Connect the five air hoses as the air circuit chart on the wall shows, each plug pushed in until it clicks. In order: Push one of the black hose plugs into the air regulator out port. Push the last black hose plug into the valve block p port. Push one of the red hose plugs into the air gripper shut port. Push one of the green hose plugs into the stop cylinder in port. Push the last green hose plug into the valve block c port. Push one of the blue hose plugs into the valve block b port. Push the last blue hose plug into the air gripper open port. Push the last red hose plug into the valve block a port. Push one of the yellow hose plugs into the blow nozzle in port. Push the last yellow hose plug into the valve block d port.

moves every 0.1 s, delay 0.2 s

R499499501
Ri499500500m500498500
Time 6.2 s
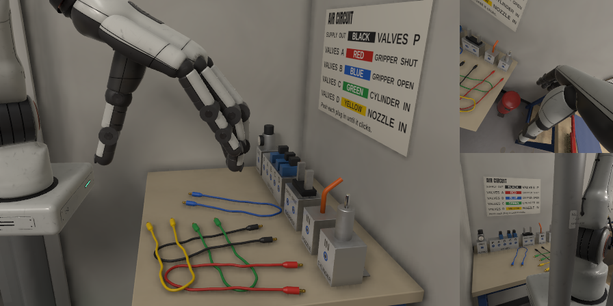C519 R482538363500600501600500504136t521485675i530648677m506649678r482650673l460647646e389469440

Ri497500500m500473498r500485502l500497502
Ri494500500m501437479r501441491l502469509
Ri493500499m502423446r502416458l509424494
Rm503445439r503429424l511414454
Rm502477457r501468434l507445436
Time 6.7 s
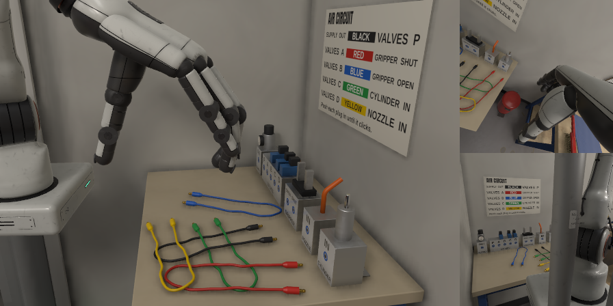C519 R482538363500600501600500504127t521485675i527648677m506617674r482627674l461638650e389469440

Rr501494465l501486451
Rm500498491l500502478
Rm500500493r501500497l501501492
R500501501l501500497
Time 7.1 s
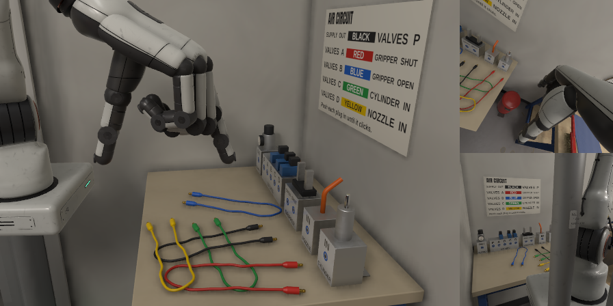C519 R482538363500600501600500504097t521484675i522643678m509562612r485557596l469555591e389469440

R500505501l501500498e500505500
R499510501e500511500
R499515501e500517500
R499518501l500500499e500520500
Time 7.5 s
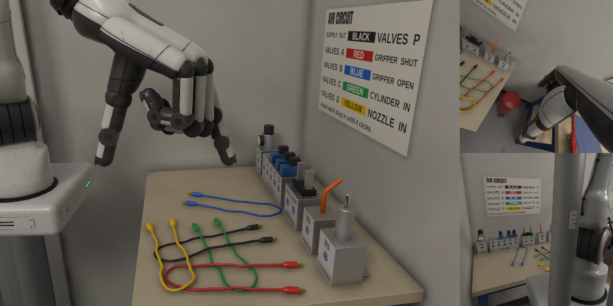C519 R482540363500600501600500504097t521484675i522643678m509562605r486557594l470555586e389470440

R499523501e500521500
R499525501e500521500
R500524500e500521500
R500520500e500520500
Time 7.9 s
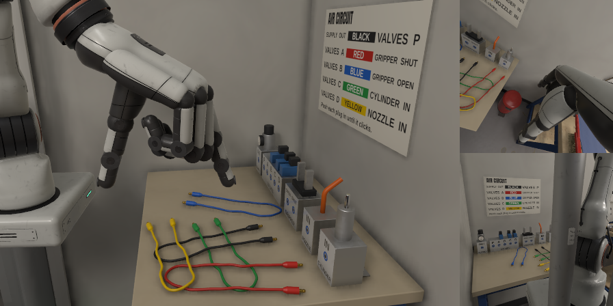C519 R482548363500600501600500504097t521484675i522643678m509562605r486557593l470555585e389478440

R499518501e500520500
R499518501e500520501
R499520501e500520500
R500519501e500520500
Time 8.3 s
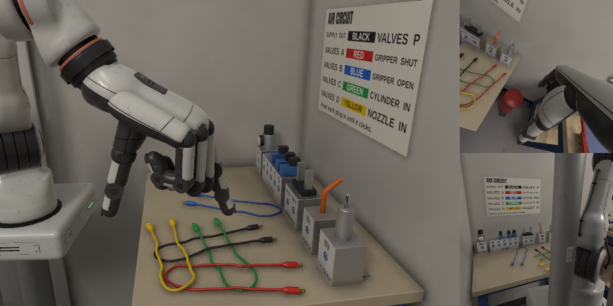C519 R482559363500600501600500504097t521484675i522643678m509562605r486557593l469555585e389489440

R500519501e500521500
R499518501e500521500
R499519501e500521500
R499520500e500521500
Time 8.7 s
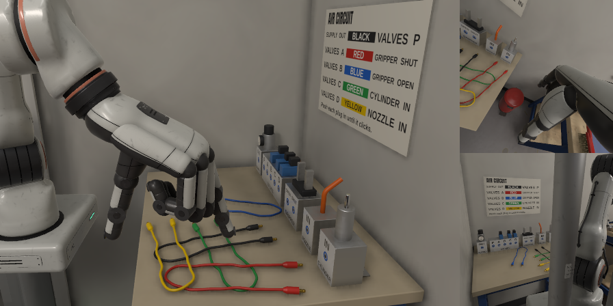C519 R482567363500600501600500504097t521484675i522643678m509562605r486557593l469555585e389496440

R500520500e500520500
R499520501e500520500
R499518501e500520500
R499519501e500520500
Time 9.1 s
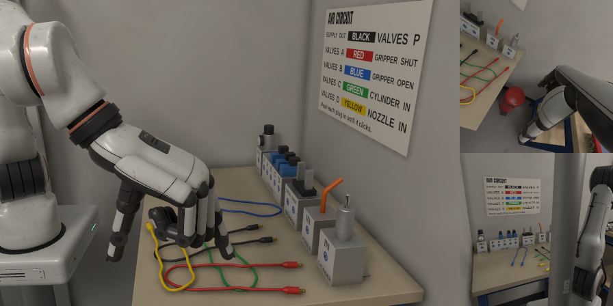C519 R482576363500600501600500504097t521484675i522643678m509562605r486557593l469555585e389505440

R500520501e500520500
R500519501e500520500
R500518501e500520500
R499517501e500520500
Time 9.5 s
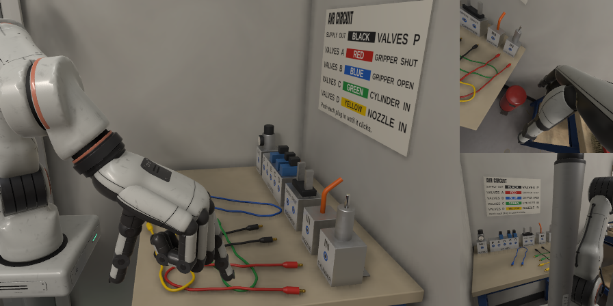C519 R482585363500600501600500504097t521484675i522643678m509562605r486557593l469555585e389514440

R499513501e500520500
R499507500e500513500
hold
hold
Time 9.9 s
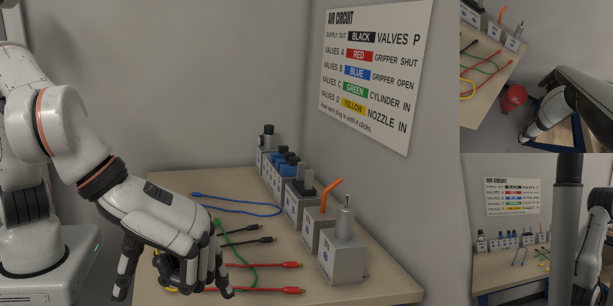C519 R482593363500600501600500504097t521484675i522643678m509562605r486557593l469555585e389523440

hold
hold
hold
R501493504500502500500t500503501i499499500
R502487509501505500500t500508501i500493500
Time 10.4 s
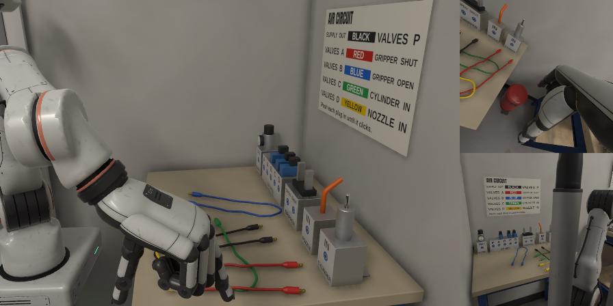C519 R482593363500600501600500504097t521484675i522643678m509562605r486557593l469555585e389524440

R504486520502509500500t500511501i500491500
R507489531502513501500t500512500i500492499
R509492540502516501500t500512500i500491499
R510496546503517500500t500513500i500489500
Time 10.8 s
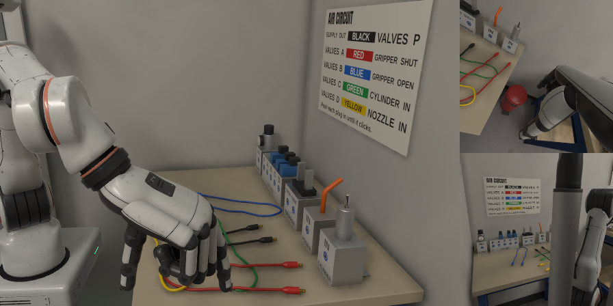C519 R483590367500600503600500497085t522492677i522635679m509562605r486557593l469555585e387523444

R511501547503516500500t500513500i500488500
R512503545503515500500t500512500i500488500
R512505544503514499500t500511500i500488495
R511507543502514499500t500510497i500488488
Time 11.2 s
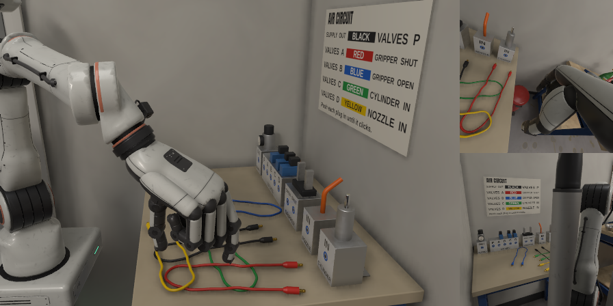C519 R488588387500600507596502472063t522508677i522622678m509562605r486557593l469555585e380519457

R511509544503514499500t500510492i502488480
R511509543503513499500t500510484i502489484
R511509542503513499500t501507485i502490491
R511509540503513499500t500503491i501490498
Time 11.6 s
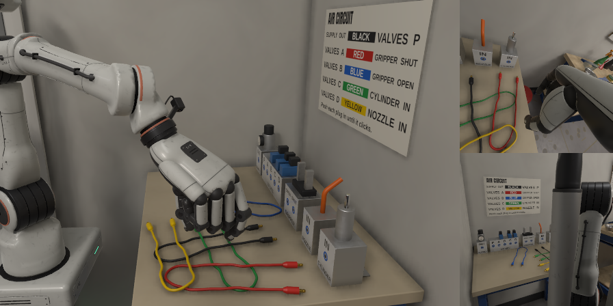C519 R494591406503599511587502451039t522522673i522605665m509562605r486557593l469555585e373519464

R511510540503513499500t501506493i500494500
R511511539502512499500t501511495i500496500
R510513541503513499500t502511496
R510515543503513499500t500500501
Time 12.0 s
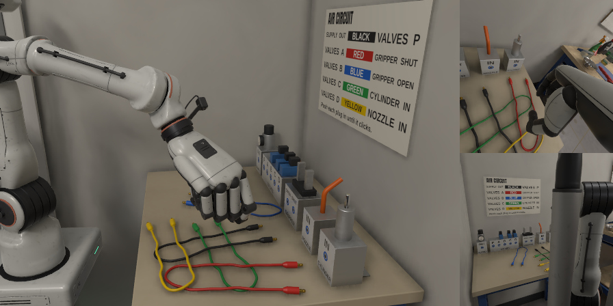C519 R499596424507599513576503435026t522530658i524593657m509562605r486557593l469555585e369519465

R512516543503513498500t500499499i501495498m500500499r500501499l501500499
R513518544503514498500t500499500i500499500m500500501r500500501l501500500
R512520543503515498500t501502498i500499499m500500501r500500501
R512522541503515498500t501507498i500496498m500500498r500500498l500500498
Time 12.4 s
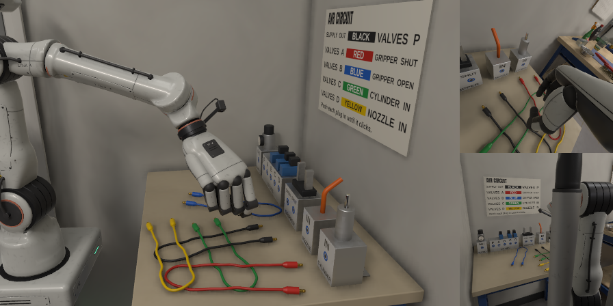C519 R505602442512598514561504421018t523537656i524591657m509562605r486557593l470555585e372519464

R511523536503513498500t501504500i500501500m500501500r500501500l500500501
R510523530503511498500t500502500i500499500l500500499
R508521523502509499500t500500501i500503501m500500502r500500502l500500501
R506518516502506499500
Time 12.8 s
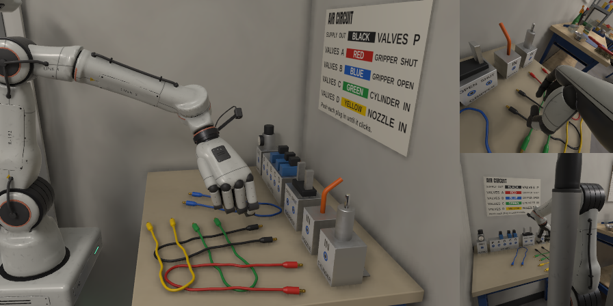C519 R511612460519597514542505409011t524542654i525588655m509562604r486557592l470556584e382519466

R503513508
R501507503
R499502500
hold
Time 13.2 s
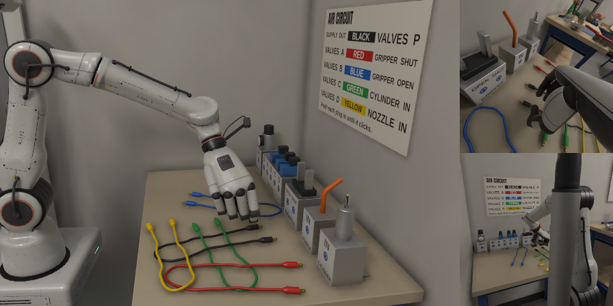C519 R514620468522597514533506406013t524542655i525591656m509562605r486557594l469555584e390521468

hold
hold
hold
hold
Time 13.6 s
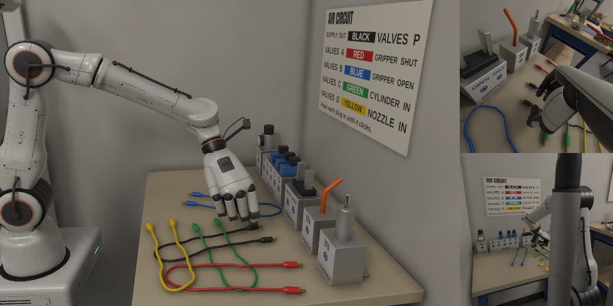C519 R514620468522597514533506406013t524542655i525591656m509562606r486557594l469555584e390521468

R499499499
hold
R499499499
R499499499
hold
R500500500t500503500i500498500
R502505501500503500500t500502500i500499500r500500499
R505511503500505500500t500505498i500496498m500500497r500500497l501500498
R506515503500505500500t500499500i499500500m500501500r500500499l501500500
R506516502500505500500t500503499i500497499m500500499r500500499l501500499
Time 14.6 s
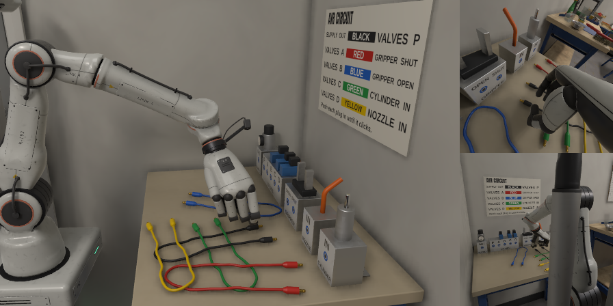C519 R515621468522597514532506405010t525544655i525590656m509562605r486557594l469555584e391521469

R504515502t501506498i501494498m500500496r500501496l500501497
R501513501500502500500t500500501i500499501m500500501r500500501l500500501
R500508500t500500501i500499501m500500502
R499504500t499497502i499502502
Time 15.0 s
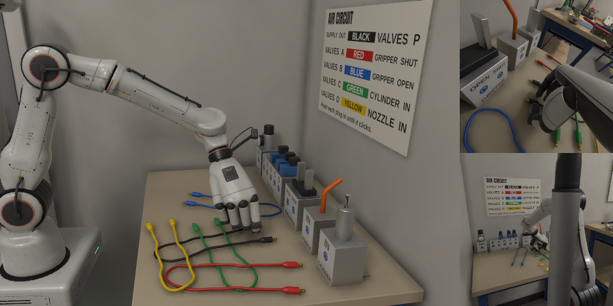C519 R518628469522597512525507403006t525547653i525587655m509562603r486557592l470556583e398523470

R499501499m500500502
hold
Rt500499500
Rt500503500i500498500
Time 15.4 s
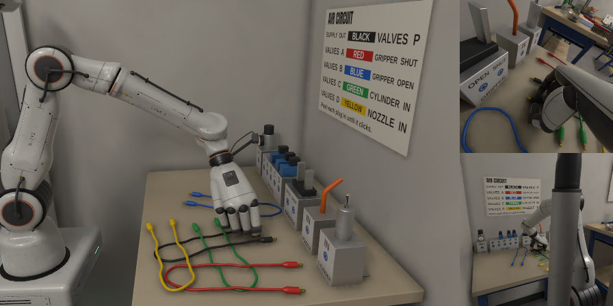C519 R518631469523597512524506403006t524546655i525587656m509561605r486557594l470555585e399524471

Rt500505500i500495500
hold
Rt500503500i501495500
Rt500503500i501495500
Rt500500499i500498499m500501500
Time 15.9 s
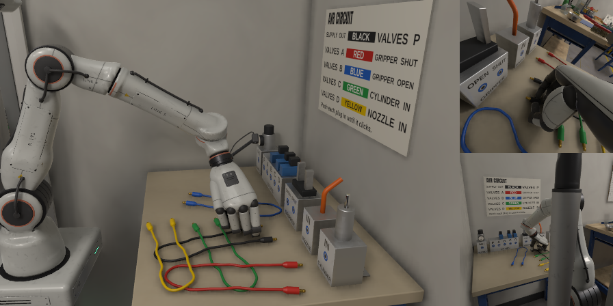C519 R518631469522597512524506403001t524550655i525584656m509561605r486557594l470555585e399524471

Rt500502498i500498498m500501497r500500498l500500498
R499500500t501504498i501496498m500500496r500501496l500501497
Ri501496499m500500496r500500496l501501496
Rm500500496r500501497l501501497
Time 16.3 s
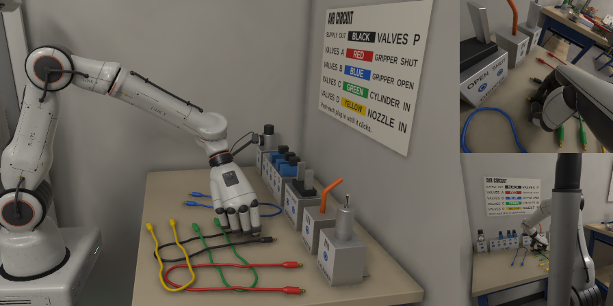C519 R518631469522597512524506403000t524550654i526582656m509562605r486557593l470555584e399524471

hold
Rr499501498
R499499500
R500496500
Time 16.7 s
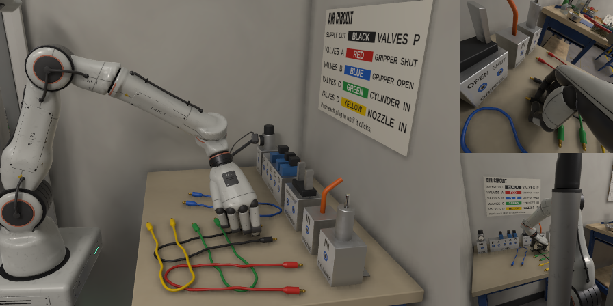C519 R518631469522597512524506403000t525551654i526581656m509562599r486558589l470557580e399523471

R500492500
R499486500
R499481500t500504498i500496498m500500499r500500499l500500499
R499480499i500495498m500500497r500501497l500501497
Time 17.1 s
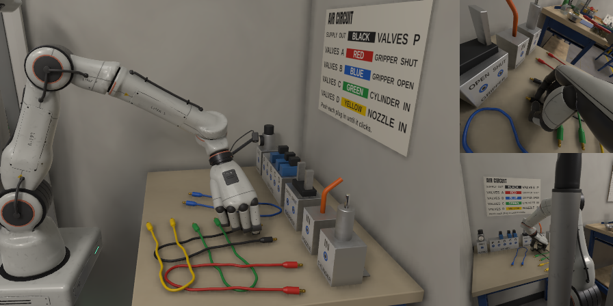C519 R518629469522597512524507403000t525552654i526581656m509562599r486558588l470557580e398523471

R500482499m500500496r500501496
R500489499m500500496r500501496l501501497
Rm500500496r500501496l501501497
R499499500m500500496r500501496l500501497
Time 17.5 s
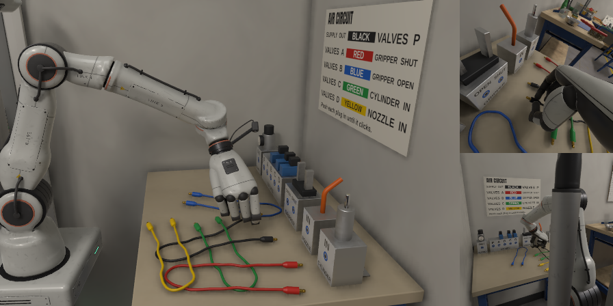C519 R518621469523597512524507403000t524552654i526580657m509562596r486559585l469558577e396522470

Rt501506498i501495497m500501496l500501497
Rt501507497i501493496r500502498
Rt501508497m500502498
Rt502509496i502491495
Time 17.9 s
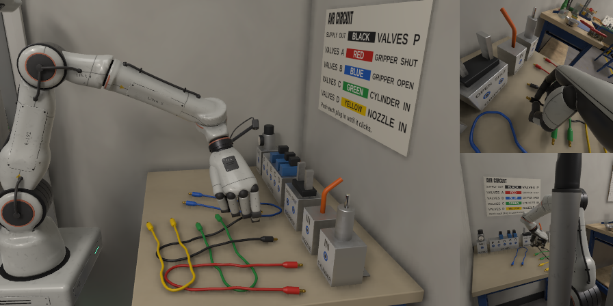C519 R518621469523597512524507403000t524552654i526580657m509563591r486560581l469559573e396522470

Rt502510496i502490495r499501499
R499495500t502511495i502489494m500499501r499500500
R499487501m500499502r500499501l501499501
R499477506501500500500t501512495i502488494
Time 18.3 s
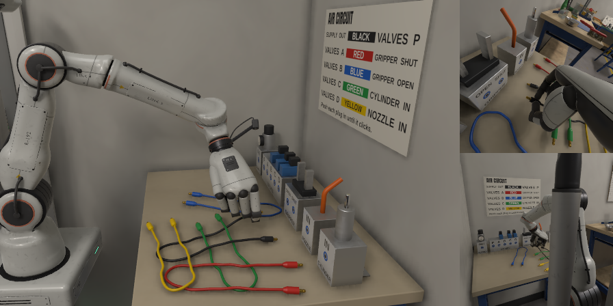C519 R518621469523597512524507403000t525552654i526580657m509564589r486561580l469559573e396522470

R498468514503500501500t502513494i503487493
R496463523504500501500
R494462531505501501500
R494464539506501501500t502514493i502485492
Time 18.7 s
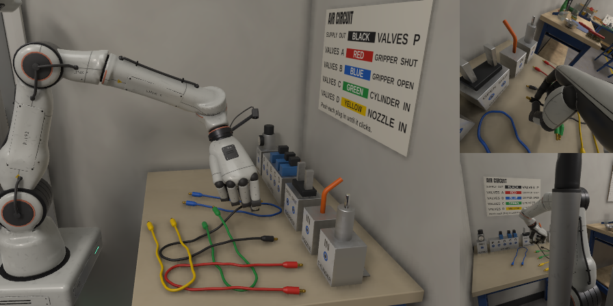C519 R517612473522596514524508403000t524553655i526580657m509563591r486560581l469558573e393522470

R495469544507501502500
R496475548507500502500t502515493i502484491m500500499r499501499l500501500
R495480552507500501500
R494487553507501501500
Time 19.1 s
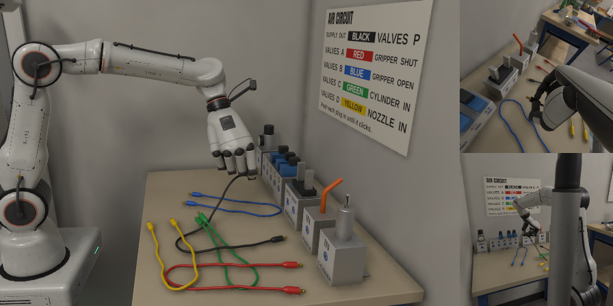C519 R515597489522595521522516404000t525553655i526580657m509563591r486560581l469558573e392522472

R493491554507501501500
R494497553508500502500t502516492i503484490m500501499r500501499l500500499
R494502553508500501500
R494509552508501501500
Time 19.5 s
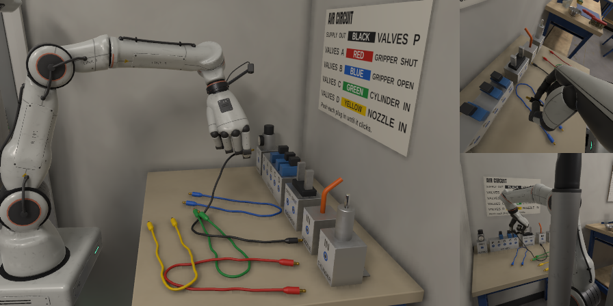C519 R513590513521593529521525405000t525553655i526580657m509563590r485561580l469559573e396523477

R494514551507501501500
R497519550507500501500
R499523549508500501500
R501527547508501501500
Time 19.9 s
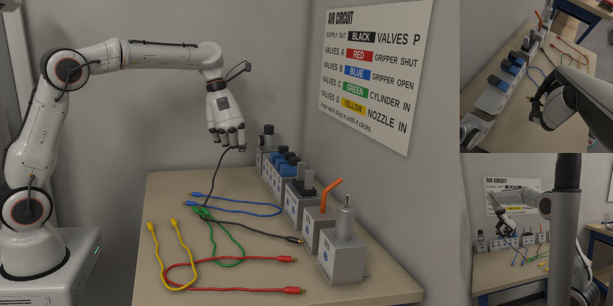C519 R511594540520590539519535408000t524553655i526580657m509564589r485561580l468559572e403528487

R503531545507501500500
R505531539506500500500
R506530532506500500500
R508525522505501500500
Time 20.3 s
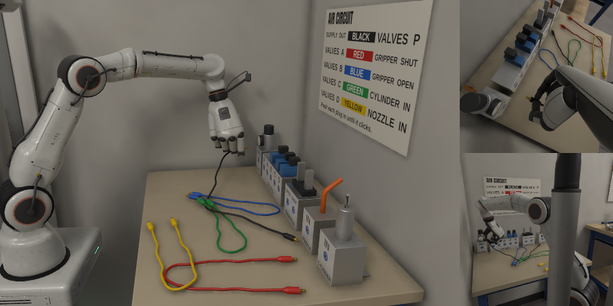C519 R512605559520587546517543411000t524553655i526580657m509564589r485561580l468559572e408532494

R509521514504500500500
R508515508
R506509503
R503503500
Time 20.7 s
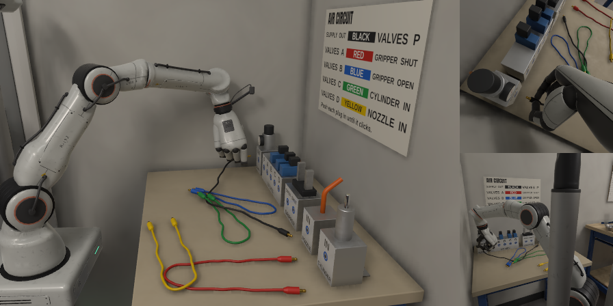C519 R516617571519584551517548414000t524553655i526580657m509564589r485561580l468559572e415539500

Rt502511495i503487493m500500499r500500499
R500500499t502506497i502491495l501501499
Ri502492495
Rt501506497l501500500
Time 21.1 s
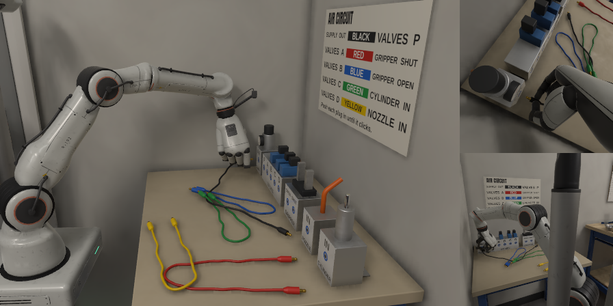C519 R518619571519584551517549414000t525553655i526580657m509564589r486561579l468559572e415539501

hold
hold
hold
hold
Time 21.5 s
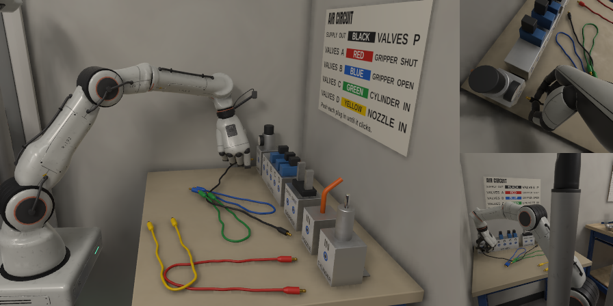C519 R518619571519584551517549414000t525553655i526580657m509564588r486561579l469560572e415539501

hold
hold
hold
hold
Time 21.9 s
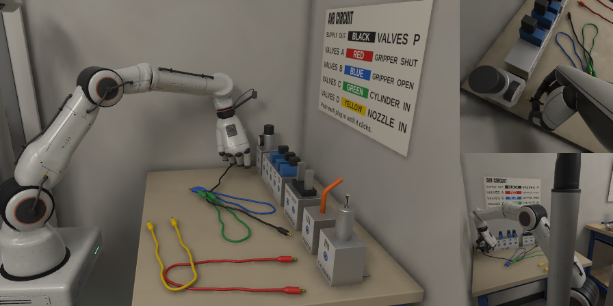C519 R518619571519584551517549414000t525553655i526580657m509564588r486561579l469560572e415539501

R505499500500501502500
R511499500500502504500
R512499501t501508497i501491495
R509498501t501510496i501489494
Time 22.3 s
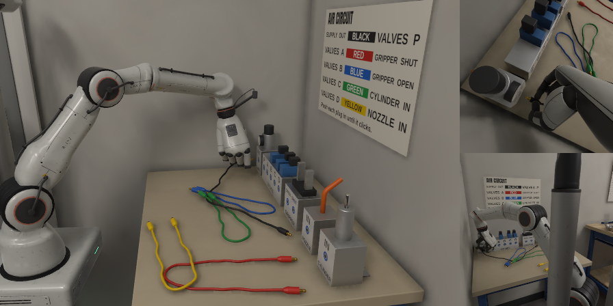C519 R519619571518584551515549414000t525553655i526580657m509564588r486561579l469560572e419542502

R506498501t501509496i501490494
R506499500t501507497i501492496
R506500500
R505498500t502508496i502491494
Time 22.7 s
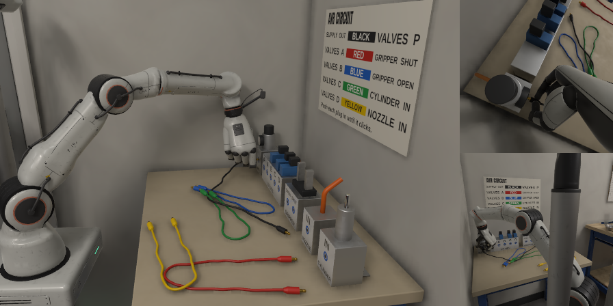C519 R523619572517584551514549414000t525553655i526580657m509564588r486561579l469560572e421545503

R504498500t502510496i502489494
Rt503512495i503488493
R501499499t503513494i503486492
Rt503515493i503485491
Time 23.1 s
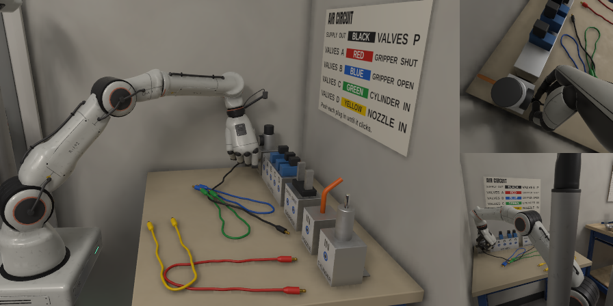C519 R525620572517584551513549414000t524553655i526580657m509564588r486561579l469560572e423547504

Ri502484490
R502499499501502501500
R504499499501504501500
R506499500501504500500
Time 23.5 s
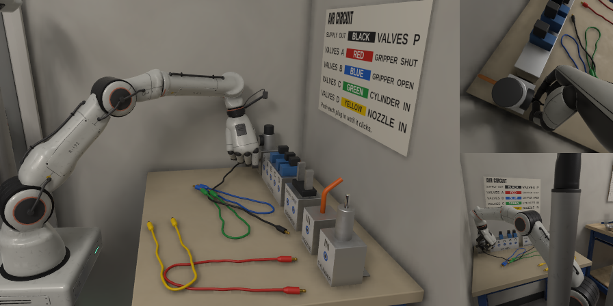C519 R525620572517584551514549414000t524553655i526580657m509564588r486561579l469560572e423547504

R507498500501503500500
R507498499501502500500
R506499499
hold
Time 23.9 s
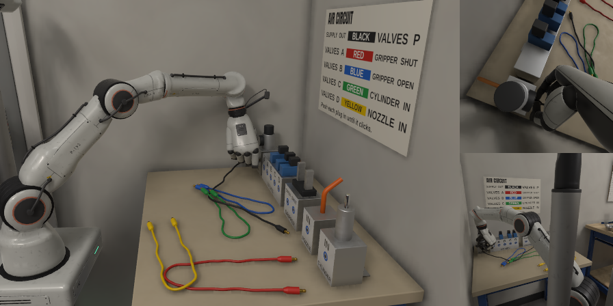C519 R526619573519584551508551414000t522553654i526580657m509564588r486561579l469560572e425549505

hold
Rt506515493
R502499498
R498499498
R496499497
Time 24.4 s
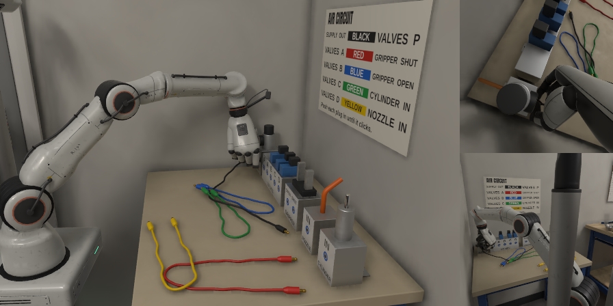C519 R527619573519583552508551414000t522553654i526580657m509564588r486561579l469560572e424549505

hold
hold
R499499498t503512494i502488493
R500499498t501504498i501496498
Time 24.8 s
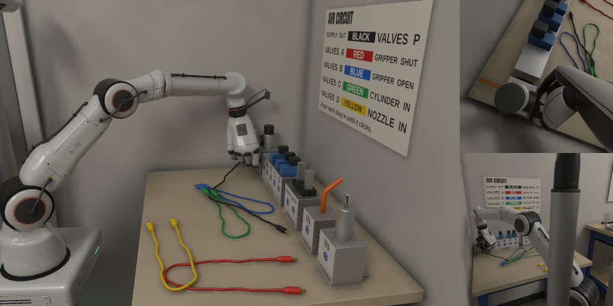C519 R526619573519583552509551414000t524553655i526580657m509564588r486561579l469560572e424548505

Rt500499500i500501500
Rt500498500
R499495498t501498500i500502500
R498490497t501497500i500503500
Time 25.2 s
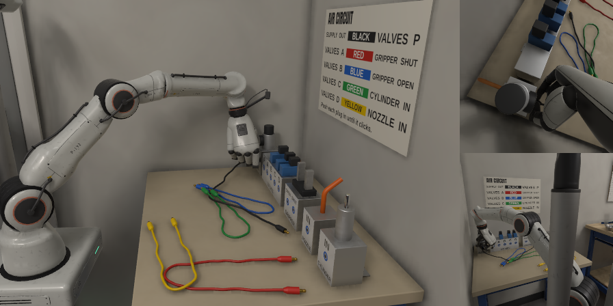C519 R527619573519583552508551414000t523552655i526580657m509564588r486561579l469560572e424548505

R497482495t500495500i499506500m500499503r500499502l500499502
R495476493t500492500i498510499m500499508
R492476490499503500500i499508500m500499508r500497508l501497507
R491479485498506500500i500504500m499500509r500498505l501498504
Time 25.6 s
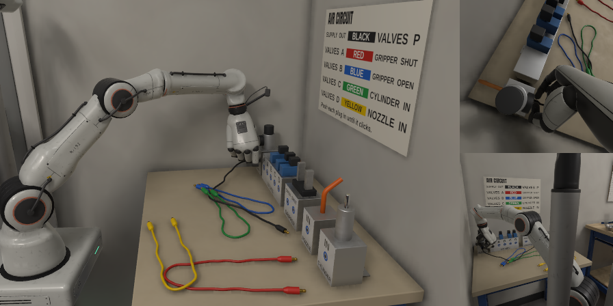C519 R526616572520583552508551414004t524548655i526584657m509564589r486561579l468559572e423547504

R491480472496511500500m499500508r500498509l501498508
R493483457494515500500m500499507r500499507l501499506
R497488450494516501500m500500503r500499507l501499506
R499493448494517501500m500500502r500500503
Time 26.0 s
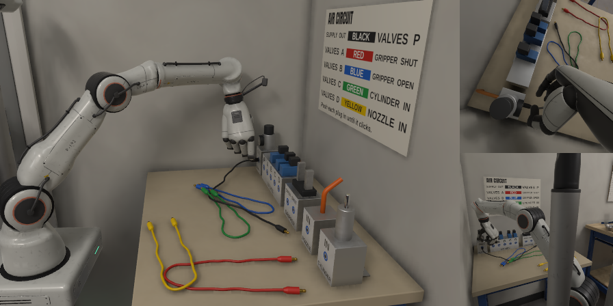C519 R523606564525585547500548413014t524542655i525591657m509563600r486558587l469556579e420542501

R501497447494517502500m500500502
R501499447494516502500
R503502448494515502500
R504503449494515502500
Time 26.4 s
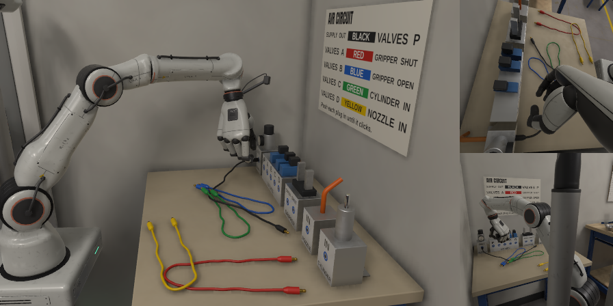C519 R523603541534588533478542412013t524542655i525591657m509562605r486557593l470555585e417537494

R505506448494516503500
R505507448495515503500
R506509448495515503500
R506509447495516503500
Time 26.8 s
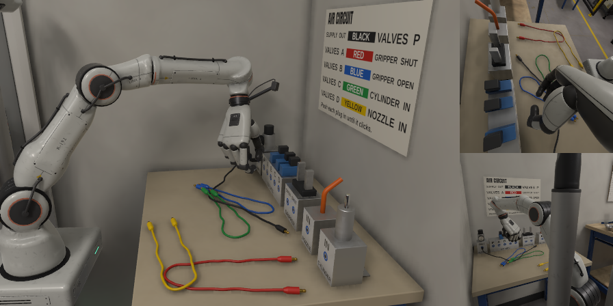C519 R525605515537591517454533418013t524542655i525591657m509562606r486557593l470555585e420537487

R507512448495515503500
R507515450495515503500
R506517457496514503500
R505519464496512503500
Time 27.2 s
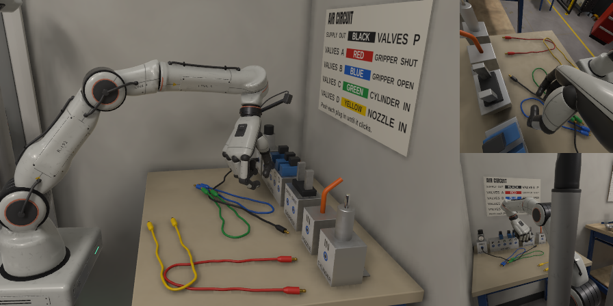C519 R527609494536593505438527427013t524542655i525591657m509562606r486557593l470555585e424539484

R504518474497508502500
R503517483498505501500
R502512491
R500506496500501500500
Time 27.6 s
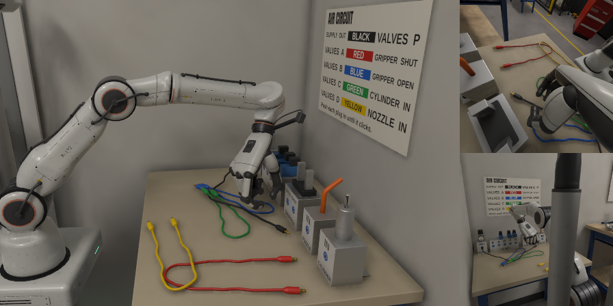C519 R530617478531595494425521437013t524542655i525591657m509562606r486557593l470555585e431544480

R499502499
hold
hold
hold
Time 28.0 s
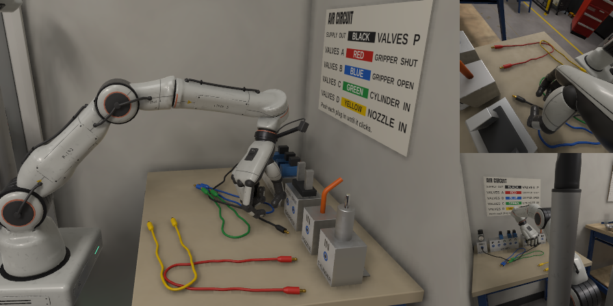C519 R530621476531595493423520439013t524542655i525591657m509562606r486557593l470555585e433545480

R502505496500496500500
R504511494500492500500
R504516494500492500500
R503517496500493499500
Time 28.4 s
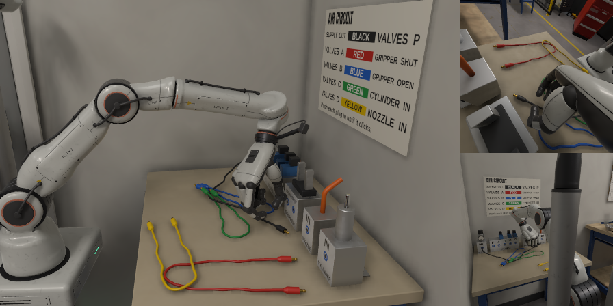C519 R531624475531595495427520435013t524542655i525591657m509562606r486557593l470555585e433545479

R502515497500495499500
R500511498500497500500
R499506499
R500506499i499501501
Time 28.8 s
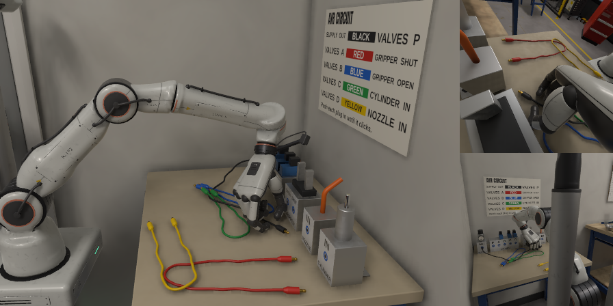C519 R533630474531595497432520429013t524542655i525590656m509562606r486557593l470555585e432544479

Rt500503500i499499502
Rt501505500i500498502
Rt500505500i500498502
Rt500504500i500497502
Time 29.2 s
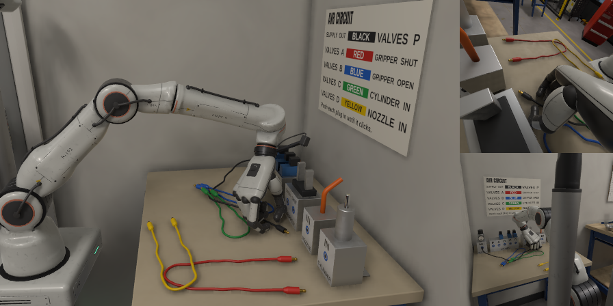C519 R532630473531595496432519429009t524544655i525588655m509562605r486557593l470555585e433545479

R500504501t500503500i500498502
Rt500503500i500498502
Rt500503500i500497502
Rt500504500
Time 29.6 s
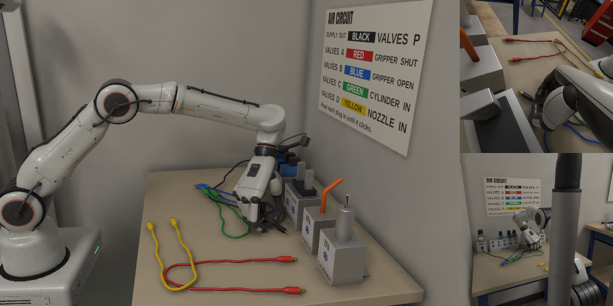C519 R532631473531595496432519429003t524549655i526584655m509562606r486557593l470555585e433545479

Rt500504499i500497501
Rt500504499i500497501
Rt500504499i500497501
Rt500503500i500497501
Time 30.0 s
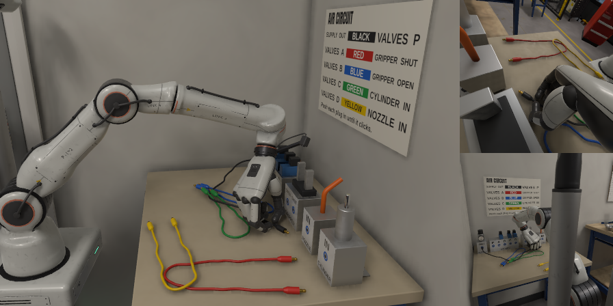C519 R533631473531595496432519429000t524553654i526580655m509562606r486557593l470555585e433545479

Rt500503500i500497501
Rt500503500i500497501
Rt500504500i500496501
Rt500500499i500501500
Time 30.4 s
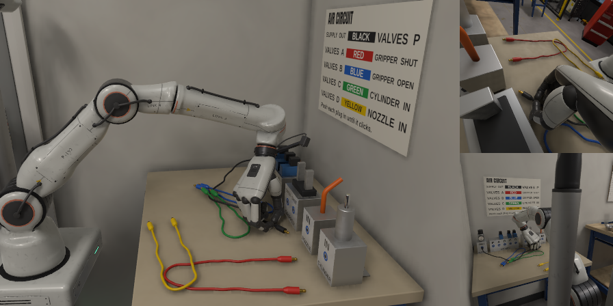C519 R533631473531595496432519429000t524555655i526577656m509562605r486557593l470555585e433545479

Rt501507496i501494497m500500498r500500498l501501498
Rt502513493i502488494m500499495r500500496l501501496
Rt502518491i503484492r500500496
Ri503485492m500500495r500500496l501501496
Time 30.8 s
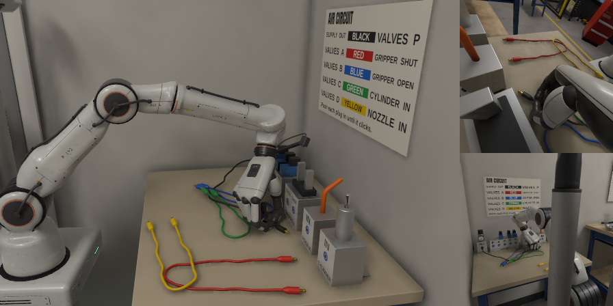C519 R533631473531595496432520429000t524556655i526577656m509562603r486558592l470556583e433545479

Rm500500495r500500496l501501497
Rr500501496l501501497
Rm500500496r500501496l500501497
Rm500500496r500501496l500500497
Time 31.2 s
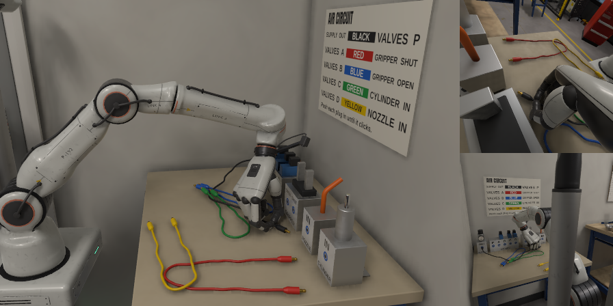C519 R533631473531595496432519429000t524556655i526576656m509562598r486558587l470557579e433545479

Rm500500496r500501496l500501497
R499503500m500500496r499501496l500501497
R495501497m500501497
R489499493m500501497r499502498l500501498
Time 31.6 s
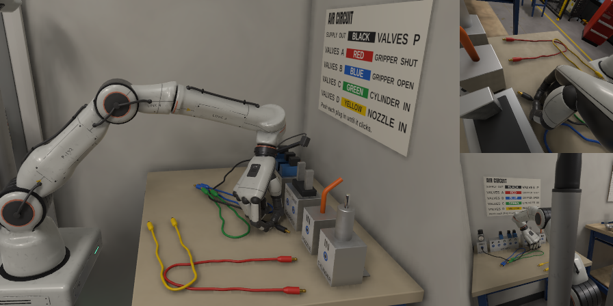C519 R533631473531595496432519429000t524556655i526576656m509562592r486559582l470558574e433545479

R481499488m500502498
R478499486r500502499
R480500488
R485502491t502517491
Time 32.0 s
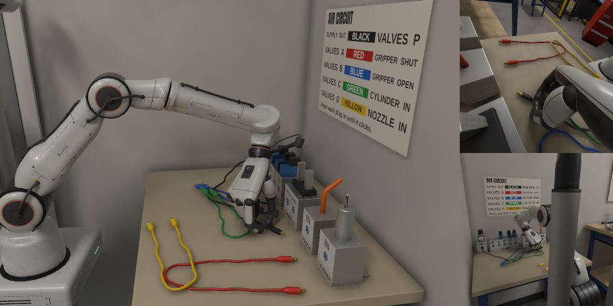C519 R526631469532595497433520429000t524556655i526576656m510564589r486561580l469559572e426539477

R492502495t502510494i502492495m500500503r500499502l501499502
Rt500497498i499505499m500499506r500497509l501498505
Rt500487499i498514500m500496512r500498507l502496509
Rt499486500i497516501m499499512r500498510l501497509
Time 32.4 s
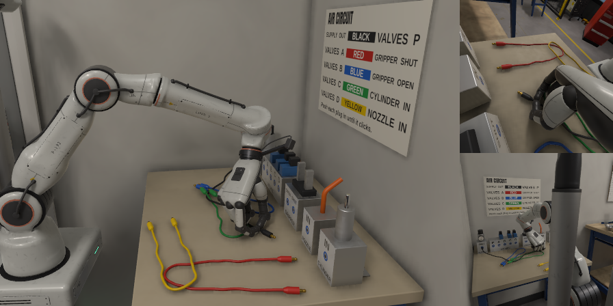C519 R522631467532595497433520429000t525555655i527576656m510564591r486560581l469559573e423536475

Rt500488501i498516502m499500508r500499507
Rt500496500i498512502m500500503r500498504
Ri498511503m500500503r500500502l500500502
Rt500501500m500500502
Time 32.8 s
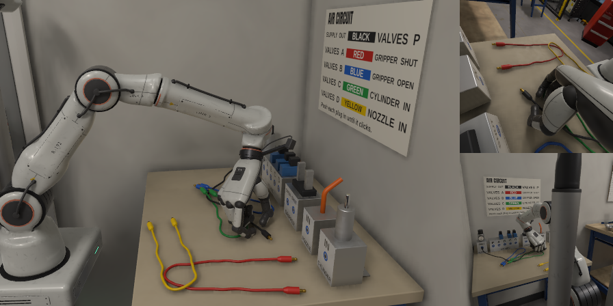C519 R522631467531595497433520429012t524541654i525588654m509562603r486557593l470555583e424536475

Ri498508504
Ri498508504
Ri498508505
R498502499
R499497500
R499491500i498507505
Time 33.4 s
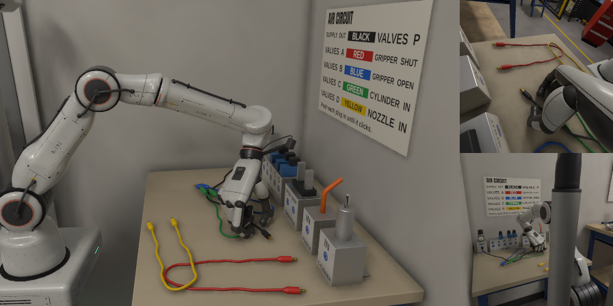C519 R522630467531595496432519429013t524542654i525592655m509562605r486557594l470555585e423536475

R500483500
R500476499i500497499
R500477499i501493497
R500481499i501493497
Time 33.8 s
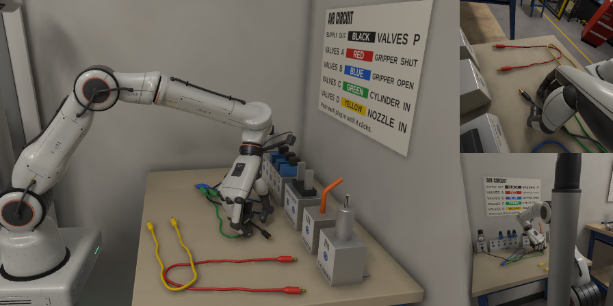C519 R522627467531595497432520429017t524542654i523599660m509562605r486557594l470555585e422536475

R499489499
hold
hold
hold
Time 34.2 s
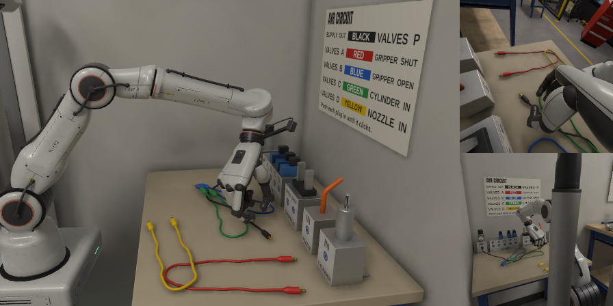C519 R522619467531595497432520429013t524542654i524592657m509562605r486557594l470555585e421535475

R500494500500502500500
R501488499500505500500
R502487498500510500500
R503491497500514499500
R504499496500516500500
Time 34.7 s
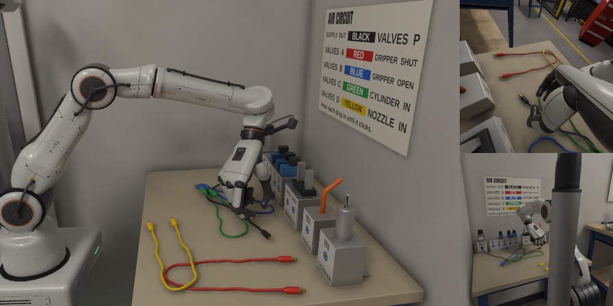C519 R522616467531595496430520431013t524542654i524592657m509562605r486557594l470555585e422535475

R504505495500517500500
R504511496500513500500
R503512497500508500500
R501510497500504500500
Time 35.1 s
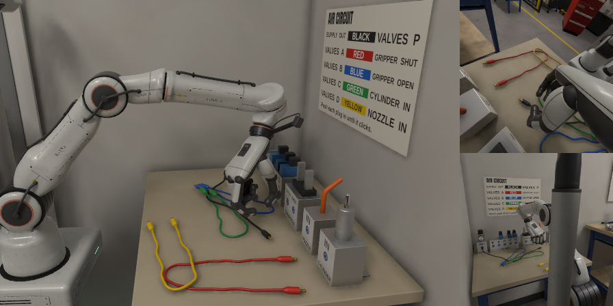C519 R524615465529595489416520450013t524542654i524592657m509562605r486557594l470555585e429541475

R499506498
R499501499501500499500
hold
hold
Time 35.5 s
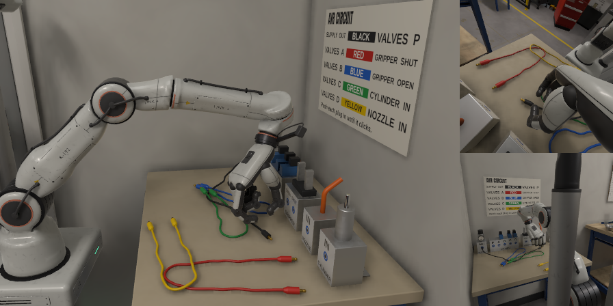C519 R525620464528595486412520457013t524542654i524592657m509562605r486557594l470555585e432544475

hold
R501506497500501500500t500502500i501496499
R503512495
R503517494500501500500
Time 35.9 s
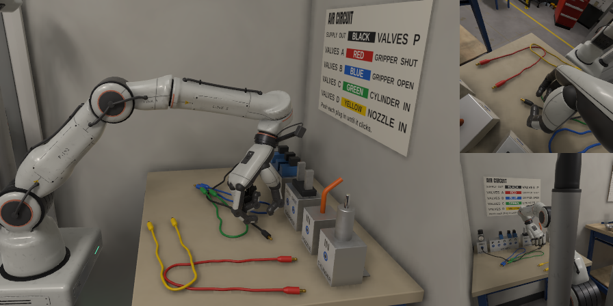C519 R525620464529595487412521457013t524542654i524592657m509562605r486557594l470555585e432543474

R502517495500502500500t500498500i500499500
R502516496t500502499i500497499m500500499r500500499l500501499
R501512498t500501500i500499500m500501500r499500500l501500500
R500507499t500502500i500498500m500501500r500500499
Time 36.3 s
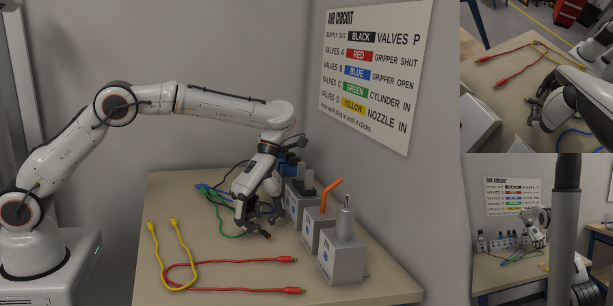C519 R526627462528595486411520459010t524543654i525589656m509562605r486557594l470555585e435546474

R499504499t501505499i501495499m500500497r500500497l501500497
Rt500501500i500499500m500500501r501500500l500501500
Ri499502501r500500501l500500501
Rt499500501i499500501
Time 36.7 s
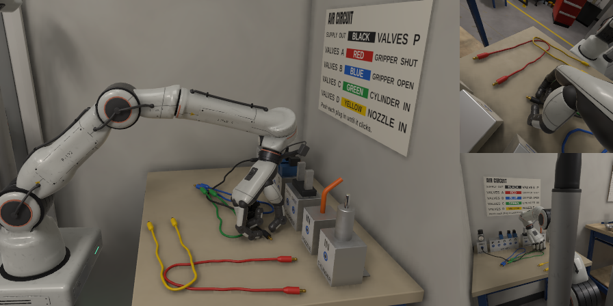C519 R527630461528595485411520459007t525546654i526586656m509562604r486557593l470555584e435547474

Rt500504501i500497502
Ri500497501
Rt500505500i500496501
Rt500504500i501496501
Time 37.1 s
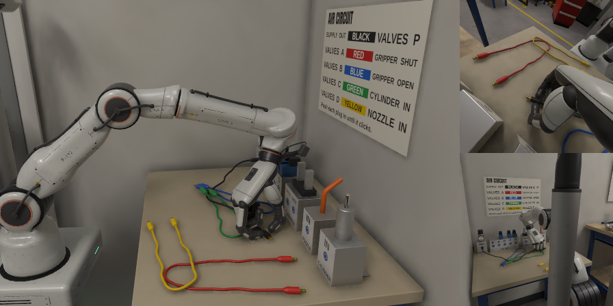C519 R527630461528595485411520459004t524547655i525584656m509562605r486557594l470555585e435547474

Rt500499500i500501501
Rt500502498i500498499m500500498r500500499l500500499
Ri500498498m500500497r500500497l500501497
Rt500505498i500496499m500500496r500501496
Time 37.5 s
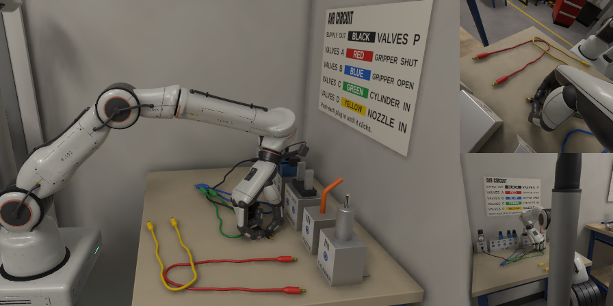C519 R527630461528595486411520459000t525550655i526581657m509562606r486557594l470555585e435547474

Rm500500497l501501497
Rt501505498m500500497r500501498
Rt501506498i501496498m500500497r500500498l501500498
Ri501495498m500500497r500500498l500500498
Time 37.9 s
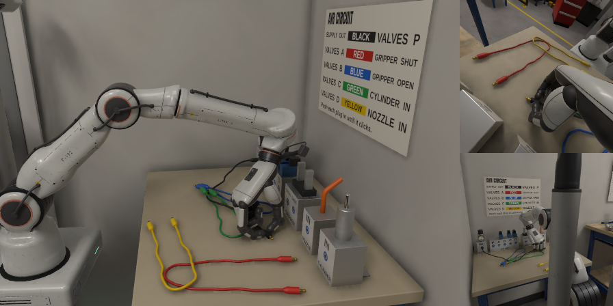C519 R527631461528595486411520459000t524550655i526580656m509562601r486558590l470556581e435547474

Rt501507497i501494498r500500498
hold
R499497499t501509496i501493497m500500498r499501498l500500498
R499493499
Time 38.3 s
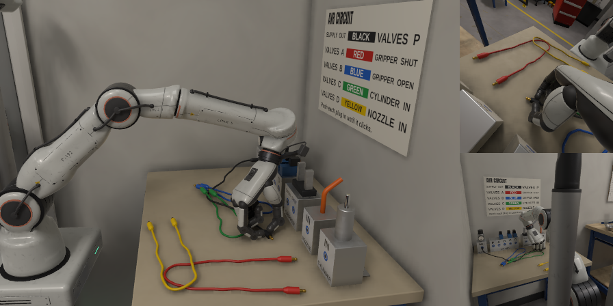C519 R527631461528595486411520459000t525551655i526580656m509562598r486558588l470557579e435547474

R499487499t501510496i502492496m500500497r500501498l500501498
R499483499m500501496r500501497l501501497
R500480500t500508497i501493497m500500496r500501496l501501497
R500482500m500500496r500501496l501501497
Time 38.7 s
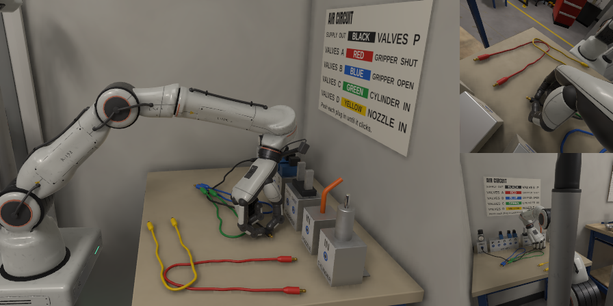C519 R527628461528595486411520459000t525551655i526579656m509562596r486559586l469557577e435546474

R500489499t501508496m500501497r500501497l500501498
Rt501510495i502491495m500501497r500502498l500501498
Rt501508496i501493496m500501498r499502498
R499499500
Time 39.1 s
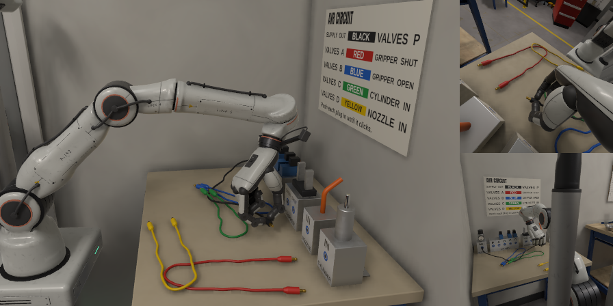C519 R527621461528595486411520459000t525552655i526579657m509563591r486560581l470558574e434545474

hold
hold
hold
R498491500
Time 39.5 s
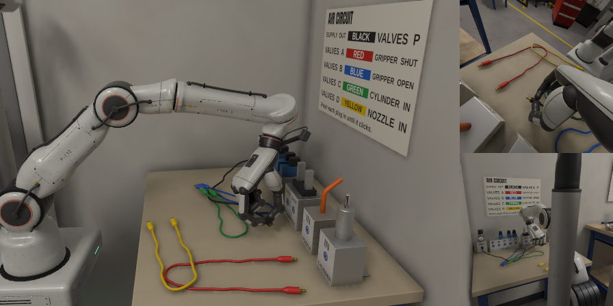C519 R527621461528595486411520459000t525552655i526579656m509564589r485561580l469559572e434546474

R497482502500498500500
R495471507500495499500
R493462512501493498500
R489453517502491497500t501510495i502491495
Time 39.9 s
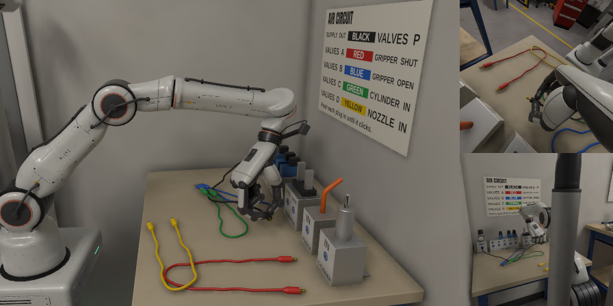C519 R526616462529595486412520457000t525552655i526579656m509564589r485561580l469559572e433545474

R487450520502490497500t501512494i502489494
R486449523503490496500t501513493i502488493
R486450524504490494500t502515492i503486492
R485453525505489494500t502517491i503485491
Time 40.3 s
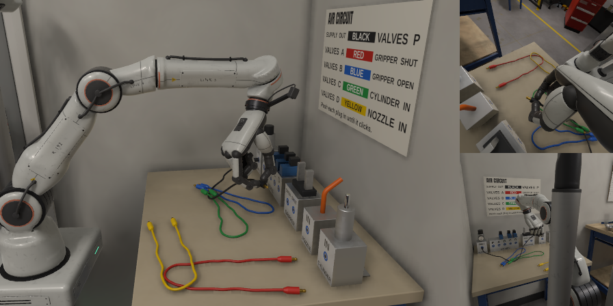C519 R522595471535594494420526446000t525552655i526579656m509564589r485561580l469559572e424537475

R485455529506488493500
R485459531507488493500
R484460534508487493500
R485463537508486493500
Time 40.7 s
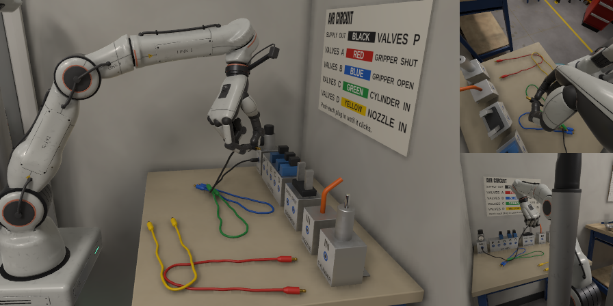C519 R516573486545589510436540435000t525552655i526579656m509564589r485561580l469559572e409528476

R487468540508484494500
R490478543507482496500
R492490545504481499500
R496505547499481501500
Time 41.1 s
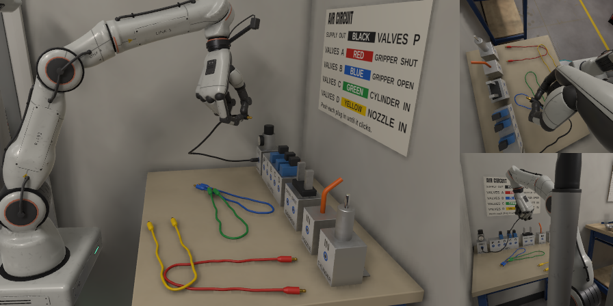C519 R511559505548583530457552426000t525552655i526579656m509564589r485561580l469559572e401525476

R499518546495482502500
R501530542492483502500
R502537537491484502500
R505542532491485502500
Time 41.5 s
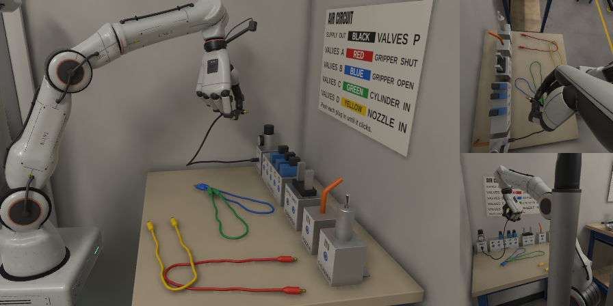C519 R510564524537586536475547415000t525552655i526579656m509564589r485561580l469559572e404527481

R508545528491487501500
R510549526491488500500
R511550524493488499500
R511550521495489499500
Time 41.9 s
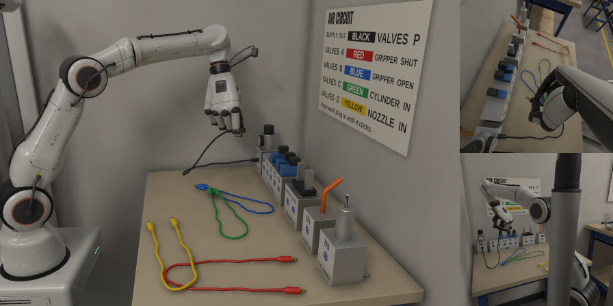C519 R513587539526592529495531405000t525552655i526579656m509564589r485561580l469559572e410533493

R511549519496490499500
R513545516497491499500
R514538512499492499500
R512528508501494499500
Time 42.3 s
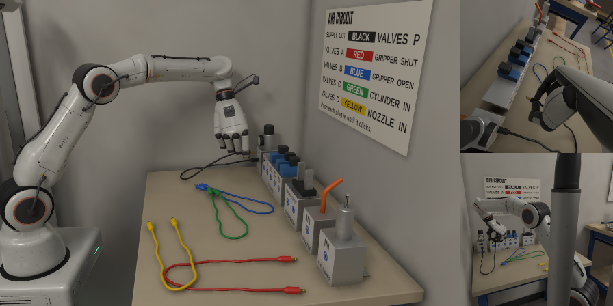C519 R518609549522594525511523403000t525552655i526579656m509564589r485561580l469559572e415539499

R510521505501497499500
R508512502
R505507499t502515493i503487493
R502502498t502516492i503486492
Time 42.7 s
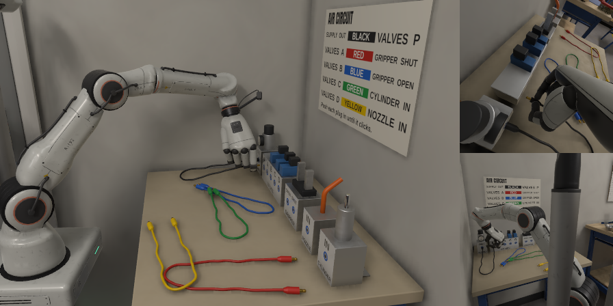C519 R523619552520594526516523404000t525552655i526579656m509564589r485561580l469559572e419542502

Rt501512494i502490494m500500499r500500499
Rt500507496i500493497l500501499
hold
R500498499
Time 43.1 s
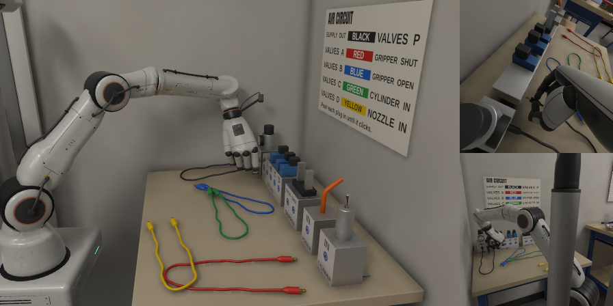C519 R524620552521594526516523404000t525552655i526579656m509564589r486561580l469559572e419543502

R503498499500499500500
R505499499500498501500
R506499500
R506499500
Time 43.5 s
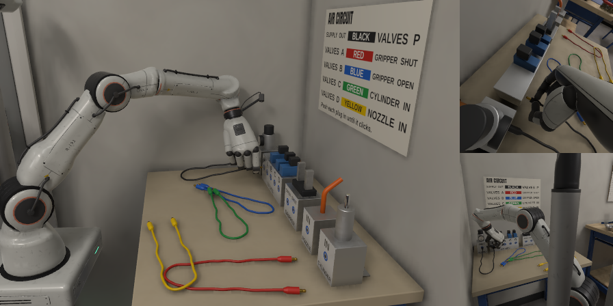C519 R525620552520594527517523404000t525552655i526579657m509564588r486561579l468560572e420543502

R505498499
R505499499t501508496i501492496m500500501l501499501
Rt502510495i502491495
Rt502512494i502489494
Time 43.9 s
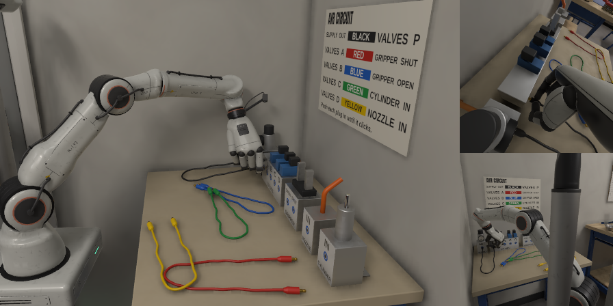C519 R527620552519594527518523404000t524552655i526579657m509564588r486561579l468560572e422545503

Rt502513493i502488493
Rt503515492i503486492
R501498499t503516491i503485491
R502498499501502499500
R504498500501505499500
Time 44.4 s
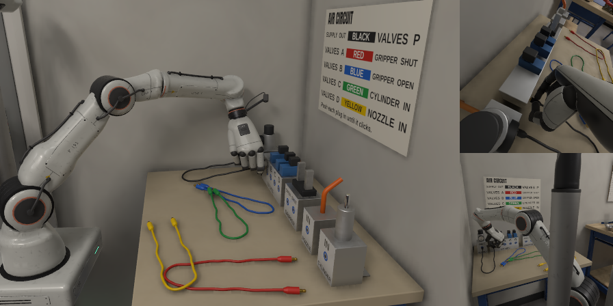C519 R528620552519594527518524404000t524552655i526579657m509564589r486561579l469559572e422546503

R505498500501505499500
R506498500501503499500
R507498500501502499500
R507498500
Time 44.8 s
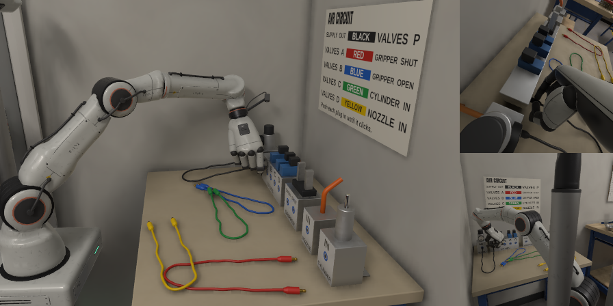C519 R529620553522594527512525404000t524552655i526579656m509564589r486561579l469559572e424548504

R506498499
R504498499500500500500
hold
hold
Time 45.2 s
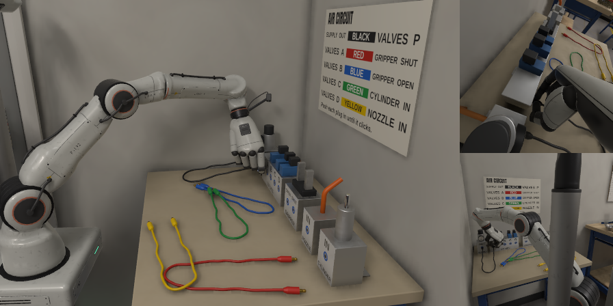C519 R530620553523594527511525404000t523552654i526580657m509564589r486561579l469559572e424548504

R499498498
R497499497
R496499497
hold
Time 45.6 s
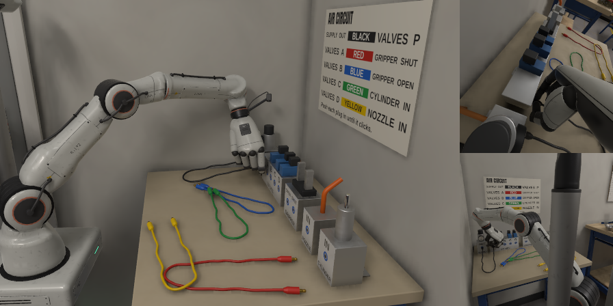C519 R530620553523594527511525404000t523552655i526579656m509564589r486561579l469559572e424548504

hold
R499498498t503513494i502489494
R500498499t501504498i501496498
Rt500499500i500501500
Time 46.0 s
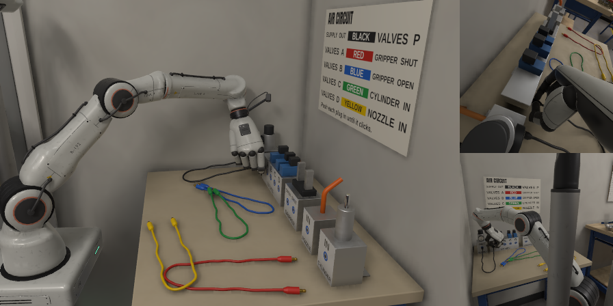C519 R530620553522594527512525404000t524552655i526579656m509564589r486561579l469559572e424548504

Rt500498500
R499495498t500498500i499502500
R499490498t500497500i499503500
R497482497t500494501i499507500m500499502r500499502l500499502
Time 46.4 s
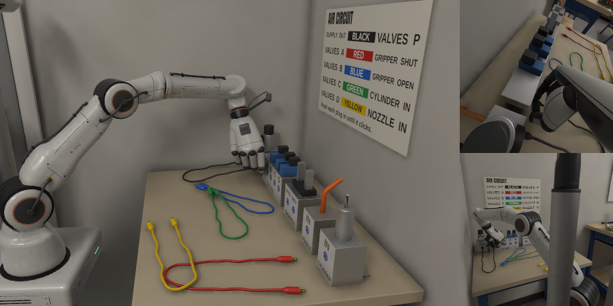C519 R530619552523594527511525404001t523550655i526581657m509564589r486561579l469559572e424548504

R494477496t501492500i499510500m500499508
R491475490t501494500m500497510r500497508l501497507
R490478481499501500500m499498510r500498506l501499504
R491480464498502500500i500501500m499500508r500496506l501498508
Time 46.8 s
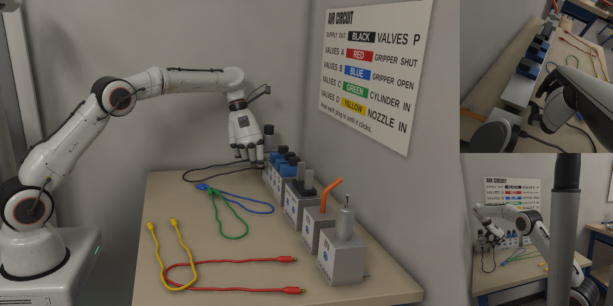C519 R528611551523594527511525404011t524543655i525589657m509563594r486560581l468558574e423546503

R494484450497502500500r500498505
R497488442497501500500m500501503l501499506
R498493441497502501500m500500502r500500503
R499496442497502501500r500501502
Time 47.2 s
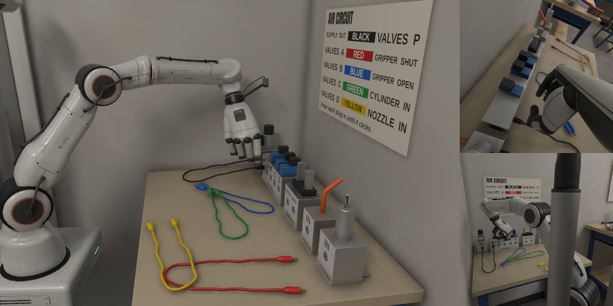C519 R525604534524594524509522403013t524542655i525592657m509562604r486556590l469555582e416537495

R501498441496502500500r500501502
R501499440496502500500r500501502
R501501441496502500500
R503502441496502500500
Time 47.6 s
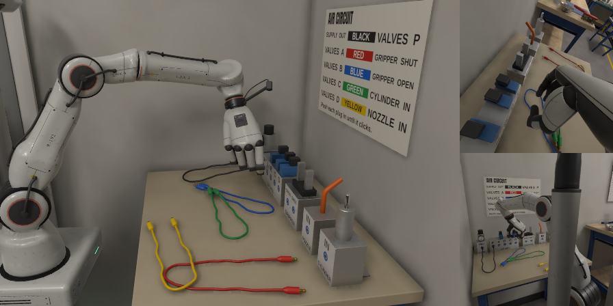C519 R525603508524595520507519402013t524542655i525592657m509561605r486557593l470555585e410530484

R504503442497502500500
R504504443497502500500
R503506443496503500500
R505507443
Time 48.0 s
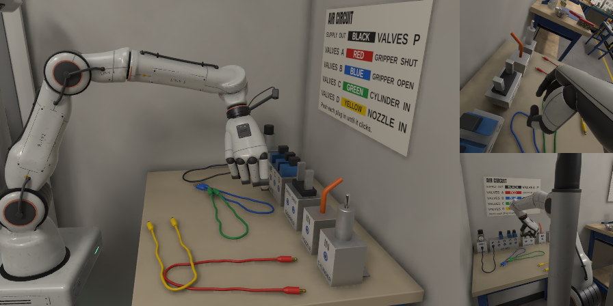C519 R527604479524596516505515401013t524542655i525592657m509561605r486557594l470555585e406526474

R506507443497502499500
R506510443496502499500
R505513446496502500500
R505517451496502500500
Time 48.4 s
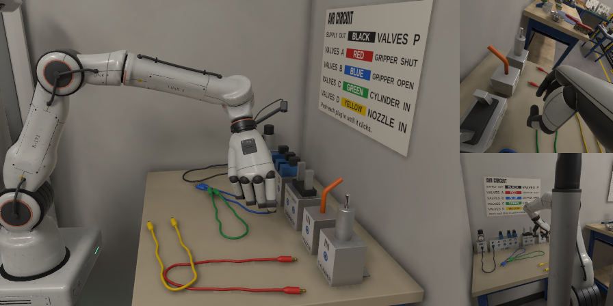C519 R529607457525596512502512401013t524542655i525592657m509561605r486557594l470555585e406526470

R505518459497502499500
R504518471497502499500
R504516482
R503512492
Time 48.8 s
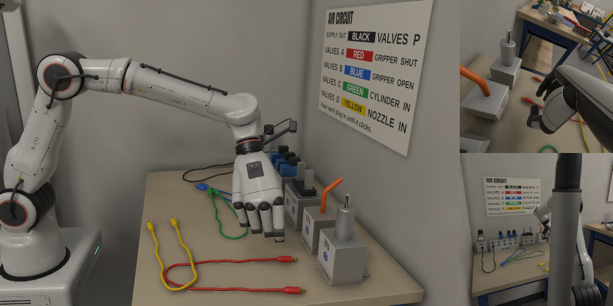C519 R531615437525597508500508400013t524542655i525592657m509561605r486557594l470555585e409527465

R501507497
R500503499
hold
hold
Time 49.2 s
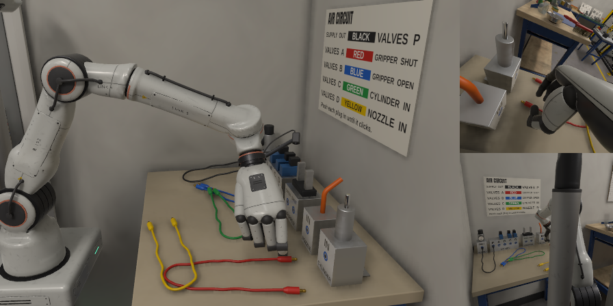C519 R532620433525597506500507400013t524542655i525592657m509561605r486557594l470555585e412528464

hold
R501505500
R503512500500499500500t500503499i500496499m500500499r500500499l500500499
R504517499500498500500t500502500i500497500m500501501r500501500l501500500
R503516499t500502499i500498499m500501500r500500499
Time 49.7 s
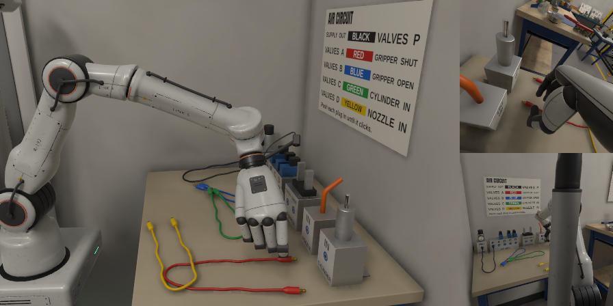C519 R533622433525597506500506400013t524542655i525592657m509561605r486557594l470555585e412529464

R501515499t501506498i501494498m500501497r500500497l501500497
R500512499500499500500t500499500i500499500m500500501r500500501l500499500
R499507499t500502499i500496499m500500499r500500499l500500499
R499503500t499499501i499501501m500500503r500500502l500500502
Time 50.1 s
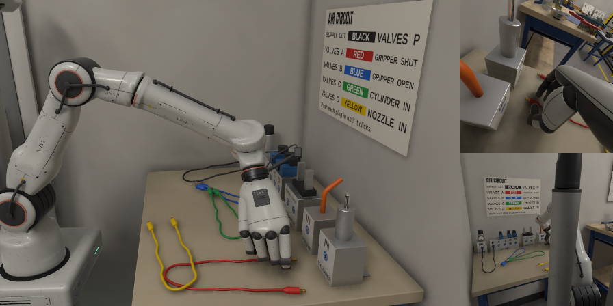C519 R534629433524597507501506400006t525546653i525587655m509562603r486557592l470556583e416531464

R499501500t500501500i500498500m500500501r499500500l500501500
Rt500500501i500501501r500500501l500500501
hold
Rt500505500i501495500
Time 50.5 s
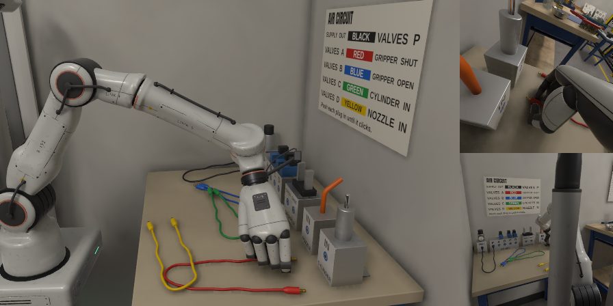C519 R534631433524597507502507400007t524546654i525587656m509561605r486557593l470555584e416531463

Rt500505500i500495500
Ri500495500
Rt500503500i500495500
Rt500498500i501495500
Rt500500499i500498498
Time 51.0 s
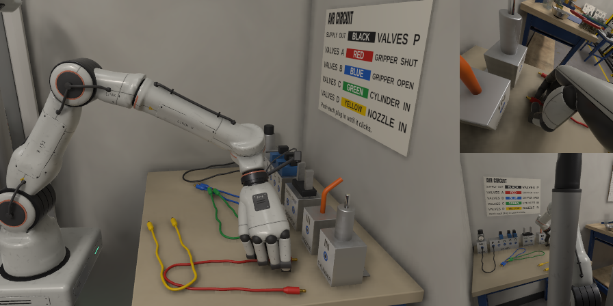C519 R534631433524597507502506400001t524550654i525583657m509561605r486557593l470555585e416531463

Rt500502498i500498497m500500498r500500498l501501498
Rt501506498i501497498m500500496r500501496l501501497
Ri500497500m500500496r500500496l501501496
Rm500500496r500501497
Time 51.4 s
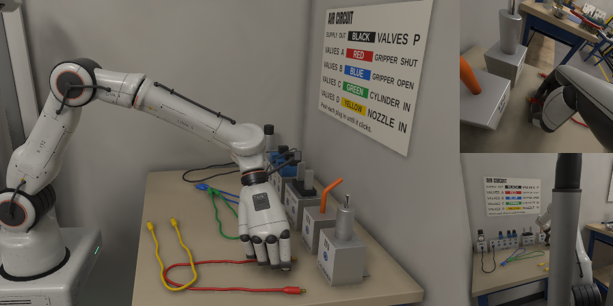C519 R534631433524597507502507400000t524550654i526580655m509562604r486557592l470556584e416531463

Rt500503499l500500498
Rr500501498
hold
hold
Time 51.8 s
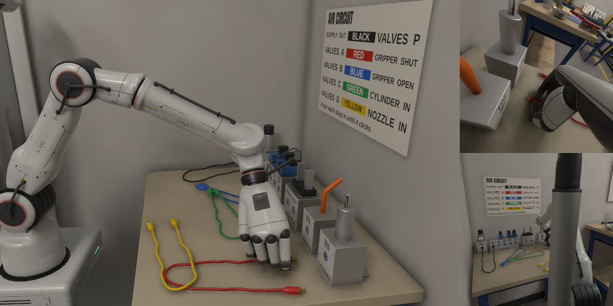C519 R534631433524597507502506400000t524551654i526580657m509562599r486558589l470556580e416531463

R499498500
R499495500
R499489500
R499483499t501504499i501496498
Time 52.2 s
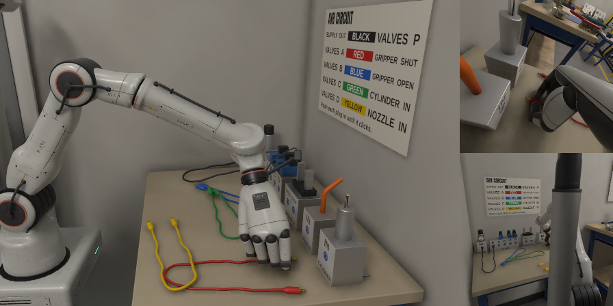C519 R534630433524597507502506400000t524551654i526580657m509562599r486558588l470556580e416531463

R499480499t501505499m500500499r499500499l500500499
R499480500t501506498i501495498m500501498r499500498l500501498
R499485500i501494497m500501497
Rt501507497r500501498l501501498
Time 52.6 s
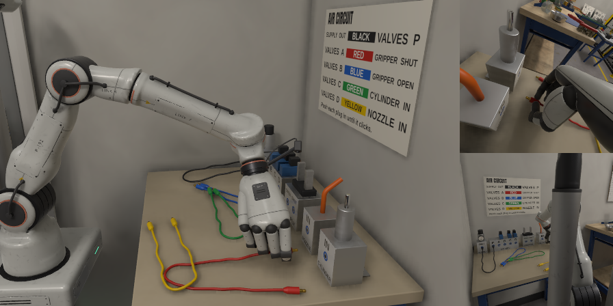C519 R534623433525597507502506400000t525552654i526580657m509562599r486558587l469556579e414530463

Ri501493497m500500497r500501498
Rt501508496i501492496r500501498l501500498
Rt501506497i501494497m500500496r500501497l500501497
R499494500t501507497i501493497m500501496r500501496l500501497
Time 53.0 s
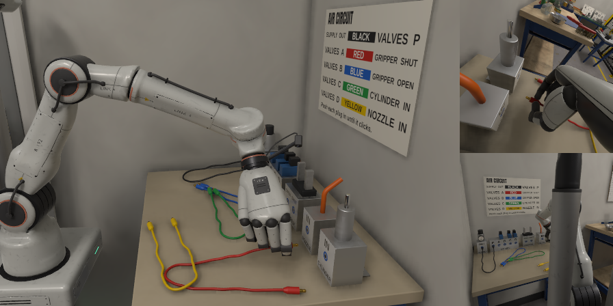C519 R534621433524597507502507400000t525552655i526579657m509563595r486559585l470558577e413529463

R499487500t501508497l500501497
R498477503m500501497r500501497
R496466508502499501500r499502498
R494461517503498502500t501509496i501492496
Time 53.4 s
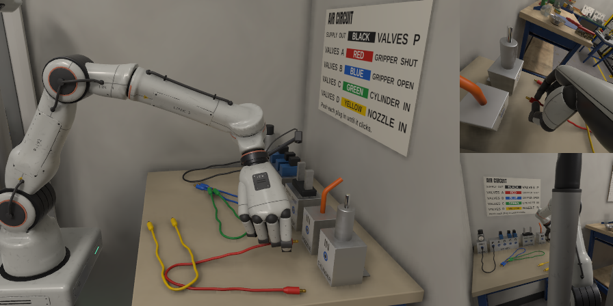C519 R534616433525597507502507400000t525552655i526579657m509564590r486560580l469559573e412528464

R491461529503497502500
R489472540504496502500t502510495i502490495
R490487547505496503500t502512494i502489494
R494505548505496504500t502514493i503487493
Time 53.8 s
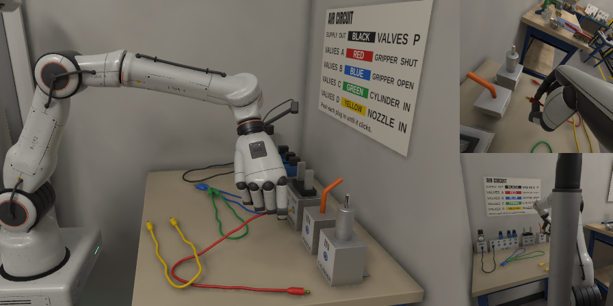C519 R531601443523597511505510401000t524552655i526579657m509564589r485561580l469559573e408527465

R499522545505496503500i503486492
R504532538505496503500t502516492i503485492
R509534529504497502500
R511529519503498501500t502517491i502484491
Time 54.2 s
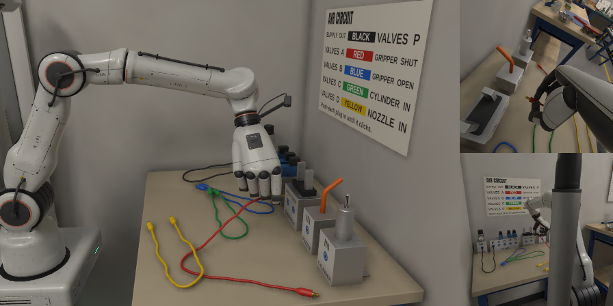C519 R530608466517597519511518402000t525552655i527579657m509564589r485561580l469559573e409527470

R511523511
R509515505501499500500
R506509502
R504504500
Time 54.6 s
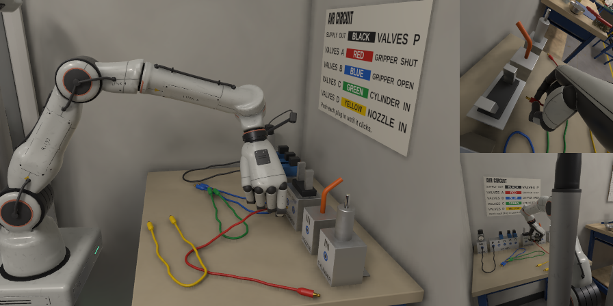C519 R535618472515596522513520403000t524552655i526579657m509564589r485561580l469559573e416531472

Rt502513493i502487493m500500499l500501499
Rt502509496i502492496r500501499
Rt502508496
R499499500
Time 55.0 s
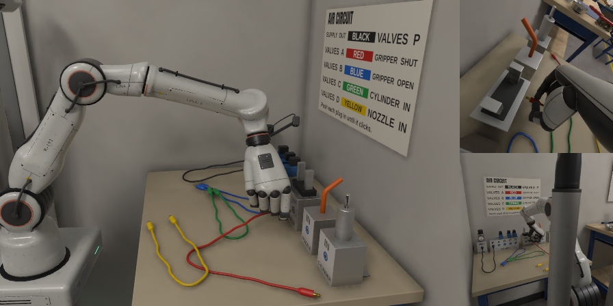C519 R536619472515596522513520403000t524552655i526579657m509564588r485561579l468560572e417532472

Ri501492496
hold
R499499500
hold
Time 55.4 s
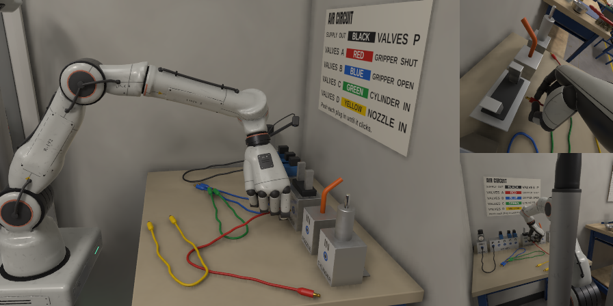C519 R536619472515596522513520403000t525552655i526579657m509564588r485562579l468560572e417532472

hold
hold
hold
R502498500500500498500
R504498501501500497500
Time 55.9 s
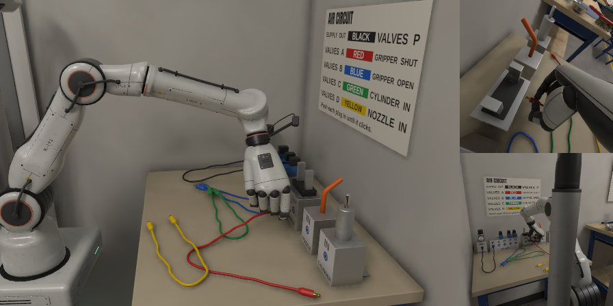C519 R536619472515596522513520403000t525552655i526579657m509564588r485562579l468560572e417532472

R505499501
R506499501500500499500
R506500501
R505499501
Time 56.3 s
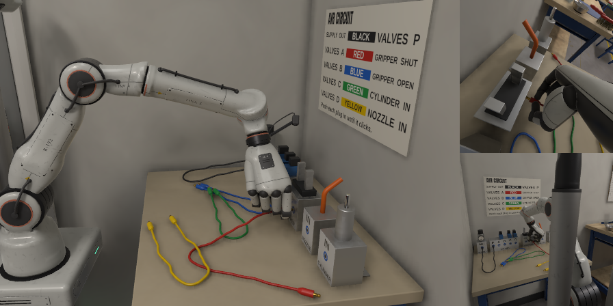C519 R538619473518596523514521403000t525552655i526579657m509564588r485562579l468560572e417532472

Rt502510495i502491495m500500501
R501499500t502512494i502489494l501499501
Rt502514493i502488493
Rt503515492i503486492
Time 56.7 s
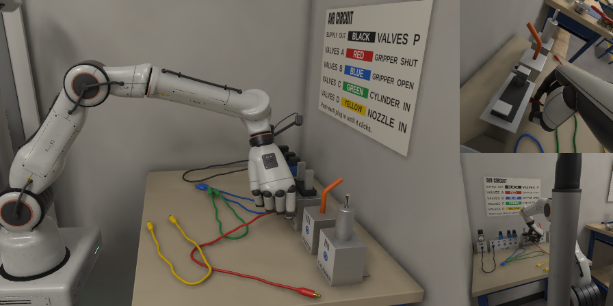C519 R540619473518596523514520403000t524552655i526579657m509564588r485562579l468560572e419533473

Rt503517491i503484491
R502499500501502500500
R504499500501504499500
R505499500501504499500
R506498500501503499500
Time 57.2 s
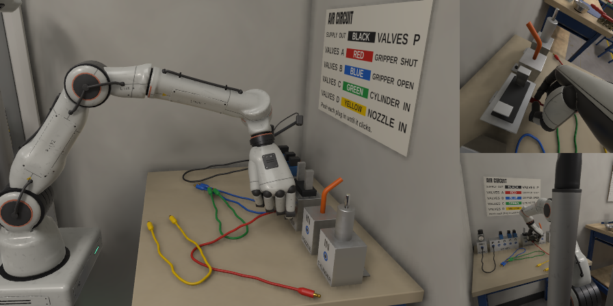C519 R540620473518596523512521403000t524552655i526579657m509564589r485562579l468559572e419533473

R507498500500502500500
R507498500500501500500
R505498500
hold
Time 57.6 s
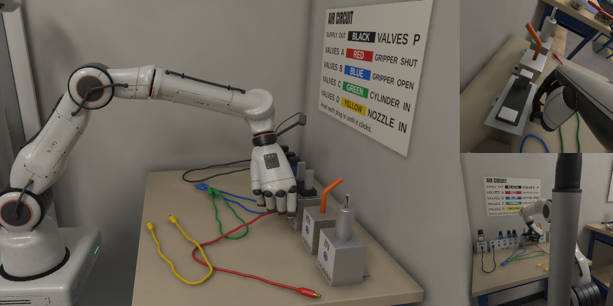C519 R542619474520595523508522403000t522553655i526579658m509564589r485562579l468559572e421534473

hold
R499497499
R496497498
R495497498
hold
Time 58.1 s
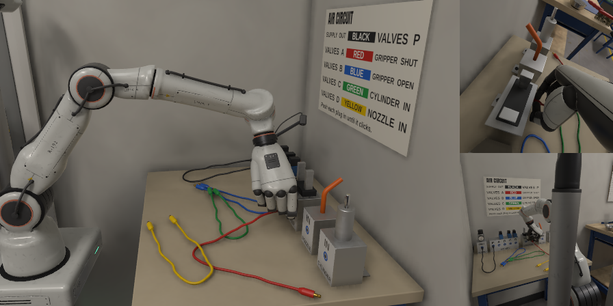C519 R542619474520595523508522403000t523552655i526579658m509564589r485562579l468559572e421534473

hold
R499498499t504513494i503488493
R500498499t501505498i501496498
Rt500499500i500501500
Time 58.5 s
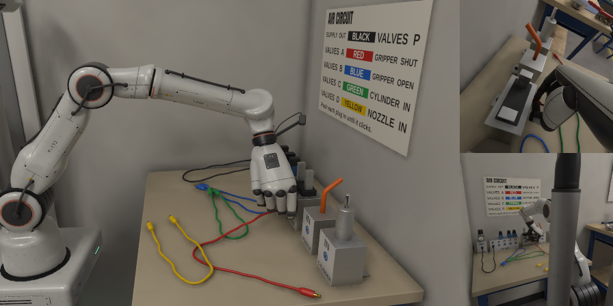C519 R542619474520595523508522403000t524552655i526579658m509564589r485562579l468559572e421534473

R500498499t500498500
R500495499t500498500i499502500
R499491498t500497500i499503500
R496483498t500495500i499507499m500499502r500499502l500499502
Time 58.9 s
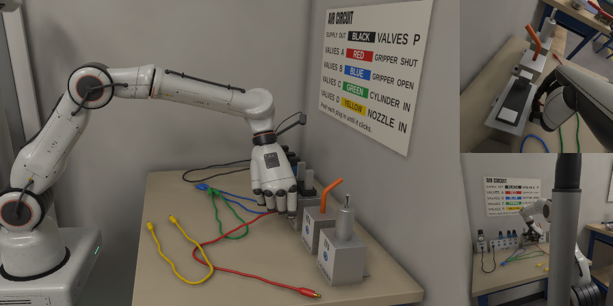C519 R542618473520595523508522403001t524551655i526581658m509564589r485562579l468559572e421534473

R492478498t501490500i499510499m500499508
R489478500500496500500t501493500i499508499m500497510r500498506l501497507
R485480503499490500500m500498510r500497510l501499504
R480481508498481500500m499500508l502498508
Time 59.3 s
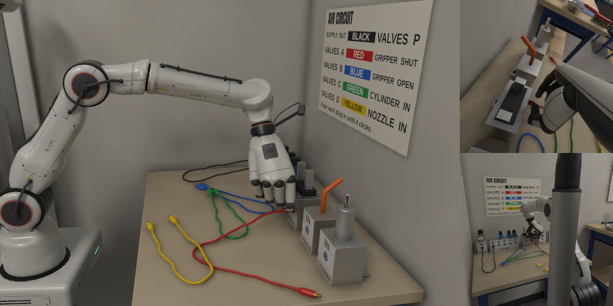C519 R540611473520595523508522403011t524544655i525589657m509563594r486561581l468558574e419533472

R475481513498474499500r500500505
R475486517498472498500r500500503l501499505
R475490520499471498500m500500502r500500503
R476494522499472499500r500499502
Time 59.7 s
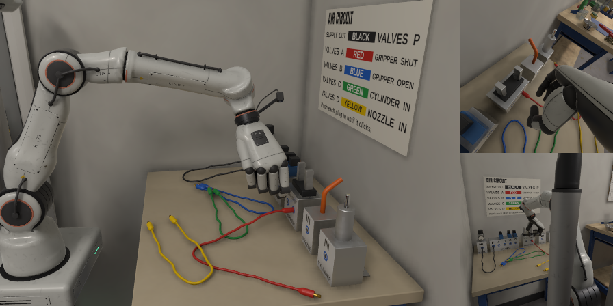C519 R531604478513596526539519410014t524541655i524592657m509562604r486558591l470555583e406526471

R477496523499472499500l500500501
R477499524499472498500r500499501
R477501524500473498500
R477503524500473498500
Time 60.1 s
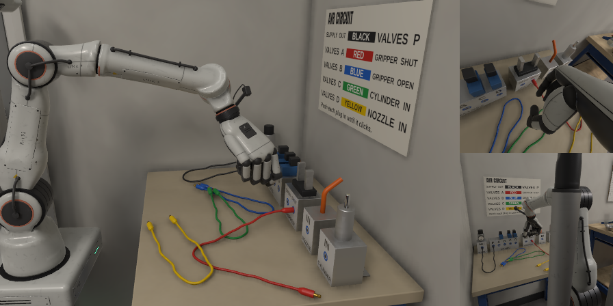C519 R519602489503596526577515438014t524541655i524592657m509561605r486557593l469555584e389521468

R478504523501473498500
R479505523501474498500
R480507523501475498500
R481509524502476498500
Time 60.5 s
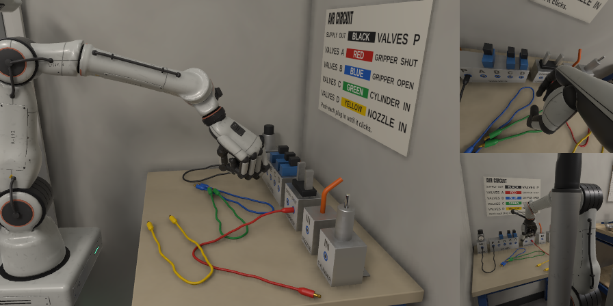C519 R510604499496597525595512470014t524541655i524592657m509561605r486557594l469555585e382519467

R482510522502477498500
R482512522502477499500
R483513521502478499500
R485515518502480499500
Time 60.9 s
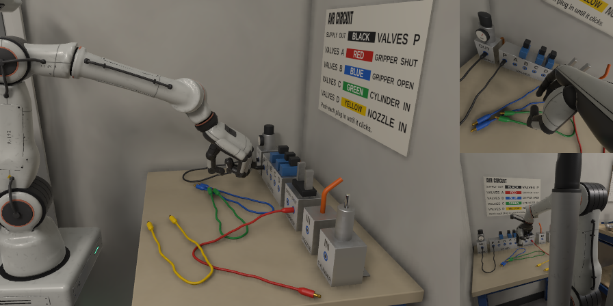C519 R501609510489597522599509511014t524541655i524592657m509561605r486557594l469555585e378519466

R488515516503483499500
R492515512503488500500
R495515508502492501500
R497511504
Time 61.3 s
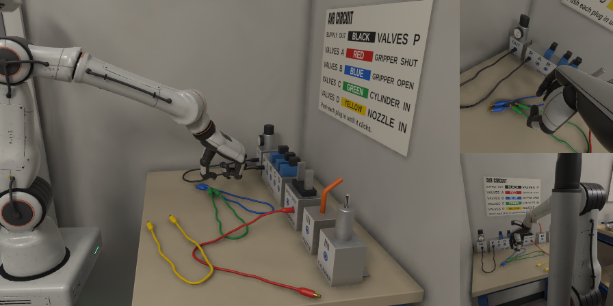C519 R496615517486597520594506535014t524541655i524592657m509561605r486557594l469555585e379519466

R498507502
hold
R499501500
hold
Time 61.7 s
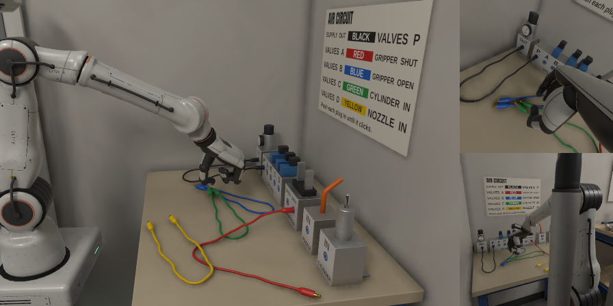C519 R494619519484597520592507539014t524541655i524592657m509561605r486557594l469555585e382519467

hold
R502505496500498500500t500503500i500497500
R505511494500496499500t500502499i500498499
R506516494500495500500t500507497i501493497m500501497r500501497l501501498
R505517494500496500500t500502500i501497500m500501501r500501500l501500500
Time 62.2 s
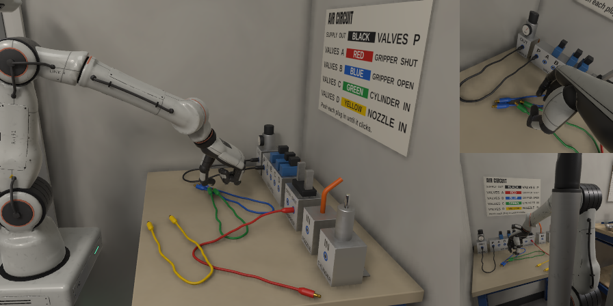C519 R495621518484597520591507541012t524543655i524591657m509561605r486557594l469555585e385520467

R504516496500497500500t501503499i501495499m500500499r500500499l501500499
R502512498t500498501i500500501m500500502r500499501l500500501
R499508500t500501499i500497499
R496505501t499499501i499501501r500500501l500500501
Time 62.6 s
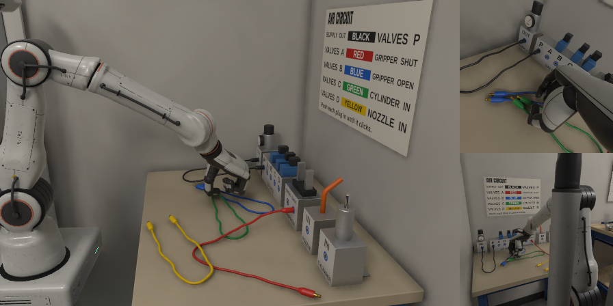C519 R497629516482597518588507546006t525547654i526587656m509562604r486557593l470556584e390521468

R494502504
R492499508t500499501
R490499510i500501500
R490498509
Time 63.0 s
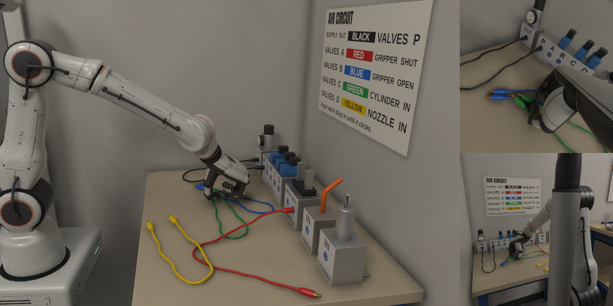C519 R496630517483597519589507546007t524546654i525587657m509562605r486557594l470556585e389521468

R494497506
R498497504
hold
R500498500
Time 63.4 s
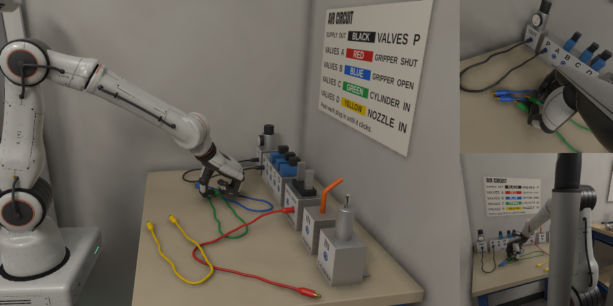C519 R493630521483597519589507546008t524546655i525588657m509562605r486557594l470556585e387520468

hold
Rt500505500i500495500
hold
Rt500505500i501495500
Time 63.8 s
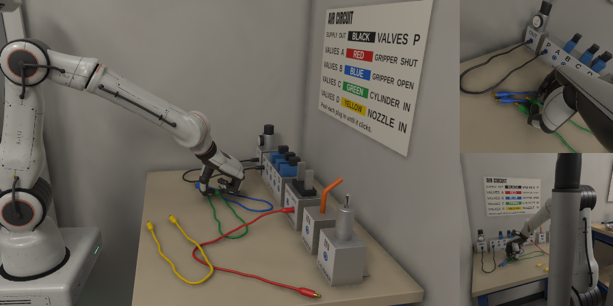C519 R493629522483597519589507546008t524546655i525588657m509562605r486557594l470556585e387520468

Rt500498500i501495500
Ri501495500
Rt500499500i500499500
Rt501507498i501495497m500500498r500500498l500500498
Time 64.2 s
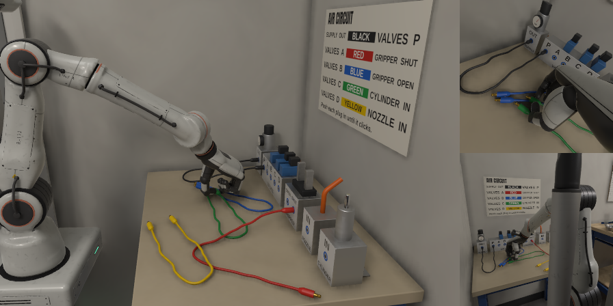C519 R493629522483597519589507546001t524549655i526582657m509562605r486557594l470556585e387520468

Rt502514495i502489494m500500495r500500496l501500496
Rt502517492i503485491r500500496
Rt501514494i502488494m500500495r500500496l501501496
Rt501515493i502487493m500500496r500500496l501501496
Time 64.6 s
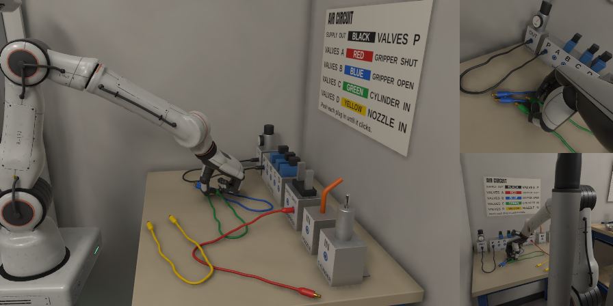C519 R493629522483597519589507546000t525551654i527579656m509562603r486557592l470556583e387520468

Ri501486493m500500496r500500496
Rm500500496r500501496l500501497
Ri502486492m500500496r500501496l500501497
Rm500500496r500501496l500501497
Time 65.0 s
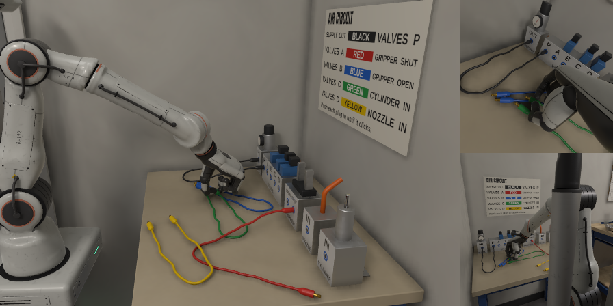C519 R493629521483597519589507546000t525552654i527579656m509562597r486557587l470557578e387520468

Rm500501496r499501496l500501497
R499498499
R500495499
R500490499m500501498r500502499l500501499
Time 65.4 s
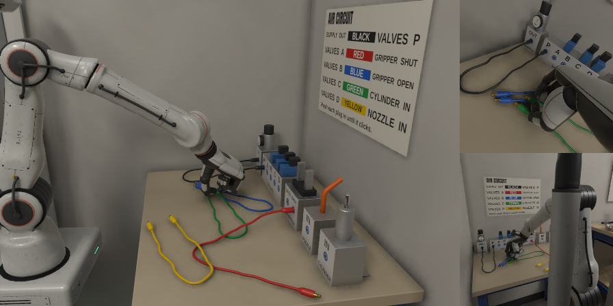C519 R493629521483597519589507546000t525552654i528579656m509562591r486558581l469558574e387520468

R500483500
R499480499
R500480499r499502499
R500485499
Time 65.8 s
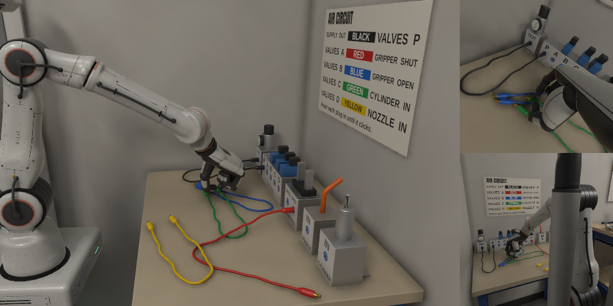C519 R493624521483597519589507546000t525552654i528579656m509564589r486560580l469559573e385520467

R500492499
hold
hold
hold
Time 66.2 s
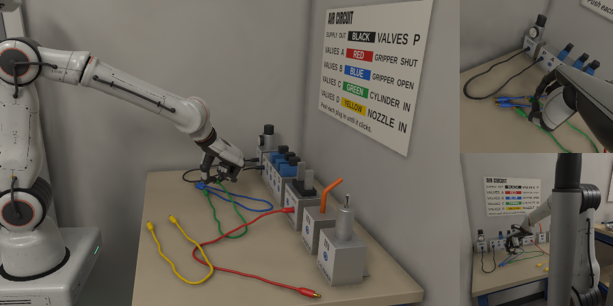C519 R493619521483597519589507546000t525552654i528579656m509564589r485561580l469560572e383520467

R499491499
R499481499500502500500
R499470497500506500500
R499463496499510500500
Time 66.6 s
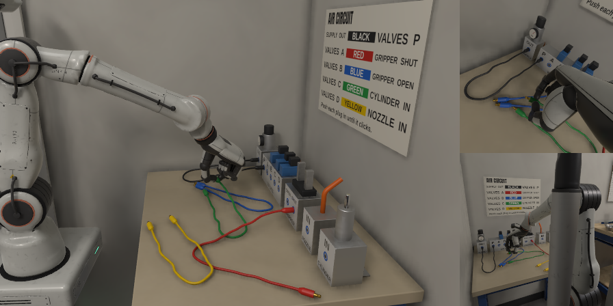C519 R493616521483597519589507545000t525552654i528579656m509564589r485561580l469560572e382519467

R501454494499513501500t502515493
R503449491499515501500
R503447489498516501500
R503446489498516501500
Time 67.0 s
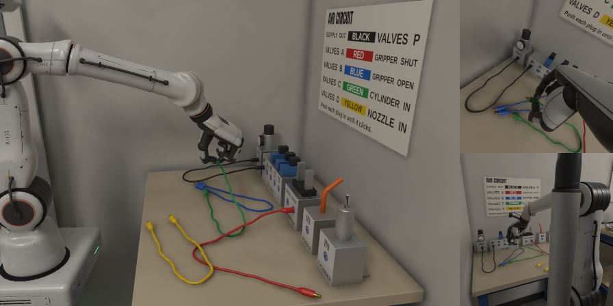C519 R494600519486597521595507530000t525552654i528579656m509564589r485561580l469560572e376519465

R504447486498517502500
R505449482498519502500
R506453478498520502500
R508456474498521502500
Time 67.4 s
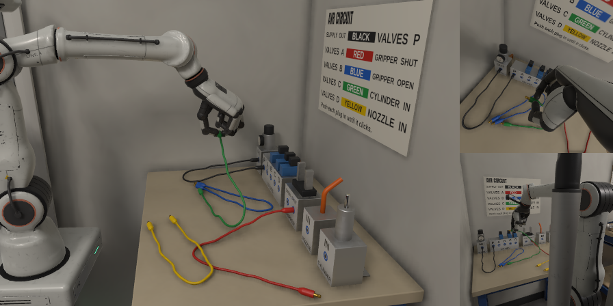C519 R496577514490597523599509504000t525552654i528579656m509564589r485561580l469560572e371519464

R511463468498522503500
R515470462498524503500
R517483457498524503500
R518495456499523503500
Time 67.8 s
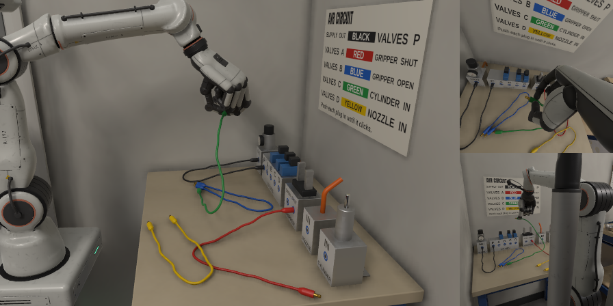C519 R500559501495597524595512470000t525552654i529579656m509564589r485561580l469560572e373519465

R519506453499522503500
R519515452498520503500
R519522454499519502500
R519527455499518502500
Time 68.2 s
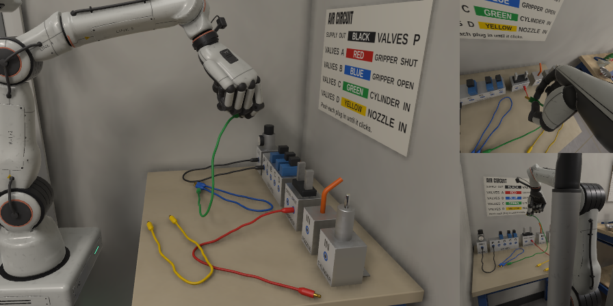C519 R509559479500597525576516437000t525552654i529579656m509564589r485561580l469560572e382519466

R520531456499517502500
R521533457499516502500t503515492
R520535457499515501500
R519537459499514501500
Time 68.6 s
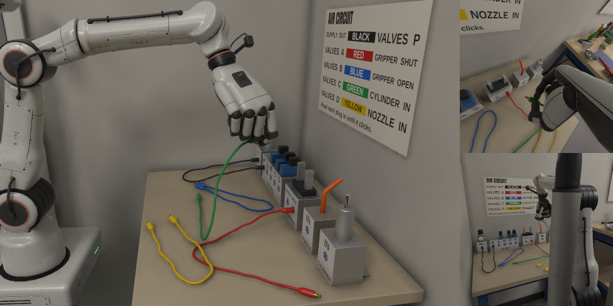C519 R517569462504597525559518421000t525552654i529579656m509564589r485561580l469560572e388520465

R519539460499514501500
R521540461499513501500
R520539462500513500500
R518539464500512500500
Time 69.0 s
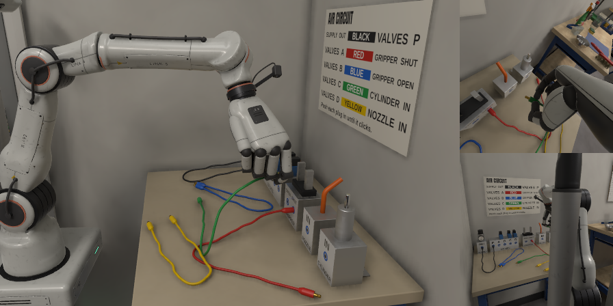C519 R526586444507597524540519411000t526552654i529579656m509564589r485561580l469560572e399523463

R518542465499513500500
R518543467500513500500
R518540472500511500500
R516535476500510500500
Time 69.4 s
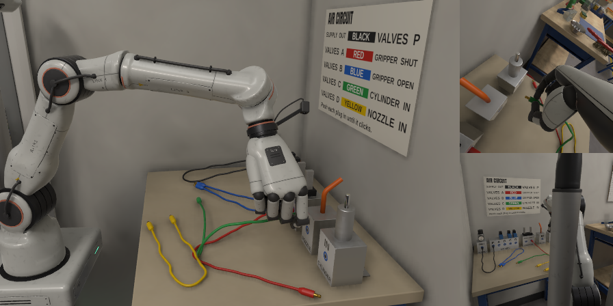C519 R535604429510597523523521405000t526552654i529579656m509564589r485561580l469560572e412529459

R514526485499507500500
R511519491499504500500
R508512496
R504506499
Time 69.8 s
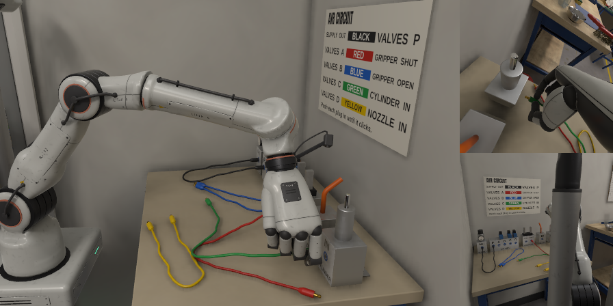C519 R542617420511597522510521403000t526552654i529579656m509564589r485561580l469560572e424537455

R502501500
hold
hold
hold
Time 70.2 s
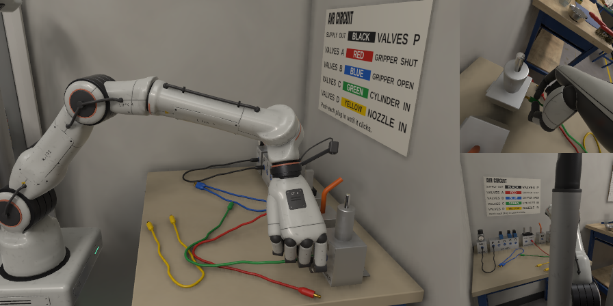C519 R544620419512597522510521403000t526552654i529579656m509564589r485561580l469560572e427539454

R502498501500498500500
R504498501500497500500
R505498501
R506498501500499500500
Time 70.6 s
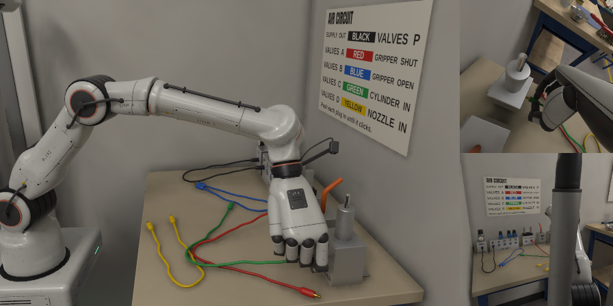C519 R545620419511597522511521403000t526552654i529579656m509564589r485561580l469560572e428539454

R505498501
R505498500
hold
R501499500
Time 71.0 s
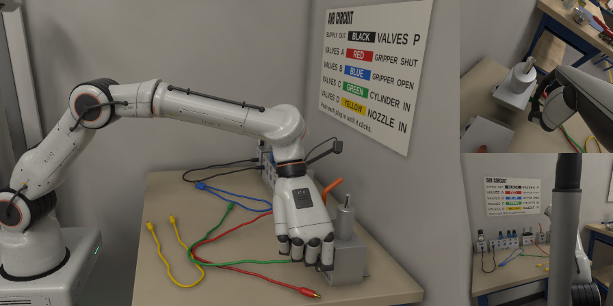C519 R548620420511597522513521403000t525552654i528579656m509564589r485561580l469560572e430542454

hold
hold
hold
hold
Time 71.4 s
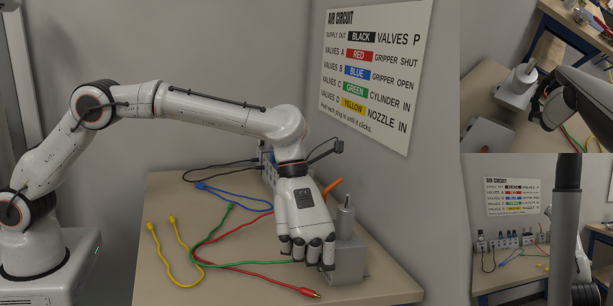C519 R548620420511597522513521403000t525552654i528579656m509564589r485561580l469560572e430542454

R502498500500502500500
R504498501500503499500t504516492
R506498501501503499500
R506498501501503499500
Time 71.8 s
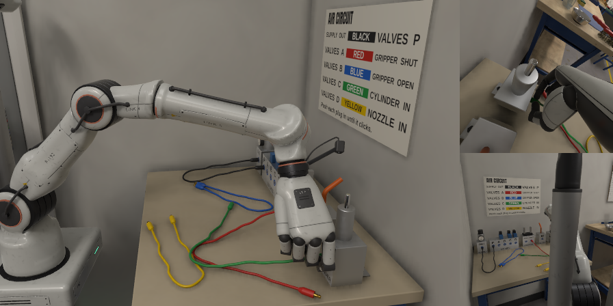C519 R548620420511597522511521403000t525552654i528579656m509564589r485561580l469560572e431542454

R507498501
R506498501
hold
hold
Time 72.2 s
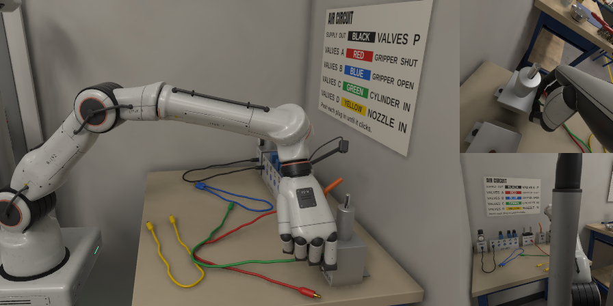C519 R550620420513597523508522403000t523552654i528579657m509564589r485561580l469560572e432544454

hold
R499498499
R495498499t508516492
R495498499
R496498499
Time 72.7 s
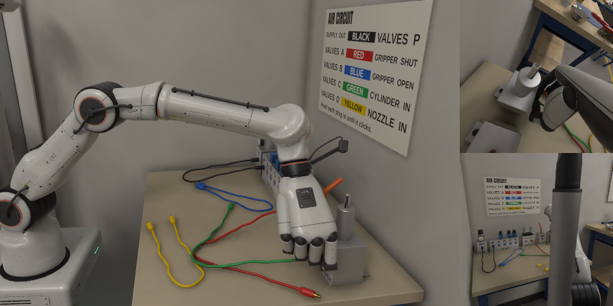C519 R550620420513597523509522403000t524552654i529579657m509564589r485561580l469560572e432543454

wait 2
R499498499t504512494i500489494
R500498499t501504498i500496498
Rt500499500i500501500
R499497499t500499500
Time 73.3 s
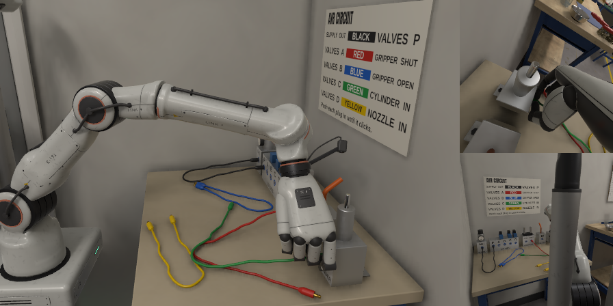C519 R549620420513597522509522403000t526552655i528579657m509564589r485561580l469560572e431543454

R499494499t500498500i500502500
R498490499t500498500i500503500
R496483498t500494500i500507500m500499503r500499502l500499502
R494479498t500492500i498510500m500499508r500500505l500500504
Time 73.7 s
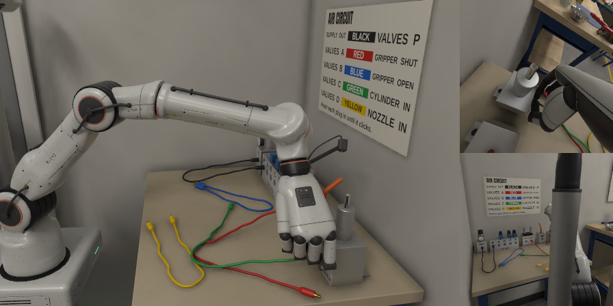C519 R549619420513597522508522403001t525550655i528580657m509564589r485561580l469560572e431543454

R489477502500496500500t499494500i497508500m500497510r500498505l500498505
R483478509499492500500m500498510r500497509l502497508
R476479522498486498500i498501500m500500508r500498507
R471482535498480498500m500501506r500501505l501500504
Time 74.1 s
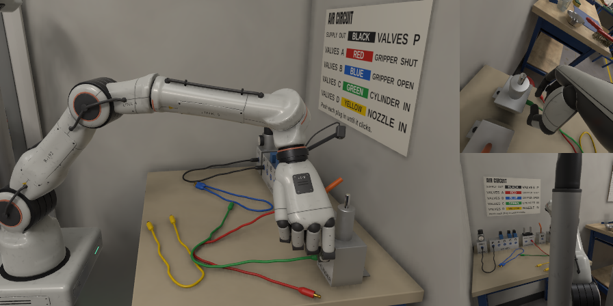C519 R547611420513597523510521403012t525543655i527590657m509562596r485560584l468559576e428540454

R468487543498478498500r500500503l500500503
R469493547498478497500
R470498548499479497500r500499502
R469500550500479498500l501499501
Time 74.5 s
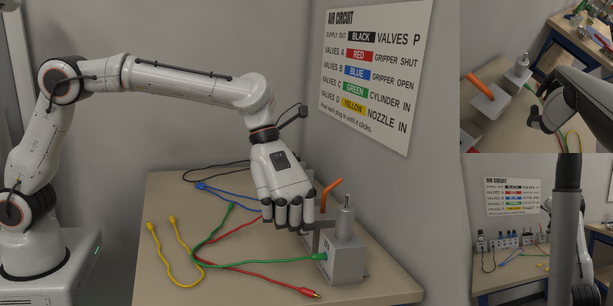C519 R533603436509597522541517410013t524542655i525591657m509561605r486558592l469556583e405525461

R469502551500479498500
R470504551500479497500
R472506550501479497500
R472508551501479498500
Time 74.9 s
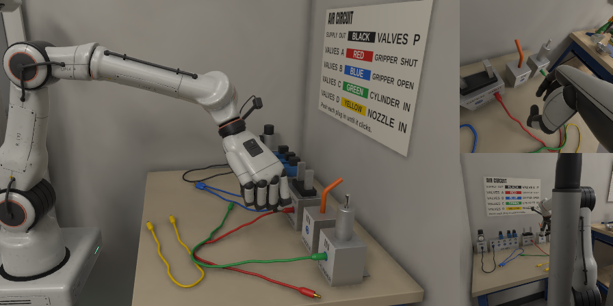C519 R522604456506597522565513425013t524542655i525591657m509562605r486558593l470555585e391521464

R475511550501479498500
R478515548502479497500
R481518543502481497500
R484519535502484498500
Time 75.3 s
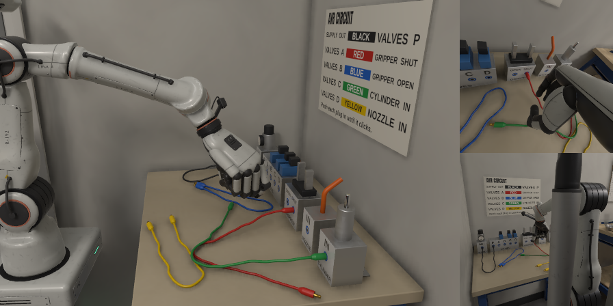C519 R510608478503597523586509449013t524542655i525591657m509562605r486558593l470555585e377519465

R490519524502488499500
R495517515502493500500
R498513507502497500500
R500508503502499500500
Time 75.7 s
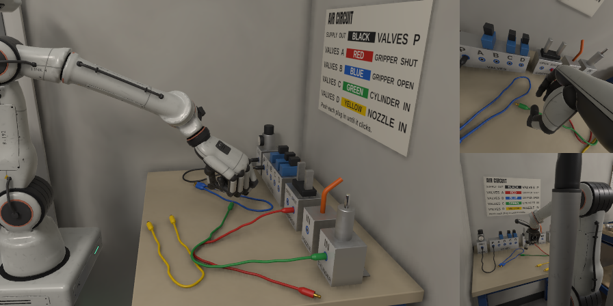C519 R503616494501597524596506472013t524542655i525591657m509562605r486558593l470555585e374519465

R500503500
hold
hold
hold
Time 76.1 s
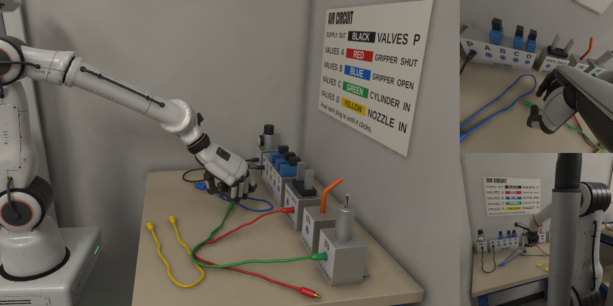C519 R503620496500597525597506476013t524542655i525591657m509562605r486558593l470555585e375519465

hold
hold
R500499499
hold
R500500499
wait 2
R501505502500499500500t500503500i500497500
R502510505t500502499i500498499l500500499
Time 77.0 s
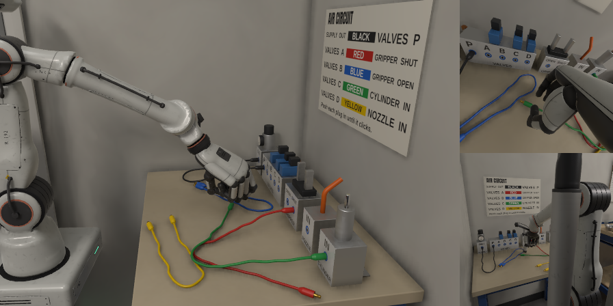C519 R503620496500597526597506475013t524542655i525591657m509562605r486558593l470555585e376519465

R502515506500499500500t501505498i501494498m500500497r500500498l500501497
R501517504500498500500t500499500i500499500m500500501r500500501l501500500
R500516502t500503499i500496499m500500499r500500499l501500499
R500512501t500499501i500501501m500500502r500500502l500500502
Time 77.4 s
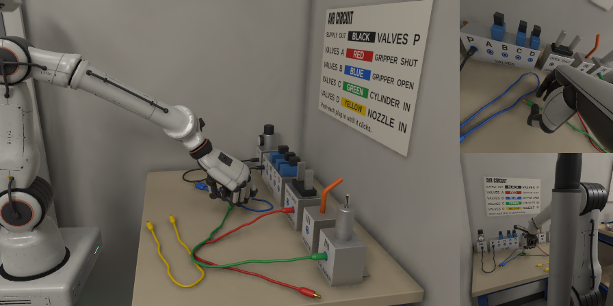C519 R504627498499597525597507478007t525546654i525587656m509561603r486557592l470556583e380519466

R500508500t500501499i500498499m500501500r500499500l500501500
R500504499t500500501i500501501m500501502r500500501l500500501
R499501499
hold
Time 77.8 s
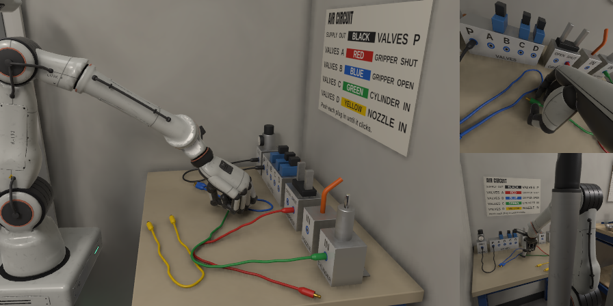C519 R504631499499597525597507478007t525546654i525587656m509562604r486557593l470556584e382519466

hold
Rt500503500i500497500
Rt499505500i500495500
Rt500505500i501495500
Ri501495500
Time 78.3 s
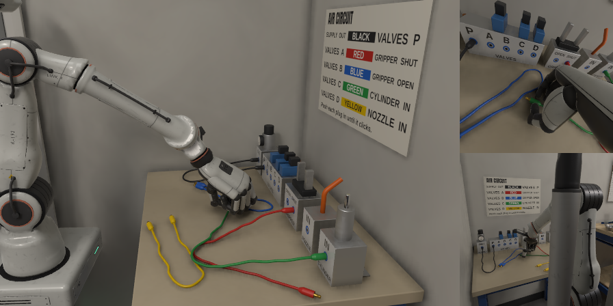C519 R504631499499597526597507478004t525548655i525585657m509562606r486557594l470555585e382519466

Rt500503500i501494500
Rt500499499i500498499
Rt501504497i501495496m500500497r500500497l501500498
Rt501508495i501492494m500499495r500500496l501501496
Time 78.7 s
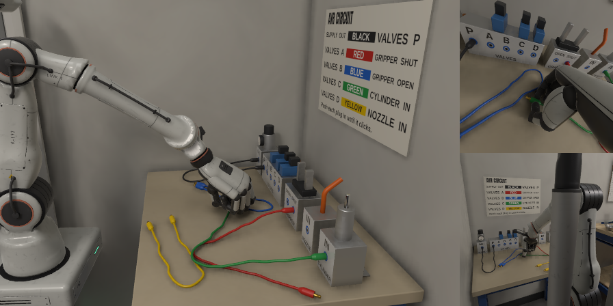C519 R504631499499597526597507478000t524551655i526581658m509562606r486557594l470555585e382519466

Ri501493496r500500496
Rt501508497i501494498m500500495r500500496l501501496
Ri501493498m500500495r500500496l501501497
Rt501509496i501492497r500501496l500501497
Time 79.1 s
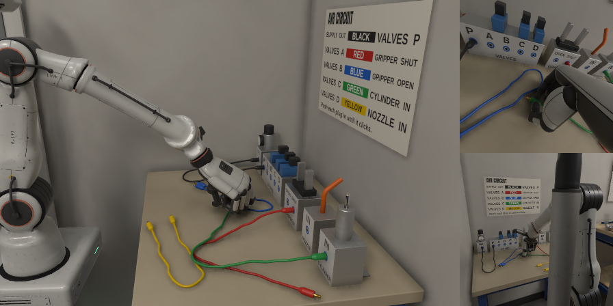C519 R504631499499597526597507478000t525551653i526580655m509561601r486557590l470556581e382519466

Rt501510496i502491496m500500496r500501496l500501497
Rt501511496m500500496r500501496l500501497
hold
R500497500t501511495m500500496r500501496l500501497
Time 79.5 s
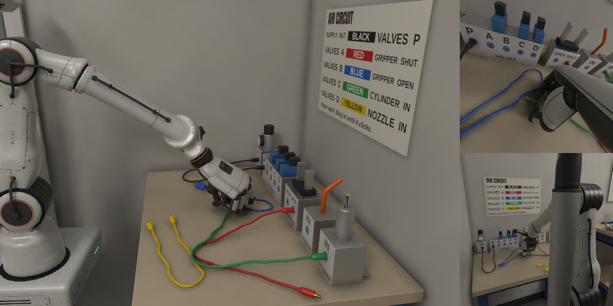C519 R504631499499597526597507478000t525552654i526579656m509562595r486558585l470558577e382519466

R500493500
R500486499i501490495m500501497r499502498l500501497
R499481499
R499479500m500502498r499502499
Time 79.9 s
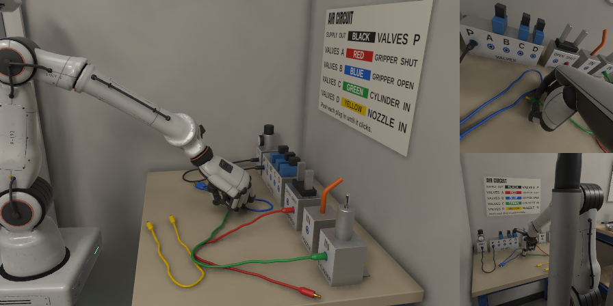C519 R504629499499597525597507478000t525552654i527579656m509562591r486559581l469559573e381519466

R499482500
R500489500
R500496500
hold
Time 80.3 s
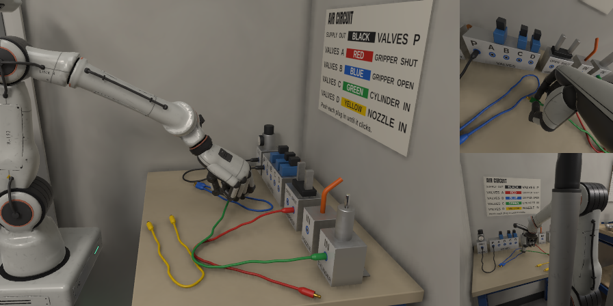C519 R504621499499597525597506478000t525552654i526579656m509564589r485561580l469560572e377519466

hold
R500490499500501500500t502513494i502488494
R500481500500504500500t502515492i503486493
R501473503500509501500t502516492i503486492
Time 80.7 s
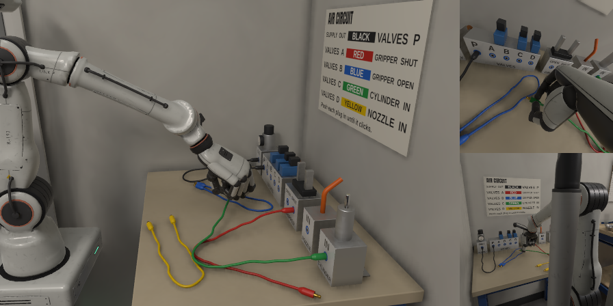C519 R504621499499597525597507478000t525552654i526579656m509564589r485561580l469560572e378519466

R502470506500514502500t502514493i502487493r500501499
R506469509500520503500t501516492i501486492
R509473511500524503500
R512482514500526503500
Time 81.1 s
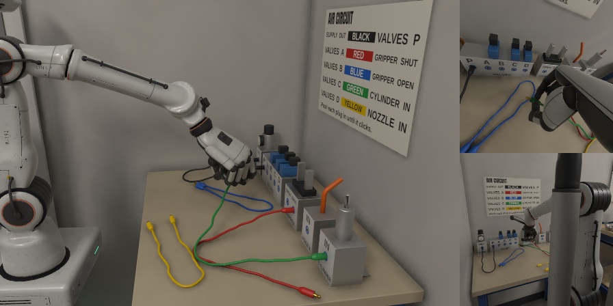C519 R505609501502597526592508462000t525552655i527579657m509564589r485561579l469560572e375519465

R513490516501528504500
R516498518502529504500
R518507517502528503500
R520517518502528503500
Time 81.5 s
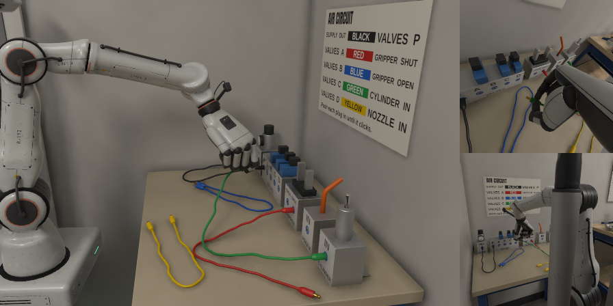C519 R511602507508596526568514428000t524553655i526579657m509564589r486561579l469560572e384520469

R522523518502528503500
R522527517502524502500
R521527513502520501500
R518523509502514501500
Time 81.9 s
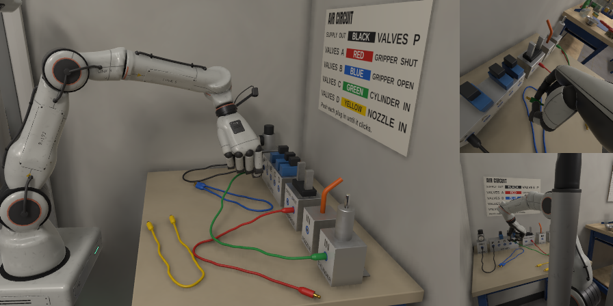C519 R522611515516596524528518406000t524553655i526579657m509564589r486561579l469560572e407528483

R514518505501508501500
R509511502501503500500
R505505500
hold
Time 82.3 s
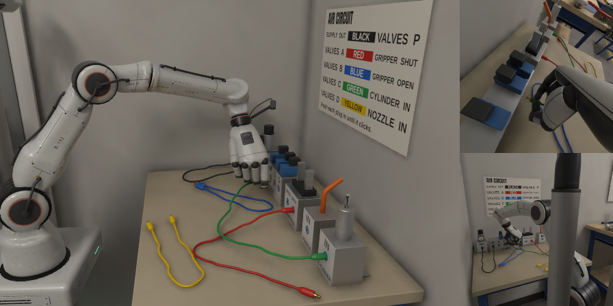C519 R529619518518596522514520403000t524553655i526579657m509564589r486561579l469560572e416535488

Rt503514492i503487493
Rt502509495i502491496
Rt501507496i501494497
Ri500493497
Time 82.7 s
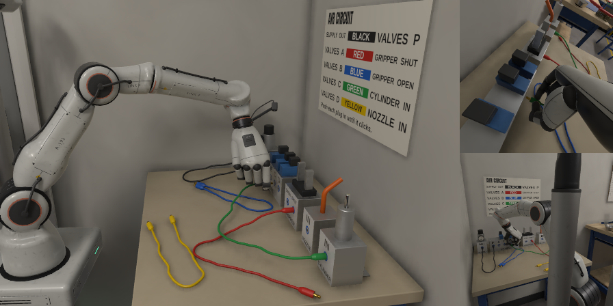C519 R530620518518596523514521403000t525553654i527579657m509564589r486561579l469560572e417535488

Rt501508496
hold
hold
hold
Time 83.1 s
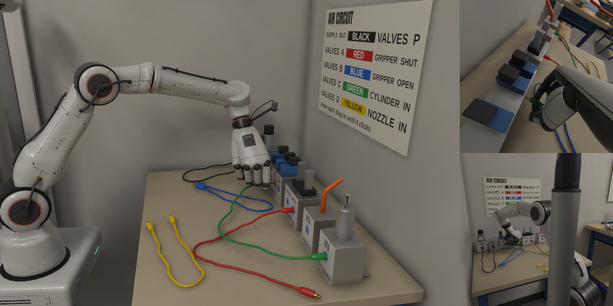C519 R530620518518596523514521403000t524552654i526580657m509564589r486561579l469560572e417535488

hold
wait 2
R502499499
R505499499500500501500
R506499499
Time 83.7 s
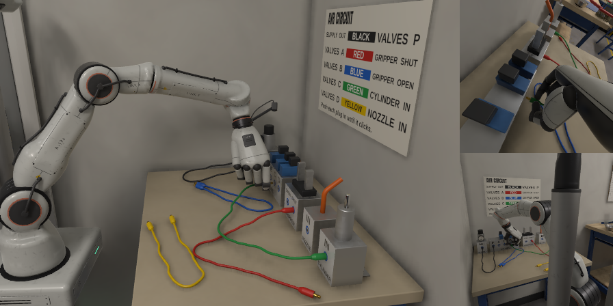C519 R530620518518596523514521403000t524552654i526580657m509564589r486561579l469560572e418536488

R506499500
R505498500
R504499500i502492496
R503499499t503510495i502490494
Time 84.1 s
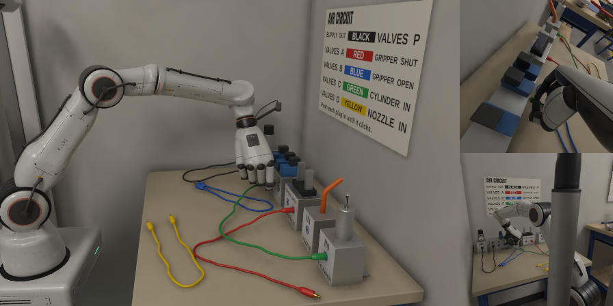C519 R532620518517596523514521403000t524552654i526580657m509564589r486561579l469560572e420537489

Rt503512494i502489493
R501498499t503513493i502487492
Rt504515493i503486492
Rt504516492i503485491
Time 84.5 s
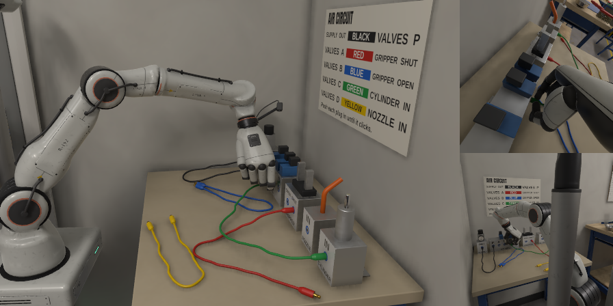C519 R533620519517596523514521403000t523552654i526580657m509564589r486561579l469560572e421538489

R503498499500502500500
R504498500501504499500
R505498499501504499500
R506498499501504499500
R507498499
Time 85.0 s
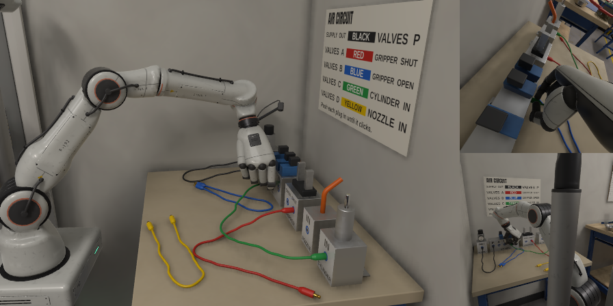C519 R534620519519596523511521403000t523553654i526580657m509564589r486561579l469560572e422539490

R507498499
hold
hold
R500498497
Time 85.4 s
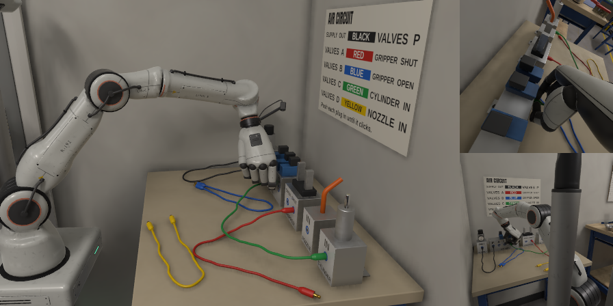C519 R535620519519595523508522403000t522553654i526580657m509564589r486561579l469560572e423540490

R497498496
R496498496
hold
hold
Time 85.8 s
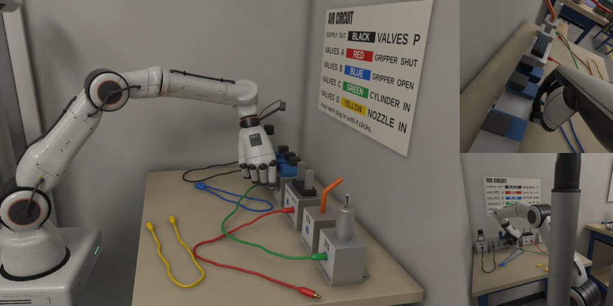C519 R535620519520595523508522403000t523552654i526579657m509564589r486561579l469560572e422539490

R499498497t503512494i502489494
R500498498t501504498i501496498
Rt500499500i500501500
Rt500498500
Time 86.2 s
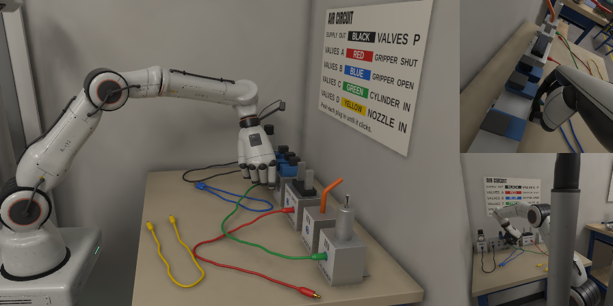C519 R535620519519595523508522403000t523552654i526579657m509564589r486561579l469560572e423540490

R499495498t500498500i499502500
R498490498t500498500i499503500
R496483497t500494500i499507499m500499503r500499502l500499502
R494479497t501491500i499510499m500499508
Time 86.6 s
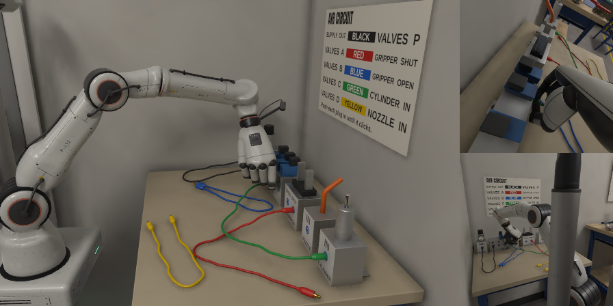C519 R535618519520595523508522403001t523550655i526581657m509564589r486561579l469560572e422539490

R491479498500495500500t501494500m500499508r500497508l500499506
R488480499499489500500m499500509r500498505l501497509
R483481500499481500500m499500508r500498509
R479482502499474499500m500499507r500499507l501500504
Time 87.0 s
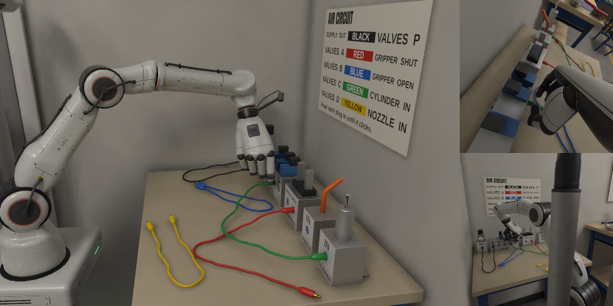C519 R533611518519595523511522403013t524542655i525590656m509563596r486559583l468558574e419537488

R478486503499472499500m500500503r500499506l501500502
R478490505499471499500m500500502l501500502
R480494505499471498500m500500502
R481495505499472498500l501499502
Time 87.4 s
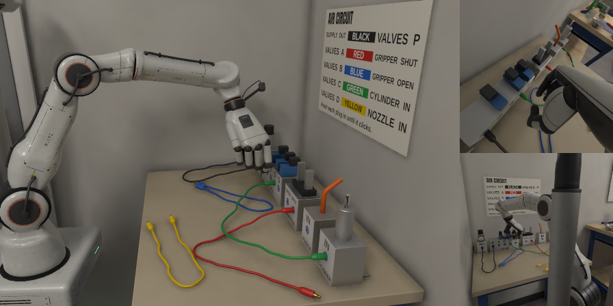C519 R524604519511596527544520412013t524542655i525592656m509562604r486557592l469557582e406528482

R480496506499471498500m500500501
R480497507500471498500
R480499507500472498500
R482500507500474498500
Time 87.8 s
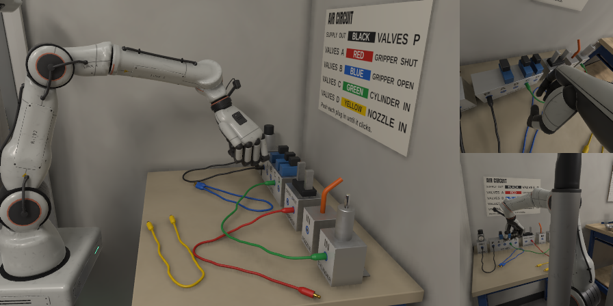C519 R514602523500596527582516445013t524542655i525592656m509562605r486557594l470555585e391522474

R482501506501474498500
R482501506501475499500
R484502506501476499500
R485503507502476499500
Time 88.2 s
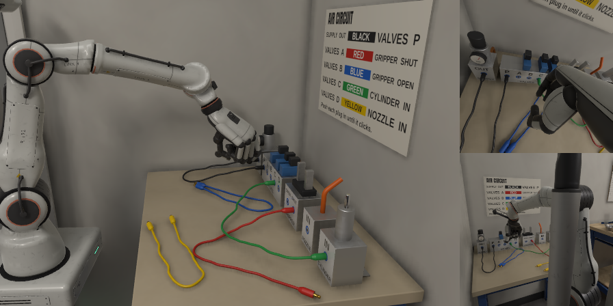C519 R505603526491597524597513482013t524542655i525592656m509562605r486557594l470555585e384520470

R485505506502477499500
R485505506502478499500
R485506507502478499500
R485507507502478499500
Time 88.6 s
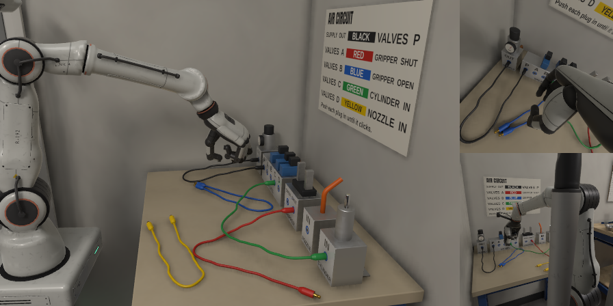C519 R498605529485597520598511518013t524542655i525592656m509562605r486557594l470555585e382519468

R485508507502478500500
R485509508502478500500
R485511508502477500500
R485512507502477500500
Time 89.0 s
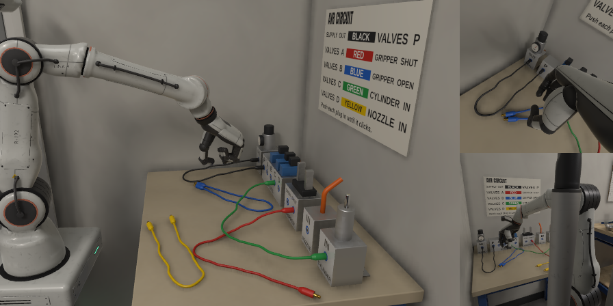C519 R492608532481597516588509546013t524542655i525592656m509562605r486557594l470555585e383520468

R486513507502478500500
R488513506502481501500
R491513505502486501500
R493513504501491501500
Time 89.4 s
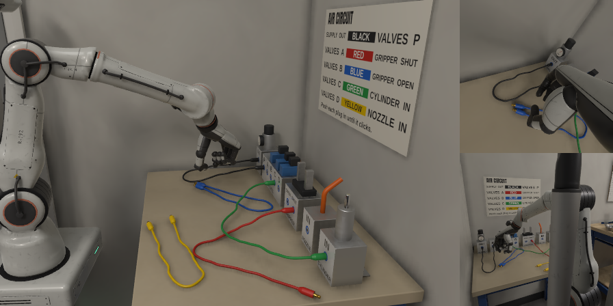C519 R486613535479597510567507574013t524542655i525592656m509562605r486557594l470555585e387520470

R495511503501495501500
R497507501
hold
R499500499
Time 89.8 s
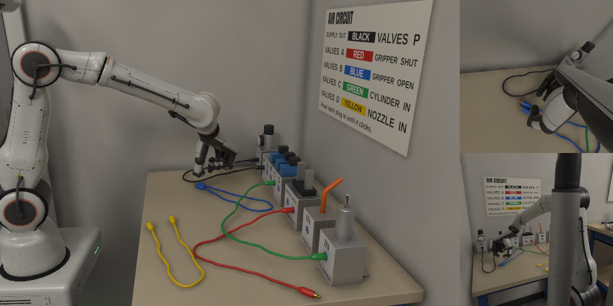C519 R483620537476597508554506584013t524542655i525592656m509562605r486557594l470555585e392521471

hold
hold
R505505499498500501500t500502500i500497500
R511511498497499502500t501502499i500498499
R512516498497499503500t501507498i501494498m500500497r500501497l500501497
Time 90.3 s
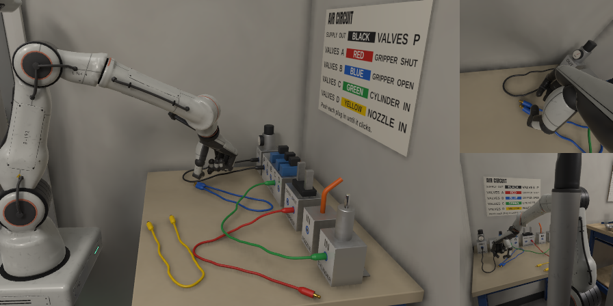C519 R483620537476597508555507583013t524542655i525592656m509562605r486557594l470555585e393522472

R510516498497499502500t500499500i500499500m499500500r500500501l500501500
R506515498t501503499i501495499m500500499r500500499l500500499
R503512499499500500500t500498501i500500501m500500502r500500502l500500502
R500508498t500502499i500497499m500501500r500500499l501500500
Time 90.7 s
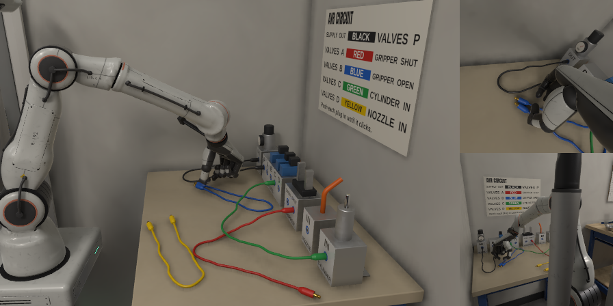C519 R488627536472596503553513584008t525546654i525588656m509561604r486557593l470556584e402525474

R497504498t500506498i501494498m500500496r500501496l501501497
R493501495t500500501i500501501m500500501r500500501l501500500
R489500493r500500502
R488499494i499504502l500499502
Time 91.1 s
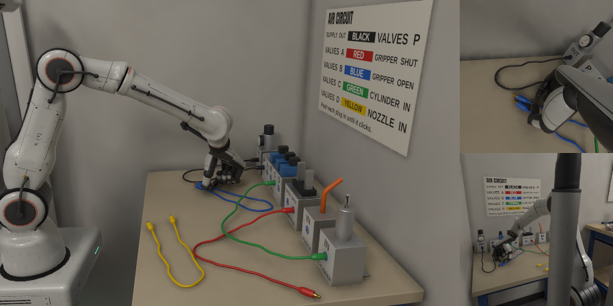C519 R487631536472596502553514584002t525549653i526584655m509562602r486557591l470556582e402525474

R488500499
R489500505
R490500509i499501501
R491500510
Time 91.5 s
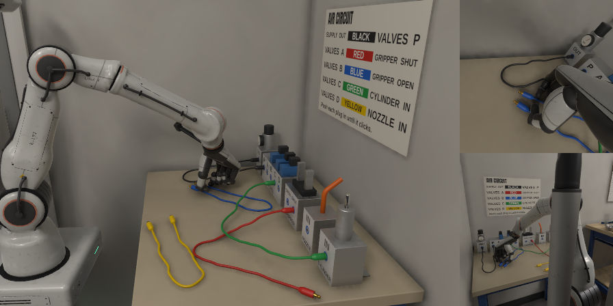C519 R483631535473596503553513584007t525546655i525587656m509561605r486557594l470555584e398523473

R492500508
R495500505
hold
hold
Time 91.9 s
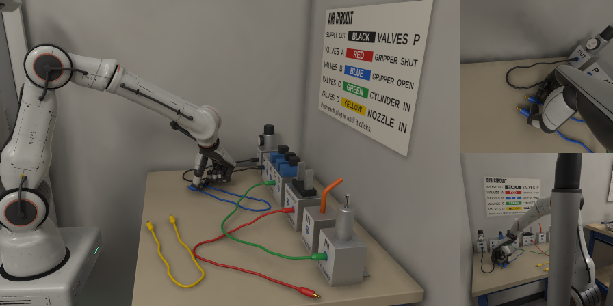C519 R480631538472596502553513584007t525546655i525587656m509561605r486557594l470555584e396523474

Rt500503500i500498501
Rt500505500i501496501
R499501499i501495500
Rt500504500i501495500
Ri500495500
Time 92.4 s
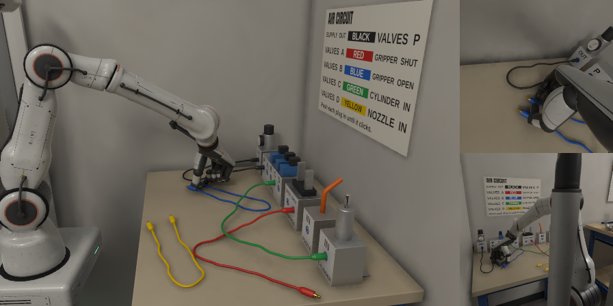C519 R480631539472596502553513584002t525549655i526585657m509561605r486557594l470555584e396523474

Rt500497500i500499500
Rt500503498i500496498m500500499r500500499l500500499
Rm500500497r500500497l500500498
Rm500500496r500500496l501501497
Rr500501497
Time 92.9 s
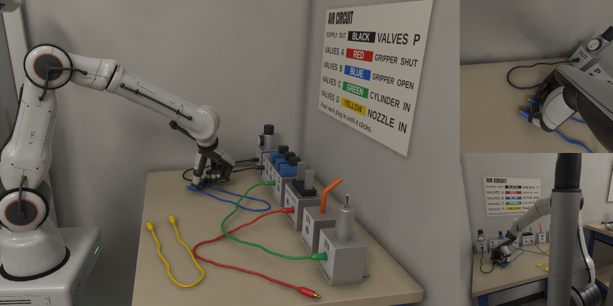C519 R480631539472596502553513584000t525550654i526581656m509561605r486557593l470555584e396523474

Rm500500498r500501498
Rl500500499
Rm500500499
hold
R500499499
R499496499
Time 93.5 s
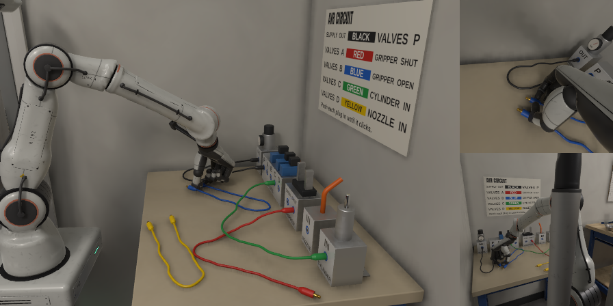C519 R480631539472596502553513584000t525551654i526580656m509562601r486558589l470556581e396523474

R499492499
R499486500
R499481500t501504499i501496499m500500498r500500498l500500499
R499480499m500501496r499501497l500501497
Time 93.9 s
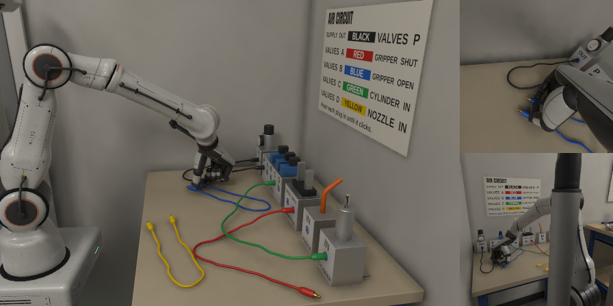C519 R480629539472596502553513584000t525551654i526580656m509562600r486558589l470556581e395522473

R499482499t501505498i501495498m500500496r500500496l501501497
R499489500t500506497i501494497m500500496r500501496l501501497
R499496500t500507497i501493497m500500496r500501496l501501497
Rm500500496r499501496l500501497
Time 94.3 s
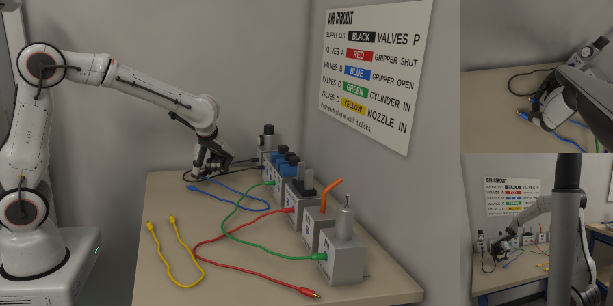C519 R479621539473596502553513584000t525552654i526580656m509562596r486558586l470557578e393522472

Rt501508497m500501496r499501497l500501497
R499498499m500501497r499501497
R500491498500501500500
R501483498500504500500i501493496m500501498r500502498l500501499
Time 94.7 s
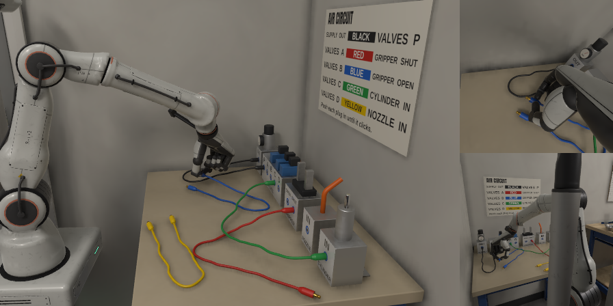C519 R479621539472596502553513584000t525552655i526579657m509562592r486559582l469559574e393522473

R502477497501510499500
R503474497501516499500t501508496i502492496
R506473495500521499500t501510495i502490495
R509476494499522500500t501511495i502489494
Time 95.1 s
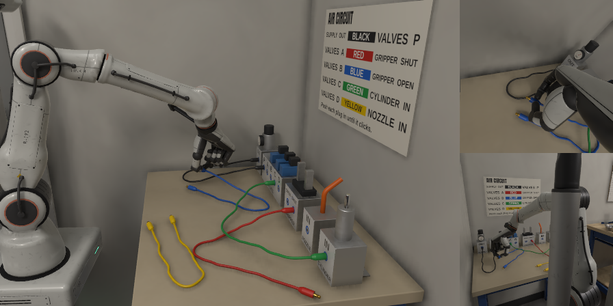C519 R480613539473596506562512577000t525552655i526579657m509564589r486561580l469560573e387520470

R510479494499523501500t501513494i502488493
R511481494498523501500t501514493i502486492
R512484494498523501500t502515493m500500501l501499500
R512487494498523502500i503485492
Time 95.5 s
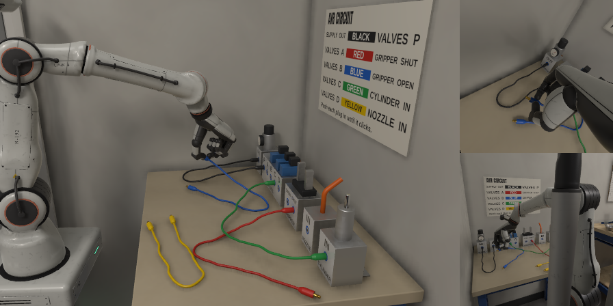C519 R484605537475596514582513555000t525552655i526579657m509564589r486561580l469560573e381519468

R512489494498523502500t502516492
R512492494499523501500i503484491
R512494495499523500500
R512496495499524500500
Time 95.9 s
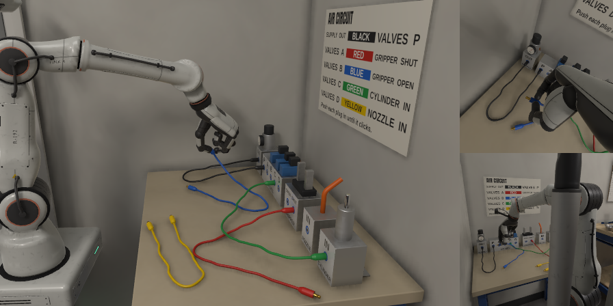C519 R490598535479595521597518518000t525552655i526579657m509564590r486561580l469559573e380519468

R513498495498524499500
R513499495498523498500
R513501496498522496500
R513504496497523495500
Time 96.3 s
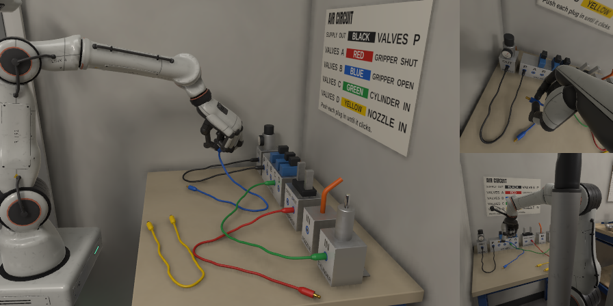C519 R496597533486595527597518486000t525552655i526579657m509564590r486561580l469559573e380519469

R513507496496523495500
R514508496496524495500
R515511497495524494500
R516513497493525494500
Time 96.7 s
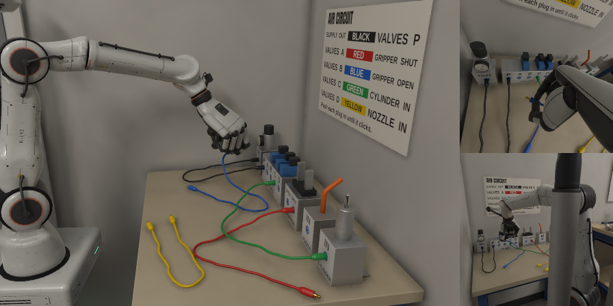C519 R503598532502597526588511453000t525552655i526579657m509564590r486561580l469559573e384520472

R517516498492526494500
R518518499492526495500
R519521499492526496500
R520522499493525497500
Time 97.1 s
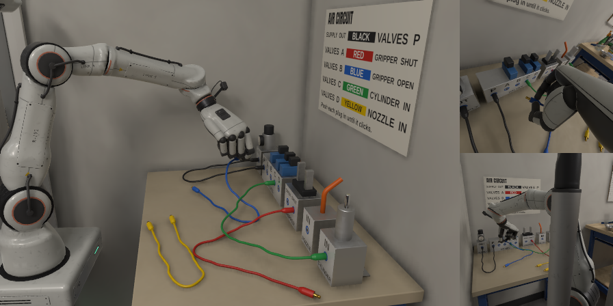C519 R512604530520597512560498420000t525552655i526579657m509564590r486561580l469559573e398525485

R519523500494523498500
R518521500495519499500
R516518500497513500500
R513515500499508500500
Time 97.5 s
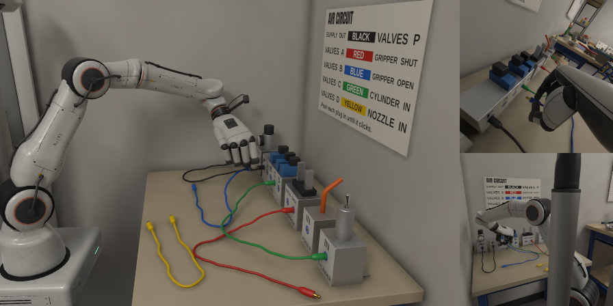C519 R522613529525597495527488405000t525552655i526579657m509564590r486561580l469559573e415538499

R509510499
R505505500
R501501500t502515493i503485492m500500499l500501499
Rt501510495i502489494r500501499
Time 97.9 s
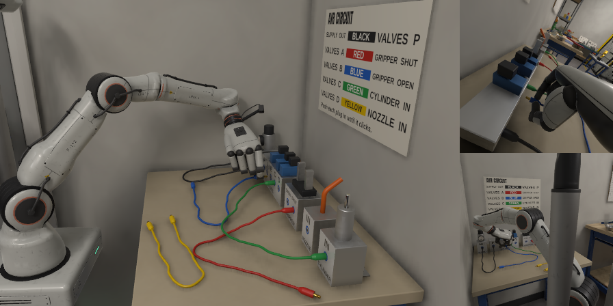C519 R527619528524596490517486402000t525552655i526579657m509564590r486561580l469559573e421545503

Rt501508497i502492496
hold
R500499499
R503499499500501500500t500508496
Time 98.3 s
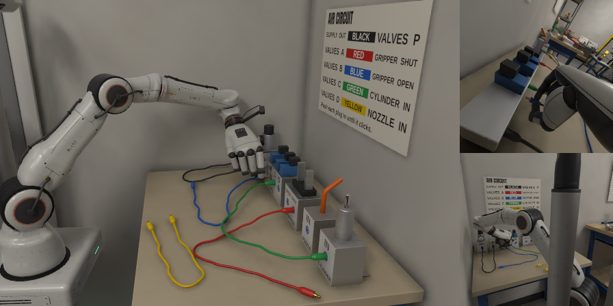C519 R527620528525596490517486403000t525552655i526579657m509564589r486562579l468560572e421544503

R506499500500503500500
R507499500
R506498500
R505498499i501492495
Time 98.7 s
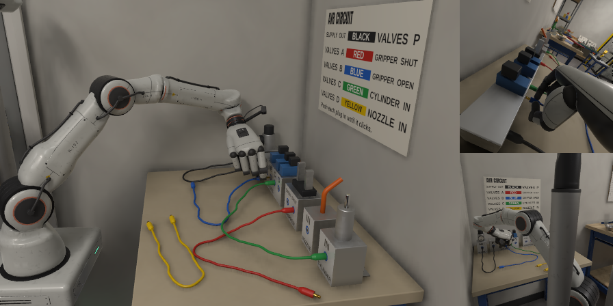C519 R529620529524596490515486402000t525552655i527579657m509564589r486562579l468560572e423547504

R505498499500500500500i501491495
R504499499t502510495i501489494
Rt503512494i502488493
Rt503514493i503487492
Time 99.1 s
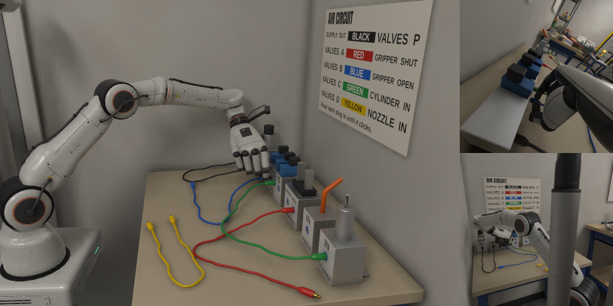C519 R531619529524597490515486402000t523552655i526579657m509564589r486562579l468560572e424549505

Rt503515493i503485491
Rt504517492i504484490
R502498499501502499500
R504498500501503498500
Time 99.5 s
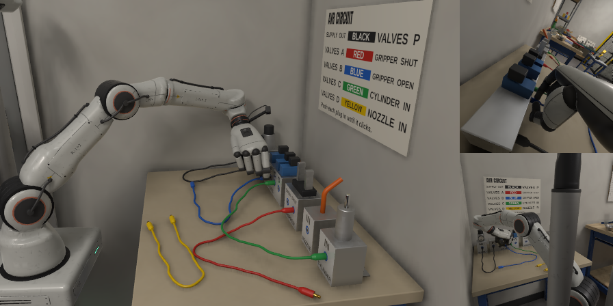C519 R531620529524597489515486402000t523552655i526579657m509564589r486562579l468560572e425549505

R506497501501503497500i495483489
R508496502501502497500t503516491i494485490
R510496502
R510496501
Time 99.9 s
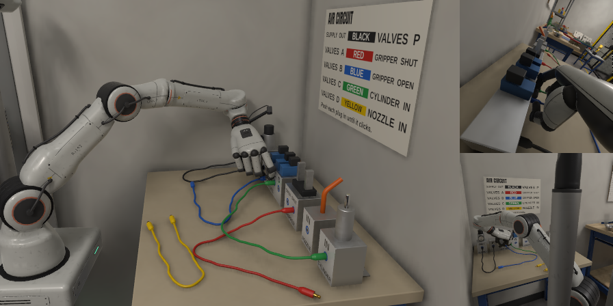C519 R532620529526596490508487401000t523553655i536578658m509564589r486562579l468560572e426550505

hold
hold
hold
R503498499502504498500
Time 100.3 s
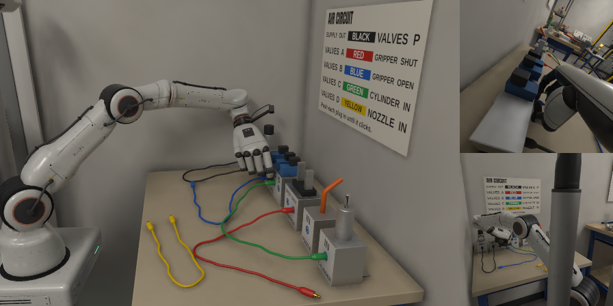C519 R534620530526596490509487401000t519553654i529579657m509564589r486562579l468560572e427552506

R503498499503508496500
R503498499502506497500
hold
hold
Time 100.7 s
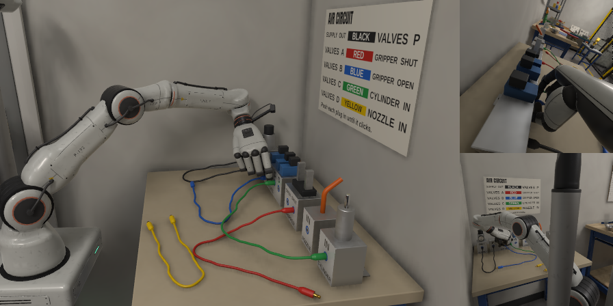C519 R534620530529595490501490401000t518553654i529579657m509564589r486562579l468560572e428553506

R503498498
hold
R502498498500501499500
R502498499502505498500
R502499499503508496500
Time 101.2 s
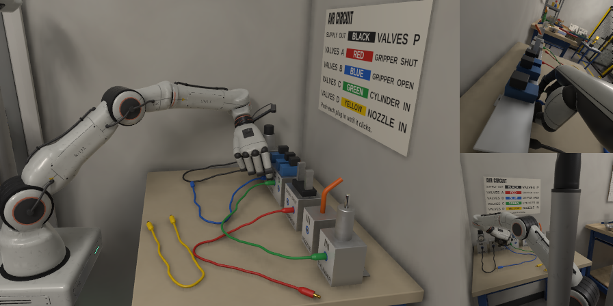C519 R534620530529595490500490401000t518553654i529579657m509564589r486562579l468560572e428554507

R503499498502506497500
R503498498
R504498498t507515493
hold
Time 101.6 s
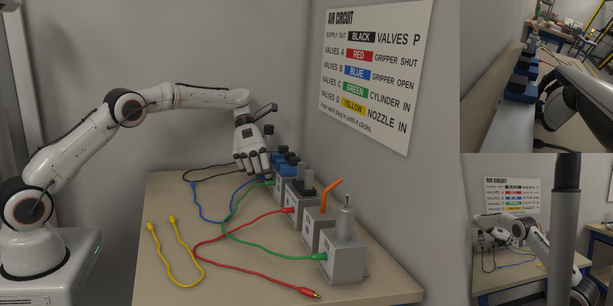C519 R534620530532594491492493401000t518553654i529579657m509564589r486562579l468560572e429555507

hold
hold
R499498498
R496498497
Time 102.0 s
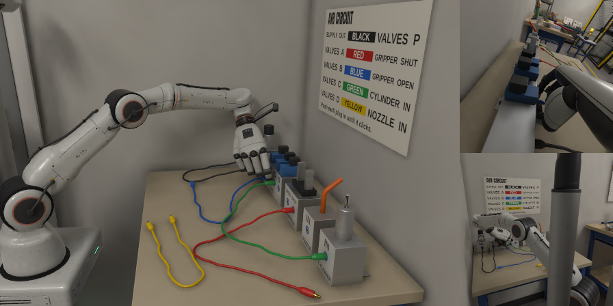C519 R535620530531594491492493401000t518553654i529579657m509564589r486562579l468560572e430556507

R495498497
hold
Rt505516491
hold
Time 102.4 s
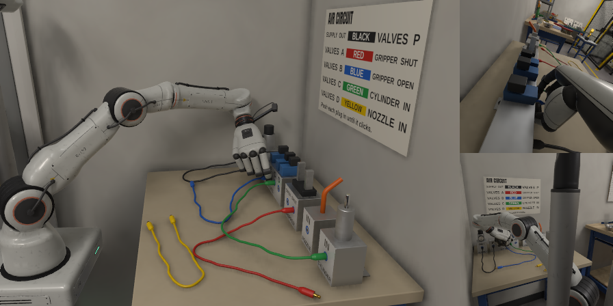C519 R534620530532594491492493401000t520552655i529578657m509564589r486562579l468560572e429554507

Rt504513494i500488493
R499498499t501504498i499496498
R500498499t500499500i500501500
Ri500502500
Rt501498500i501502500
R499495499t501497500i501503500
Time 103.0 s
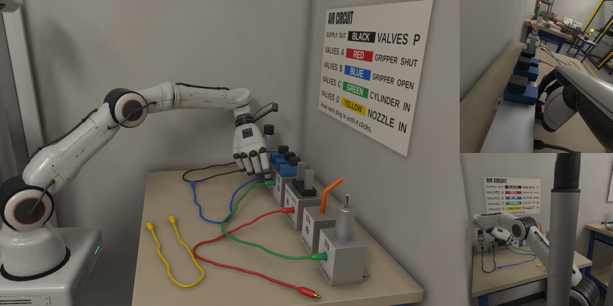C519 R534619530531594491492493401000t519551655i529579657m509564589r486562579l468560572e429555507

R499490499t501494500i500506500m500499503r500499502l500499502
R496483499t502490500i497511499m500499508l501496504
R493479500t503494500m500497510r500497508l500499505
R489478499500496500500t503497500i497505500m500498510r500498505l501499506
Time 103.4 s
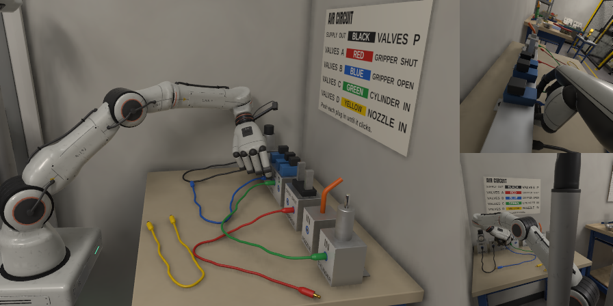C519 R534618530532594490492493401003t520548655i530583657m509563589r486561579l468560572e429555507

R486481498501492500500t503500500i498501500m499500508r500498509l501499504
R481482497501487501500m499501506r500499507l501499503
R476484496501482501500i499500500r500499507l500500502
R472486497502477501500r500500503l500500502
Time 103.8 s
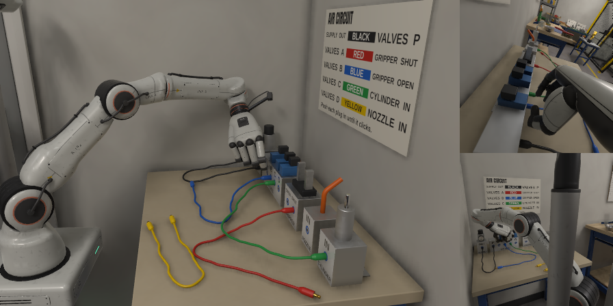C519 R530609530532594493498493400013t523542655i526591657m509561602r486558587l469557579e423547504

R469488497502475502500r500500502l500500502
R467492498502474502500l501500502
R467495498501473502500l501500502
R468497499501473502500
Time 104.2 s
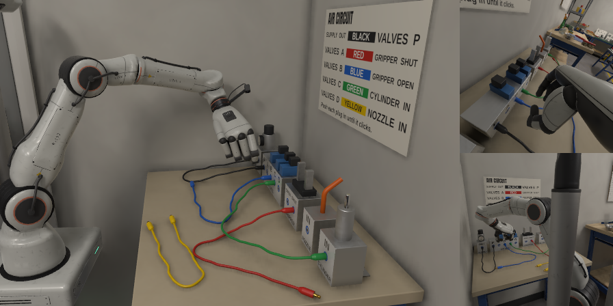C519 R517604530530595507536496407013t524542655i525592657m508562605r486558594l469557582e400527487

R467498500501472503500l500499501
R467500501501472503500l500499501
R469502501501473503500
R469505501501472503500
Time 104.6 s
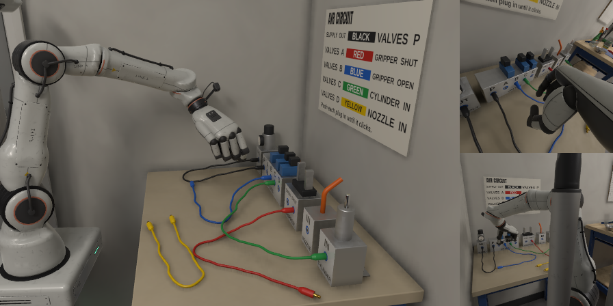C519 R504603531523596518567498426013t524542655i525592657m508562605r486557594l470556583e386521476

R470507502501472503500l501500501
R472508503500474503500
R473510503500475503500
R475511504500476503500
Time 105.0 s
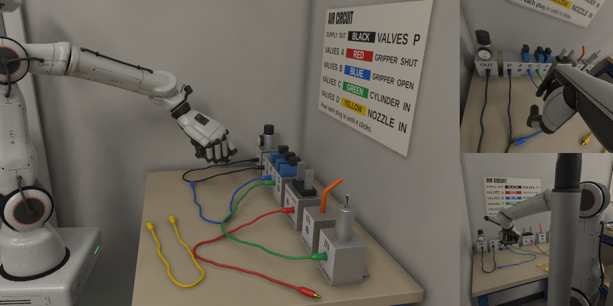C519 R490606533509596525592502461013t524542655i525592657m508562605r486557594l470556584e372519465

R478513504500477502500
R482514503500480502500
R485515503500483502500
R490515503500487502500
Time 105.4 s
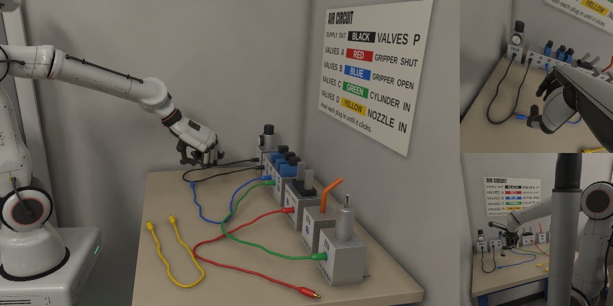C519 R478611535497597525600504497013t524542655i525592657m508562605r486557594l470556585e365519460

R494513503500492501500
R497511502500496501500
R498508501
R500504500
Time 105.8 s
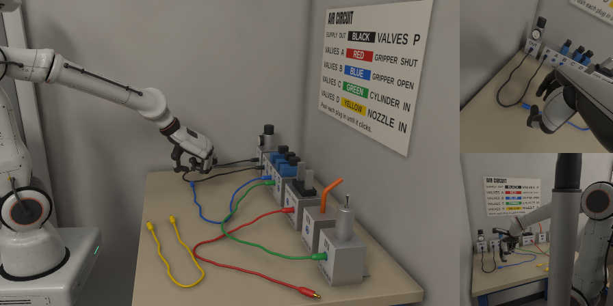C519 R472618537490597523598506517013t524542655i525592657m508562605r486557594l470556585e365519461

R500501500501500500500
hold
hold
R499505502t500501500i500499500
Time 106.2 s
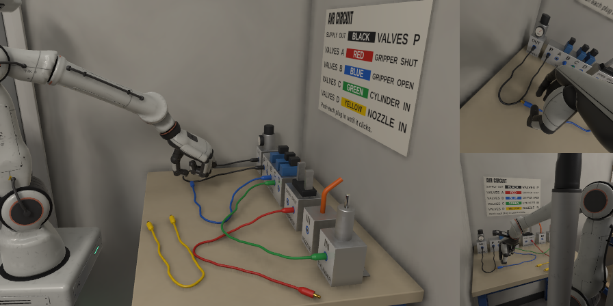C519 R472620537489597523598506518013t524542655i525592657m508562605r486557594l470556585e366519461

R499511504500501500500t500501499i500499499
R499516504t500505498i500495498m500500498r500500498l500500498
R498517503500501500500t500500499i500499500m500500501r500500499l500499500
R499514502t500503499i500496499m500500499r500500498l500500499
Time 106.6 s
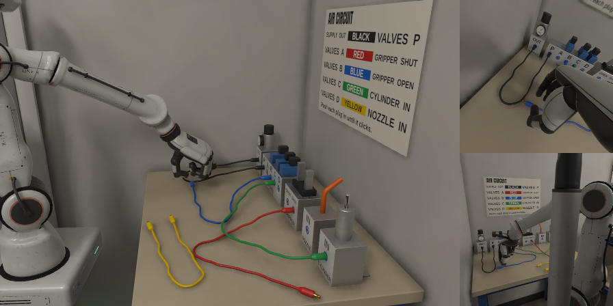C519 R472624539489597523598507517012t524543655i525591656m508562605r486557594l470556585e368519462

R499511501t501506498i501493497m500500496r500500496l500501497
R499508500t500499501i500499500m500501501r500500501l500500501
R500504500t500502500i500497500m500501500r499500500l501500500
R500501499t499498502i499502502m500501504r500500503l500499503
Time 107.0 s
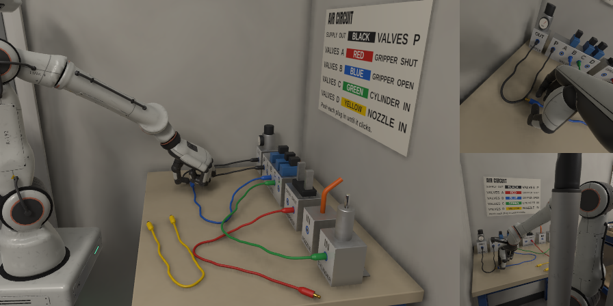C519 R472629540489597523598507517006t525546653i525587655m509561603r486557592l470556583e370519464

Rt500501500i500498500m500500501r499500500l501500500
Rt500501501i500498501m500500502r500500501l500500501
Rt500505500i501496500
Ri501495500
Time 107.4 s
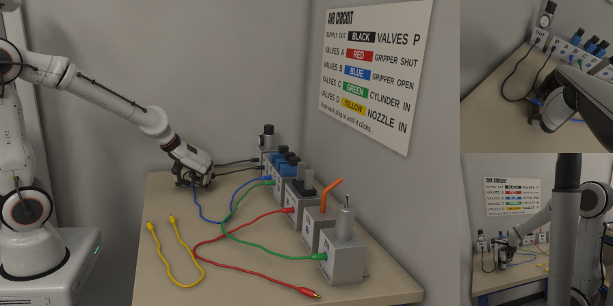C519 R472631540490597523598507517005t524547654i525586656m509561604r486557593l470555584e371519464

Rt500504500i501495500
Rt500503500i500495500
Rt500499499i500499499
Rt500501498i500497498m500500498r500500498l501500498
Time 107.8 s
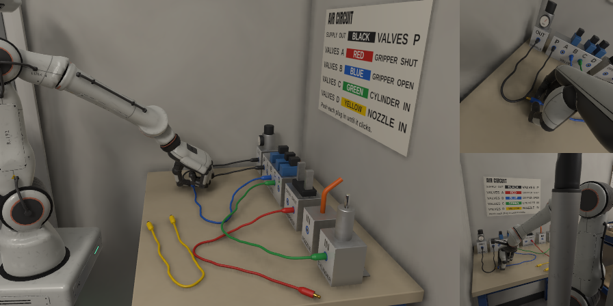C519 R472631540490597523598507517000t524551655i526582657m509562605r486557594l469555585e371519464

Rm500500496r500500496l501501497
Rt500504499i500496499m500500496l501501497
Rm500500496r500501496l500501497
Rt501505499m500500496r500501497l500500497
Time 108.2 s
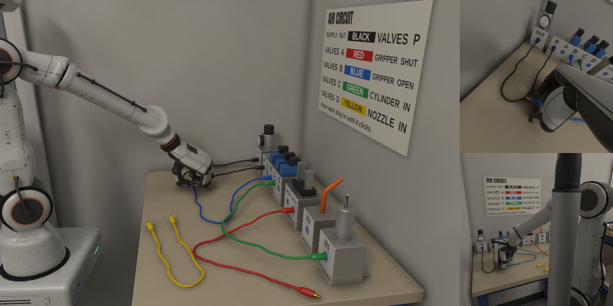C519 R472631540490597523598507517000t524551654i526580656m509562601r486557590l470556582e371519464

Rt501506498i501496498r500501497l500500497
Rt501506498i501495498m500501497r500501497l500501498
R500497500t501507497i501494497m500501497r500501497l501501498
R500493500l501501498
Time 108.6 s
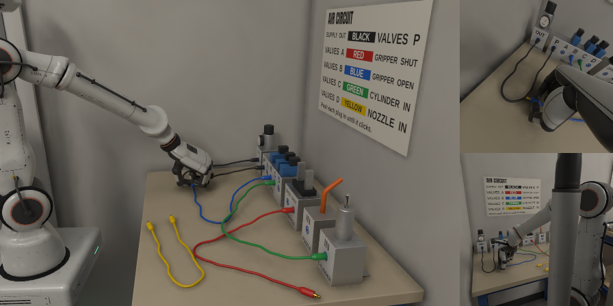C519 R472631540490597523598507517000t525552654i526580656m509562598r486558587l469557579e371519464

R500487500t500508497i501493497m500500498r500501498
R500482499
R500480499t501508497m500501497r499501497l500501498
R500482499t501505498i501495498m500501496r499501496l500501497
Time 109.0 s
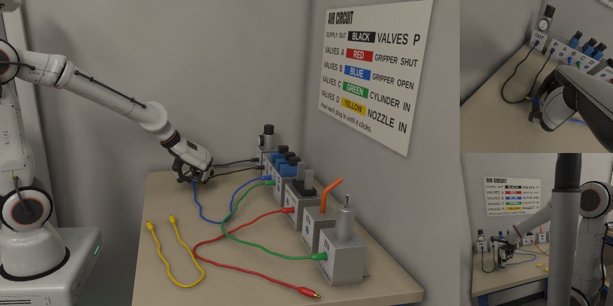C519 R472626540490597523598506517000t524552655i526580657m509563594r486559584l470558576e369519463

R499489500l500501497
Rm500500497r500501497
R500499500
hold
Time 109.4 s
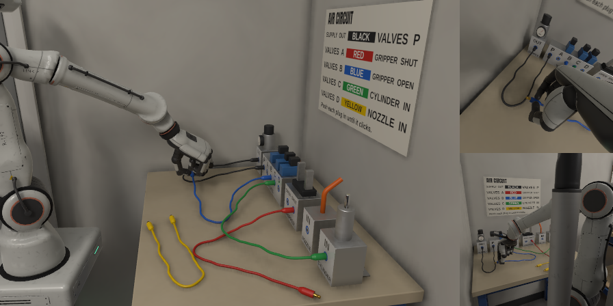C519 R472621540490597523598506517000t525552655i526580657m509564591r486560581l469559573e367519461

R500498499t500506497
R501492498500501500500t500507497i501493497
R502483496500503500500
R505472492500508499500t501509496i502492496
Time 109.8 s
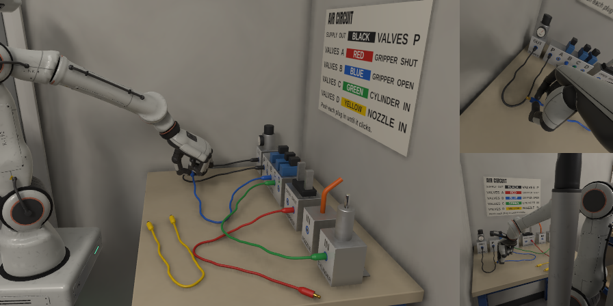C519 R472620540490597523598507516000t524552655i526580657m509564589r486560580l469559573e367519461

R508464487500512498500
R512459481499516497500t501511495i502490495
R516460476499519497500t501512494i501489494
R520462473498520497500t501513493i502487493
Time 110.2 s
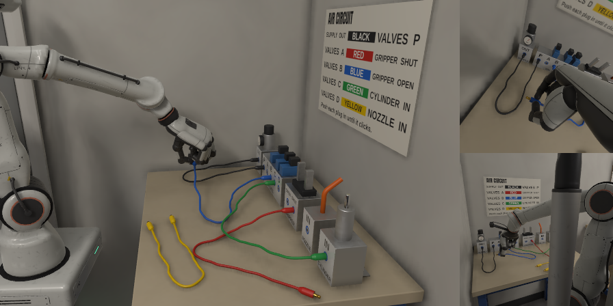C519 R475608536495597525600504503000t525553655i527580657m509564589r486560580l469559573e363519459

R523466471498521497500t502515492i503486492
R526471469497523497500t502517491i503484491l500500499
R527476468497523498500
R528483468497523497500
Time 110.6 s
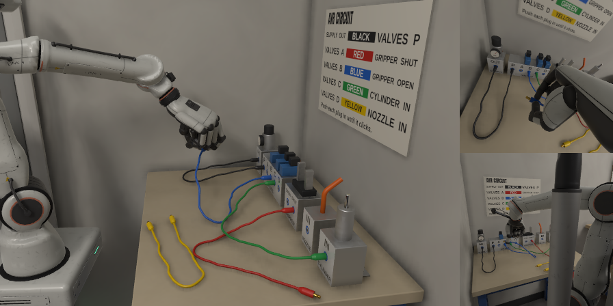C519 R485592524507597524596500471000t525553655i527580657m509564589r486560580l469559573e360520457

R529491467496524497500
R531500467495525497500
R532508468495525498500
R532516471496525498500
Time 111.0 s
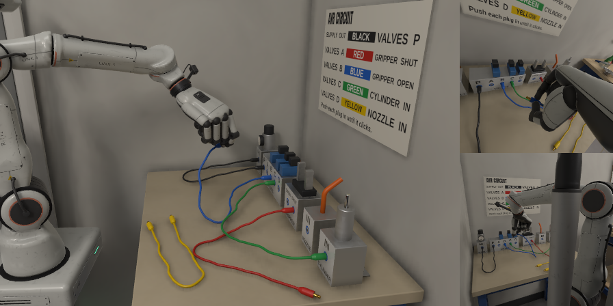C519 R497585509517597516580495440000t524553655i526580657m509564589r486561579l468559572e367519462

R532522473496524498500
R532527475495523498500
R531531477495522499500
R531536480495521499500
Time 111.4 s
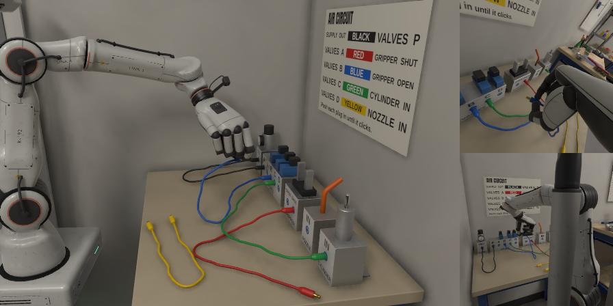C519 R512593496523597504553491416000t524553655i526580657m509564589r486561579l468559572e382520470

R530538483496519499500
R527536486497517499500
R523531489497514499500
R519524493498509499500
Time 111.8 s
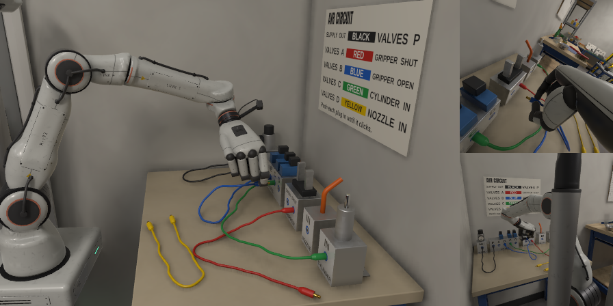C519 R527610486522597490521485403000t524553655i526580657m509564589r486561579l468559572e409529482

R514516497499505500500
R508509498
R505505499
R502501499500499499500
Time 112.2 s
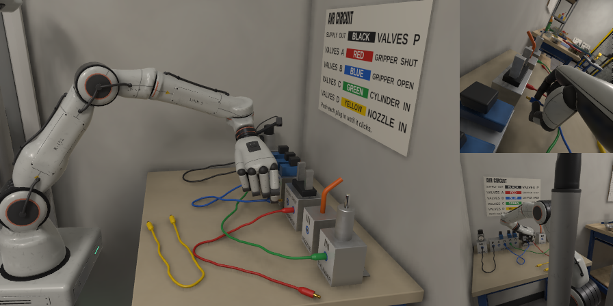C519 R533618484520597486512483402000t524553655i526580657m509564589r486561579l468559572e419535485

Rt501513494i502488494m500501499r500501499
R499499499500500499500t501508496i502492496
hold
hold
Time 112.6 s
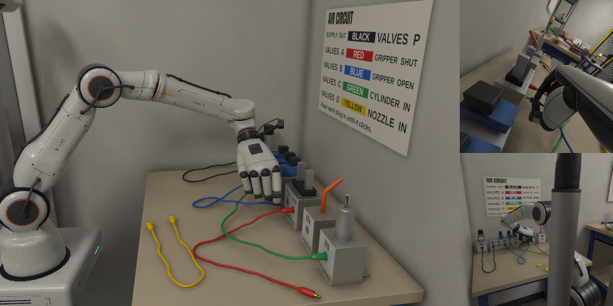C519 R534619484521597486512483402000t524553655i526580657m509564588r486561579l468559572e420536485

Ri501493496
hold
hold
hold
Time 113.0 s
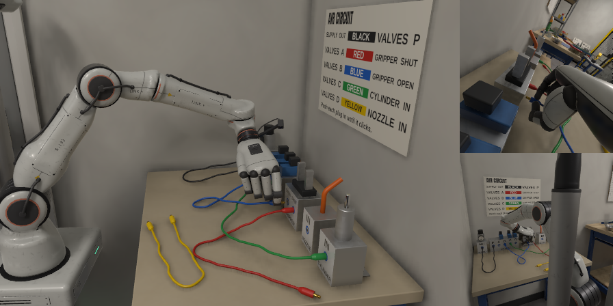C519 R534619484522597485512483402000t525552655i526580657m509565588r486561579l468559572e420536485

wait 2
R502499500500498500500
R505498500500497499500
R506498499500498499500
R506499499
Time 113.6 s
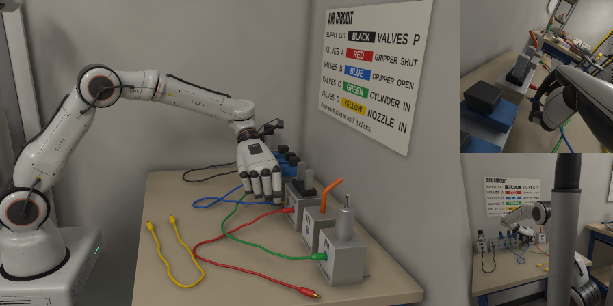C519 R535619484522597486513483402000t525552655i526580657m509565588r486561579l468559572e420536485

R506500500
R505499500
R503499499t502510495i502491495m500500501r499500500
Rt502511495i502490495
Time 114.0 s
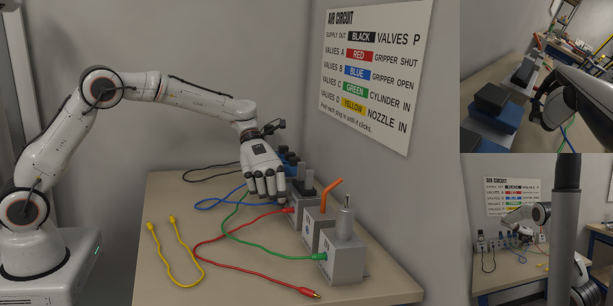C519 R538620485522596486514482403000t524552655i526580657m509565588r486561579l468559572e422537486

Rt502513494i502488494
Rt502515493i502487493
Rt503517491i503485491
R502499499501502499500
R504499500501503498500
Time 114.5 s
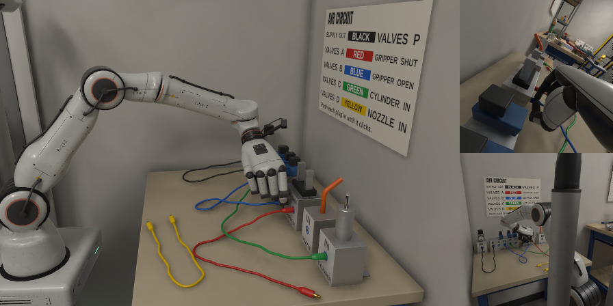C519 R538620485523596486515482403000t524552655i526580657m509565589r485561579l468559572e422538486

R505498500501503498500
R506498500501503498500
R506498500
R506498499
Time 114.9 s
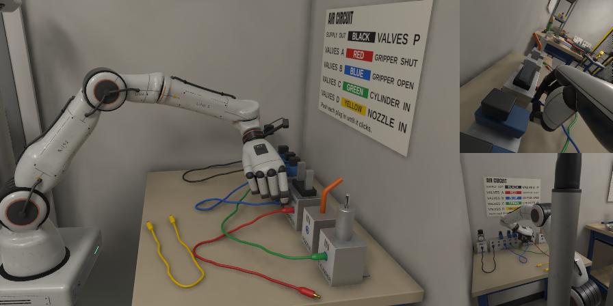C519 R539620485524596486510483402000t522553654i527580657m509565589r485561579l468559572e423539486

hold
R503498499
hold
hold
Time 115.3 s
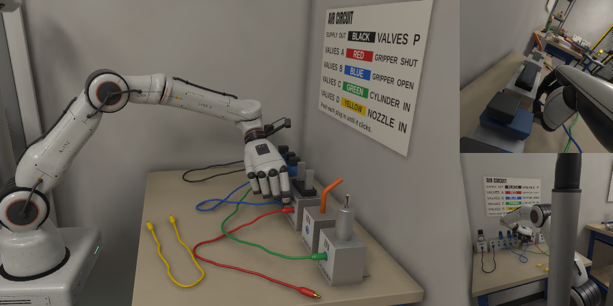C519 R541620485525596486509484402000t522553654i527580657m509565589r485561579l468559572e424540487

R499498498
R496498498
hold
R497498498t506517491
hold
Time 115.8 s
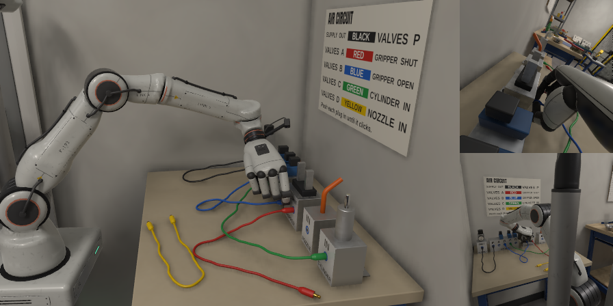C519 R540620485525596486510483402000t523553655i527579657m509565589r485561579l468559572e424539486

hold
R499498498t504513494i501488494
Rt501504498i500496498
Rt500499500i500501500
R499498498t500499500
R499495499t500498500i500503500
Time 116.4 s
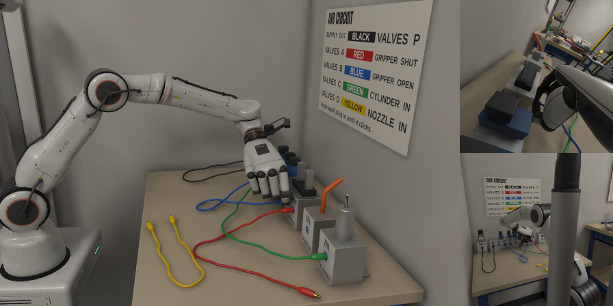C519 R540619485525596486509483402000t523552655i527579657m509565589r485561579l468559572e424539486

R498490499t500498500i500503500
R495482499t500494500i499507500m500499502r500499502l500499502
R493477499t501491500i499509500m500499508l502496504
R491475493502503500500t501493500i498508500m500499508r500499507l501499506
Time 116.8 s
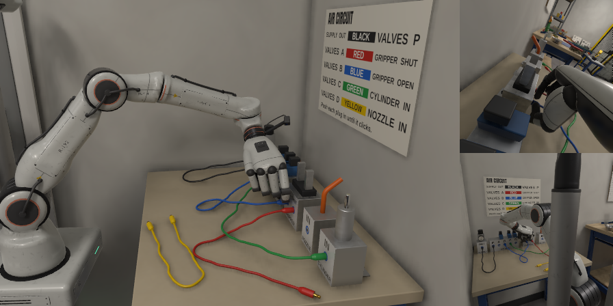C519 R539615485525596486509484402004t523548655i527584657m509564590r485561579l468559572e422538486

R490477484503506500500m500500509r501496507l502497506
R490479467505510500500m500499507r500498509l501499508
R491482452507514501500m500499507r500501505
R495488443508515501500r500501505l500501504
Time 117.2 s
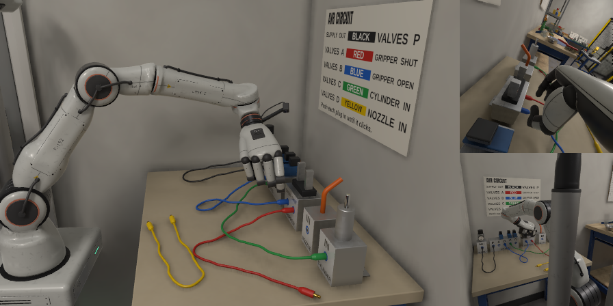C519 R536606480524596488503487401014t524541655i525591657m509563599r486557587l469556579e419535484

R499495441508515500500r500500503
R501500438507515500500r500499502
R502502439507515499500r500499501l501500501
R502505439507515499500
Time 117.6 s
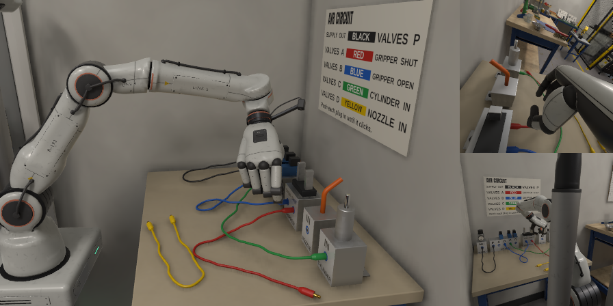C519 R534603453522597495478501402014t524541655i525592657m509562605r486558593l469556584e420534472

R501509440506514498500
R502512441506514497500
R504515445506514497500
R505518451505513497500m500500501
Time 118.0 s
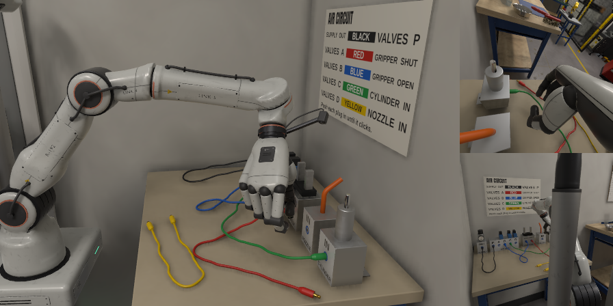C519 R535606430524597500460510409014t524541655i525592657m509562605r486557594l470556585e424536465

R505521460504511498500
R505520473502508498500
R504518483501505498500
R502512491
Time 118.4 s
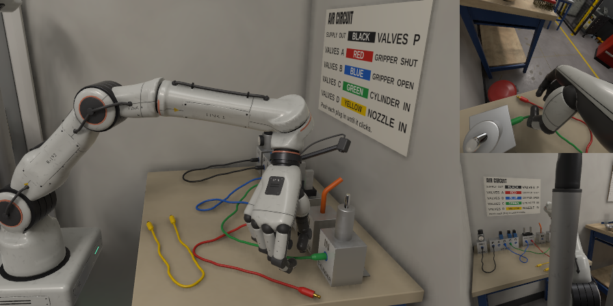C519 R538615410527596504444519419014t524541655i525592657m509562606r486557594l470556585e432543455

R501507497
hold
hold
hold
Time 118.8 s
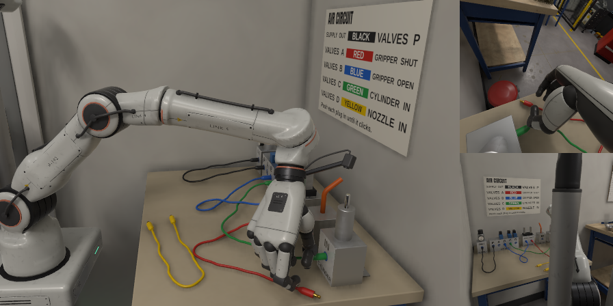C519 R539620406529596504442520421014t524541655i525592657m509562606r486557594l470556585e434546452

hold
hold
R499499501
hold
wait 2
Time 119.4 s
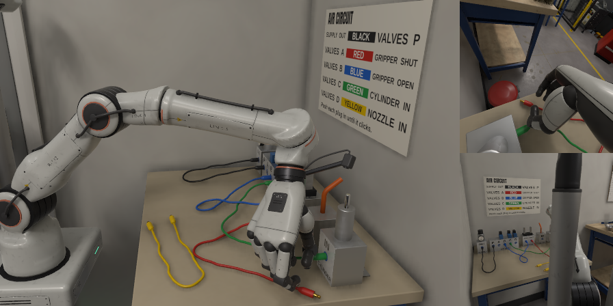C519 R539620407529596503442520421014t524541655i525592657m509562606r486557594l470556585e434546453

R502505499t501501499i500499499
R504512497t501504498i500495498m500500499r500500499l500500499
R504517497500499500500t500502500i500497500m499500500r500500501l500499500
R503517498t500502499i500498499r499500500l500500499
R502516500t500506498i501494497m500500497r500501497l500501497
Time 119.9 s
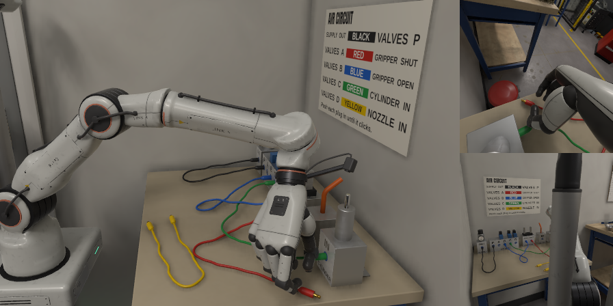C519 R540624406529596503442520421010t525544654i525589656m509562605r486557593l470556584e436548452

R501513501t501511496i502488495m500500495r500500496l501501496
R500508500i502490496r500500496l501501496
R500504499t500505499i501494499m500500495r500500496l501501496
Rt499493503i498507504m500500503r500500503l500500502
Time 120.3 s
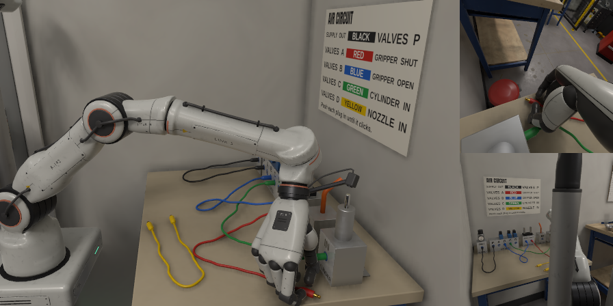C519 R541630405529596504443520421001t525550652i526583653m509562602r486558591l469556582e437549452

Rt499492504i498509505m500500503r500500503l500499502
Rt500499501i499502502m500500505r500500504l500499504
Rt500504499i500496500m500501500r500500499l501500500
R499501501t500505498m500500498r500501497l501500499
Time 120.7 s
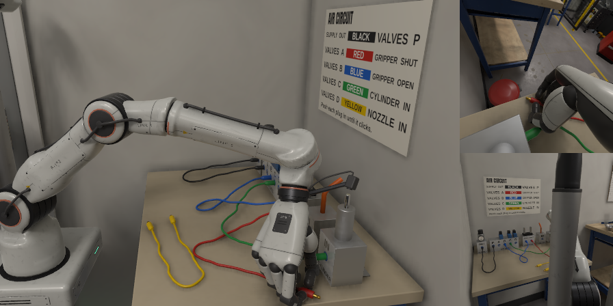C519 R541631405529596503443520420004t525548654i525585655m509562602r486557591l470556582e437549452

Rt500505499i500495499m500500496l501501497
Ri501496499m500500497r500501497
Rt501504499i501496498m500500497r500501497l500501498
Rt501505498i501495498l500500498
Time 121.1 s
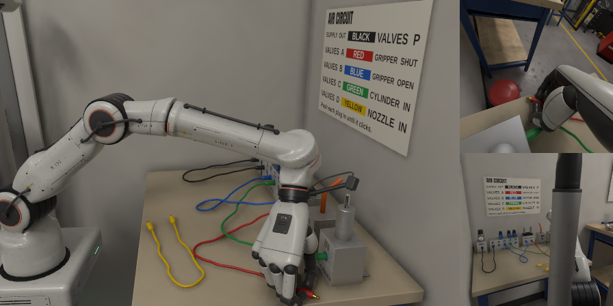C519 R541631405529596503443520420000t525551653i526582655m509562601r486558589l470556581e437549452

Rt501506497i501495498m500500498r499501498
Rt501507497m500501498r499500498l500500498
Rt501508497i501494498m500501498
Ri501493498m500500498r500501498
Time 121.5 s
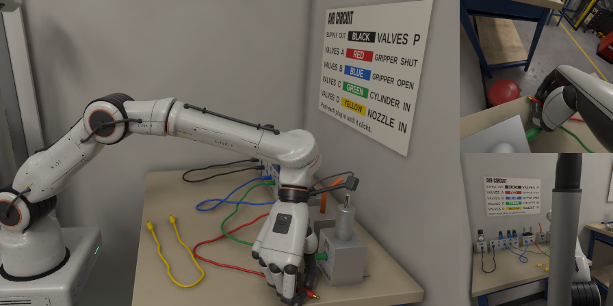C519 R541631405529596503443520420000t525552653i526581655m509562597r486559586l470557578e437549452

Rt501509496m500500498l501500499
R499499500t501510495i501492497
R499495500
R500489500t501512495i501490496m500500499r500500498l500501499
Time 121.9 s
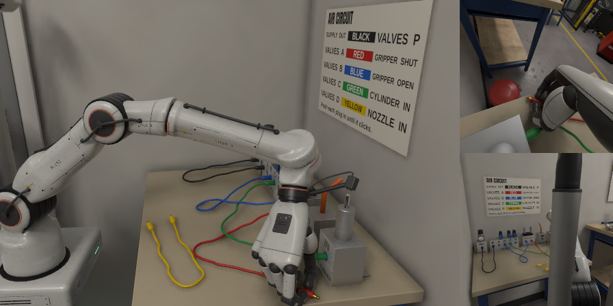C519 R541631405529596503443520420000t525552654i526580655m509563594r486559584l469557576e437549452

R500483500
R499481500t501513494i502489495m500501498r500501498l500501498
R499481501t502512494i502490496m500501497r500501498l501501498
R499485501t501507496i501494498m500501496r500501497l500501497
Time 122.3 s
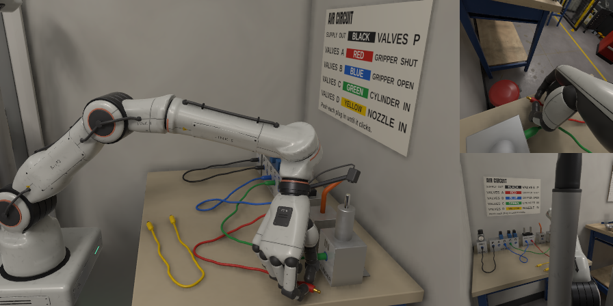C519 R542626405529596503443520420000t525552655i526580656m509563593r486559583l469558575e437549452

R499492500r499501497
hold
hold
hold
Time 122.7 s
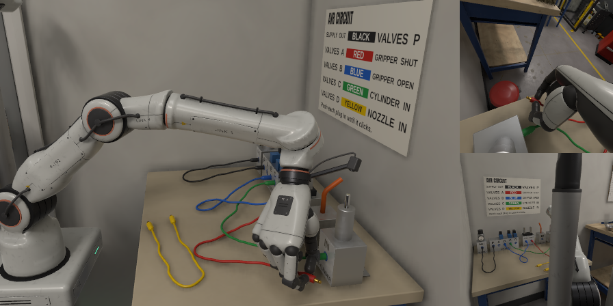C519 R542621405529596504443520421000t525552654i526580656m509564589r486561580l469559572e436548452

R498491502
R497482504500499500500
R493470510500497500500t501508496i501494497
R489463517499495501500
R485458525499494501500t501509495i501493496
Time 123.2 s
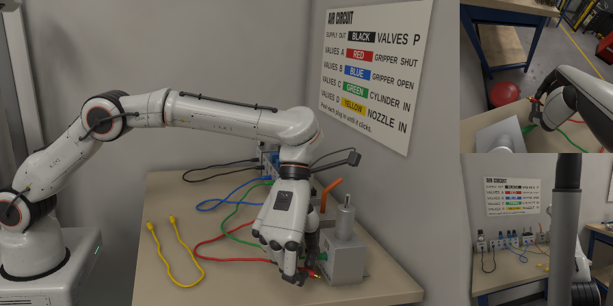C519 R541616407529596504444520420000t525552654i526580656m509564589r485561579l468559572e434546453

R482457530499494502500t502511494i502491495
R479458535499494502500t502513494i502490495
R477461537499494502500t502514493i502488494
R476463540498493502500t502516492i503487493
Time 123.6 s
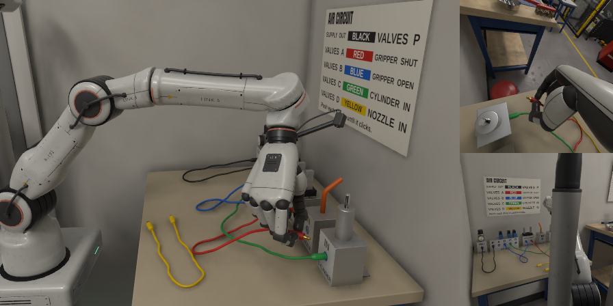C519 R535600416527596505450518415000t525552654i526580656m509564589r485561579l468559572e427539457

R477464543499493502500t502516491i503486493
R478467546499493502500
R480471546499493502500
R481476547499492502500
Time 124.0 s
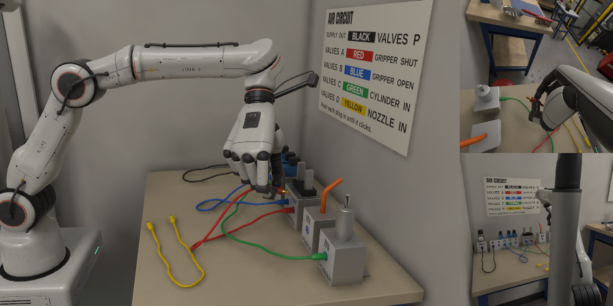C519 R525582436525597505460515410000t525553655i527580656m509564589r485561579l468559572e413529465

R482481547499492502500
R483485552498492502500
R484490555498492502500
R486498556499492502500
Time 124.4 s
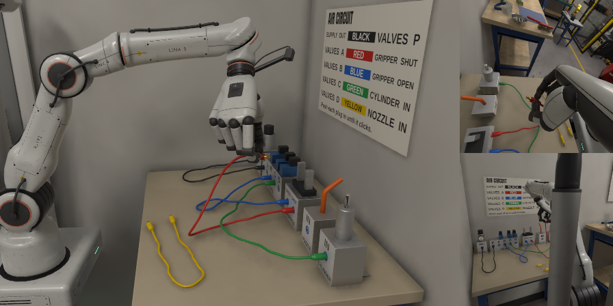C519 R518572455524597505469512406000t525553655i527580656m509564589r485561579l468559572e408527470

R489505554499492502500
R493513553499491502500
R496519553499491502500
R499524552499492501500
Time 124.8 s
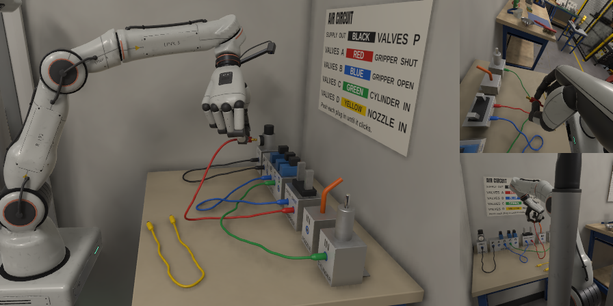C519 R512572482521598504482508402000t525553655i527580656m509564589r485561579l468559572e404526478

R502528551499493500500
R505531549499493501500
R507533547499492501500
R508534544500493500500
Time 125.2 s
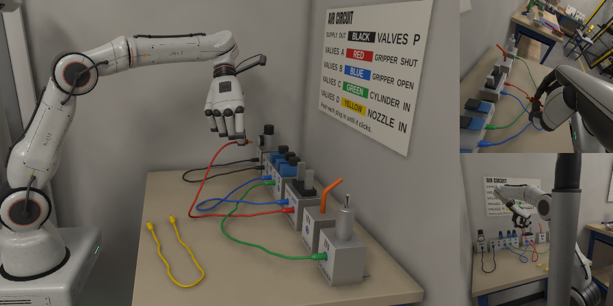C519 R512583505519598503494504400000t525553655i527580656m509564589r485561579l468559572e409530487

R509537543500493500500
R511537539500493500500
R512539537500493499500
R513536530500494499500
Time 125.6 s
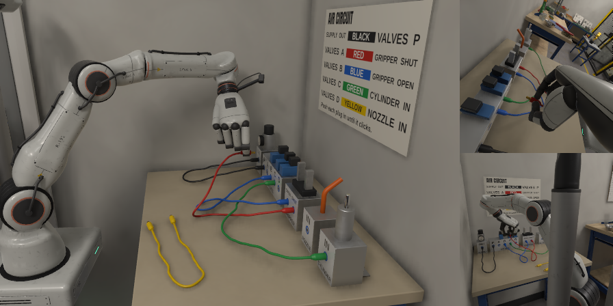C519 R516597522517599502503501400000t525553655i527580656m509564589r485561579l468559572e414536494

R513533524500495499500
R512525516501496499500
R511518512
R508510506501499499500
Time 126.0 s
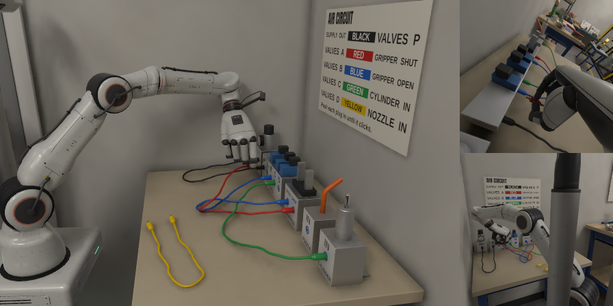C519 R522613536517599501511499401000t525553655i527580656m509564589r485561579l468559572e421545503

R505506503t502515492i501488494
Rt503513493i501490495m500500499
Rt502509495i500494497r500501499l501501499
Rt502508496i500495498
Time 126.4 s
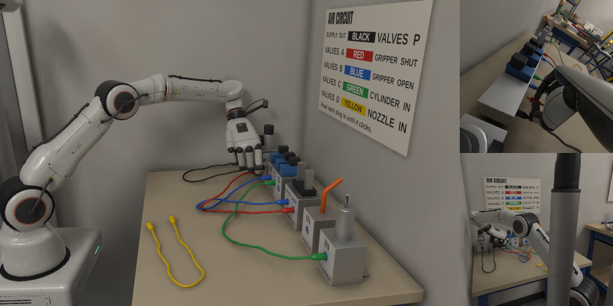C519 R525619540517599502514499401000t525553655i527580656m509564589r485561579l468559572e424550506

Rl501500500
hold
hold
R499499498
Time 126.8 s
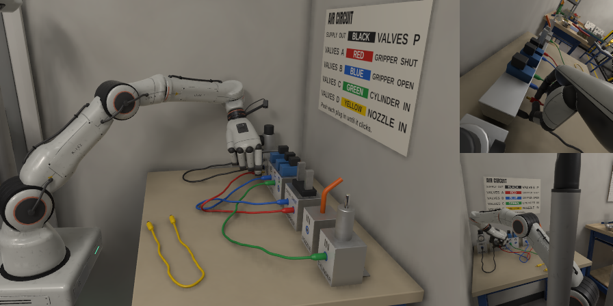C519 R525619540517598502514500401000t524553655i526580657m509564588r486561579l469560571e424550506

hold
hold
Rt502508495i501494496
hold
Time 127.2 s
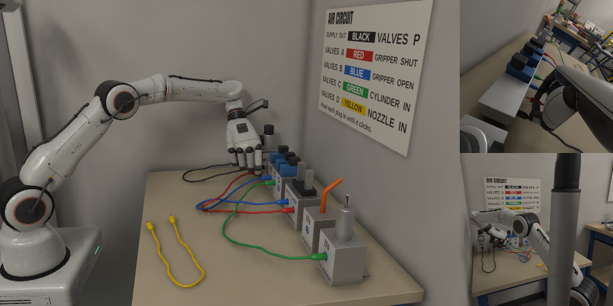C519 R525619540517598502514500401000t524553654i526581657m509564588r486561579l469560572e424549506

hold
Rt502506496i501494497
hold
hold
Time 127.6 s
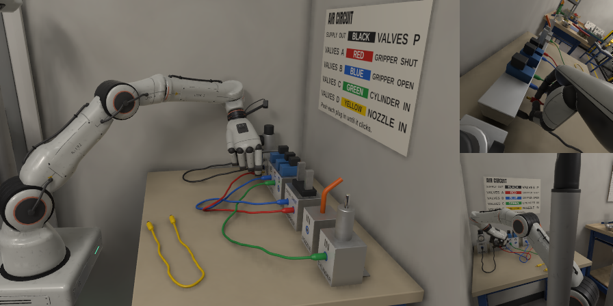C519 R525619540517598502514500401000t524554654i526581657m509564588r486561579l469560572e424549506

hold
hold
hold
hold
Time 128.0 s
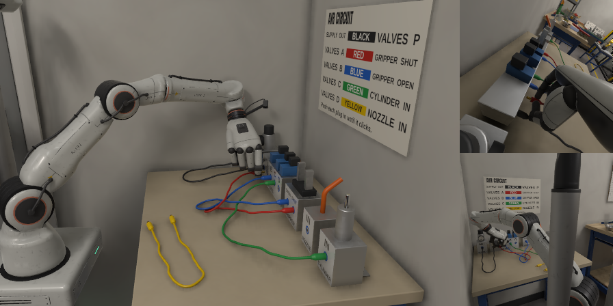C519 R526619540517598502514500401000t525553653i526581657m509564588r486561579l469560572e424549506

hold
hold
hold
hold
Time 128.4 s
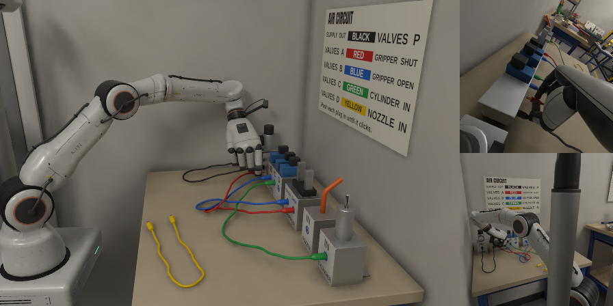C519 R526619540517598502514500401000t525553653i526581657m509564588r486561579l469560572e424549506

hold
hold
hold
hold
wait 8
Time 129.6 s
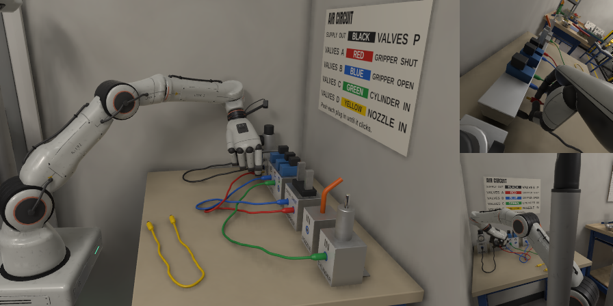C519 R525619540517598502514500401000t525553653i526581657m509564588r486561579l469560572e424549506

hold
Rt501506498i501493497
hold
hold
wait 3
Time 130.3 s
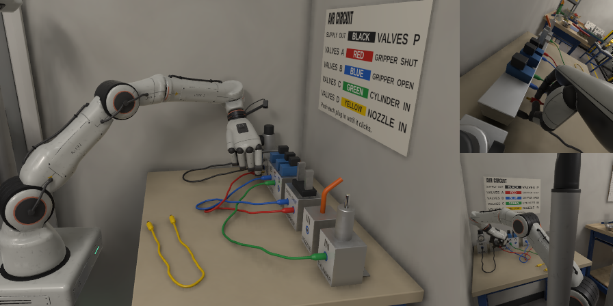C519 R526619540517598502514500401000t525553654i526581657m509564588r486561579l469560572e424549506

hold
hold
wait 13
R500499499501499493500
R501499499502499488500
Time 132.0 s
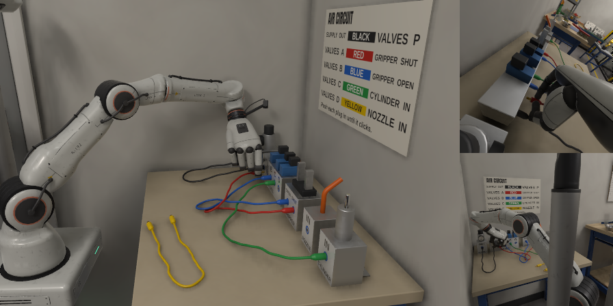C519 R525619540517598502514500401000t525553654i526581657m509564588r486561579l469560572e424549506

R501498500502499491500t501507497i501492496m500500501
R504498501t501509496i502491495
R506499501t501510496i502489494
R506500500t501509496i502490494
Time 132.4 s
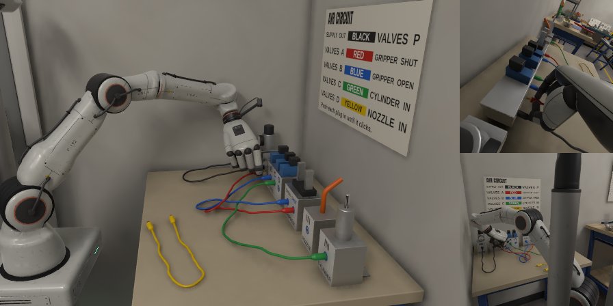C519 R527619540529596505516500401000t525553654i526581657m509564589r486561579l469560572e420544504

R505499500t502507497i502492495m500500499
R506499500t503508497i502490495
Rt504510496i502489494
Rt504511495i502488493
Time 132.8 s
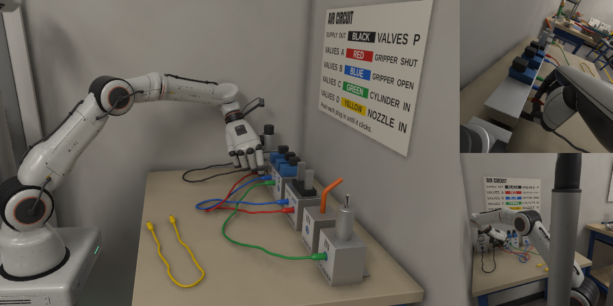C519 R529619541528596504515500401000t523553654i526581657m509564589r486561579l469560572e422547505

Rt504513494i503486492
Rt504515492i503485491m500500501
Rt505515493
hold
hold
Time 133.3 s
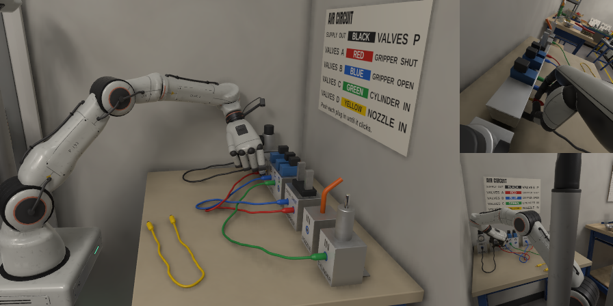C519 R530619541529596504515500401000t523553654i526580656m509564589r486561579l469560572e422547505

hold
hold
hold
hold
hold
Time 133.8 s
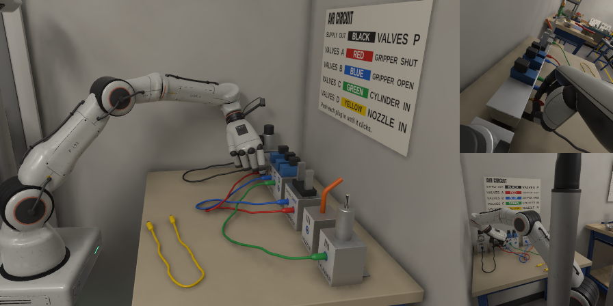C519 R530619541529596505516500401000t523553654i526580656m509564589r486561579l469560572e422547505

R498499498
R495499497
R492499497
R492499498
hold
R498499499
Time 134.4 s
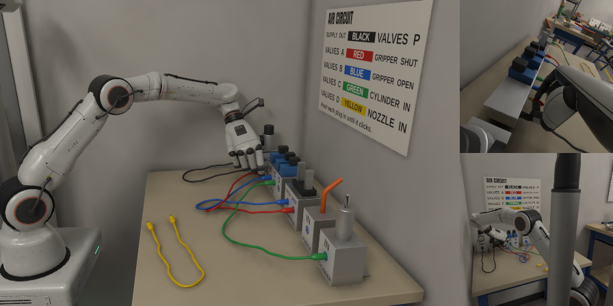C519 R528619541529596505516500401000t524553654i526580656m509564589r486561579l469560572e420544504

hold
Rt504513493i503487493
Rt503509496i502491496m500501499
Rt502506497i501494497
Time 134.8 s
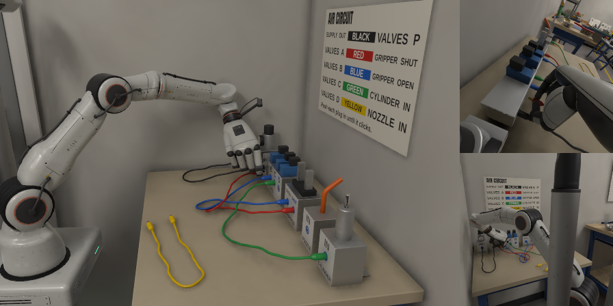C519 R527619541528596505516500401000t525553654i526580656m509564589r486561579l469560572e420544504

Rm500500499
hold
hold
hold
hold
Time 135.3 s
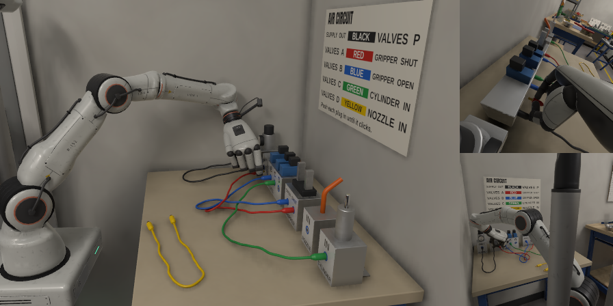C519 R527619541528596505516500401000t525553654i526580656m509564588r486561579l469560572e420544504

hold
R499499499500496495500
R500499499500492491500
R502497500500494493500t502507496i501493496m500500501
R504497501t502509496i502492496
R506499501t502511495i502490495
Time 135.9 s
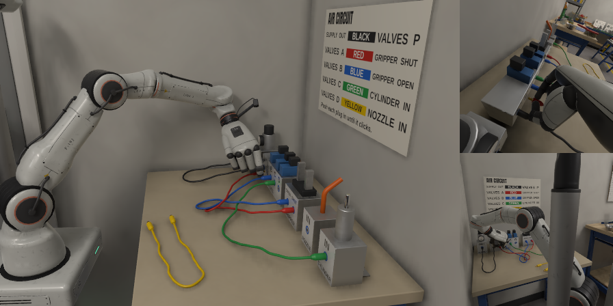C519 R528619541535593507522498403000t525553654i526580656m509564588r486561579l469560572e416540502

R505500500
R505499500t502507497i501494497
R506499500t502508496i501492496
Rt504510496i502490495
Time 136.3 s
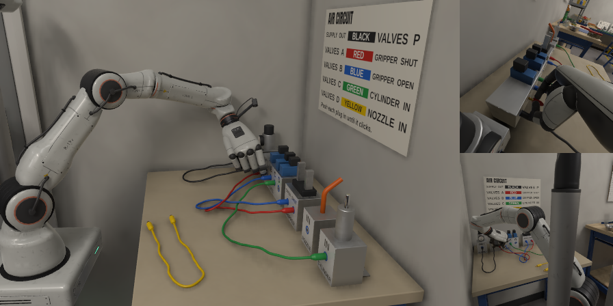C519 R530619541536593506523498403000t525553654i526580657m509564589r486561579l469560572e417541502

Rt504511495i502489494
Rt504513494i502487493
Rt504514493i503486492
Rt504515492i503485491
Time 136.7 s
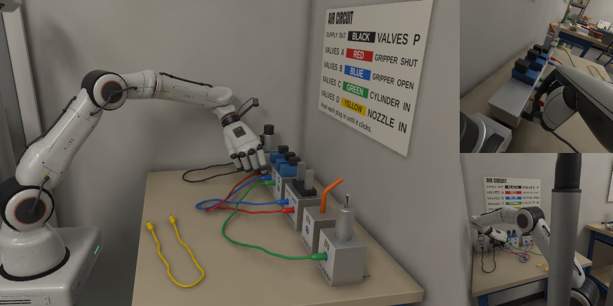C519 R531619541536593507523498403000t524553654i526581657m509564589r486561579l469560572e417542503

R498499499
R495499498
R493499497
R493498498t503514494i503487493
R495499499t503515493i503486492
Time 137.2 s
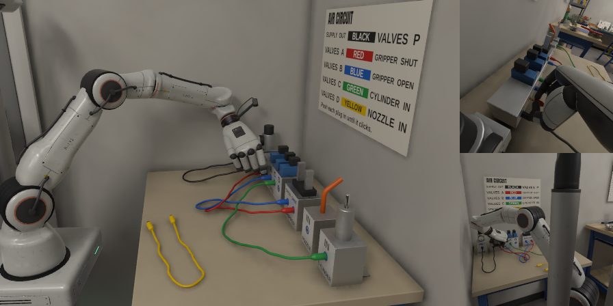C519 R530619541536593507523498403000t525553654i526580656m509564589r486561579l469560572e417541502

R497499499
Ri502485491
hold
hold
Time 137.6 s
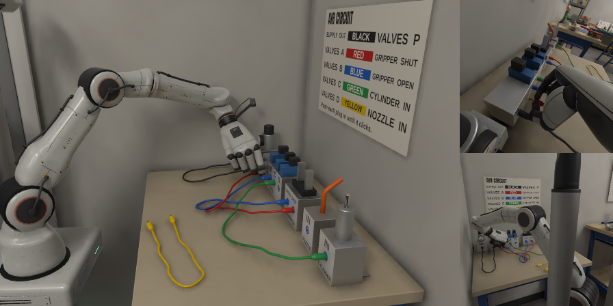C519 R528619541536593507523498403000t525553654i526581657m509564589r486561579l469560572e416540502

Rt502512493i502488493
hold
Rt503513493i503487493
hold
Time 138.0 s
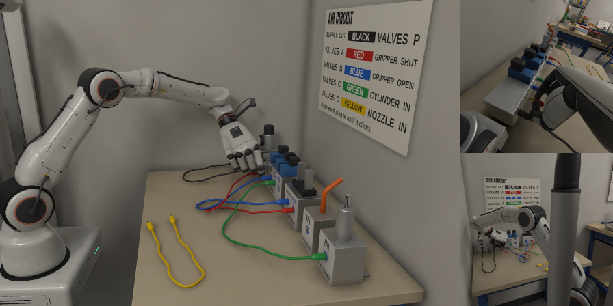C519 R528619541536593507523498403000t525553654i526580656m509564589r486561579l469560572e416540502

hold
hold
hold
R502499499500504506500
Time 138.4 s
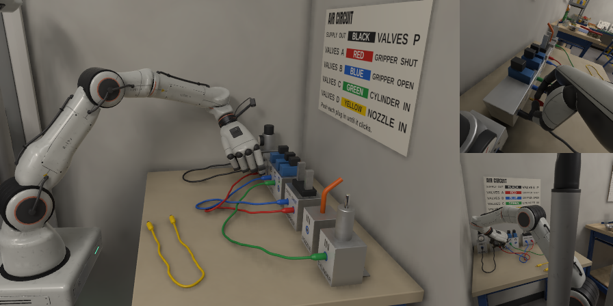C519 R528619541536593507523498403000t526553654i527580657m509564589r486561579l469560572e416540502

R504499499499507513500
R504501499498508516500t502515492i502485491
R503501500499506513500
R503501500
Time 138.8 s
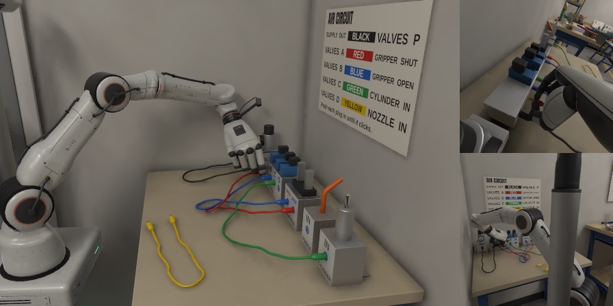C519 R529619540525597503516499401000t526553654i527580657m509564589r486561579l469560572e424549506

R503502500
R504501500
R505501500
R505502500
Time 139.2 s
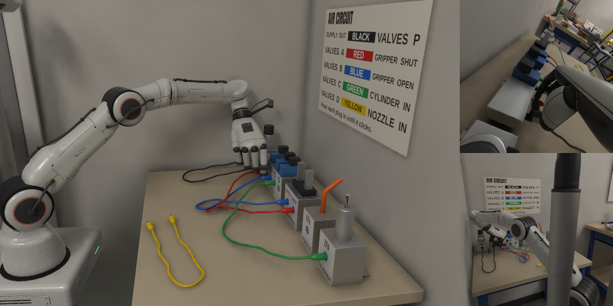C519 R530619541517599502513500401000t526553654i527580657m509564589r486561579l469560572e428555508

R505502499
R503502499
hold
hold
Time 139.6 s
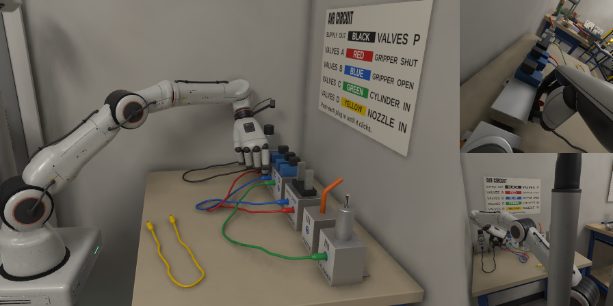C519 R531619541517599502512500401000t525553654i527580657m509564589r486561579l469560572e429557509

R499502498
R495502497
R493502497
R492501497
R494501498
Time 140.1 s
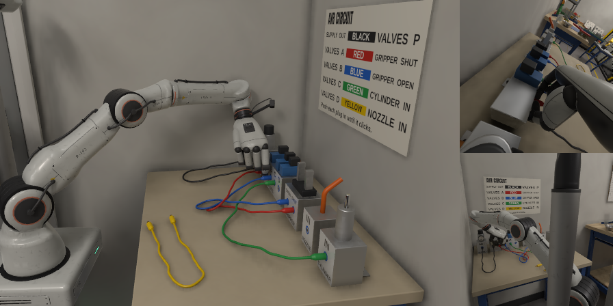C519 R531619541517599502513500401000t526553654i527580657m509564589r486561579l469560572e428555508

hold
hold
hold
hold
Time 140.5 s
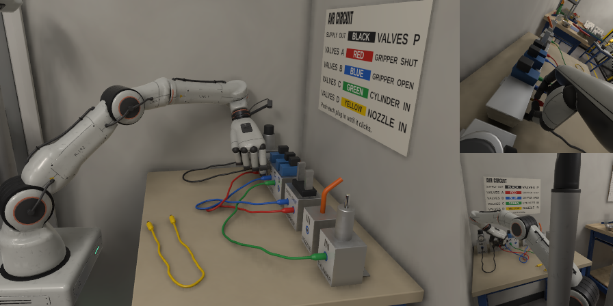C519 R529619541517599502513500401000t526553654i527580656m509564589r486561579l469560572e427553508

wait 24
R497501498
R495501497
R492501497
R489499497
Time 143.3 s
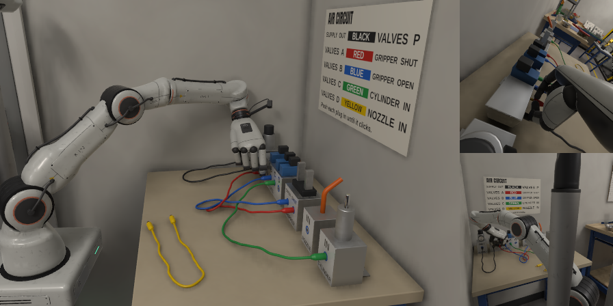C519 R528620541517599502513500401000t526553654i527580656m509564589r486561579l469560572e426552507

R485496497
R483495497
R489496497
R496498498
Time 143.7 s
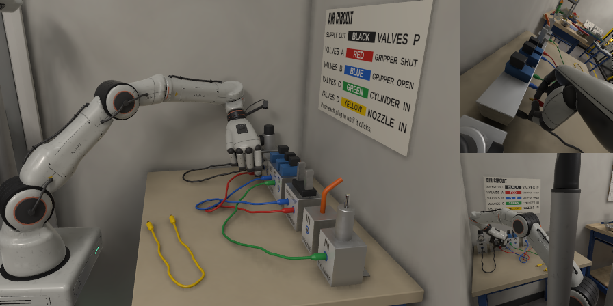C519 R523619540517599502513500401000t526553654i527580656m509564589r486561579l469560572e422547505

hold
Rt501514493i501487493
Rt500509495i500492495m500500499
Rt500506496i500494497
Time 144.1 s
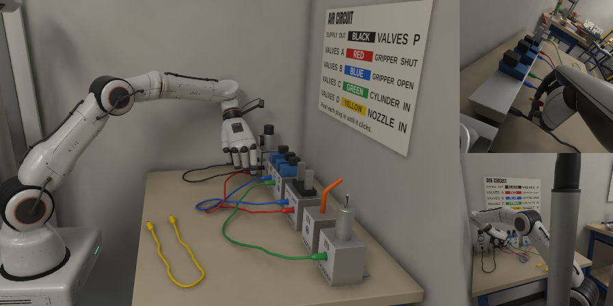C519 R521619539517599502513500401000t526553654i527580656m509564589r486561579l469560572e421546505

Ri501494497
hold
R496497498t501507497m500500501
R491495498500498500500
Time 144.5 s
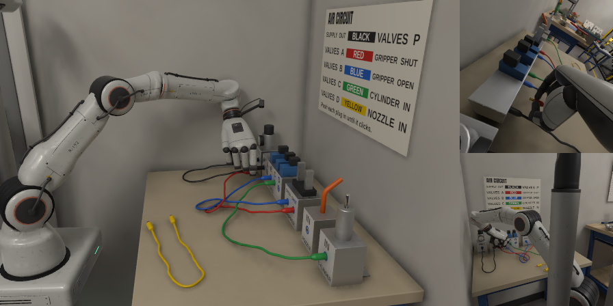C519 R521619539517599502513500401000t525553654i526580656m509564588r486561579l469560572e421546505

R484492496500494500500
R477491493501490499500t501509496i501492496
R473492490502486499500t502511495i502490495
R470496488502482499500t502512494i502489494
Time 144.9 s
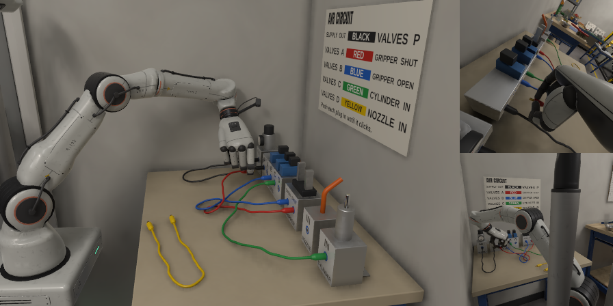C519 R517617538517599503519500402000t525553654i526580656m509564589r486561579l469560572e414538500

R471500487502480499500t502514493i503487493
R472502487503479499500t502515492i503486492
R475506487503478499500
R477510486503478500500
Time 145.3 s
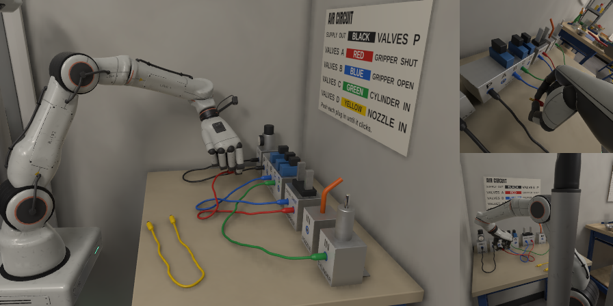C519 R506616535517598510543502410000t525553654i526580656m509564589r486561579l469560572e401528490

R481514488503480500500
R485516490502482500500
R488517492502486500500
R493516495502491500500
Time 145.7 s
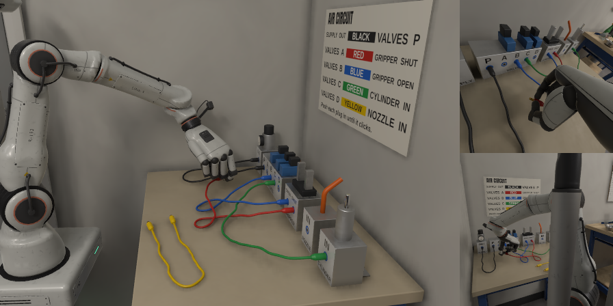C519 R496621531513597520570505429000t526553654i526580656m509564589r486561579l469560572e386521476

R496513497501495500500
R498509498
R499504498500500500500
Rt501513493i502487493
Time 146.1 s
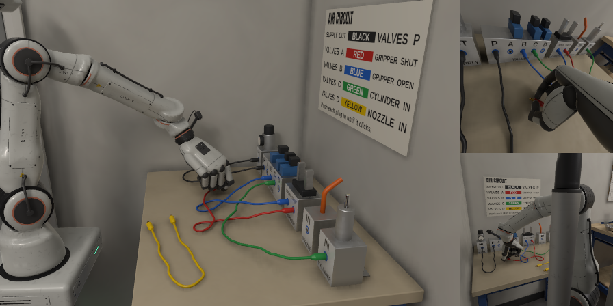C519 R492628529509597524581507441000t526553654i526580656m509564589r486561579l469560572e382520473

Rt500509496i501491496m500500499
Rt500506497i501494497
R500500499i501494497
Rt500503498i500497498
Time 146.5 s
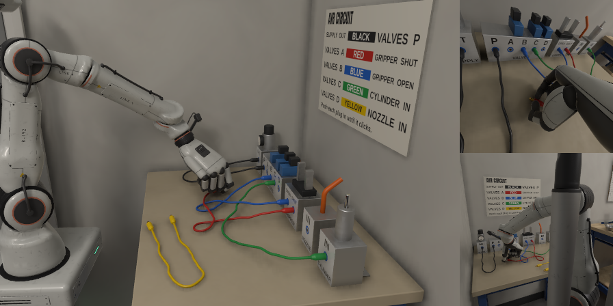C519 R492630529509597524581507441000t525553654i526580656m509564589r486561579l469560572e383520473

Rt501500500i500499500m500500501
Rt500499500i500501500
Rt500498500i500502500
Rt500498500i500503500
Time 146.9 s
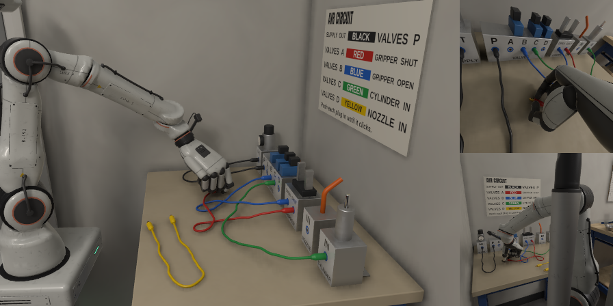C519 R492630529509597524581507441000t525552654i526581657m509564588r486561579l469560572e383520473

Rt501497500i500503500
Rt500492500i499508500m500498506r500498505l501498505
Rm500499508l500498504
Rm500499508r500497509l501497508
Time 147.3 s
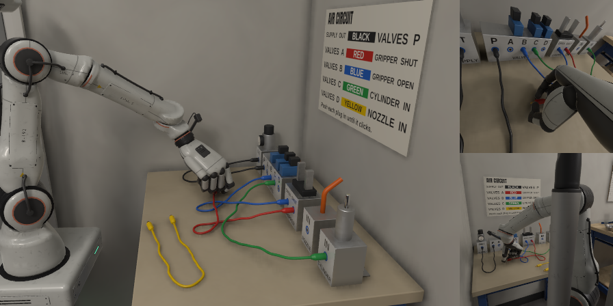C519 R492630529509597524581507441003t525550654i526584657m509564589r486561579l469560572e383520473

Rt499498500m500500509r500499505l500499505
Rm500499508l500500505
Rr500500503l501500502
Rl501500502
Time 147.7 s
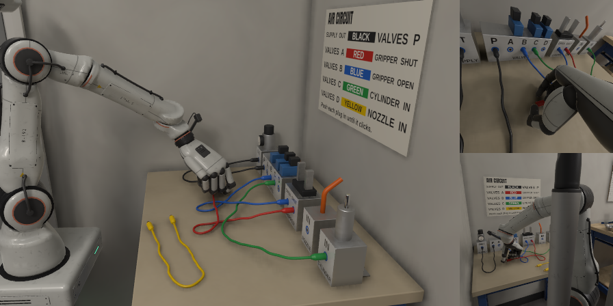C519 R492630529509597524581507441013t525542654i525591657m509562601r486558588l469557580e383520473

Rm500500501r500500503l501500502
Rr500500503l500500502
hold
R499496498r500499502l501499501
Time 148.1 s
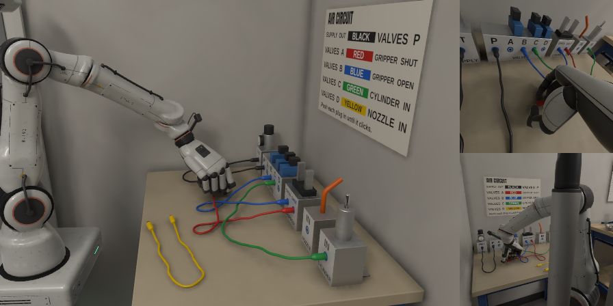C519 R492630529509597524581507441012t524542654i525591657m509562604r486558590l469557582e383520473

R498490497l501499501
R497484495
R496479494
R496480494
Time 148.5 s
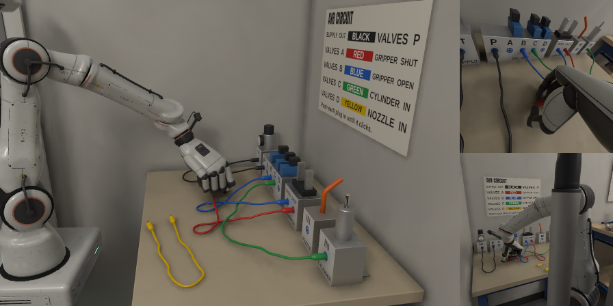C519 R491627528509597524581507441012t524542654i525591657m509562605r486557593l470556584e380519471

R497486496
R499493498
R500497499
hold
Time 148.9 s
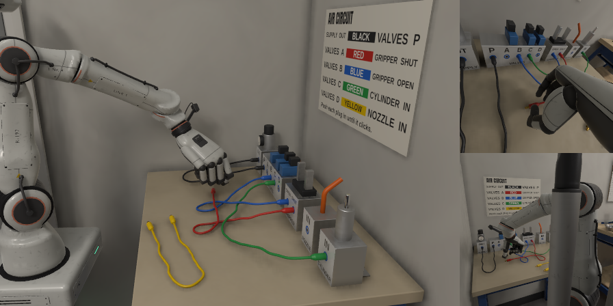C519 R490620526509597524581507441012t524542654i525591657m509562605r486557593l470556585e377519469

hold
R500494499500497500500
R500489498500492500500
R501487497500487499500
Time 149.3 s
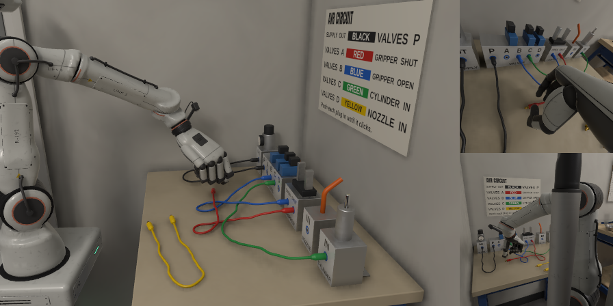C519 R490620526509597524581507442012t524542654i525591657m509562605r486557593l470556585e377519469

R501490495500483500500
R501493495500479500500
R501496494501478500500
R501499494501479500500
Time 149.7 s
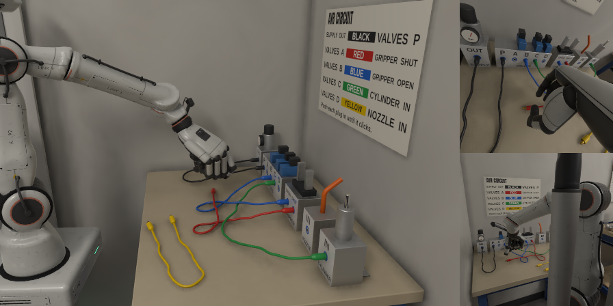C519 R490615525503597525592507461012t524542654i525591657m509562605r486557593l470556585e373519466

R502502495501481500500
R501504496501484499500
R501505497501487499500
R500506498500490500500
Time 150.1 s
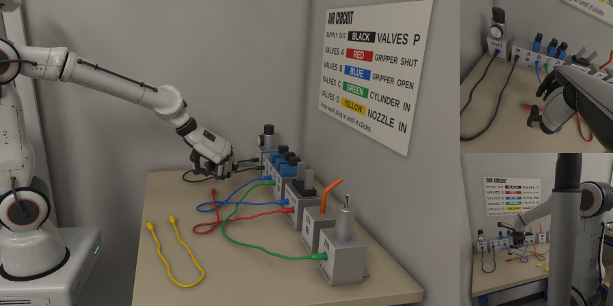C519 R490616523495597525599507491012t524542654i525591657m509562605r486557593l470556585e371519464

R500507499500493500500
R500506500501496500500
R500505500
hold
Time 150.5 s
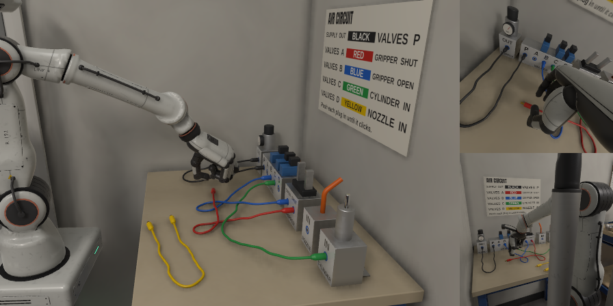C519 R490619523492597524600507506012t524542654i525591657m509562605r486557593l470556585e373519465

hold
hold
R499506501500499500500t500501500i500499499
R500512503t500504499i500496498m500500499r500500499l500500499
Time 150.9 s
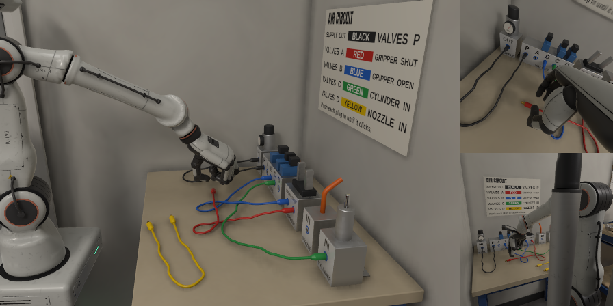C519 R491620523492597525600507506012t524542654i525591657m509562605r486557593l470556585e374519465

R500517503500499500500t500502500i500498500m500500501r500500501l501500500
R500517502500499499500t500502499i500498499m499500500r500500499
R499515501500499499500t501506498i501494498m500500497r500501497l500501497
R499512501t500499500i500499500m500500501r500500501l500500501
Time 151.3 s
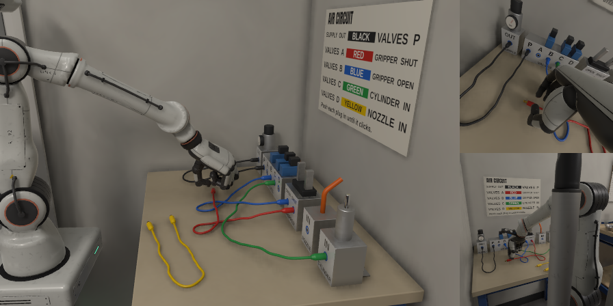C519 R491626524492597524599507508009t524545654i525589656m509561605r486557593l470556584e377519467

R499507500t500502500i500497500m500500499r500500499l500500499
R499504499t499498502i499502502m500501503r500500502l500499502
Rr500500501
Rt500499501
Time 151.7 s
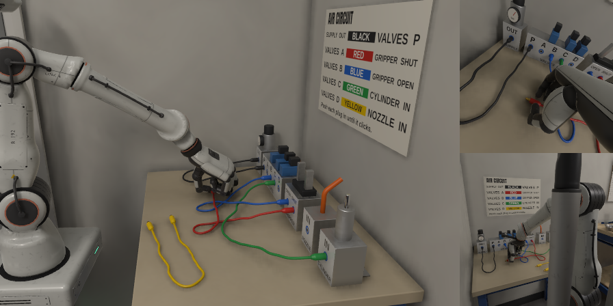C519 R491630525492597524599506508005t525547654i525586656m509561604r486557592l470556584e378519467

hold
Rt500505500i501495500
hold
Rt500505500i501495500
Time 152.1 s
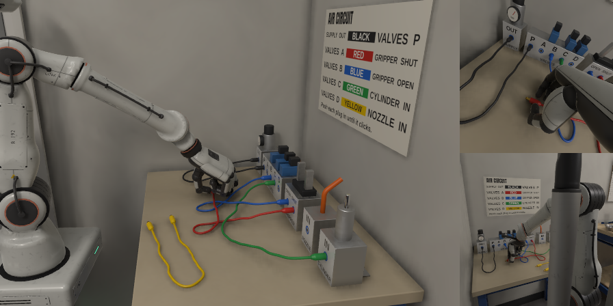C519 R491630525492597524599506508007t524546655i525587657m509562605r486557594l469555585e379519467

Rt500503500i500495500
Rt500501499i500497499
Rt501506496i501492495m500500496r500501496l501501497
Rt502511494i503488493m500499495r500500496l501501496
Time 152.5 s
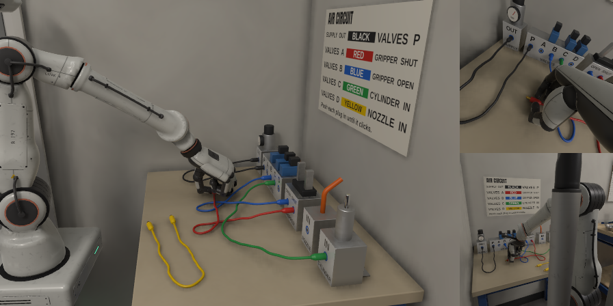C519 R491630525492597524599506508000t524551655i526582658m509562606r486557594l469555585e379519467

Rt502513494i503488493r500500496
Rt501513494i502488494m500500495r500500496l501501496
Rt501512495i501490495m500500495r500500496
Rt501507497i501493497r500501496l501501497
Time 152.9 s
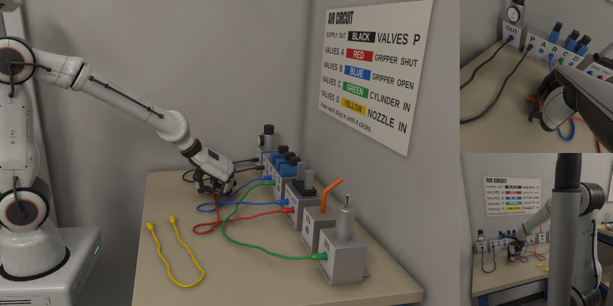C519 R490630525492597524599506508000t525552654i527580655m509561600r486557589l470556580e379519467

Rt501506498i501495498m500500496r500501496l500501497
Rm500500496r500501496l500501497
Rt501506497m500500496r499501496l500501497
R500498499m500501496r499501497l500501497
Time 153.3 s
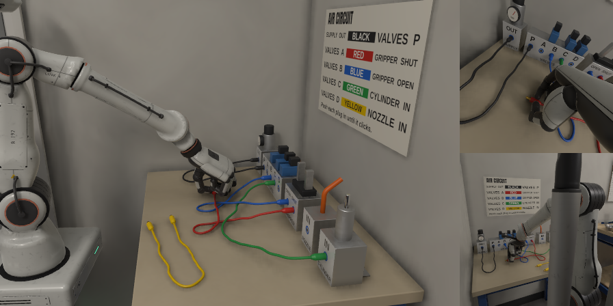C519 R490630525492597524599506508000t524552654i526580656m509562594r486558584l470558576e379519467

R500495499
R500490499m500502498r500502498l500501498
R500484499
R500480500
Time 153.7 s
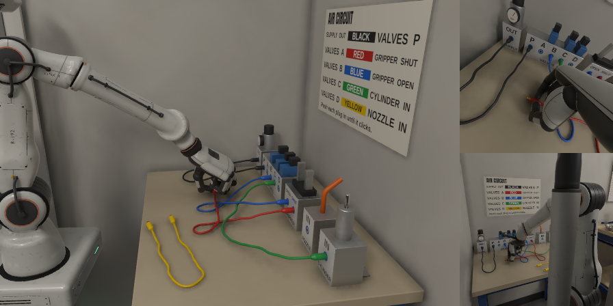C519 R491629524492597524599506508000t525552654i526580656m509563590r486559581l469559573e378519467

R499480499
R499486499
R500493499
hold
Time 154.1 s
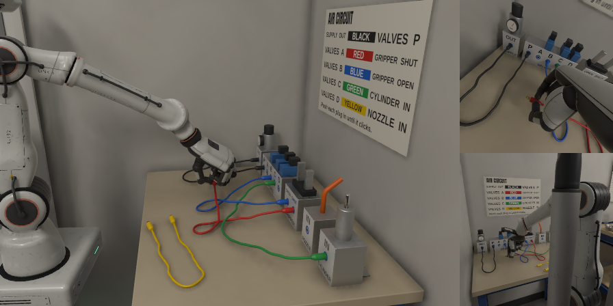C519 R491621524492597524599506508000t525552654i526580656m509564590r486560580l469560572e374519466

hold
hold
R499491500500501500500
R500482500500503500500
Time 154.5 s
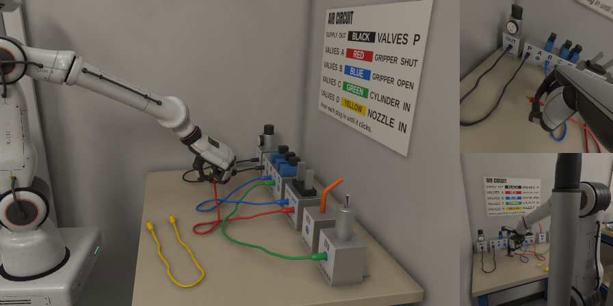C519 R491621524492597524599506508000t525552654i526580656m509564590r486560580l469560572e375519466

R501474501500507500500t501507497i501493497m500500499r499501499
R503473502500511500500t501508496i501492496
R506471503500516499500t502510495i502490495
R508473505499519499500t502512494i502489494
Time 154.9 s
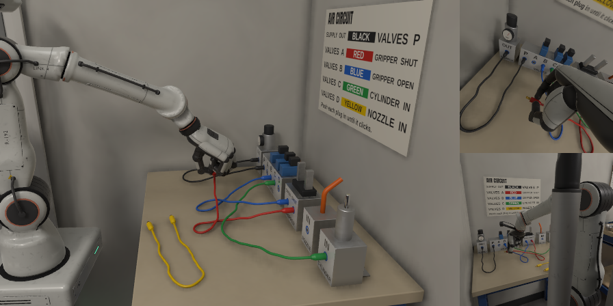C519 R491613525494597525600506500000t524552654i526580656m509564589r486561579l469560572e372519465

R510477507499522499500t502513493i503488493
R511482508499524500500t502515492i503486492
R513487509498525499500
R516491510498527499500t502516492i502485492
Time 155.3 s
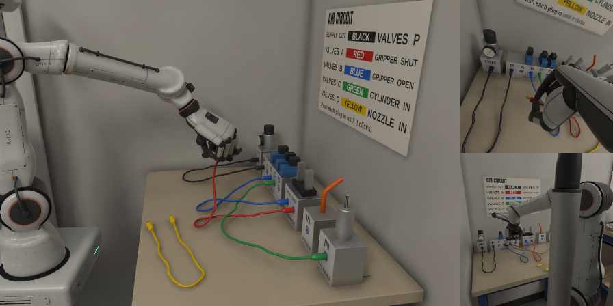C519 R496601528504597525594505466000t525552654i527580656m509564589r485561579l469560572e374519466

R518498511498527499500
R519504512498528499500
R520511513498528500500
R522516513498528500500
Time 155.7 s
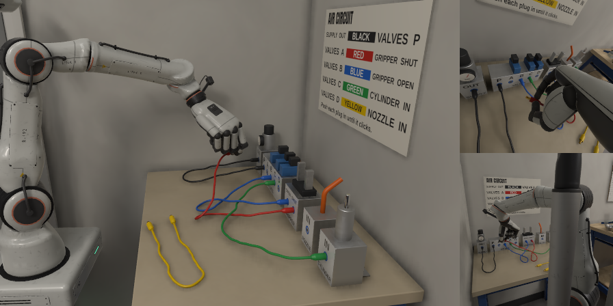C519 R505599532515597519572502430000t525553654i527580656m509564589r485561579l469560572e387521477

R524522513498527500500
R525525512499526500500
R524527510499523500500
R522526508499518500500
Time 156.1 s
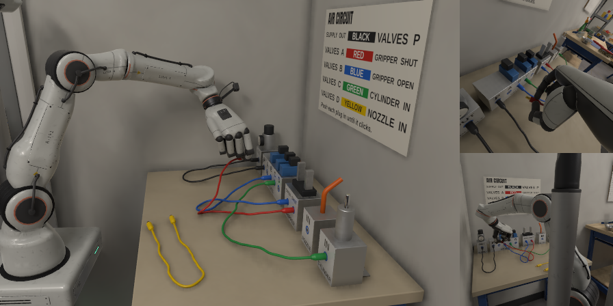C519 R516608537521597509537501407000t525553654i527580657m509564589r485561579l469560572e407532494

R519523506499512500500
R514517503500507499500
R509511501
R505505500
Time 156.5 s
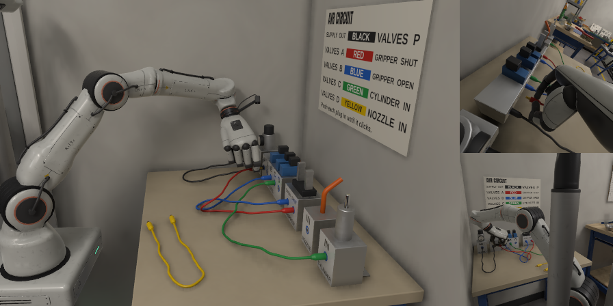C519 R524618540523597503517499402000t525553654i527580657m509564589r485561579l469560572e420544504

R502501499500500500500t502512494i501489494
R500500499t501507497i500493497m500501499r500501499l500500499
hold
hold
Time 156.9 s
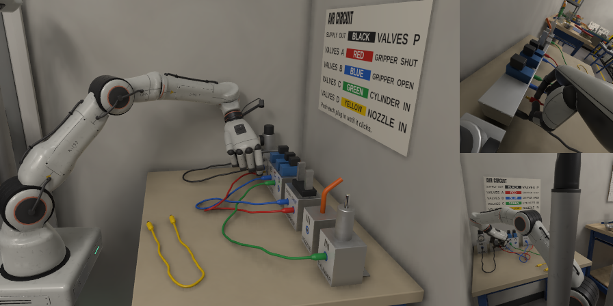C519 R526619540523597503517499401000t525553654i527580657m509564589r485561579l469560572e421546505

Rm500500501l501500501
hold
hold
hold
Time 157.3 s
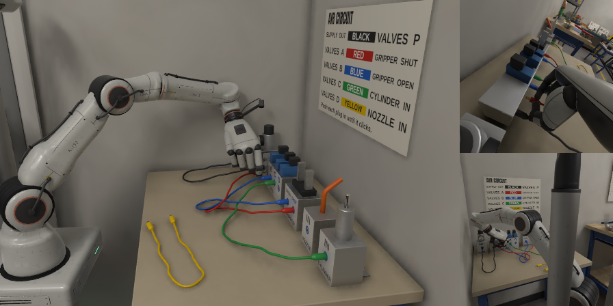C519 R526619540523597503517499401000t525553654i526580657m509565588r486562579l468560572e421546505

hold
hold
hold
hold
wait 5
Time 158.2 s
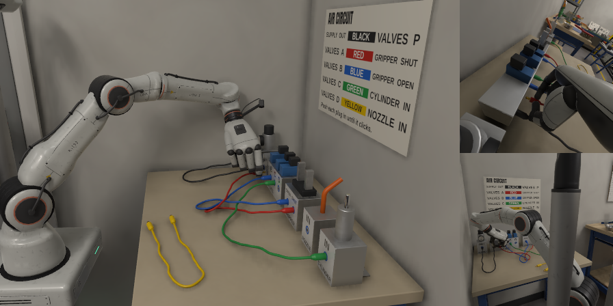C519 R526619540523597503517499401000t525553654i526580657m509565589r486562579l469560572e421546505

hold
hold
hold
hold
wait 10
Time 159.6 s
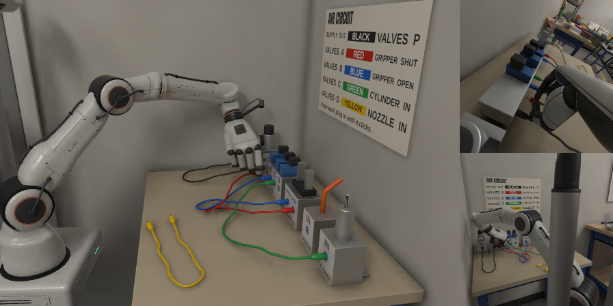C519 R526619540523597503517499401000t525553654i526580657m509565589r486562579l469560572e421546505

hold
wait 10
R501499500500501500500
R502499500501503500500
R504499500
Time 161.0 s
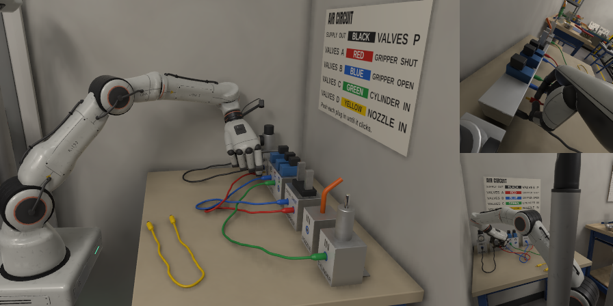C519 R526619540523597503517499401000t525553654i526580657m509565589r486562579l469560572e421546505

R505499500
R505499501t502506497i501492495
R504499500
R503499500t502508497i502491495
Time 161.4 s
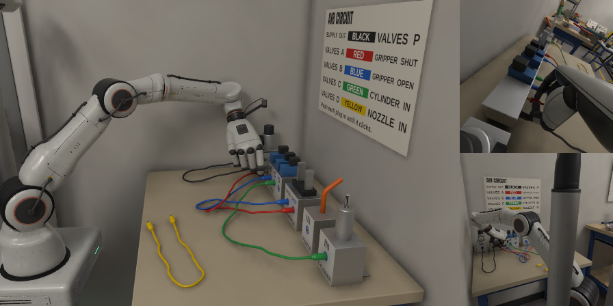C519 R528619540523597503514500401000t525553654i526580657m509565589r486562579l469560572e424549506

Rt502510496i502489494
Rt502511495i502488493
Rt502513494i502487492
R501499499t503515492i503484491
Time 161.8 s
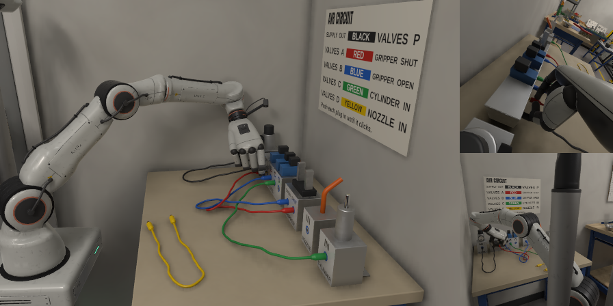C519 R529619541523597503514500401000t525553655i526580657m509565589r486562579l469560572e424549506

R502499499
R503499499
R503500499i503485491
Rt502512494i502488493
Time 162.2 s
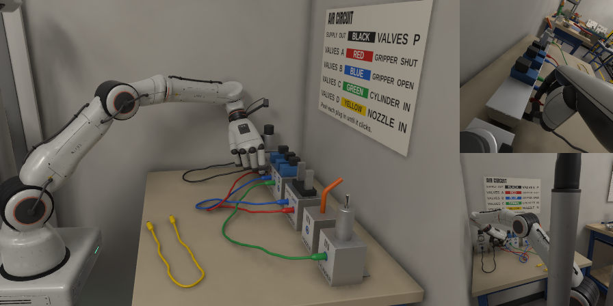C519 R529619541523597503514500401000t525552655i526579657m509565589r486562579l469560572e424550506

R501500498t501504498i501496498
R500500498t500499500i500501500l500500501
Rt500498500l500500501
R499500498t500498500i499503500l501500500
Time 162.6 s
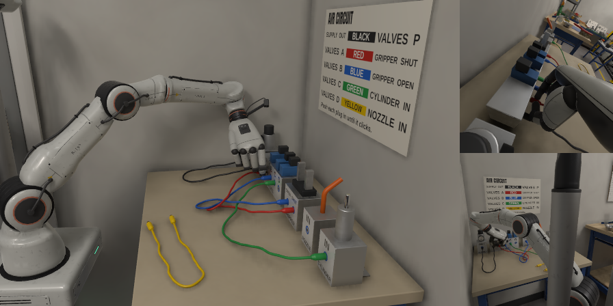C519 R529619541523597503514500401000t525552655i526579657m509565589r486562579l469560572e424550506

R496500498t500497500i499503500l501500500
R493501497500499501500t500497500i499504500
R491501497t500499500i499504500
R491500497501499500500
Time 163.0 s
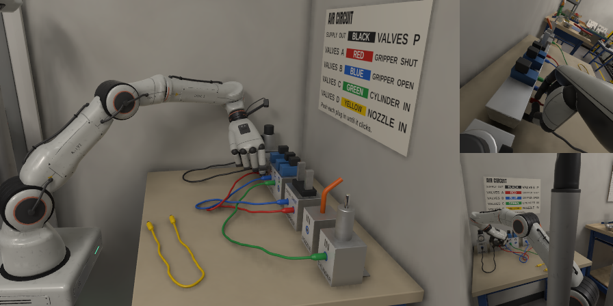C519 R529619540523597503515500401002t524549655i526582656m509565589r486562579l468560572e423548506

hold
Rm500499502r500499501l500499501
Rm500499507r500497506l501497504
Rt500506500i501495500m499498516r500496515l502496512
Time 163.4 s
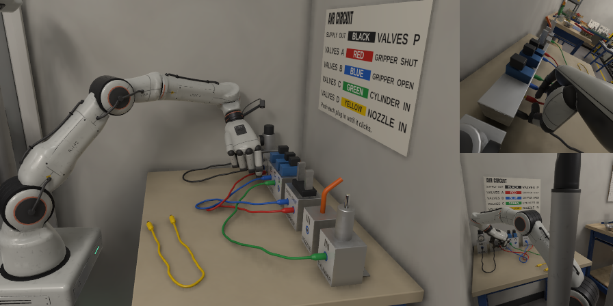C519 R526620540523597504516500401004t524549655i525585656m509565589r486562579l468560572e421546504

R498499499t500505500l502497511
Ri501495500
Rt500503500i500495500r500500502
Rt500498500i500499500m500500501
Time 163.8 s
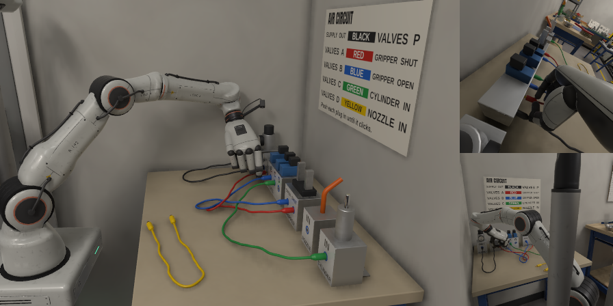C519 R526620540522597504516500401000t524553655i526582657m509562603r486557592l470555583e421546504

Rt501504497i501495497m500500498r500500498l500500498
Rt502509494i502490494m500500495r500500496l501500496
Rt502513493i502487492r500500496
Rt502513493m500500495r500500496l501501496
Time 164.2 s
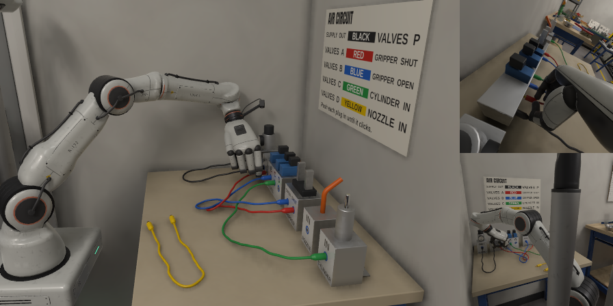C519 R526620540522597504516500401000t524553654i526579657m509562604r486557593l470555583e421546504

R500499499t502515493i503487493m500500496r500500496l501501496
R501499499m500500496r500501496
R503498500500500500500t502516492i503486493m500500496r500501496l500501497
R505498500i502485492m500500496r500501496l500501497
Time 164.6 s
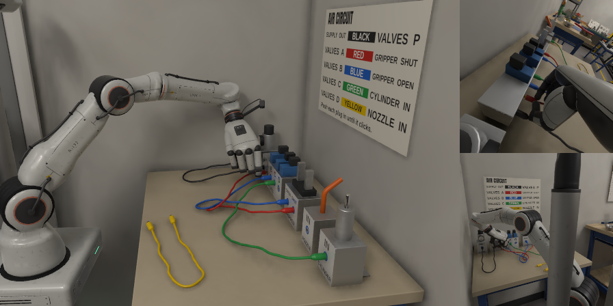C519 R526620540522597504516500401000t524553654i526579656m509562598r486557588l470556579e421546504

R506498500t502516491i501484491m500500496r500501496l500501497
R507498500m500500496r500501496l500501497
R507499500
Rm500501497r499502498l500501498
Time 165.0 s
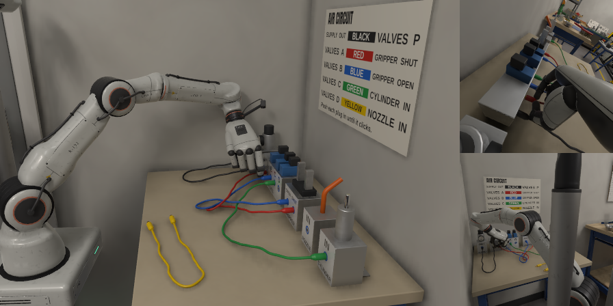C519 R527620540522597504515500401000t523554655i526579656m509562592r486558582l470558574e423547505

R504499500
hold
hold
hold
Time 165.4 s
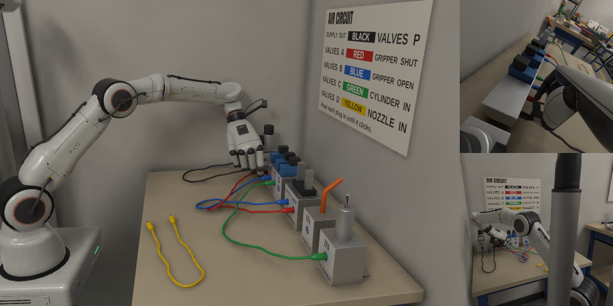C519 R528620540522597504515500401000t523554655i526579656m509563589r486560580l469559572e423548505

R502499499t504514492i503486492m500500501l500500501
R501499498t503504496i501496496m500499506r500498503l501499505
R500499498t502492500i499508499m500499513r500498509l501497510
R500498499t501488502i498512501m500499509r500497512l501498506
R500494499t501487503i498514502
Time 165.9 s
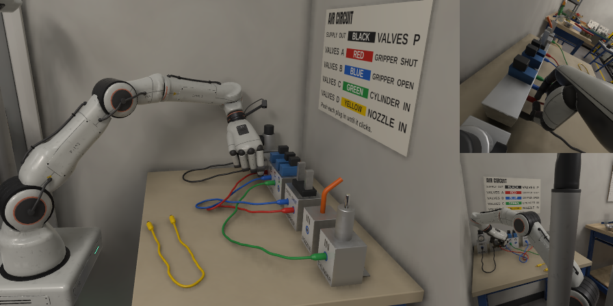C519 R528620540522597504516500401000t524553654i526579655m509562595r486558584l469557577e423548505

R499491498t500493500i499511502m500500503r500499504l500500502
R496484498t500498499i500503500r500500502
R493478497i500499500m500500505
R490477495501497500500l501500502
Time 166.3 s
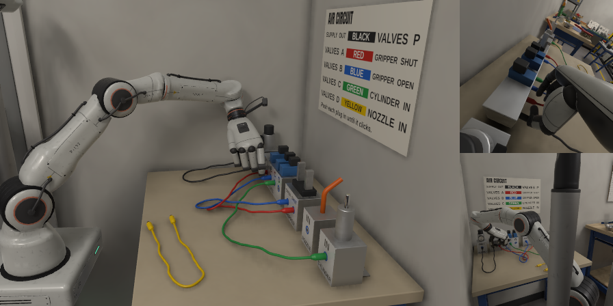C519 R528616540522597504516500401015t524541655i524594657m509562602r486557593l469556582e422547505

R487480491501492501500t500501500i500498500l501500502
R482482484502488501500
R478484478503484501500l501499501
R475487474505482501500
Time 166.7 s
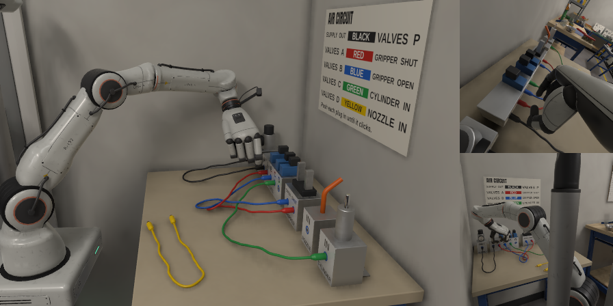C519 R523608538521598507524502403013t524542655i524592657m509561605r486557594l470556584e417541501

R473490472506481502500
R472492469507480504500
R472493466507479505500
R472494465507478505500
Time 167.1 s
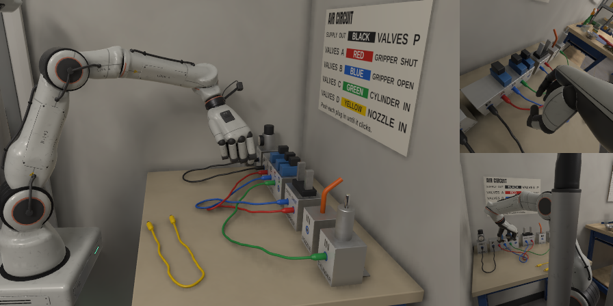C519 R510604526513597522553512416013t524542655i525591657m509562605r486557594l470555584e395523480

R472497466505479505500
R473499467504480504500
R474501468503480503500
R475502467501480502500
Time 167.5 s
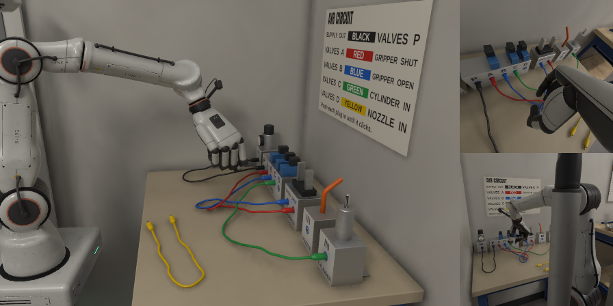C519 R497603512498595532576522439013t524542655i525591657m509562605r486557594l470555584e377519467

R476503468500481500500
R476504470499481499500
R477505472499481498500
R478506473499482497500
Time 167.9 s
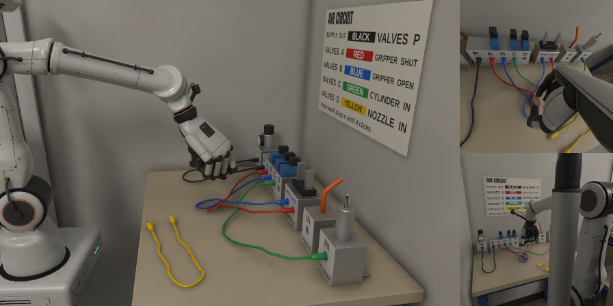C519 R487604500489594532589524462013t524542655i525591657m509562605r486557594l470555584e366519463

R479506474499483496500
R480507476499483496500
R481508478499484497500
R482510480499484498500
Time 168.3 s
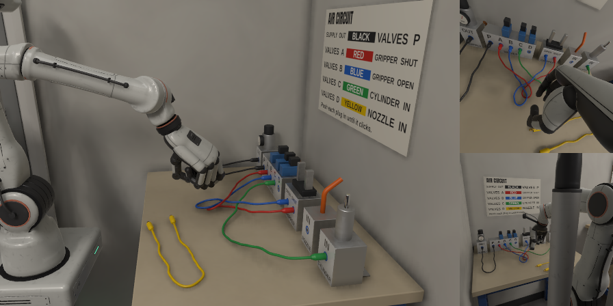C519 R477607489486595527598518488013t524542655i525591657m509562605r486557594l470555584e354521463

R483511481500484498500
R485511482500485498500
R486512484500486499500
R489514488500488500500
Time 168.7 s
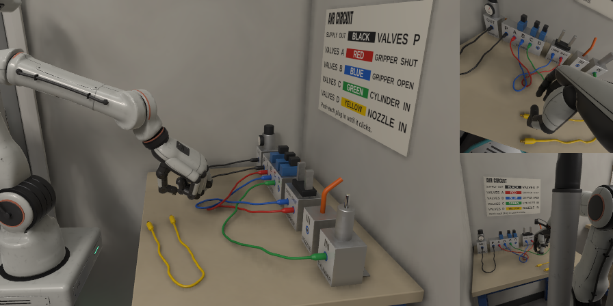C519 R468612479484596522598513515013t524542655i525591657m509562605r486557594l470555584e348522467

R492515493500491501500
R495512496500495501500
R497509498500498501500
R499505499
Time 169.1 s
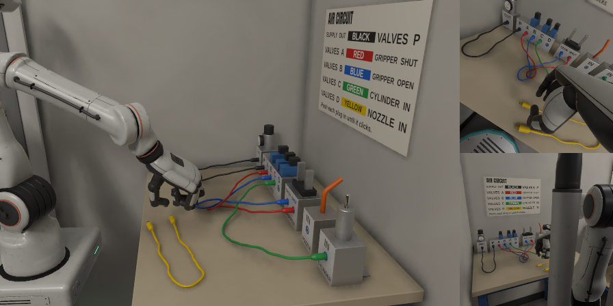C519 R465618475481596520595513528013t524542655i525591657m509562605r486557594l470555584e351521469

R500502500
hold
hold
hold
hold
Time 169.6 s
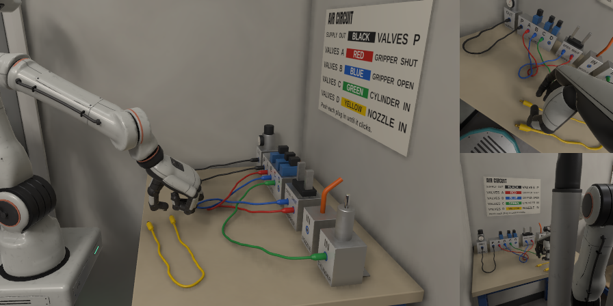C519 R464619475480596520595513529013t524542655i525591657m509562605r486557594l470555584e352521469

R500500500
hold
R500500500
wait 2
R499506503500499500500t500504500i500496500
R498513506500498500500t500502499i500497499r500501499
R497517506500498500500i500498500r500501500
R497518505500498500500t500500499i500498499
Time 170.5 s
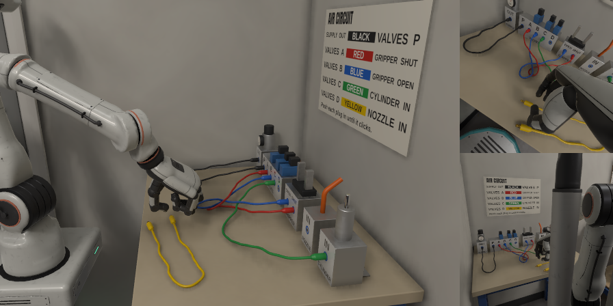C519 R464621476480596520595514530010t524544655i525590657m509562605r486557594l470555584e352521468

R498516504t500504498i501494498m500500497r500500497l500501498
R499512502t500499500i500499499m500500501r500499500l500500501
R499509500t500503500i500497499m500500499r500500499l500500499
R500506500t500499501i500502501m500501502r500500502l500500501
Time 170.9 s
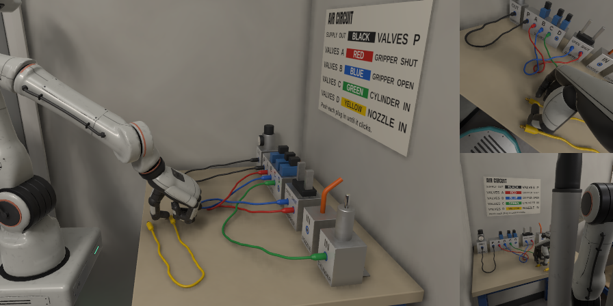C519 R463629479479596519594514532005t524546653i525585655m509561603r486557592l470556583e355520467

Rt500500501i500501501
hold
Rt500502500i500499501l501500501
Rt500505500i500496501
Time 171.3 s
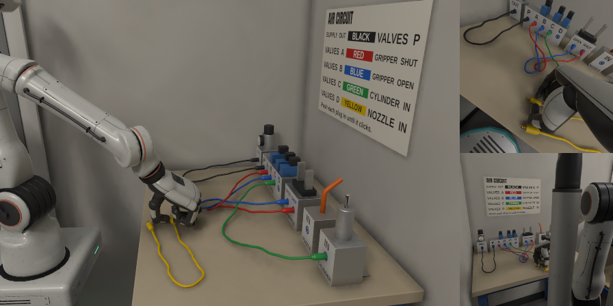C519 R463631479480596519594514532007t524546654i526586656m509562605r486557594l469556584e356520467

hold
Rt500504500i500496500
Rt500503500i500495500
Rt500498500
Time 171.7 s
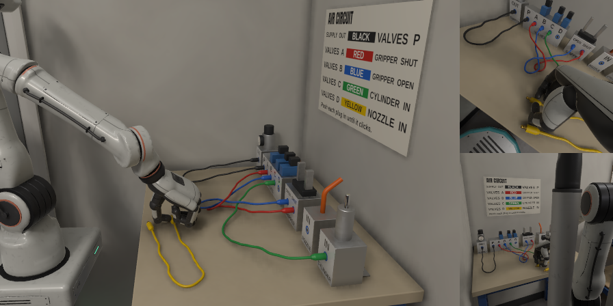C519 R463631479480596519594513532001t524550654i526582656m509562605r486557594l470556585e356520467

Rt500500499i500499499r500500499l500500499
Rt500502498i500498498m500500498r500500497l500500498
Rt501506498i501497498m500500496r500500496l500500497
R500500499t501505499m500500495r500500496l501501497
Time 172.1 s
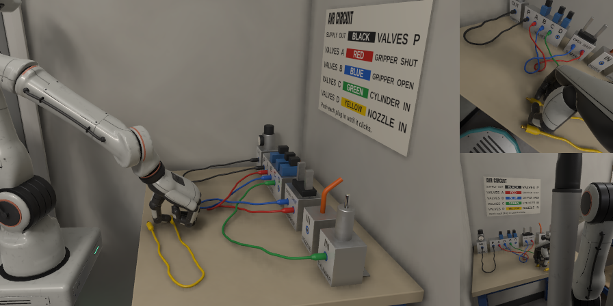C519 R463631479480596519594514532000t524550654i526581656m509562605r486557593l470556584e356520467

Rr500501497l501501497
Rm500500497r500501497
Ri500496499r500501497l500500498
Rm500500498l500500498
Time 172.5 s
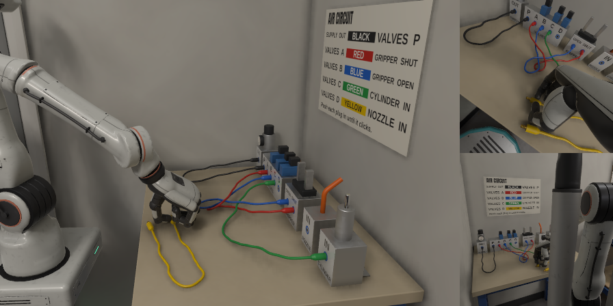C519 R463631478480596519594514532000t525551654i526580656m509562600r486557589l470557580e356520467

R500500500
R499497500
R499493500
R500487500t500505498i501496498m500500499r499501499
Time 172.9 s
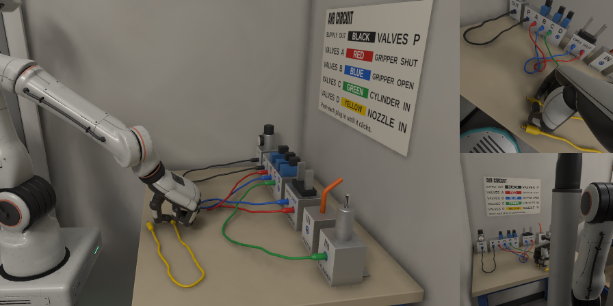C519 R463630479480596519594514532000t525551654i526580656m509562598r486558587l470557578e355520467

R500483499
R500481499t500506498i501495498m500500497r500501498l500501498
R500483499t500505498m500500496r500501496l501501497
R500489500m500500496l501501497
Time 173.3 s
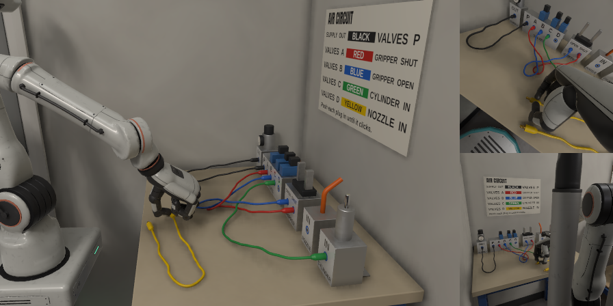C519 R463625478480596519594513532000t525552654i526580656m509562597r486559586l469557578e353521468

Rm500500496r500501496l500501497
Rm500501497l500501497
Rm500501497r499501497l500501498
R500498500t501506497r499502498
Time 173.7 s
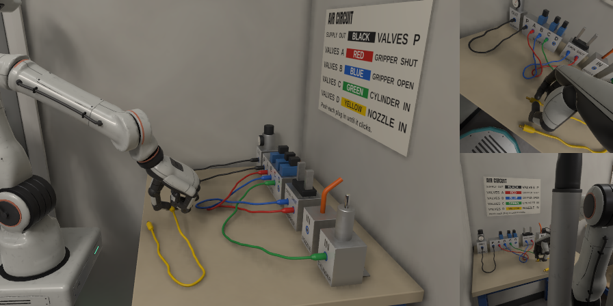C519 R463621479480596519594514532000t525552655i526580657m509563591r486560581l469559574e351521468

R501491500500501500500t501507497i501493497
R504482499500503500500
R509475498500508500500t501508497
R515471498500513501500t501510496i502491495
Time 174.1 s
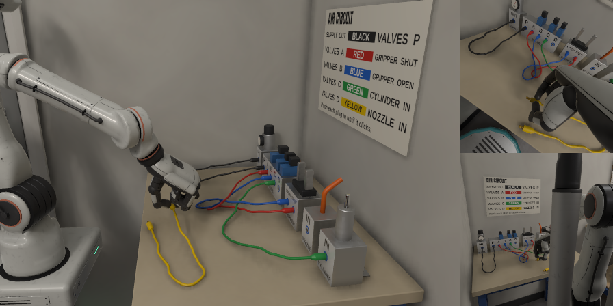C519 R464617478480596520595513530000t525552655i526579657m510563589r485561579l469559573e350522468

R523470497500517501500t501511495i502490494
R530471496500520501500t501513494i502488493m500501500
R533475495499521501500t502514493i503487492
R534480495499521500500t502515493i503486492
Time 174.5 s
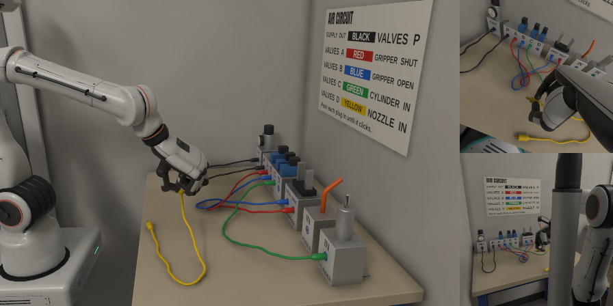C519 R474604477484596525599515505000t525552655i526580657m510564589r485561579l469559573e351521467

R534484494500522500500t502515492
R534487492500522500500t501515492i502485491
R536490489499523500500t501516492i502484491
R536494487499523500500
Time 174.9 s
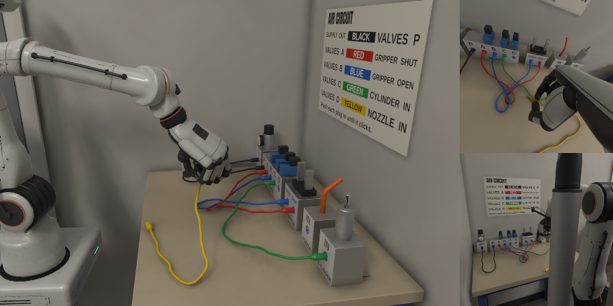C519 R489597475491595529595517473000t525553655i526580657m509564589r485561579l469559573e360520465

R535499485500523500500
R534504483500524500500
R534508480500524500500
R535511479500524500500
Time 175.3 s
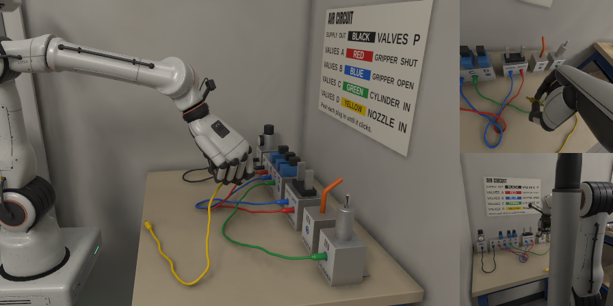C519 R506596468501595531578518441000t525553655i526580657m510564589r485561579l469559573e373519464

R534515477499524501500
R534520475499525501500
R535525474500525500500
R534528474500523500500
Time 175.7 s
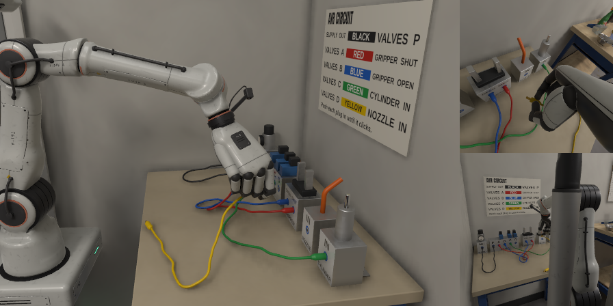C519 R522602458511595529551520416000t525553655i526579657m510564589r485561579l469559573e391521464

R530528477500521500500
R524526483499518500500
R519522489499512499500
R515517495499507499500
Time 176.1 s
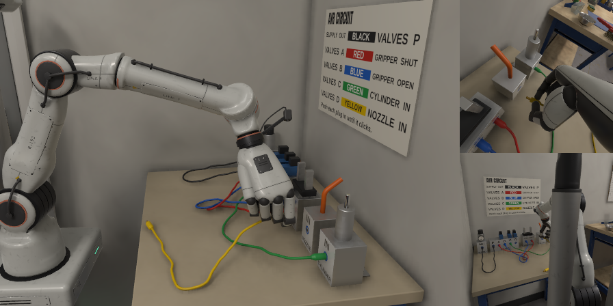C519 R536614448519595525522521405000t525553655i526579657m510564589r485561579l469559573e410528464

R510511498
R505506500500501500500t502512494i503488493m500500499l500500499
Rt501510495i502490494
Rt501507496i501493496
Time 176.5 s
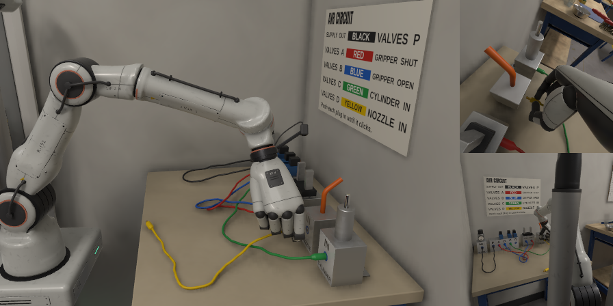C519 R541619447520595524516521403000t525553655i526579657m510564589r485561579l469559572e417531464

hold
R499500500
hold
hold
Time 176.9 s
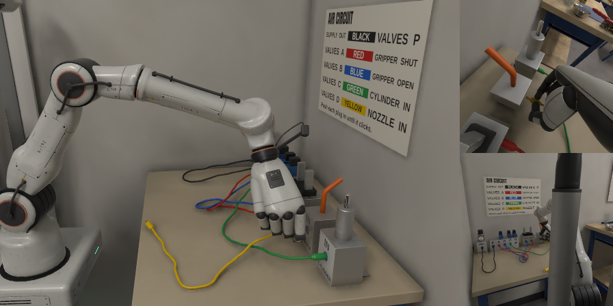C519 R541620447521595524516521403000t525552655i526579657m510564588r485561579l468559572e417531464

R502499500
R505499500500500501500
R506500501
R506499501500500501500
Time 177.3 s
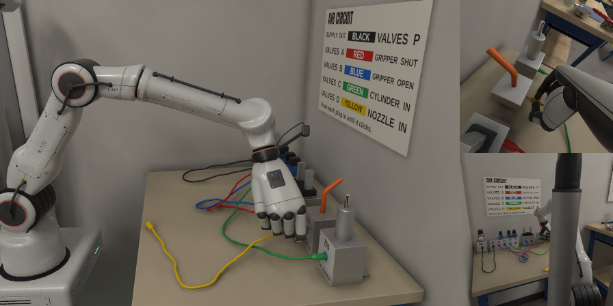C519 R542620447520595524516521403000t525552655i526579657m510564588r485561579l468559572e417531464

R505499500
R505499500t501508496i501492495
Rt502510496i502490495m500500501
Rt502512495i502489494
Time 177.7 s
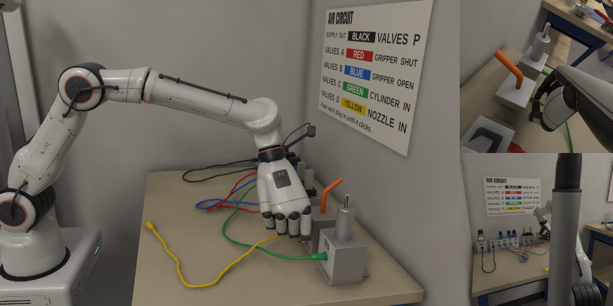C519 R544620447519595524515521403000t524552655i526580657m510564588r485561579l468559572e420533464

Rt503513494i502487493
Rt504515493i503486492
R501499500t504516492i503484491
R503499501500502499500
R504498501501504498500
R506498502
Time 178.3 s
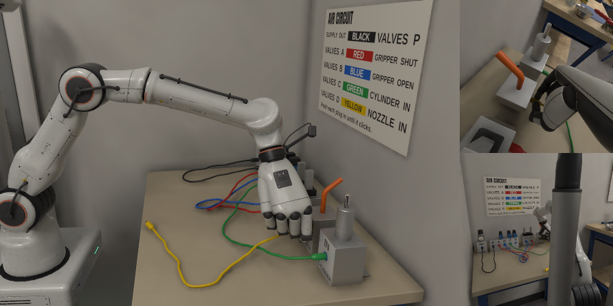C519 R545620447520595523514521403000t523552655i526579657m510564589r485561579l468559572e421534464

R506498502501502499500
R507498501
R506498501500501500500
R504498501
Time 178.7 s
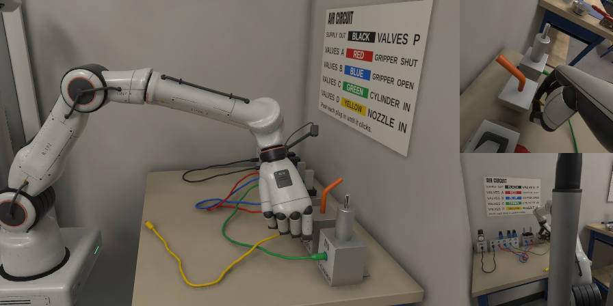C519 R546620447522595524511522403000t522552654i526579657m510564589r485561579l468559572e422534464

hold
hold
R500498500
R496498499
hold
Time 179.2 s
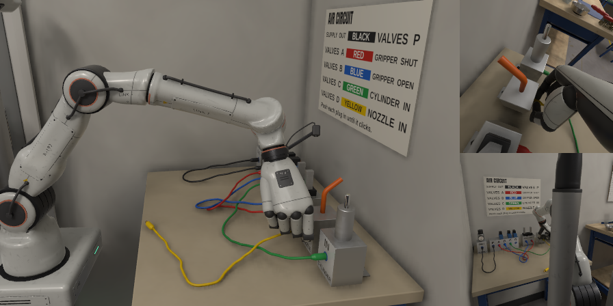C519 R547620448522595524511522403000t522552654i526579657m510564589r485561579l468559572e422535464

R497499499
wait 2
Rt502508497i501492496
R499499499t499500500i500499500
Rt500499500i500501500
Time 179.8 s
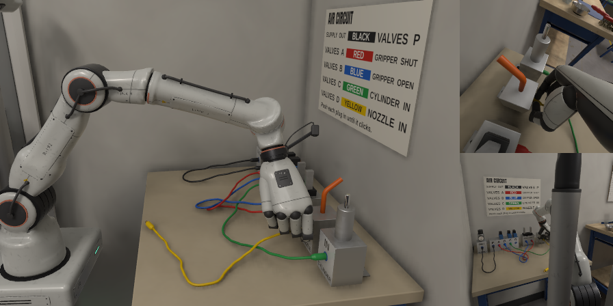C519 R546620448522595524511522403000t523552655i526579657m510564589r485561579l468559572e422534464

R499498500t500498500i500502500
R498495500t501498500i500503500
R498490499t500497500i499503500
R496483498t501492500i499509499m500498506r500498505l501498505
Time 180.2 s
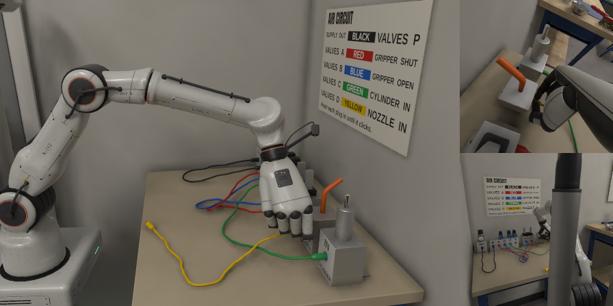C519 R546619447522595524511522403001t523550655i526581657m510564589r485561579l468559572e422534464

R493478498i499509499m500497510l501498504
R488478498500496500500m499497511r500497510l501497508
R483480499500490500500m499500509r500499506l501499505
R473482501500483500500m499501506r500501505
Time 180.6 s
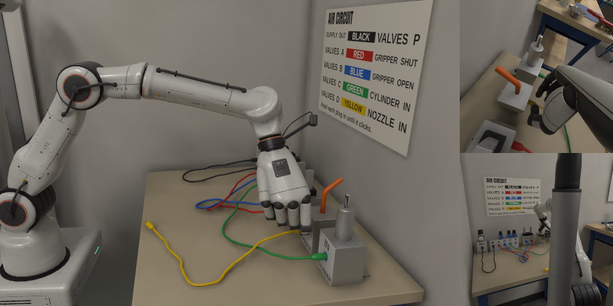C519 R543611447521595524513522403012t524543655i525591656m509561599r485559585l469557577e417532464

R464483503499477499500m500500503r500500503l501500502
R460486504499474499500m500500502r500500503l501500502
R460490505499474500500l501500502
R461492506499475500500r500499502l500500503
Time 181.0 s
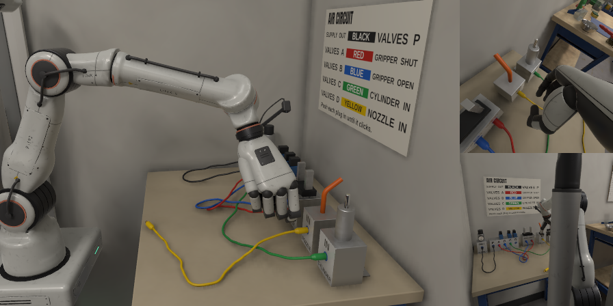C519 R529604449514595528543520412013t524542655i525592657m509561604r486558591l469556582e399523463

R462494507500476500500
R462497507500476500500r500499501
R463500507500477500500l501500501
R464500508500478500500
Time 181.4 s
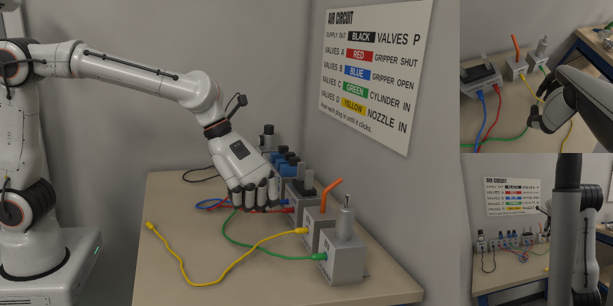C519 R511602452503595530573518435013t524542655i525592657m509561605r486558593l469556584e381519463

R465501508500478500500
R465502508501478500500
R466503508501478500500
R466503508501478500500
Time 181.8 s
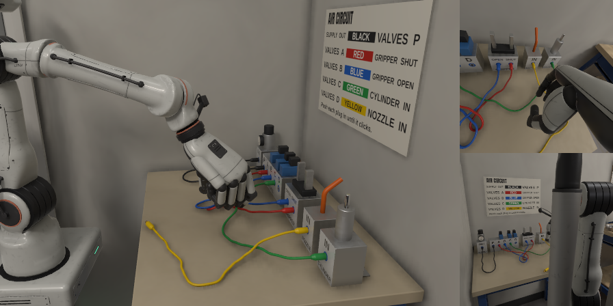C519 R497603455495596529590517459013t524542655i525592657m509561605r486557593l470556585e370519465

R466503509501479500500
R467505509501479500500
R466506510501478501500
R465508511501477501500
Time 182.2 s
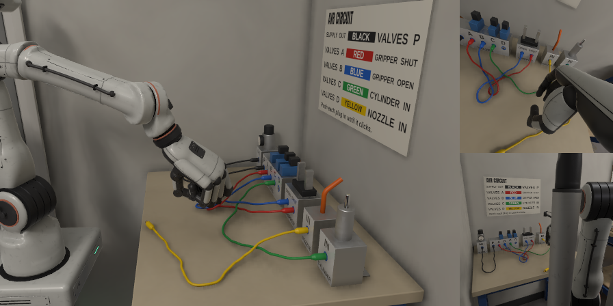C519 R482604459488596525598515490013t524542655i525592657m509561605r486557593l470556585e360520467

R465509511501476500500
R465512510501476501500
R465515509501476501500
R469516510501478501500
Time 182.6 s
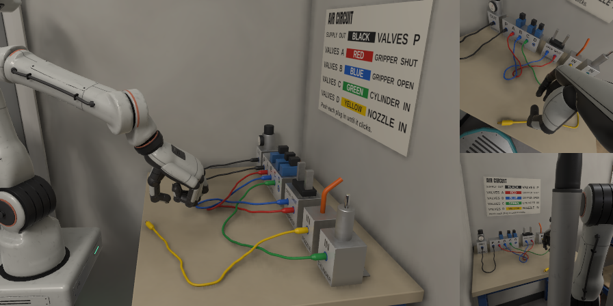C519 R466608464482596519596513525013t524542655i525592657m509561605r486557593l470556585e353521471

R475516509501481502500
R482516507501486502500
R488515506502490502500
R493511504
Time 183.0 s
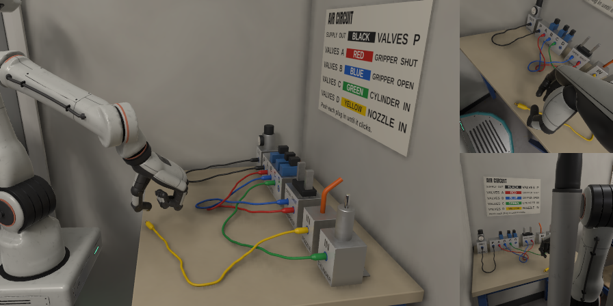C519 R454615467477597513584513553013t524542655i525592657m509561605r486557593l470556585e351522472

R497508501501499501500
R499504500
hold
hold
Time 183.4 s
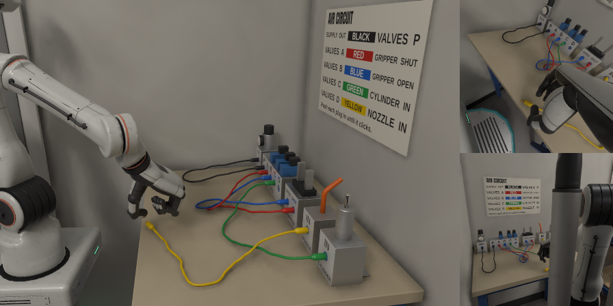C519 R451620469475596512580513559013t524542655i525592657m509561605r486557593l470556585e352521472

R499505502t500503500i500497500
R497512504t500502499i500498499
R496516505t501505498i501495498m500500498r500500498l500500497
R497516504t500499500i500499500m500501501r500500501l500499500
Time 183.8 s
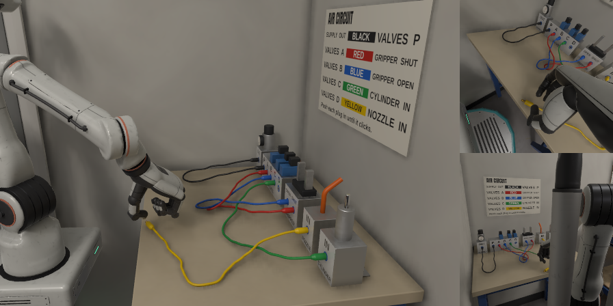C519 R450623470475596513580513559010t524544655i525590656m509561605r486557593l470556585e353521471

R498515503t500503499i500496499m500501499r500500499l500500499
R498512502t500499501i500499501m500501502r500500501l501500501
R499508501t500501500i500498500m500500501
R499505500t501505498i501495498m500500497r500500497l501500497
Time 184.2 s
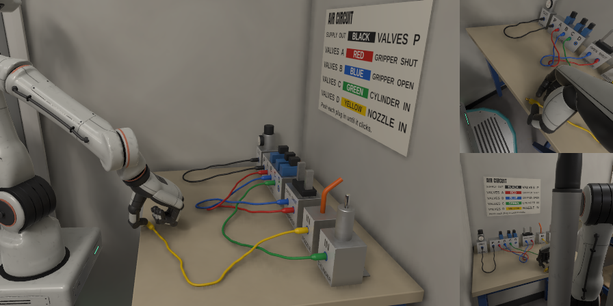C519 R449629471475596513580513559007t525546654i525587656m509562604r486557593l470556584e354521470

R500502499t500500501i500500501m500500501r500500501l500500501
Rt500499501i500501501l500500501
Rm500500503
Rt500502500i500499501
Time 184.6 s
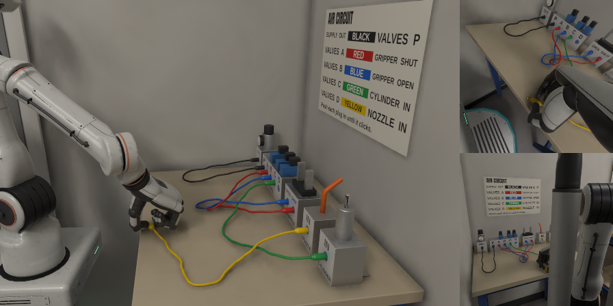C519 R449631471475596513580513559004t525548654i526585655m509562604r486557593l470556583e355521470

Rt500505500i500496501
Rt500506500
Ri500495500
Rt499503500i500495500
Rt500500499i500499499
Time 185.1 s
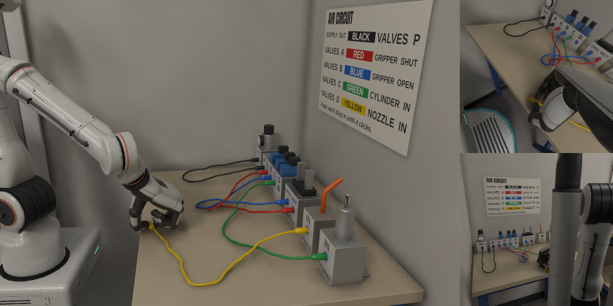C519 R449631471475596513580513559001t525550655i526583657m509562605r486557594l470556584e355521470

Rt500502498i500497498m500500497r500500498l500500498
Rm500500496r500500496l500500497
Rt501504499i501496499m500500496r500500496l501500496
Rm500500496r500501496l501501497
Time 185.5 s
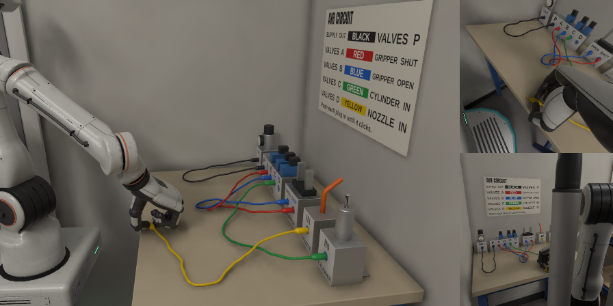C519 R449631471475596513580513559000t525551654i526581656m509562605r486557594l470556584e355521470

hold
Rt500503499
R500499500
R500496500
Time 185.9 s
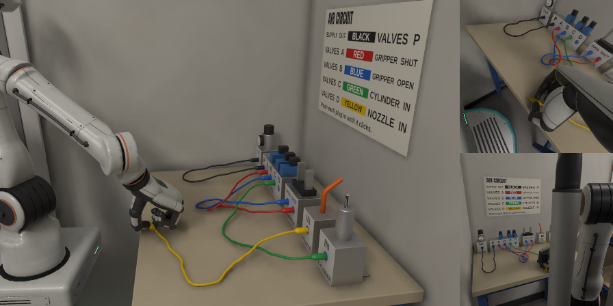C519 R449631471475596513580513559000t525551655i526581657m509562599r486558588l470557580e355521470

R499493500
R499487500t500504498i500496498m500500499r500500499l500500499
R500482500t500505498m500501497r500501497l500501498
R500481499t501505498m500500496r500501496l500501497
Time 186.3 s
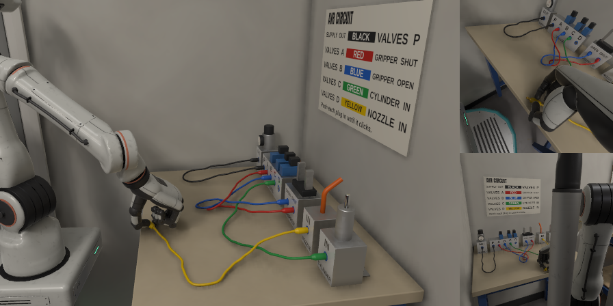C519 R449629471475596513580513559000t525552654i526580656m509562599r486558588l470557580e354521471

R500482499t501506498i501495498m500500496r500501496l501501497
R500490500500500501500m500500496r500501496l501501497
Rt501505498m500500496r499501496l500501497
Rm500501496l500501497
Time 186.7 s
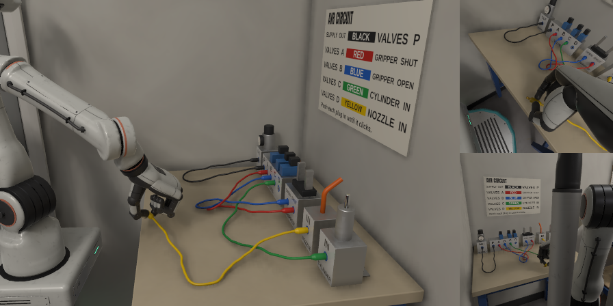C519 R449621471476596513580513558000t525552655i526580657m509562594r486559584l470558576e350522472

Rr499501497
R500498500t501506497m500502498r500502498
R501492500500502500500t501507497i501493497l500500499
R503484501500504500500
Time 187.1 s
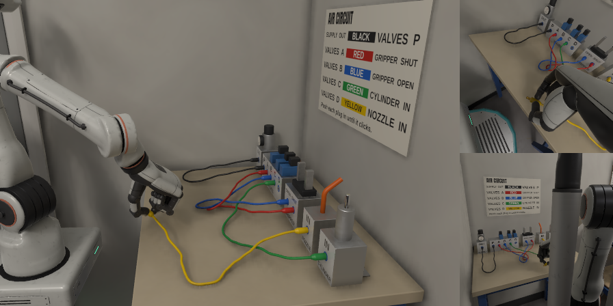C519 R449621471475596512580513558000t525552655i526580657m509563590r485560580l469559573e350522472

R509476504499508500500t501508496
R515472507499513501500t501509496i502491496
R521470510499517501500t501511495i502490495
R525471511499519501500t502513494i503488494
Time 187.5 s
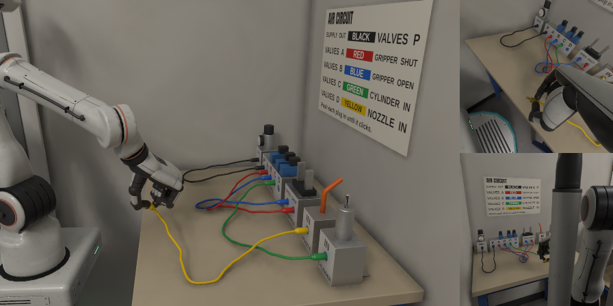C519 R452613473476596514585514550000t525552655i526580657m509564589r486561579l469559572e346523472

R527474512499519500500t502514493i502487493
R529477512499519500500t502515493i502486492
R529480513499520500500
R528483513500520500500t502516492i503485492m500499501l501500501
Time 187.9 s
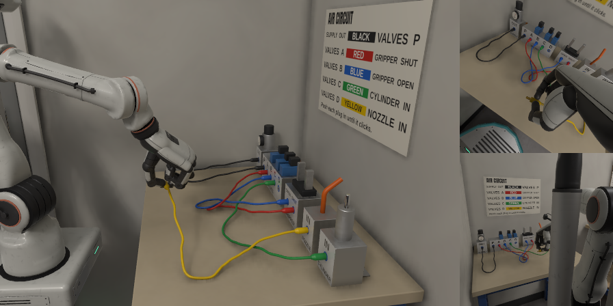C519 R462602477478596518595517528000t525553655i527580657m509564589r486561579l469559572e346523469

R529485514500520500500i503484491
R529487514499520500500
R529490515499520501500t502517491m500501499
R529492514500521501500
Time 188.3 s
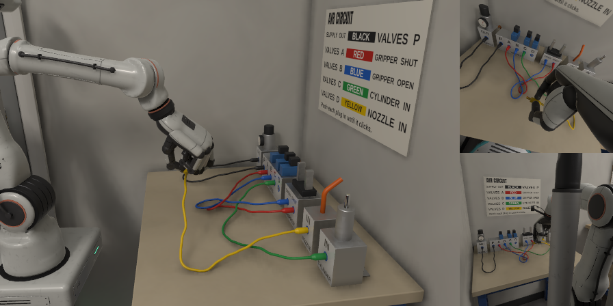C519 R477593484483596524598519494000t525553655i526580657m509563590r486561580l469559573e353521464

R530496514500522501500
R530498514500522500500
R530503514500523501500
R531508514500524501500
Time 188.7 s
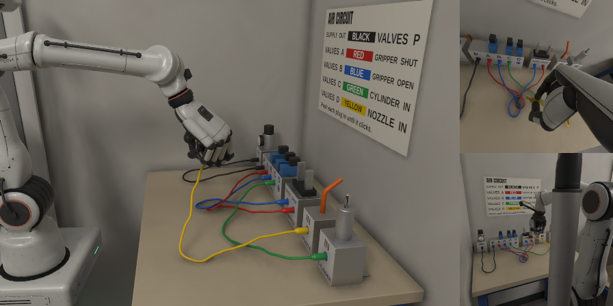C519 R489591490488595528592521467000t525553655i526580657m509564589r486561580l469559573e362519463

R530513515500524501500
R529516515501524501500
R529520515501525501500
R529524514501526501500
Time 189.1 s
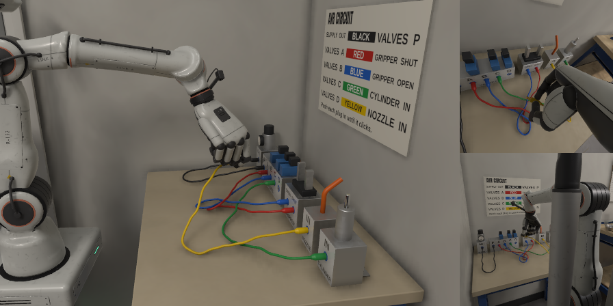C519 R503594496497595530573523436000t525553655i526580657m509564589r486561580l469559573e378519466

R529527513501525501500
R529530512501525501500
R526530511501522501500
R522526509501518500500
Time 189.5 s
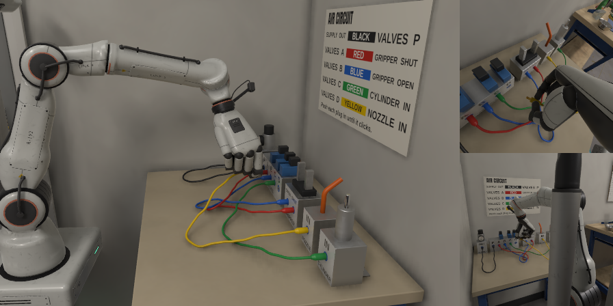C519 R517604502507595531543525413000t525553655i526580657m509564589r486561580l469559573e397523474

R518521505501513500500
R514517503501507500500
R510511502501503499500
R505505501
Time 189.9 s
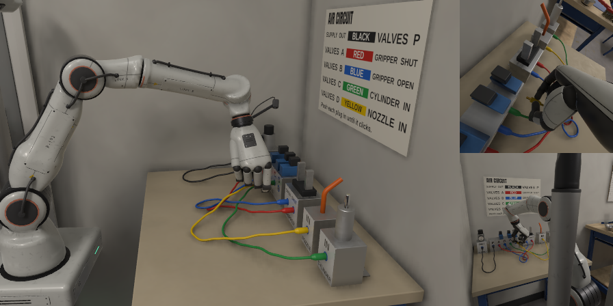C519 R529617506514595529515527405000t525553655i526580657m509564589r486561580l469559573e415532482

R501500499t502515492i503485491l500500499
Rt502511494i502489494m500500499r500500499
Rt501508496i501492496
hold
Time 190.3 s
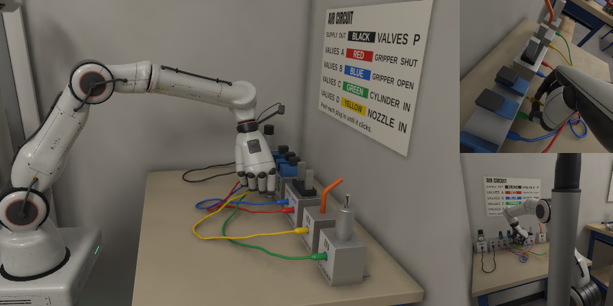C519 R531620507515594529514527405000t525553655i526580657m509564589r486561580l469559573e417533482

R500499500
Rm500500501
R499499499500500498500
R499499499501499494500
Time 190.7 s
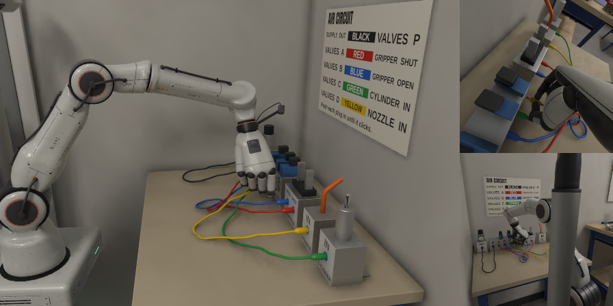C519 R532620507516594529514527405000t525553655i526580657m509564588r486561579l468559572e417533482

R500499500501498493500
R501499500t502509496
R503499500t502510495i502490494
R504499500i502491495
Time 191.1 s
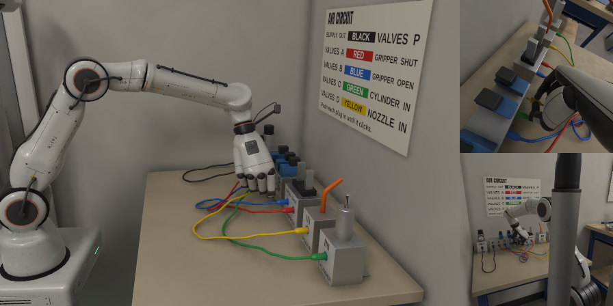C519 R532620507522593530518527405000t525553655i526580657m509564589r486561579l468559572e413531481

R504499500t501508496i501492496
R504498500
R503499500
R502499500t502510496i502490495
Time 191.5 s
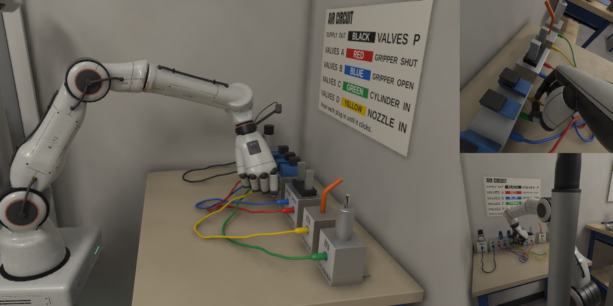C519 R534620508521593530518527405000t525553655i526580657m509564589r486561579l468559572e415532481

Rt502511495i502489494
Rt503513494i503487493
Rt503515493i503486492
R501499500501501499500t503517491i503484490
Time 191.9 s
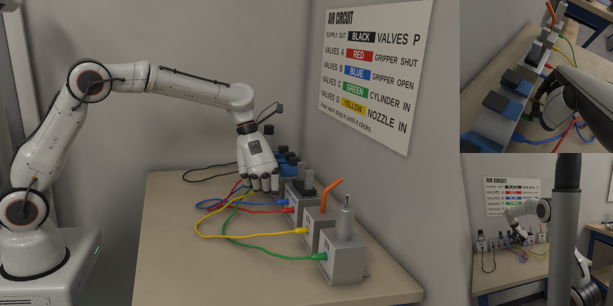C519 R535620508522593530518527405000t524553655i526580657m509564589r486561579l468559572e416533482

R503498500501503499500
R504498500501505500500
R505498500501504500500
R506499500501503500500
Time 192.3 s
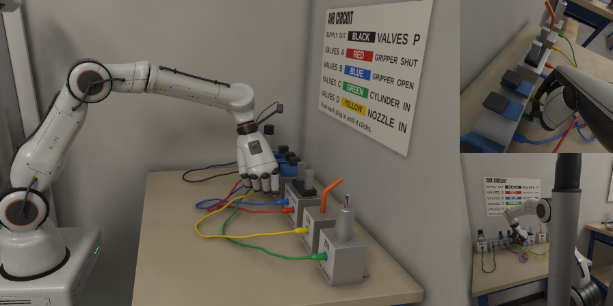C519 R535619508523593530515527405000t524553655i526580657m509564589r486561579l468559572e417533482

R507499500
hold
hold
hold
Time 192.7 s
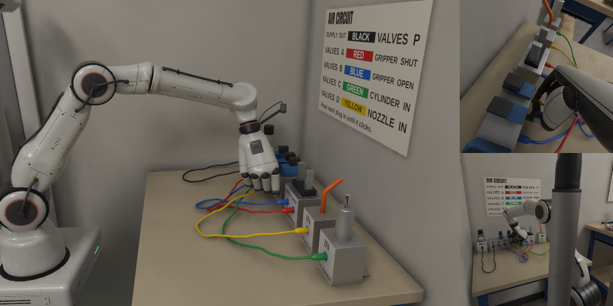C519 R537619508524592530511528405000t523553655i526580657m509564589r486561579l468559572e418534483

R500498498
R498498498
hold
R498499498
hold
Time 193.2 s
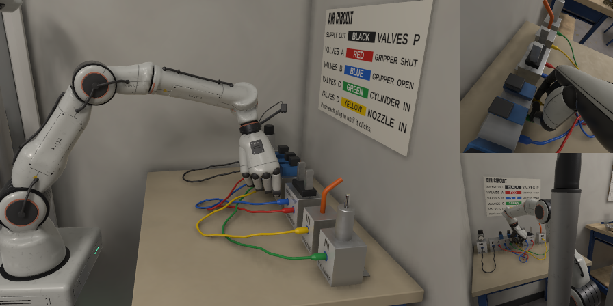C519 R537619508524592530511528405000t523553655i526580657m509564589r486561579l468559572e418534483

hold
R497499498
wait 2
R498499498t503513494i502488493
R499499498t501504498i501496498
Rt500499500i500501500
Rt500498500
R499495499t500498500i499502500
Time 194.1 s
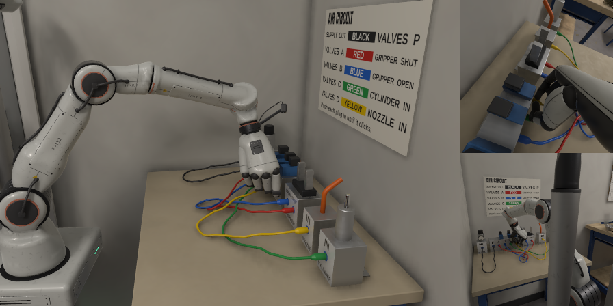C519 R537619508524592530511528405000t524552655i526580657m509564589r486561579l468559572e418534483

R498490499t500497500i499503500
R496483497t500495500i499506500m500499502r500499502l500499502
R493478496t500498499i500503499m500499508
R491476496t500494499i499506499m500499508r500497509l501497507
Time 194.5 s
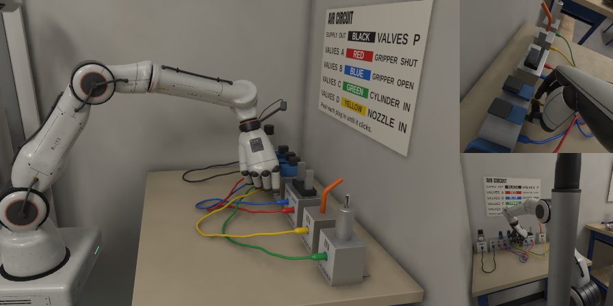C519 R536617508524592530511528405002t524550655i525583657m509564589r486561579l468559572e417534482

R488475496t500490500i499509499m500500509r500498506l501499504
R483468496t499485501i498514500r500496506l502498508
R478461496t497484509i497516508m499499507r500498505l501499506
R473459495t494486516i497514515l501499506
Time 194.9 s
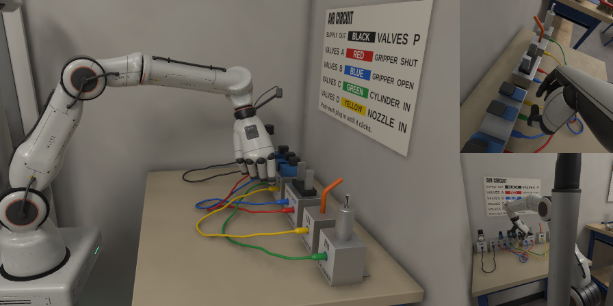C519 R531604506524592530511528405019t524538655i524595656m509563600r486557587l469557579e410529480

R470462494t497491513m500499504r500500503
R471469494t498497506i500504506r500501502
R472475495t498499501r500501502
R477483496
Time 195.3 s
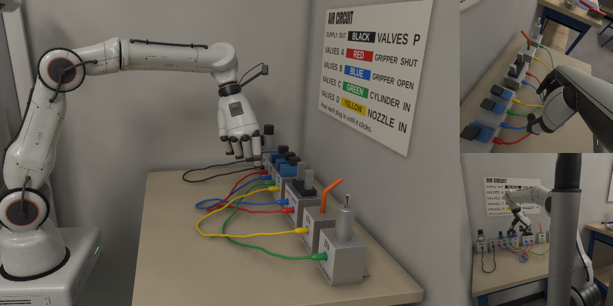C519 R519588504525592531511529405040t520524670i521609671m509562605r486556592l470555585e399524476

R482488496t502500499
R488493498t504500500
R492496499
Rt501499501
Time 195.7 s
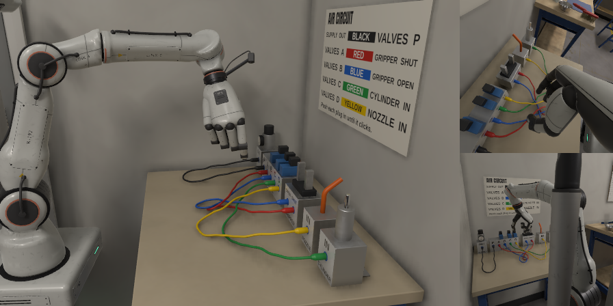C519 R511582503525592530511528405040t520524670i522610671m509562605r486557593l470556585e392522473

hold
hold
hold
hold
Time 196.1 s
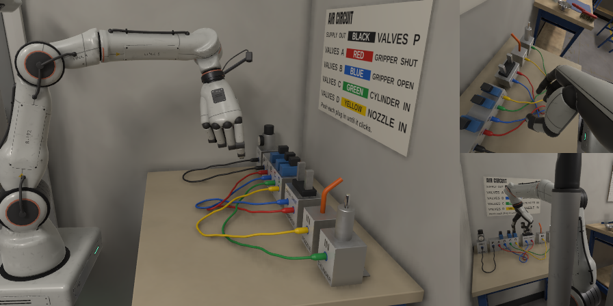C519 R510582503524592530511528405040t521524670i522610671m509562605r486557593l470556585e391522473

hold
hold
hold
hold
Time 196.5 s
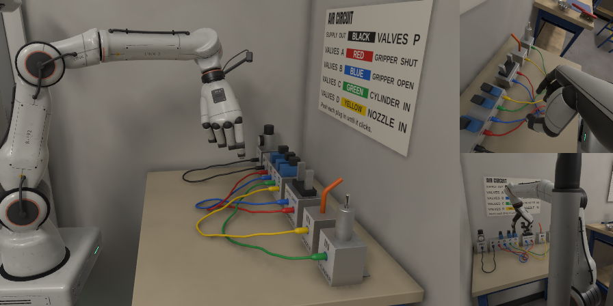C519 R510582503524592530511528405040t521524671i522610671m509562605r486557593l470556585e392522473

hold
hold
hold
hold
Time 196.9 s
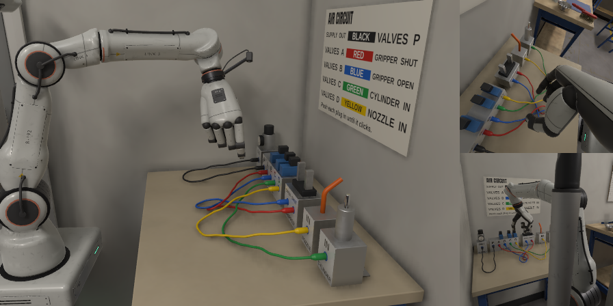C519 R510582503524592530511528405040t521524671i522610671m509562605r486557593l470556585e392522473

done
